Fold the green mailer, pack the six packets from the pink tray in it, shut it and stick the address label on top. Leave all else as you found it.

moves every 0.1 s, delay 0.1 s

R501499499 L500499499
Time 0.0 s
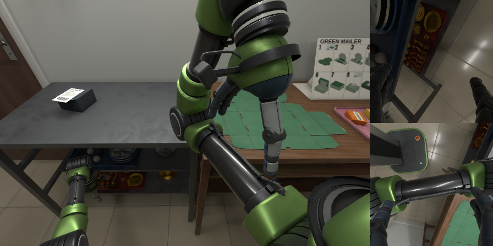C539 R524550306500600500463500593126t500425646i512574647m488574647e505575347 L385705373482588545532548418126t500575645i512426647m488426647e420638283 E478539

R505492489493500497500 L500499497501494499500
R511479475481500492500 L500500493503486497500
R516460462467500486500 L500500489505478494500
R519441457457500481500 L501501486506474493500
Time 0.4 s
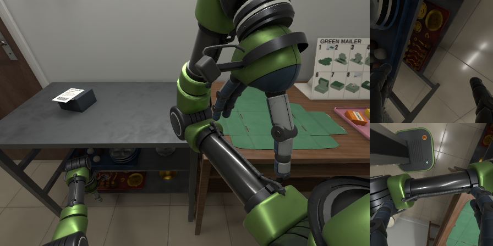C539 R526546302505599488464513592126t500425646i512574647m488574647e505575347 L385705372480587544540549422126t500575645i512426647m488426647e421639282 E478539

R517425461451499478500 L502501484505472492500
R514413470449499478500 L504501482504472491500
R508407483449499478500 L506500481503473490500
R503405495451500479500 L507500479503473489500
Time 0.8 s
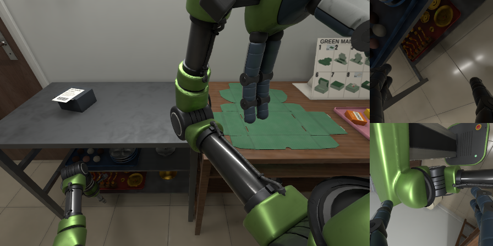C539 R531521288526575440473566570126t500425646i512574647m488574647e505575347 L385706367474587542567548443126t500575645i512426647m488426647e422645275 E478539

R498406507452500479500 L510500477502473489500
R493408518454500480500 L511499476501473488500
R488410530455500481500 L513498475500474487500
R483413542456500481500 L515497474500475486500
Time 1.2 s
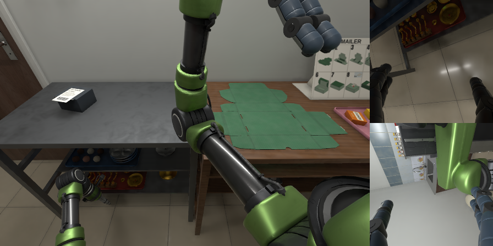C539 R531489290538527412492596525126t500425646i512574647m488574647e506576348 L389706359473590535587538468126t500575645i512426647m488426647e424650268 E478539

R479419551457500482500 L517496473499475486500
R475427558458500482500 L519496472498475485500
R473435564459500483500 L520494472497476484500
R470442570460501483500 L522493472497476483500
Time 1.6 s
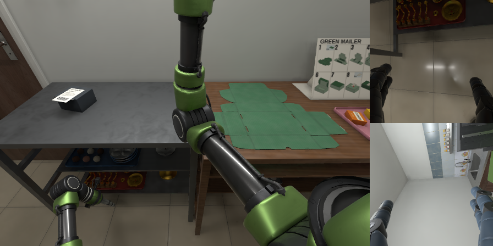C539 R524461307538475411511597478126t500425646i512574647m488574647e506577348 L394705350480594527597523495126t500575645i512426647m488426647e426654260 E478539

R469450577461501483500 L524491471496477483500
R467459582461501484500 L527490470495478482500
R467468586462500484500 L529489469494480482500
R466477587462500485500 L529488470494481482500
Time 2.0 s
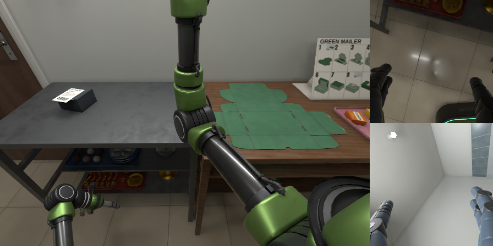C539 R513444333529433431527574439126t500425646i512574647m488574647e507578348 L403702340493598518598503521126t500575645i512426647m488426647e429658252 E478539

R466485588463500485500 L523490476495486486500
R466493588463501485500 L514493486497492491500
R466501586464501485500 L506497494499497496500
R467509583466501486500
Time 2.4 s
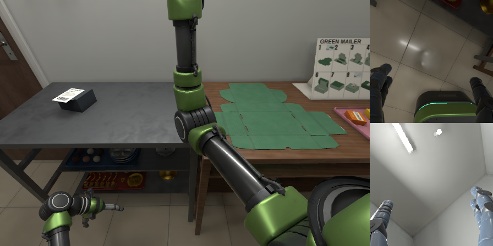C539 R501438364515407465536538415126t500425646i512574647m488574647e508579348 L410699333505599513593490535126t500575645i512426647m488426647e432660245 E478539

R471513571471500488500
R477513556476500491500
R482513543481500493500
R485513536484501494500
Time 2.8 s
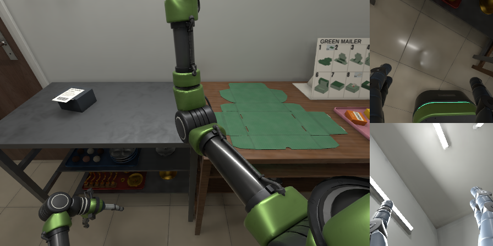C539 R492442388503400497539504408126t500425646i512574647m488574647e508580348 L410699333506599513593490536126t500575645i512426647m488426647e432660244 E478539

R489511527488501495500
R494507516
hold
hold
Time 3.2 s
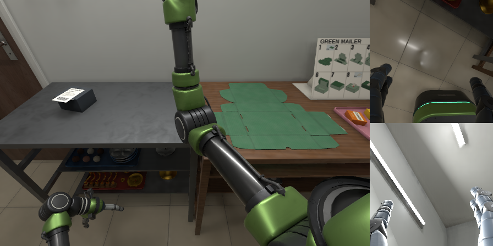C539 R488445397498400510538490408126t500425646i512574647m488574647e508580348 L410699333506599513593490536126t500575645i512426647m488426647e432660244 E478539

hold
hold
hold
R501499498
R502498497
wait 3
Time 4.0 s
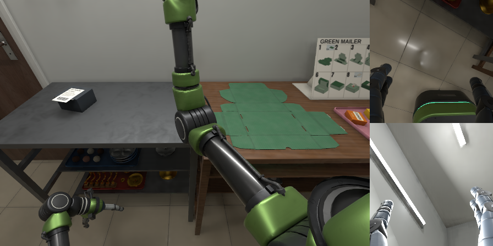C539 R488445397497401510538490408126t500425646i512574647m488574647e508580348 L410699333506599513593490536126t500575645i512426647m488426647e432660245 E478539

hold
R500498498 L500498499
R500496498e500497500 L500496499e499496501
R500492498e500493500 L500492499e499492501
R501488499e501489500 L500488500e499488501
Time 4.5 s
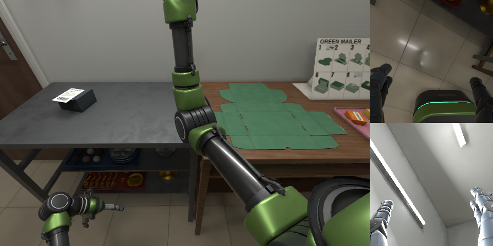C539 R488445397497401510538490408126t500425646i512574647m488574647e508580348 L410699333506599513593490536126t500575645i512426647m488426647e432661244 E478539

R501484499e501485500 L500484500e499484501
R501480499e501481500 L500480500e499480501
R501476499e500477500 L500476500e500476501
R501472498e500473500 L501472499e499474501
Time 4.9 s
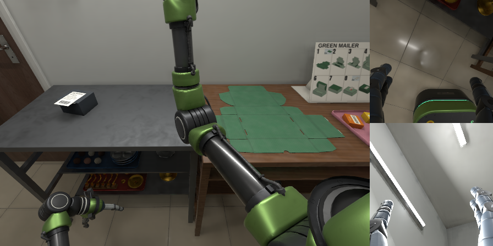C539 R488445397497401510538490408126t500425646i512574647m488574647e508580348 L410699333506599513593490536126t500575645i512426647m488426647e432661245 E478539

R501469498e500470500 L501469499e499473502
R501468498e500469501 L501468499e499473502
R501469499e500470500 L500469500e499473502
R501471499e500472500 L500471500e499473502
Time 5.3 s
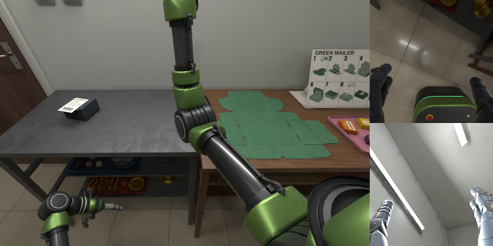C539 R488444397497401510538490408126t500425646i512574647m488574647e508580348 L410698333506599513593490536126t500575645i512426647m488426647e432661245 E478539

R501473499e500474500 L500473500e499473501
R501474499e500474500 L500473499e499473501
R501473498e500474500 L500473499e499473501
R501472498e500473500 L500472499e499473501
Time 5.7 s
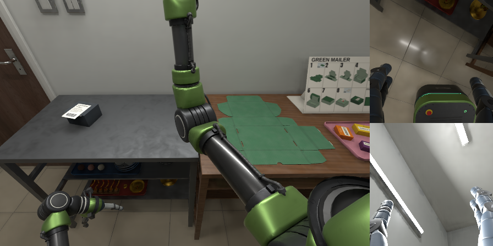C539 R488444397497401510538490408126t500425646i512574647m488574647e508579348 L410698333506599513593490536126t500575645i512426647m488426647e432661245 E478539

R501473498e500474500 L501473500e500473501
R501472499e500473500 L501472500e499473501
R500473499e500474500 L501473500e499473501
R501473499e500474500 L500473499e499473501
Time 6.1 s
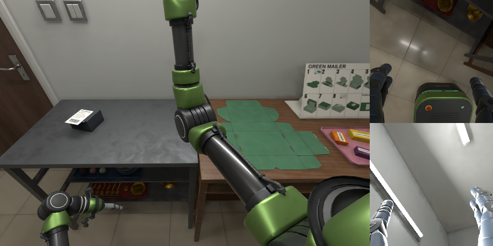C539 R488443397497401510538490408126t500425646i512574647m488574647e508579348 L410698333506599513593490536126t500575645i512426647m488426647e432661245 E478539

R501473498e500474500 L500472499e499473501
R501473498e500474500 L500473499e499473501
R501473498e500474500 L500473499e499473501
R501473499e500474500 L500474499e499473501
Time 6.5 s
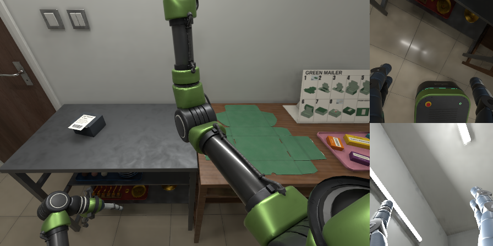C539 R488443397497401510538490408126t500425646i512574647m488574647e508579348 L410697333506599513593490536126t500575645i512426647m488426647e432661245 E478539

R501474499e500474500 L500474499e499473501
R501472499e500473500 L501472500e499473502
R501472498e500473500 L501472500e499473502
R501472498e500473500 L501472500e499473502
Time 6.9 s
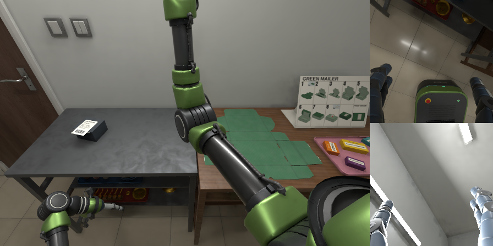C539 R488443397497401510538490408126t500425646i512574647m488574647e508579348 L410698333506599513593490536126t500575645i512426647m488426647e432661245 E478539

R501473498e500474500 L500473499e499473501
R500474499e500475500 L500473499e499473501
R500473499e500473500 L500472499e499473501
R501473499e500474500 L501473499e499473501
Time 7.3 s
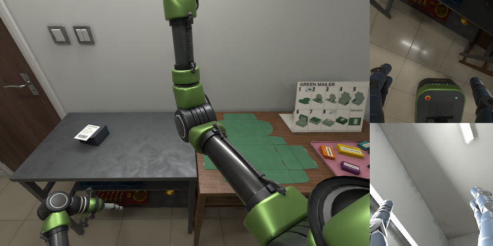C539 R488443397497401510538490408126t500425646i512574647m488574647e508579348 L410697333506599513593490536126t500575645i512426647m488426647e432661245 E478539

R501473498e500474500 L501474499e499473501
R501473498e500474500 L501473499e499473501
R501473498e500473500 L500472499e499473502
R501472498e500473500 L500472500e499473502
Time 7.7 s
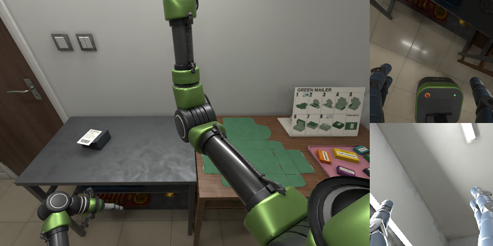C539 R488444397497401510538490408126t500425646i512574647m488574647e508579348 L410698333506599513593490536126t500575645i512426647m488426647e432662244 E478539

R501472498e500473500 L500472500e499473502
R501473498e500473500 L500473499e499473502
R501474499e500474500 L501474499e499473501
R501474499e501474500 L501474499e499473501
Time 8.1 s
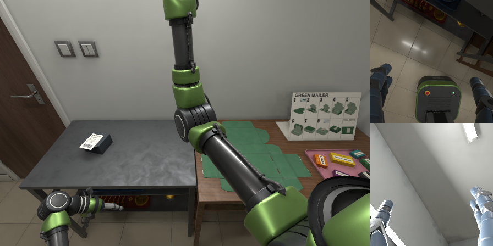C539 R488443397497401510538490408126t500425646i512574647m488574647e508579348 L410697333506599513593490536126t500575645i512426647m488426647e432661245 E478539

R501473499e501474500 L501474499e499473501
R501473498e500473500 L500473499e499473502
R501473498e500474500 L500473499e499473502
R501472498e500473500 L500472499e499473502
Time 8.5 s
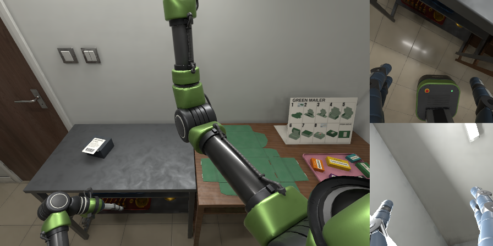C539 R488444397497401510538490408126t500425646i512574647m488574647e508579348 L410698333506599513593490536126t500575645i512426647m488426647e432661244 E478539

R501473498e500474500 L501473500e499473502
R501475498e500476500 L501475500e499473501
R501479498e501479500 L501479499e500473501
R501483499e501483500 L500483499e500477501
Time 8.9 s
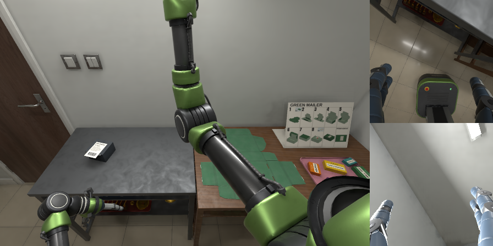C539 R488444397497401510538490408126t500425646i512574647m488574647e508579348 L410698333506599513593490536126t500575645i512426647m488426647e432662244 E478539

R501487499 L500487499e499484501
R501491498 L500492499e499491502
hold
hold
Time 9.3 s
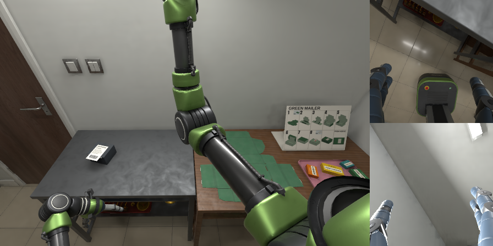C539 R488445397497401510538490408126t500425646i512574647m488574647e508580348 L410699333506599513593490536126t500575645i512426647m488426647e432661244 E478539

hold
L501498499
R501495499e501496500 L501494499e499495502
R501488499e501488500 L501487499e499488502
R501478498e500479500 L500478499e499479502
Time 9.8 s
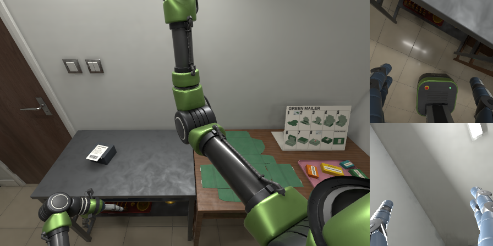C539 R488445397497401510538490408126t500425646i512574647m488574647e508580348 L410699333506599513593490536126t500575645i512426647m488426647e432661244 E478539

R502470498e500471501 L500470499e499474503
R501466497e500467501 L500466499e498472503
R501468498e500469501 L501468499e499472503
R501474498e500474500 L501474500e499472502
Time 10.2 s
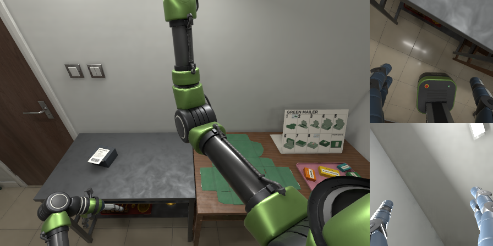C539 R488444397497401510538490408126t500425646i512574647m488574647e508580348 L410698333506599513593490536126t500575645i512426647m488426647e432662244 E478539

R501483499e501483500 L501483500e500477501
hold
hold
hold
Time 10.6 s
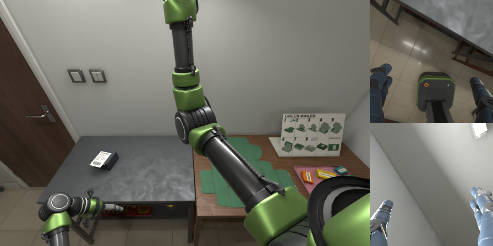C539 R488445397497401510538490408126t500425646i512574647m488574647e508580348 L410699333506599513593490536126t500575645i512426647m488426647e432661244 E478539

hold
hold
R497515512493498499500
R493534528486496497500
R489556544479495496500
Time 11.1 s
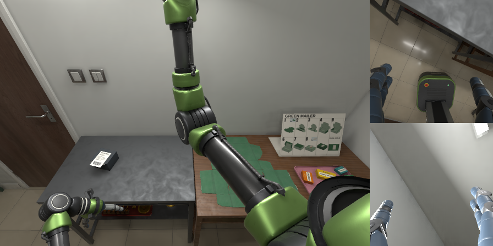C539 R488447399497401513538487409126t500425646i512574647m488574647e508580348 L410699333506599513593490536126t500575645i512426647m488426647e432660244 E478539

R488568552475494495500
R488576553473494495500
R489579551472494495500
R490582545472494496500
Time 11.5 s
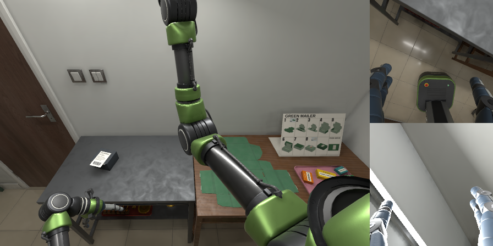C539 R483470417490409540543460419126t500425646i512574647m488574647e510591347 L410699333506599513593490536126t500575645i512426647m488426647e432660244 E478539

R490584541473494497500
R490588538473494498500
R491590535472494498500
R492592531472495499500
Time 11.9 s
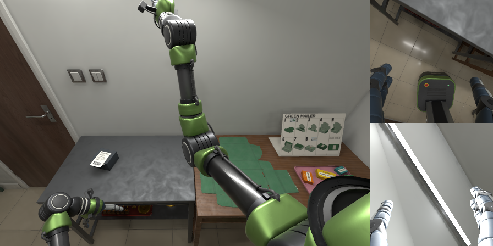C539 R479500432483426565546436439126t500425646i512574647m488574647e513602344 L410699333506599513593490536126t500575645i512426647m488426647e432660244 E478539

R494593525472495500500
R497595520472495502500
R501596514472496503500
R504596510471496504500
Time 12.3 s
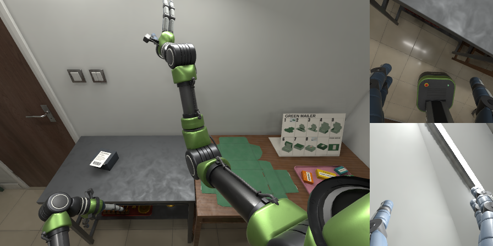C539 R477532441479451584550420466126t500425646i512574647m488574647e516613340 L410699333506599513593490536126t500575645i512426647m488426647e432660244 E478539

R505596505471497505500
R505596501471498506500
R505596497471499506500
R506595492471500507500
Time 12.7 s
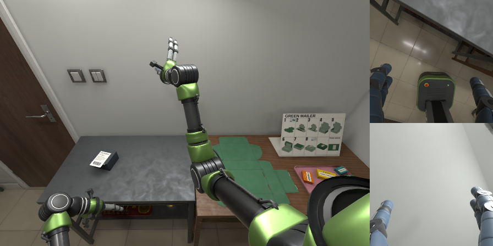C539 R478565443478479595556417495126t500425646i512574647m488574647e520624335 L410699333506599513593490536126t500575645i512426647m488426647e432660244 E478539

R507595487470501507500
R508595482470502508500
R508594478470503508500
R510592474470504509500
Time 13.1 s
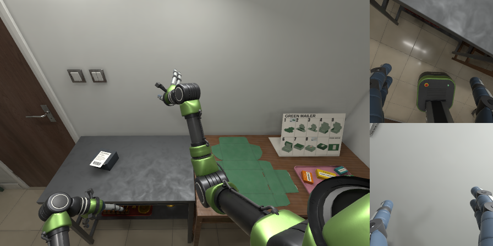C539 R481599439480511597563425521126t500425646i512574647m488574647e524634328 L410699333506599513593490536126t500575645i512426647m488426647e432660244 E478539

R513590470469505509500
R514589466469506509500
R514587462468507509500
R513585457468508509500
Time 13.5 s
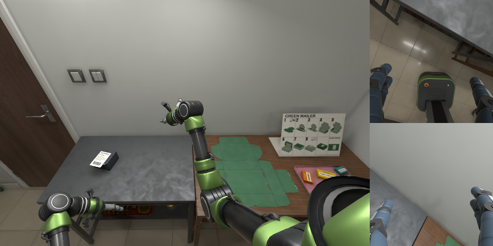C539 R485630429483542589572443541126t500425646i512574647m488574647e528643319 L410699333506599513593490536126t500575645i512426647m488426647e432660244 E478539

R513583452468508508500
R513581446467509507500
R513578442467509507500
R514574437467509506500
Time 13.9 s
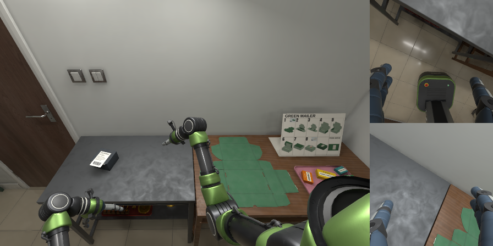C539 R489659413485571569581468550126t500425646i512574647m488574647e533650310 L410699333506599513593490536126t500575645i512426647m488426647e432660244 E478539

R514570434467509505500
R515565432467509504500
R514560432467510503500
R513551436470509502500
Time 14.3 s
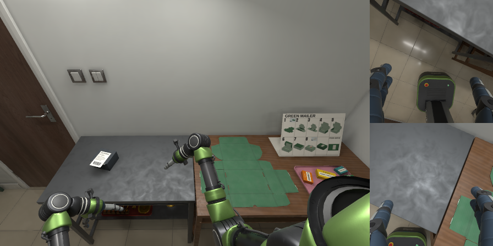C539 R493683391486591540587492548126t500425646i512574647m488574647e537656299 L410699333506599513593490536126t500575645i512426647m488426647e432660244 E478539

R510541442473508502500
R508530451478506501500
R506522459483504501500
R504513474489502500500
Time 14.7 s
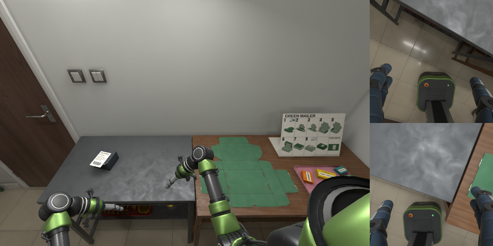C539 R496697371486598512591508540126t500425646i512574647m488574647e540660290 L410699333506599513593490536126t500575645i512426647m488426647e432660245 E478539

R502506486
hold
hold
hold
hold
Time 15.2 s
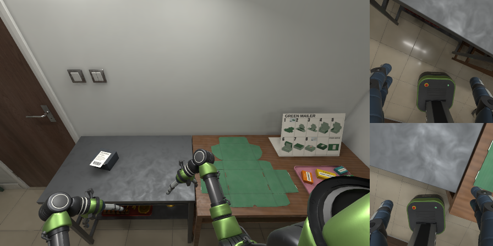C539 R497699366486599505592510538126t500425646i512574647m488574647e541660287 L410699333506599513593490536126t500575645i512426647m488426647e432660245 E478539

hold
hold
R500500500
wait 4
B501495498
B504487493
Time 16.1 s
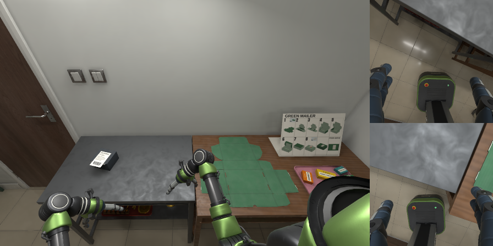C539 R497699366487599505592510538126t500425646i512574647m488574647e541660287 L410699333506599513593490536126t500575645i512426647m488426647e432660245 E478539

B507477488
B510468483
L504499502 B512459478
B515451473
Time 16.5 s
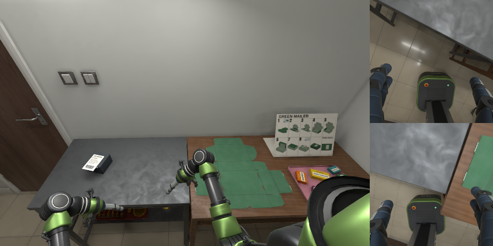C539 R498699367487599506592510538126t500425646i512574647m488574647e542660289 L411699334506599513593489536126t500575645i512426647m488426647e433660246 E478539

B516444470
B518438468
B518434465
B519431463
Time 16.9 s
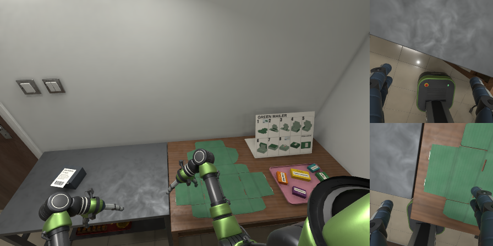C539 R497699367487599506592510538126t500425646i512574647m488574647e542660288 L411699333506599513593490536126t500575645i512426647m488426647e433660245 E478539

B519430462
B520430463
B520431463
B519433465
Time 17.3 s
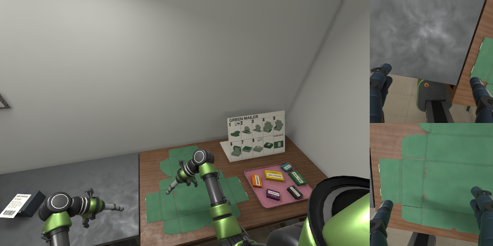C539 R497700366486599505592510538126t500425646i512574647m488574647e541660287 L410699333506599513593490536126t500575645i512426647m488426647e432660244 E478539

B517438467
B516443470
B515450473
B513458477
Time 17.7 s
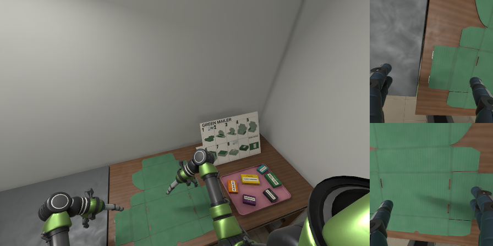C539 R497700366486599505592511538126t500425646i512574647m488574647e540660286 L410699332506599513593490536126t500575645i512426647m488426647e431660243 E478539

B510467482
B507476487
B504485492
hold
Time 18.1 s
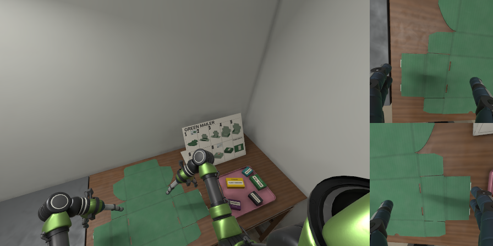C539 R496700366486599505592511538126t500425646i512574647m488574647e540660286 L409699332506599513593490536126t500575645i512426647m488426647e431660243 E478539

hold
hold
hold
hold
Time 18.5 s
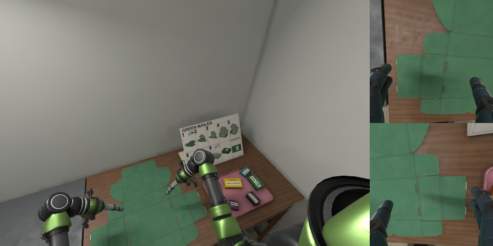C539 R497699366487599506592510538126t500425646i512574647m488574647e541660288 L410699333506599513593490536126t500575645i512426647m488426647e432660245 E478539

hold
hold
hold
hold
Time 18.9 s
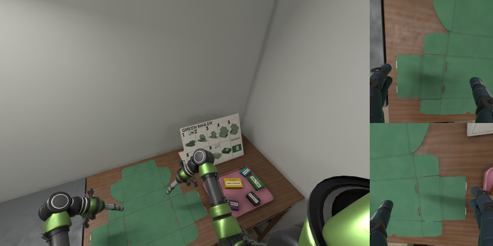C539 R497700366486599505592510538126t500425646i512574647m488574647e541660287 L410699333506599513593490536126t500575645i512426647m488426647e431660244 E478539

hold
E510512
E530538
E554567
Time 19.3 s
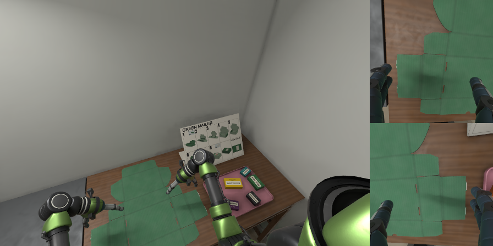C539 R498699367487599506592510538126t500425646i512574647m488574647e541660287 L411699334506599513593490535126t500575645i512426647m488426647e432660245 E479540

E567583
E562576
hold
hold
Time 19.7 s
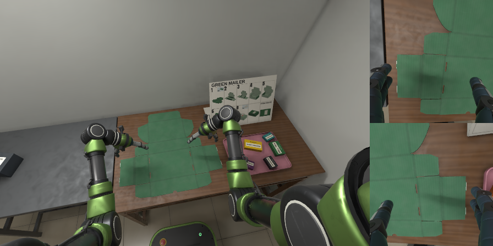C556 R528695367488599508598510516126t500425646i512574647m488574647e553656279 L436694354509599511599490513126t500575645i512426647m488426647e436656263 E492556

hold
hold
hold
hold
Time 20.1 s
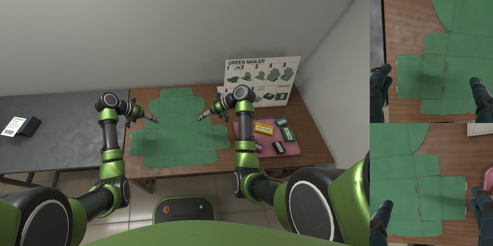C561 R538693365489599509599510509126t500425646i512574647m488574647e556654277 L445693360510599511599490506126t500575645i512426647m488426647e439654269 E496561

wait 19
R499515510498500500500t500506500i500494500m500494500 L501515511498500500500t500494500i500506500m500506500
R498530522496500500500t500512500i500488500m500488500 L501530522496500500500t500488500i500512500m500512500
R497543531494500500500t500512500 L501542531494500500500t500488500i500512500m500512500
R497546534494500499500t500511499i500489499m500489499 L501545532493500499500t500489500i500511500m500511500
R497541530494500499500t500511500i500489500m500489500 L501541528494499499500t500489500i500511500m500511500
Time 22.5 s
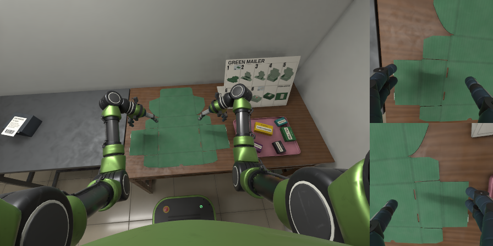C561 R537701372489599505599511508111t500435646i512563647m488563647e556652284 L445701366510599507599490506112t500565646i512437647m488437647e438652276 E496561

R497533524496500499500t500511500i500489500m500489500 L501534522496499500500t500489500i500511500m500511500
R498520514t500512500i500488500m500488500 L500521513t500489500i500511500m500511500
Rt500511498i500488498m500488498 Lt500489499i500511498m500511498
Rt500511494i500488494m500488494 L500502500500500500500t500489495i500511494m500511494
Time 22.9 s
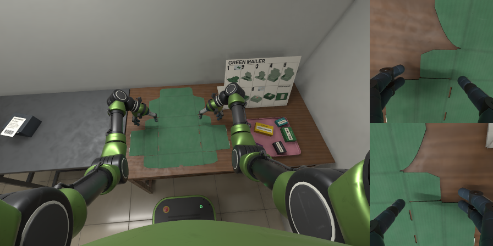C561 R536714379490599499599510508086t500448646i512551647m488551647e556647295 L445714373510599500599490508087t500552646i512449647m488449647e436647286 E496561

R500499499500500500500t500512488i500488488m500488488 Lt500489490i500512489m500512489
Rt500513486i500488486m500488486 Lt500487485i500513486m500513486
Rt500508495i500498499m500498499 Lt500490490i500507493m500507493
Rt500510497i500494498m500494498 L500499500t500493498i500504499m500504499
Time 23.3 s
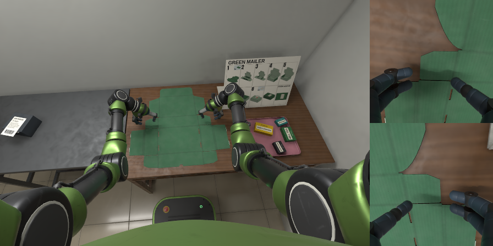C561 R536714381490599499599510508054t500463635i512535636m488535636e556646297 L445714374510599500599490508057t500538637i512465637m488465637e436647288 E496561

Rt500502498i500499498m500499498 Lt500499497i500501497m500501497
Rt500507496i500493495m500493495 Lt500497499i500502499m500502499
Rt500513493i500489495m500489495 L500498499t500489494i500508496m500508496
Rt500500498i500502500m500502500 Lt500500498i500501498m500501498
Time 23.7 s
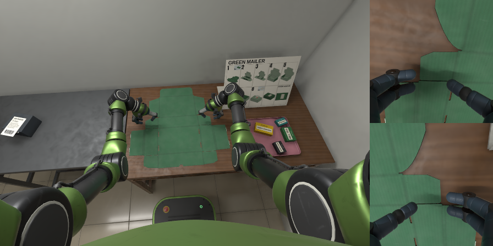C561 R536714380490599499599510508043t500470631i512530633m488530633e556646297 L445714374510599500599490508046t500532631i512469632m488469632e436647288 E496561

Rt500495500i500502499m500502499 L500498499t500495497i500505497m500505497
Ri500505499m500505499 Lt500505500i500498499m500498499
Li500498500m500498500
Lt500504501
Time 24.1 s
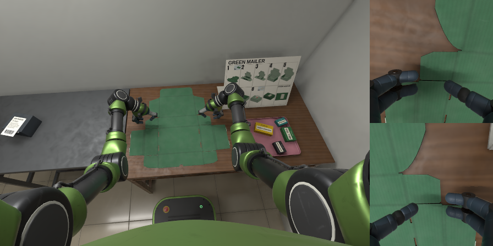C561 R536714380490599499599510508041t500471629i512529632m488529632e556646297 L445714374510599500599490508037t500527628i512473630m488473630e436647288 E496561

hold
R500505498 L500505498
R499515498 L500516498
R498522498 L500523498
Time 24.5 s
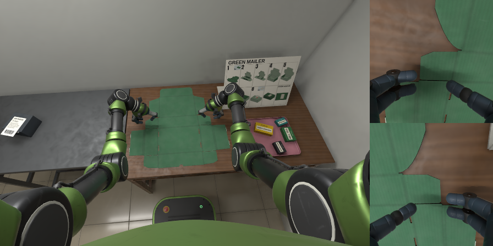C561 R536715380490599499599510508044t500469630i512530631m488530631e556646297 L445714374510599500599490508043t500531629i512471630m488471630e436647288 E496561

R497524498 L500524498
R497520498 L500520499
R497516498 L501516498
R496511499 L503512498
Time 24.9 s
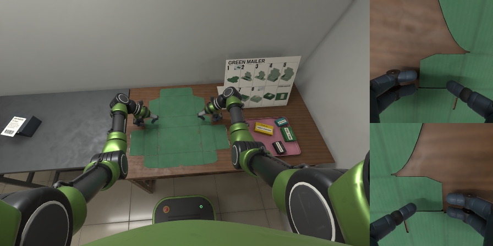C561 R535722380490599499599510508044t500469630i512530631m488530631e556645299 L445722374510599500599490508043t500531629i512471630m488471630e436646289 E496561

R495507498 L505507498
R493504499 L507503499
R493502498 L507501499
R493500498 L506499499
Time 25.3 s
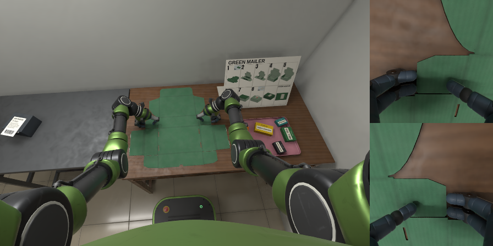C561 R534726380490599499599510508044t500469630i512530630m488530630e555645300 L446725373510599500599490508043t500531629i512471630m488471630e436645290 E496561

R494498498 L505497499
R494496498i500497500m500497500 L505495499
R495494498 L505493499i500504499m500504499
R495490498i500494499m500494499 L504490499
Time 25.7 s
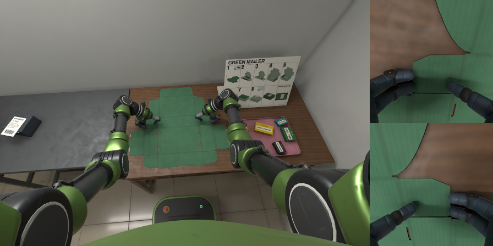C561 R532725380490600499599510508047t500469630i512534631m488534631e554645300 L448725374510600500599490508047t500531629i512467631m488467631e437646290 E496561

R496486497 L504487498i500507498m500507498
R494482497500500501500i500492498m500492498 L505483498m500508498
R492480498i500491498m500491498 L507480499i500509498m500509498
R488479498i500490498m500490498 L510478500i500509498m500509498
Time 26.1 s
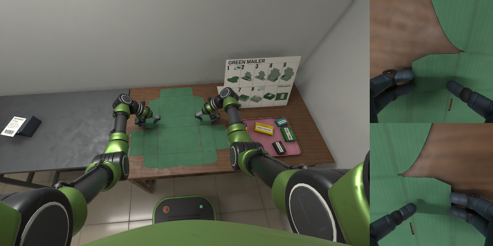C561 R532721380490600499599510508048t500469630i512535632m488535632e554646298 L448721373510600500599490508048t500531629i512466631m488466631e437646288 E496561

R485479498i500489497m500489497 L514478501i500510498m500510498
R479480497i500489497m500489497 L520480501m500510497
R473483496i500488497m500488497 L528483501500501499500i500510497
R467490497500505503500i500488497m500488497 L534489501501502497500m500510498
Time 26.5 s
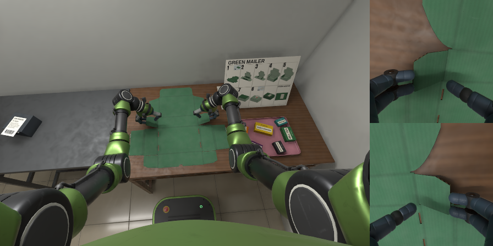C561 R528714380490600500599510507047t500469630i512533631m488533631e553647297 L451713375509600501599491508046t500531629i512468631m488468631e438647288 E496561

R463498499502514506500 L538497501502504495500i500509499
R461505501503521510500i500491500m500491500 L540505501503506491500m500507501
R460509502504524514500m500496504 L540509500503507488500i500502504m500502504
R461512503505524516500i500504507m500499505 L540514500503507486500i500497505
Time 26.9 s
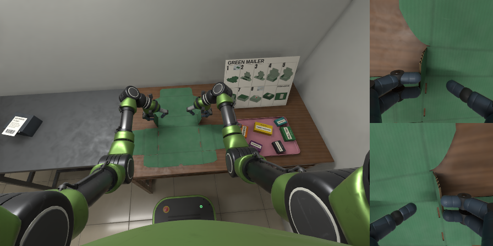C560 R518709382487599503599513496033t500469630i512519624m488521623e550649295 L462708377512599503599487504035t500531629i512479625m488480624e441647290 E496561

R462513504507524516500i500508504m500505506 L538518499503507486500i500492507m500492507
R466512501508523515500i500508502m500506504 L534515500504507487500i500493504m500492503
R472515498508522513500i500507501m500507504 L529516497504506489500i500493503m500493501
R480518497507517510500m500506502 L522518497503505491500i500494502
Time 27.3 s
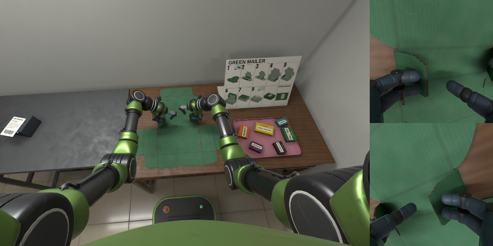C561 R505713381473595515591530471038t500469630i512525630m488524630e549652282 L475713375527596504596473496039t500531629i512474631m488476630e443647287 E496561

R486520498505510507500m500505501 L516519499502503493500m500497500
R491518499m500504500 L510517500i500497500
R495512500i500501500 L506511500i500499499
L503504499500500499500
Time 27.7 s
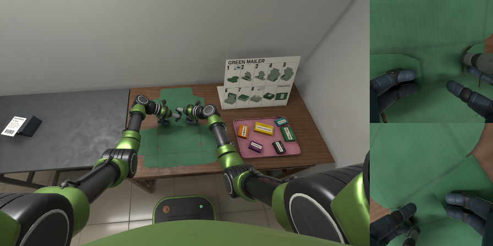C561 R499719382467591525582541460043t500469630i512529631m488530632e548654279 L482719375536593505593465491044t500531629i512469633m488471631e444645293 E496561

Rm500502501 L501501498i500500499
R501497498499497499500 L497495498499499502500
R506486498497491495500m500503502 L491484499499497505500i500501499
R512472492495484490500 L485469494499495510500
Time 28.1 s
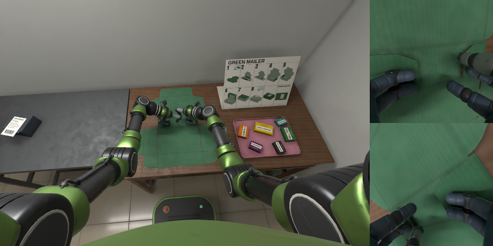C561 R498720382467591525582541461043t500469630i512530631m488529630e548653280 L482720375536593505593465491044t500531629i512469631m488471630e444644293 E496561

R517458482495479485500 L480456482499493513500i500501500
R525459467495476483500m500501500 L475456467499492515500i500501500
R537469453495475483500m500498499 L468468453498492514500
R547484443494476485500 L463485444497493512500
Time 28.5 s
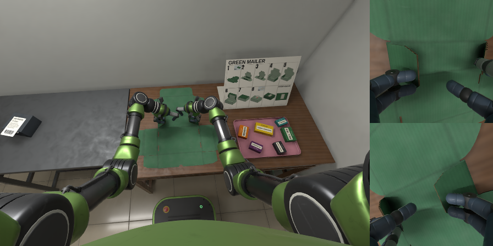C561 R503709376476596514594527478045t500469630i512530631m488532632e549653279 L476709370523597506597477498044t500531629i512470631m488470631e444650281 E496561

R551497439494480488500 L461500439496495509500
R550506436495485492500 L462509436496496506500
R548512433496490496500 L465515433
R545515431497494498500 L468518431497499502500
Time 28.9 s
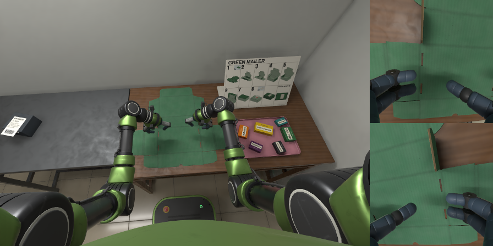C561 R519706358488599505599512500044t500469630i512530631m488530631e552656270 L463706352512599504599488505044t500531629i512470631m488470631e443656262 E496561

R541517431497496499500 L470519430497499501500
R537517435497497499500 L473518434
R532516444497497499500 L476514442
R524512458 L483510457
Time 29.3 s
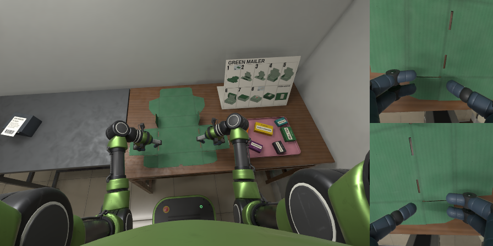C561 R533712336489599501599511506044t500469630i512530631m488530631e554658250 L453712330510599502599490507044t500531629i512470631m488470631e444658242 E496561

R514507475 L490505475
hold
L499500497499500500500
hold
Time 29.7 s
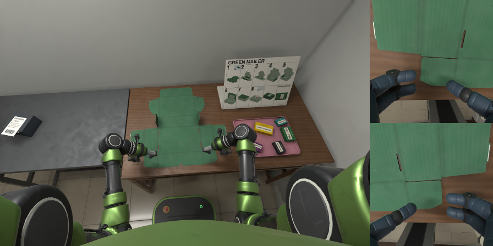C561 R539715326489599500599511507044t500469630i512530631m488530631e552657242 L448714319510599502599490507044t500531629i512470631m488470631e447657234 E496561

hold
hold
L500500499
R500504499 L500504499
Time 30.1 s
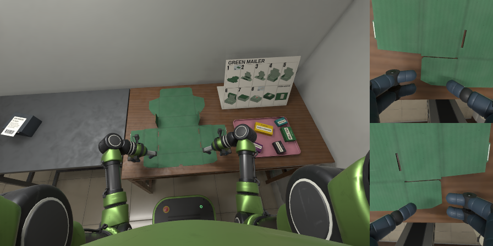C561 R539715325489599499599511507044t500469630i512530631m488530631e553657242 L448714319510599501599490508044t500531629i512470631m488470631e447657233 E496561

R500513499 L500513500
R499521499 L501520500
R498523499 L501522499
R498521500 L501520499
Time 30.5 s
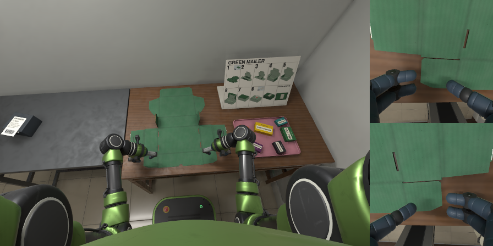C561 R539718325489599499599511507044t500469630i512530631m488530631e553657242 L448718319510599501599490507044t500531629i512470631m488470631e446657234 E496561

R498517500 L501516499
R497512499 L503513499
R495508498 L505508499
R493504498 L506505499
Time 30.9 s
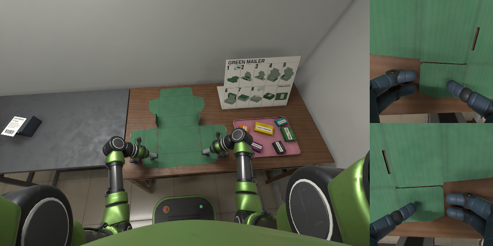C561 R538725325489599499599511507044t500469630i512530631m488530631e553657243 L449724319510599501599490507044t500531629i512470631m488470631e446657234 E496561

R492502498 L507502499
R493500498 L507500499
R495498499 L506497500
R496496499 L506496499500500500500
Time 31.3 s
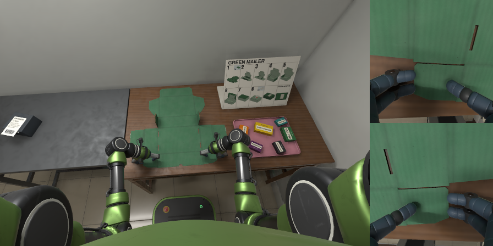C561 R536726325490599499599510507046t500469630i512532631m488532631e553657243 L451725319510599501599490508046t500531629i512468631m488468631e446657234 E496561

R496494499i500496500m500496500 L505494499i500504499m500504499
R496491498i500495499m500495499 L505490499i500505499m500505499
R496487498 L505487499i500507498m500507498
R494484498i500492498m500492498 L506484499i500508498m500508498
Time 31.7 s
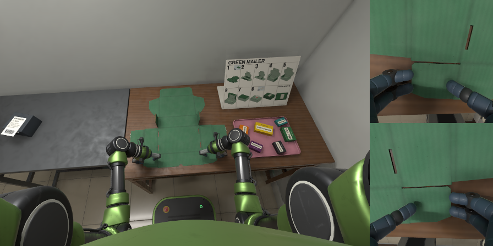C561 R536724325490599499599510507048t500469630i512534632m488535632e553657242 L452724319510600501599490508048t500531629i512465632m488465632e446657233 E496561

R492482498m500491498 L508482499i500509498m500509498
R489480498i500490497m500490497 L511480499i500510497m500510497
R485478498500499501500i500489497m500489497 L514479500i500511497m500511497
R480479498i500488496m500488496 L520480500i500512497m500512497
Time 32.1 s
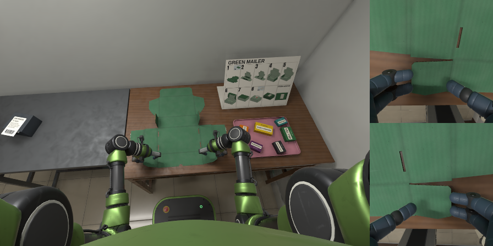C561 R534718325490600499599510507049t500469630i512535632m488535632e553657241 L453718319509600501599491508049t500531629i512465632m488465632e446657233 E496561

R473482498i500487496m500487496 L527483501i500512497m500512497
R467489499500504503500i500487497m500487497 L533489501500501497500i500513497m500513497
R462496500501512506500i500488498m500488498 L536497500501504494500
R460503501503520510500i500490501m500490501 L539504500503506491500m500511500
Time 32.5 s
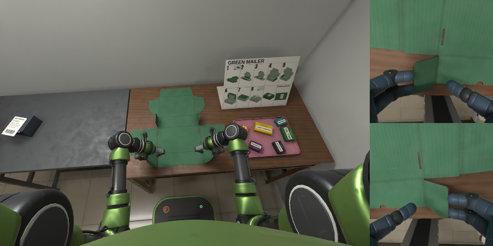C561 R528710326491600500599509507044t500469630i512530627m488530627e554657242 L459710321508600501599492507045t500531629i512469628m488469628e445657233 E496561

R460507502504524514500i500496504 L540508499503507487500i500504504m500505504
R461509503506525516500i500503505m500500505 L540511499503506486500i500498507m500499505
R463508503507524516500i500508504m500506506 L539514499503506485500i500492508m500491508
R466510500508523515500i500509503m500506505 L535513500504506487500i500493504m500490504
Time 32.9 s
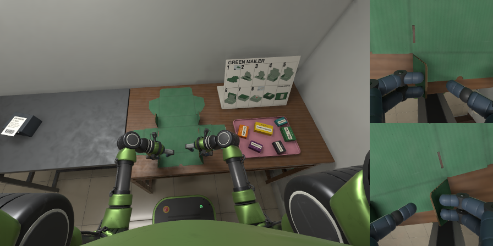C561 R514711326480598507596521483034t500469630i512520628m488521627e557656234 L472710320519598503598481500033t500531629i512480628m488481627e443657232 E496561

R472516499508522514500i500508502m500508504 L530517498504506488500i500493502m500491502
R479520499507518511500m500506502 L523519498503505491500i500494501
R486522500505511508500m500505501 L516520499502503493500m500497500
R491519499m500504500 L510518501i500497500
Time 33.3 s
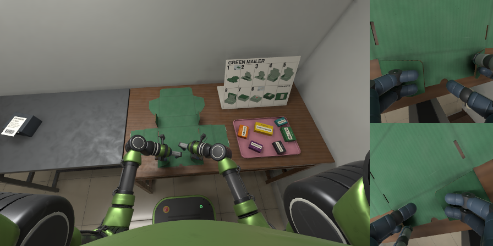C561 R504715327469593522585537463042t500469630i512529631m488528632e562654228 L483716320533594505594468493042t500531629i512472632m488472631e443657233 E496561

R494513499 L505512501i500498500
Rm500502499 L503506500500500499500
R499503499 Li500500499
R501498499499497499500 L498496499500500501500i500501499
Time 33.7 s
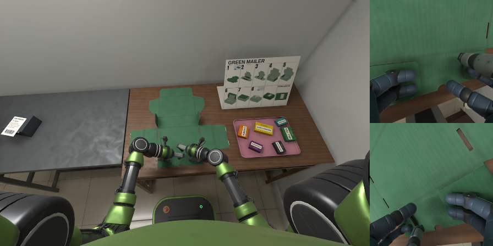C561 R502720327467591525582541460044t500469630i512529631m488531631e562654227 L486720320536593506593465491044t500531629i512469632m488471631e443657234 E496561

R506487499497492495500m500501501 L492485500499498505500
R511474503495485490500 L485471506499496509500m500499500
R516460512495479486500 L479458517499493513500
R522459525494476483500m500499500 L472457529499492515500
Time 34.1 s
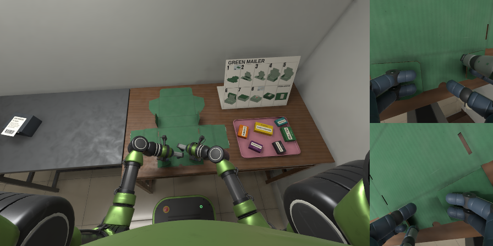C561 R503717327469593520587536466044t500469630i512529631m488531631e561655229 L484717321532595505595469493044t500531629i512470631m488471631e443657234 E496561

R532469539494475483500 L462468541498492515500
R543484547494476485500 L451484544496493513500
R553497546495479488500 L440499541496494510500
R562505538496484491500 L433507531496496506500
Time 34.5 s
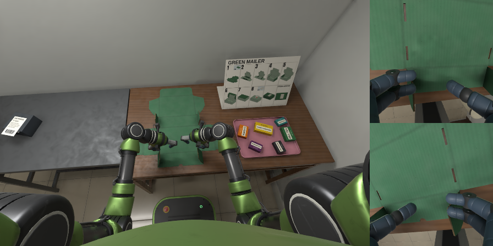C561 R512706337482598508598518490044t500469630i512529631m488531631e555658247 L472705332516599506599484502044t500531629i512470631m488470631e444658243 E496561

R569510530497490495500 L428513521
R573513523497494497500 L427515513498499502500
R574515520498496499500 L427516510499499501500
R569515517498497499500 L432516509499499501500
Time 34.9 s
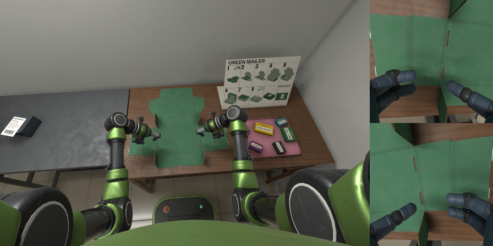C561 R534709348489599502599511504044t500469630i512529631m488530631e554657261 L449709341511599502599489506044t500531629i512470631m488470631e442657253 E496561

R560514514 L441515507499499501500
R545510510499498499500 L457511505
R526506505 L475506501499500501500
hold
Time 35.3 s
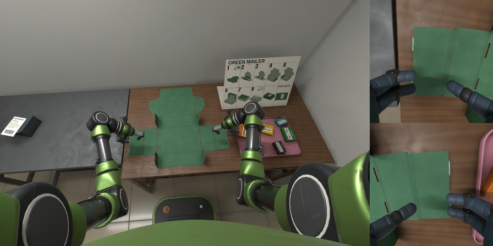C561 R555714353488599500599512507044t500469630i512529631m488530631e558656271 L429714344510599501599490508044t500531629i512470631m488470631e437656261 E496561

hold
hold
hold
hold
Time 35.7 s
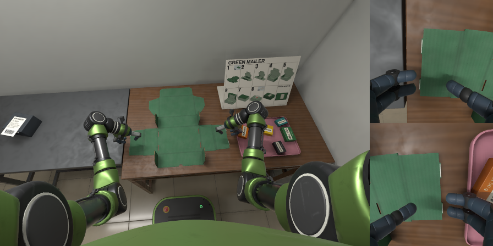C561 R558714354489599499599511508044t500469630i512529631m488530631e559655272 L426714344510600500599490507044t500531629i512470631m488470631e436656263 E496561

hold
L500500500
hold
hold
L501500499
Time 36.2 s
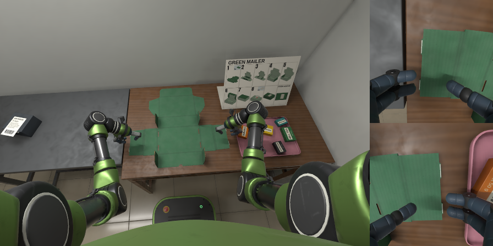C561 R558714354489599499599511508044t500469630i512529631m488530631e559655272 L426715344510600500599490507044t500531629i512470631m488470631e436656263 E496561

hold
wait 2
R500510500 L500509501
R499521501 L500518502
R499526502 L499523503
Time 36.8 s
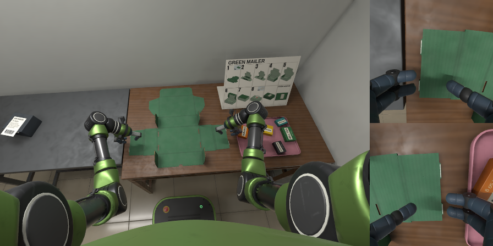C561 R558716354489599499599511508044t500469630i512529631m488530631e559655272 L426716344510600500599490507044t500531629i512470631m488470631e436656263 E496561

R498523502 L499522503
R498517501 L500518501
R496513500 L502514500
R495509499 L504509500
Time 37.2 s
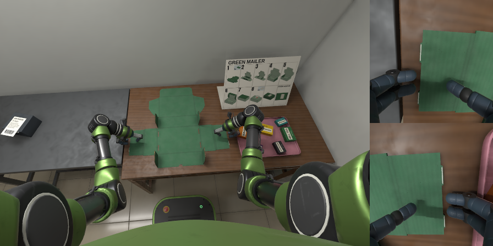C561 R557724354489599499599511508044t500469630i512529631m488530631e560655274 L426723345510600500599490507044t500531629i512470631m488470631e435655265 E496561

R494505499 L506505500
R493503499 L507501500
R493501499 L507499499
R494499498 L506497499
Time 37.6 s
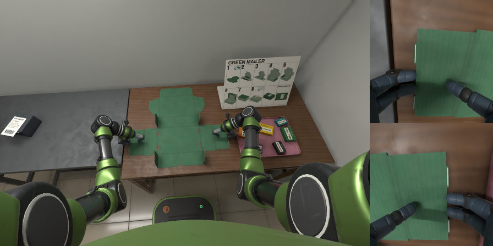C561 R555726355490599499599510508044t500469630i512530631m488530631e559655274 L428725346510600500599490507044t500531629i512470631m488470631e436655265 E496561

R494497498m500499500 L505496499m500501500
R495495498 L504494500i500503499
R496492499m500496499 L503492499m500504499
R496488499i500495499 L504489499i500505499m500505499
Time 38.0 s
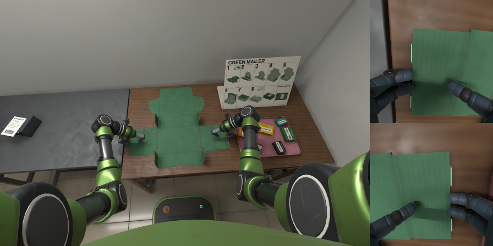C561 R554725355490599499599510508047t500469630i512534632m488533632e559655273 L429724346509600500599491508048t500531629i512466632m488466631e436655264 E496561

R496485498m500494499 L505487499i500506498m500506498
R494482498i500493498m500493498 L507483499i500507498m500507498
R491480498m500492498 L509481499i500508498m500508498
R487479498i500492498 L512480499i500509498m500509498
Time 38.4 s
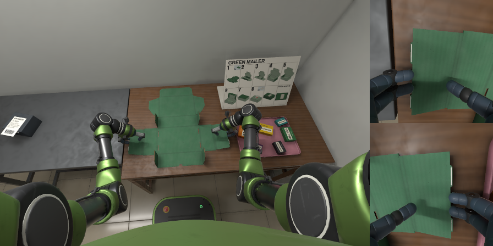C561 R553720355490599500599510508047t500469630i512534632m488534632e558655273 L430719346509600501599491508048t500531629i512466631m488466631e436656264 E496561

R485479497i500491498m500491498 L515480499m500509498
R484482497i500490497m500490497 L516482499i500510497m500510497
R484486497 L516486499m500511497
R488492497i500490497m500490497 L513492499i500510497
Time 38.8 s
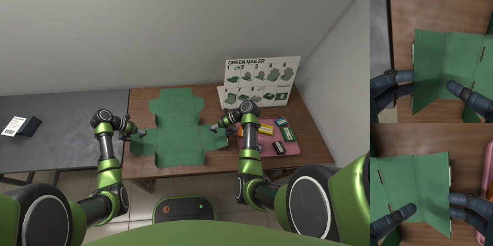C561 R549713355490600500599510508046t500469630i512532631m488532630e557656272 L433712346509600501599491508045t500531629i512468630m488468630e438656263 E496561

R494498497i500491498m500491498 L507499499
R505505499499500501500i500493499m500493499 L496506498
R515511500m500495501 L485511497500500498500i500504501m500504501
R522518501499500503500i500497501m500497501 L478517496500500497500m500503502
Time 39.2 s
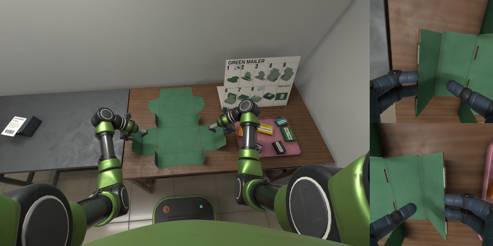C561 R549711355490600500599510508039t500469630i512526628m488526628e557656271 L434711347509600501599491507040t500531629i512474628m488474628e438656263 E496561

R524522501500500504500i500499502m500499502 L476522496500500495500i500501502m500501502
R520525500500500506500i500501502 L480525497500500494500i500500501
R515524499500500505500i500504501m500504501 L485524498501500494500i500496501m500497501
R508517499500500504500i500505501m500505501 L492517498i500495501m500495501
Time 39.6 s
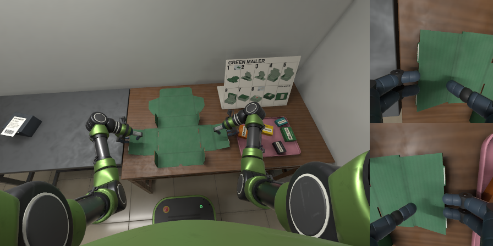C561 R556719355485599499599515508038t500469630i512525630m488524630e559655273 L427719345515599501599485507038t500531629i512475630m488476630e435655264 E496561

R504509499 L496508498
hold
Rm500502500 Lm500498500
Ri500501500 Li500499500
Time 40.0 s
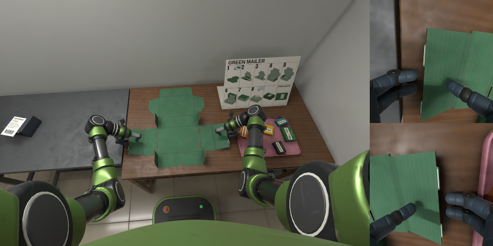C561 R557722355483598499598517508043t500469630i512529631m488529631e561655275 L425722345517599501598483507043t500531629i512471631m488471631e434655266 E496561

hold
R499501499 L501502499
R498505499 L502505499
R495506499 L505506500
R490505498 L509505500
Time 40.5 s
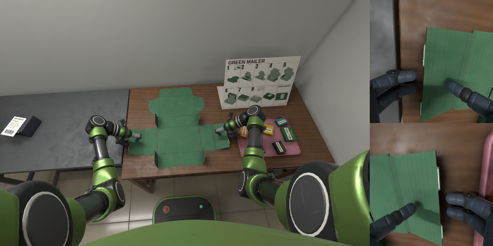C561 R557723355483598499598517507044t500469630i512530631m488530631e561655275 L426723345517599501598483507044t500531629i512470631m488470631e434655266 E496561

R486502498 L513502500
R483500497 L516500500
R485497498 L514497500
R490494498 L510494500
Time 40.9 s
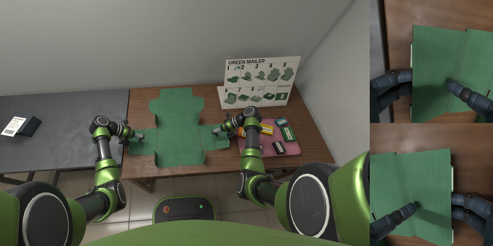C561 R552724354483599499598517508044t500469630i512530631m488530631e560655274 L430724345517599501598483507044t500531629i512470631m488470631e435655265 E496561

R494489499500500498500 L507489500500500502500
R494484499500500495500 L508485500499500505500
R490480499501500493500 L511481501499500507500
R485478498 L515478501
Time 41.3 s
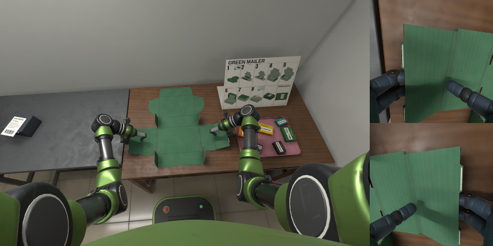C561 R550721354486599499599514508044t500469630i512530631m488530631e558655273 L433720346514599501599486508044t500531629i512470631m488470631e436656264 E496561

R480481497500500496500 L520480501500500504500
R474488497500500495500 L527487500500500505500
R477498497500500494500t500509500m500492500 L524498500500500506500t500492500
R487507498501500494500t500512500m500488500 L513508499499500506500t500498499i500502499m500502499
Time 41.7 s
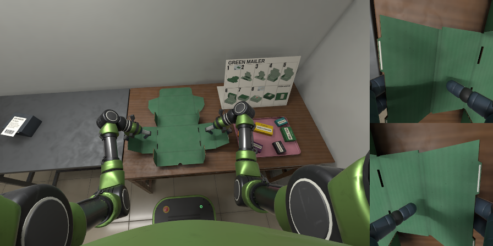C561 R543715354492600499599508508044t500469630i512531631m488530631e556656270 L440715346507600500599493508044t500531629i512469631m488470631e439656262 E496561

R499512499501500495500t500502498i500498499m500498499 L501513499500500505500t500492497i500507498m500507498
R505515500501500495500t500504496i500493498m500496497 L494516498499500505500t500488493i500513496m500513496
R506513500t500508493i500488496m500492495 L493514499500500504500t500483490i500516494m500516494
R504508499t500515491i500486495m500487494 Lt500487492
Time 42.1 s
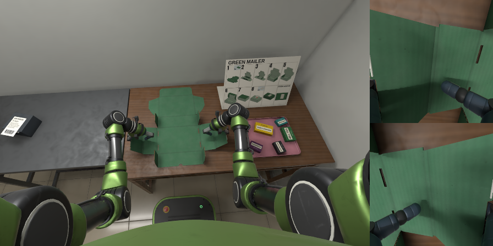C561 R542719354499600500600501508033t500477627i512527630m488526630e555656269 L440719346501600499600499508027t500520625i512476629m488476629e440656261 E496561

R502503499500500499500t500508496i500491497m500492497 Lt500492498i500511497m500511497
Rt500504498i500492497m500492497 Lt500495500i500511497m500511497
Ri500493497m500493497
Rt500507498i500486495m500486495 Lt500494499i500511497m500511497
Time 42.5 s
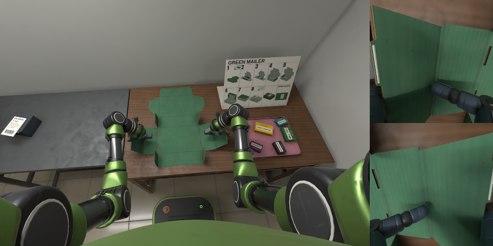C561 R543721354500600500600500508016t500488622i512521628m488521628e555656270 L439721346500600500600501508006t500509621i512485626m488485627e440656261 E496561

Rt500508498 Lt500493499i500510498m500510498
Ri500487496m500487496 Li500510498m500510498
Rt500506499i500489497m500489497 Lt500494499i500510498m500510498
Rt500505499i500491498m500491498 Lt500493497i500511496m500511496
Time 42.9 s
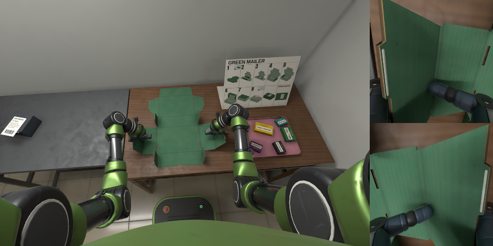C561 R543721354500600500600500508000t500494620i512512625m488512625e555656270 L439721346500600500600500508000t500505622i512490627m488490627e440656261 E496561

Rt500507498i500491498m500491498 Lt500491496i500511495m500511495
Rt500508497i500491497m500491497 Lt500491494i500512494m500512494
R498496499i500490497m500490497 L502495499t500490494
R497487499t500509495i500489496m500489496 L503487499
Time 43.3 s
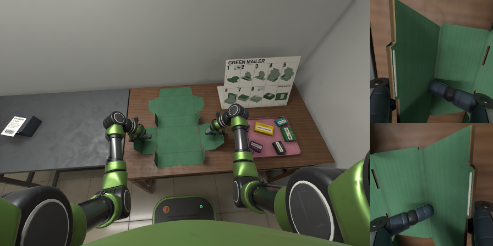C561 R543721354500600500600500508000t500495623i512510627m488510627e555656270 L439721346500600500600500508000t500505623i512491628m488491628e440656261 E496561

R495478499t500510494m500489495 L505478499m500512494
R493472498t500511493i500489494m500489494 L508472499
R489470498i500489494m500489494 L512469499t500489493i500512494
R484469497i500488494m500488494 L518470499
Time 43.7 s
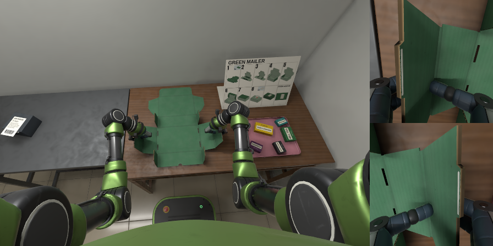C561 R542714354500600500600500508000t500495624i512509628m488509628e555656269 L441714346500600500600500508000t500505624i512491628m488491629e440656260 E496561

R479471497t500511492 L522472500
R475474497 L525475501
R473480497 L527479502t500489491i500512493m500512493
R471484497 L528483501
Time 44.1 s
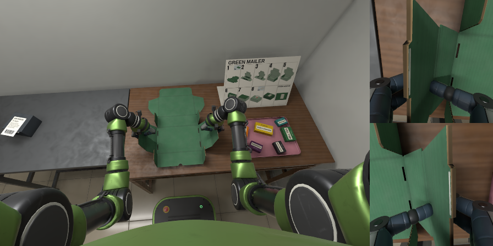C561 R535705353500600500600500508000t500495624i512509629m488509628e554656268 L448705347499600500600501508000t500505624i512491629m488491629e441657260 E496561

R471489497 L527488501
R472492498 L526492501
R478495498t500512491 L521495501
R487497499 L513497500
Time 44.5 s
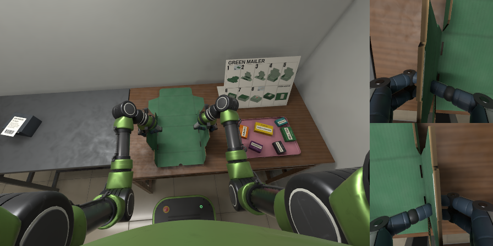C561 R525701352501600500600499508000t500495625i512509629m488509628e552656269 L457701347499600500600501508000t500505624i512491629m488491629e443656260 E496561

R504501500 L497501498
R525506502 L476505497
R540513503 L461513496
R545521502 L456521496
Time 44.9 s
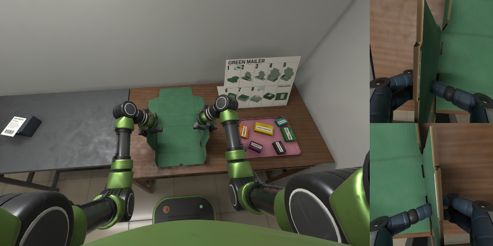C561 R528702353500600500600500508000t500495625i512508629m488509628e552656269 L455702347499600500600501508000t500505624i512491629m488492629e443656260 E496561

R536521501t500507495i500494497m500494497 L464522496t500494496i500506497m500506497
R521514500t500499500i500499500m500499500 L478515497t500500501i500501500m500501500
R509505499t500498500i500501500m500501500 Lt500501500i500499500m500499500
Rt500497500i500502499m500502499 Lt500502500i500498499m500498499
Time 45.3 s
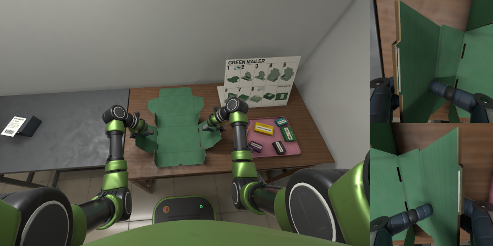C561 R538708354500600500600501508000t500494625i512509630m488509630e554656269 L444708346500600500600500508000t500506625i512490630m488491630e441656260 E496561

Rt500497500i500504499m500504499 Lt500504500i500497499m500497499
Rt500491502i500508500m500508500 Lt500510502i500492500m500492500
Rt500480504i500517501m500518501 Lt500520503i500482500m500482500
Rt500480503i500517501m500517501 Lt500520503i500483501m500483501
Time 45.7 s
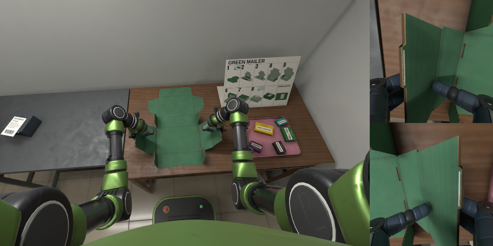C561 R539708354500600500600500508010t500488626i512515629m488515629e554656269 L444708346500600500600500508010t500512626i512485630m488485629e441656260 E496561

Rt500485503m500512501 Lt500515503
hold
hold
hold
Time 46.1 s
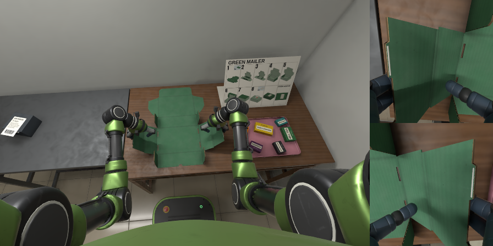C561 R539708354500600500600500508042t500470629i512529630m488529630e554656269 L444708346500600500600500508042t500530629i512471630m488471630e441656260 E496561

R511496500 L490496499
R530489501 L471489498
R537474498501500500500 L465474493501500500500
R528457489502500500500 L476457484502500500500
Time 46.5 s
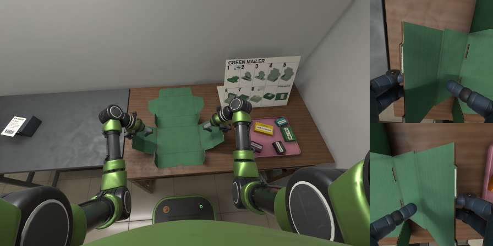C561 R544706354500600500600500508043t500470629i512530630m488529630e555656269 L439706346500600500600500508043t500530629i512470630m488470630e440656260 E496561

R508454475508500500500 L498454474508500501500
R491466461517500501500 L516466464517500502500
R480484451526500502500 L527484456526500502500
R473497446531500503500 L533497452531500502500
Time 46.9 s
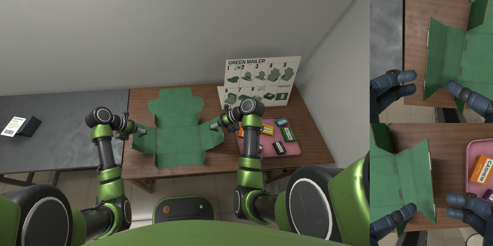C561 R547694346499599512600500508043t500470629i512530630m488529630e555657260 L437693338499599511600500508043t500530629i512470630m488470630e441657252 E496561

R467505446533500503500 L538506452533500502500
R461513449534500503500 L543514455534500503500
R458519456532500502500 L546519462532500503500
R458523463529500502500 L547523470529500502500
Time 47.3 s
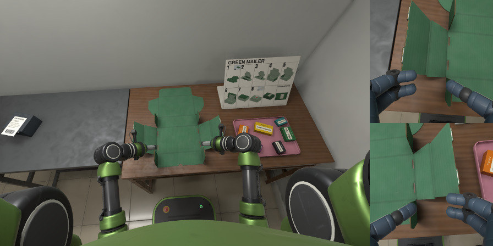C561 R535696331496588547600500508043t500470629i512530630m488529630e552654225 L450695325496588547600500508043t500530629i512470630m488470630e449653218 E496561

R468520473522500501500 L537519480522500501500
R481513484 L522513489
L509506496
hold
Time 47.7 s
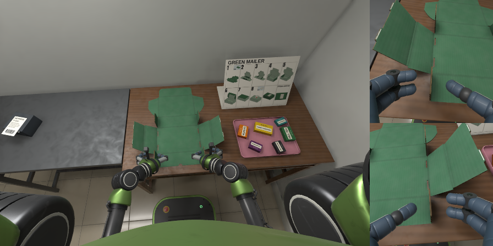C561 R525701323496575566600499507043t500470629i512530630m488529630e565644206 L461701319495575566600500508043t500530629i512470630m488470630e440644197 E496561

hold
R500501500
Li500500501m500500501
Lt500506506i500495506m500495506
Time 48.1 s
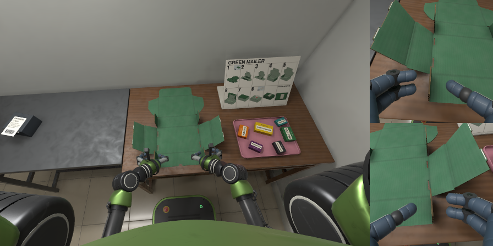C561 R525701323495574567600499508043t500470629i512530630m488529630e566644205 L462701318495575566600500508043t500530629i512470630m488470630e439644196 E496561

Lt500520514i500481514m500481514
Lt500535516i500466516m500466516
Lt500535511i500462510m500462510
Lt500523504i500474503
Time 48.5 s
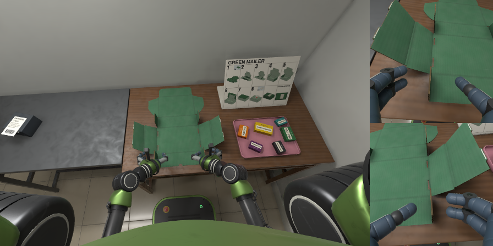C561 R525701323495574567600499508043t500470629i512530630m488529630e566644205 L462701318495575566600500508093t500555645i512445646m488445646e439644196 E496561

Lt500512500
Lt500506499
Li500499500m500499500
Ri500500501
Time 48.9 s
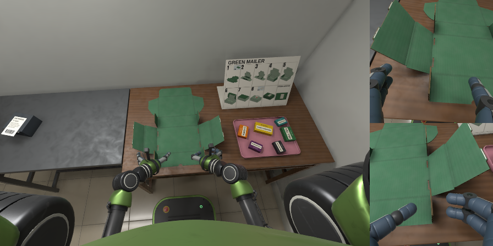C561 R525701323495574567600499508043t500470629i512530630m488529630e566644205 L462701318495575566600500508126t500574646i512426647m488426646e439644196 E496561

Rt500494506i500505506m500506506
Rt500480514i500519514m500519514
Rt500465516i500534516m500535516
Rt500465511i500537510m500538510
Rt500477504m500526503
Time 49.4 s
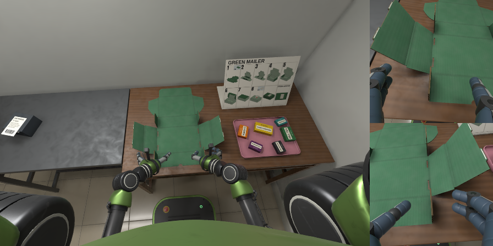C561 R525701323495574567600499508079t500452642i512548643m488547644e566644205 L462701318495575566600500508126t500575646i512426647m488426646e439644196 E496561

Rt500488500i500512500m500512500
Rt500494499i500504500
Rm500501500
R500502500501500501500t500503499i500496500m500496500 L500502500501500501500t500496500i500504500m500505500
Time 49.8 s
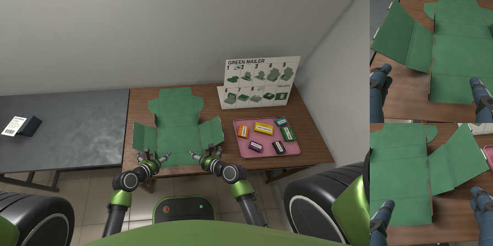C561 R525701323495574567600499508126t500427646i512574647m488574647e566644205 L462701318495575566600500508126t500575646i512426647m488426646e439644196 E496561

R499512498506499501500t500511500i500488500m500488500 L501513498507500501500t500488500i500512500m500512500
R498523496512499502500t500512500 L502525495512500501500i500512500m500512500
R498528495514499501500t500511499i500490499m500490499 L501529493514499501500t500489500i500511500m500511500
R500525495513500501500t500511499i500490499m500490499 L501525494513499501500t500489500i500511500m500511500
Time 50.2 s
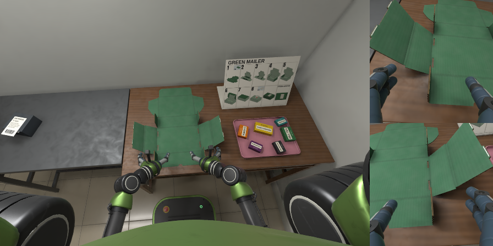C561 R525704322494571571600500508112t500435646i512564647m488564647e566643204 L462704318495571571600500508112t500565646i512436647m488436647e438643195 E496561

R500516497t500511500i500489500m500489500 L501516496t500489500i500511500m500512500
Rt500506500i500495500m500495500 L503508498504500501500t500496500i500504500m500504500
R499503500502500500500t500506500i500494500m500495500 L503503500t500497500i500504500m500504500
Rt500505500i500495500m500495500 Lt500496500i500504500m500505500
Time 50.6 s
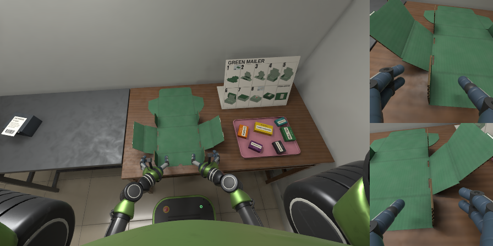C561 R524711322493562578600500508089t500447645i512553647m488553647e568643204 L463711317493562578600500508090t500554646i512447647m488448647e434642194 E496561

Rt500505500i500495500 Lt500497500m500504500
Rt500506500i500495500m500495500 Lt500496500i500504500m500505500
Rt500505500i500495500m500495500 Lt500496500i500504500m500505500
Rt500505500i500495500m500495500 Li500504500
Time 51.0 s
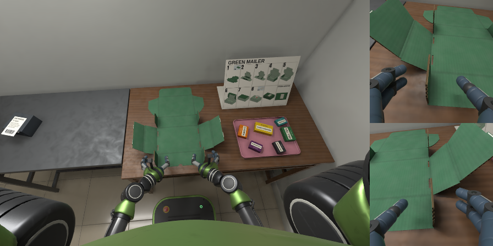C561 R524711321493561579600500508079t500452645i512548647m488548647e569643204 L463711317493562578600500508083t500551646i512451647m488452647e433642194 E496561

Rt500505500i500495500m500495500 Lt500496500i500504500m500505500
Rt500505500i500495500m500495500 Lt500496500i500505500m500505500
Rt500505500i500495500m500495500 Lm500505500
Rt500505500i500495500m500495500 Lt500496500i500505500m500505500
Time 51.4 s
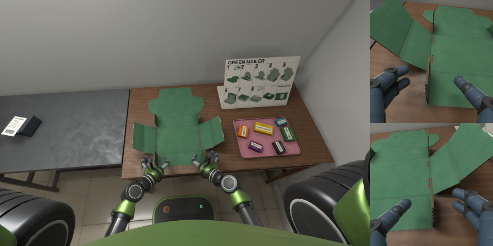C561 R524711321493561579600500508068t500458645i512543646m488543647e569643204 L463711317493562578600500508074t500547646i512455647m488457647e433642194 E496561

Rt500505500i500495500m500495500 Lt500496500i500505500m500505500
Rt500505500i500495500m500495500 Lt500496500i500505500m500505500
Rt500505500i500495500m500495500 Lt500496500i500505500m500505500
Rt500505500i500495500m500495500 Lt500495500i500505500m500505500
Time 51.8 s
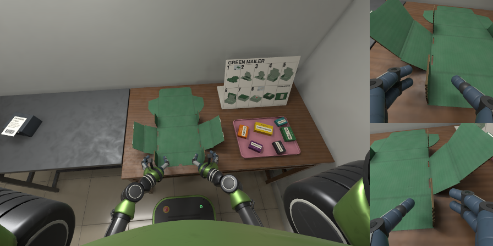C561 R524711321493561579600500508057t500464645i512537647m488537647e569643204 L463711317493562578600500508064t500542646i512461647m488463647e433642194 E496561

Rt500505500i500495500m500495500 Lt500495500i500505500m500505500
Rt500505500i500495500m500495500 Lt500495500i500505500m500505500
Rt500505500i500495500m500495500 Lt500495500i500505500m500505500
Rt500505500i500495500m500495500 Lt500494500i500505500m500505500
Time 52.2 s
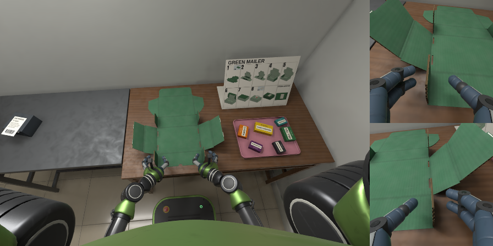C561 R524711321493561579600500508046t500469645i512532647m488532647e569643204 L463711317493562578600500508053t500537646i512466647m488468647e433642194 E496561

Rt500505500i500495500m500495500 Lt500494500i500506500m500505500
Rt500505500i500495500m500495500 Lt500494500i500506500m500506500
Rt500505500i500495500m500495500 Lt500494500i500506500m500506500
Rt500505500i500495500m500495500 Lt500494500i500506500m500506500
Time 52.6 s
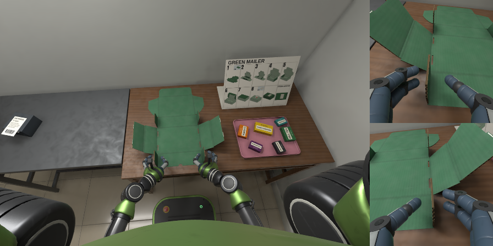C561 R524711321493561579600500508034t500475645i512526647m488526647e569643204 L463711317493562578600500508041t500531646i512472647m488474647e433642194 E496561

Rt500505500i500495500m500495500 Lt500494500i500506500m500506500
Rt500505500i500495500m500495500 Lt500494500i500506500m500506500
Rt500505500i500495500m500495500 Lt500494500i500506500m500506500
Rt500505500i500495500m500495500 Lt500494500i500506500m500506500
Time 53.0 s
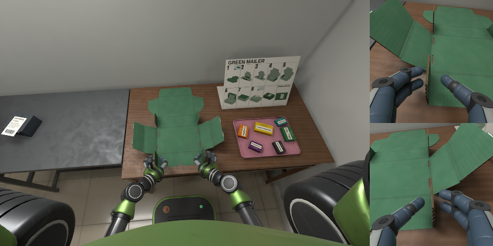C561 R524711321493561579600500508023t500481645i512521647m488521647e569643204 L463711317493562578600500508027t500524646i512479647m488480647e433642194 E496561

Rt500505500i500495500m500495500 Lt500494500i500506500m500506500
Rt500505500i500495500m500495500 Lt500494500i500506500m500506500
Rt500505500i500495500m500495500 Lt500494500i500506500m500506500
Rt500505500i500495500m500495500 Lt500494500i500506500m500506500
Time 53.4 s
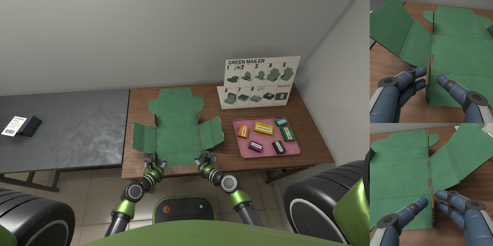C561 R524711321493561579600500508012t500487645i512515647m488515647e569643204 L463711317493562578600500508014t500517646i512485647m488487647e433642194 E496561

Rt500505500i500495500m500495500 Lt500494500i500506500m500506500
Rt500505500i500495500m500495500 Lt500494499i500506499m500506499
Rt500504500i500495500m500495500 Lt500494499i500506499
Rt500500499i500499500m500494500 Lt500489494i500508496m500509495
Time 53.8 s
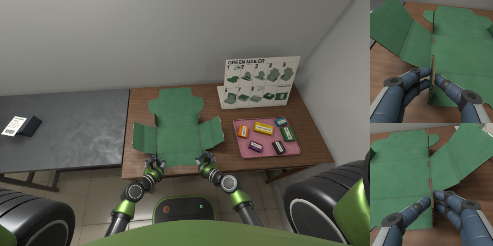C561 R524711321493561579600500508001t500492646i512510647m488510647e569643204 L463711317493562578600500508001t500510646i512492647m488492647e433642194 E496561

Rt500506497i500495498m500495498 Lt500479488i500515492m500517491
Rt500517490i500486493m500487493 Lt500472481i500522487m500524486
Rt500527483i500479489m500480488 Lt500473483m500523487
R499499501498500500500t500529482i500478488m500478488 L501498501498500499500
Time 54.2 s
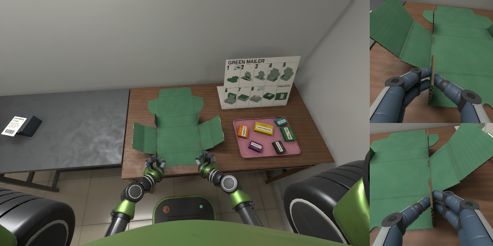C561 R524711321493561579600500508000t500493645i512509647m488508647e569643204 L463711317493562578600500508000t500508645i512494646m488494646e433642194 E496561

R498495506488500499500 L501495506488500498500
R497492512477500498500t500527483 L500492512477500498500
R498491517469500497500m500478488 L498492517469500498500
R500494519466500497500 L497494519467500498500
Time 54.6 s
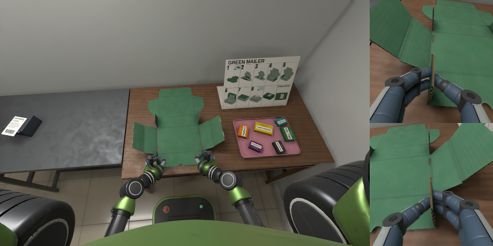C561 R523710323493569572600500509000t500494644i512508646m488508646e567644206 L464710318495569572600499508000t500507644i512494646m488493646e436644197 E496561

R501496520466501497500 L496495520467499498500
R500497520467501497500 L496496520467499498500
R499498520467500497500 L496498520467499497500
R499501520468500497500 L497500520468500497500
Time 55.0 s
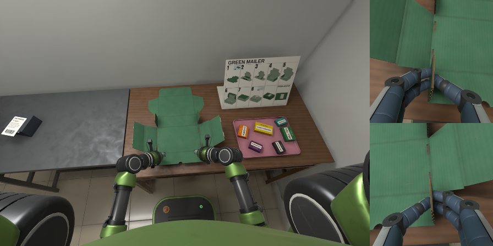C561 R523708328496590542600500508000t500494644i512508645m488508646e560653222 L463708324496591542600500508000t500507644i512494645m488494646e441652213 E496561

R500502520473500497500 L497502520473500498500
R501504519479500498500 L497503519479500499500
R500506517487500499500 L498505517487500499500
R499507515 L498506515
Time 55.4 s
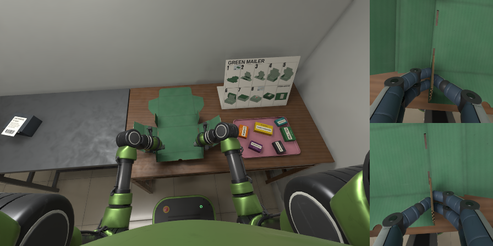C561 R523708334499599513600500508000t500494644i512508645m488508646e555657244 L462708329499599513600500509000t500507644i512494645m488494646e443657235 E496561

R499509514 L499508513497501500500
R499510514 L499509513
R499512515t500525484m500478488 L499511514
R498514515 L499512515500500500500
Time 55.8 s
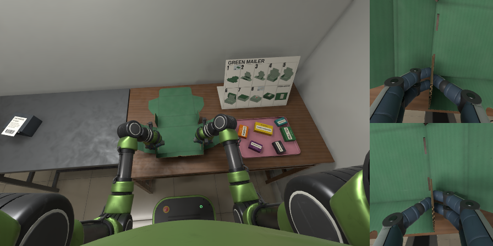C561 R523709340499600507600500508000t500495644i512509646m488508645e554658253 L462709335499600507600501508000t500507644i512493646m488494645e444658244 E496561

R498515515 L499514515t500475485i500523488
R498514512 L500514513
R498514510t500523486i500476487 L500514511
R499513508 L500513510t500478487i500522487m500522489
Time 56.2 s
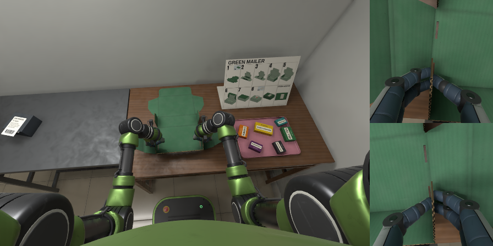C561 R523712344500600507600500508000t500497642i512508646m488507644e553658257 L461712339499600506600501508000t500505643i512494646m488495645e444658248 E496561

R499510505 L500511506
Rt500517491i500482491m500484493
Rt500506497i500493497m500494498
Rt500500499i500500499m500500501
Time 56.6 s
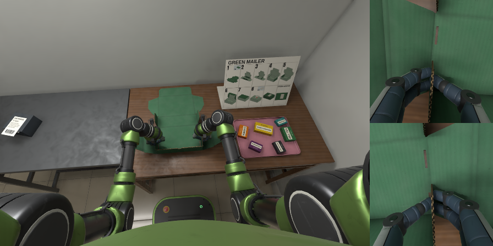C561 R522714347500600506600500508000t500496643i512509647m488507644e553658260 L461714342499600506600501508000t500506643i512494646m488494645e444658251 E496561

Rt500499499i500502499m500501500
Rt500498499i500503499m500502500
Rt500497499i500503499m500503499
Rt500485501i500512499m500513500
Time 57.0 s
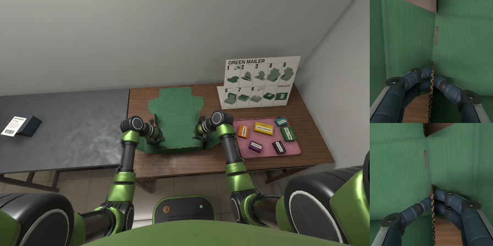C561 R522715347499600507600500508001t500493643i512512647m488510645e553658259 L461715341499600506600501508000t500507644i512493647m488494645e444658250 E496561

Rt500478502i500514500m500520501
Rt500483502m500514501 Li500524486m500522490
Rt500492501m500506501
R500498499499500500500t500498501
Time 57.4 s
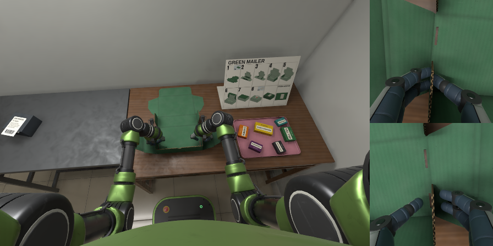C561 R522715346499600507600500508033t500475645i512524646m488526646e553658259 L461714341499600506600501508000t500507644i512493647m488494645e444658251 E496561

R500489501497500500500
R500476504495500499500
R500461514492500499500
R499454526489500499500 Li500525485m500522489
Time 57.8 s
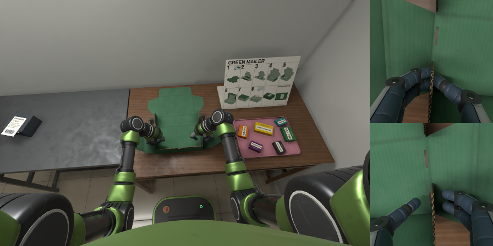C561 R522713347499600505600500508036t500473645i512526646m488526646e553657260 L461714342499600506600501508000t500507644i512493647m488494645e444658251 E496561

R498463545487500499500
R497478561488500499500
R496490571489500499500
R495495573490500499500
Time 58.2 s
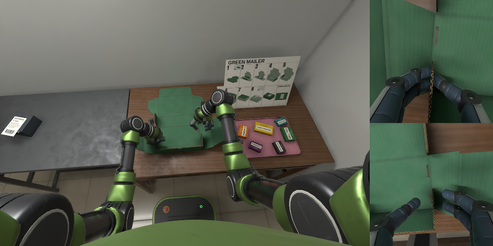C561 R522700359500600492600500508036t500473646i512526646m488526646e550654280 L461714342499600506600501508000t500507644i512493647m488494645e444658251 E496561

R495496564492500499500
R497496552494500499500
R498497531496500500500
R500498515 L500503499i500525484
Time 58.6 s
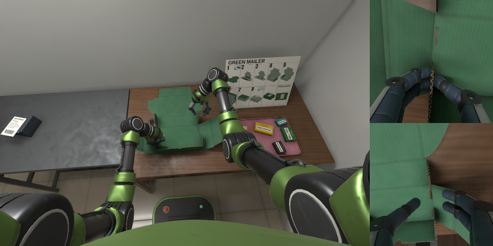C561 R520699381502598480600500508036t500473646i512526646m488526646e547639307 L461715341499600506600501508000t500507644i512493647m488494645e444658250 E496561

hold
hold
hold
hold
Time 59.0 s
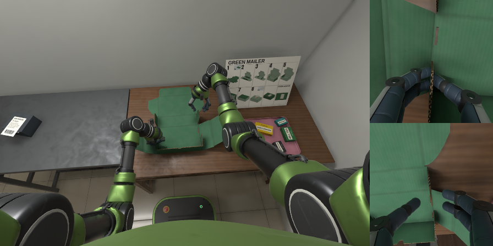C561 R520699385501598479600500508036t500473646i512526646m488526646e547635313 L461714341499600506600501508000t500507644i512493647m488494645e444658250 E496561

R499510499
R499520500499500499500 Lt500477487i500526483m500521490
R499528500498500499500
R499527500
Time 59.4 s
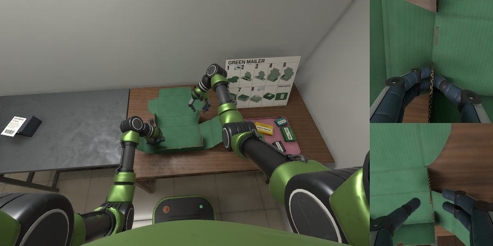C561 R520701385501598479600500508036t500473646i512526646m488526646e547635313 L461714341499600506600501508000t500507644i512493647m488494645e444658250 E496561

R499524500498500500500
R499518500t500504500i500496500m500497500
R498511500t500505500m500496500
R497504500t500505500i500496500m500496500
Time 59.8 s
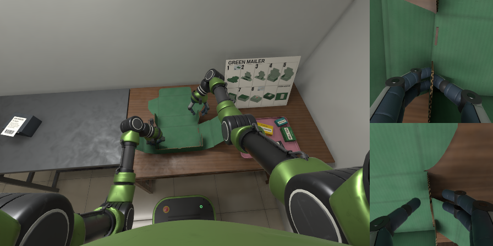C561 R520710385502597476600500508035t500473646i512526646m488525646e546630318 L461715341499600506600501508000t500507644i512493647m488494645e444658250 E496561

R496501499t500505500i500496500m500496500
Rt500505500i500496500m500496500
Rt500505500i500496500m500496500
R500499499t500505500i500496500m500496500
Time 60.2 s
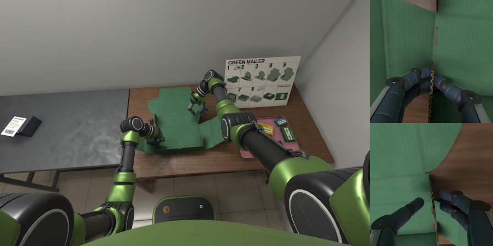C561 R519711385502597476600500508024t500480646i512521646m488521646e545629319 L461715341499600506600501508000t500507644i512493647m488494645e444658250 E496561

Rt500505500i500496500m500496500 Li500527482
Rt500505500i500496500m500496500
Rt500505500i500496500m500496500
Rt500505500i500496500m500496500
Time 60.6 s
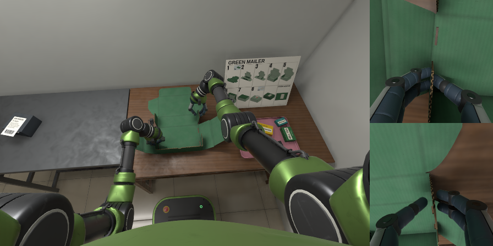C561 R519711385502597476600500508013t500486646i512516646m488516646e545629319 L461715341499600506600501508000t500507644i512493646m488494645e444658250 E496561

Rt500505500i500496500m500496500
Rt500505500i500496500m500496500
Rt500505500i500496500m500496500
Ri500496500m500496500
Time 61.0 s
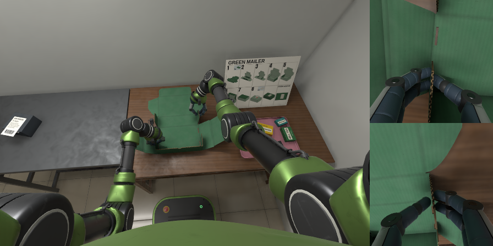C561 R519711385502597476600500508003t500491646i512512646m488512646e545629319 L461715341499600506600501508000t500507644i512493646m488494645e444658250 E496561

Rt500501500i500495500m500501500
Rt500506497i500496498m500496498
Rt500517490i500488494m500487494
Rt500527483i500481490m500479490
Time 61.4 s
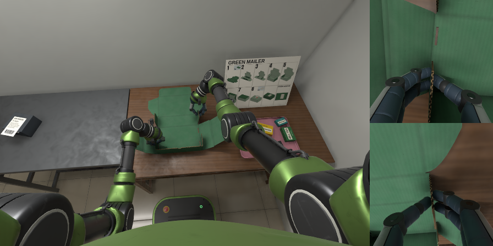C561 R519711385502597476600500508000t500494646i512510647m488511646e545629319 L461715341499600506600501508000t500507644i512494646m488494645e444658250 E496561

Rt500528482i500478489m500478489 Li500528481m500520491
R500499499501500500500t500526483i500479489
R501498496507500501500m500478489
R501497493514500501500
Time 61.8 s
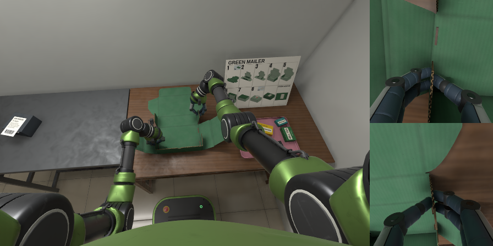C561 R519711385502597476600500508000t500496644i512509646m488510646e545629319 L461715341499600506600501508000t500507644i512494646m488494645e444658250 E496561

R502496489519500502500
R501495487522500502500
R501495485526500502500
R500496482529500502500
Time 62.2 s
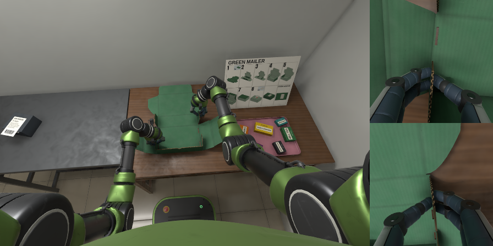C561 R519710383500600497600500508000t500496644i512509646m488509645e547642303 L461714341499600506600501508000t500507644i512494646m488494645e444658250 E496561

R501497480532500503500
R501499479533500503500i500478488m500479490
R501502478533500503500
R501504478533500503500 Lt500478488i500528480
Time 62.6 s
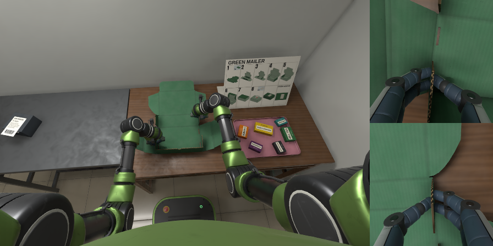C561 R520709378497595532600500508000t500496644i512510646m488509645e550654279 L461715341499600506600501508000t500507644i512494646m488494645e444658250 E496561

R502506478533500503500
R502508477533500503500
R502511477533500503500i500477487m500481492
R502513478531500503500i500478488m500480491
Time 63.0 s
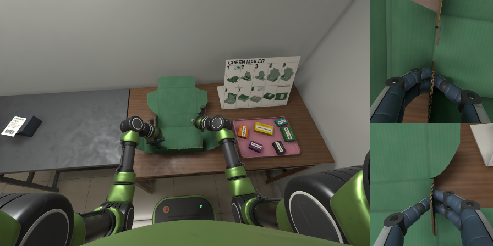C561 R520708373495576565600500508000t500496644i512510646m488509644e553658256 L461715342499600506600501508000t500507644i512494646m488494645e444658251 E496561

R503514479527500502500
R503515480521500502500
R503516482513500501500
R503516484
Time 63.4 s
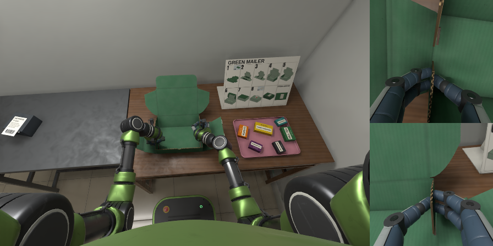C561 R520709367493552585600500509000t500496644i512510646m488509644e556657241 L461714342499600506600501508000t500508644i512494646m488494645e444658252 E496561

R502517485
R502518485
R501519486
R501519487
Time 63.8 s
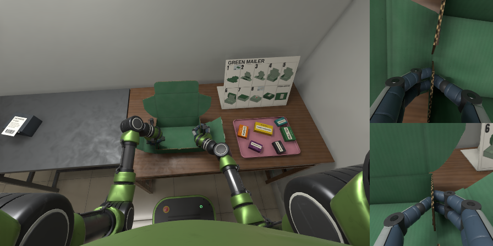C561 R521712362493548587600499508000t500496644i512510645m488510646e557656236 L461714342499600506600501508000t500508644i512494646m488494645e444658251 E496561

hold
hold
hold
hold
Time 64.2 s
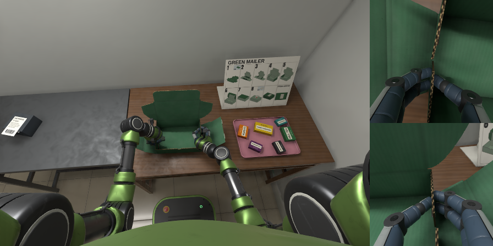C561 R521714360493548588600500508000t500496644i512510645m488510646e557656234 L461714342499600506600501508000t500508644i512494646m488494645e444658251 E496561

R500511500499500500500
R500513500500500500500 Lt500483492i500522487m500515494
Ri500479491m500478489 L500502500t500494498i500508496m500505498
L500499500t500501500i500499500m500499500
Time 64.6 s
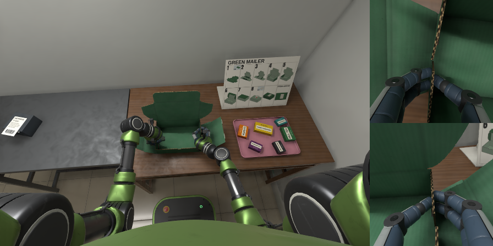C561 R521714359493546588600500508000t500496644i512510645m488510646e557656234 L461714342499600506600501508000t500508644i512494646m488494645e444658252 E496561

Lt500502500i500498500m500498500
L500498500t500503500i500497500m500497500
L501489499503501500500t500504500i500496500m500496500
L501475498505502500500t500504500i500495500m500495500
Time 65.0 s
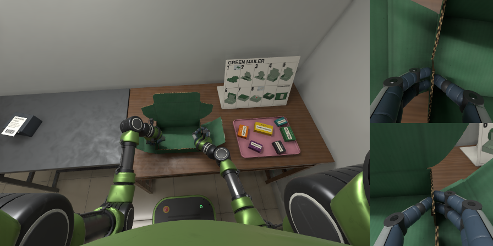C561 R521714359493547588600500508000t500496644i512510645m488510646e558656234 L461714342499600507600501508003t500511645i512491646m488491646e444658251 E496561

L497458498511503499500t500512501i500487500m500487501
L490448500516504498500t500512501i500487500m500487501
L473448505525504496500i500489500
L457456511529504494500t500505500m500494500
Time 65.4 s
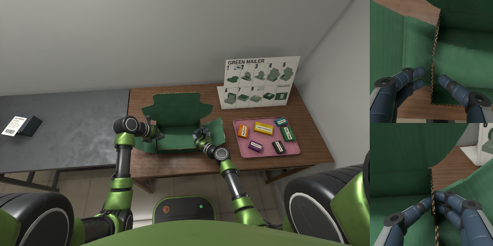C561 R521714359493547588600500508000t500496644i512510645m488510646e557656234 L459700342501598520600498505026t500522646i512480646m488480647e444658246 E496561

L442469518526503493500
L435480522519503493500
L431491524511502495500
L431500522506502496500
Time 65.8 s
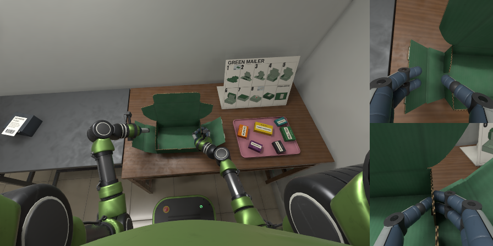C561 R521714360493547588600500508000t500496644i512510645m488510646e557656234 L441689348510588546599489499033t500525645i512476647m488476647e445658241 E496561

L434512521503502497500
L440524519502502497500
L457543514501502497500
L475559508
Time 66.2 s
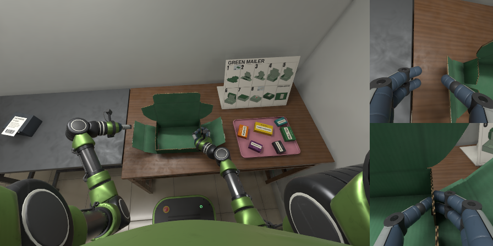C561 R521714359493547588600500508000t500497644i512510645m488510646e558656234 L420693354515585550599485496033t500525645i512476647m488476647e439658253 E496561

L490565503499501498500
L499560500499501498500
L515540501500502497500
L532521501500503495500t500503500i500497500m500497500
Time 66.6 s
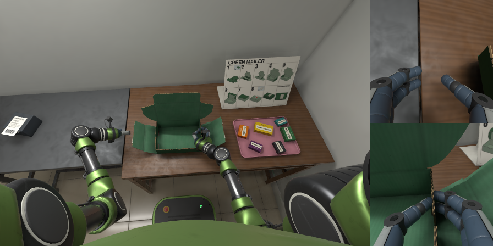C561 R521714359493547588600500508000t500497644i512510645m488510646e558656234 L416713355519585549598482494033t500525645i512476647m488476647e435657258 E496561

L539500502502506490500
L537487502503509485500t500504500i500496500m500496500
L532477502505512480500t500507500i500494500m500494500
L531474503505514478500t500506500
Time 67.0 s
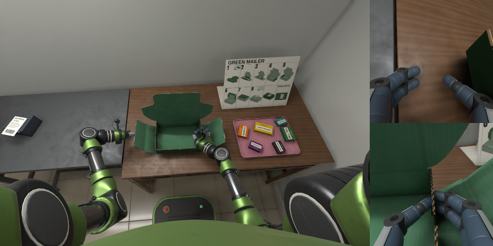C561 R521714359493547588600500508000t500497644i512510645m488510646e557656234 L427714356532581550595470487039t500528645i512472647m488472647e436657258 E496561

L536476503505514478500t500504500i500496500
L542480504504513480500t500504500i500496500m500497500
L548487505503510484500t500505500i500496500m500496500
L550494506503507490500t500506500i500496500m500496500
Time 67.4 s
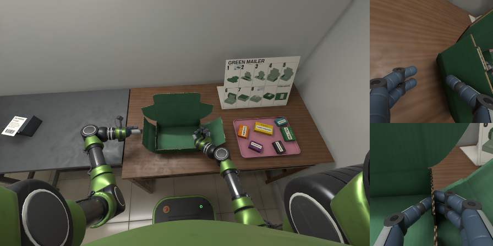C561 R522715359493547588600500508000t500497644i512510645m488510646e558656234 L441706356558567547581450471049t500534645i512467647m488468647e435656262 E496561

L549501504503503496500
L546505502504499501500t500506500i500497500m500496500
L537507500504495506500t500506500m500497500
L528509499504492511500i500498500
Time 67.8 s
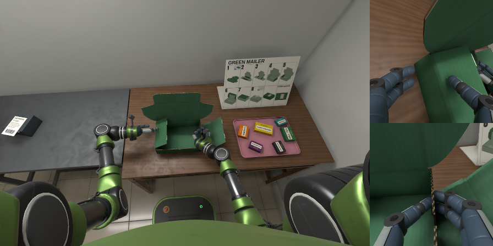C561 R522715359493547588600500508000t500497644i512510645m488510646e558656234 L456705357563562547578447466057t500537645i512464647m488464647e438656261 E496561

L520510499504490514500
L516509500504489515500t500497500i500504500m500504500
L512509500504487516500m500505500
L510509500504486517500t500495500
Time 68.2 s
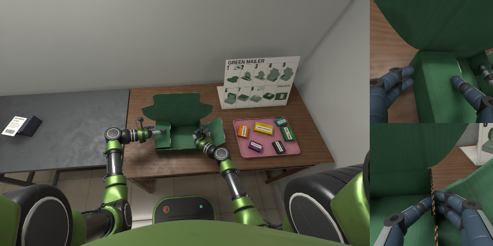C561 R521715359493547588600500508000t500497644i512510645m488510646e557656234 L463708357547568556588461473061t500541645i512464647m488464647e442658252 E496561

L508510499504485518500t500495500
L507510500504485517500t500500501i500505500m500505500
L505510500504486516500t500495499i500504499m500504499
L503510501504487515500
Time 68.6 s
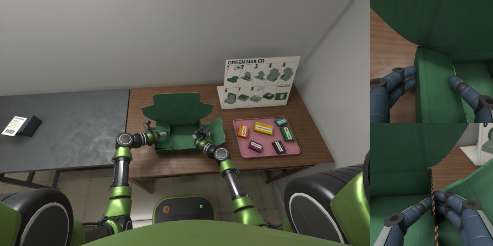C561 R521715359493547588600500508000t500497644i512510645m488510646e557656234 L465711357523572565597480487053t500538645i512468647m488468647e444658241 E496561

L502511500504488514500t500493499i500504499m500504499
L500512501503488513500i500504500m500504500
L499517501502488513500t500495500i500505500m500505500
L498520501501489511500t500495500i500506500m500506500
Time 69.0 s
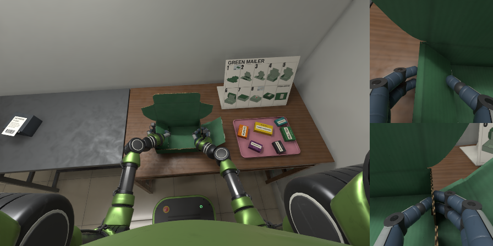C561 R521715359493547588600500508000t500497644i512510645m488510646e557656234 L465714357502572570600497501045t500532644i512471646m488471646e443657235 E496561

L498517501501492508500t500494499i500507499m500506499
Lt500493499i500507499m500506499
L496504501500500500500t500493499i500507499m500507499
L494502501499503497500t500493499i500507499m500507499
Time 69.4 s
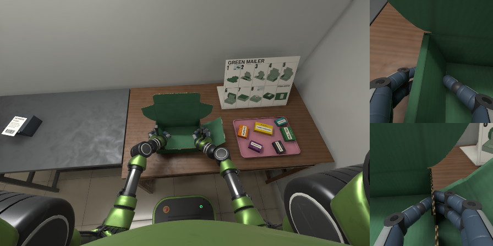C561 R521715359493547588600500508000t500497644i512510645m488510646e557656234 L464718357489570570599505510034t500527644i512476646m488476646e442657234 E496561

L492501501499504496500t500493499i500508499m500508499
L491500501500504496500t500491499i500508499m500507499
L493499501500503497500t500490498i500507499m500507499
Lt500489498i500506499m500507499
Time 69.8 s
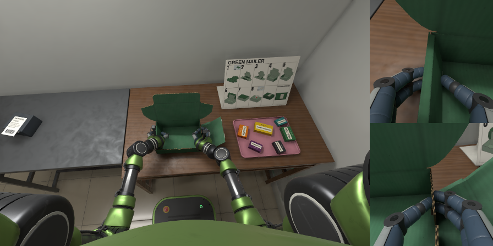C561 R521715359493547588600500508000t500497643i512510645m488510646e557656234 L462719357495571570600501506023t500523644i512483645m488483645e443657234 E496561

Lt500488496i500506498m500507498
Lt500486496i500507498m500507498
Lt500485495i500507498m500508498
Lt500484495i500508498m500508497
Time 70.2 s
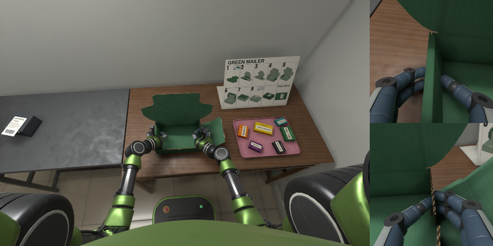C561 R521715359493548588600500508000t500497643i512510645m488510646e557656234 L461719356497571570600500505020t500522644i512485645m488485645e443657234 E496561

Lt500483495i500509498m500509497
Lt500482494i500509497m500510496
Li500510497m500511496
L499500502t500481493i500510496
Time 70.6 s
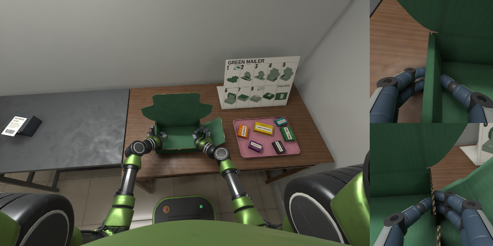C561 R521715359493548588600500508000t500497643i512510645m488510646e557656234 L461719356497571570600500505019t500522644i512485646m488486645e443657234 E496561

Li500511496m500512495
Lt500480492i500513496m500514495
Lt500480492i500513495m500515494
Lt500481492i500514495m500516494
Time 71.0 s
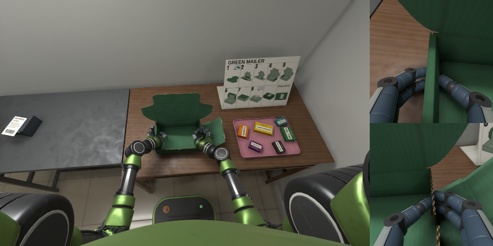C561 R521715359493548588600500508000t500497643i512510645m488510646e557656234 L461719357496571570600500505014t500518644i512487645m488487645e443657234 E496561

Lt500484494m500514495
Lt500485494m500515494
Lt500487494i500514494m500517492
Li500515494
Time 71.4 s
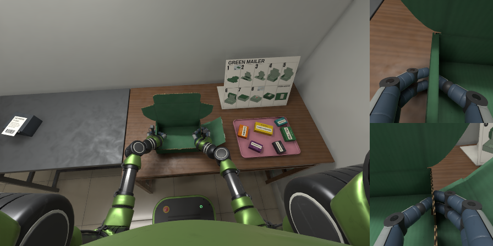C561 R522715359493548588600500508000t500497643i512510645m488510646e558656234 L461718357496571570600500505004t500511642i512490644m488490644e444657234 E496561

L502498501t500488495i500513495m500515494
L506490501t500496498i500504498m500505498
L510482500t500501500i500499500m500499500
L510483500t500502500i500497500m500498500
Lt500501500i500501499m500502499
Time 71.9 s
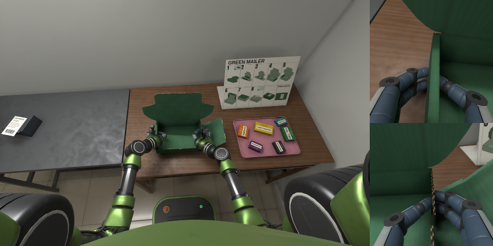C561 R522715359493548588600500508000t500497643i512511645m488510646e558656234 L462716357496571570600501505006t500511642i512488645m488487645e444657233 E496561

L505505501t500502500i500502499m500503499
L504515501t500507501i500496499m500497499
R499510501 L504516501t500515502i500487499m500488499
L503509501t500503503i500498500m500498500
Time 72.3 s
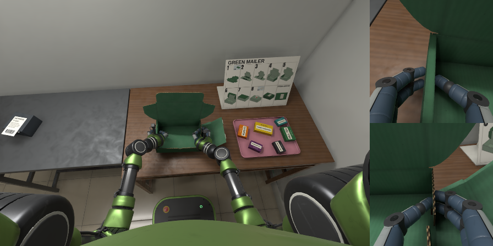C561 R521715359493548588600500508000t500497643i512511645m488510646e557656234 L463715356496571570600501505015t500514642i512482646m488481646e443657233 E496561

L500503501t500496503i500498501m500498501
L496500501t500500501i500502501m500502501
L494499501t500493497i500509498m500509498
L493499501t500480490i500521493m500521493
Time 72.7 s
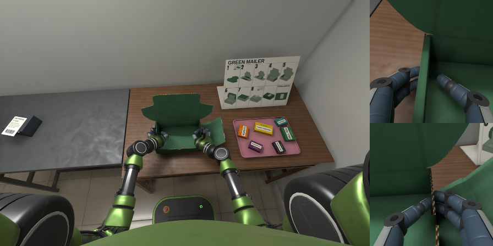C561 R521715359493548587600499508000t500497643i512510645m488510647e557656234 L463718357496571570600500505024t500517645i512477647m488477647e443657234 E496561

Lt500473485i500525490m500526490
Lt500502503i500496502m500496502
Lt500503502i500500501m500499501
Lt500492497i500508497m500508497
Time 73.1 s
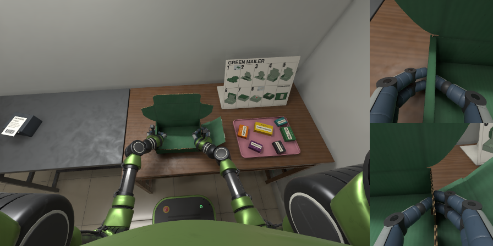C561 R521715359493548587600499508000t500497643i512510645m488510647e558656234 L461717357497571570600500505005t500508641i512487644m488487644e443657233 E496561

L500500501t500480488i500519492m500519492
Lt500478488i500520492m500520492
Lt500480489
hold
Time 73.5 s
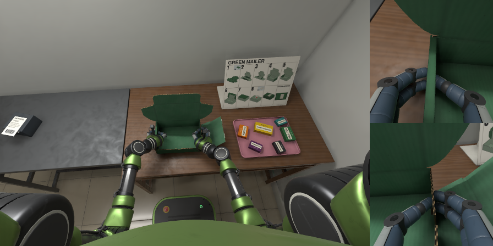C561 R521715359493548587600499508000t500497643i512510645m488510647e558656234 L461717356496571570600500505004t500508641i512488645m488488645e443657233 E496561

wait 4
L501501502
hold
hold
hold
L501507501502500500500t500485493i500514494m500514494
L501512501504500500500t500489496i500511496m500511496
L501516501505500500500t500492497i500509497m500508497
L501518501504501500500t500494498i500507498m500507498
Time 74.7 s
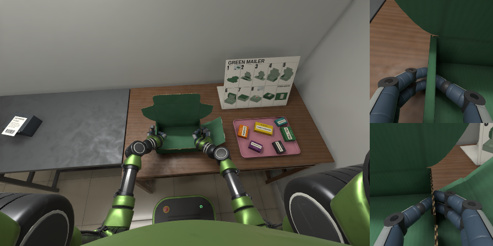C561 R521715360493548587600499508000t500497643i512510645m488510647e558656234 L461718357496569572600500505004t500508642i512487645m488488645e443657233 E496561

Lt500495498i500506498m500506498
L500515501t500496499i500505499m500505499
hold
L500513501501500500500t500497499i500505499m500504499
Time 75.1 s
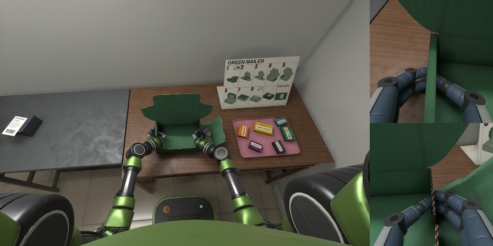C560 R521715360493548587600499508000t500497643i512510645m488510647e557656235 L461719358496567574600500505005t500509642i512487645m488487645e443657234 E496561

Lt500497499i500504499
L501511501
L501507502501501500500t500496499i500505499m500505499
L501503502499501500500
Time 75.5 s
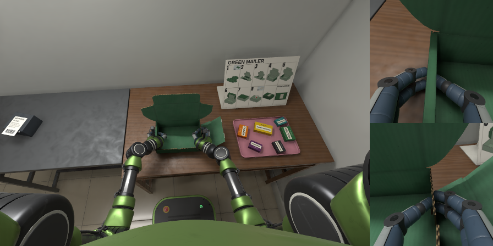C560 R521715360493548587600499508000t500497643i512510645m488510647e557656235 L461719357496569573600500505006t500509642i512486645m488487645e443657234 E496561

L501502502
L501502502500500500500
hold
hold
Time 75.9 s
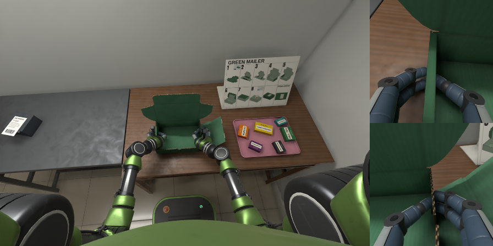C561 R521715359493548587600499508000t500497643i512510645m488510647e558656234 L462719357496570571600501505006t500509643i512486646m488486646e443657234 E496561

hold
R499505501t500519488i500483493m500483491
R499502501t500507497i500494498m500494498 Li500506498
R499501501t500499500i500501500m500501500
R500499500500500500500t500498500i500502500m500502500
R500490495495500500500t500497500i500503500m500503500
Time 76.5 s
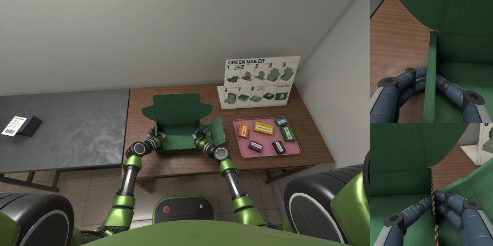C561 R521714359493548587600500508000t500495644i512511645m488511647e558656233 L461719356496570572600501505006t500509643i512486646m488486646e443657233 E496561

R501477489488501500500t500501500i500499500m500500499 Lm500506498
R506458482479502500500t500495500i500504500m500504500
R514445478473502500500t500484501i500513501m500512500
R530441480473499502500t500482501i500514501
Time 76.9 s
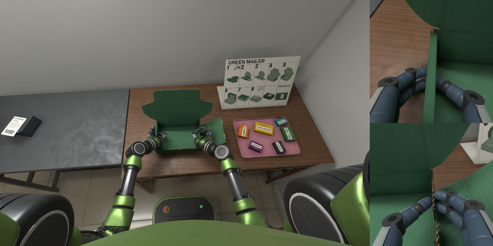C561 R521708356493557582600501508003t500493644i512513645m488513647e558655230 L462719356496570571600501505006t500509643i512486646m488487646e443657233 E496561

R544445486477496504500i500509501m500508500
R557460499482495506500i500502500
R565475511486495505500t500497500
R569489522488496504500
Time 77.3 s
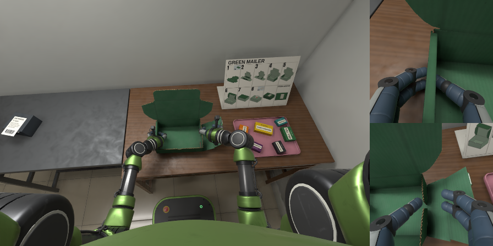C561 R533690350488577563599507510031t500476645i512525646m488524647e553655232 L462719357496570571600501505006t500509643i512486646m488487646e443657233 E496561

R570499527490497503500
R564513527491497503500
R554528523493497503500
R536547514495498503500
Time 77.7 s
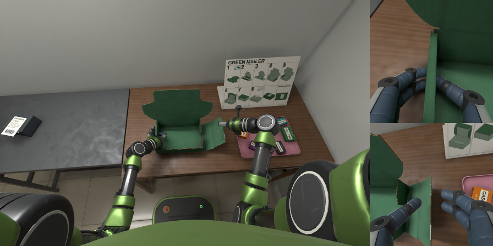C561 R555689357482583552598513513032t500475645i512524646m488524647e553658251 L462719356496570571600501505005t500509643i512486646m488487646e443657233 E496561

R520559506
R509563502499499502500
R502558501500499502500
R490540500500498503500
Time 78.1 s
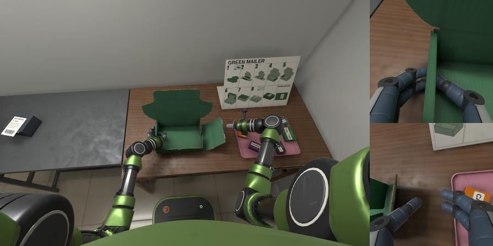C561 R565706361478585548597517514032t500475645i512524646m488524647e557658259 L461719356496570571600501505005t500509643i512487646m488487646e443657233 E496561

R478521499500497506500t500497500i500503500m500503499
R472501498501494511500
R472488498502491516500t500496500i500504500m500504500
R472478498503488520500t500494500i500507500m500507500
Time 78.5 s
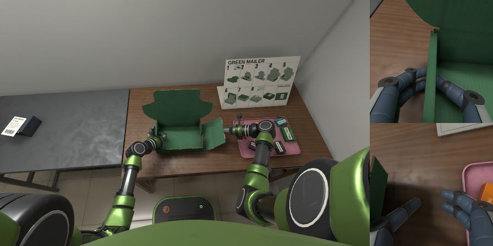C561 R559716361471583547596523518036t500473645i512526646m488526646e558657261 L461719356496570571600501505005t500509643i512487646m488487646e443657233 E496561

R470473498503486522500
R463474499503486522500i500504500
R456479499503487521500t500496500i500503500m500504500
R451487497502490516500t500495500i500504500m500504500
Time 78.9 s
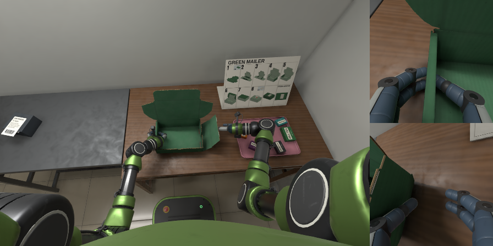C561 R549709360446572544584544532047t500468645i512532646m488532646e559657265 L461719356496570571600501505005t500509643i512487646m488487646e443657233 E496561

R450494495502493510500t500495500
R451499494503497504500t500495500
R454501495504501499500t500494500i500503500m500503500
R464504496505505494500t500494500
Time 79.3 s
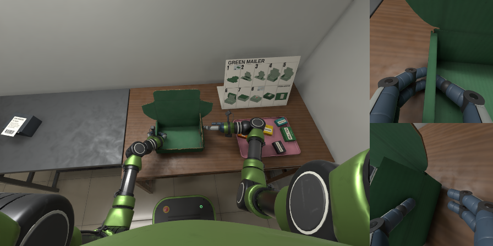C561 R532705360432562540574554541054t500464645i512535646m488535646e558657266 L461719356496570571600501505005t500509643i512487646m488487646e443657233 E496561

R473507496505508489500t500492501
R481509497505510486500t500494501
R485509498505511485500t500503501i500496500m500496500
R488509498506513485500
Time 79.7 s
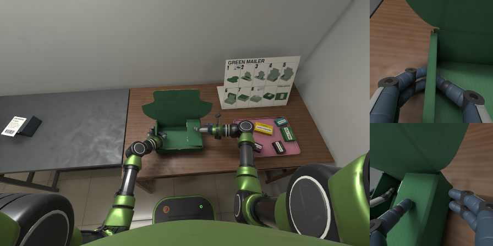C561 R522707359441566547581545538062t500458645i512537646m488537646e555658257 L461719356496570571600501505006t500509643i512486646m488487646e443657233 E496561

R491510498506514484500t500505500
R493510498506514483500t500505500
R494510498506514483500t500505499i500497500m500497500
R495510498506514484500i500497500m500497500
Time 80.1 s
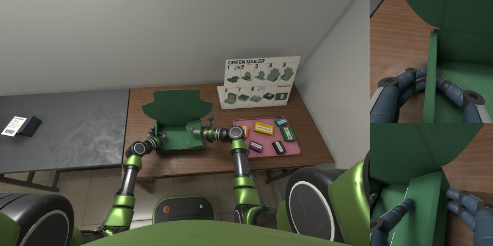C561 R519710359462571559592527527054t500462646i512534646m488534646e554658247 L461719357496570571600501505006t500509643i512486646m488487646e443657233 E496561

R497509499506514486500t500505499i500495499m500495499
R499509499506513487500t500505500i500495500m500495500
R501510499505512487500i500495500m500495500
R502515499504512487500t500504500i500496500m500496500
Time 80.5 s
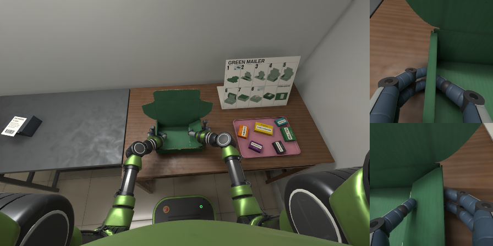C561 R518713359484572567599509513045t500467645i512529646m488529646e556657240 L462719357496570571600501505006t500509643i512486646m488487646e443657233 E496561

R502519499502511489500t500504500i500496500m500496500
R502516499501508492500t500505500i500496500m500496500
hold
R504503500500500500500t500504500i500497500m500497500
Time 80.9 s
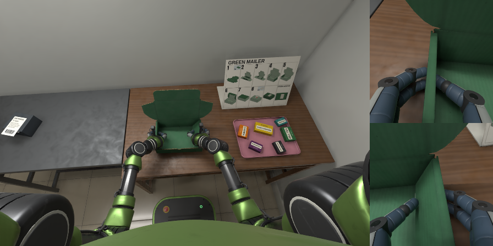C561 R519718359503571571600496500037t500471645i512525646m488525646e558657239 L462719357496570571600501505006t500509643i512486646m488487646e443657233 E496561

R506500500500497503500t500504499i500496499m500496499
R509500500500496504500t500505499i500496499m500496499
R509499500500496504500t500506499i500496499m500496499
R507499500500497503500t500507499i500496500m500496500
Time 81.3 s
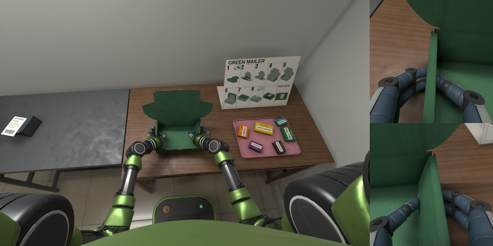C561 R521719359501571571600497502030t500473645i512521646m488521645e557657239 L462719357496570571600500505006t500509643i512487646m488487646e443657233 E496561

Rt500508498i500496499m500496499 Lt500495498i500504499
Rt500508498i500496499m500496499
Rt500510498i500495499m500495499
Rt500510497
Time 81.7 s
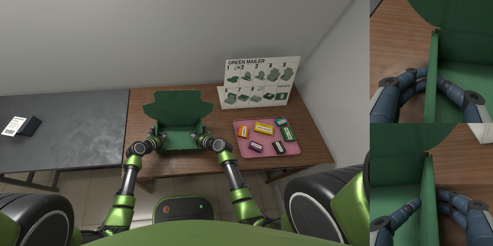C561 R522719358497571570600500505023t500476644i512516645m488516645e556657238 L462719356496570571600500505006t500510643i512487646m488487646e443657233 E496561

Rt500511497i500495499m500496499
Rt500512497i500494499m500495499
Rt500513496i500494498m500494498
Rt500513496i500493498m500494498
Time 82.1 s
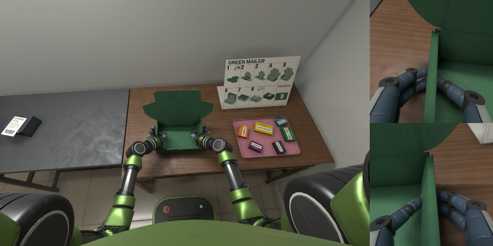C561 R522719358497571570600500505019t500478644i512514645m488514644e556657238 L462719357496570571600500505006t500510643i512487646m488488645e443657233 E496561

Rt500514495i500492497m500493498
Rt500515495i500491497m500492498
Rt500516494i500491497m500491497
Ri500490497m500491497
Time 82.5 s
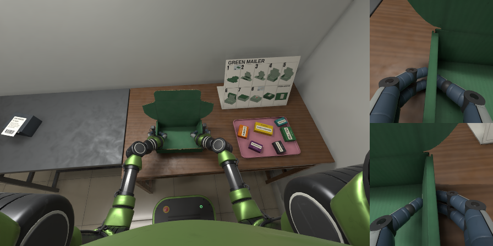C561 R522719359497571570600500505017t500479644i512514645m488513645e556657238 L462719357496570571600500505006t500510643i512487646m488488645e443657233 E496561

Rt500516494i500489496m500490496
Rt500516494i500488496m500489496
Rt500516494m500488496
Rt500516493i500487495m500487495
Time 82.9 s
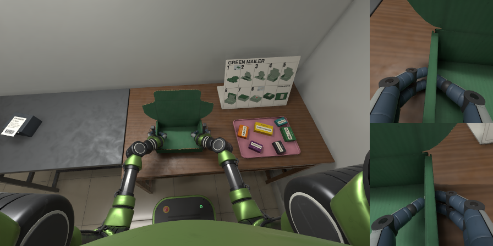C561 R522719359497571570600500504012t500483644i512512645m488512644e556657238 L462719356496570571600500505006t500510643i512487646m488488645e443657233 E496561

Rt500516494i500487495
Ri500486495m500487495
Rt500515493i500485494m500486494
Rt500515493i500484493m500484493
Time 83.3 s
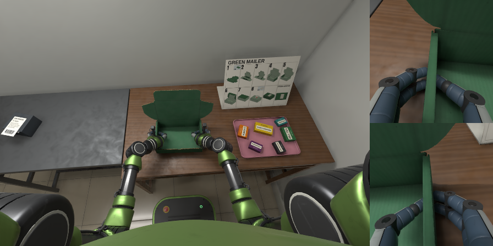C561 R522719359497571570600500504004t500488642i512510644m488509644e556657239 L461719356496570571600501505005t500510643i512487646m488487646e443657233 E496561

Rt500516493i500483492m500483493
R499498499t500513494i500486494m500486494
R496491499t500505498i500495498m500495498
R492482499t500499500i500501500m500501500
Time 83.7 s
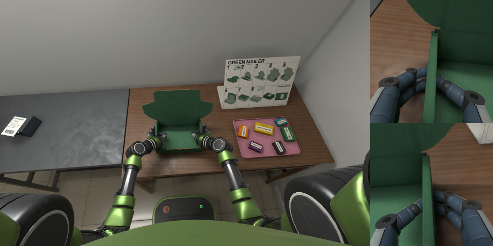C561 R522719359497571570600500504004t500488643i512509645m488509645e556657239 L461719356496570571600501505005t500510643i512487646m488487646e443657233 E496561

R492482498t500498500i500502500m500502500
R494489498t500500499i500499500m500499500
R496503498t500499500i500499499m500498499
R496513499t500495500i500503499m500503498
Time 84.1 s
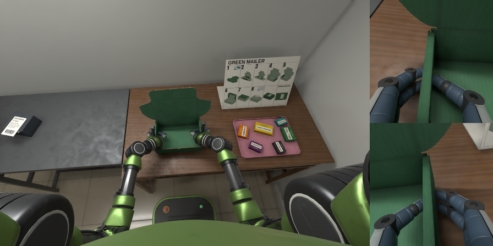C561 R521714359497571570600500504010t500487642i512514646m488515646e557657238 L461719357496570571600500505005t500509643i512486646m488487646e443657233 E496561

R496514499t500484502i500516499m500514499
Rt500495503i500503501m500503501
R500503500t500502502i500503501m500503501
R503500499t500500501i500499501m500500501
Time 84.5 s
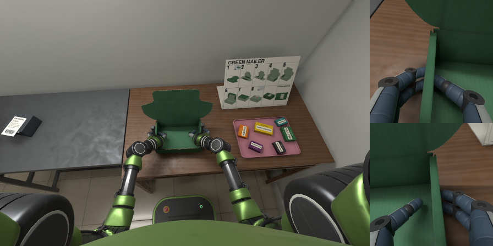C561 R520718359497571571600500504028t500478645i512523646m488523646e557657239 L462719356496570571600501505006t500509643i512486646m488486646e443657233 E496561

R506499499t500510497i500490498m500491498
R507498499t500504500i500495500m500494500
R506498500t500503501m500491500
Rt500501502i500497501m500497501
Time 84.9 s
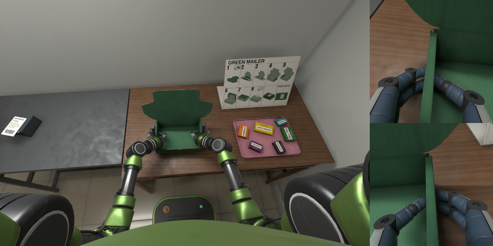C561 R522718359497571570600500504014t500485644i512516646m488517646e556657238 L462719357496570571600501505005t500509643i512486646m488486646e443657233 E496561

Rt500502501i500496500m500496500
Rt500504499i500497499
Rt500512495i500491497m500490497
Rt500521489i500485493m500484493
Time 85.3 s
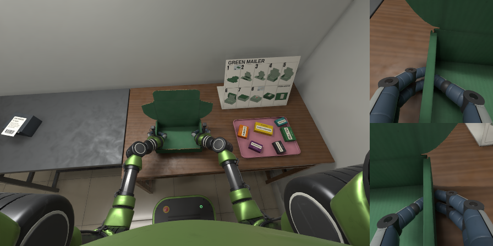C561 R522718359497571570600500505009t500487645i512513646m488513646e556657238 L462719356496570571600501505005t500509643i512486646m488486646e443657233 E496561

Rt500527484i500479490m500479489
Rt500525485i500481491
Rm500480490
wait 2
R500506499502500500500t500522488i500483493m500482492
R500512498504500500500t500518491i500487495m500486494
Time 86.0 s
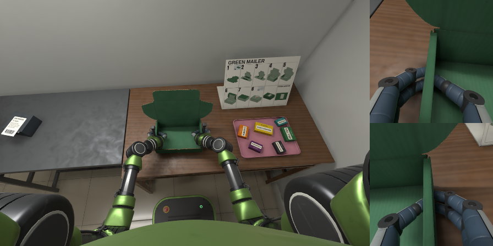C561 R522718359497571571600500504003t500490643i512510645m488510645e556657238 L462719356496570571600501505005t500509643i512486646m488487646e443657233 E496561

R500515498505500500500t500514494i500490496m500488496
R500514499505500501500t500512495i500491496m500490496
R500514499t500511495i500492497m500492497
R500514499t500510496i500493498
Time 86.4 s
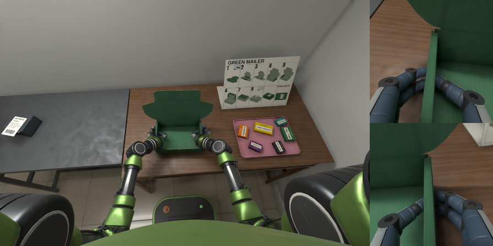C561 R522719360497568573600500504004t500490644i512511645m488510645e557657239 L462719357496570572600501505006t500509643i512486646m488486646e443657234 E496561

Rt500509496i500494498m500493498
Rt500508497i500495498m500494498
hold
hold
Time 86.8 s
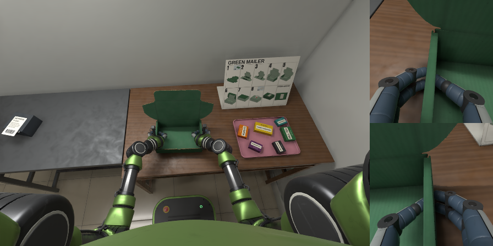C561 R522720360497569573600500504004t500489644i512511645m488511645e557657239 L462719357496570572600501505006t500509643i512487646m488487646e443657234 E496561

R499508499502499500500t500507498i500495499
R499504499500499500500
R499503499500499500500m500495499
hold
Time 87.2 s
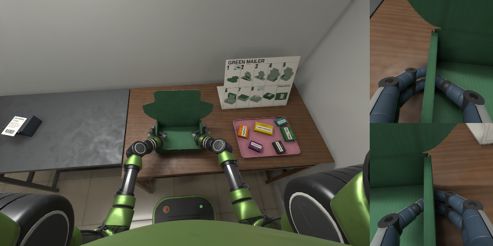C561 R522719359497570571600500505005t500489644i512512645m488511645e556657239 L462719357496570571600501505006t500509643i512487646m488487646e443657234 E496561

R500503499501500500500m500494498
Ri500495498
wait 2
R500497500t500514493i500489496m500488495 L500495499t500488494i500511496m500511496
R500491500 L500490499t500487494
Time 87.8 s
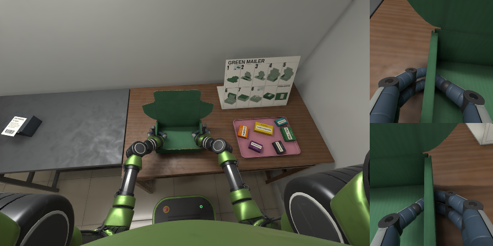C561 R522719359497570572600500505005t500489644i512512645m488511646e556657238 L462719357496570571600501505006t500509643i512487646m488487646e443657233 E496561

R500490500t500505498i500496499m500496499 L500489499t500496498i500504499m500504499
Rt500499500i500501500m500501500 Lt500501500i500499500m500499500
Rt500497500i500503500m500503500 Lt500503500i500497500m500497500
Rt500496500i500504500m500504500 Lt500504500i500496500m500496500
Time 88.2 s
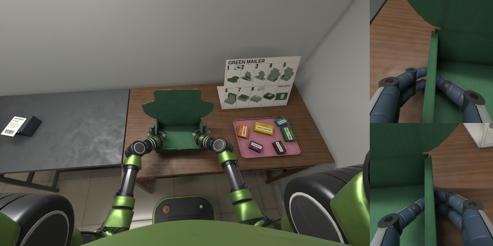C561 R522717358497570572600500505007t500488644i512512646m488512646e557657237 L462717356496570571600501505007t500510643i512486646m488486646e443657232 E496561

Rt500496500i500505500m500504500 Lt500504500i500495500m500495500
Rt500486501i500512501m500512501 Lt500515501i500488500m500488500
Rt500486501i500512501m500513501 Lt500515502
hold
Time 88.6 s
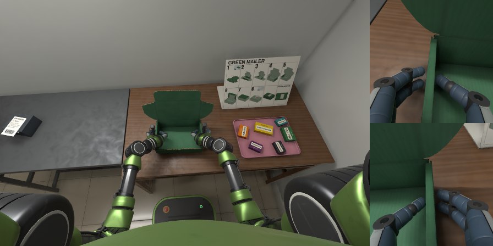C561 R522717359497570572600500505023t500480645i512520646m488519646e557657237 L462717356496570572600501505024t500519644i512478646m488478646e443657232 E496561

Ri500505500 L500499499t500506501
Lm500499501
Lm500499501
R500498498 L500498499
R500492496 L500492497
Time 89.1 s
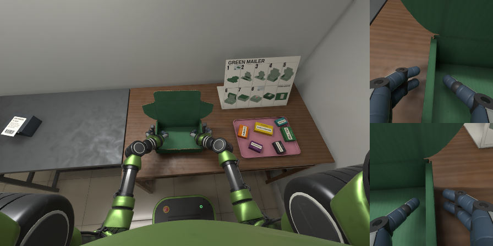C561 R522717359497570572600500505039t500472645i512527646m488528647e556657237 L462716356496570572600501505039t500528645i512473646m488472647e443657232 E496561

R500483494 L499483494
R501471490499500500500 L499472490499500500500
R503462486497500500500 L497462486497501499500
R506455481492501500500 L495455482491501499500
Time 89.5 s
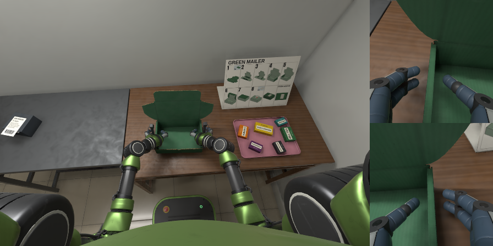C561 R522711356496570571600500505039t500472645i512527646m488528647e557656235 L461710354496570571600501505039t500528645i512473646m488472647e443657229 E496561

R513455481487502499500t500496500i500504500m500504499 L488454480486502499500
R531472494487503496500t500487500i500513500m500513499 L470467485486501501500
R551493510490503492500t500480500i500521500m500520500 L451482491488500501500
R568509521493503490500t500483500 L437495495490499501500
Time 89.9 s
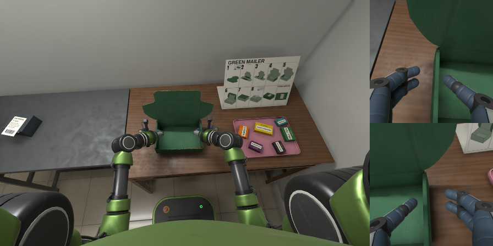C561 R528698352499578562600499503052t500465645i512534647m488534646e557656232 L456697349498579562600500503039t500528645i512473646m488472647e444656228 E496561

R576514523495502490500i500511500m500511500 L433499494491499501500
R579515517495502492500 L434499489492500501500
R580515511495502493500 L438499484493500500500
R581514504495501494500 L446497482495500499500
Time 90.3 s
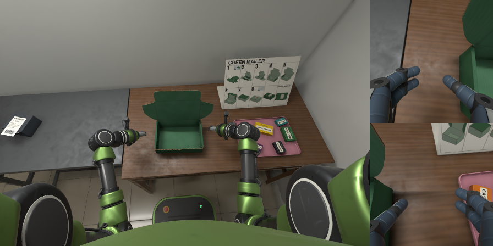C561 R553703358508582557599489501080t500451645i512548647m488548647e552657240 L434697346497584553600501503039t500528645i512473646m488472647e447657234 E496561

R583512499495501495500 L455496483496500499500
R583510495495501496500 L471497489
R582507490495501497500
R581505484495501498500 L496500498
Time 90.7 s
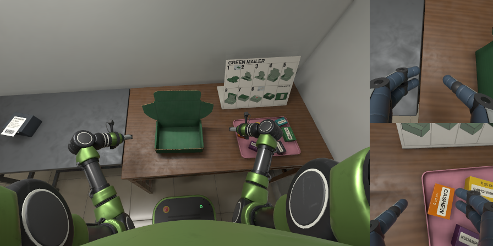C561 R580707358513584553599484501080t500451645i512548647m488548647e553658250 L420696341499587550600500503039t500528645i512473646m488472647e447658239 E496561

R580504477495500499500
R579502468496500501500
R576501462497500502500
R570498458498500502500
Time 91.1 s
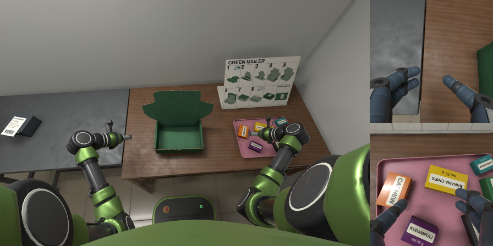C561 R606708350512587548599485502080t500451645i512548647m488548647e559657258 L420696341499587550600500503039t500528645i512473646m488472647e447658239 E496561

R562496459498500503500
R550495463
R538496470499501502500
R522498480
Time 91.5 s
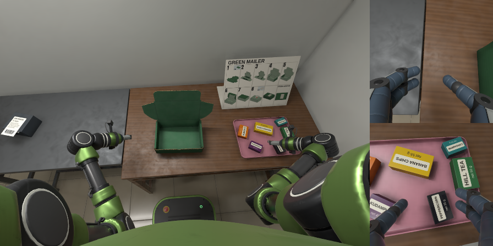C561 R626707337509588547599488503080t500451645i512548647m488548647e567656262 L420696341498587550600500503039t500528645i512473646m488472647e447658239 E496561

hold
R502499496500500500500
R500499499
hold
hold
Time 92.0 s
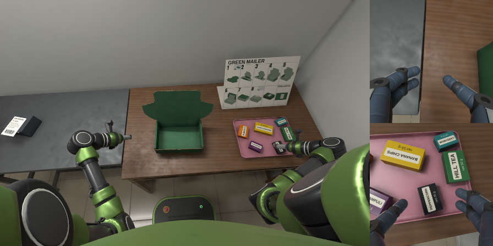C561 R630707334509588547599489502080t500451645i512548647m488548647e570656262 L420696341498587550600500503039t500528645i512473646m488472647e447658239 E496561

hold
hold
L498499498
L498499497
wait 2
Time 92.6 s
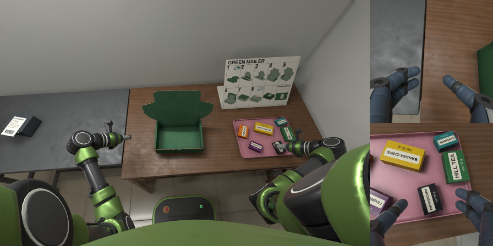C561 R630707334509588547599489502080t500451645i512548647m488548647e570656262 L419696341498587550600500503039t500528645i512473646m488472647e447658239 E496561

hold
L500499499
R500494499e500495500 L500495499e500495500
R500486499e500487500 L500487499e500487500
R500476499e500479500 L499477499e500479501
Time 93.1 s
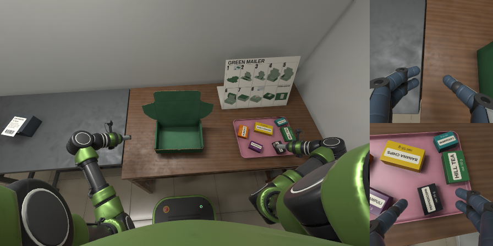C561 R630707334509588547599489502080t500451645i512548647m488548647e570656262 L419695340498587550600500503039t500528645i512473646m488472647e447658239 E496561

R499469499e500474500 L499469499e499475501
R499467499e500473500 L499467499e499473501
R499469499e500473500 L499469500e499473501
R499473499e500473500 L500473500e500473501
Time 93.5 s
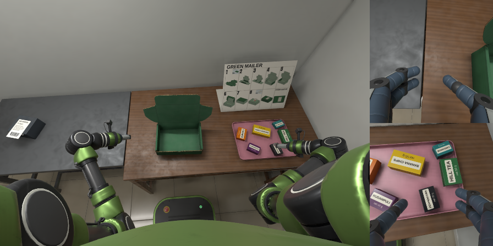C561 R630705334509588547599489502080t500451645i512548647m488548647e570657262 L419694340498587550600500503039t500528645i512473646m488472647e447659239 E496561

R500478499e500473500 L500479500e500473500
Re500481500 L500487499e500481499
hold
hold
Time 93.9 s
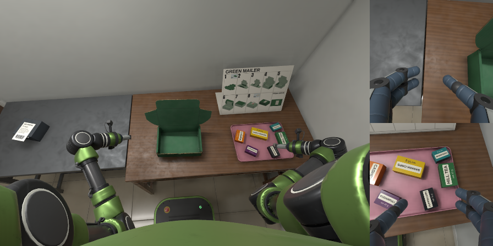C561 R630707334509588547599489502080t500451645i512548647m488548647e570656262 L420695341498587550600500503039t500528645i512473646m488472647e447658239 E496561

hold
R499515500496496501500t500505500i500496500m500496500
R500532501491491503500i500495500m500495500
R501545502487486504500t500505500m500495500
R501548502486485505500t500504500i500495500m500495500
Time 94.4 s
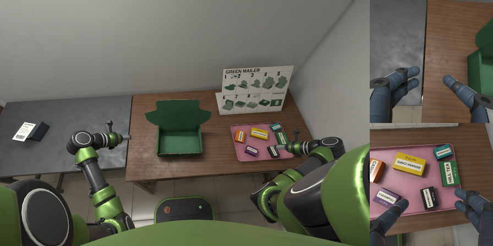C561 R630711334506590544599490506075t500454645i512546647m488546647e572655264 L420695341498587550600500503039t500528645i512473646m488472647e447658239 E496561

R500546501489488506500t500504500i500498500m500497500
R499542500492492505500t500511499i500492499m500492499
R499536498496496503500t500503500i500497500m500497500
R500529498t500499500i500499500m500499500
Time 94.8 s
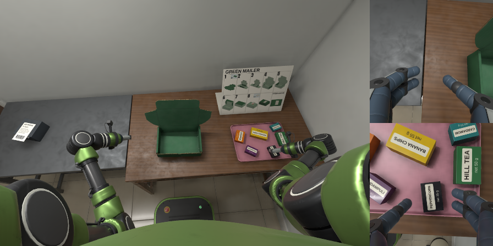C561 R630727334495595531598498522064t500460645i512541647m488541646e582651272 L419695340498587550600500503039t500528645i512473646m488472647e446658239 E496561

R500522498
R500516499500500500500m500502500
R499509499
R499504499
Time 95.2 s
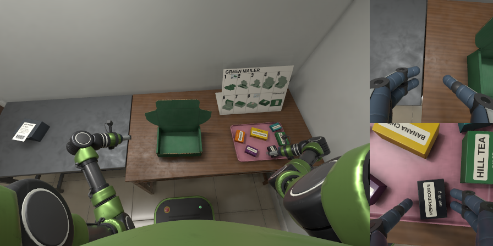C561 R630736334493595530597500523063t500459645i512540647m488539646e587648276 L419695340498587550600500503039t500528645i512473646m488472647e447658239 E496561

hold
Rm500501501
Rt500505500i500495500m500495501
hold
Rt500505500i500495500
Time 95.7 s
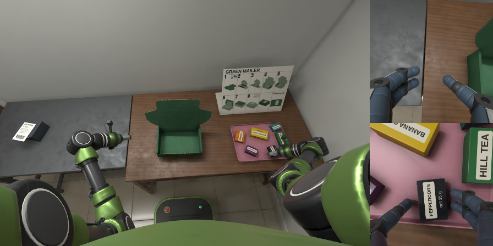C561 R631737334493595530597500523063t500459645i512539647m488539646e588648276 L420695341498587550600500503039t500528645i512473646m488472647e447658239 E496561

Rt500505500i500495500m500495500
Rt500505500i500495500m500495500
Rt500505500i500495500m500495500
Rt500505500i500495500m500495500
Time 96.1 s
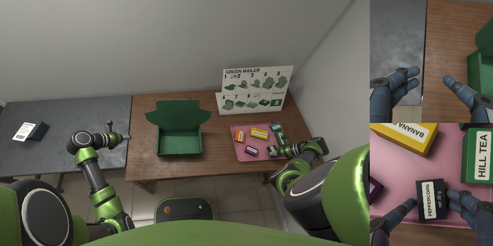C561 R631737334494595530597499523052t500466645i512533647m488537647e587648276 L419695341498587550600500503039t500528645i512473646m488472647e447658239 E496561

Rt500505500i500495500m500495500
Rt500505500i500495500m500495500
Rt500499500i500499500m500495500
R498496499t500501500m500499500
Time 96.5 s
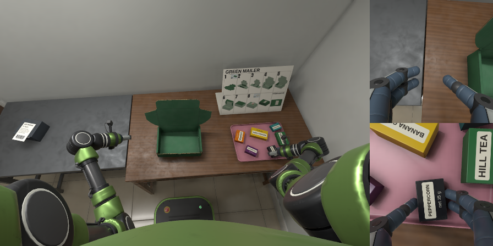C561 R631737334494595530597499523045t500470646i512530647m488535647e587648276 L420695341498587550600500503039t500528645i512473646m488472647e447658239 E496561

R498488499t500511497i500490498m500492499
R498478499t500524492i500481495m500485497
R499467499t500530488i500475492m500478494
R499464499501501499500i500474491
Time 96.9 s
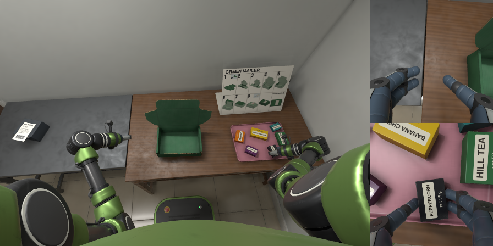C561 R630734334493595530597500523040t500473645i512530647m488531646e586649275 L419695340498587550600500503039t500528645i512473646m488472647e447658239 E496561

R499466499503503496500i500472491m500478494
R499475499503504495500t500527489
R499485499503503496500
hold
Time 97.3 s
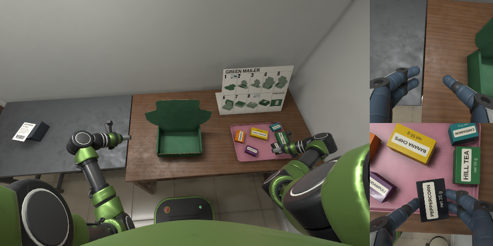C561 R630724334497595532598496521039t500474644i512530647m488530646e580652271 L419695340498587550600500503039t500528645i512473646m488472647e447658239 E496561

hold
hold
R488477500503505496500
R473458501506509493500
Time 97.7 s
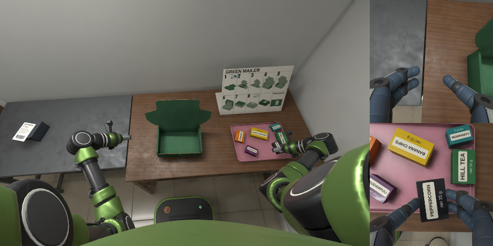C561 R630722334499594533598494519039t500474644i512530647m488530646e579652270 L419695340498587550600500503039t500528645i512473646m488472647e447658239 E496561

R450455504505509495500
R434468508502506500500
R424483511497502505500
R422491513495500508500
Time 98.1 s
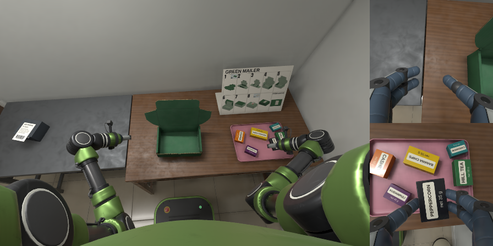C561 R618710336507593537599489510039t500474644i512530647m488530646e565657262 L419695340498587550600500503039t500528645i512473646m488472647e447658239 E496561

R422494513495500507500
R422495513497502506500
R420495512499504504500
R419494511500505503500
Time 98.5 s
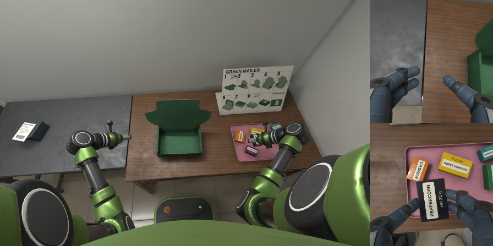C561 R592708341501595532599496509039t500474644i512530647m488530646e557658256 L420695340498587550600500503039t500528645i512473646m488472647e447658239 E496561

R418494511500505502500
R418495511500505502500
R418497511500505502500
R419498511501505503500
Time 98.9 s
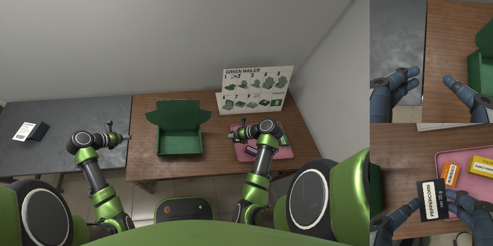C561 R565706345501595530600498504039t500474644i512530647m488530646e552658248 L420695341498587550600500503039t500528645i512473646m488472647e447658239 E496561

R419500511501504502500
R418501511
R417503510
R416504509
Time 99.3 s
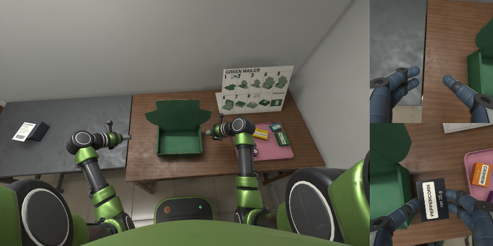C561 R538706349502595530600499498039t500474644i512530647m488530646e554658246 L420695341498587550600500503039t500528645i512473646m488472647e447658239 E496561

R417506509
R418506510
R418507510
R419507509
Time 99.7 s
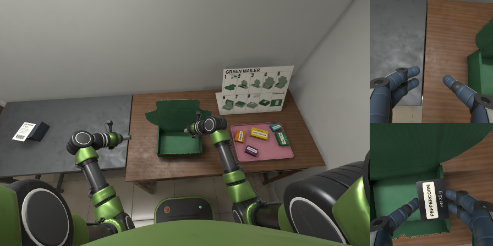C561 R511708353502595531600499498039t500474644i512530647m488530646e554658253 L420695341498587550600500503039t500528645i512473646m488472647e447658239 E496561

R426506507
R438505506
R460503503
R480501501
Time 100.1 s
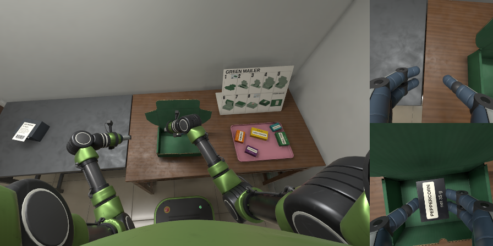C561 R486710355502595531600499498039t500474644i512530647m488530646e547657264 L420696340498587550600500503039t500528645i512473646m488472647e447658239 E496561

hold
Rt500526490i500472490
hold
R501499500500500501500
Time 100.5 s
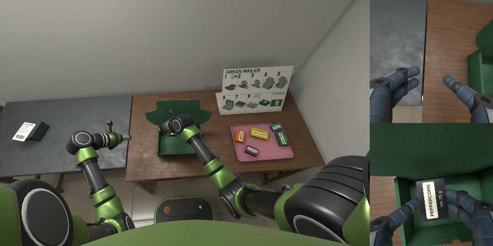C561 R481710356501595531600499498039t500474644i512530647m488530646e545656266 L420695340498587550600500503039t500528645i512473646m488472647e447658239 E496561

hold
hold
hold
R499518502
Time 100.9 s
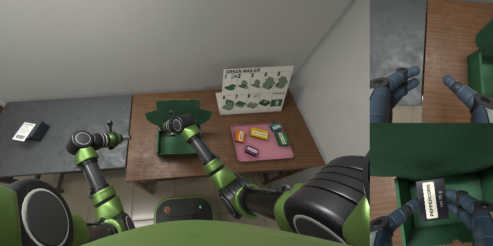C561 R481710356500595531600500498039t500474644i512529647m488530646e545656266 L420696340498587550600500503039t500528645i512473646m488472647e447658239 E496561

R498537505
R498552507
R499554507
R500548504
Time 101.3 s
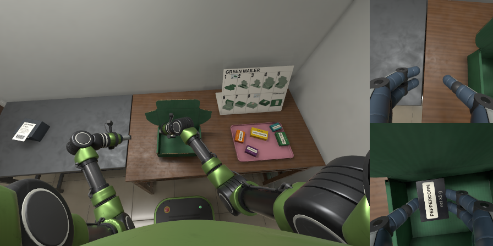C561 R480722358501595531600500498039t500474644i512529647m488530646e544656268 L420695340498587550600500503039t500528645i512473646m488472647e447658239 E496561

R500540501
R500529499
R500520498
R500512498
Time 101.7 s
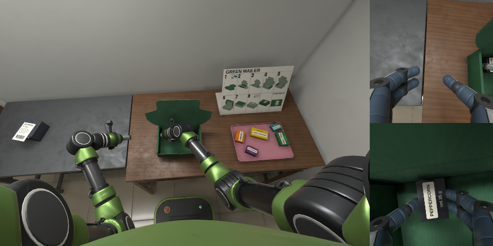C561 R480735359501595531600500498039t500474644i512529647m488530646e541655272 L420695340498587550600500503039t500528645i512473646m488472647e447658239 E496561

Rt500520494i500478494m500484496
Rt500507498i500492498m500494499
Rt500499500i500501500m500501500
Rt500498500i500502500m500502500
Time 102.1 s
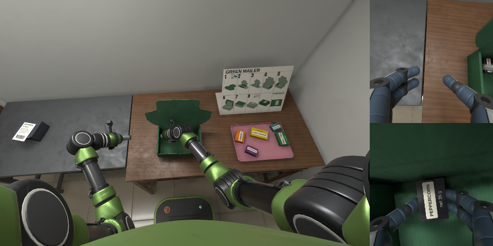C561 R480737359501595531600500498040t500473645i512530647m488531646e541654273 L420695340498587550600500503039t500528645i512473646m488472647e447658239 E496561

R500501499500500500500t500497500i500503500m500503500
Rt500497500i500504500m500505500
R501500499t500493500i500505500m500507501
Rt500494501i500503500m500508501
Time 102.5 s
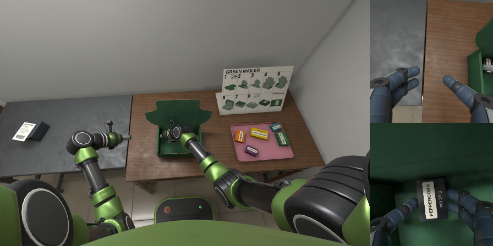C561 R480738359501595531600500498046t500470645i512533647m488532645e541654273 L420696340498587550600500503039t500528645i512473646m488472647e447658239 E496561

hold
Rm500507501
R501498498t500499500m500506501
R501486496m500506501
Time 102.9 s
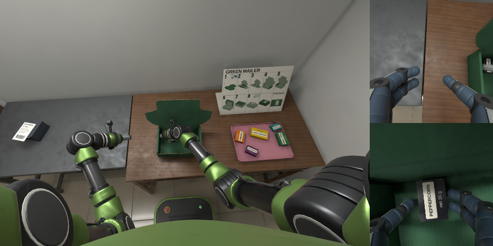C561 R480737359501595531600500498055t500464646i512535647m488537646e541654273 L420695340498587550600500503039t500528645i512473646m488472647e447658239 E496561

R502469492m500505501
R501448488m500498500
R505436483t500494500i500506500m500500499
R520437483t500486500i500514500m500508500
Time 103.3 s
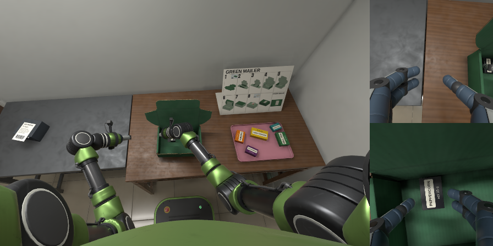C561 R480727356500595531600500499057t500464645i512535647m488541647e543656269 L420696340499587550600500503039t500528645i512473646m488472647e447658239 E496561

R539447484500499500500t500478500i500522500m500517500
R559466489t500475500i500525500m500523500
R571483492t500476500i500527499m500523500
R578494495499499499500t500484500i500519499m500515500
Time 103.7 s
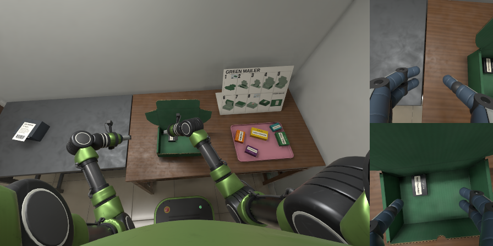C561 R493710352500595531600500499102t500440646i512559647m488559647e550657260 L420695340499587550600500503039t500528645i512473646m488472647e447658239 E496561

R580497495t500489499m500512499
R580498495500498499500t500495500
R579498495t500497500
R578499496500498499500m500501500
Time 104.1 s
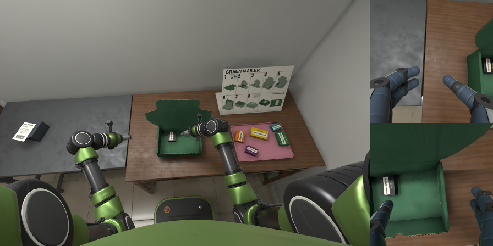C561 R518709350499595531600500501126t500425645i512574646m488574646e554658250 L420695340499587550600500503039t500528645i512473646m488472647e447658239 E496561

R578500499
R579502502500502499500
R580504506500506499500
R580507510500509499500
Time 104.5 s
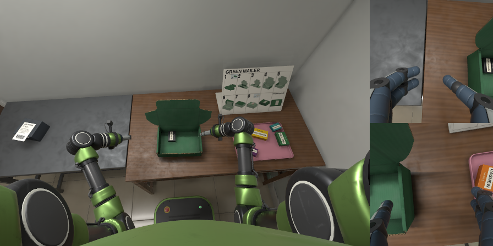C561 R544709350499595531600500502126t500425646i512574646m488574646e554658247 L420695341499587550600500503039t500528645i512473646m488472647e447658239 E496561

R579509513500510499500
R579510515500511499500
R578510516500511499500
R578510516500511499500
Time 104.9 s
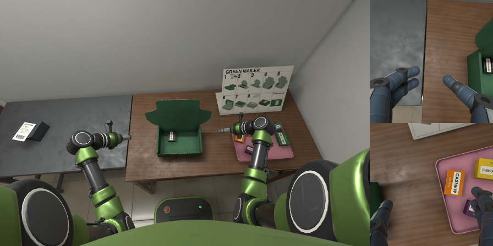C561 R570712355503595531600500490126t500425646i512574646m488574646e555658254 L420695341498587550600500503039t500528645i512473646m488472647e447658239 E496561

R577511516500511499500
R576511517500511499500
R575511517500511499500
R568509514500510499500
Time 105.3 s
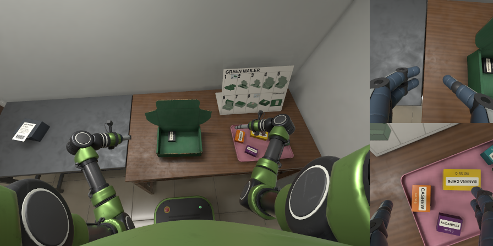C561 R596716360507595530598500478126t500425646i512574646m488574646e562657265 L420695340498587550600500503039t500528645i512473646m488472647e447658239 E496561

R557508511500508499500
R537505506500505499500
hold
R505499500
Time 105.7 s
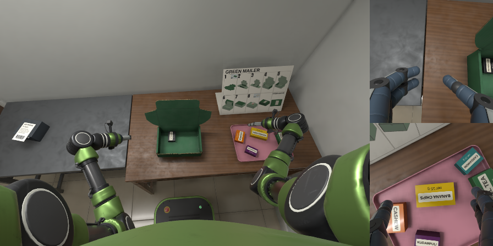C561 R613719364509595530595500470126t500425646i512574646m488574646e571653275 L419695340498587550600500503039t500528645i512473646m488472647e447658239 E496561

hold
hold
hold
R500513498t500503501i500499501m500499501
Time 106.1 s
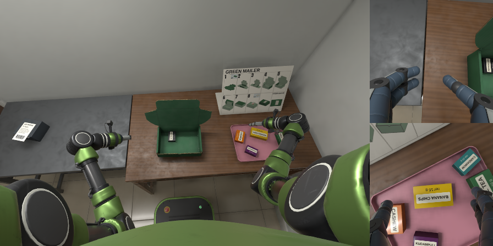C561 R614719364510595530595499470126t500425646i512574646m488574646e573653276 L420695340498587550600500503039t500528645i512473646m488472647e447658239 E496561

R500527497t500509503i500492503m500493503
R500537496t500503500i500496500m500496500
R500536497t500506502i500494502m500494502
R500531498500500500500t500517504i500487503m500486503
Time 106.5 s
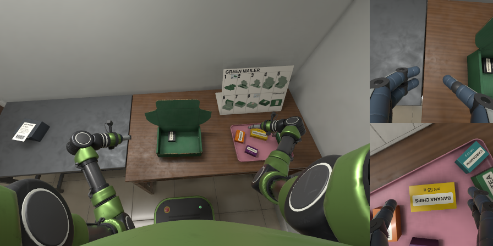C561 R614727364510595529595500470121t500430647i512569648m488569648e573652276 L420695340498587550600500503039t500528645i512473646m488472647e447658239 E496561

R500525498t500500499i500501499m500501499
R500519498t500508501i500494501m500494501
R500514499t500490496i500507497m500507497
Rt500501500i500499500m500499500
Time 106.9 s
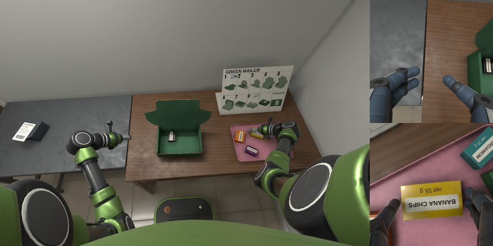C561 R614736363510595529595500470110t500437648i512564649m488564649e575651279 L420695340498587550600500503039t500528645i512473646m488472647e447658239 E496561

R499504499t500493497i500506498m500506498
Ri500503498m500503498
Rt500495498
Rm500502498
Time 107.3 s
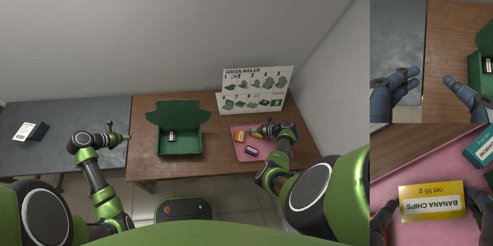C561 R614738363510595529595499470119t500432646i512568647m488568647e576651280 L420695340498587550600500503039t500528645i512473646m488472647e447658239 E496561

R500499499t500504500i500497500m500497500
Ri500494500m500494500
Rm500493501
Rt500504500i500495500m500494501
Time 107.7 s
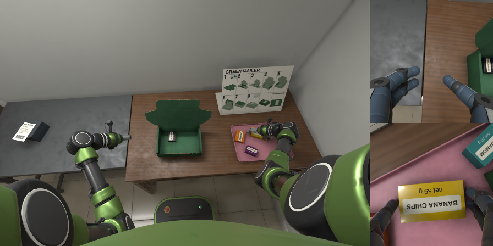C561 R614738363510595529595499470114t500434646i512564647m488566646e576651280 L420695340498587550600500503039t500528645i512473646m488472647e447658239 E496561

Rt500504499i500495500m500494500
Rt500504500i500495500m500494500
Rt500504500i500495500m500494500
Rt500505500i500495500m500494500
Rt500505500i500495500m500493500
Rt500505500i500494500
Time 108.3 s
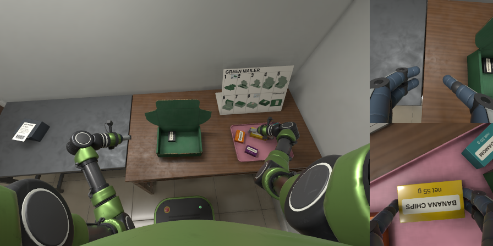C561 R615738363510595529595499470099t500441646i512557646m488559646e576651280 L420695340498587550600500503039t500528645i512473646m488472647e447658239 E496561

R499498499t500499500i500499500m500493501
R499492499t500501500i500499500m500497501
R500483499t500514501i500490501m500489501
R501471499t500528500i500480501m500481501
R501464499t500537497i500473499m500473499
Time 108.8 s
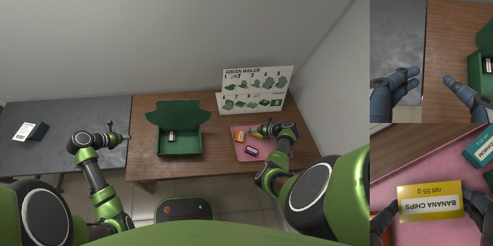C561 R614736363510595529595499470096t500442645i512555646m488555646e575651279 L419695340498587550600500503039t500528645i512473646m488472647e447658239 E496561

R500463500i500473499m500473499
R499468500i500471499m500471499
R499479500
hold
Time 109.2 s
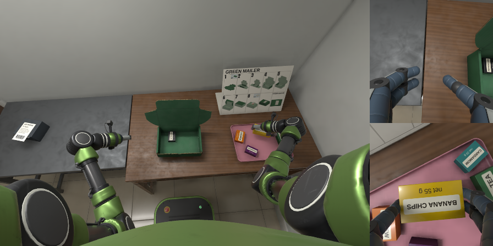C561 R615724363510595529595499470092t500446645i512555646m488555646e573653276 L420695340498587550600500503039t500528645i512473646m488472647e447658239 E496561

R500496499
hold
hold
hold
R489478497500499500500
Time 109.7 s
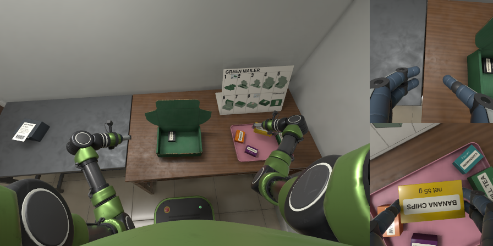C561 R615722363510595529595500470092t500446645i512555646m488555646e573653276 L420695340498587550600500503039t500528645i512473646m488472647e447658239 E496561

R476459494500497500500
R455456490500494500500
R439469486500491500500
R427484482500490500500
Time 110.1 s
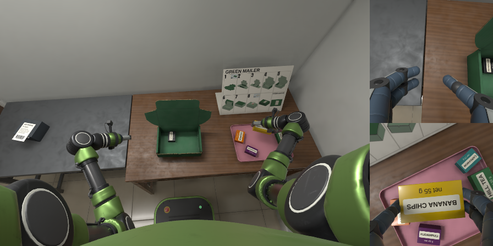C561 R608712362509595530596499472092t500446645i512555646m488555646e568654272 L419695340498587550600500503039t500528645i512473646m488472647e447658239 E496561

R423490481500489501500
R422493480500489501500
R422494481500489501500
R421494482500489501500
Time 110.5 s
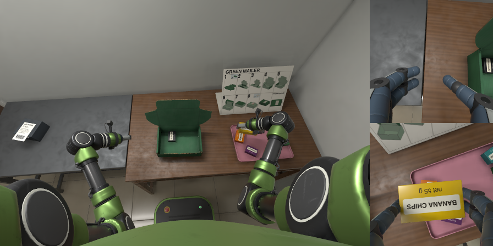C561 R584708357506595530599499484092t500446645i512555646m488555646e558657261 L420695340498587550600500503039t500528645i512473646m488472647e447658239 E496561

R420494483500489501500
R420495485500489501500
R420498486500490501500
R420500487501493501500
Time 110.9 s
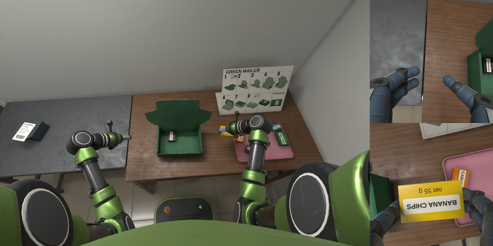C561 R557706351502595530600499496092t500446645i512555646m488555646e553658250 L420695340498587550600500503039t500528645i512473646m488472647e447658239 E496561

R420502488501496501500
R421504488
R422506489
R421507490
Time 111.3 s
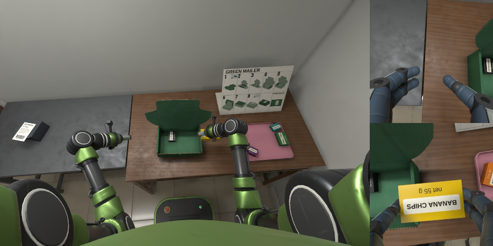C561 R530707347500595531600499503092t500446645i512555646m488555646e554658245 L420695341498587550600500503039t500528645i512473646m488472647e447658239 E496561

R420508491
R420507491
R421507491
R428507492
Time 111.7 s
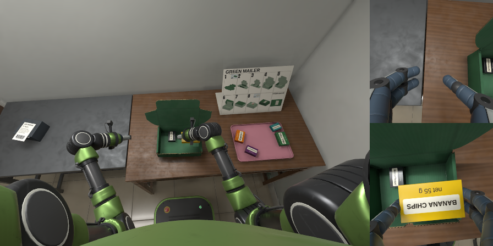C561 R504709344500595531600499503092t500446645i512555646m488555646e556658248 L420695341498587550600500503039t500528645i512473646m488472647e447658239 E496561

R439506494
R461504497
R480501499
hold
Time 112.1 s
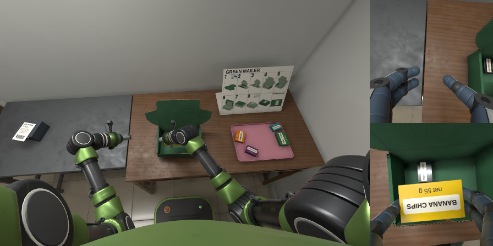C561 R483711342500595531600499503092t500446645i512555646m488555646e552658256 L420696340498587550600500503039t500528645i512473646m488472647e447658239 E496561

hold
hold
hold
hold
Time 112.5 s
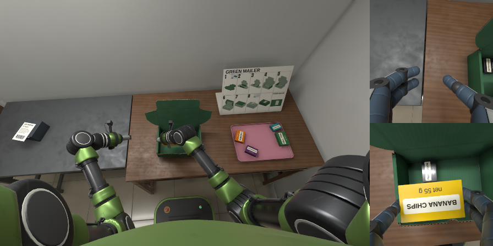C561 R481712342499595531600500503092t500446645i512555646m488555646e551658256 L420695340498587550600500503039t500528645i512473646m488472647e447658239 E496561

hold
R501500500
hold
hold
R501499499
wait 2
R502517499
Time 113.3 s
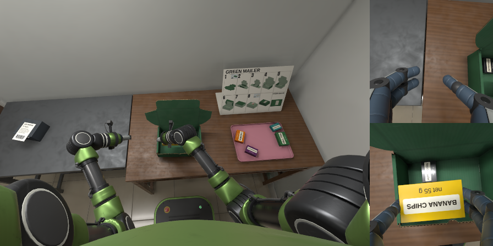C561 R482712343499595531600500503092t500446645i512555646m488555646e551658256 L420695340498587550600500503039t500528645i512473646m488472647e447658239 E496561

R503535499
R504549499
R503550499
R502544499
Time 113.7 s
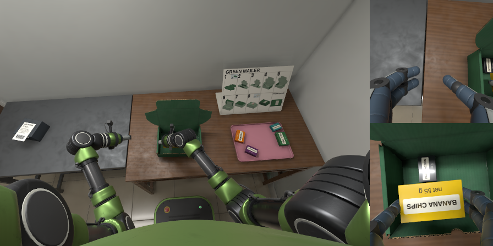C561 R482723343499595531600500503092t500446645i512555646m488555646e551658257 L420695340498587550600500503039t500528645i512473646m488472647e447658239 E496561

R501537499
R500527499
R500519499
R500511498
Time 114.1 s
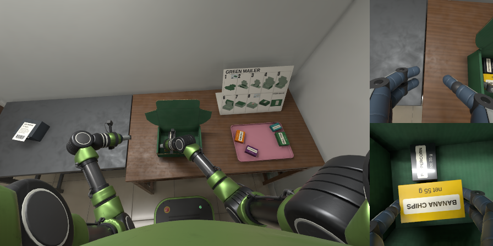C561 R482735343499595531600500503092t500446645i512555646m488555646e549657259 L420695340498587550600500503039t500528645i512473646m488472647e447658239 E496561

Rt500526499i500478500m500479500
Rt500509501i500493501m500493501
Rt500499500i500501500m500501500
Rt500498500i500502500m500502500
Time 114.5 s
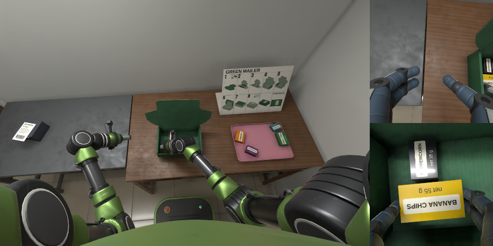C561 R482737342499595531600500503094t500445645i512555647m488556647e549657259 L420695340498587550600500503039t500528645i512473646m488472647e447658239 E496561

Rt500497500i500503500m500503500
Rt500497500i500503500m500503500
Rt500493500i500507500m500507500
Ri500504500m500504500
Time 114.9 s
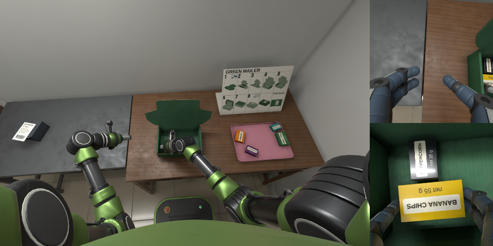C561 R482737342499595531600500503101t500441645i512559647m488559646e549657259 L420695340498587550600500503039t500528645i512473646m488472647e447658239 E496561

Rt500496500
Rt500499500
R500497500
R501485501
R501469502
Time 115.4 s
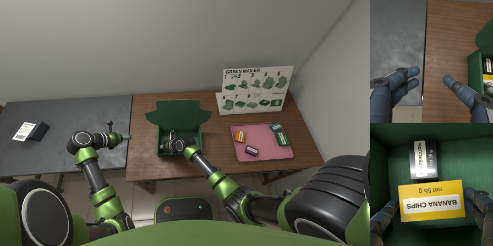C561 R482737342499595531600500503110t500436645i512562647m488563647e549657259 L420695340498587550600500503039t500528645i512473646m488472647e447658239 E496561

R501450503
R504438504t500505500i500496500m500496500
R519437505t500513500i500488500m500488500
R538446505i500488500m500488500
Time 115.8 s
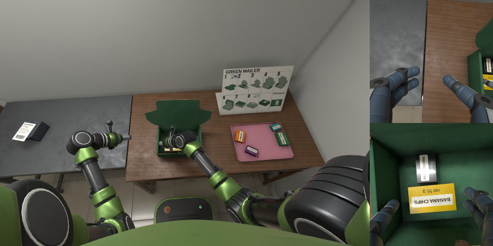C561 R482724344499595531600500503108t500437645i512562647m488562647e550658257 L420695340498587550600500503039t500528645i512473646m488472647e447658239 E496561

R558465505t500503500i500498500m500498500
R570481505t500514500i500490500m500490500
R575493505t500504500i500497500m500497500
R575497504t500515500i500488500m500488500
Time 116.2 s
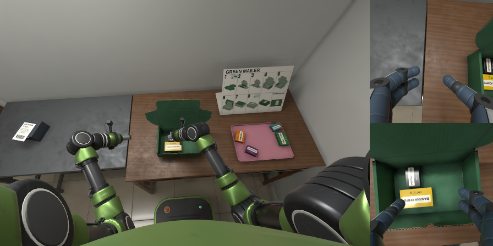C561 R498709345499595531600500503088t500447645i512553647m488553647e555658251 L420696340499587550600500503039t500528645i512473646m488472647e447658239 E496561

R576498504t500497500i500499500m500499500
R577498505i500501500m500501500
R577500507
R576502509500501499500
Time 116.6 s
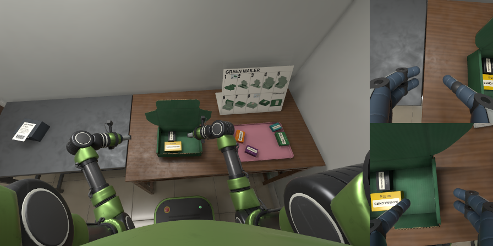C561 R523708347498595531600501503075t500453646i512546647m488546647e555658245 L420695341499587550600500503039t500528645i512473646m488472647e447658239 E496561

R575506512500505499500
R575509516500510499500
R574513519499515499500
R572515521499517499500
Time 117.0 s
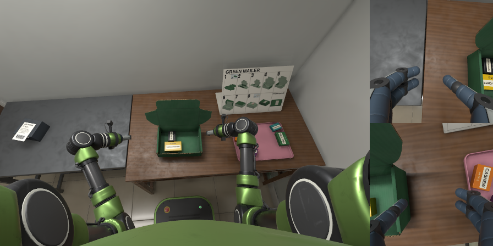C561 R548710351500595531600501499080t500451646i512548647m488548647e553658248 L420695341499587550600500503039t500528645i512473646m488472647e447658239 E496561

R571516523500517499500
R569517524500517499500
R564515523500516499500
R554513519500514499500
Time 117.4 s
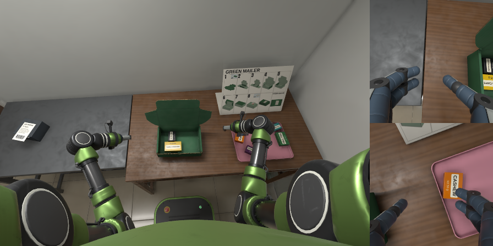C561 R572715358505595530598501480081t500451646i512548647m488548647e556658257 L420695340498587550600500503039t500528645i512473646m488472647e447658239 E496561

R536508512
hold
hold
hold
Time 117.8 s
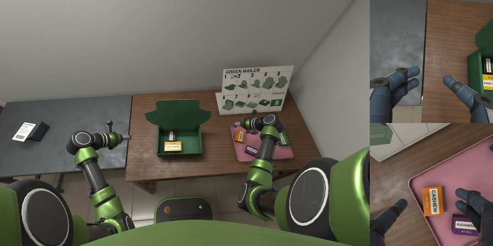C561 R586719363509595529595500468081t500451646i512548647m488548647e560657264 L419695340498587550600500503039t500528645i512473646m488472647e447658239 E496561

hold
hold
hold
R500513499t500504500i500496500m500496500
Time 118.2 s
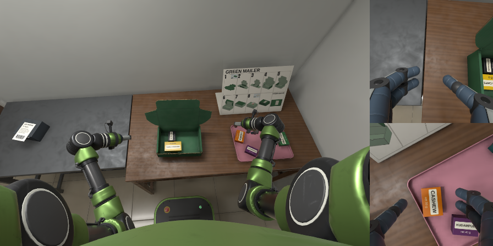C561 R586718363510595529595500468081t500451646i512548647m488548647e560657265 L420695340498587550600500503039t500528645i512473646m488472647e447658239 E496561

R499525498t500505500i500495500m500495500
R500535497
R501536497t500505500i500495500m500495500
R501532498i500497500m500497500
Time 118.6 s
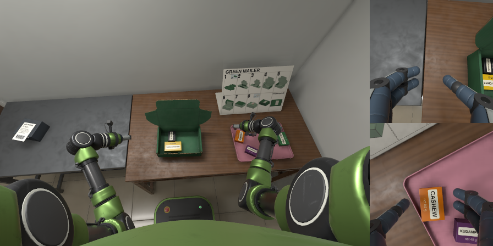C561 R586727363510595529595500468072t500455646i512544647m488544647e560657265 L420695340498587550600500503039t500528645i512473646m488472647e447658239 E496561

R501526498t500512499i500491500m500491500
R500519499t500503500i500498500m500498500
R501514499t500499500
R500508500
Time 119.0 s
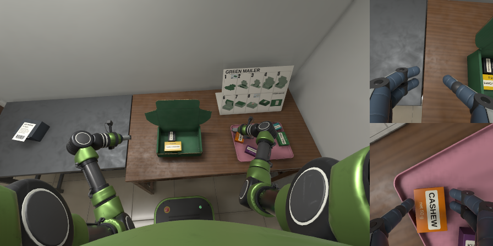C561 R586736363510595529595500468059t500462645i512538647m488538647e561656267 L420695340498587550600500503039t500528645i512473646m488472647e447658239 E496561

Rt500497500
R500501499i500501500
hold
Rt500505500i500495500m500495500
hold
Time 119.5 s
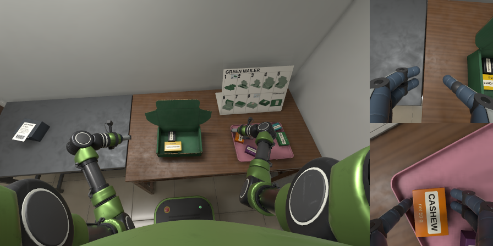C561 R587737363510595529595500468064t500458645i512540647m488540646e562656268 L420695340498587550600500503039t500528645i512473646m488472647e447658239 E496561

Rt500505500m500495500
Rt500505500i500495500m500495500
Rt500505500i500495500m500495500
Rt500505500i500495500m500495500
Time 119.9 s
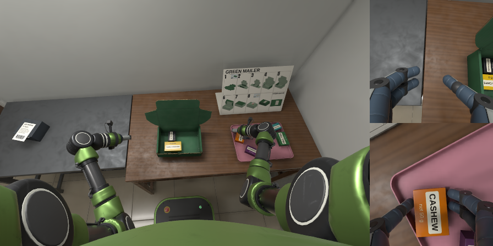C561 R587737363510595529595500468053t500464645i512534647m488535647e562656268 L420695340498587550600500503039t500528645i512473646m488472647e447658239 E496561

Rt500501500i500495500m500495500
Ri500500499m500495500
R500495499t500499500m500495500
R500488499t500512498i500492499m500493499
R501477499t500524493i500482496m500485496
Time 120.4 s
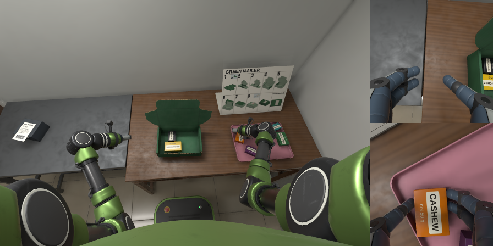C561 R587737363510595529595500468050t500465646i512533646m488532647e562656268 L420695340498587550600500503039t500528645i512473646m488472647e447658239 E496561

R500468499t500533488i500476494m500478494
R500464500i500476493m500477493
R500465500i500475493m500476493
R500473500i500474493
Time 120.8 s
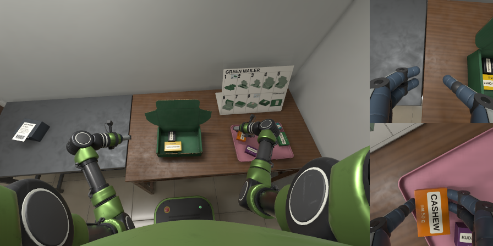C561 R587728363510595529595500468046t500469645i512532646m488531647e560657266 L420695340498587550600500503039t500528645i512473646m488472647e447658239 E496561

Rt500529490
hold
R500498499
hold
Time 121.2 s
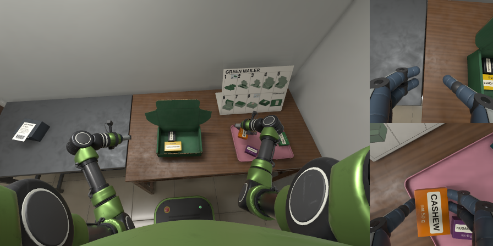C561 R587722363510595529595500468046t500469645i512532646m488531647e560657265 L420695340498587550600500503039t500528645i512473646m488472647e447658239 E496561

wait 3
R499499499
hold
hold
R489477495500498500500
R476457490500495500500
R455452483501489500500
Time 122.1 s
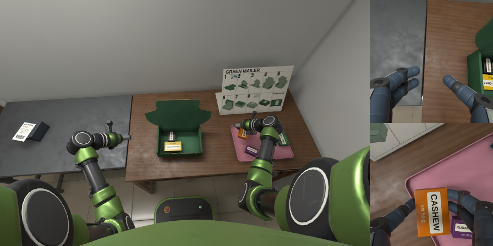C561 R586720363510595529595500469046t500469645i512532646m488531647e560657264 L420695340498587550600500503039t500528645i512473646m488472647e447658239 E496561

R438464477500485500500
R427479473500481500500
R423487474500481500500
R421494478500481501500
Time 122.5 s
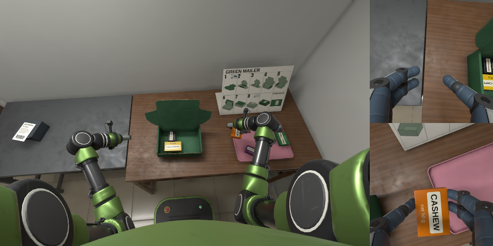C561 R568707357506595530598499483045t500469645i512532646m488531647e555658255 L420695340498587550600500503039t500528645i512473646m488472647e447658239 E496561

R419498484500484501500
R418501492500489501500
R416504499
R415506506
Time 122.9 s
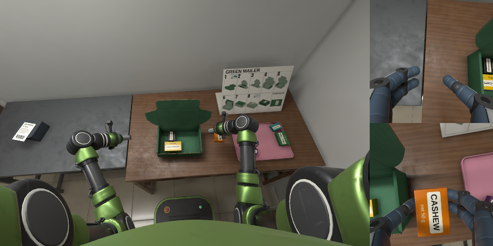C561 R542706351500595531600499501045t500469645i512532646m488531647e554658248 L420695341498587550600500503039t500528645i512473646m488472647e447658239 E496561

R415508511
R423508512
R435507511
R457504507
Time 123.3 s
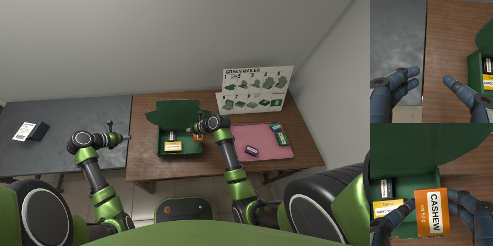C561 R514708354500595531600499503045t500469645i512532646m488531647e553658254 L420695341498587550600500503039t500528645i512473646m488472647e447658239 E496561

R478502503
hold
hold
hold
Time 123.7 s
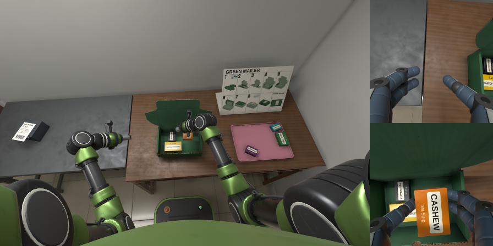C561 R504709356500595531600499503045t500469645i512532646m488531647e552658258 L420696340498587550600500503039t500528645i512473646m488472647e447658239 E496561

hold
hold
R500519504
R500537508
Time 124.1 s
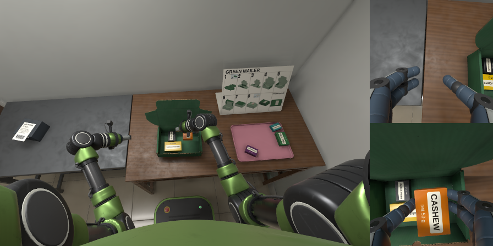C561 R503709356499595531600500503045t500469645i512532646m488531647e552658259 L420695340498587550600500503039t500528645i512473646m488472647e447658239 E496561

R500553508
R500555507
R500549503
R500540501
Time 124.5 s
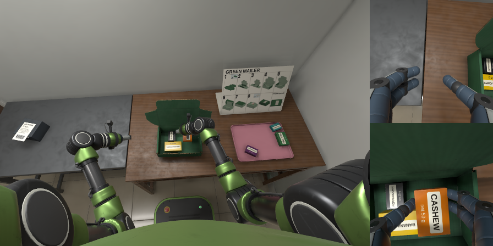C561 R503724359499595531600500503045t500469645i512532646m488531647e550657262 L420695340498587550600500503039t500528645i512473646m488472647e447658239 E496561

R500529499
R500521498
R500512499
Rt500522494i500480495m500481495
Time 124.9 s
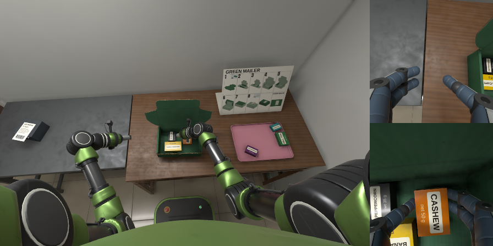C561 R503736359499595531600500503045t500469645i512532646m488531647e549657265 L420695340498587550600500503039t500528645i512473646m488472647e447658239 E496561

R501501499t500507499i500493499m500493499
Rt500499500i500501500m500501500
Rt500498500i500502500m500502500
Rt500498500i500503500m500504500
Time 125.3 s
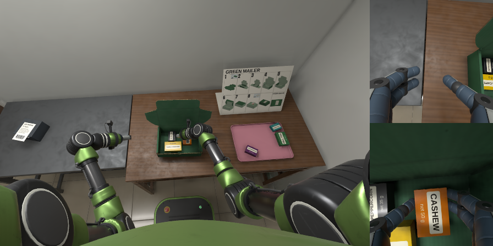C561 R503737359499595531600500503049t500467645i512533647m488532647e549657266 L420695340498587550600500503039t500528645i512473646m488472647e447658239 E496561

Rt500497500i500504500m500504500
Rt500495500i500505500m500506500
Rt500495500i500504500m500506500
Rm500506500
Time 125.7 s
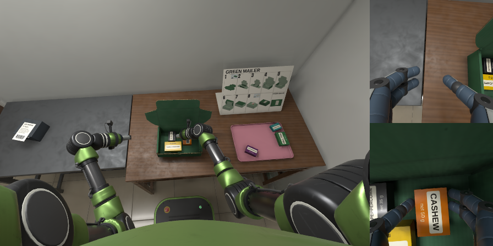C561 R503737359499595531600500503057t500463645i512537647m488536647e549657266 L420695340498587550600500503039t500528645i512473646m488472647e447658239 E496561

hold
R500497499m500503500
R501484497
R501468494m500499500
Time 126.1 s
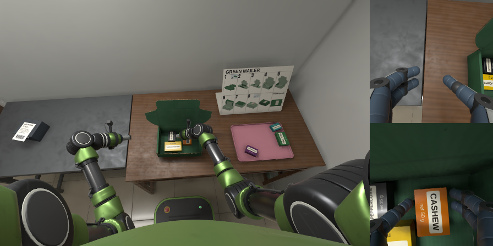C561 R503737359499595531600500503062t500460645i512538647m488541646e549657265 L420695340498587550600500503039t500528645i512473646m488472647e447658239 E496561

R501449490m500498500
R504438486t500495501i500505500m500502500
R518438484t500487501i500513500m500511500
R536448482t500483500i500517500m500516500
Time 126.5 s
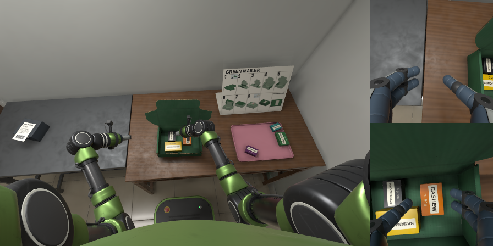C561 R504721356499595531600500503065t500458645i512540647m488541647e551657260 L420695340498587550600500503039t500528645i512473646m488472647e447658239 E496561

R556466483i500514500
R568481486
R576492488t500497500
R579497489499501500500
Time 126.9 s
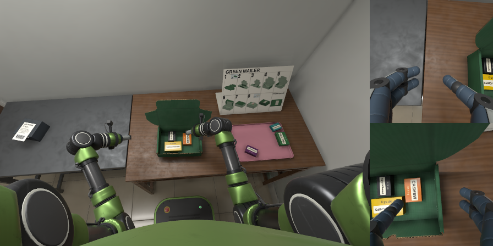C561 R521709351499595531600500503095t500443645i512556647m488555647e554658250 L420695341499587550600500503039t500528645i512473646m488472647e447658239 E496561

R581501488499504499500
R581504487500509499500
R579508487500514499500
R578510487500518499500
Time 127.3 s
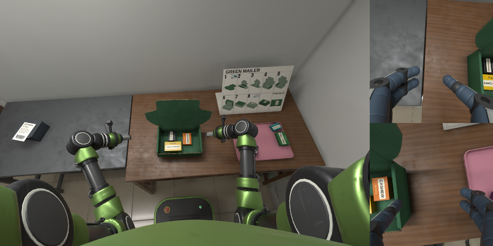C561 R548709347500595531600501498097t500442646i512556647m488556647e553658245 L420695340499587550600500503039t500528645i512473646m488472647e447658239 E496561

R577513486500520499500
R576514484500521499500
R576516483500521499500
R575515482500521499500
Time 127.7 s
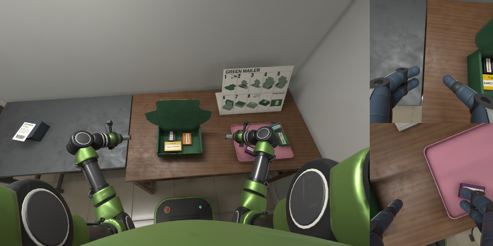C561 R573713343507595530597501476097t500442646i512556647m488556647e550657244 L420695341498587550600500503039t500528645i512473646m488472647e447658239 E496561

R568514484499519499500
R557511485499517499500
R538507490
R520503494500506499500
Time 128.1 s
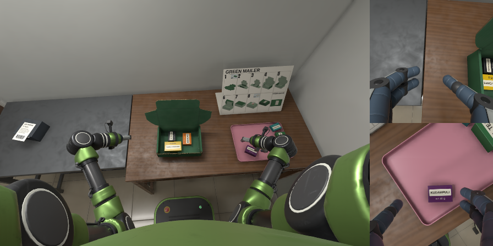C561 R595718338513595527590501456097t500442646i512556647m488556647e550658247 L420695341498587550600500503039t500528645i512473646m488472647e447658239 E496561

hold
hold
R500500499
hold
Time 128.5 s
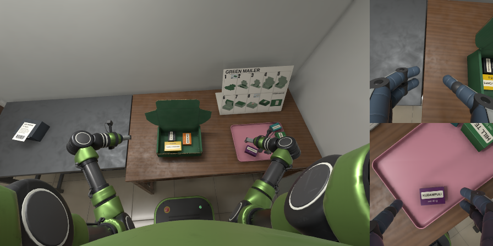C561 R598718337514595527589500453097t500442646i512556647m488556647e550658248 L420695341498587550600500503039t500528645i512473646m488472647e447658239 E496561

R500507499t500505500i500496500m500495500
R500520499
R500531498t500505500i500496500m500495500
R500537498t500505500i500496500m500496500
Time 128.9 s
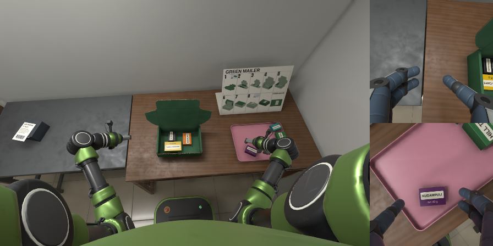C561 R598722337514595527589500453089t500446646i512553647m488552646e550658248 L420695341498587550600500503039t500528645i512473646m488472647e447658239 E496561

R500535498t500501500i500499500m500499500
R499531498t500507500i500495500m500494500
R500524498t500501500i500497500m500498500
R499518499t500506500i500496500m500495500
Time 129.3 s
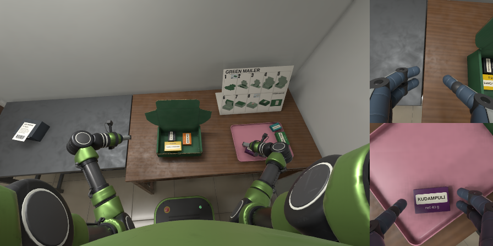C561 R598734336514595527588500453081t500451646i512550647m488548646e552658250 L420695341498587550600500503039t500528645i512473646m488472647e447658239 E496561

R499511499t500499500i500499500m500501500
hold
R500502499
hold
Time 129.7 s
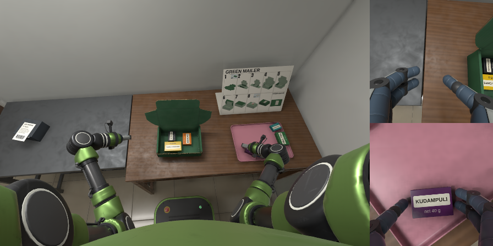C561 R598737337515595527588500453079t500452646i512548647m488547646e552658251 L420695341498587550600500503039t500528645i512473646m488472647e447658239 E496561

Rt500499500m500502500
hold
Rt500505500i500495500m500495501
Rt500505500m500494501
hold
Rt500505500i500495500m500495500
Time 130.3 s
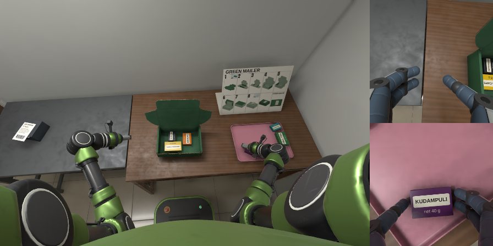C561 R598737337515595527588499453075t500454646i512545647m488546646e553658251 L420695341498587550600500503039t500528645i512473646m488472647e447658239 E496561

R499501499t500505500i500495500m500495500
Rt500505500i500495500m500499500
Rt500505500i500495500
Rt500505500i500495500
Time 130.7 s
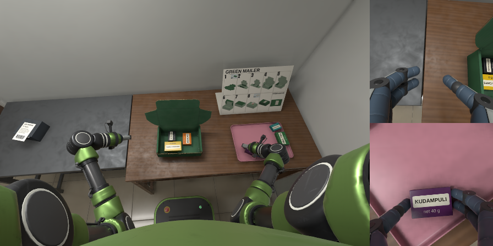C561 R598737337515595527588499453066t500459646i512540647m488545646e552658251 L420695341498587550600500503039t500528645i512473646m488472647e447658239 E496561

R499496499t500506499m500494500
R499488499t500517497i500486498m500484499
R499477500t500528492i500477495m500476497
R500467500t500529491i500473494m500478496
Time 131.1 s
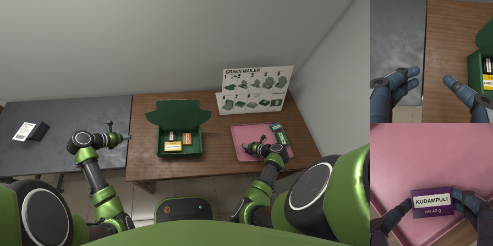C561 R598736336515595527588500453061t500462645i512540647m488541646e552658250 L420695341498587550600500503039t500528645i512473646m488472647e447658239 E496561

R500464499t500531490i500471493m500476495
R500466499t500530491i500470493m500476496
R500474499
hold
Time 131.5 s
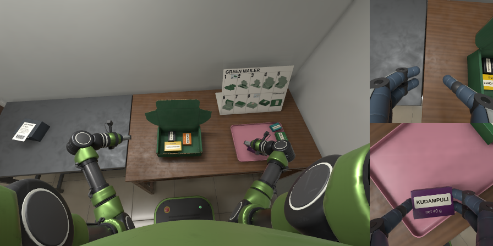C561 R598726337514595527588500453059t500464645i512539647m488540646e551658248 L420695341498587550600500503039t500528645i512473646m488472647e447658239 E496561

R500494499
hold
hold
hold
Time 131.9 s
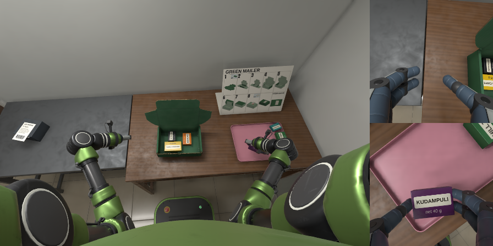C561 R597722337514595527588500453059t500464645i512539647m488540646e550658248 L420695341498587550600500503039t500528645i512473646m488472647e447658239 E496561

R490478500500498500500
R478459503500495500500
R458455508500489500500
R441468512500484500500
R430484514500481500500
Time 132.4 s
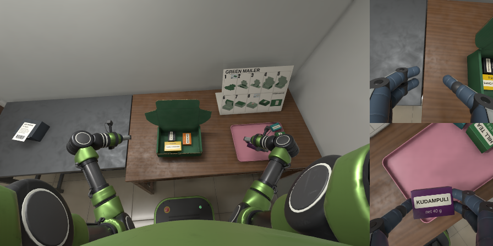C561 R591712338513595528591500458059t500464645i512539647m488540646e549657246 L420695341498587550600500503039t500528645i512473646m488472647e447658239 E496561

R426491515501480501500
R424494515501480501500
R423494514501480501500
R422496513500481501500
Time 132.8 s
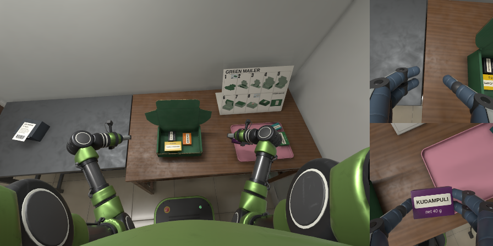C561 R568708343507595530598499479058t500464645i512539647m488540646e550657242 L420695341498587550600500503039t500528645i512473646m488472647e447658239 E496561

R421498513500483501500
R420500512500488501500
R420501512
R421502510
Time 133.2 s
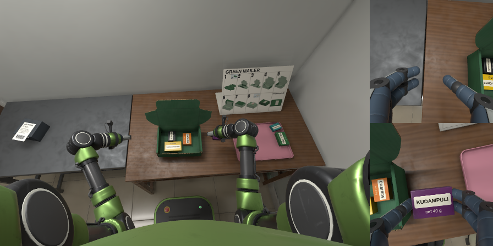C561 R542707348502595530600499498058t500464645i512539647m488540646e553658245 L420695341498587550600500503039t500528645i512473646m488472647e447658239 E496561

R422504510
R422505509
R422506509
R421506509
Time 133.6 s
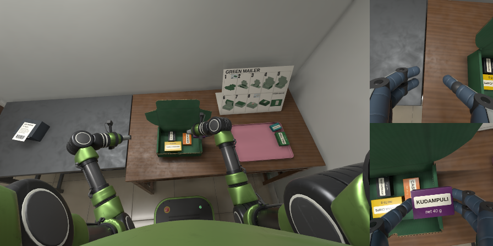C561 R516708351501595530600499500058t500464645i512539647m488540646e554658251 L420695341498587550600500503039t500528645i512473646m488472647e447658239 E496561

R422505509
R429504508
R440503506
R461502503
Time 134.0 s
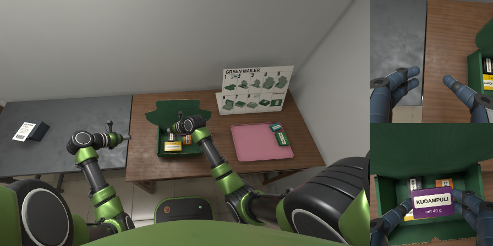C561 R490710354501595530600499500058t500464645i512539647m488540646e549657262 L420695340498587550600500503039t500528645i512473646m488472647e447658239 E496561

hold
hold
hold
hold
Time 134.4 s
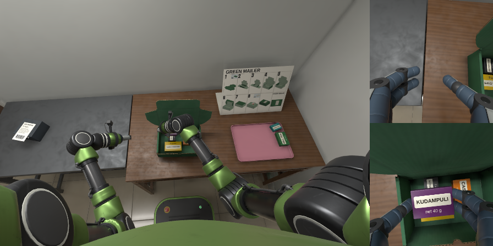C561 R480711355501595531600499500058t500464645i512539647m488540646e545656266 L420696340499587550600500503039t500528645i512473646m488472647e448658239 E496561

hold
hold
hold
R501500500
hold
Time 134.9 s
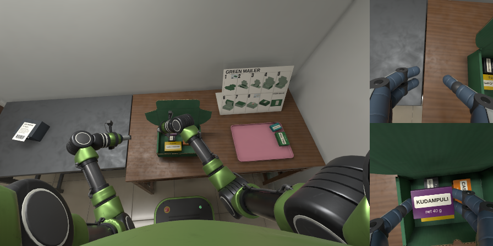C561 R480711356500595531600500500058t500464645i512539647m488540646e545656266 L420695340498587550600500503039t500528645i512473646m488472647e447658239 E496561

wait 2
R501514504
R501529508
R501541510
R501542509
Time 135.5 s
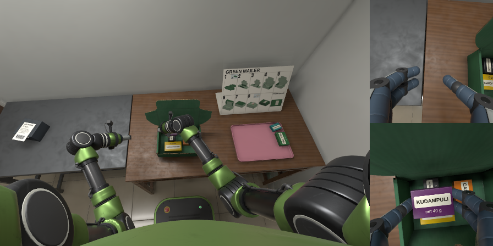C561 R480715357500595531600500500058t500464645i512539647m488540646e544656268 L420695340498587550600500503039t500528645i512473646m488472647e447658239 E496561

R501536505
R501529502
R502522499
R501516499
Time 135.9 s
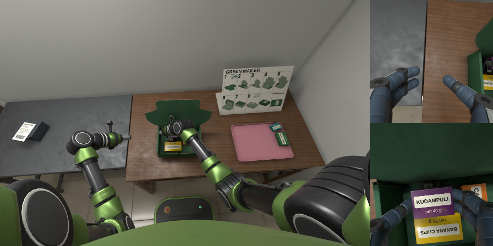C561 R480728359500595530600500500058t500464645i512539647m488540646e542655271 L420696340498587550600500503039t500528645i512473646m488472647e447658239 E496561

R501509499
Rt500522495i500477496m500482497
Rt500508499i500492499m500494499
Rt500499500i500501500m500501500
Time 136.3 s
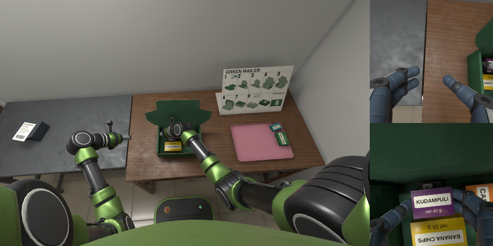C561 R481732360500595531600500500059t500464645i512539647m488540646e542655272 L420695340498587550600500503039t500528645i512473646m488472647e447658239 E496561

Rt500498500i500502500m500502500
R501500499t500497500i500503500m500503500
Rt500497500i500504500m500504500
Rt500492500i500505500m500506500
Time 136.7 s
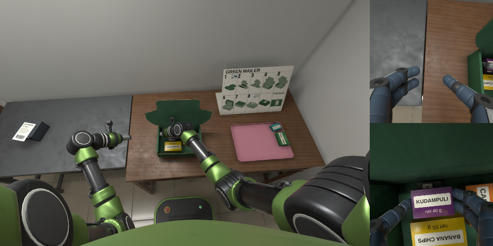C561 R481732359500595531600500500064t500461645i512542647m488542646e542655272 L420696340498587550600500503039t500528645i512473646m488472647e447658239 E496561

Ri500503500m500503501
Rt500495501i500501500m500500501
Rm500499500
R501497498
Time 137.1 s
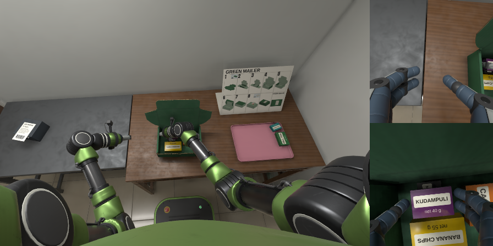C561 R481732359500595531600500500075t500454645i512546647m488546647e542655272 L420695340498587550600500503039t500528645i512473646m488472647e447658239 E496561

R501484494
R502469489t500496500i500504500m500504500
R507450484t500487500i500513500m500513500
R515442480t500481500i500519500m500519500
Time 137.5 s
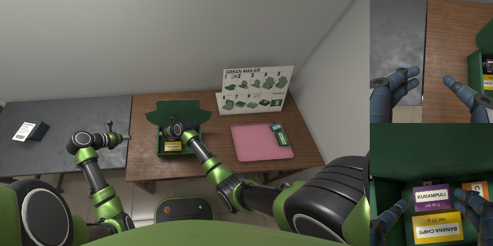C561 R481726357500595531600500500078t500452646i512547647m488547647e543655269 L420696340499587550600500503039t500528645i512473646m488472647e447658239 E496561

R535449482
R556465486500499500500
R572482491
R578491494
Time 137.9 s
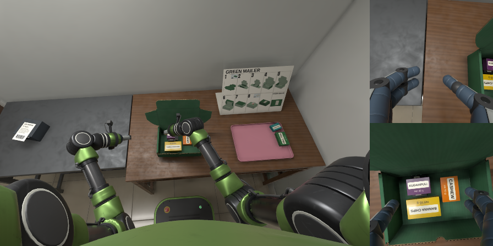C561 R493711352499595531600500501112t500435646i512564647m488564647e550657260 L420695340499587550600500503039t500528645i512473646m488472647e448658239 E496561

R579495494
R578497494500499499500
R578498494
R579499495
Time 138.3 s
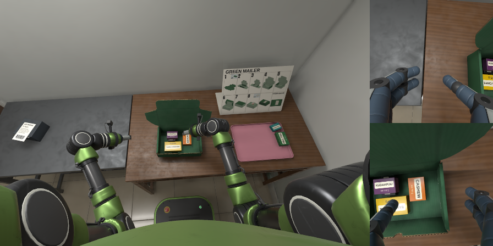C561 R518709350499595531600501502113t500434646i512564647m488564647e554658250 L420695340499587550600500503039t500528645i512473646m488472647e447658239 E496561

R579500496500503499500
R580501497500508500500
R579503499500517499500
R579505501500525499500
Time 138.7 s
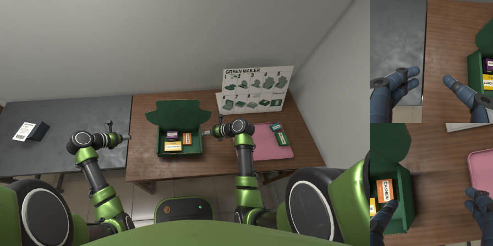C561 R545709349500595531600501497113t500434646i512564647m488564647e553658246 L420695341499587550600500503039t500528645i512473646m488472647e447658239 E496561

R579507503499530499500
R580507503500532499500
R580507504500533499500
R581507503500533499500
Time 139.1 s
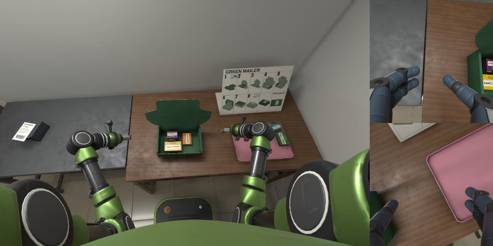C561 R571711350510595529594501465113t500434646i512565647m488564647e552658247 L420695341498587550600500503039t500528645i512473646m488472647e447658239 E496561

R580507505500534499500
R580507506500534499500
R580509505500534499500
R581509504500533499500
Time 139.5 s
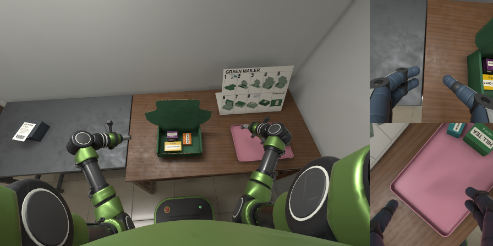C561 R597713352520595523574501433113t500434646i512565647m488564647e554658253 L420695341498587550600500503039t500528645i512473646m488472647e447658239 E496561

R581509504500533499500
R580509504500533499500
R580509504500533499500
R578510504500532499500
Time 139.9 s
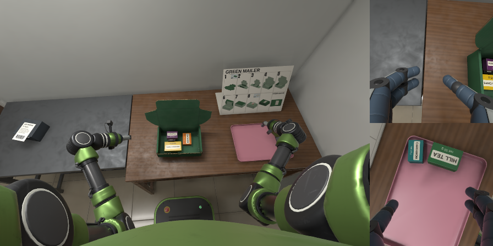C561 R624717353527595514544501410113t500434646i512565647m488564647e561657262 L420695340498587550600500503039t500528645i512473646m488472647e447658239 E496561

R571508504500529499500
R559506504500524499500
R539503503500516499500
hold
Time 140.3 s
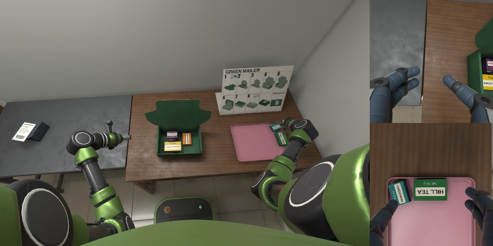C561 R646719355529595504514500401113t500434646i512565647m488564647e572654272 L419695340498587550600500503039t500528645i512473646m488472647e447658239 E496561

R506499499500503499500
hold
hold
hold
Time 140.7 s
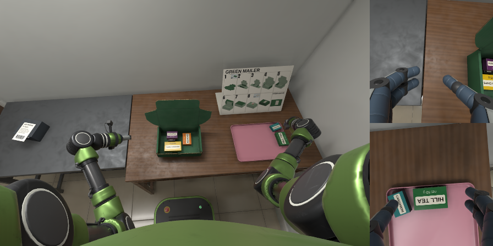C561 R649720355530595503509500400113t500434646i512565647m488564647e575653274 L420695340498587550600500503039t500528645i512473646m488472647e447658239 E496561

R499500500
R499502500t500503500i500497500m500496500
R499512501t500504500i500496500m500495500
R500523501t500504500i500496500m500495500
R500532501t500504500i500496500m500495500
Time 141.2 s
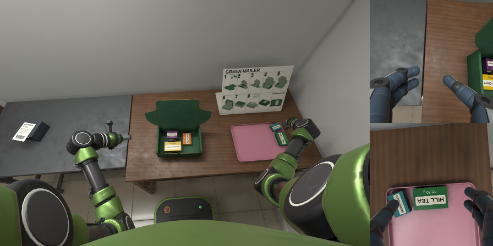C561 R649721355530595503509500400108t500437646i512562647m488562647e575653274 L419695340498587550600500503039t500528645i512473646m488472647e447658239 E496561

R500533501t500504500i500496500
R500529500t500499500i500501500m500499500
R500523500t500506501i500495501m500494501
R499518498t500502500i500498500m500499500
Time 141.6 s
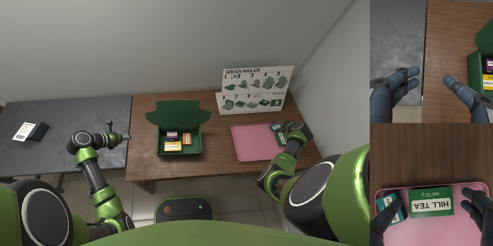C561 R649732356530595503509500400100t500440646i512559647m488557647e578651277 L419695340498587550600500503039t500528645i512473646m488472647e447658239 E496561

R499514497t500507501i500495501m500495501
R498514496499501500500t500515501i500490501m500490501
Rt500521501i500486500m500486500
Rt500530499i500480499m500480499
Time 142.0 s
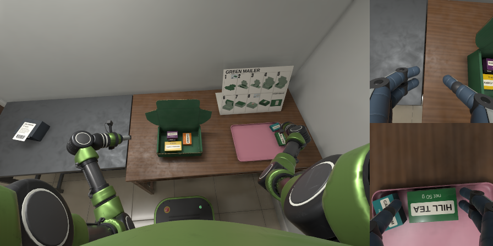C561 R651734357531595506509503400096t500441645i512554648m488553647e580651279 L420696341499587550600500503039t500528645i512473646m488472647e448658240 E496561

Rt500532496i500478497m500478497
Rt500532494i500476497m500473496
R500502497t500532494i500473496m500470495
R499495497
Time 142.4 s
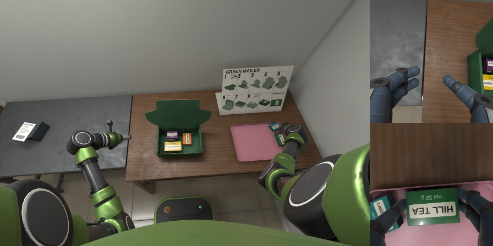C561 R650736356531595504508501400078t500453645i512548647m488548647e579650278 L420696341498587550600500503039t500528645i512473646m488472647e447658239 E496561

R499486498m500471496
R499474499
R499465500
R499464498
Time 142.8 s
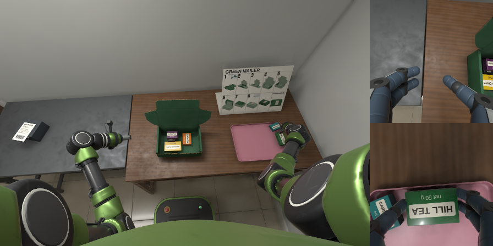C561 R649733356531595503508501400077t500453645i512547647m488547647e577651277 L419695340498587550600500503039t500528645i512473646m488472647e447658239 E496561

R499468498
R500478498
hold
hold
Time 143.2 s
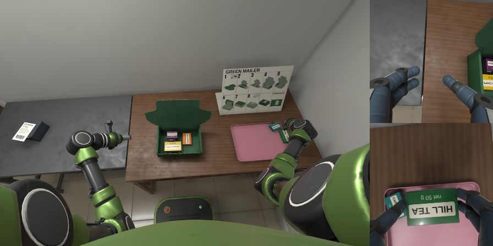C561 R649723355531595503508500400077t500453645i512547647m488547647e575652275 L420695340498587550600500503039t500528645i512473646m488472647e447658239 E496561

hold
hold
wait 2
R498498499
hold
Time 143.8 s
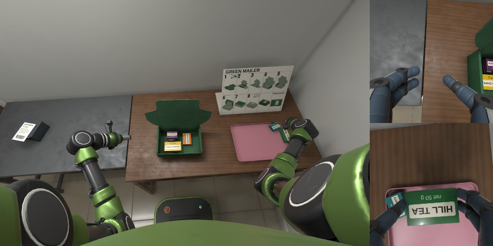C561 R649722355531595503508500400077t500453645i512547647m488547647e575652275 L420695340498587550600500503039t500528645i512473646m488472647e447658239 E496561

hold
hold
R490478499500497500500
R478460498500493500500
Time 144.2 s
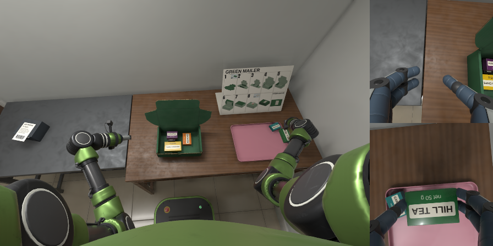C561 R649722355531595503508500400077t500453645i512547647m488547647e575652275 L419695340498587550600500503039t500528645i512473646m488472647e447658239 E496561

R459456497500485500500
R444469495500476500500
R432483494500470500500
R426491493500468500500
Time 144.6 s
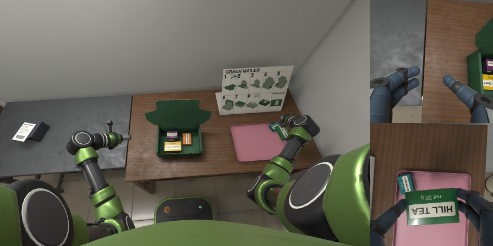C561 R636709355530595508526500404077t500453645i512547647m488547647e569655269 L420695340498587550600500503039t500528645i512473646m488472647e447658239 E496561

R424494493499468500500
R423495492500467500500
R422497492500467501500
R420499491500467501500
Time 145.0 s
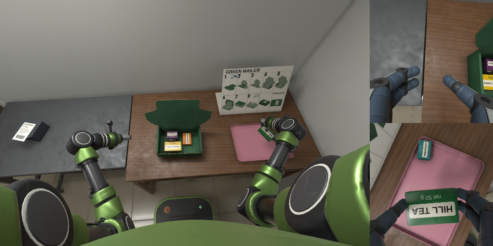C561 R611707353526595519560499420077t500453645i512547647m488547647e559657259 L420695340498587550600500503039t500528645i512473646m488472647e447658239 E496561

R420500492500467501500
R420499492500467501500
R420498493500467501500
R420497493500467501500
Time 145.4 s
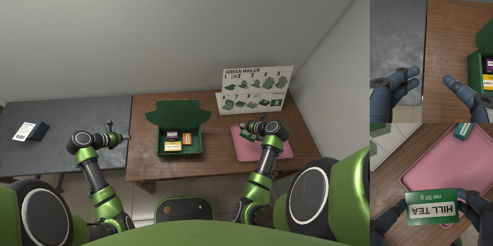C561 R584707351517595527585499447077t500453645i512547647m488547647e553658250 L420695341498587550600500503039t500528645i512473646m488472647e447658239 E496561

R422496494499467501500
R424496494500468501500
R424498494500469501500
R423500494500472501500
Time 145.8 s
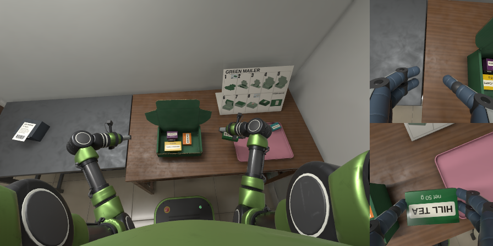C561 R558705350507595531598499481077t500453645i512547647m488547647e552658246 L420695341498587550600500503039t500528645i512473646m488472647e447658239 E496561

R421502495500480501500
R420504495
R420505495
R420505495
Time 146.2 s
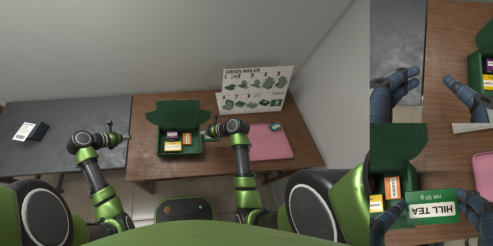C561 R532706348500595531600499503077t500453645i512547647m488547647e554658245 L420695341498587550600500503039t500528645i512473646m488472647e447658239 E496561

R421504496
R421504496
R421504496
R421504496
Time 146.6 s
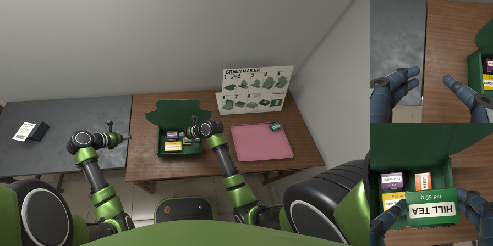C561 R506708347500595531600499503077t500453645i512547647m488547647e555658249 L420695341498587550600500503039t500528645i512473646m488472647e447658239 E496561

R428505496
R440505496
R461504497
hold
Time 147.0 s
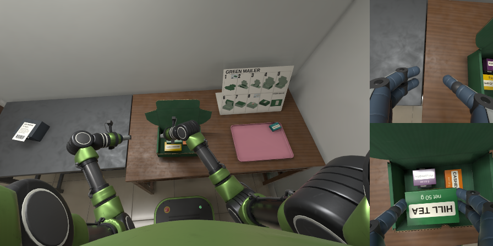C561 R484709346500595531600499503077t500453645i512547647m488547647e551658257 L420696340498587550600500503039t500528645i512473646m488472647e447658239 E496561

hold
R500499499
hold
hold
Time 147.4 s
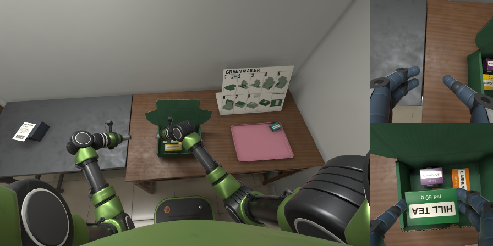C561 R481710346499595531600500503077t500453645i512547647m488547647e549657259 L420695340498587550600500503039t500528645i512473646m488472647e447658239 E496561

hold
hold
R501500499
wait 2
R502516499
R502532499
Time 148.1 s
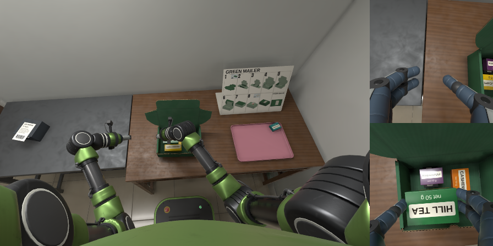C561 R481710346499595531600500503077t500453645i512547647m488547647e549657259 L420695340498587550600500503039t500528645i512473646m488472647e447658239 E496561

R502543499
R501543499
R500536499
R500529499
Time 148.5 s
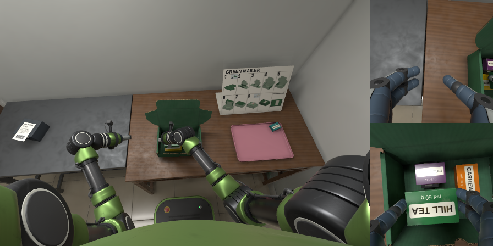C561 R481724346499595531600500503077t500453645i512547647m488547647e549657260 L420695340498587550600500503039t500528645i512473646m488472647e447658239 E496561

R501521499
R501515499
R501508499
Rt500524497i500480498m500478498
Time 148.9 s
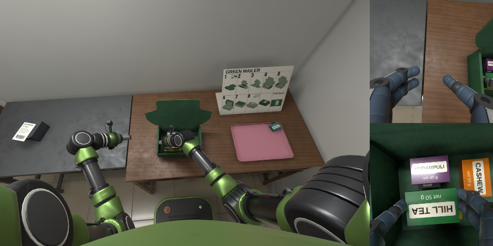C561 R481731346499595531600500503077t500453645i512547647m488547647e548657261 L420695340498587550600500503039t500528645i512473646m488472647e447658239 E496561

R502504498t500508500i500493500m500492500
Rt500499500i500501500m500501500
R501503498499500499500t500498500i500502500m500502500
R501503498t500497500i500503500m500503500
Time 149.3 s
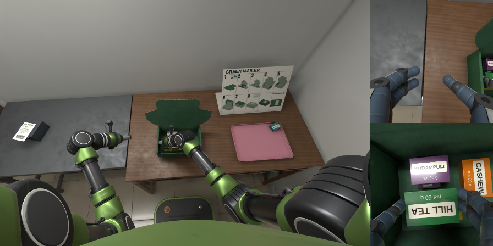C561 R481731347499595532600500503081t500450645i512549647m488549646e548657261 L420696341498587550600500503039t500528645i512473646m488472647e447658239 E496561

Rt500497500i500504500m500504500
Rt500493500i500507500m500507500
Rt500495501i500505500m500508500
Ri500503500m500508500
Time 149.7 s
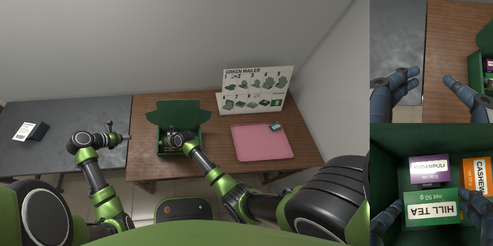C561 R481732346499595531600500503091t500445645i512554647m488552647e548657261 L420695340498587550600500503039t500528645i512473646m488472647e447658239 E496561

Rm500502500
R501496500m500499500
R500482500t500501500m500497500
R501465501t500504500i500496500m500496500
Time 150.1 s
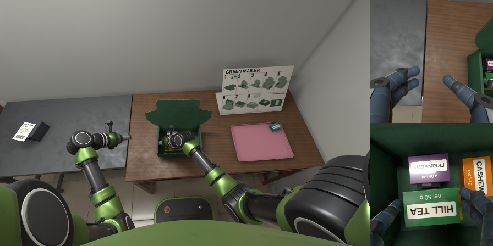C561 R481731346499595531600500503096t500443646i512555647m488557647e548657261 L420695340498587550600500503039t500528645i512473646m488472647e447658239 E496561

R509447501t500512500i500489500m500488500
R522440501i500489500m500488500
R545451502t500507500i500495500m500494500
R564468502i500498500m500498500
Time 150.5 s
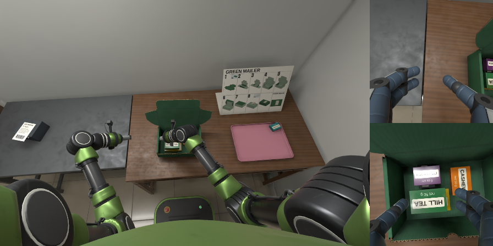C561 R485715347499595531600500503075t500453646i512546647m488546646e550657259 L420696340499587550600500503039t500528645i512473646m488472647e447658239 E496561

R578485501t500507500i500495500m500495500
R583493500t500517498i500487499m500487499
R583496500t500503500i500498500m500497500
R583497502t500496500m500502500
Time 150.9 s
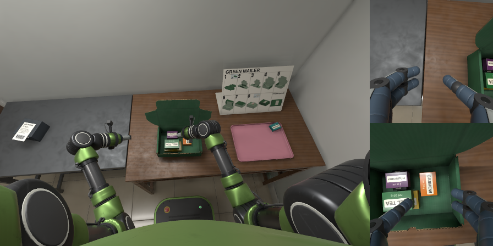C561 R509709347499595531600501503058t500464645i512539646m488539646e555658250 L420695340499587550600500503039t500528645i512473646m488472647e447658239 E496561

R583498504
R583500506500502499500
R582502508500508499500
R581504510500515499500t500499500
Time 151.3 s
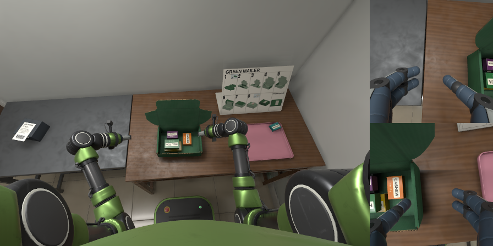C561 R537708349499595531600501502069t500457645i512542647m488543646e554658246 L420695341499587550600500503039t500528645i512473646m488472647e447658239 E496561

R580506513500522499500
R579507516500526499500
R579507519500528499500
R579507522500529499500
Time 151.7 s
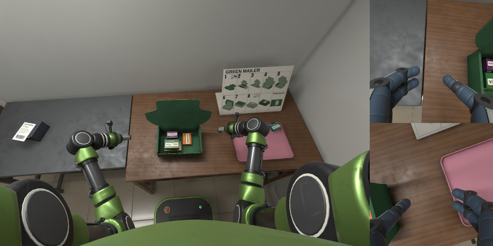C561 R563710354506595530598501479070t500456645i512543647m488543646e553658249 L420695341498587550600500503039t500528645i512473646m488472647e447658239 E496561

R579507522500529499500
R579508521500529499500
R580508521500529499500
R581509521500530499500
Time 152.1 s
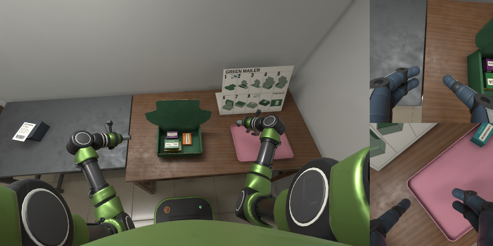C561 R589712361515595526586501448070t500456645i512543647m488543646e557658259 L420695340498587550600500503039t500528645i512473646m488472647e447658239 E496561

R581509522500530499500
R581509522500529499500
R581508521500529499500
R580508520500528499500
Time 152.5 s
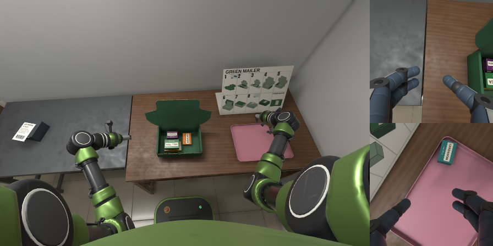C561 R616716368523595519564500423070t500456645i512543647m488543646e566655271 L420695340498587550600500503039t500528645i512473646m488472647e447658239 E496561

R572508517500526499500
R560506514501522499500
R538504508501514499500
R519501504
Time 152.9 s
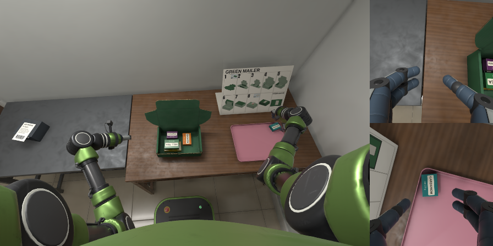C561 R639718374528595512539500408070t500456645i512543647m488543646e578649283 L419695340498587550600500503039t500528645i512473646m488472647e447658239 E496561

hold
R501498499500501499500
R499499499
hold
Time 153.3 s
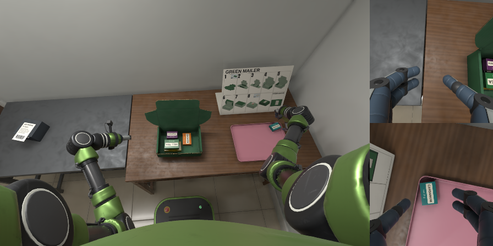C561 R642719374529595511536500407070t500456645i512543647m488543646e580647286 L420695340498587550600500503039t500528645i512473646m488472647e447658239 E496561

hold
R502512499505497502500t500503500i500498500m500498500
R504524499510494504500t500506500i500495500m500495500
R504534498512493505500t500502500i500498500m500498500
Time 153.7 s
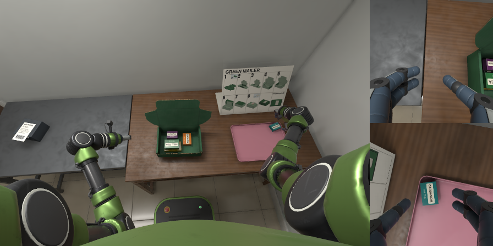C561 R643721374528595513537502407068t500457645i512542647m488543646e581647285 L420695340498587550600500503039t500528645i512473646m488472647e447658239 E496561

R503534499511494504500t500499500i500500499
R502529500i500502500m500501500
R500523500504498501500
R499517500
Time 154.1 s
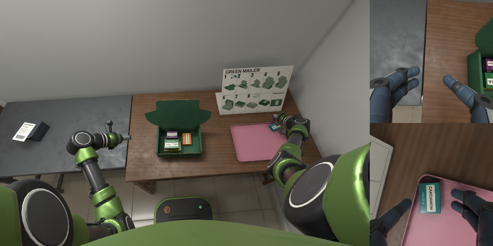C561 R643732375522594525543514411066t500458646i512541646m488541646e585645287 L419695340498587550600500503039t500528645i512473646m488472647e447658239 E496561

R498513499
R499507499
Rt500503500i500496500m500497500
R500501497501500500500t500505500m500496501
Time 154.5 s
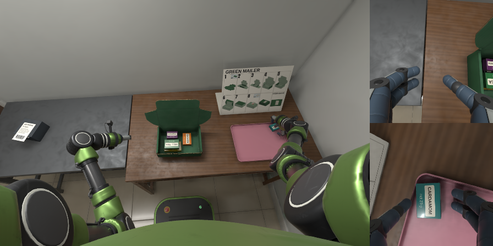C561 R644736375522594527543515411067t500457645i512542647m488540646e589643290 L420695340498587550600500503039t500528645i512473646m488472647e447658239 E496561

R501501496502500501500t500513498i500490499m500491500
R501501494t500522495i500483497m500482498
R501501494503499501500t500525493i500480496m500479496
R501500494503499501500t500522494i500481496m500480496
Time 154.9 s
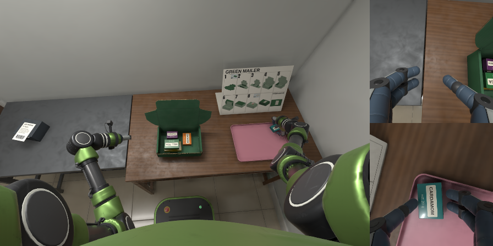C561 R644736374521594528543516411039t500473643i512529645m488530645e589643289 L420695340498587550600500503039t500528645i512473646m488472647e447658239 E496561

R502499494503499501500t500511497i500490498m500489498
R500500496t500501500i500499500m500499500
R499501500499500500500t500495501i500506501m500505501
Rt500494501i500507501m500507501
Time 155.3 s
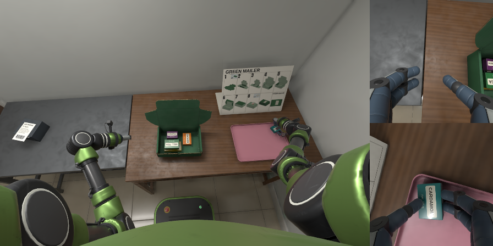C561 R645736373520593531544520412031t500477642i512524645m488525645e589643288 L420695340498587550600500503039t500528645i512473646m488472647e447658239 E496561

R498501501t500493501i500508500m500507500
Ri500504500m500504500
hold
Rt500498500
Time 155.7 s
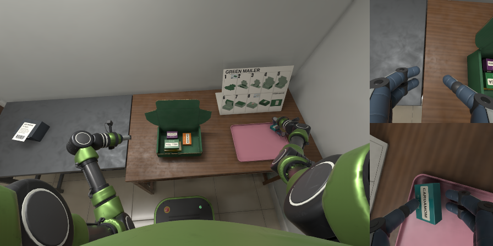C561 R645736374521593530544518412044t500471643i512532645m488531645e589643288 L420695340498587550600500503039t500528645i512473646m488472647e447658239 E496561

Rm500502500
hold
Rt500500501
hold
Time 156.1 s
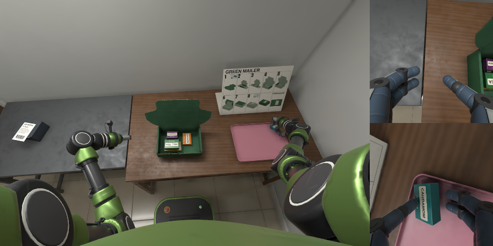C561 R645736374521593530544518412045t500469643i512532645m488531645e589643289 L420695340498587550600500503039t500528645i512473646m488472647e447658239 E496561

R499500498501500500500t500498502i500501501m500501501
R500499496503499501500t500502501i500498501m500498501
R501499494505498502500t500503501
R502499492508497504500t500504500i500496500m500497501
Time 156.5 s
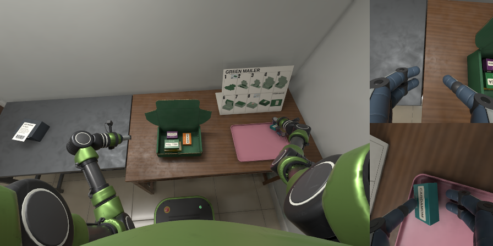C561 R645736373520593531544520413046t500468644i512532646m488531645e589643288 L420695340498587550600500503039t500528645i512473646m488472647e447658239 E496561

R502499492512495506500t500504500i500496500m500497500
R502498492515494507500t500504500i500496500m500497500
R501497496514495506500t500502500i500498500m500499500
R499496501508498503500t500498501i500501500m500503501
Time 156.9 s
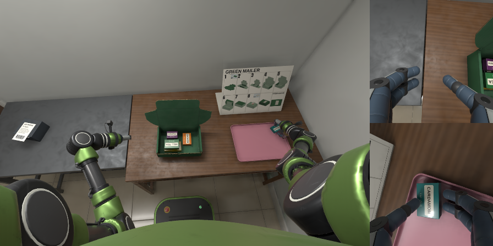C561 R645736372512589544547534419036t500473644i512527646m488526645e593642287 L420695340498587550600500503039t500528645i512473646m488472647e447658239 E496561

R497497505500501500500t500490501i500508500m500510501
R495498508492503496500t500487501i500511500m500513501
R495498506490503495500m500513501
R496499504m500512501
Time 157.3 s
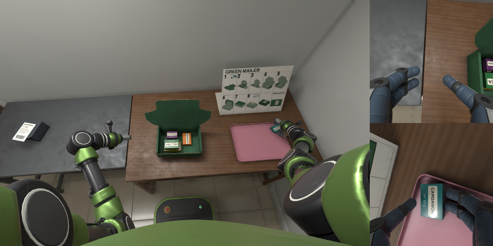C561 R645735373513589544547534418052t500464645i512534646m488532646e594641287 L419695340498587550600500503039t500528645i512473646m488472647e447658239 E496561

Ri500503501m500511501
R499500499499501500500m500509501
R500500498m500508501
Rm500508501
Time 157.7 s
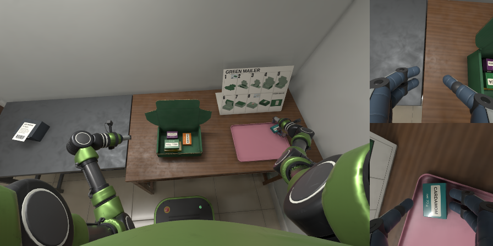C561 R644735374515591539546529416060t500461645i512539647m488537646e591642287 L420695340498587550600500503039t500528645i512473646m488472647e447658239 E496561

Rm500508501
Rt500504500i500496500m500500501
R498502499495501498500i500497499m500498500
R498504499490502496500t500514498i500490498m500490499
R497505500487503494500t500523494i500482496m500482497
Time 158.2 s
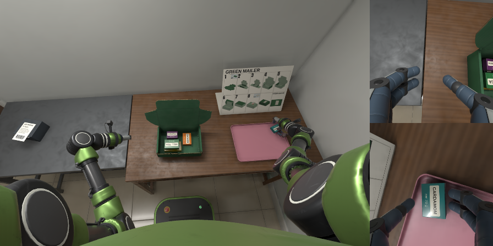C561 R644735374517592537546526415055t500464645i512536647m488536646e591642288 L420695340498587550600500503039t500528645i512473646m488472647e447658239 E496561

R497505500486503493500t500522494i500482497m500481497
R497504500485503493500t500492502i500504502m500505502
R498505499485503493500t500488503i500507502m500507502
R498506498489502495500t500486503i500507501m500508501
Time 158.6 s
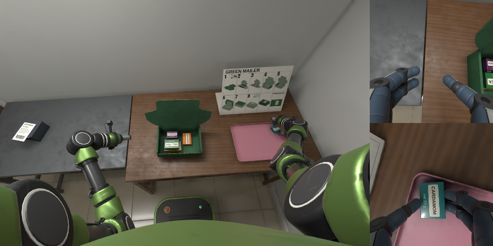C561 R644736374525595521544508411040t500472644i512530646m488530646e589642290 L420695340498587550600500503039t500528645i512473646m488472647e447658239 E496561

Rt500493501i500504500
R500502498t500499500i500501500m500507501
Rt500501500i500499500m500508501
Rt500502500
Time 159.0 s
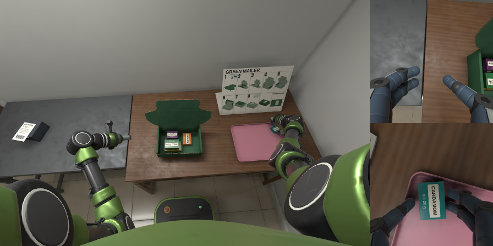C561 R644737374528595513543500410052t500464646i512535647m488531646e588641293 L420695340498587550600500503039t500528645i512473646m488472647e447658239 E496561

Rt500504500i500496500m500499502
Rt500505500i500495500m500497501
Rt500505500i500495500m500496501
Rt500505500i500495500m500495500
Rt500506500i500494500m500495500
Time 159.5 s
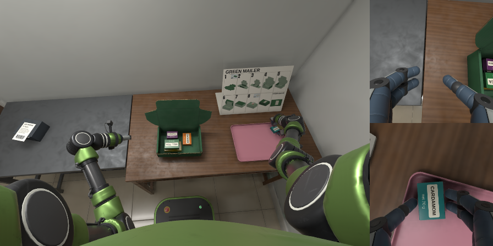C561 R644737374528595513543499410045t500468646i512530647m488531646e588641293 L420695340498587550600500503039t500528645i512473646m488472647e447658239 E496561

Rt500506500i500494500
R499500500t500501500i500499500
R498494500m500495500
R498485499
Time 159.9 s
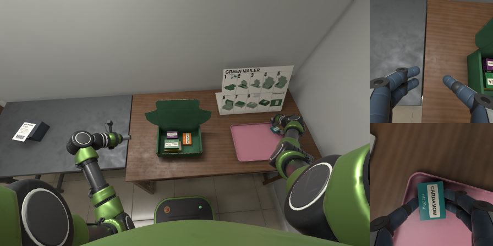C561 R644737374528595513543499410040t500472646i512528647m488529646e588641293 L420695341498587550600500503039t500528645i512473646m488472647e447658239 E496561

R499473499t500503499i500498499m500501500
R500465499t500515495i500490497m500493498
R499464498t500525490i500481494m500485495
R499468499t500531486i500475491m500477492
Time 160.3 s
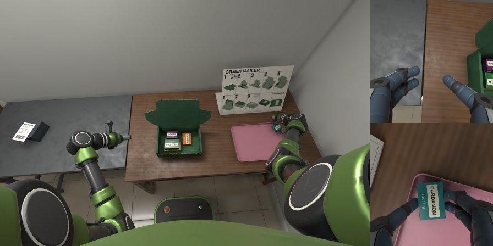C561 R643731373528595513543500410038t500472645i512528647m488528647e584645289 L419695340498587550600500503039t500528645i512473646m488472647e447658238 E496561

R499479499t500529488m500477492
Rt500527489i500474491m500476492
hold
hold
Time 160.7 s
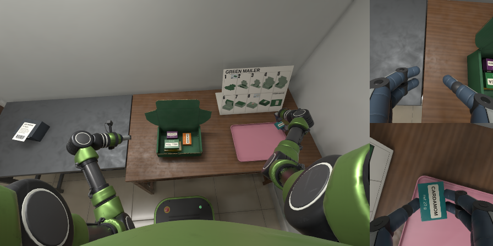C561 R643723374528595513543500410035t500475644i512527647m488528646e582647286 L420695340498587550600500503039t500528645i512473646m488472647e447658239 E496561

R500498499
hold
R494487498500499500500
R485468495500497500500
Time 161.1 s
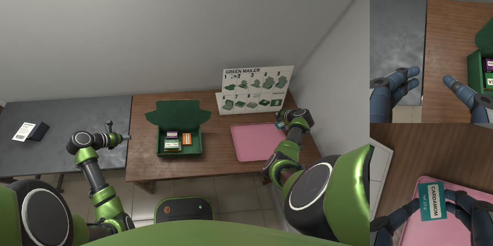C561 R643722374528595513543500410035t500475644i512527647m488527646e582647286 L419695340498587550600500503039t500528645i512473646m488472647e447658239 E496561

R468458490500491500500
R449464484500484500500
R434478479500478500500
R427488478500475500500
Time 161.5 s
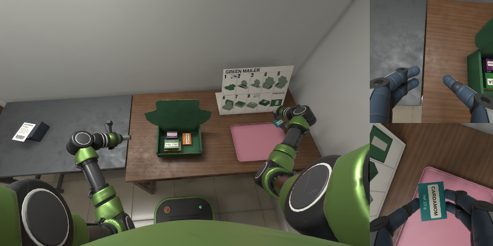C561 R632711371526595517553500415035t500475644i512527647m488527646e576651280 L419695340498587550600500503039t500528645i512473646m488472647e447658239 E496561

R424493478500474500500
R424495478500475500500
R424496477500475501500
R424496478500475501500
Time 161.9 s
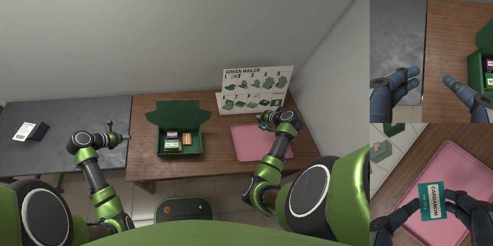C561 R608708364521595524575499434035t500475644i512527647m488527646e564656268 L420695340498587550600500503039t500528645i512473646m488472647e447658239 E496561

R424496479500474501500
R423497480499474501500
R424497480499474501500
R424497481500475501500
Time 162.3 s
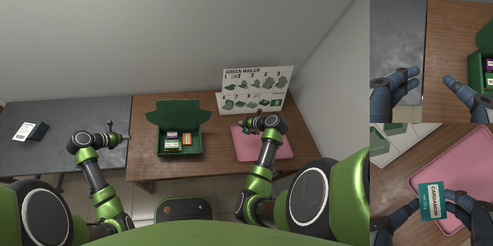C561 R583707357514595528591499458035t500475644i512527647m488527646e556658257 L420695340498587550600500503039t500528645i512473646m488472647e447658239 E496561

R425498481500475501500
R425498482500475501500t500526490
R425499485500476501500
R423501490500480501500
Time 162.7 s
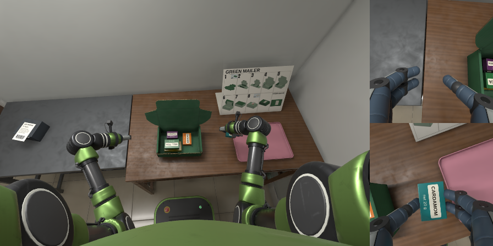C561 R557706351505595531599499485035t500475644i512527647m488527646e553658249 L420695340498587550600500503039t500528645i512473646m488472647e447658239 E496561

R422503496500486501500
R422505502500492501500
R423507507
R423509511
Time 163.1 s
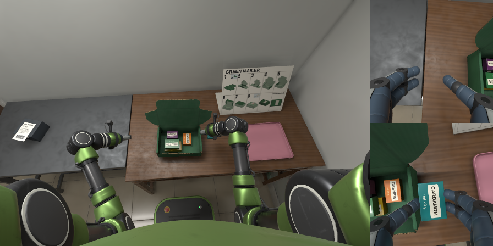C561 R532707351501595531600499501035t500475644i512527647m488527646e554658247 L420695341498587550600500503039t500528645i512473646m488472647e447658239 E496561

R426510512
R433509512
R449506508
R470503505
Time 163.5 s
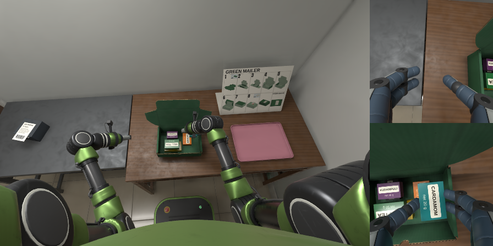C561 R508710355501595531600499501035t500475644i512527647m488527646e553658255 L420695340498587550600500503039t500528645i512473646m488472647e447658239 E496561

R487501501
hold
hold
hold
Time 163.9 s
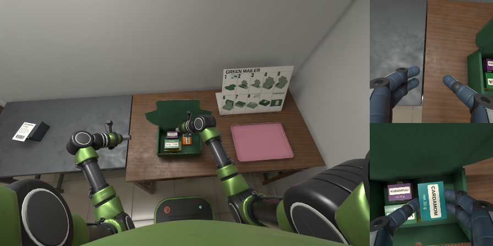C561 R503711356500595531600500501035t500475644i512527647m488527646e552658258 L420695340498587550600500503039t500528645i512473646m488472647e447658239 E496561

R502514501
R503529502
R503540503
R503540502
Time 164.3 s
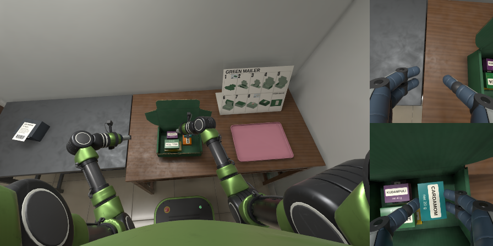C561 R504717356500595531600500501035t500475644i512527647m488527646e552658259 L420695340498587550600500503039t500528645i512473646m488472647e447658239 E496561

R502535501
R501528500t500525491m500475491
R500521500
R499515499
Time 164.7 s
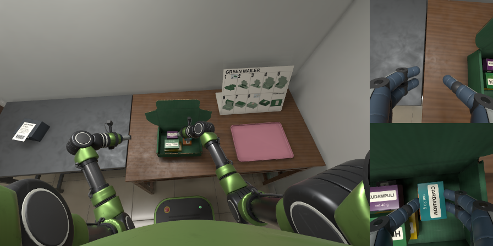C561 R504728357500595531600500501035t500475644i512527647m488527646e551657260 L420695340498587550600500503039t500528645i512473646m488472647e447658239 E496561

R499509499
R500504499t500520493i500481494m500482494
Rt500507499i500493499m500494499
Rt500499500i500501500m500501500
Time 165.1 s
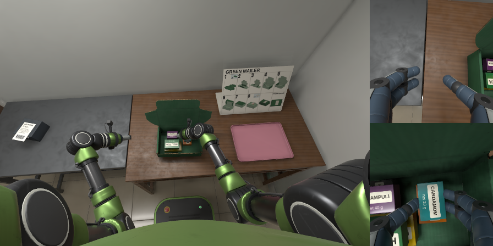C561 R504732357500595531600500501035t500474644i512527647m488527646e551657261 L420695340498587550600500503039t500528645i512473646m488472647e447658239 E496561

Rt500498500i500502500m500502500
Rt500498500i500503500m500503500
Rt500497500i500504500m500504500
Rt500494500i500505500m500505500
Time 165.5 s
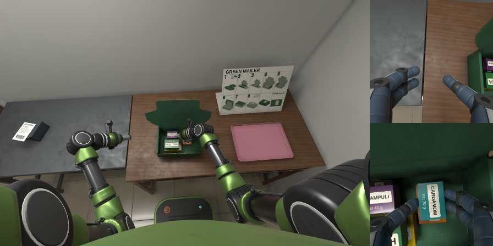C561 R504732357500595531600500501041t500471645i512530647m488530646e551657262 L420695340498587550600500503039t500528645i512473646m488472647e447658239 E496561

hold
hold
Ri500501500
R500498499t500499501
R501490497
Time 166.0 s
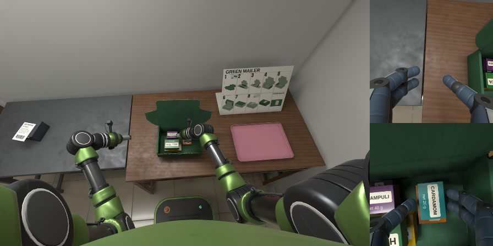C561 R504732357500595531600500501051t500466645i512534647m488534646e551657262 L420695340498587550600500503039t500528645i512473646m488472647e447658239 E496561

R501479495
R501466493
R501456492
R501449491
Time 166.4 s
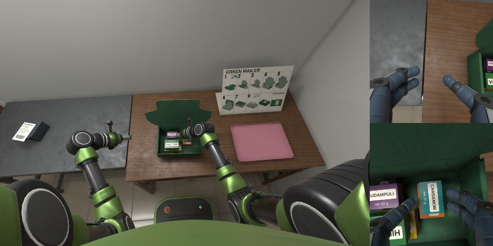C561 R504726356499595531600500501052t500465646i512534647m488534646e551658259 L420695340498587550600500503039t500528645i512473646m488472647e447658239 E496561

R501449491
R501463493
hold
R500494498
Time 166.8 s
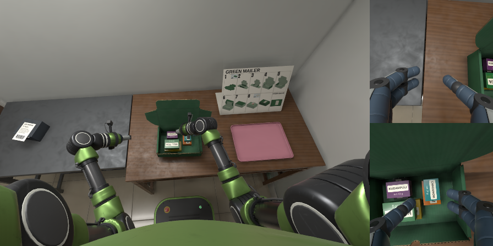C561 R504710354499595531600500501052t500465646i512534647m488534646e553658256 L420695340498587550600500503039t500528645i512473646m488472647e447658239 E496561

hold
hold
hold
R498487503507489493500t500492500i500508500m500508501
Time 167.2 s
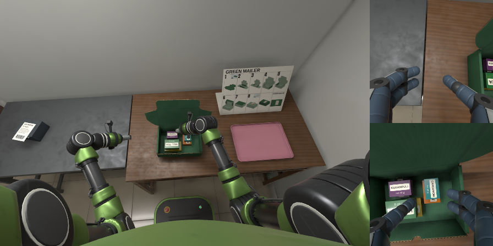C561 R504709353500595531600500501052t500465646i512534647m488534646e553658256 L420695340498587550600500503039t500528645i512473646m488472647e447658239 E496561

R495475507513479486500t500483500i500517500m500517501
R492463511519470481500t500477500i500523500m500522501
R491459511520468479500m500517500
R490457509520468478500m500510499
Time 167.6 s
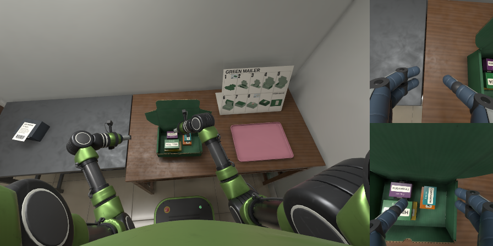C561 R502701356505589545596483523087t500447646i512551647m488551648e552658257 L420695340498587550600500503039t500528645i512473646m488472647e447658239 E496561

R490455506519468478500
R489453502519468477500
R488450500518468477500
R487447496518468476500
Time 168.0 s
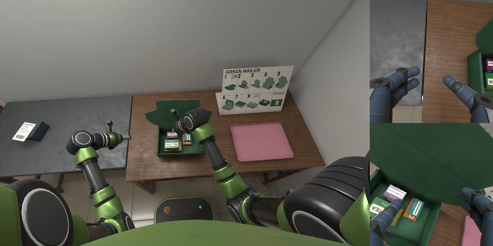C561 R499685359505575566573452548099t500441646i512557647m488557647e551658258 L420695340498587550600500503039t500528645i512473646m488472647e447658239 E496561

R486445493517469476500
R486444489517469475500
R486444485516470474500
R489448482514472475500
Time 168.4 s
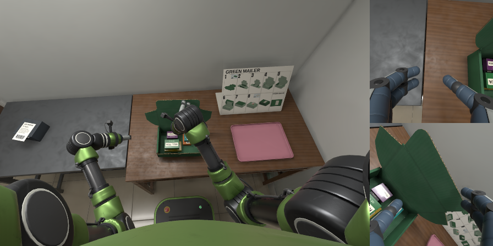C561 R494667357497560580536426557099t500441646i512557647m488558647e549657259 L420695340498587550600500503039t500528645i512473646m488472647e447658239 E496561

R493454481511476478500
R497470485507484486500
R499484492503492493500
hold
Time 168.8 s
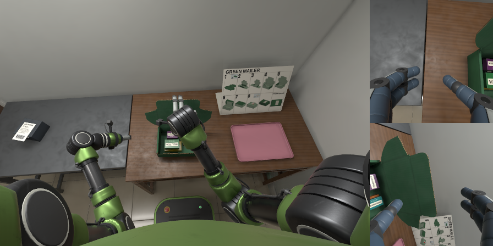C561 R491653352488551585503415552099t500441646i512557647m488558647e547657261 L420695341498587550600500503039t500528645i512473646m488472647e447658239 E496561

hold
hold
hold
R501502498 L500501499
R501508498e500508500 L500508499e500508500
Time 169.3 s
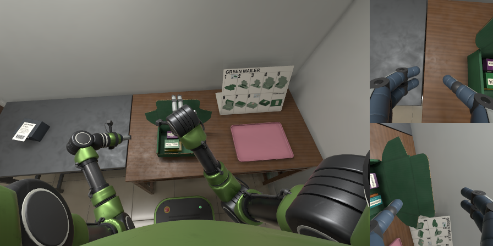C561 R491652352487551585502415552099t500441646i512557647m488558647e546657261 L420696340498587550600500503039t500528645i512473646m488472647e447658239 E496561

R501517499e500517500 L501517499e500517500
R501526499e501525499 L501526499e500525500
R501531500e502527498 L501531499e500527500
R501530499e502527498 L500530499e500527500
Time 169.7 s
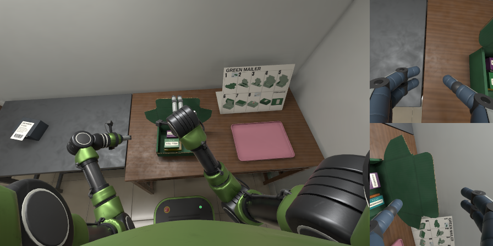C561 R491653352487551585502415552099t500441646i512557647m488558647e546657261 L420696341498587550600500503039t500528645i512473646m488472647e447658239 E496561

R501528499e501527499 L500528499e500527500
R501524498e499527501 L501524499e500527500
R501519499e497525503 L501518499e500526501
hold
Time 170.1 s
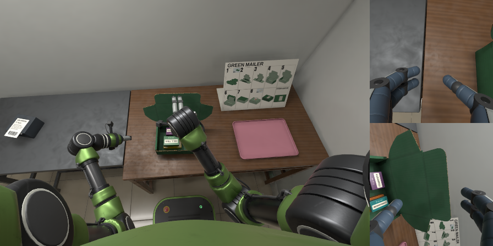C561 R491654352487551585502415552099t500441646i512557647m488558647e547657260 L420697340498587550600500503039t500528645i512473646m488472647e447658239 E496561

hold
hold
hold
hold
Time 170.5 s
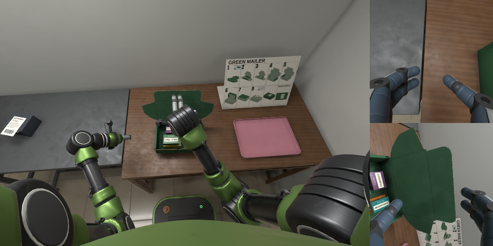C561 R491652352487551585502415552099t500441646i512557647m488558647e546657261 L420695340498587550600500503039t500528645i512473646m488472647e447658239 E496561

B499501498
B492506491
B485512482
B483513480
B490508488
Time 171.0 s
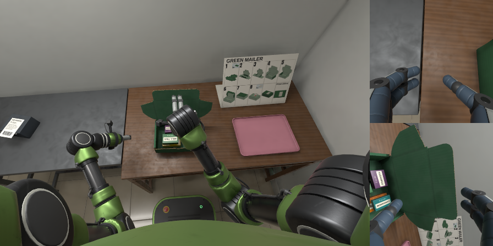C561 R491653351487552585502415552099t500441646i512557647m488558647e545657259 L419696339498587549600500503039t500528645i512473646m488472647e446657237 E496561

R499499498
hold
hold
hold
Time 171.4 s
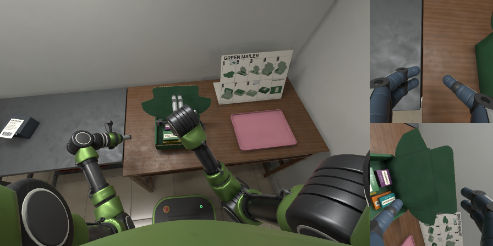C561 R492652352488551585502414552099t500441646i512557647m488558647e547657262 L420695341499587550600500503039t500528645i512473646m488472647e448658241 E496561

hold
hold
hold
hold
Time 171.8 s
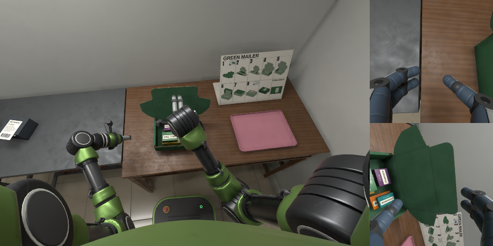C561 R491652352487551585502415552099t500441646i512557647m488558647e546657260 L420696340498587550600500503039t500528645i512473646m488472647e447658239 E496561

hold
hold
hold
hold
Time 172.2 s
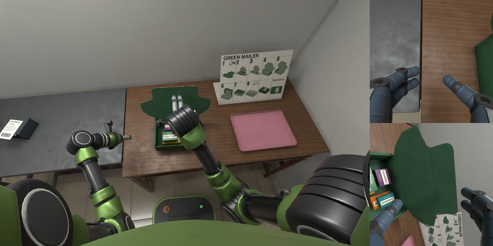C561 R491652352487551585502415552099t500441646i512557647m488558647e546657261 L420696340498587550600500503039t500528645i512473646m488472647e447658239 E496561

R499502516499500499500
R498505536497501498500
R497507552495501497500
R496508555495501497500
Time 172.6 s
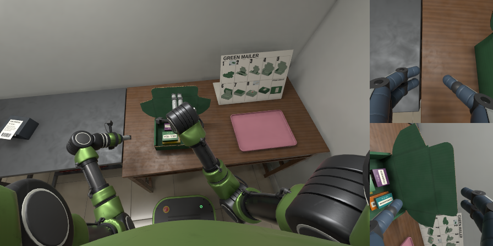C561 R491653357488552584501415553099t500441646i512557647m488558647e544657264 L420695341498587550600500503039t500528645i512473646m488472647e447658240 E496561

R496506548495501497500
R496504539497501497500t500503500i500497500m500496500
R497504527499501496500t500511500i500489500m500488500
R499507519503501496500i500489500m500488500
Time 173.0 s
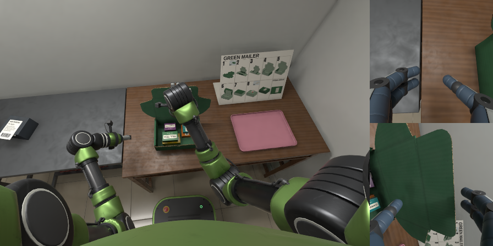C561 R490656373491558581499418558098t500442646i512557647m488557647e537653276 L420696340498587550600500503039t500528645i512473646m488472647e447658239 E496561

R500510514508501497500t500511500i500489500m500488500
R500512510514500499500t500511500i500489500m500495500
R501511501521500501500t500504500i500495500m500495500
R502509491527500502500t500504500i500495500m500495500
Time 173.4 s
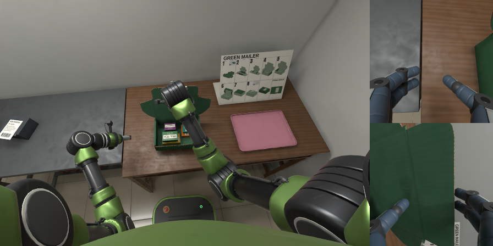C561 R489659380494552585496415552073t500455646i512544647m488544647e536652278 L420696340499587550600500503039t500528645i512473646m488472647e448658239 E496561

R503506483531500503500t500502500m500497500
R502505479532500503500t500508499i500494500m500495500
R502506479530500502500t500501500i500499500m500499500
R501507480528499502500
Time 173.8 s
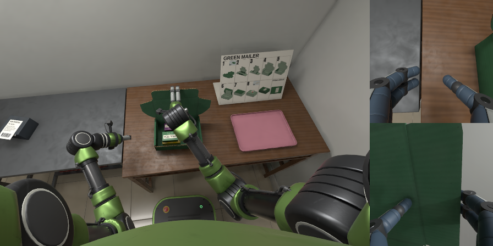C561 R489661377494523597498403523066t500458646i512541647m488541647e545657263 L420696340499587550600500503039t500528645i512473646m488472647e447658239 E496561

R502509482527499502500t500499500
R502511483526499502500t500497500i500501499m500501500
R502515485528500502500t500495500
R502520487529500502500t500493500i500501499m500501500
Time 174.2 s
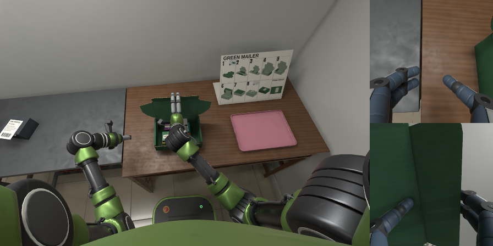C561 R490662371493492599500400492065t500461645i512542647m488543647e553658253 L420696341498587550600500503039t500528645i512473646m488472647e447658240 E496561

R501524490528500502500t500492500
R501527491524499502500t500494500i500498500m500497500
R500526491514499501500i500496500m500495500
R500524491504499500500t500506500m500496500
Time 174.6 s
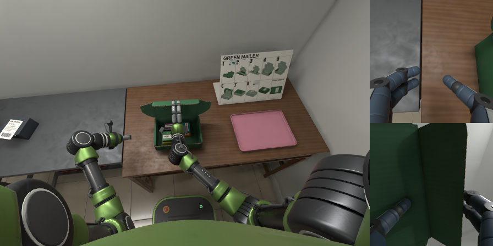C561 R490668368494462593502407462075t500455645i512547646m488547647e555658252 L420696341498587550600500503039t500528645i512473646m488472647e447658240 E496561

R500520491496499500500t500519498i500487500m500488499
R501517491493500500500t500530494i500478498m500479498
R501511493494500500500t500528493i500476497m500477497
Rt500489502i500500501m500500501
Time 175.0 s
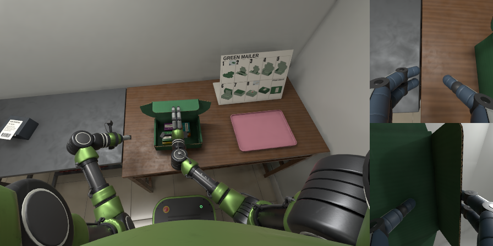C561 R490675365493462592503408462053t500470644i512540646m488540646e556658251 L420696341498587550600500503039t500528645i512473646m488472647e447658239 E496561

Ri500508501
R501501499i500512501m500512501 L502500503500501498500t500505501i500495501m500496500
R502495494i500506500m500506500 L512501519502508490500t500514501i500487501m500488500
R502490488i500503500 L521502535504514483500t500521500i500479500m500480499
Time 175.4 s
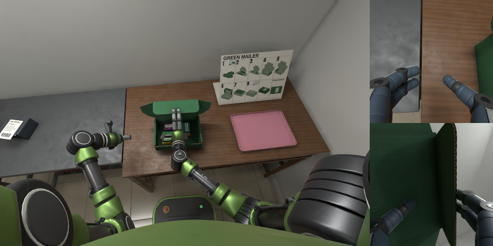C561 R490677364493464593503407464062t500462646i512541647m488541647e556658250 L420696341499587550600500503040t500529645i512472646m488472647e447658240 E496561

R502490488i500501500 L520501533504513484500m500483500
Ri500499500m500499500 L512500520502508490500
Ri500497500m500498500 Lm500495500
Rm500497500
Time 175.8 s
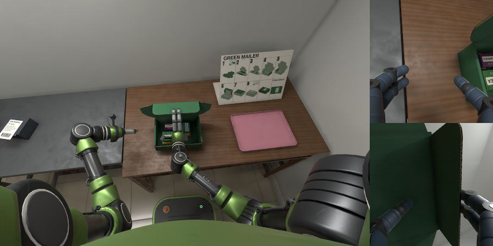C561 R490674361493465593503406465068t500459646i512544647m488544647e559658248 L426696350519584551598484489078t500548645i512453647m488453647e441658249 E496561

Ri500496500m500496500
Ri500496499m500496499
Rm500496499
R501499497i500496499 L502499503501501498500
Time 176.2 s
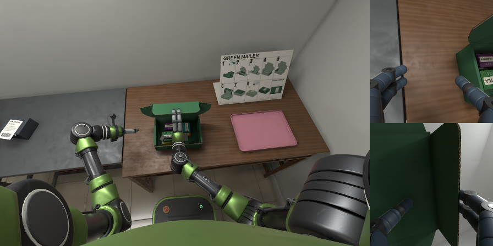C561 R490674361493465593503406465066t500459646i512542647m488542647e559658249 L426696351520583551598483489081t500549645i512452646m488451647e441658250 E496561

R502492487 L510493518503507490500
R505485473 L519486535506513480500
R514482460i500498500m500498500 L523475547509518473500
R526487457499502500500t500496500i500503500m500502500 L523466549511518470500
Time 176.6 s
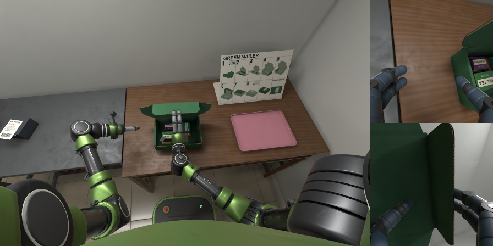C561 R491672358493465593503406465064t500459646i512540646m488540646e561657247 L429695356531580552595475482081t500549645i512451646m488451647e438657255 E496561

R544500477494509502500t500491500i500509501m500509501 L518460544512516472500
R559514502488518505500i500510501 L512461536511513475500
R569525519482525508500i500507500m500507500 L506472523508508484500
R573531521479528509500 L502485512
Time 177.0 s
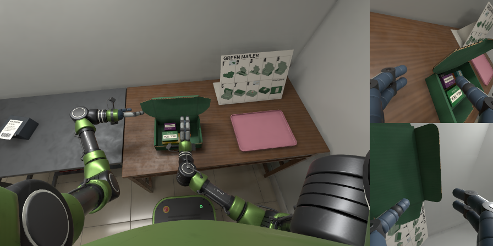C561 R503671349501471596502404471076t500452646i512545647m488545647e571656240 L436683371564558551577450460081t500550645i512451646m488451647e428652274 E496561

R574535514476528511500 L501495503
R575538506474528513500 L501498499500500499500
R573539497472528516500
R570540491471528519500
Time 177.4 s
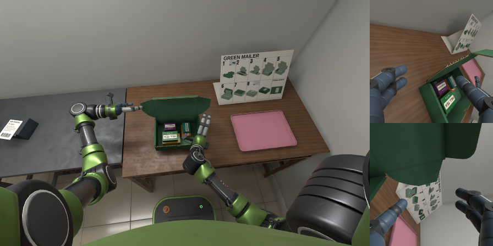C561 R528683354533498594508400495081t500450646i512548646m488548647e568656237 L437679374570551551572446456081t500550645i512451646m488451647e426650278 E496561

R562539486471526522500
R555538482471524525500
R544534478472521528500
R535529476474519531500
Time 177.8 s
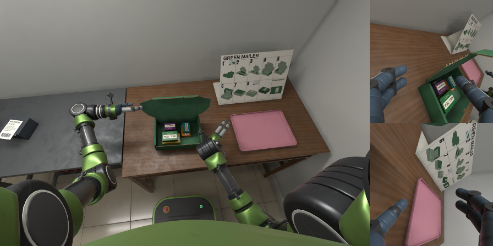C561 R550697350555537575533408522081t500450646i512549646m488548647e562656234 L437679374570551551571445456081t500550645i512451646m488451647e426650278 E496561

R523521476477516535500
R514513478480513538500
R505502483485509540500
R498494489489505542500
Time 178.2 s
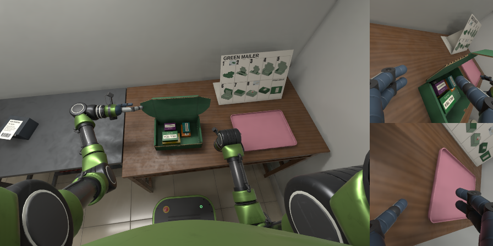C561 R560707342545575548569436534081t500450646i512549646m488548647e556656235 L437679374570551551571445456081t500550645i512451646m488451647e426650278 E496561

R492486501495501542500
R487481513499497543500
R483477528503494543500
R480474542505492543500
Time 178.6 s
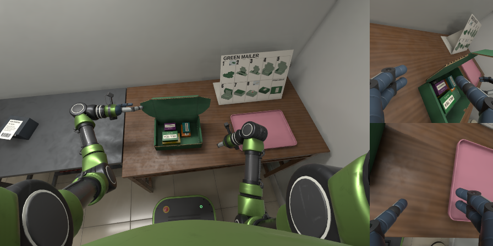C561 R557704340505592540591479536081t500450646i512549646m488548647e552657241 L437679374570551551571445456081t500550645i512451646m488451647e426650278 E496561

R479472556506491543500
R477471565505490542500
R477467569505490540500
R478462568504492537500
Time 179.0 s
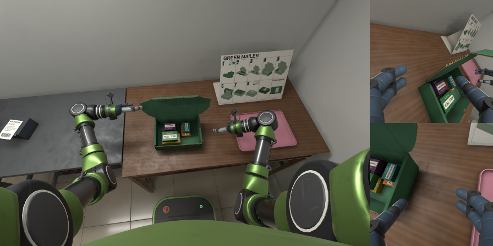C561 R548695357457580542587522545081t500450646i512549646m488548647e557657261 L437679374570551551571445456081t500550645i512451646m488451647e426650278 E496561

R482460558504494531500
R488463545503497525500
R493474526502498515500
R497486512
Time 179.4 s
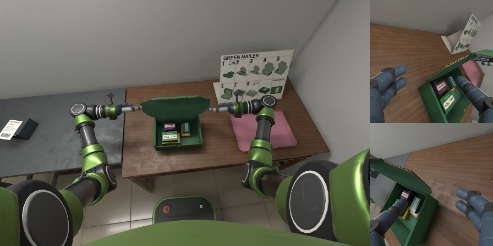C561 R541683377428556540568550553081t500450646i512549646m488548647e565652283 L437679373570551551571445456081t500550645i512451646m488451647e426650277 E496561

hold
hold
hold
R500500499
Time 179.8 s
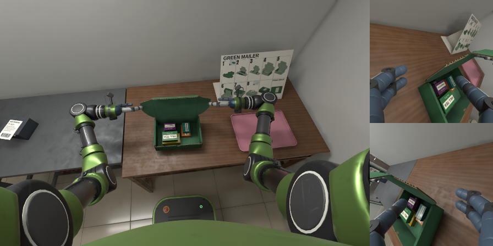C561 R540679381424551540565554554081t500450646i512549646m488548647e566650287 L437679374570551551571445456081t500550645i512451646m488451647e426650277 E496561

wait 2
R499500498
hold
R499500498500500501500
R500499499
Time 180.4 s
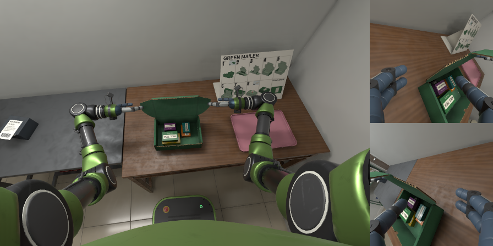C561 R540680381424551540565554554081t500450646i512549646m488548647e566650287 L437679374570551551571445456081t500550645i512451646m488451647e426650277 E496561

hold
hold
R487500501499502501500 L514501502499498499500
R474500503497503501500i500499500m500499500 L527502505497497499500i500501500m500501500
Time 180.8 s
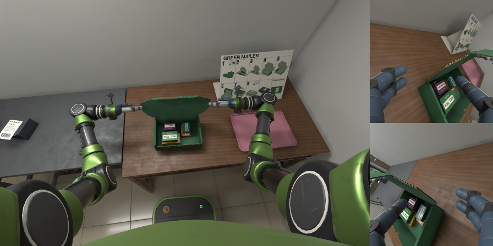C561 R540679381424550540564555554081t500450646i512549646m488548647e566650287 L437679374570551551571445456081t500550645i512451646m488451647e426650277 E496561

R465500503495505499500t500501500 L535502506494494501500
R466500502493507495500 L534500506493493504500
R468500500492508493500 L532500504491492506500
R471499499492510492500t500502500i500498500m500498500 L530499503491491507500t500499500
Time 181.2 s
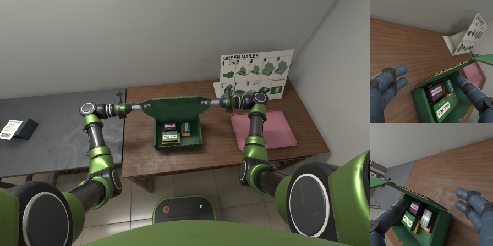C561 R530680382427555541569556546080t500451646i512548646m488548647e562652284 L447680376565556551575444465081t500550645i512452646m488452647e430652274 E496561

R478498496490512493500t500504500i500496500m500497500 L522499500489488505500t500495500i500504500m500503500
R487497494488515493500t500503500i500497500 L514498496487485504500t500497500i500503500
R493497493485518494500t500505500i500496500m500496500 L507497494485482503500t500494500i500504500m500504500
R496496493485519495500t500510499i500492500m500491500 L505497493484481503500t500491500i500507500m500507500
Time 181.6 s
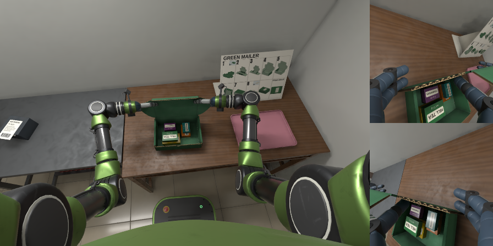C561 R523680381439566543579554529075t500454646i512545646m488546646e558654278 L454680376554567551582446484076t500546645i512455646m488453647e435654269 E496561

R496496493488520497500t500514499i500489500m500487500 L504496492487480501500t500489500i500508500m500509500
R497497492492520499500t500511499m500489500 L505497492492480500500t500492500i500506500
R496498491494520500500t500509499i500491499m500488499 L505497491495480499500t500498500i500501500m500505500
R495498490495521501500t500501500i500499500m500495500 L506498491496479499500t500502500i500498500m500503500
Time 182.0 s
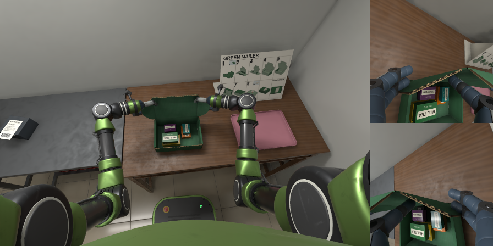C561 R522679379451574546584554503055t500465645i512535646m488540647e556656270 L455679374542575552584446510061t500537645i512462646m488456647e439656261 E496561

R493498489496524502500t500498500i500502500m500497500 L508498491497476498500t500503500
R491498488498528503500t500496501m500498500 L510498490498471496500t500501500i500502500m500504500
R490499488498531505500t500495501m500498500 L511499490499469495500m500505500
R490499489498529508500 L511499491499471492500i500500501m500501500
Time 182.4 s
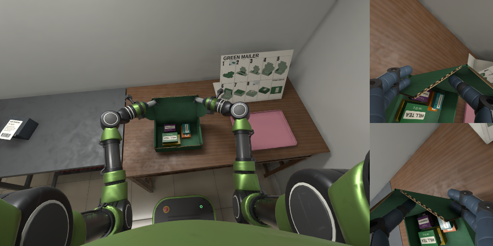C561 R520679377464576554580555477055t500465645i512535646m488539647e554658259 L457679372528576559576445535062t500538645i512461646m488457647e443658250 E496561

R494498491499518514500t500497500i500501500 L507498493501482486500t500495500i500503500m500503500
R499497494501506521500t500496500i500502500 L502498495503494479500t500493500i500504500m500504500
R503497496503496525500t500495501 L498497496506504475500t500496500i500504500
R505496497504492527500t500494501i500503501m500501500 L496496496508508474500t500503500i500499500m500503500
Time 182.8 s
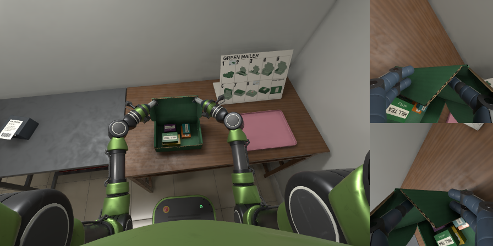C561 R518678375462571560564566462058t500462645i512537646m488539647e554658249 L459678370529571564558434548055t500533645i512464647m488458647e444658241 E496561

R505496496505490527500t500497500i500502500 L496495495509510474500t500508500i500496500m500502500
R505495496505490527500i500502500 L496495496509510474500m500503500
R506496497502491530500 L494495497507509471500t500505500i500497500m500503500
R508497498499493532500t500499500i500503500m500500499 L492496498504507468500t500505500i500496500m500502499
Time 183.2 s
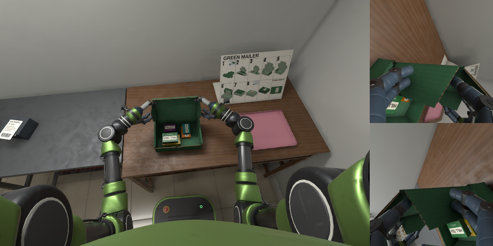C561 R519677373437552558544585472066t500458646i512539646m488543647e554658250 L458677369554553565540415535063t500539645i512461647m488457647e444658242 E496561

R509497500497495534500i500503500 L491497499503505466500
R509498500496496533500t500496500i500506500m500502499 L492497500502504467500t500505500i500495500m500500499
R506496503493496526500t500494500i500507500m500503500 L494496503498504473500t500506500i500494500m500497500
R504496505490494518500t500496500i500504500 L495494505493506480500t500504500i500496500m500498500
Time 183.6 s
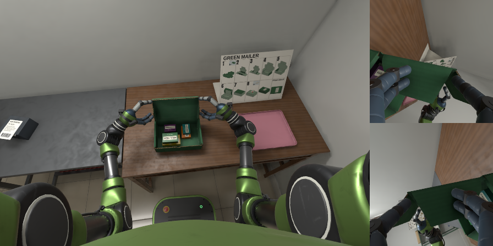C561 R522675373419526552512595471071t500456646i512543647m488546646e555658256 L456675368573527563508405531071t500544645i512457647m488455646e442658248 E496561

R501494507489492512500t500491500i500508500m500508500 L497493507491508486500t500509500i500491500m500492501
R499494507489489509500t500496500i500504500m500504500 L499494508490510489500t500504500i500496500m500497501
R496492508490485505500t500489500i500512500m500512500 L502493509491515493500t500511500i500489500m500488500
R493491509492481500500t500496500i500504500m500506501 L506492509492519498500t500503500i500496500m500495500
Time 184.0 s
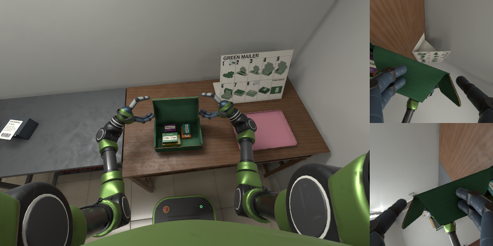C561 R523673375411519541501592460086t500449646i512550647m488553646e556657263 L455673371583519553495409541085t500551645i512450647m488448647e440657255 E496561

R492494505497480495500t500494500i500506500m500507501 L508493505497520505500t500506500i500494500m500492500
R492498499502482491500t500501500i500498500m500497501 L509497499502518510500t500499500i500501500m500502500
R492501494507484488500t500505500i500496500m500494501 L509501494505516513500t500496501i500502500m500504501
R492502491508486488500t500515500i500489500m500486501 L509502493507515514500t500489500i500508500m500510501
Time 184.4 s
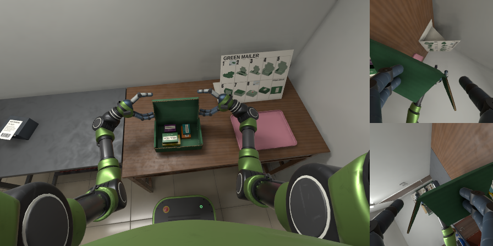C561 R520672376405525520515590459096t500444646i512555647m488560647e559655274 L458672372591525533509410543095t500556645i512445647m488441646e436655265 E496561

R494502493507490491500t500524499i500482500m500479501 L507502494505511510500t500483500i500512500m500514501
Rt500497500i500502500m500496500 Lt500485499i500512500m500513500
R498500498501498498500t500490500 Lt500508500i500495500m500500499
Rt500486500m500505499 Lt500513500
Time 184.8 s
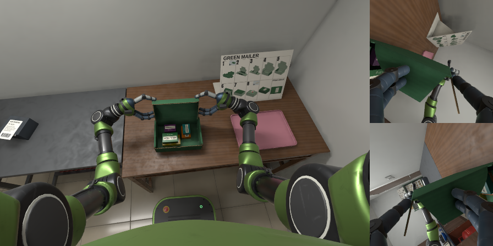C561 R518673374406533512528590468075t500455646i512545647m488548647e559654279 L460673370591534524524410536073t500543646i512457647m488451647e434654271 E496561

Rt500493499m500504499 Lt500514500m500495500
Rt500498499m500503499 Lt500506499m500496500
Lt500500499m500497500
Rt500501500 Lt500498500
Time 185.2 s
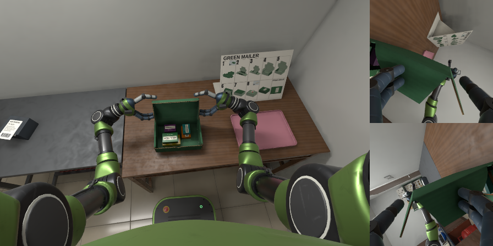C561 R518673374407534511529590468091t500445645i512553647m488554646e559654279 L460673370591534524524410537093t500557645i512447647m488446646e434654271 E496561

Lt500498500
hold
R501501490506500501500t500501500m500498501 L501501490506499500500t500497501i500501500m500503501
R503504474515500501500 L503504474515499501500t500493501i500504500m500506501
R504509461523500501500t500503500i500498500m500496501 L504509462523500502500t500490500i500507500m500509501
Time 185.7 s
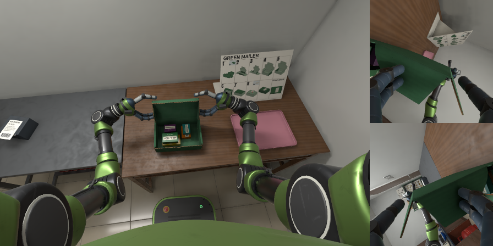C561 R518673374407534512529590469091t500446645i512553647m488554646e559654279 L460673370591534524524410536091t500554645i512447647m488445646e434654270 E496561

R503512457528499502500t500506500i500495500m500494500 L505511458528501502500t500488499i500509500m500510500
R502513463528500502500t500510500i500492500m500491500 L504513463528500503500t500495500i500503500m500505500
R501513471527504502500t500499500i500501500m500499500 L503514470526496503500t500496500i500502500m500505500
R501513477524508502500i500503500 L502515476524492502500t500498500i500499500m500502500
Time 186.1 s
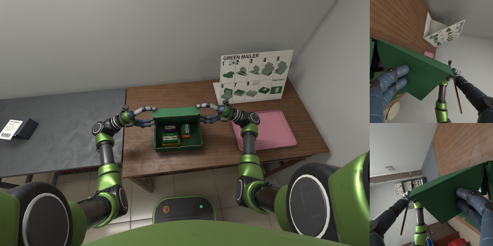C561 R519676362406528520528596496082t500450645i512549647m488551646e558656269 L461676358590528533527404509078t500548645i512455647m488451647e437656261 E496561

R501514479523510502500t500495500i500504500 L502515479523490501500t500499500i500498500m500501500
R501514480522510502500t500498500 L502515480523490501500t500499500
R500514482521510503500 L502515482522490501500t500499500i500498500m500499500
R500514484520510503500 L502515484521490500500t500499500i500498500
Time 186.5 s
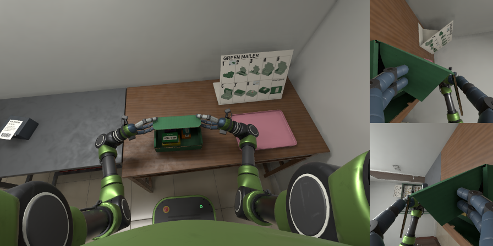C561 R520681355409519536527594519087t500447645i512551647m488551646e556657260 L461681351585519549529406486080t500550645i512453647m488452646e441657252 E496561

R500515486519510504500 L502515485520490499500
R500517485522511504500 L501517485522489499500t500499500
R501521484526512505500 L501522484526488499500t500499500
R502520484526513501500t500502500i500499500m500498500 L500521484526487504500t500499500
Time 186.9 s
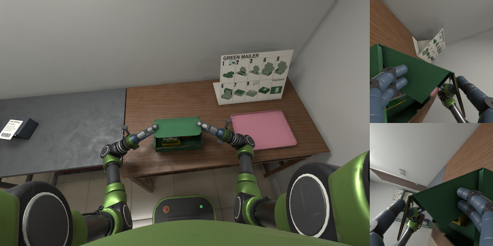C561 R520686351414505550527588538087t500447645i512551647m488552646e555658256 L461686346579505562532411467082t500550645i512452647m488451646e442658248 E496561

R505513486522513493500t500507500i500495500m500494500 L497514486521487510500t500499500m500499500
R506506488517513485500t500513500i500491500m500489500 L495507487514487517500m500501500
R507502489513514481500t500520499i500485500m500484500 L495503488510486520500m500501500
R507504490512512481500t500517499i500489500m500489500 L496504488510488521500t500497501i500501500m500502501
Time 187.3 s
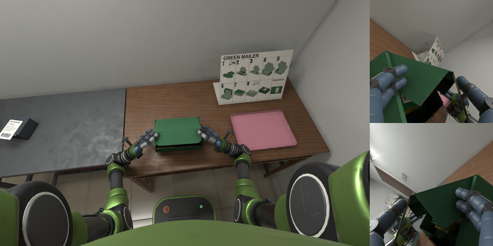C561 R522691346422494562538574555080t500451645i512547647m488547646e554658252 L461691341569495573546425452083t500551645i512452647m488451646e443658245 E496561

R507508492513508481500t500499500i500502500m500503500 L497507491510492521500t500490500i500507500m500508500
R505512495513506479500t500498500i500501500m500501500 L498511494510494523500t500482499i500514499m500514500
R503515498512507475500t500496500 L498514498508493527500t500498500i500502500m500502500
R503510498509508477500 L497511497505492524500t500498500i500501500m500501500
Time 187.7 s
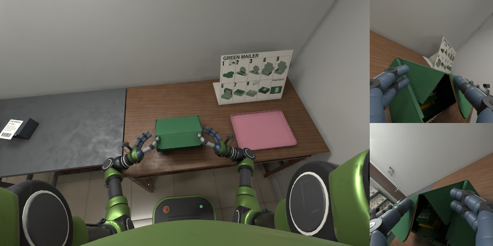C561 R524693344429501570559554559066t500458645i512541647m488541647e551658245 L459693339560501580567445450070t500544645i512457647m488457647e447658238 E496561

R506499495505505484500t500501500m500499500 L495499494503495516500t500501500i500499500m500499500
R515487493 L488487490t500498500i500502500m500502500
R525479493 L477478489
R537476494 L465476489500499501500t500498500
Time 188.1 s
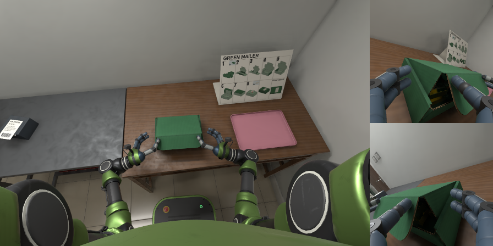C561 R526694343435509575573536558065t500458645i512540647m488540646e549657239 L457694338554510584580464453066t500542645i512459647m488459647e451657232 E496561

R549476497 L453476490499498501500t500499500
R540472501499497494500t500491500i500508500m500509500 L454489502493500501500t500495500i500505500m500505500
R514464506496491483500t500483500i500517500m500517500 L464511522481506501500t500495500
R488455508494487472500 L478530540470510502500t500495500i500505500m500505500
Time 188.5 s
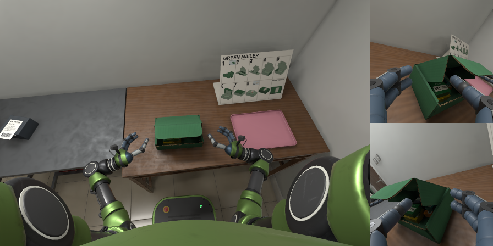C561 R540687342435511575573535559066t500458645i512541647m488541647e547657241 L444687335552512584581464455062t500540645i512461647m488461647e453657234 E496561

R475447507494487465500 L486538549463511504500t500495500i500505500m500505500
R466446506495489465500 L490536550461509506500t500495500i500505500m500505500
R454450505497491469500m500502500 L492529550460507508500t500495500i500505500m500505500
R440464505497490477500 L494521549460505510500t500495500i500505500m500505500
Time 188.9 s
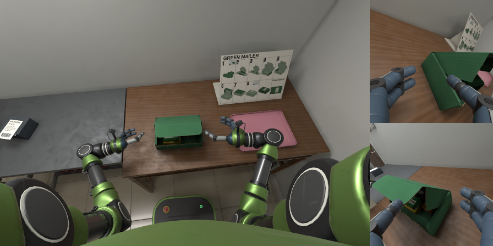C561 R534672344434540564573513567097t500442645i512556647m488556647e549657241 L438699348560543567578450462050t500534645i512467647m488467647e439657251 E496561

R428485503497489487500 L496512550461503511500t500495500i500505500m500505500
R423501501496487494500 L498504551461501513500t500495500i500505500m500505500
R423510497495486498500 L501496551462499514500t500495500i500506500m500505500
R431510494496487499500 L511490550464497515500t500495500i500506500m500505500
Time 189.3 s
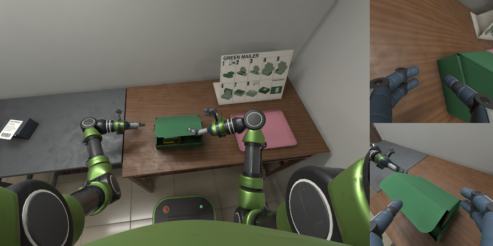C561 R512664345437556554566501575098t500442645i512557647m488557647e554658246 L436706365556574537582446482039t500528645i512472647m488472647e429652274 E496561

R443509491496490500500 L526487549468495514500t500495500i500506500m500505500
R461506491498493500500 L543492541476496511500t500495500i500506500m500505500
R479504493 L557501528486497507500t500495500i500506500m500505500
L559510515t500495500i500506500m500505500
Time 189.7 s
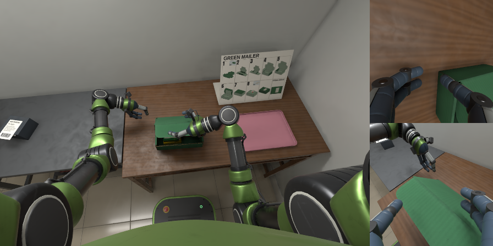C561 R492667343433560544556503583098t500442645i512557647m488557647e554658251 L443704380543590506590457504027t500522645i512479647m488478647e428641295 E496561

L551513507t500495500i500506500m500505500
L535510503t500495500i500506500m500505500
L519506501t500495500i500506500m500505500
L507502500501500500500t500495500m500505500
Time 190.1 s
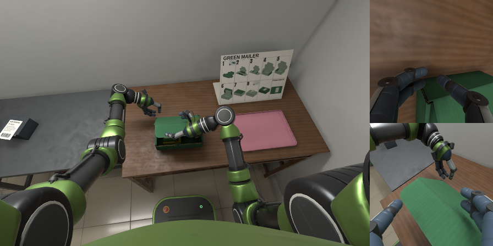C561 R489667342432559543555504583098t500442645i512557647m488557647e554658251 L460707385540592502592460507015t500516645i512485647m488483647e434639301 E496561

Lt500498500i500501500m500503500
L500499499t500495498i500505498m500505498
R500499499 Lt500499500i500501500m500503500
Lt500496499i500504499m500504499
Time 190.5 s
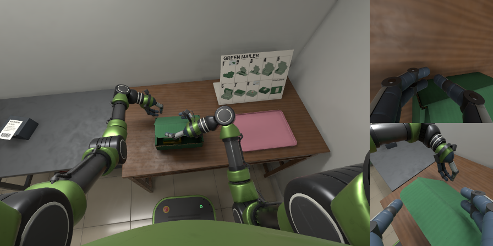C561 R490668342432559542555504583098t500442645i512557647m488557647e554658251 L462708385540592502592460507007t500512645i512489647m488488647e436639300 E496561

Lt500493497i500506498m500505498
Lt500501500i500499500m500500501
R501499499 L501498499t500503501m500499501
hold
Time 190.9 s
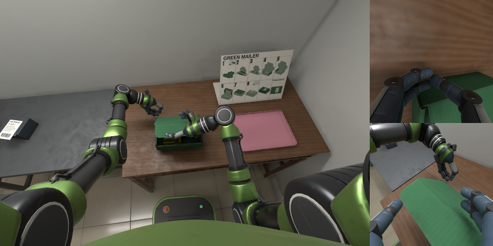C561 R489668342431559542555504583098t500442645i512557647m488557647e554658252 L462708385540592503592460507000t500507643i512494645m488492645e435639300 E496561

hold
R500499499
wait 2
R496503505498500501500 L510505497
R492507511496500502500 L519511495500499500500
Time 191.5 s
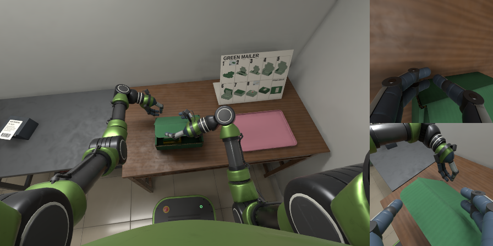C561 R490667342431559542555504583098t500442645i512557647m488557647e554658252 L462708385540592503592460507004t500511645i512490646m488491647e435639300 E496561

R488510515495499503500 L525514492
R488511515495500502500t500505500i500497500m500496500 L522512491
R491513507497502498500i500496500m500495500 L515507489
R494515498500505492500t500506500i500496500m500495500 L508503488
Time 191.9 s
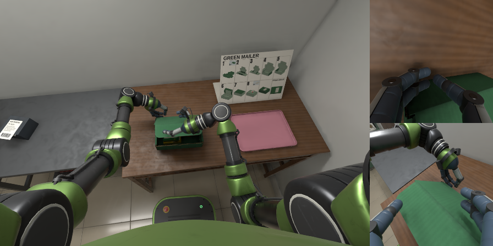C561 R486670346430560539554509583097t500443645i512556647m488557647e553658257 L468712383540592503592460508004t500511645i512490646m488491647e438640299 E496561

R497517490502507488500i500496500m500496500 L503501490
R499516488504508486500t500505500m500496500
R500514489506507486500t500501500 L500499497
R500513491508505485500t500505500i500497500m500496500
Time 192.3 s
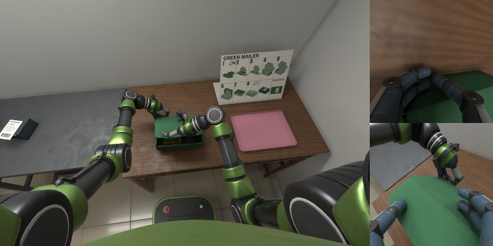C561 R485676346439566544560503580086t500448645i512552647m488551647e553658254 L470713381540592503592460507004t500511645i512490646m488491647e439643295 E496561

R499513493509504485500t500500501i500499500m500499500 Lm500499500
R498513494510504484500t500501500i500498500m500499500
R498513494510505485500t500504500i500498500m500497500
R498512495511507485500t500501500i500499500m500499500
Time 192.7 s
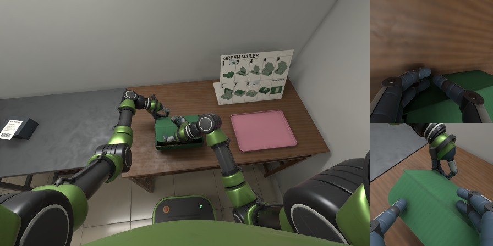C561 R485681343454571553564485575083t500449646i512550647m488549647e555658250 L470713381540592503591460507004t500511645i512490646m488490647e439643295 E496561

R498512496511509486500m500500501
R498511497511509486500t500501500m500499500
R498511499510510488500t500502500i500498500m500499500
R498509500509511490500t500503500
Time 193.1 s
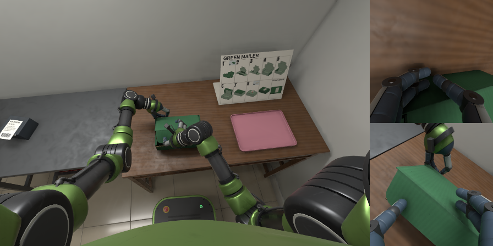C561 R485685342471570565566465567082t500449645i512549647m488548647e557658247 L470713381540592503591460507004t500511645i512490646m488490647e439643296 E496561

R498509500509512491500
R498510500509512492500t500504501i500498500m500499500
R499514496508512493500t500505501i500497500m500497500
R499519493506512496500t500511500i500493500m500492500
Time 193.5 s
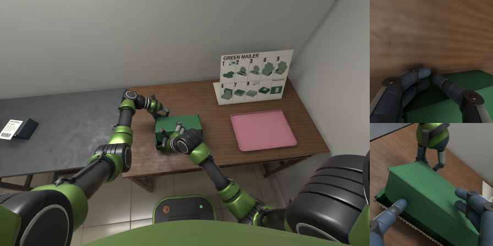C561 R484688343488566574569451554080t500450645i512547647m488547647e559658247 L470713381540592503591460507004t500511645i512490646m488490647e439643296 E496561

R500521489500511501500t500520498i500486499m500485499
R501521488495509505500t500524497i500484499m500482499
R503515489491502505500t500514498i500492499m500487499
R503510489490495503500t500497501i500506501m500498500
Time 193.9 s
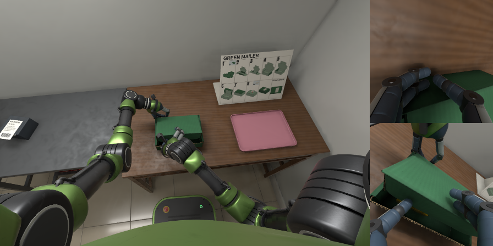C561 R484694340498564577574449544060t500463645i512536646m488543647e561657246 L470713381540592503591460507004t500511645i512490646m488490647e439643296 E496561

R503506491490489502500t500485502i500515501m500505500
R502506491491487502500t500484502m500507500
R502510491491489502500t500487501m500507500
R502516490491493503500t500497500i500502500m500503500
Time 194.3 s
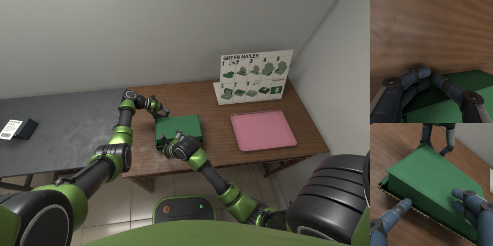C561 R485697337490572568571457556072t500455646i512544647m488546647e561657245 L470713381540592503591460507004t500511645i512490646m488490647e439643296 E496561

R502522492491498504500
R502525494492501504500m500499500
R502519496494502503500m500497500
R501510497
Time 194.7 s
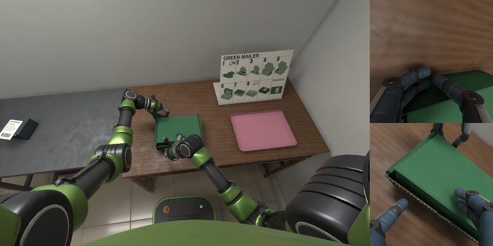C561 R485703334484578560569465564079t500452646i512546647m488550647e560657244 L470713381540592503591460507004t500511645i512490646m488490647e439643295 E496561

Rm500496500
Rm500495500
Rm500494500
hold
Rm500493500
Rm500493500
Rm500492500
hold
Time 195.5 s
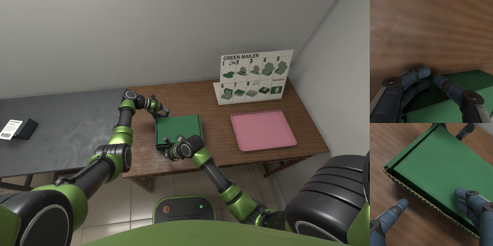C561 R485706333484579558570468564078t500452646i512546647m488548646e560657244 L470713381540592503591460507004t500511645i512490646m488490647e439643295 E496561

R500494499m500492500 L497497501
R501483499 L491494504
R509470497 L482487506m500501500
R523458493m500502501 L472479505
R532463498495504502500t500504500i500496500m500494501 L464470503
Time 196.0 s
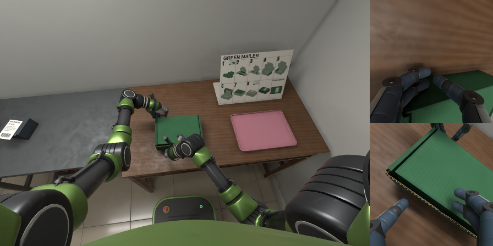C561 R486702333483580558570468564074t500452646i512546647m488541646e560657244 L468711382540592503591460508004t500511645i512490646m488490647e438642296 E496561

R533481514485510505500m500495500 L458464499
R530498531476516509500t500504500i500496500m500495500 L449469502506500503500t500509500i500491500m500491500
R529506543470519511500t500504500i500496500m500495500 L436483511516501507500t500511500i500489500m500488500
R534504547469520514500t500504500i500495500m500495500 L425496519526503512500
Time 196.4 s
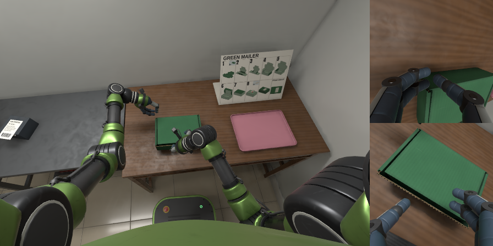C561 R496694336484586549577480561067t500456646i512543647m488537647e558657245 L454701383539592504592461507006t500513645i512489646m488490647e433642296 E496561

R541501549469520516500t500504500m500495500 L418503521531505515500m500494500
R551497548471519518500t500505500i500495500m500495500 L416502516532506518500
R560494548473518520500t500505500i500495500m500495500 L415498510532507519500
R568491544476517522500t500505500i500495500m500495500 L415494505531508521500
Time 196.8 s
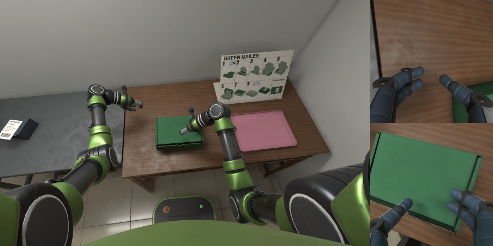C561 R509695351475595520589514543058t500460646i512538647m488532647e552657263 L428701390526591532596475492026t500522645i512480646m488479647e426643292 E496561

R573490539479517523500t500505500i500495500m500495500 L415491501529509523500
R571489532483515522500t500505500i500494500m500494500 L416490496528510525500
R563489524487513518500t500506500i500494500m500494500 L417489490526511526500
R547490516492509513500t500506500i500494500m500494500 L419488484525512527500
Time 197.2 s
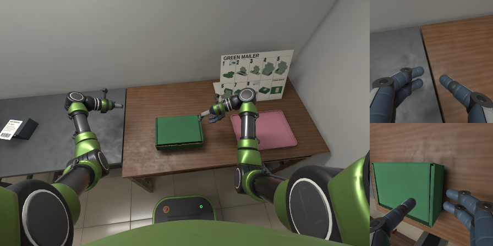C561 R531692365453588502587546518047t500466646i512533647m488527647e559653281 L399698392510579561598504479026t500522645i512479646m488479647e419644287 E496561

R527494507t500506500i500494500m500494500 L421488478523513528500
Rt500506500i500494500m500494500 L425488472520514529500
Rt500506500i500494500m500494500 L428488466518515530500
Rt500506500i500494500m500494500 L433488461516516530500
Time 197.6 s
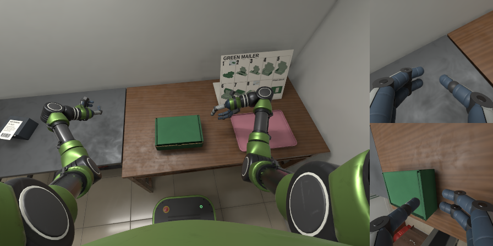C561 R543690369442582500582557507033t500473646i512526647m488520647e564650287 L372694386499560580587541471026t500522645i512479646m488479647e412644281 E496561

R500499499500500500500t500506500i500494500m500494500 L437489457513517530500
Rt500506500i500494500m500494500 L443491452511518530500
Rt500506500i500494500 L450493448508519530500
Rt500506500i500494500 L455495443506520530500
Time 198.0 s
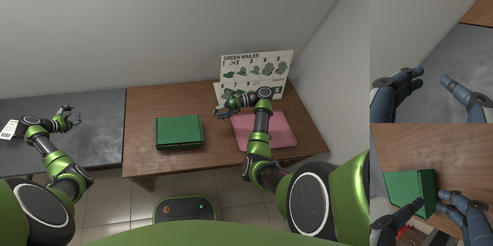C561 R543689369443582500582557507019t500480646i512519647m488513647e565650287 L350691373497545589561572466026t500522645i512479646m488479647e407645274 E496561

Rt500506500i500494500 L460496439504520529500
Rt500502499i500498499m500498499 L465499437502520527500
Rt500506497i500495498m500495498 L471502438500519525500
Rt500501500i500499500m500499500 L477504443499518522500
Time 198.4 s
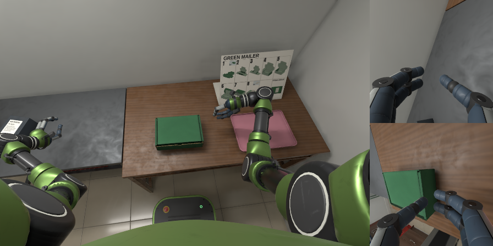C561 R543689369443582500582557507008t500486646i512513647m488510647e565650287 L335689353504539592525589461026t500522645i512479646m488479647e403646267 E496561

Rt500505499i500496499m500497499 L482505450498515518500
Rt500509497i500493498m500494498 L488504463498511513500
Rt500513494i500490496m500491496 L494502479
Rt500498501i500501501m500503501
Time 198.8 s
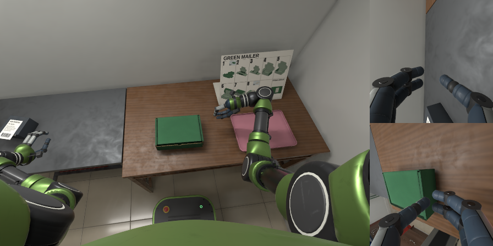C561 R543689369443582500582557507000t500491644i512509646m488507646e565650287 L328691336512542590497591458026t500522645i512479646m488479647e402646261 E496561

hold
hold
hold
hold
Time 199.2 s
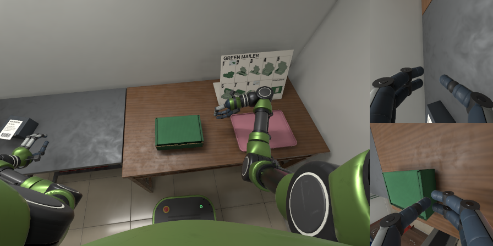C561 R543689369443582500582557507002t500490645i512509646m488509646e565650287 L327692334513543589494590457026t500522645i512479646m488479647e402646261 E496561

B500503500
L501499499 B500510500
B500521500
B500532500
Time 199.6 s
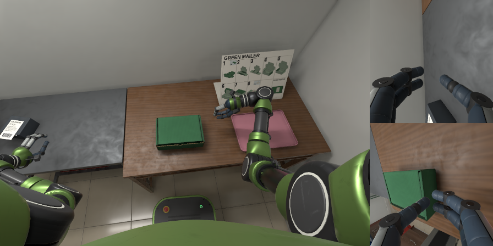C561 R542690369442582500581558507003t500489645i512510647m488509646e564650287 L327691334513543589494590457026t500522645i512479646m488479647e401646261 E496561

B501543500
B501551500
R497499499 B501558500
B501562500
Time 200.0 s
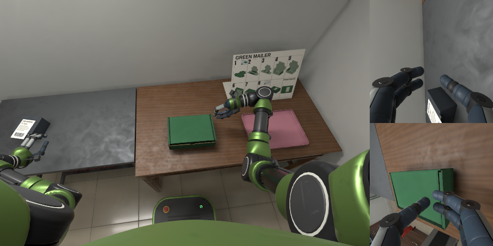C561 R542689369443582500582557507003t500489645i512510647m488509646e567650288 L327691334513543589494590457026t500522645i512479646m488479647e404646261 E496561

B501564501
B501563501
B501561500
B501557500
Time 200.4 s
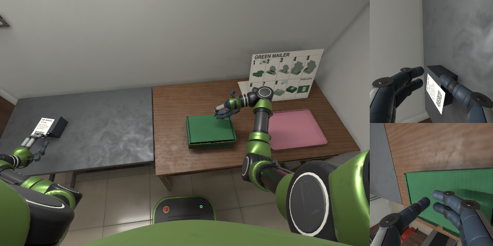C561 R543689369443582500582557507003t500489645i512510647m488509646e568650288 L328692334513543589494590457026t500522645i512479646m488479647e405646261 E496561

B501551500
B501542500
B500532500
B500521501
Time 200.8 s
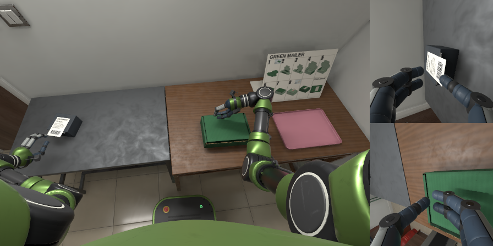C561 R544689369443582500582557507003t500489645i512510647m488509646e568650288 L329692334513543589494590457026t500522645i512479646m488479647e405646261 E496561

hold
hold
hold
L503513503508500499500 B500501500
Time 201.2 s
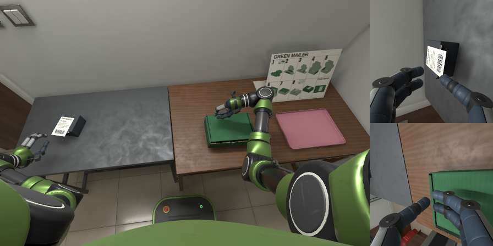C561 R544689369443582500582557507003t500489645i512510647m488509646e566650288 L328692334513543589494590457026t500522645i512479646m488479647e403647261 E496561

L501530507515500498500
L501543511521500497500
L501541516522500497500
L504529521516499498500
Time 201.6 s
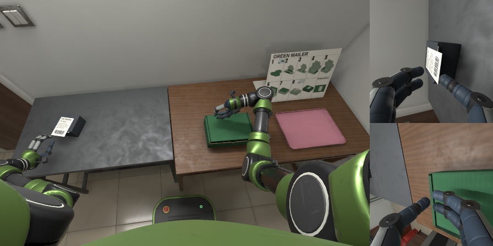C561 R543689369443582500582557507003t500489645i512510647m488509646e565650287 L329701338515528595496596473026t500522645i512479646m488479647e400645261 E496561

L505516526
L506506525
L505502521
L503501512
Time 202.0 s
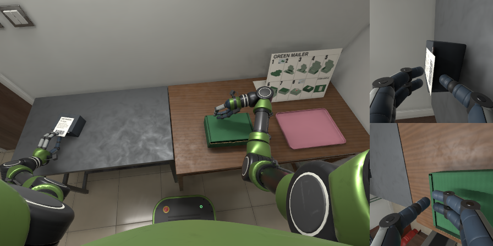C561 R543689369443582500582557507003t500489645i512510647m488509646e565650287 L330706346514517597497599483026t500522645i512479646m488479647e394641264 E496561

L501499506
hold
hold
hold
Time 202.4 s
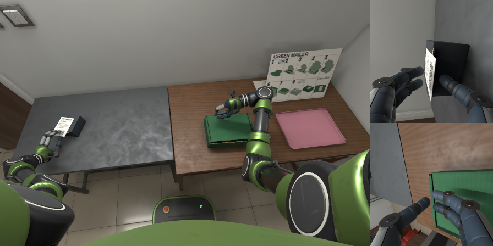C561 R543689369443582500582557507003t500489645i512510647m488509646e565650287 L330707348514517597498598483026t500522645i512479646m488479647e393640266 E496561

Lt500497500i500503500m500504500
Lt500496500i500504500m500505500
Lm500505500
L501499499t500496500i500504500m500505500
Lt500496500i500504500m500505500
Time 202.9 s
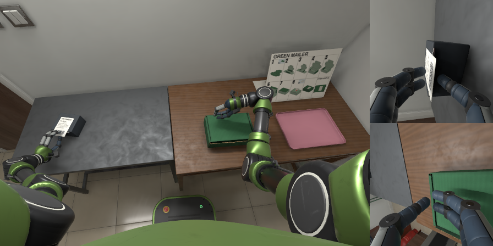C561 R543689369443582500582557507003t500489645i512510647m488509646e565650287 L330707348514517597498598483019t500519645i512483646m488483647e393640266 E496561

Lt500496500i500504500m500505500
Lt500496500i500504500m500505500
Lt500496500i500504500m500505500
Lt500496500i500504500m500505500
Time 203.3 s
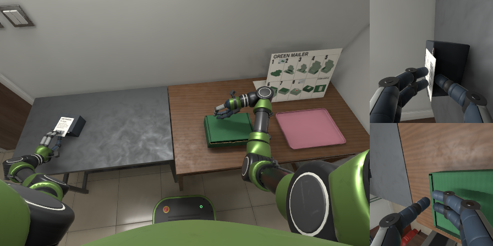C561 R543689369443582500582557507003t500489645i512510647m488509646e565650287 L330707348514517597498598483009t500514645i512487646m488489647e393640266 E496561

Lt500496500i500504500m500505500
Lt500496500i500504500m500505500
Lt500496500i500504500
L501498498t500496500i500505500m500501499
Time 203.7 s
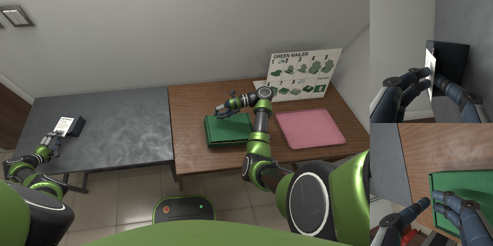C561 R543689369443582500582557507003t500489645i512510647m488509646e565650287 L330707348514517597498598483000t500510645i512491646m488493647e393640266 E496561

L500493493t500498499i500501499m500503498
L499486486t500493496i500505497m500508496
L498475480t500488493i500509495m500513494
L498467477498500500500t500486492i500510495m500514494
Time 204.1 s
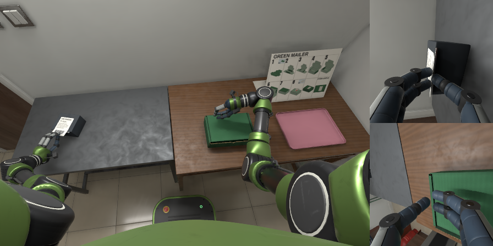C561 R543689369443582500582557507003t500489645i512510647m488509646e565650287 L330704346514517597498598483000t500508645i512494646m488494646e395641265 E496561

L498459476497500501500i500508497m500511495
L498455479495500501500
L499453483495500501500
L499455485495500501500i500509496
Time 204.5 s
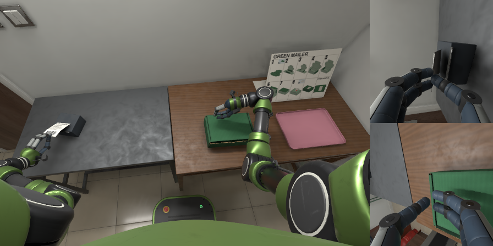C561 R543689369443582500582557507003t500489645i512510647m488509646e565650288 L328691339513522597497598478000t500508644i512494645m488496646e401646260 E496561

L500468490
L500483494
hold
hold
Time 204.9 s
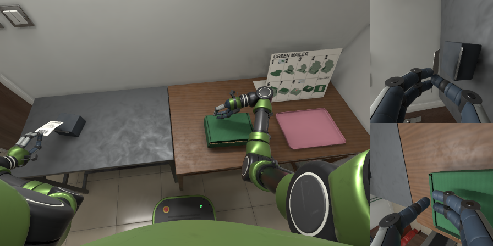C561 R543689369443582500582557507003t500489645i512510647m488509646e565650287 L328682336513526596496597475000t500508644i512494645m488496646e403647258 E496561

hold
hold
hold
L502498500
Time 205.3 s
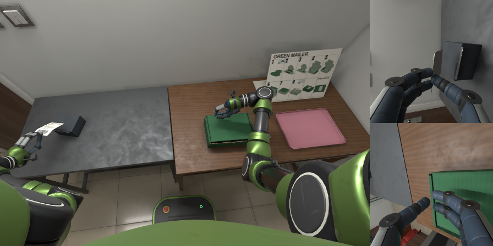C561 R543689369443582500582557507003t500489645i512510647m488509646e565650287 L328682336513525596496597475000t500508644i512494645m488496646e403647259 E496561

hold
hold
hold
L517504520497501498500
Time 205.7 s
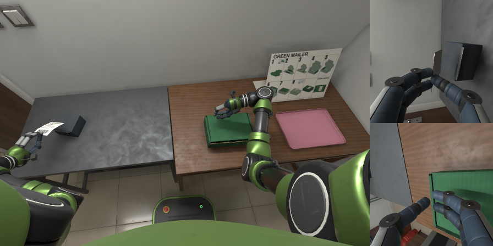C561 R543689369443582500582557507003t500489645i512510647m488509646e565650287 L328682336513525596496597475000t500508644i512494645m488496646e403647259 E496561

L534508540494501496500
L550511556491501495500
L556510558490501495500
L559510556490501496500
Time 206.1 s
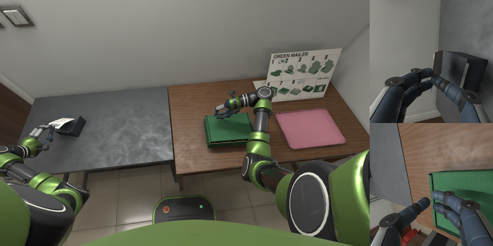C561 R543689369443582500582557507003t500489645i512510647m488509646e565650288 L339685349515531594500595468000t500508644i512494645m488496646e407648262 E496561

L561511553490500496500
L564511550490500497500
L566511548491500498500
L568511544491500499500
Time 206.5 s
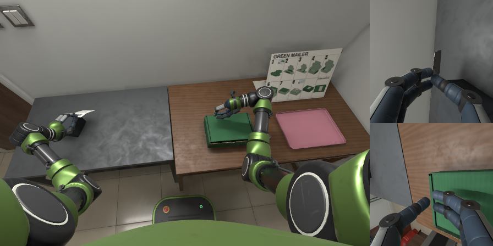C561 R543689369443582500582557507003t500489645i512510647m488509646e565650287 L359689367517542589504590457000t500508644i512494645m488496646e414650268 E496561

L570510540492499500500
L573508536492499501500
L576507533492499502500
L579506528493499502500
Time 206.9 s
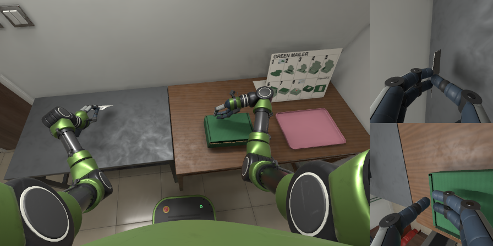C561 R543689369443582500582557507003t500489645i512510647m488509646e565650287 L383693380516550585504586448000t500508644i512494645m488496646e422651272 E496561

L581505522494498503500
L581504516495498504500
L581503512495498504500
L580502508496498505500
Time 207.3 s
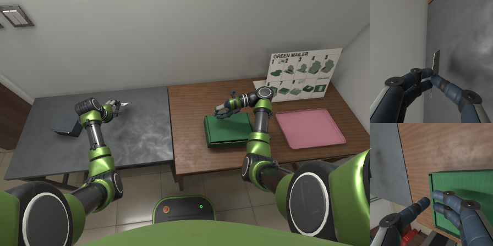C561 R543689369443582500582557507003t500489645i512510647m488509646e564650287 L409695388512557581502582442000t500507644i512494645m488496646e432653272 E496561

L581501504497498505500
L582499498499497505500
L583497494500497505500
L583496487501497505500
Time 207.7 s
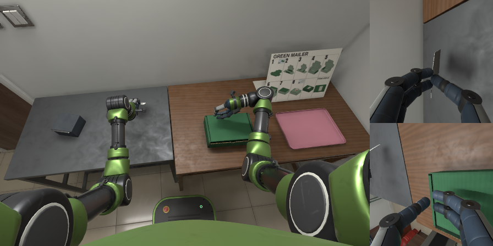C561 R543690369443582500582557507003t500489645i512510647m488509646e564650287 L436695389506561579499580439000t500507644i512494645m488496646e440654270 E496561

L581494483503497505500
L579493478504497504500
L577491475505497503500
L576489470506497503500
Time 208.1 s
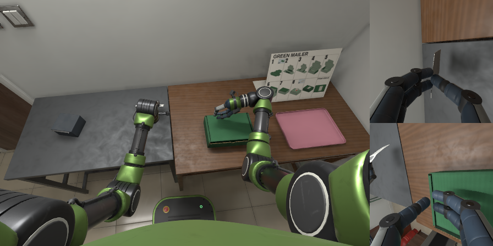C561 R542689369443582500582557507003t500489645i512510647m488509646e564650287 L463693384499558581497581442000t500507644i512494645m488496646e447655265 E496561

L574486465507497502500
L571485460508497501500
L568484456509497500500
L563483453510497499500
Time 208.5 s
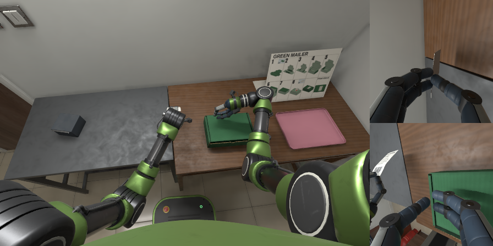C561 R542690369443582500582557507003t500489645i512510647m488509646e564650287 L488689372494552585497585448000t500507644i512494645m488496646e451656260 E496561

L558482453510498498500
L546484458509498497500
L535486465507499497500
L526488471506499497500
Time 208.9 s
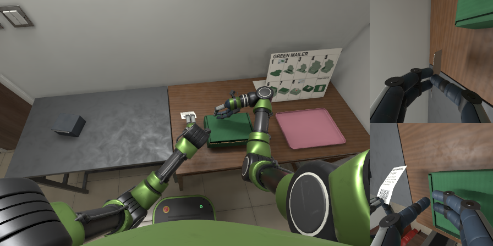C561 R542689369443582500582557507003t500489645i512510647m488509646e564650287 L507683358492542590500591458000t500507644i512494645m488496646e452657254 E496561

L522489474505500497500
L515493481
hold
hold
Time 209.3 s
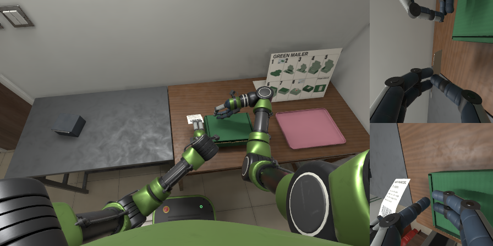C561 R542690369443582500582557507003t500489645i512510647m488509646e564650287 L514680350492538592503593463000t500507644i512494645m488496646e452657251 E496561

L499499499
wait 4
L498500499
hold
hold
hold
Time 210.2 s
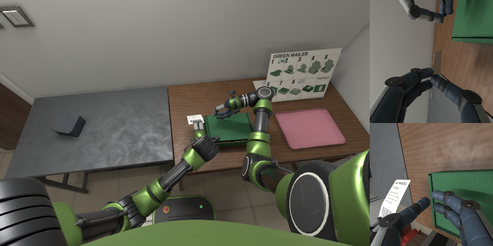C561 R542690369443582500582557507003t500489645i512510647m488509646e564650287 L514680350493537592503593463000t500507644i512494645m488496646e452657251 E496561

B500499500
B500493500
L499499498 B500481500
B500468500
B499456500
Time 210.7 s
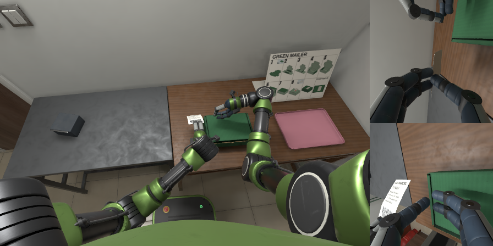C561 R544689369443582500582557507003t500489645i512510647m488509646e566650288 L515680350493537592503593463000t500507644i512494645m488496646e454657251 E496561

Lm500510496 B499447500
B499442500
L501499499500499500500 B499441500
B499443500
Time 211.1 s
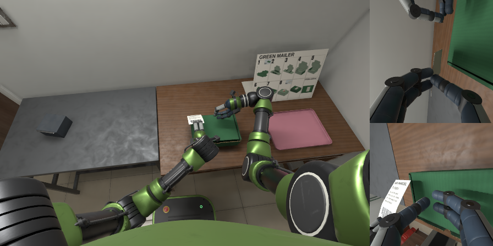C561 R543689369443582500582557507003t500489645i512510647m488509646e564650288 L514680350493537592503593463000t500507644i512494645m488496646e451657251 E496561

B499449500
B499458500
B499470500
B499483500
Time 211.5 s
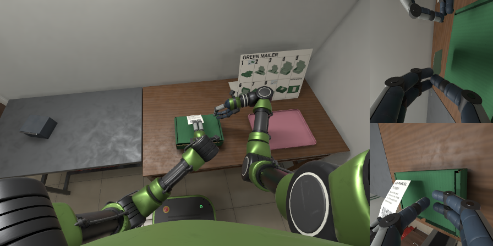C561 R541690369442582500581558507003t500489645i512510647m488509646e562650287 L513680350492538592503593462000t500507644i512494645m488496646e450657251 E496561

hold
hold
hold
hold
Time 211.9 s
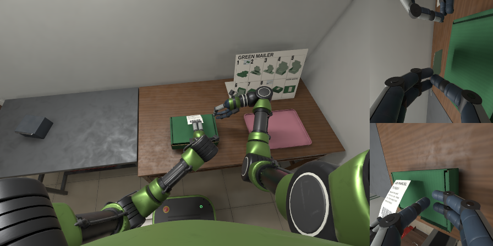C561 R541689369443582500582557507003t500489645i512510647m488509646e563650287 L513680350492538592503593463000t500507644i512494645m488496646e450657251 E496561

hold
hold
hold
hold
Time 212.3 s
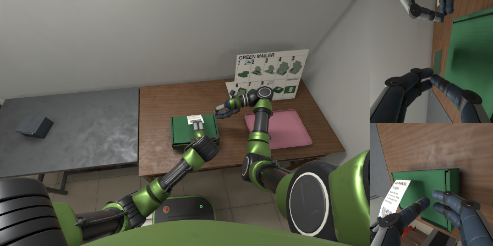C561 R542690369442582500582557507003t500489645i512510647m488509646e564650287 L514680350492538592503593463000t500507644i512494645m488496646e451657251 E496561

hold
L497505500499500500500
L496510501498500500500
L496515502
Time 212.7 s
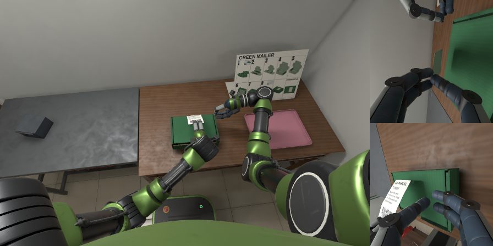C561 R542689369443582500582557507003t500489645i512510647m488509646e564650287 L514680350492538592503593462000t500507644i512494645m488496646e452657251 E496561

R498499499 L495516501498500499500
R487500498 L496517501496500499500
R473500496 L496517499495500499500
R462501495 L498519495492500499500
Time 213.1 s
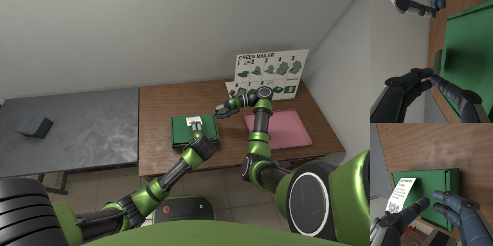C561 R542690369443582500582557507003t500489645i512510647m488509646e564650287 L512686351492540591504591460000t500507644i512494645m488496646e451657251 E496561

R457501496 L498522489490500499500
R456503496 L500523486489500499500
R457503497 L500523486488500499500
R458506497 L500521488488500499500
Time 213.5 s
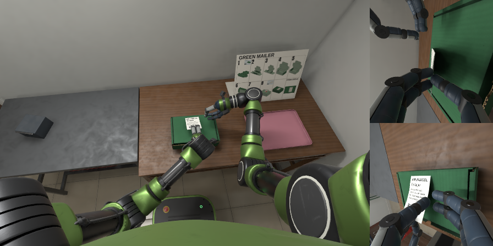C561 R529690368443582500582557507003t500489645i512510647m488509646e559652284 L512693348492550587504587451000t500507644i512494645m488496646e451657251 E496561

R461508497 L500517491488500499500
R465509497 L500510495
R470509497 L500505497
R480507498
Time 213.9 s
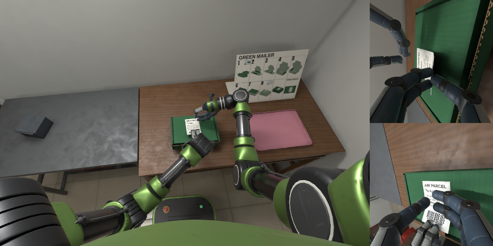C561 R515693367443582500582557507003t500489645i512510647m488509646e556653283 L512699345493560579505580440000t500507644i512494645m488495646e452657253 E496561

hold
hold
hold
hold
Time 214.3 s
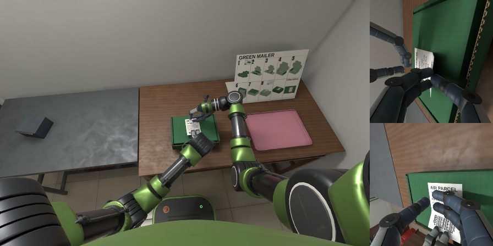C561 R511695367443582500582557507003t500489645i512510647m488509646e555653282 L512700345493561579505579439000t500507644i512494645m488495646e453657253 E496561

R500511499
R500522499 Lt500487494m500512495
R500526498
R500521499
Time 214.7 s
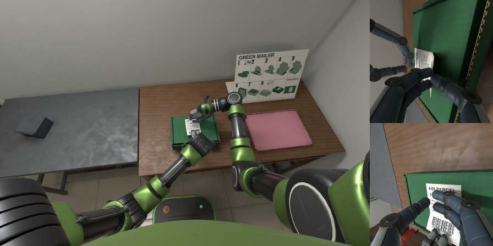C561 R511698367443582500582557507003t500489645i512510647m488509646e555653283 L512700345493561579505579439000t500507644i512494645m488495646e452657253 E496561

R500512499
Rm500502501
R499497498m500505502
R498489497i500505502
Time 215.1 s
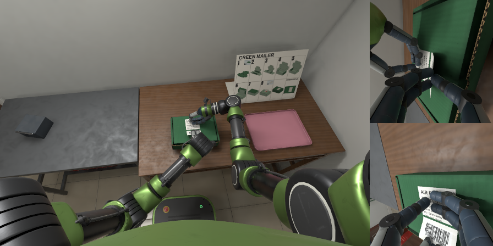C561 R511703367442582500582557507000t500489645i512506645m488505645e554652284 L512700345493561579505579439000t500508644i512495645m488495647e452657253 E496561

R499485491i500506503m500507503
R500486485i500503501
R502494477i500501500m500501500
R502503475i500499499m500499499
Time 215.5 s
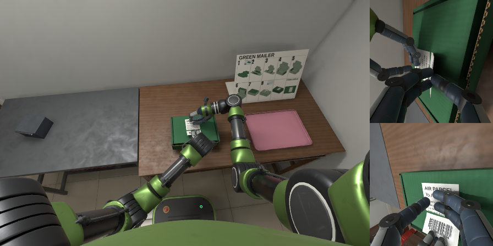C561 R511699365443582500582557507005t500489645i512511647m488511647e554653280 L513700345493561579505579439000t500507644i512495645m488495647e453657253 E496561

R501512480m500498499
R500517489
R500515496
L500499499499500499500t500490495i500507497m500509495
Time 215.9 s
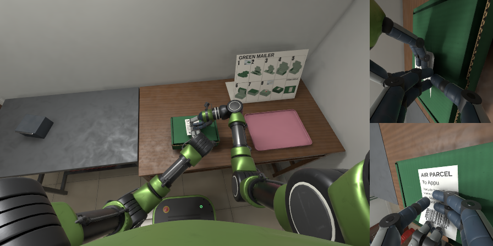C561 R511702359443582500582557507003t500489645i512510646m488510646e554655274 L512700345493561579505579439000t500507644i512495645m488495647e452657253 E496561

R499505499 L500497501497500499500t500497499i500502499m500503499
Ri500505502m500506502 L500495503494500499500t500501500i500499500m500499500
Ri500506503m500507503 L500496503489500499500t500502500i500498500m500498500
Ri500507503m500508503 L501499501485500499500t500503500i500496500m500497500
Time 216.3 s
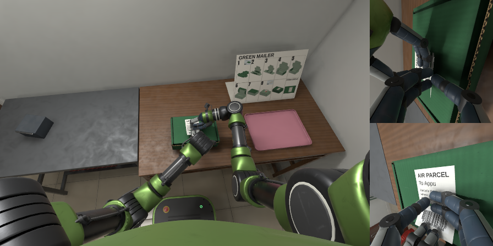C561 R512703359443582501582557507000t500489645i512506645m488505645e555655275 L512700346493563577506577437000t500508645i512494646m488495647e453657254 E496561

Rm500509504 L501502498482500498500t500504500i500495500m500495500
Ri500508504m500509504 L501502495480500498500t500508501i500493501m500491500
Ri500509504m500510504 L501501493479500498500t500509501
Ri500510504m500511504 L501500490479500498500t500508500i500496501
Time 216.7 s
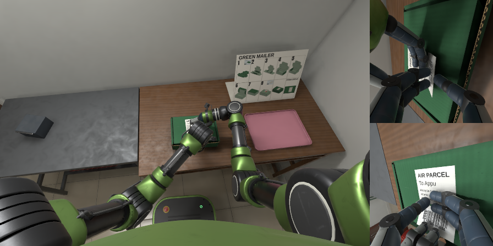C561 R512703359443582501582557507000t500489645i512506645m488506645e554655275 L513700345494577564507564424006t500513645i512489646m488490647e457656260 E496561

Rm500512504 L501500487482500497500t500507500
Ri500511504 L500499487487499496500t500499500i500498500
Ri500512505m500513505 L500499488492498496500i500499500
Ri500513505m500514505 L500498490496498496500t500496500
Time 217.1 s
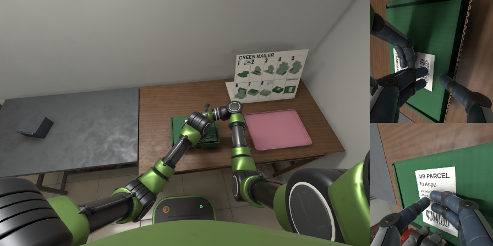C561 R512703359443582501582557507000t500489645i512507645m488506645e554655275 L513701342497588547509547412018t500521645i512486646m488485647e459654265 E496561

Rm500514505 L500499492
Ri500513504m500515505 L499499496
Ri500514504m500515505
Rm500516505
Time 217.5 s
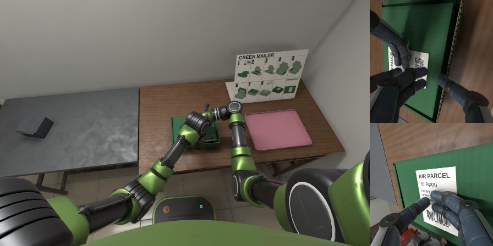C561 R512702359442582501582557507001t500489645i512507646m488507646e555655275 L513700339499590544512543411015t500517645i512485646m488485647e459655264 E496561

Ri500515504
Rm500517505
Ri500515504
Ri500516504m500518505
hold
Rm500518505
Ri500516505m500518505 L501500500
Rm500519505
Ri500516505
L500500500
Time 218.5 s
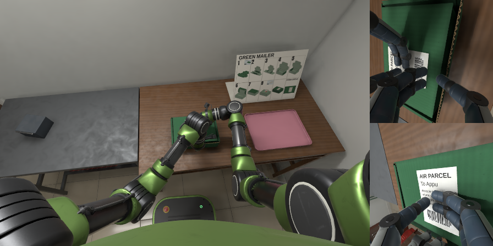C561 R512702359442582500582557507002t500489645i512509646m488508646e555655276 L513700339499590543512543411015t500517645i512485646m488485647e459655264 E496561

Ri500516505m500519505
Rm500520505
Ri500517505
L500496496501500499500
L501489490503499498500
R501502499m500520505 L498480481507499497500t500508500i500491500m500491500
R501494498m500521505 L491470473512499498500t500517500i500482500m500483500
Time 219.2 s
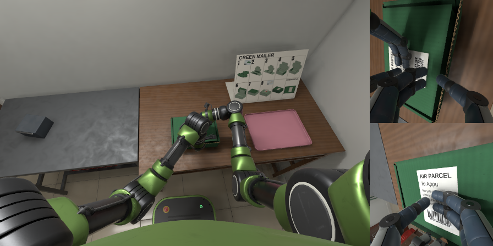C561 R511702359442582501581558507003t500489645i512509646m488509646e555655275 L514699338500590544512544411015t500517645i512485646m488485647e458655263 E496561

R502488494i500517505 L477465469516500501500t500524500i500475500m500476500
R502487487 L462465468520501506500t500519500m500481500
R502492478i500508502m500511503 L447468474519502509500t500501500i500498500m500498500
R502500470i500497499m500503501 L435473482515501507500t500503500i500497500m500496500
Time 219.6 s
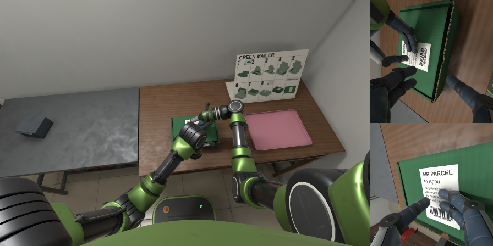C561 R512699357443582500582557507017t500489645i512523651m488523650e554655273 L508689329500581558512558419056t500538646i512464647m488464647e449657250 E496561

R502508472i500488496m500497500 L428477493509501504500t500510500i500490500m500490500
R501516481i500486496m500493499 L425481501505500501500t500521500i500480500m500479500
R500517492m500492499 L429484506503500501500t500526500i500474500m500474500
R500514497m500494499 L437487506503499501500t500527499i500472499m500473499
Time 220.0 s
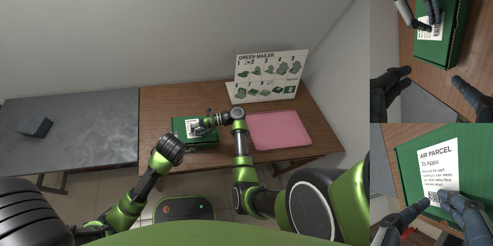C561 R513700350443582501582557507011t500489645i512516648m488520650e555657265 L485680326496573569507569428075t500547646i512455647m488455647e437657236 E496561

R500504498i500497499m500499500 L453491505t500517500i500483500m500484500
R499493498 L472495502t500512499i500488499m500488499
R505478499501501499500t500491500i500510500m500514501
R518461502504501496500t500483500i500518500m500523500
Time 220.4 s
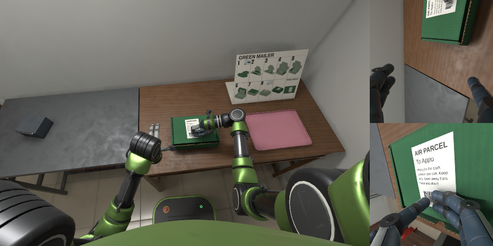C561 R513702349443582500582557507003t500489645i512509646m488509647e554657264 L468677327496571570508570429126t500572646i512429647m488430647e436656228 E496561

R536455504508502492500t500476500i500525500m500524499
R550459505512502488500t500473500i500528500m500525499
R559468506514503484500t500472500i500529500m500525499
R563474507516503482500t500471500i500529500m500527500
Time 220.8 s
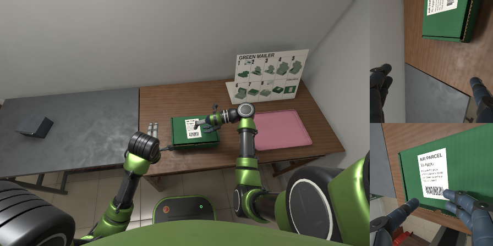C561 R523689350449586508586550510049t500467645i512532647m488534647e555657262 L467676327495571570507571430126t500575645i512426646m488426647e436656227 E496561

R564476508516503481500t500472500i500529500m500524500
R564477507517503482500t500478501i500525500m500525500
R560478507516503483500i500516499
R554481506514503484500t500492499
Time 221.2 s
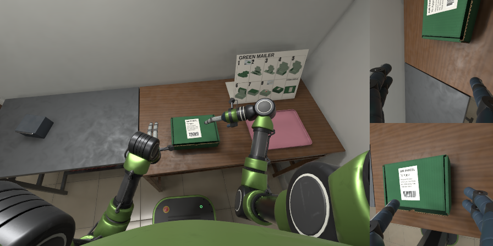C561 R544681353468591526594530514115t500433646i512567647m488564647e556657261 L467677327495571570507571430126t500575645i512426646m488426647e436656227 E496561

R540486505510502488500t500496499
R524492503
hold
hold
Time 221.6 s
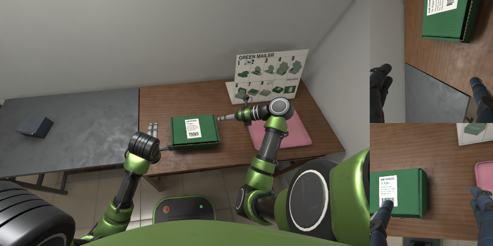C561 R559676355481590539598514514126t500425646i512574646m488574647e557657261 L467677327495571570507571430126t500575645i512426646m488426647e436656227 E496561

R499499499500500499500
R499499499
hold
hold
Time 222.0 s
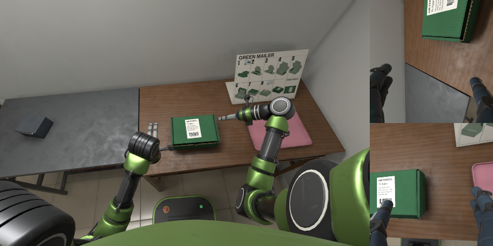C561 R560676356483590539598513514126t500425645i512574646m488574647e557657261 L467677327495571570507571430126t500575645i512426646m488426647e436656227 E496561

hold
hold
hold
hold
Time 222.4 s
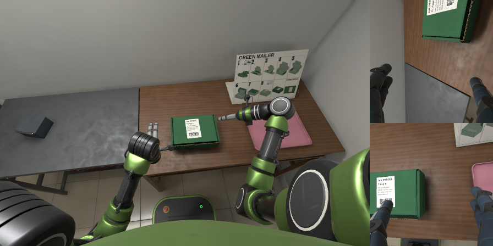C561 R560676356483591539598513514126t500425645i512574646m488574647e557657261 L467677327495571570507571430126t500575645i512426646m488426647e436656227 E496561

hold
hold
hold
hold
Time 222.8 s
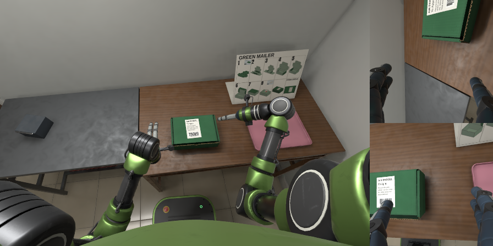C561 R560676356483591539598513514126t500425645i512574646m488574647e557657261 L467677327495571570507571430126t500575645i512426646m488426647e436656227 E496561

done
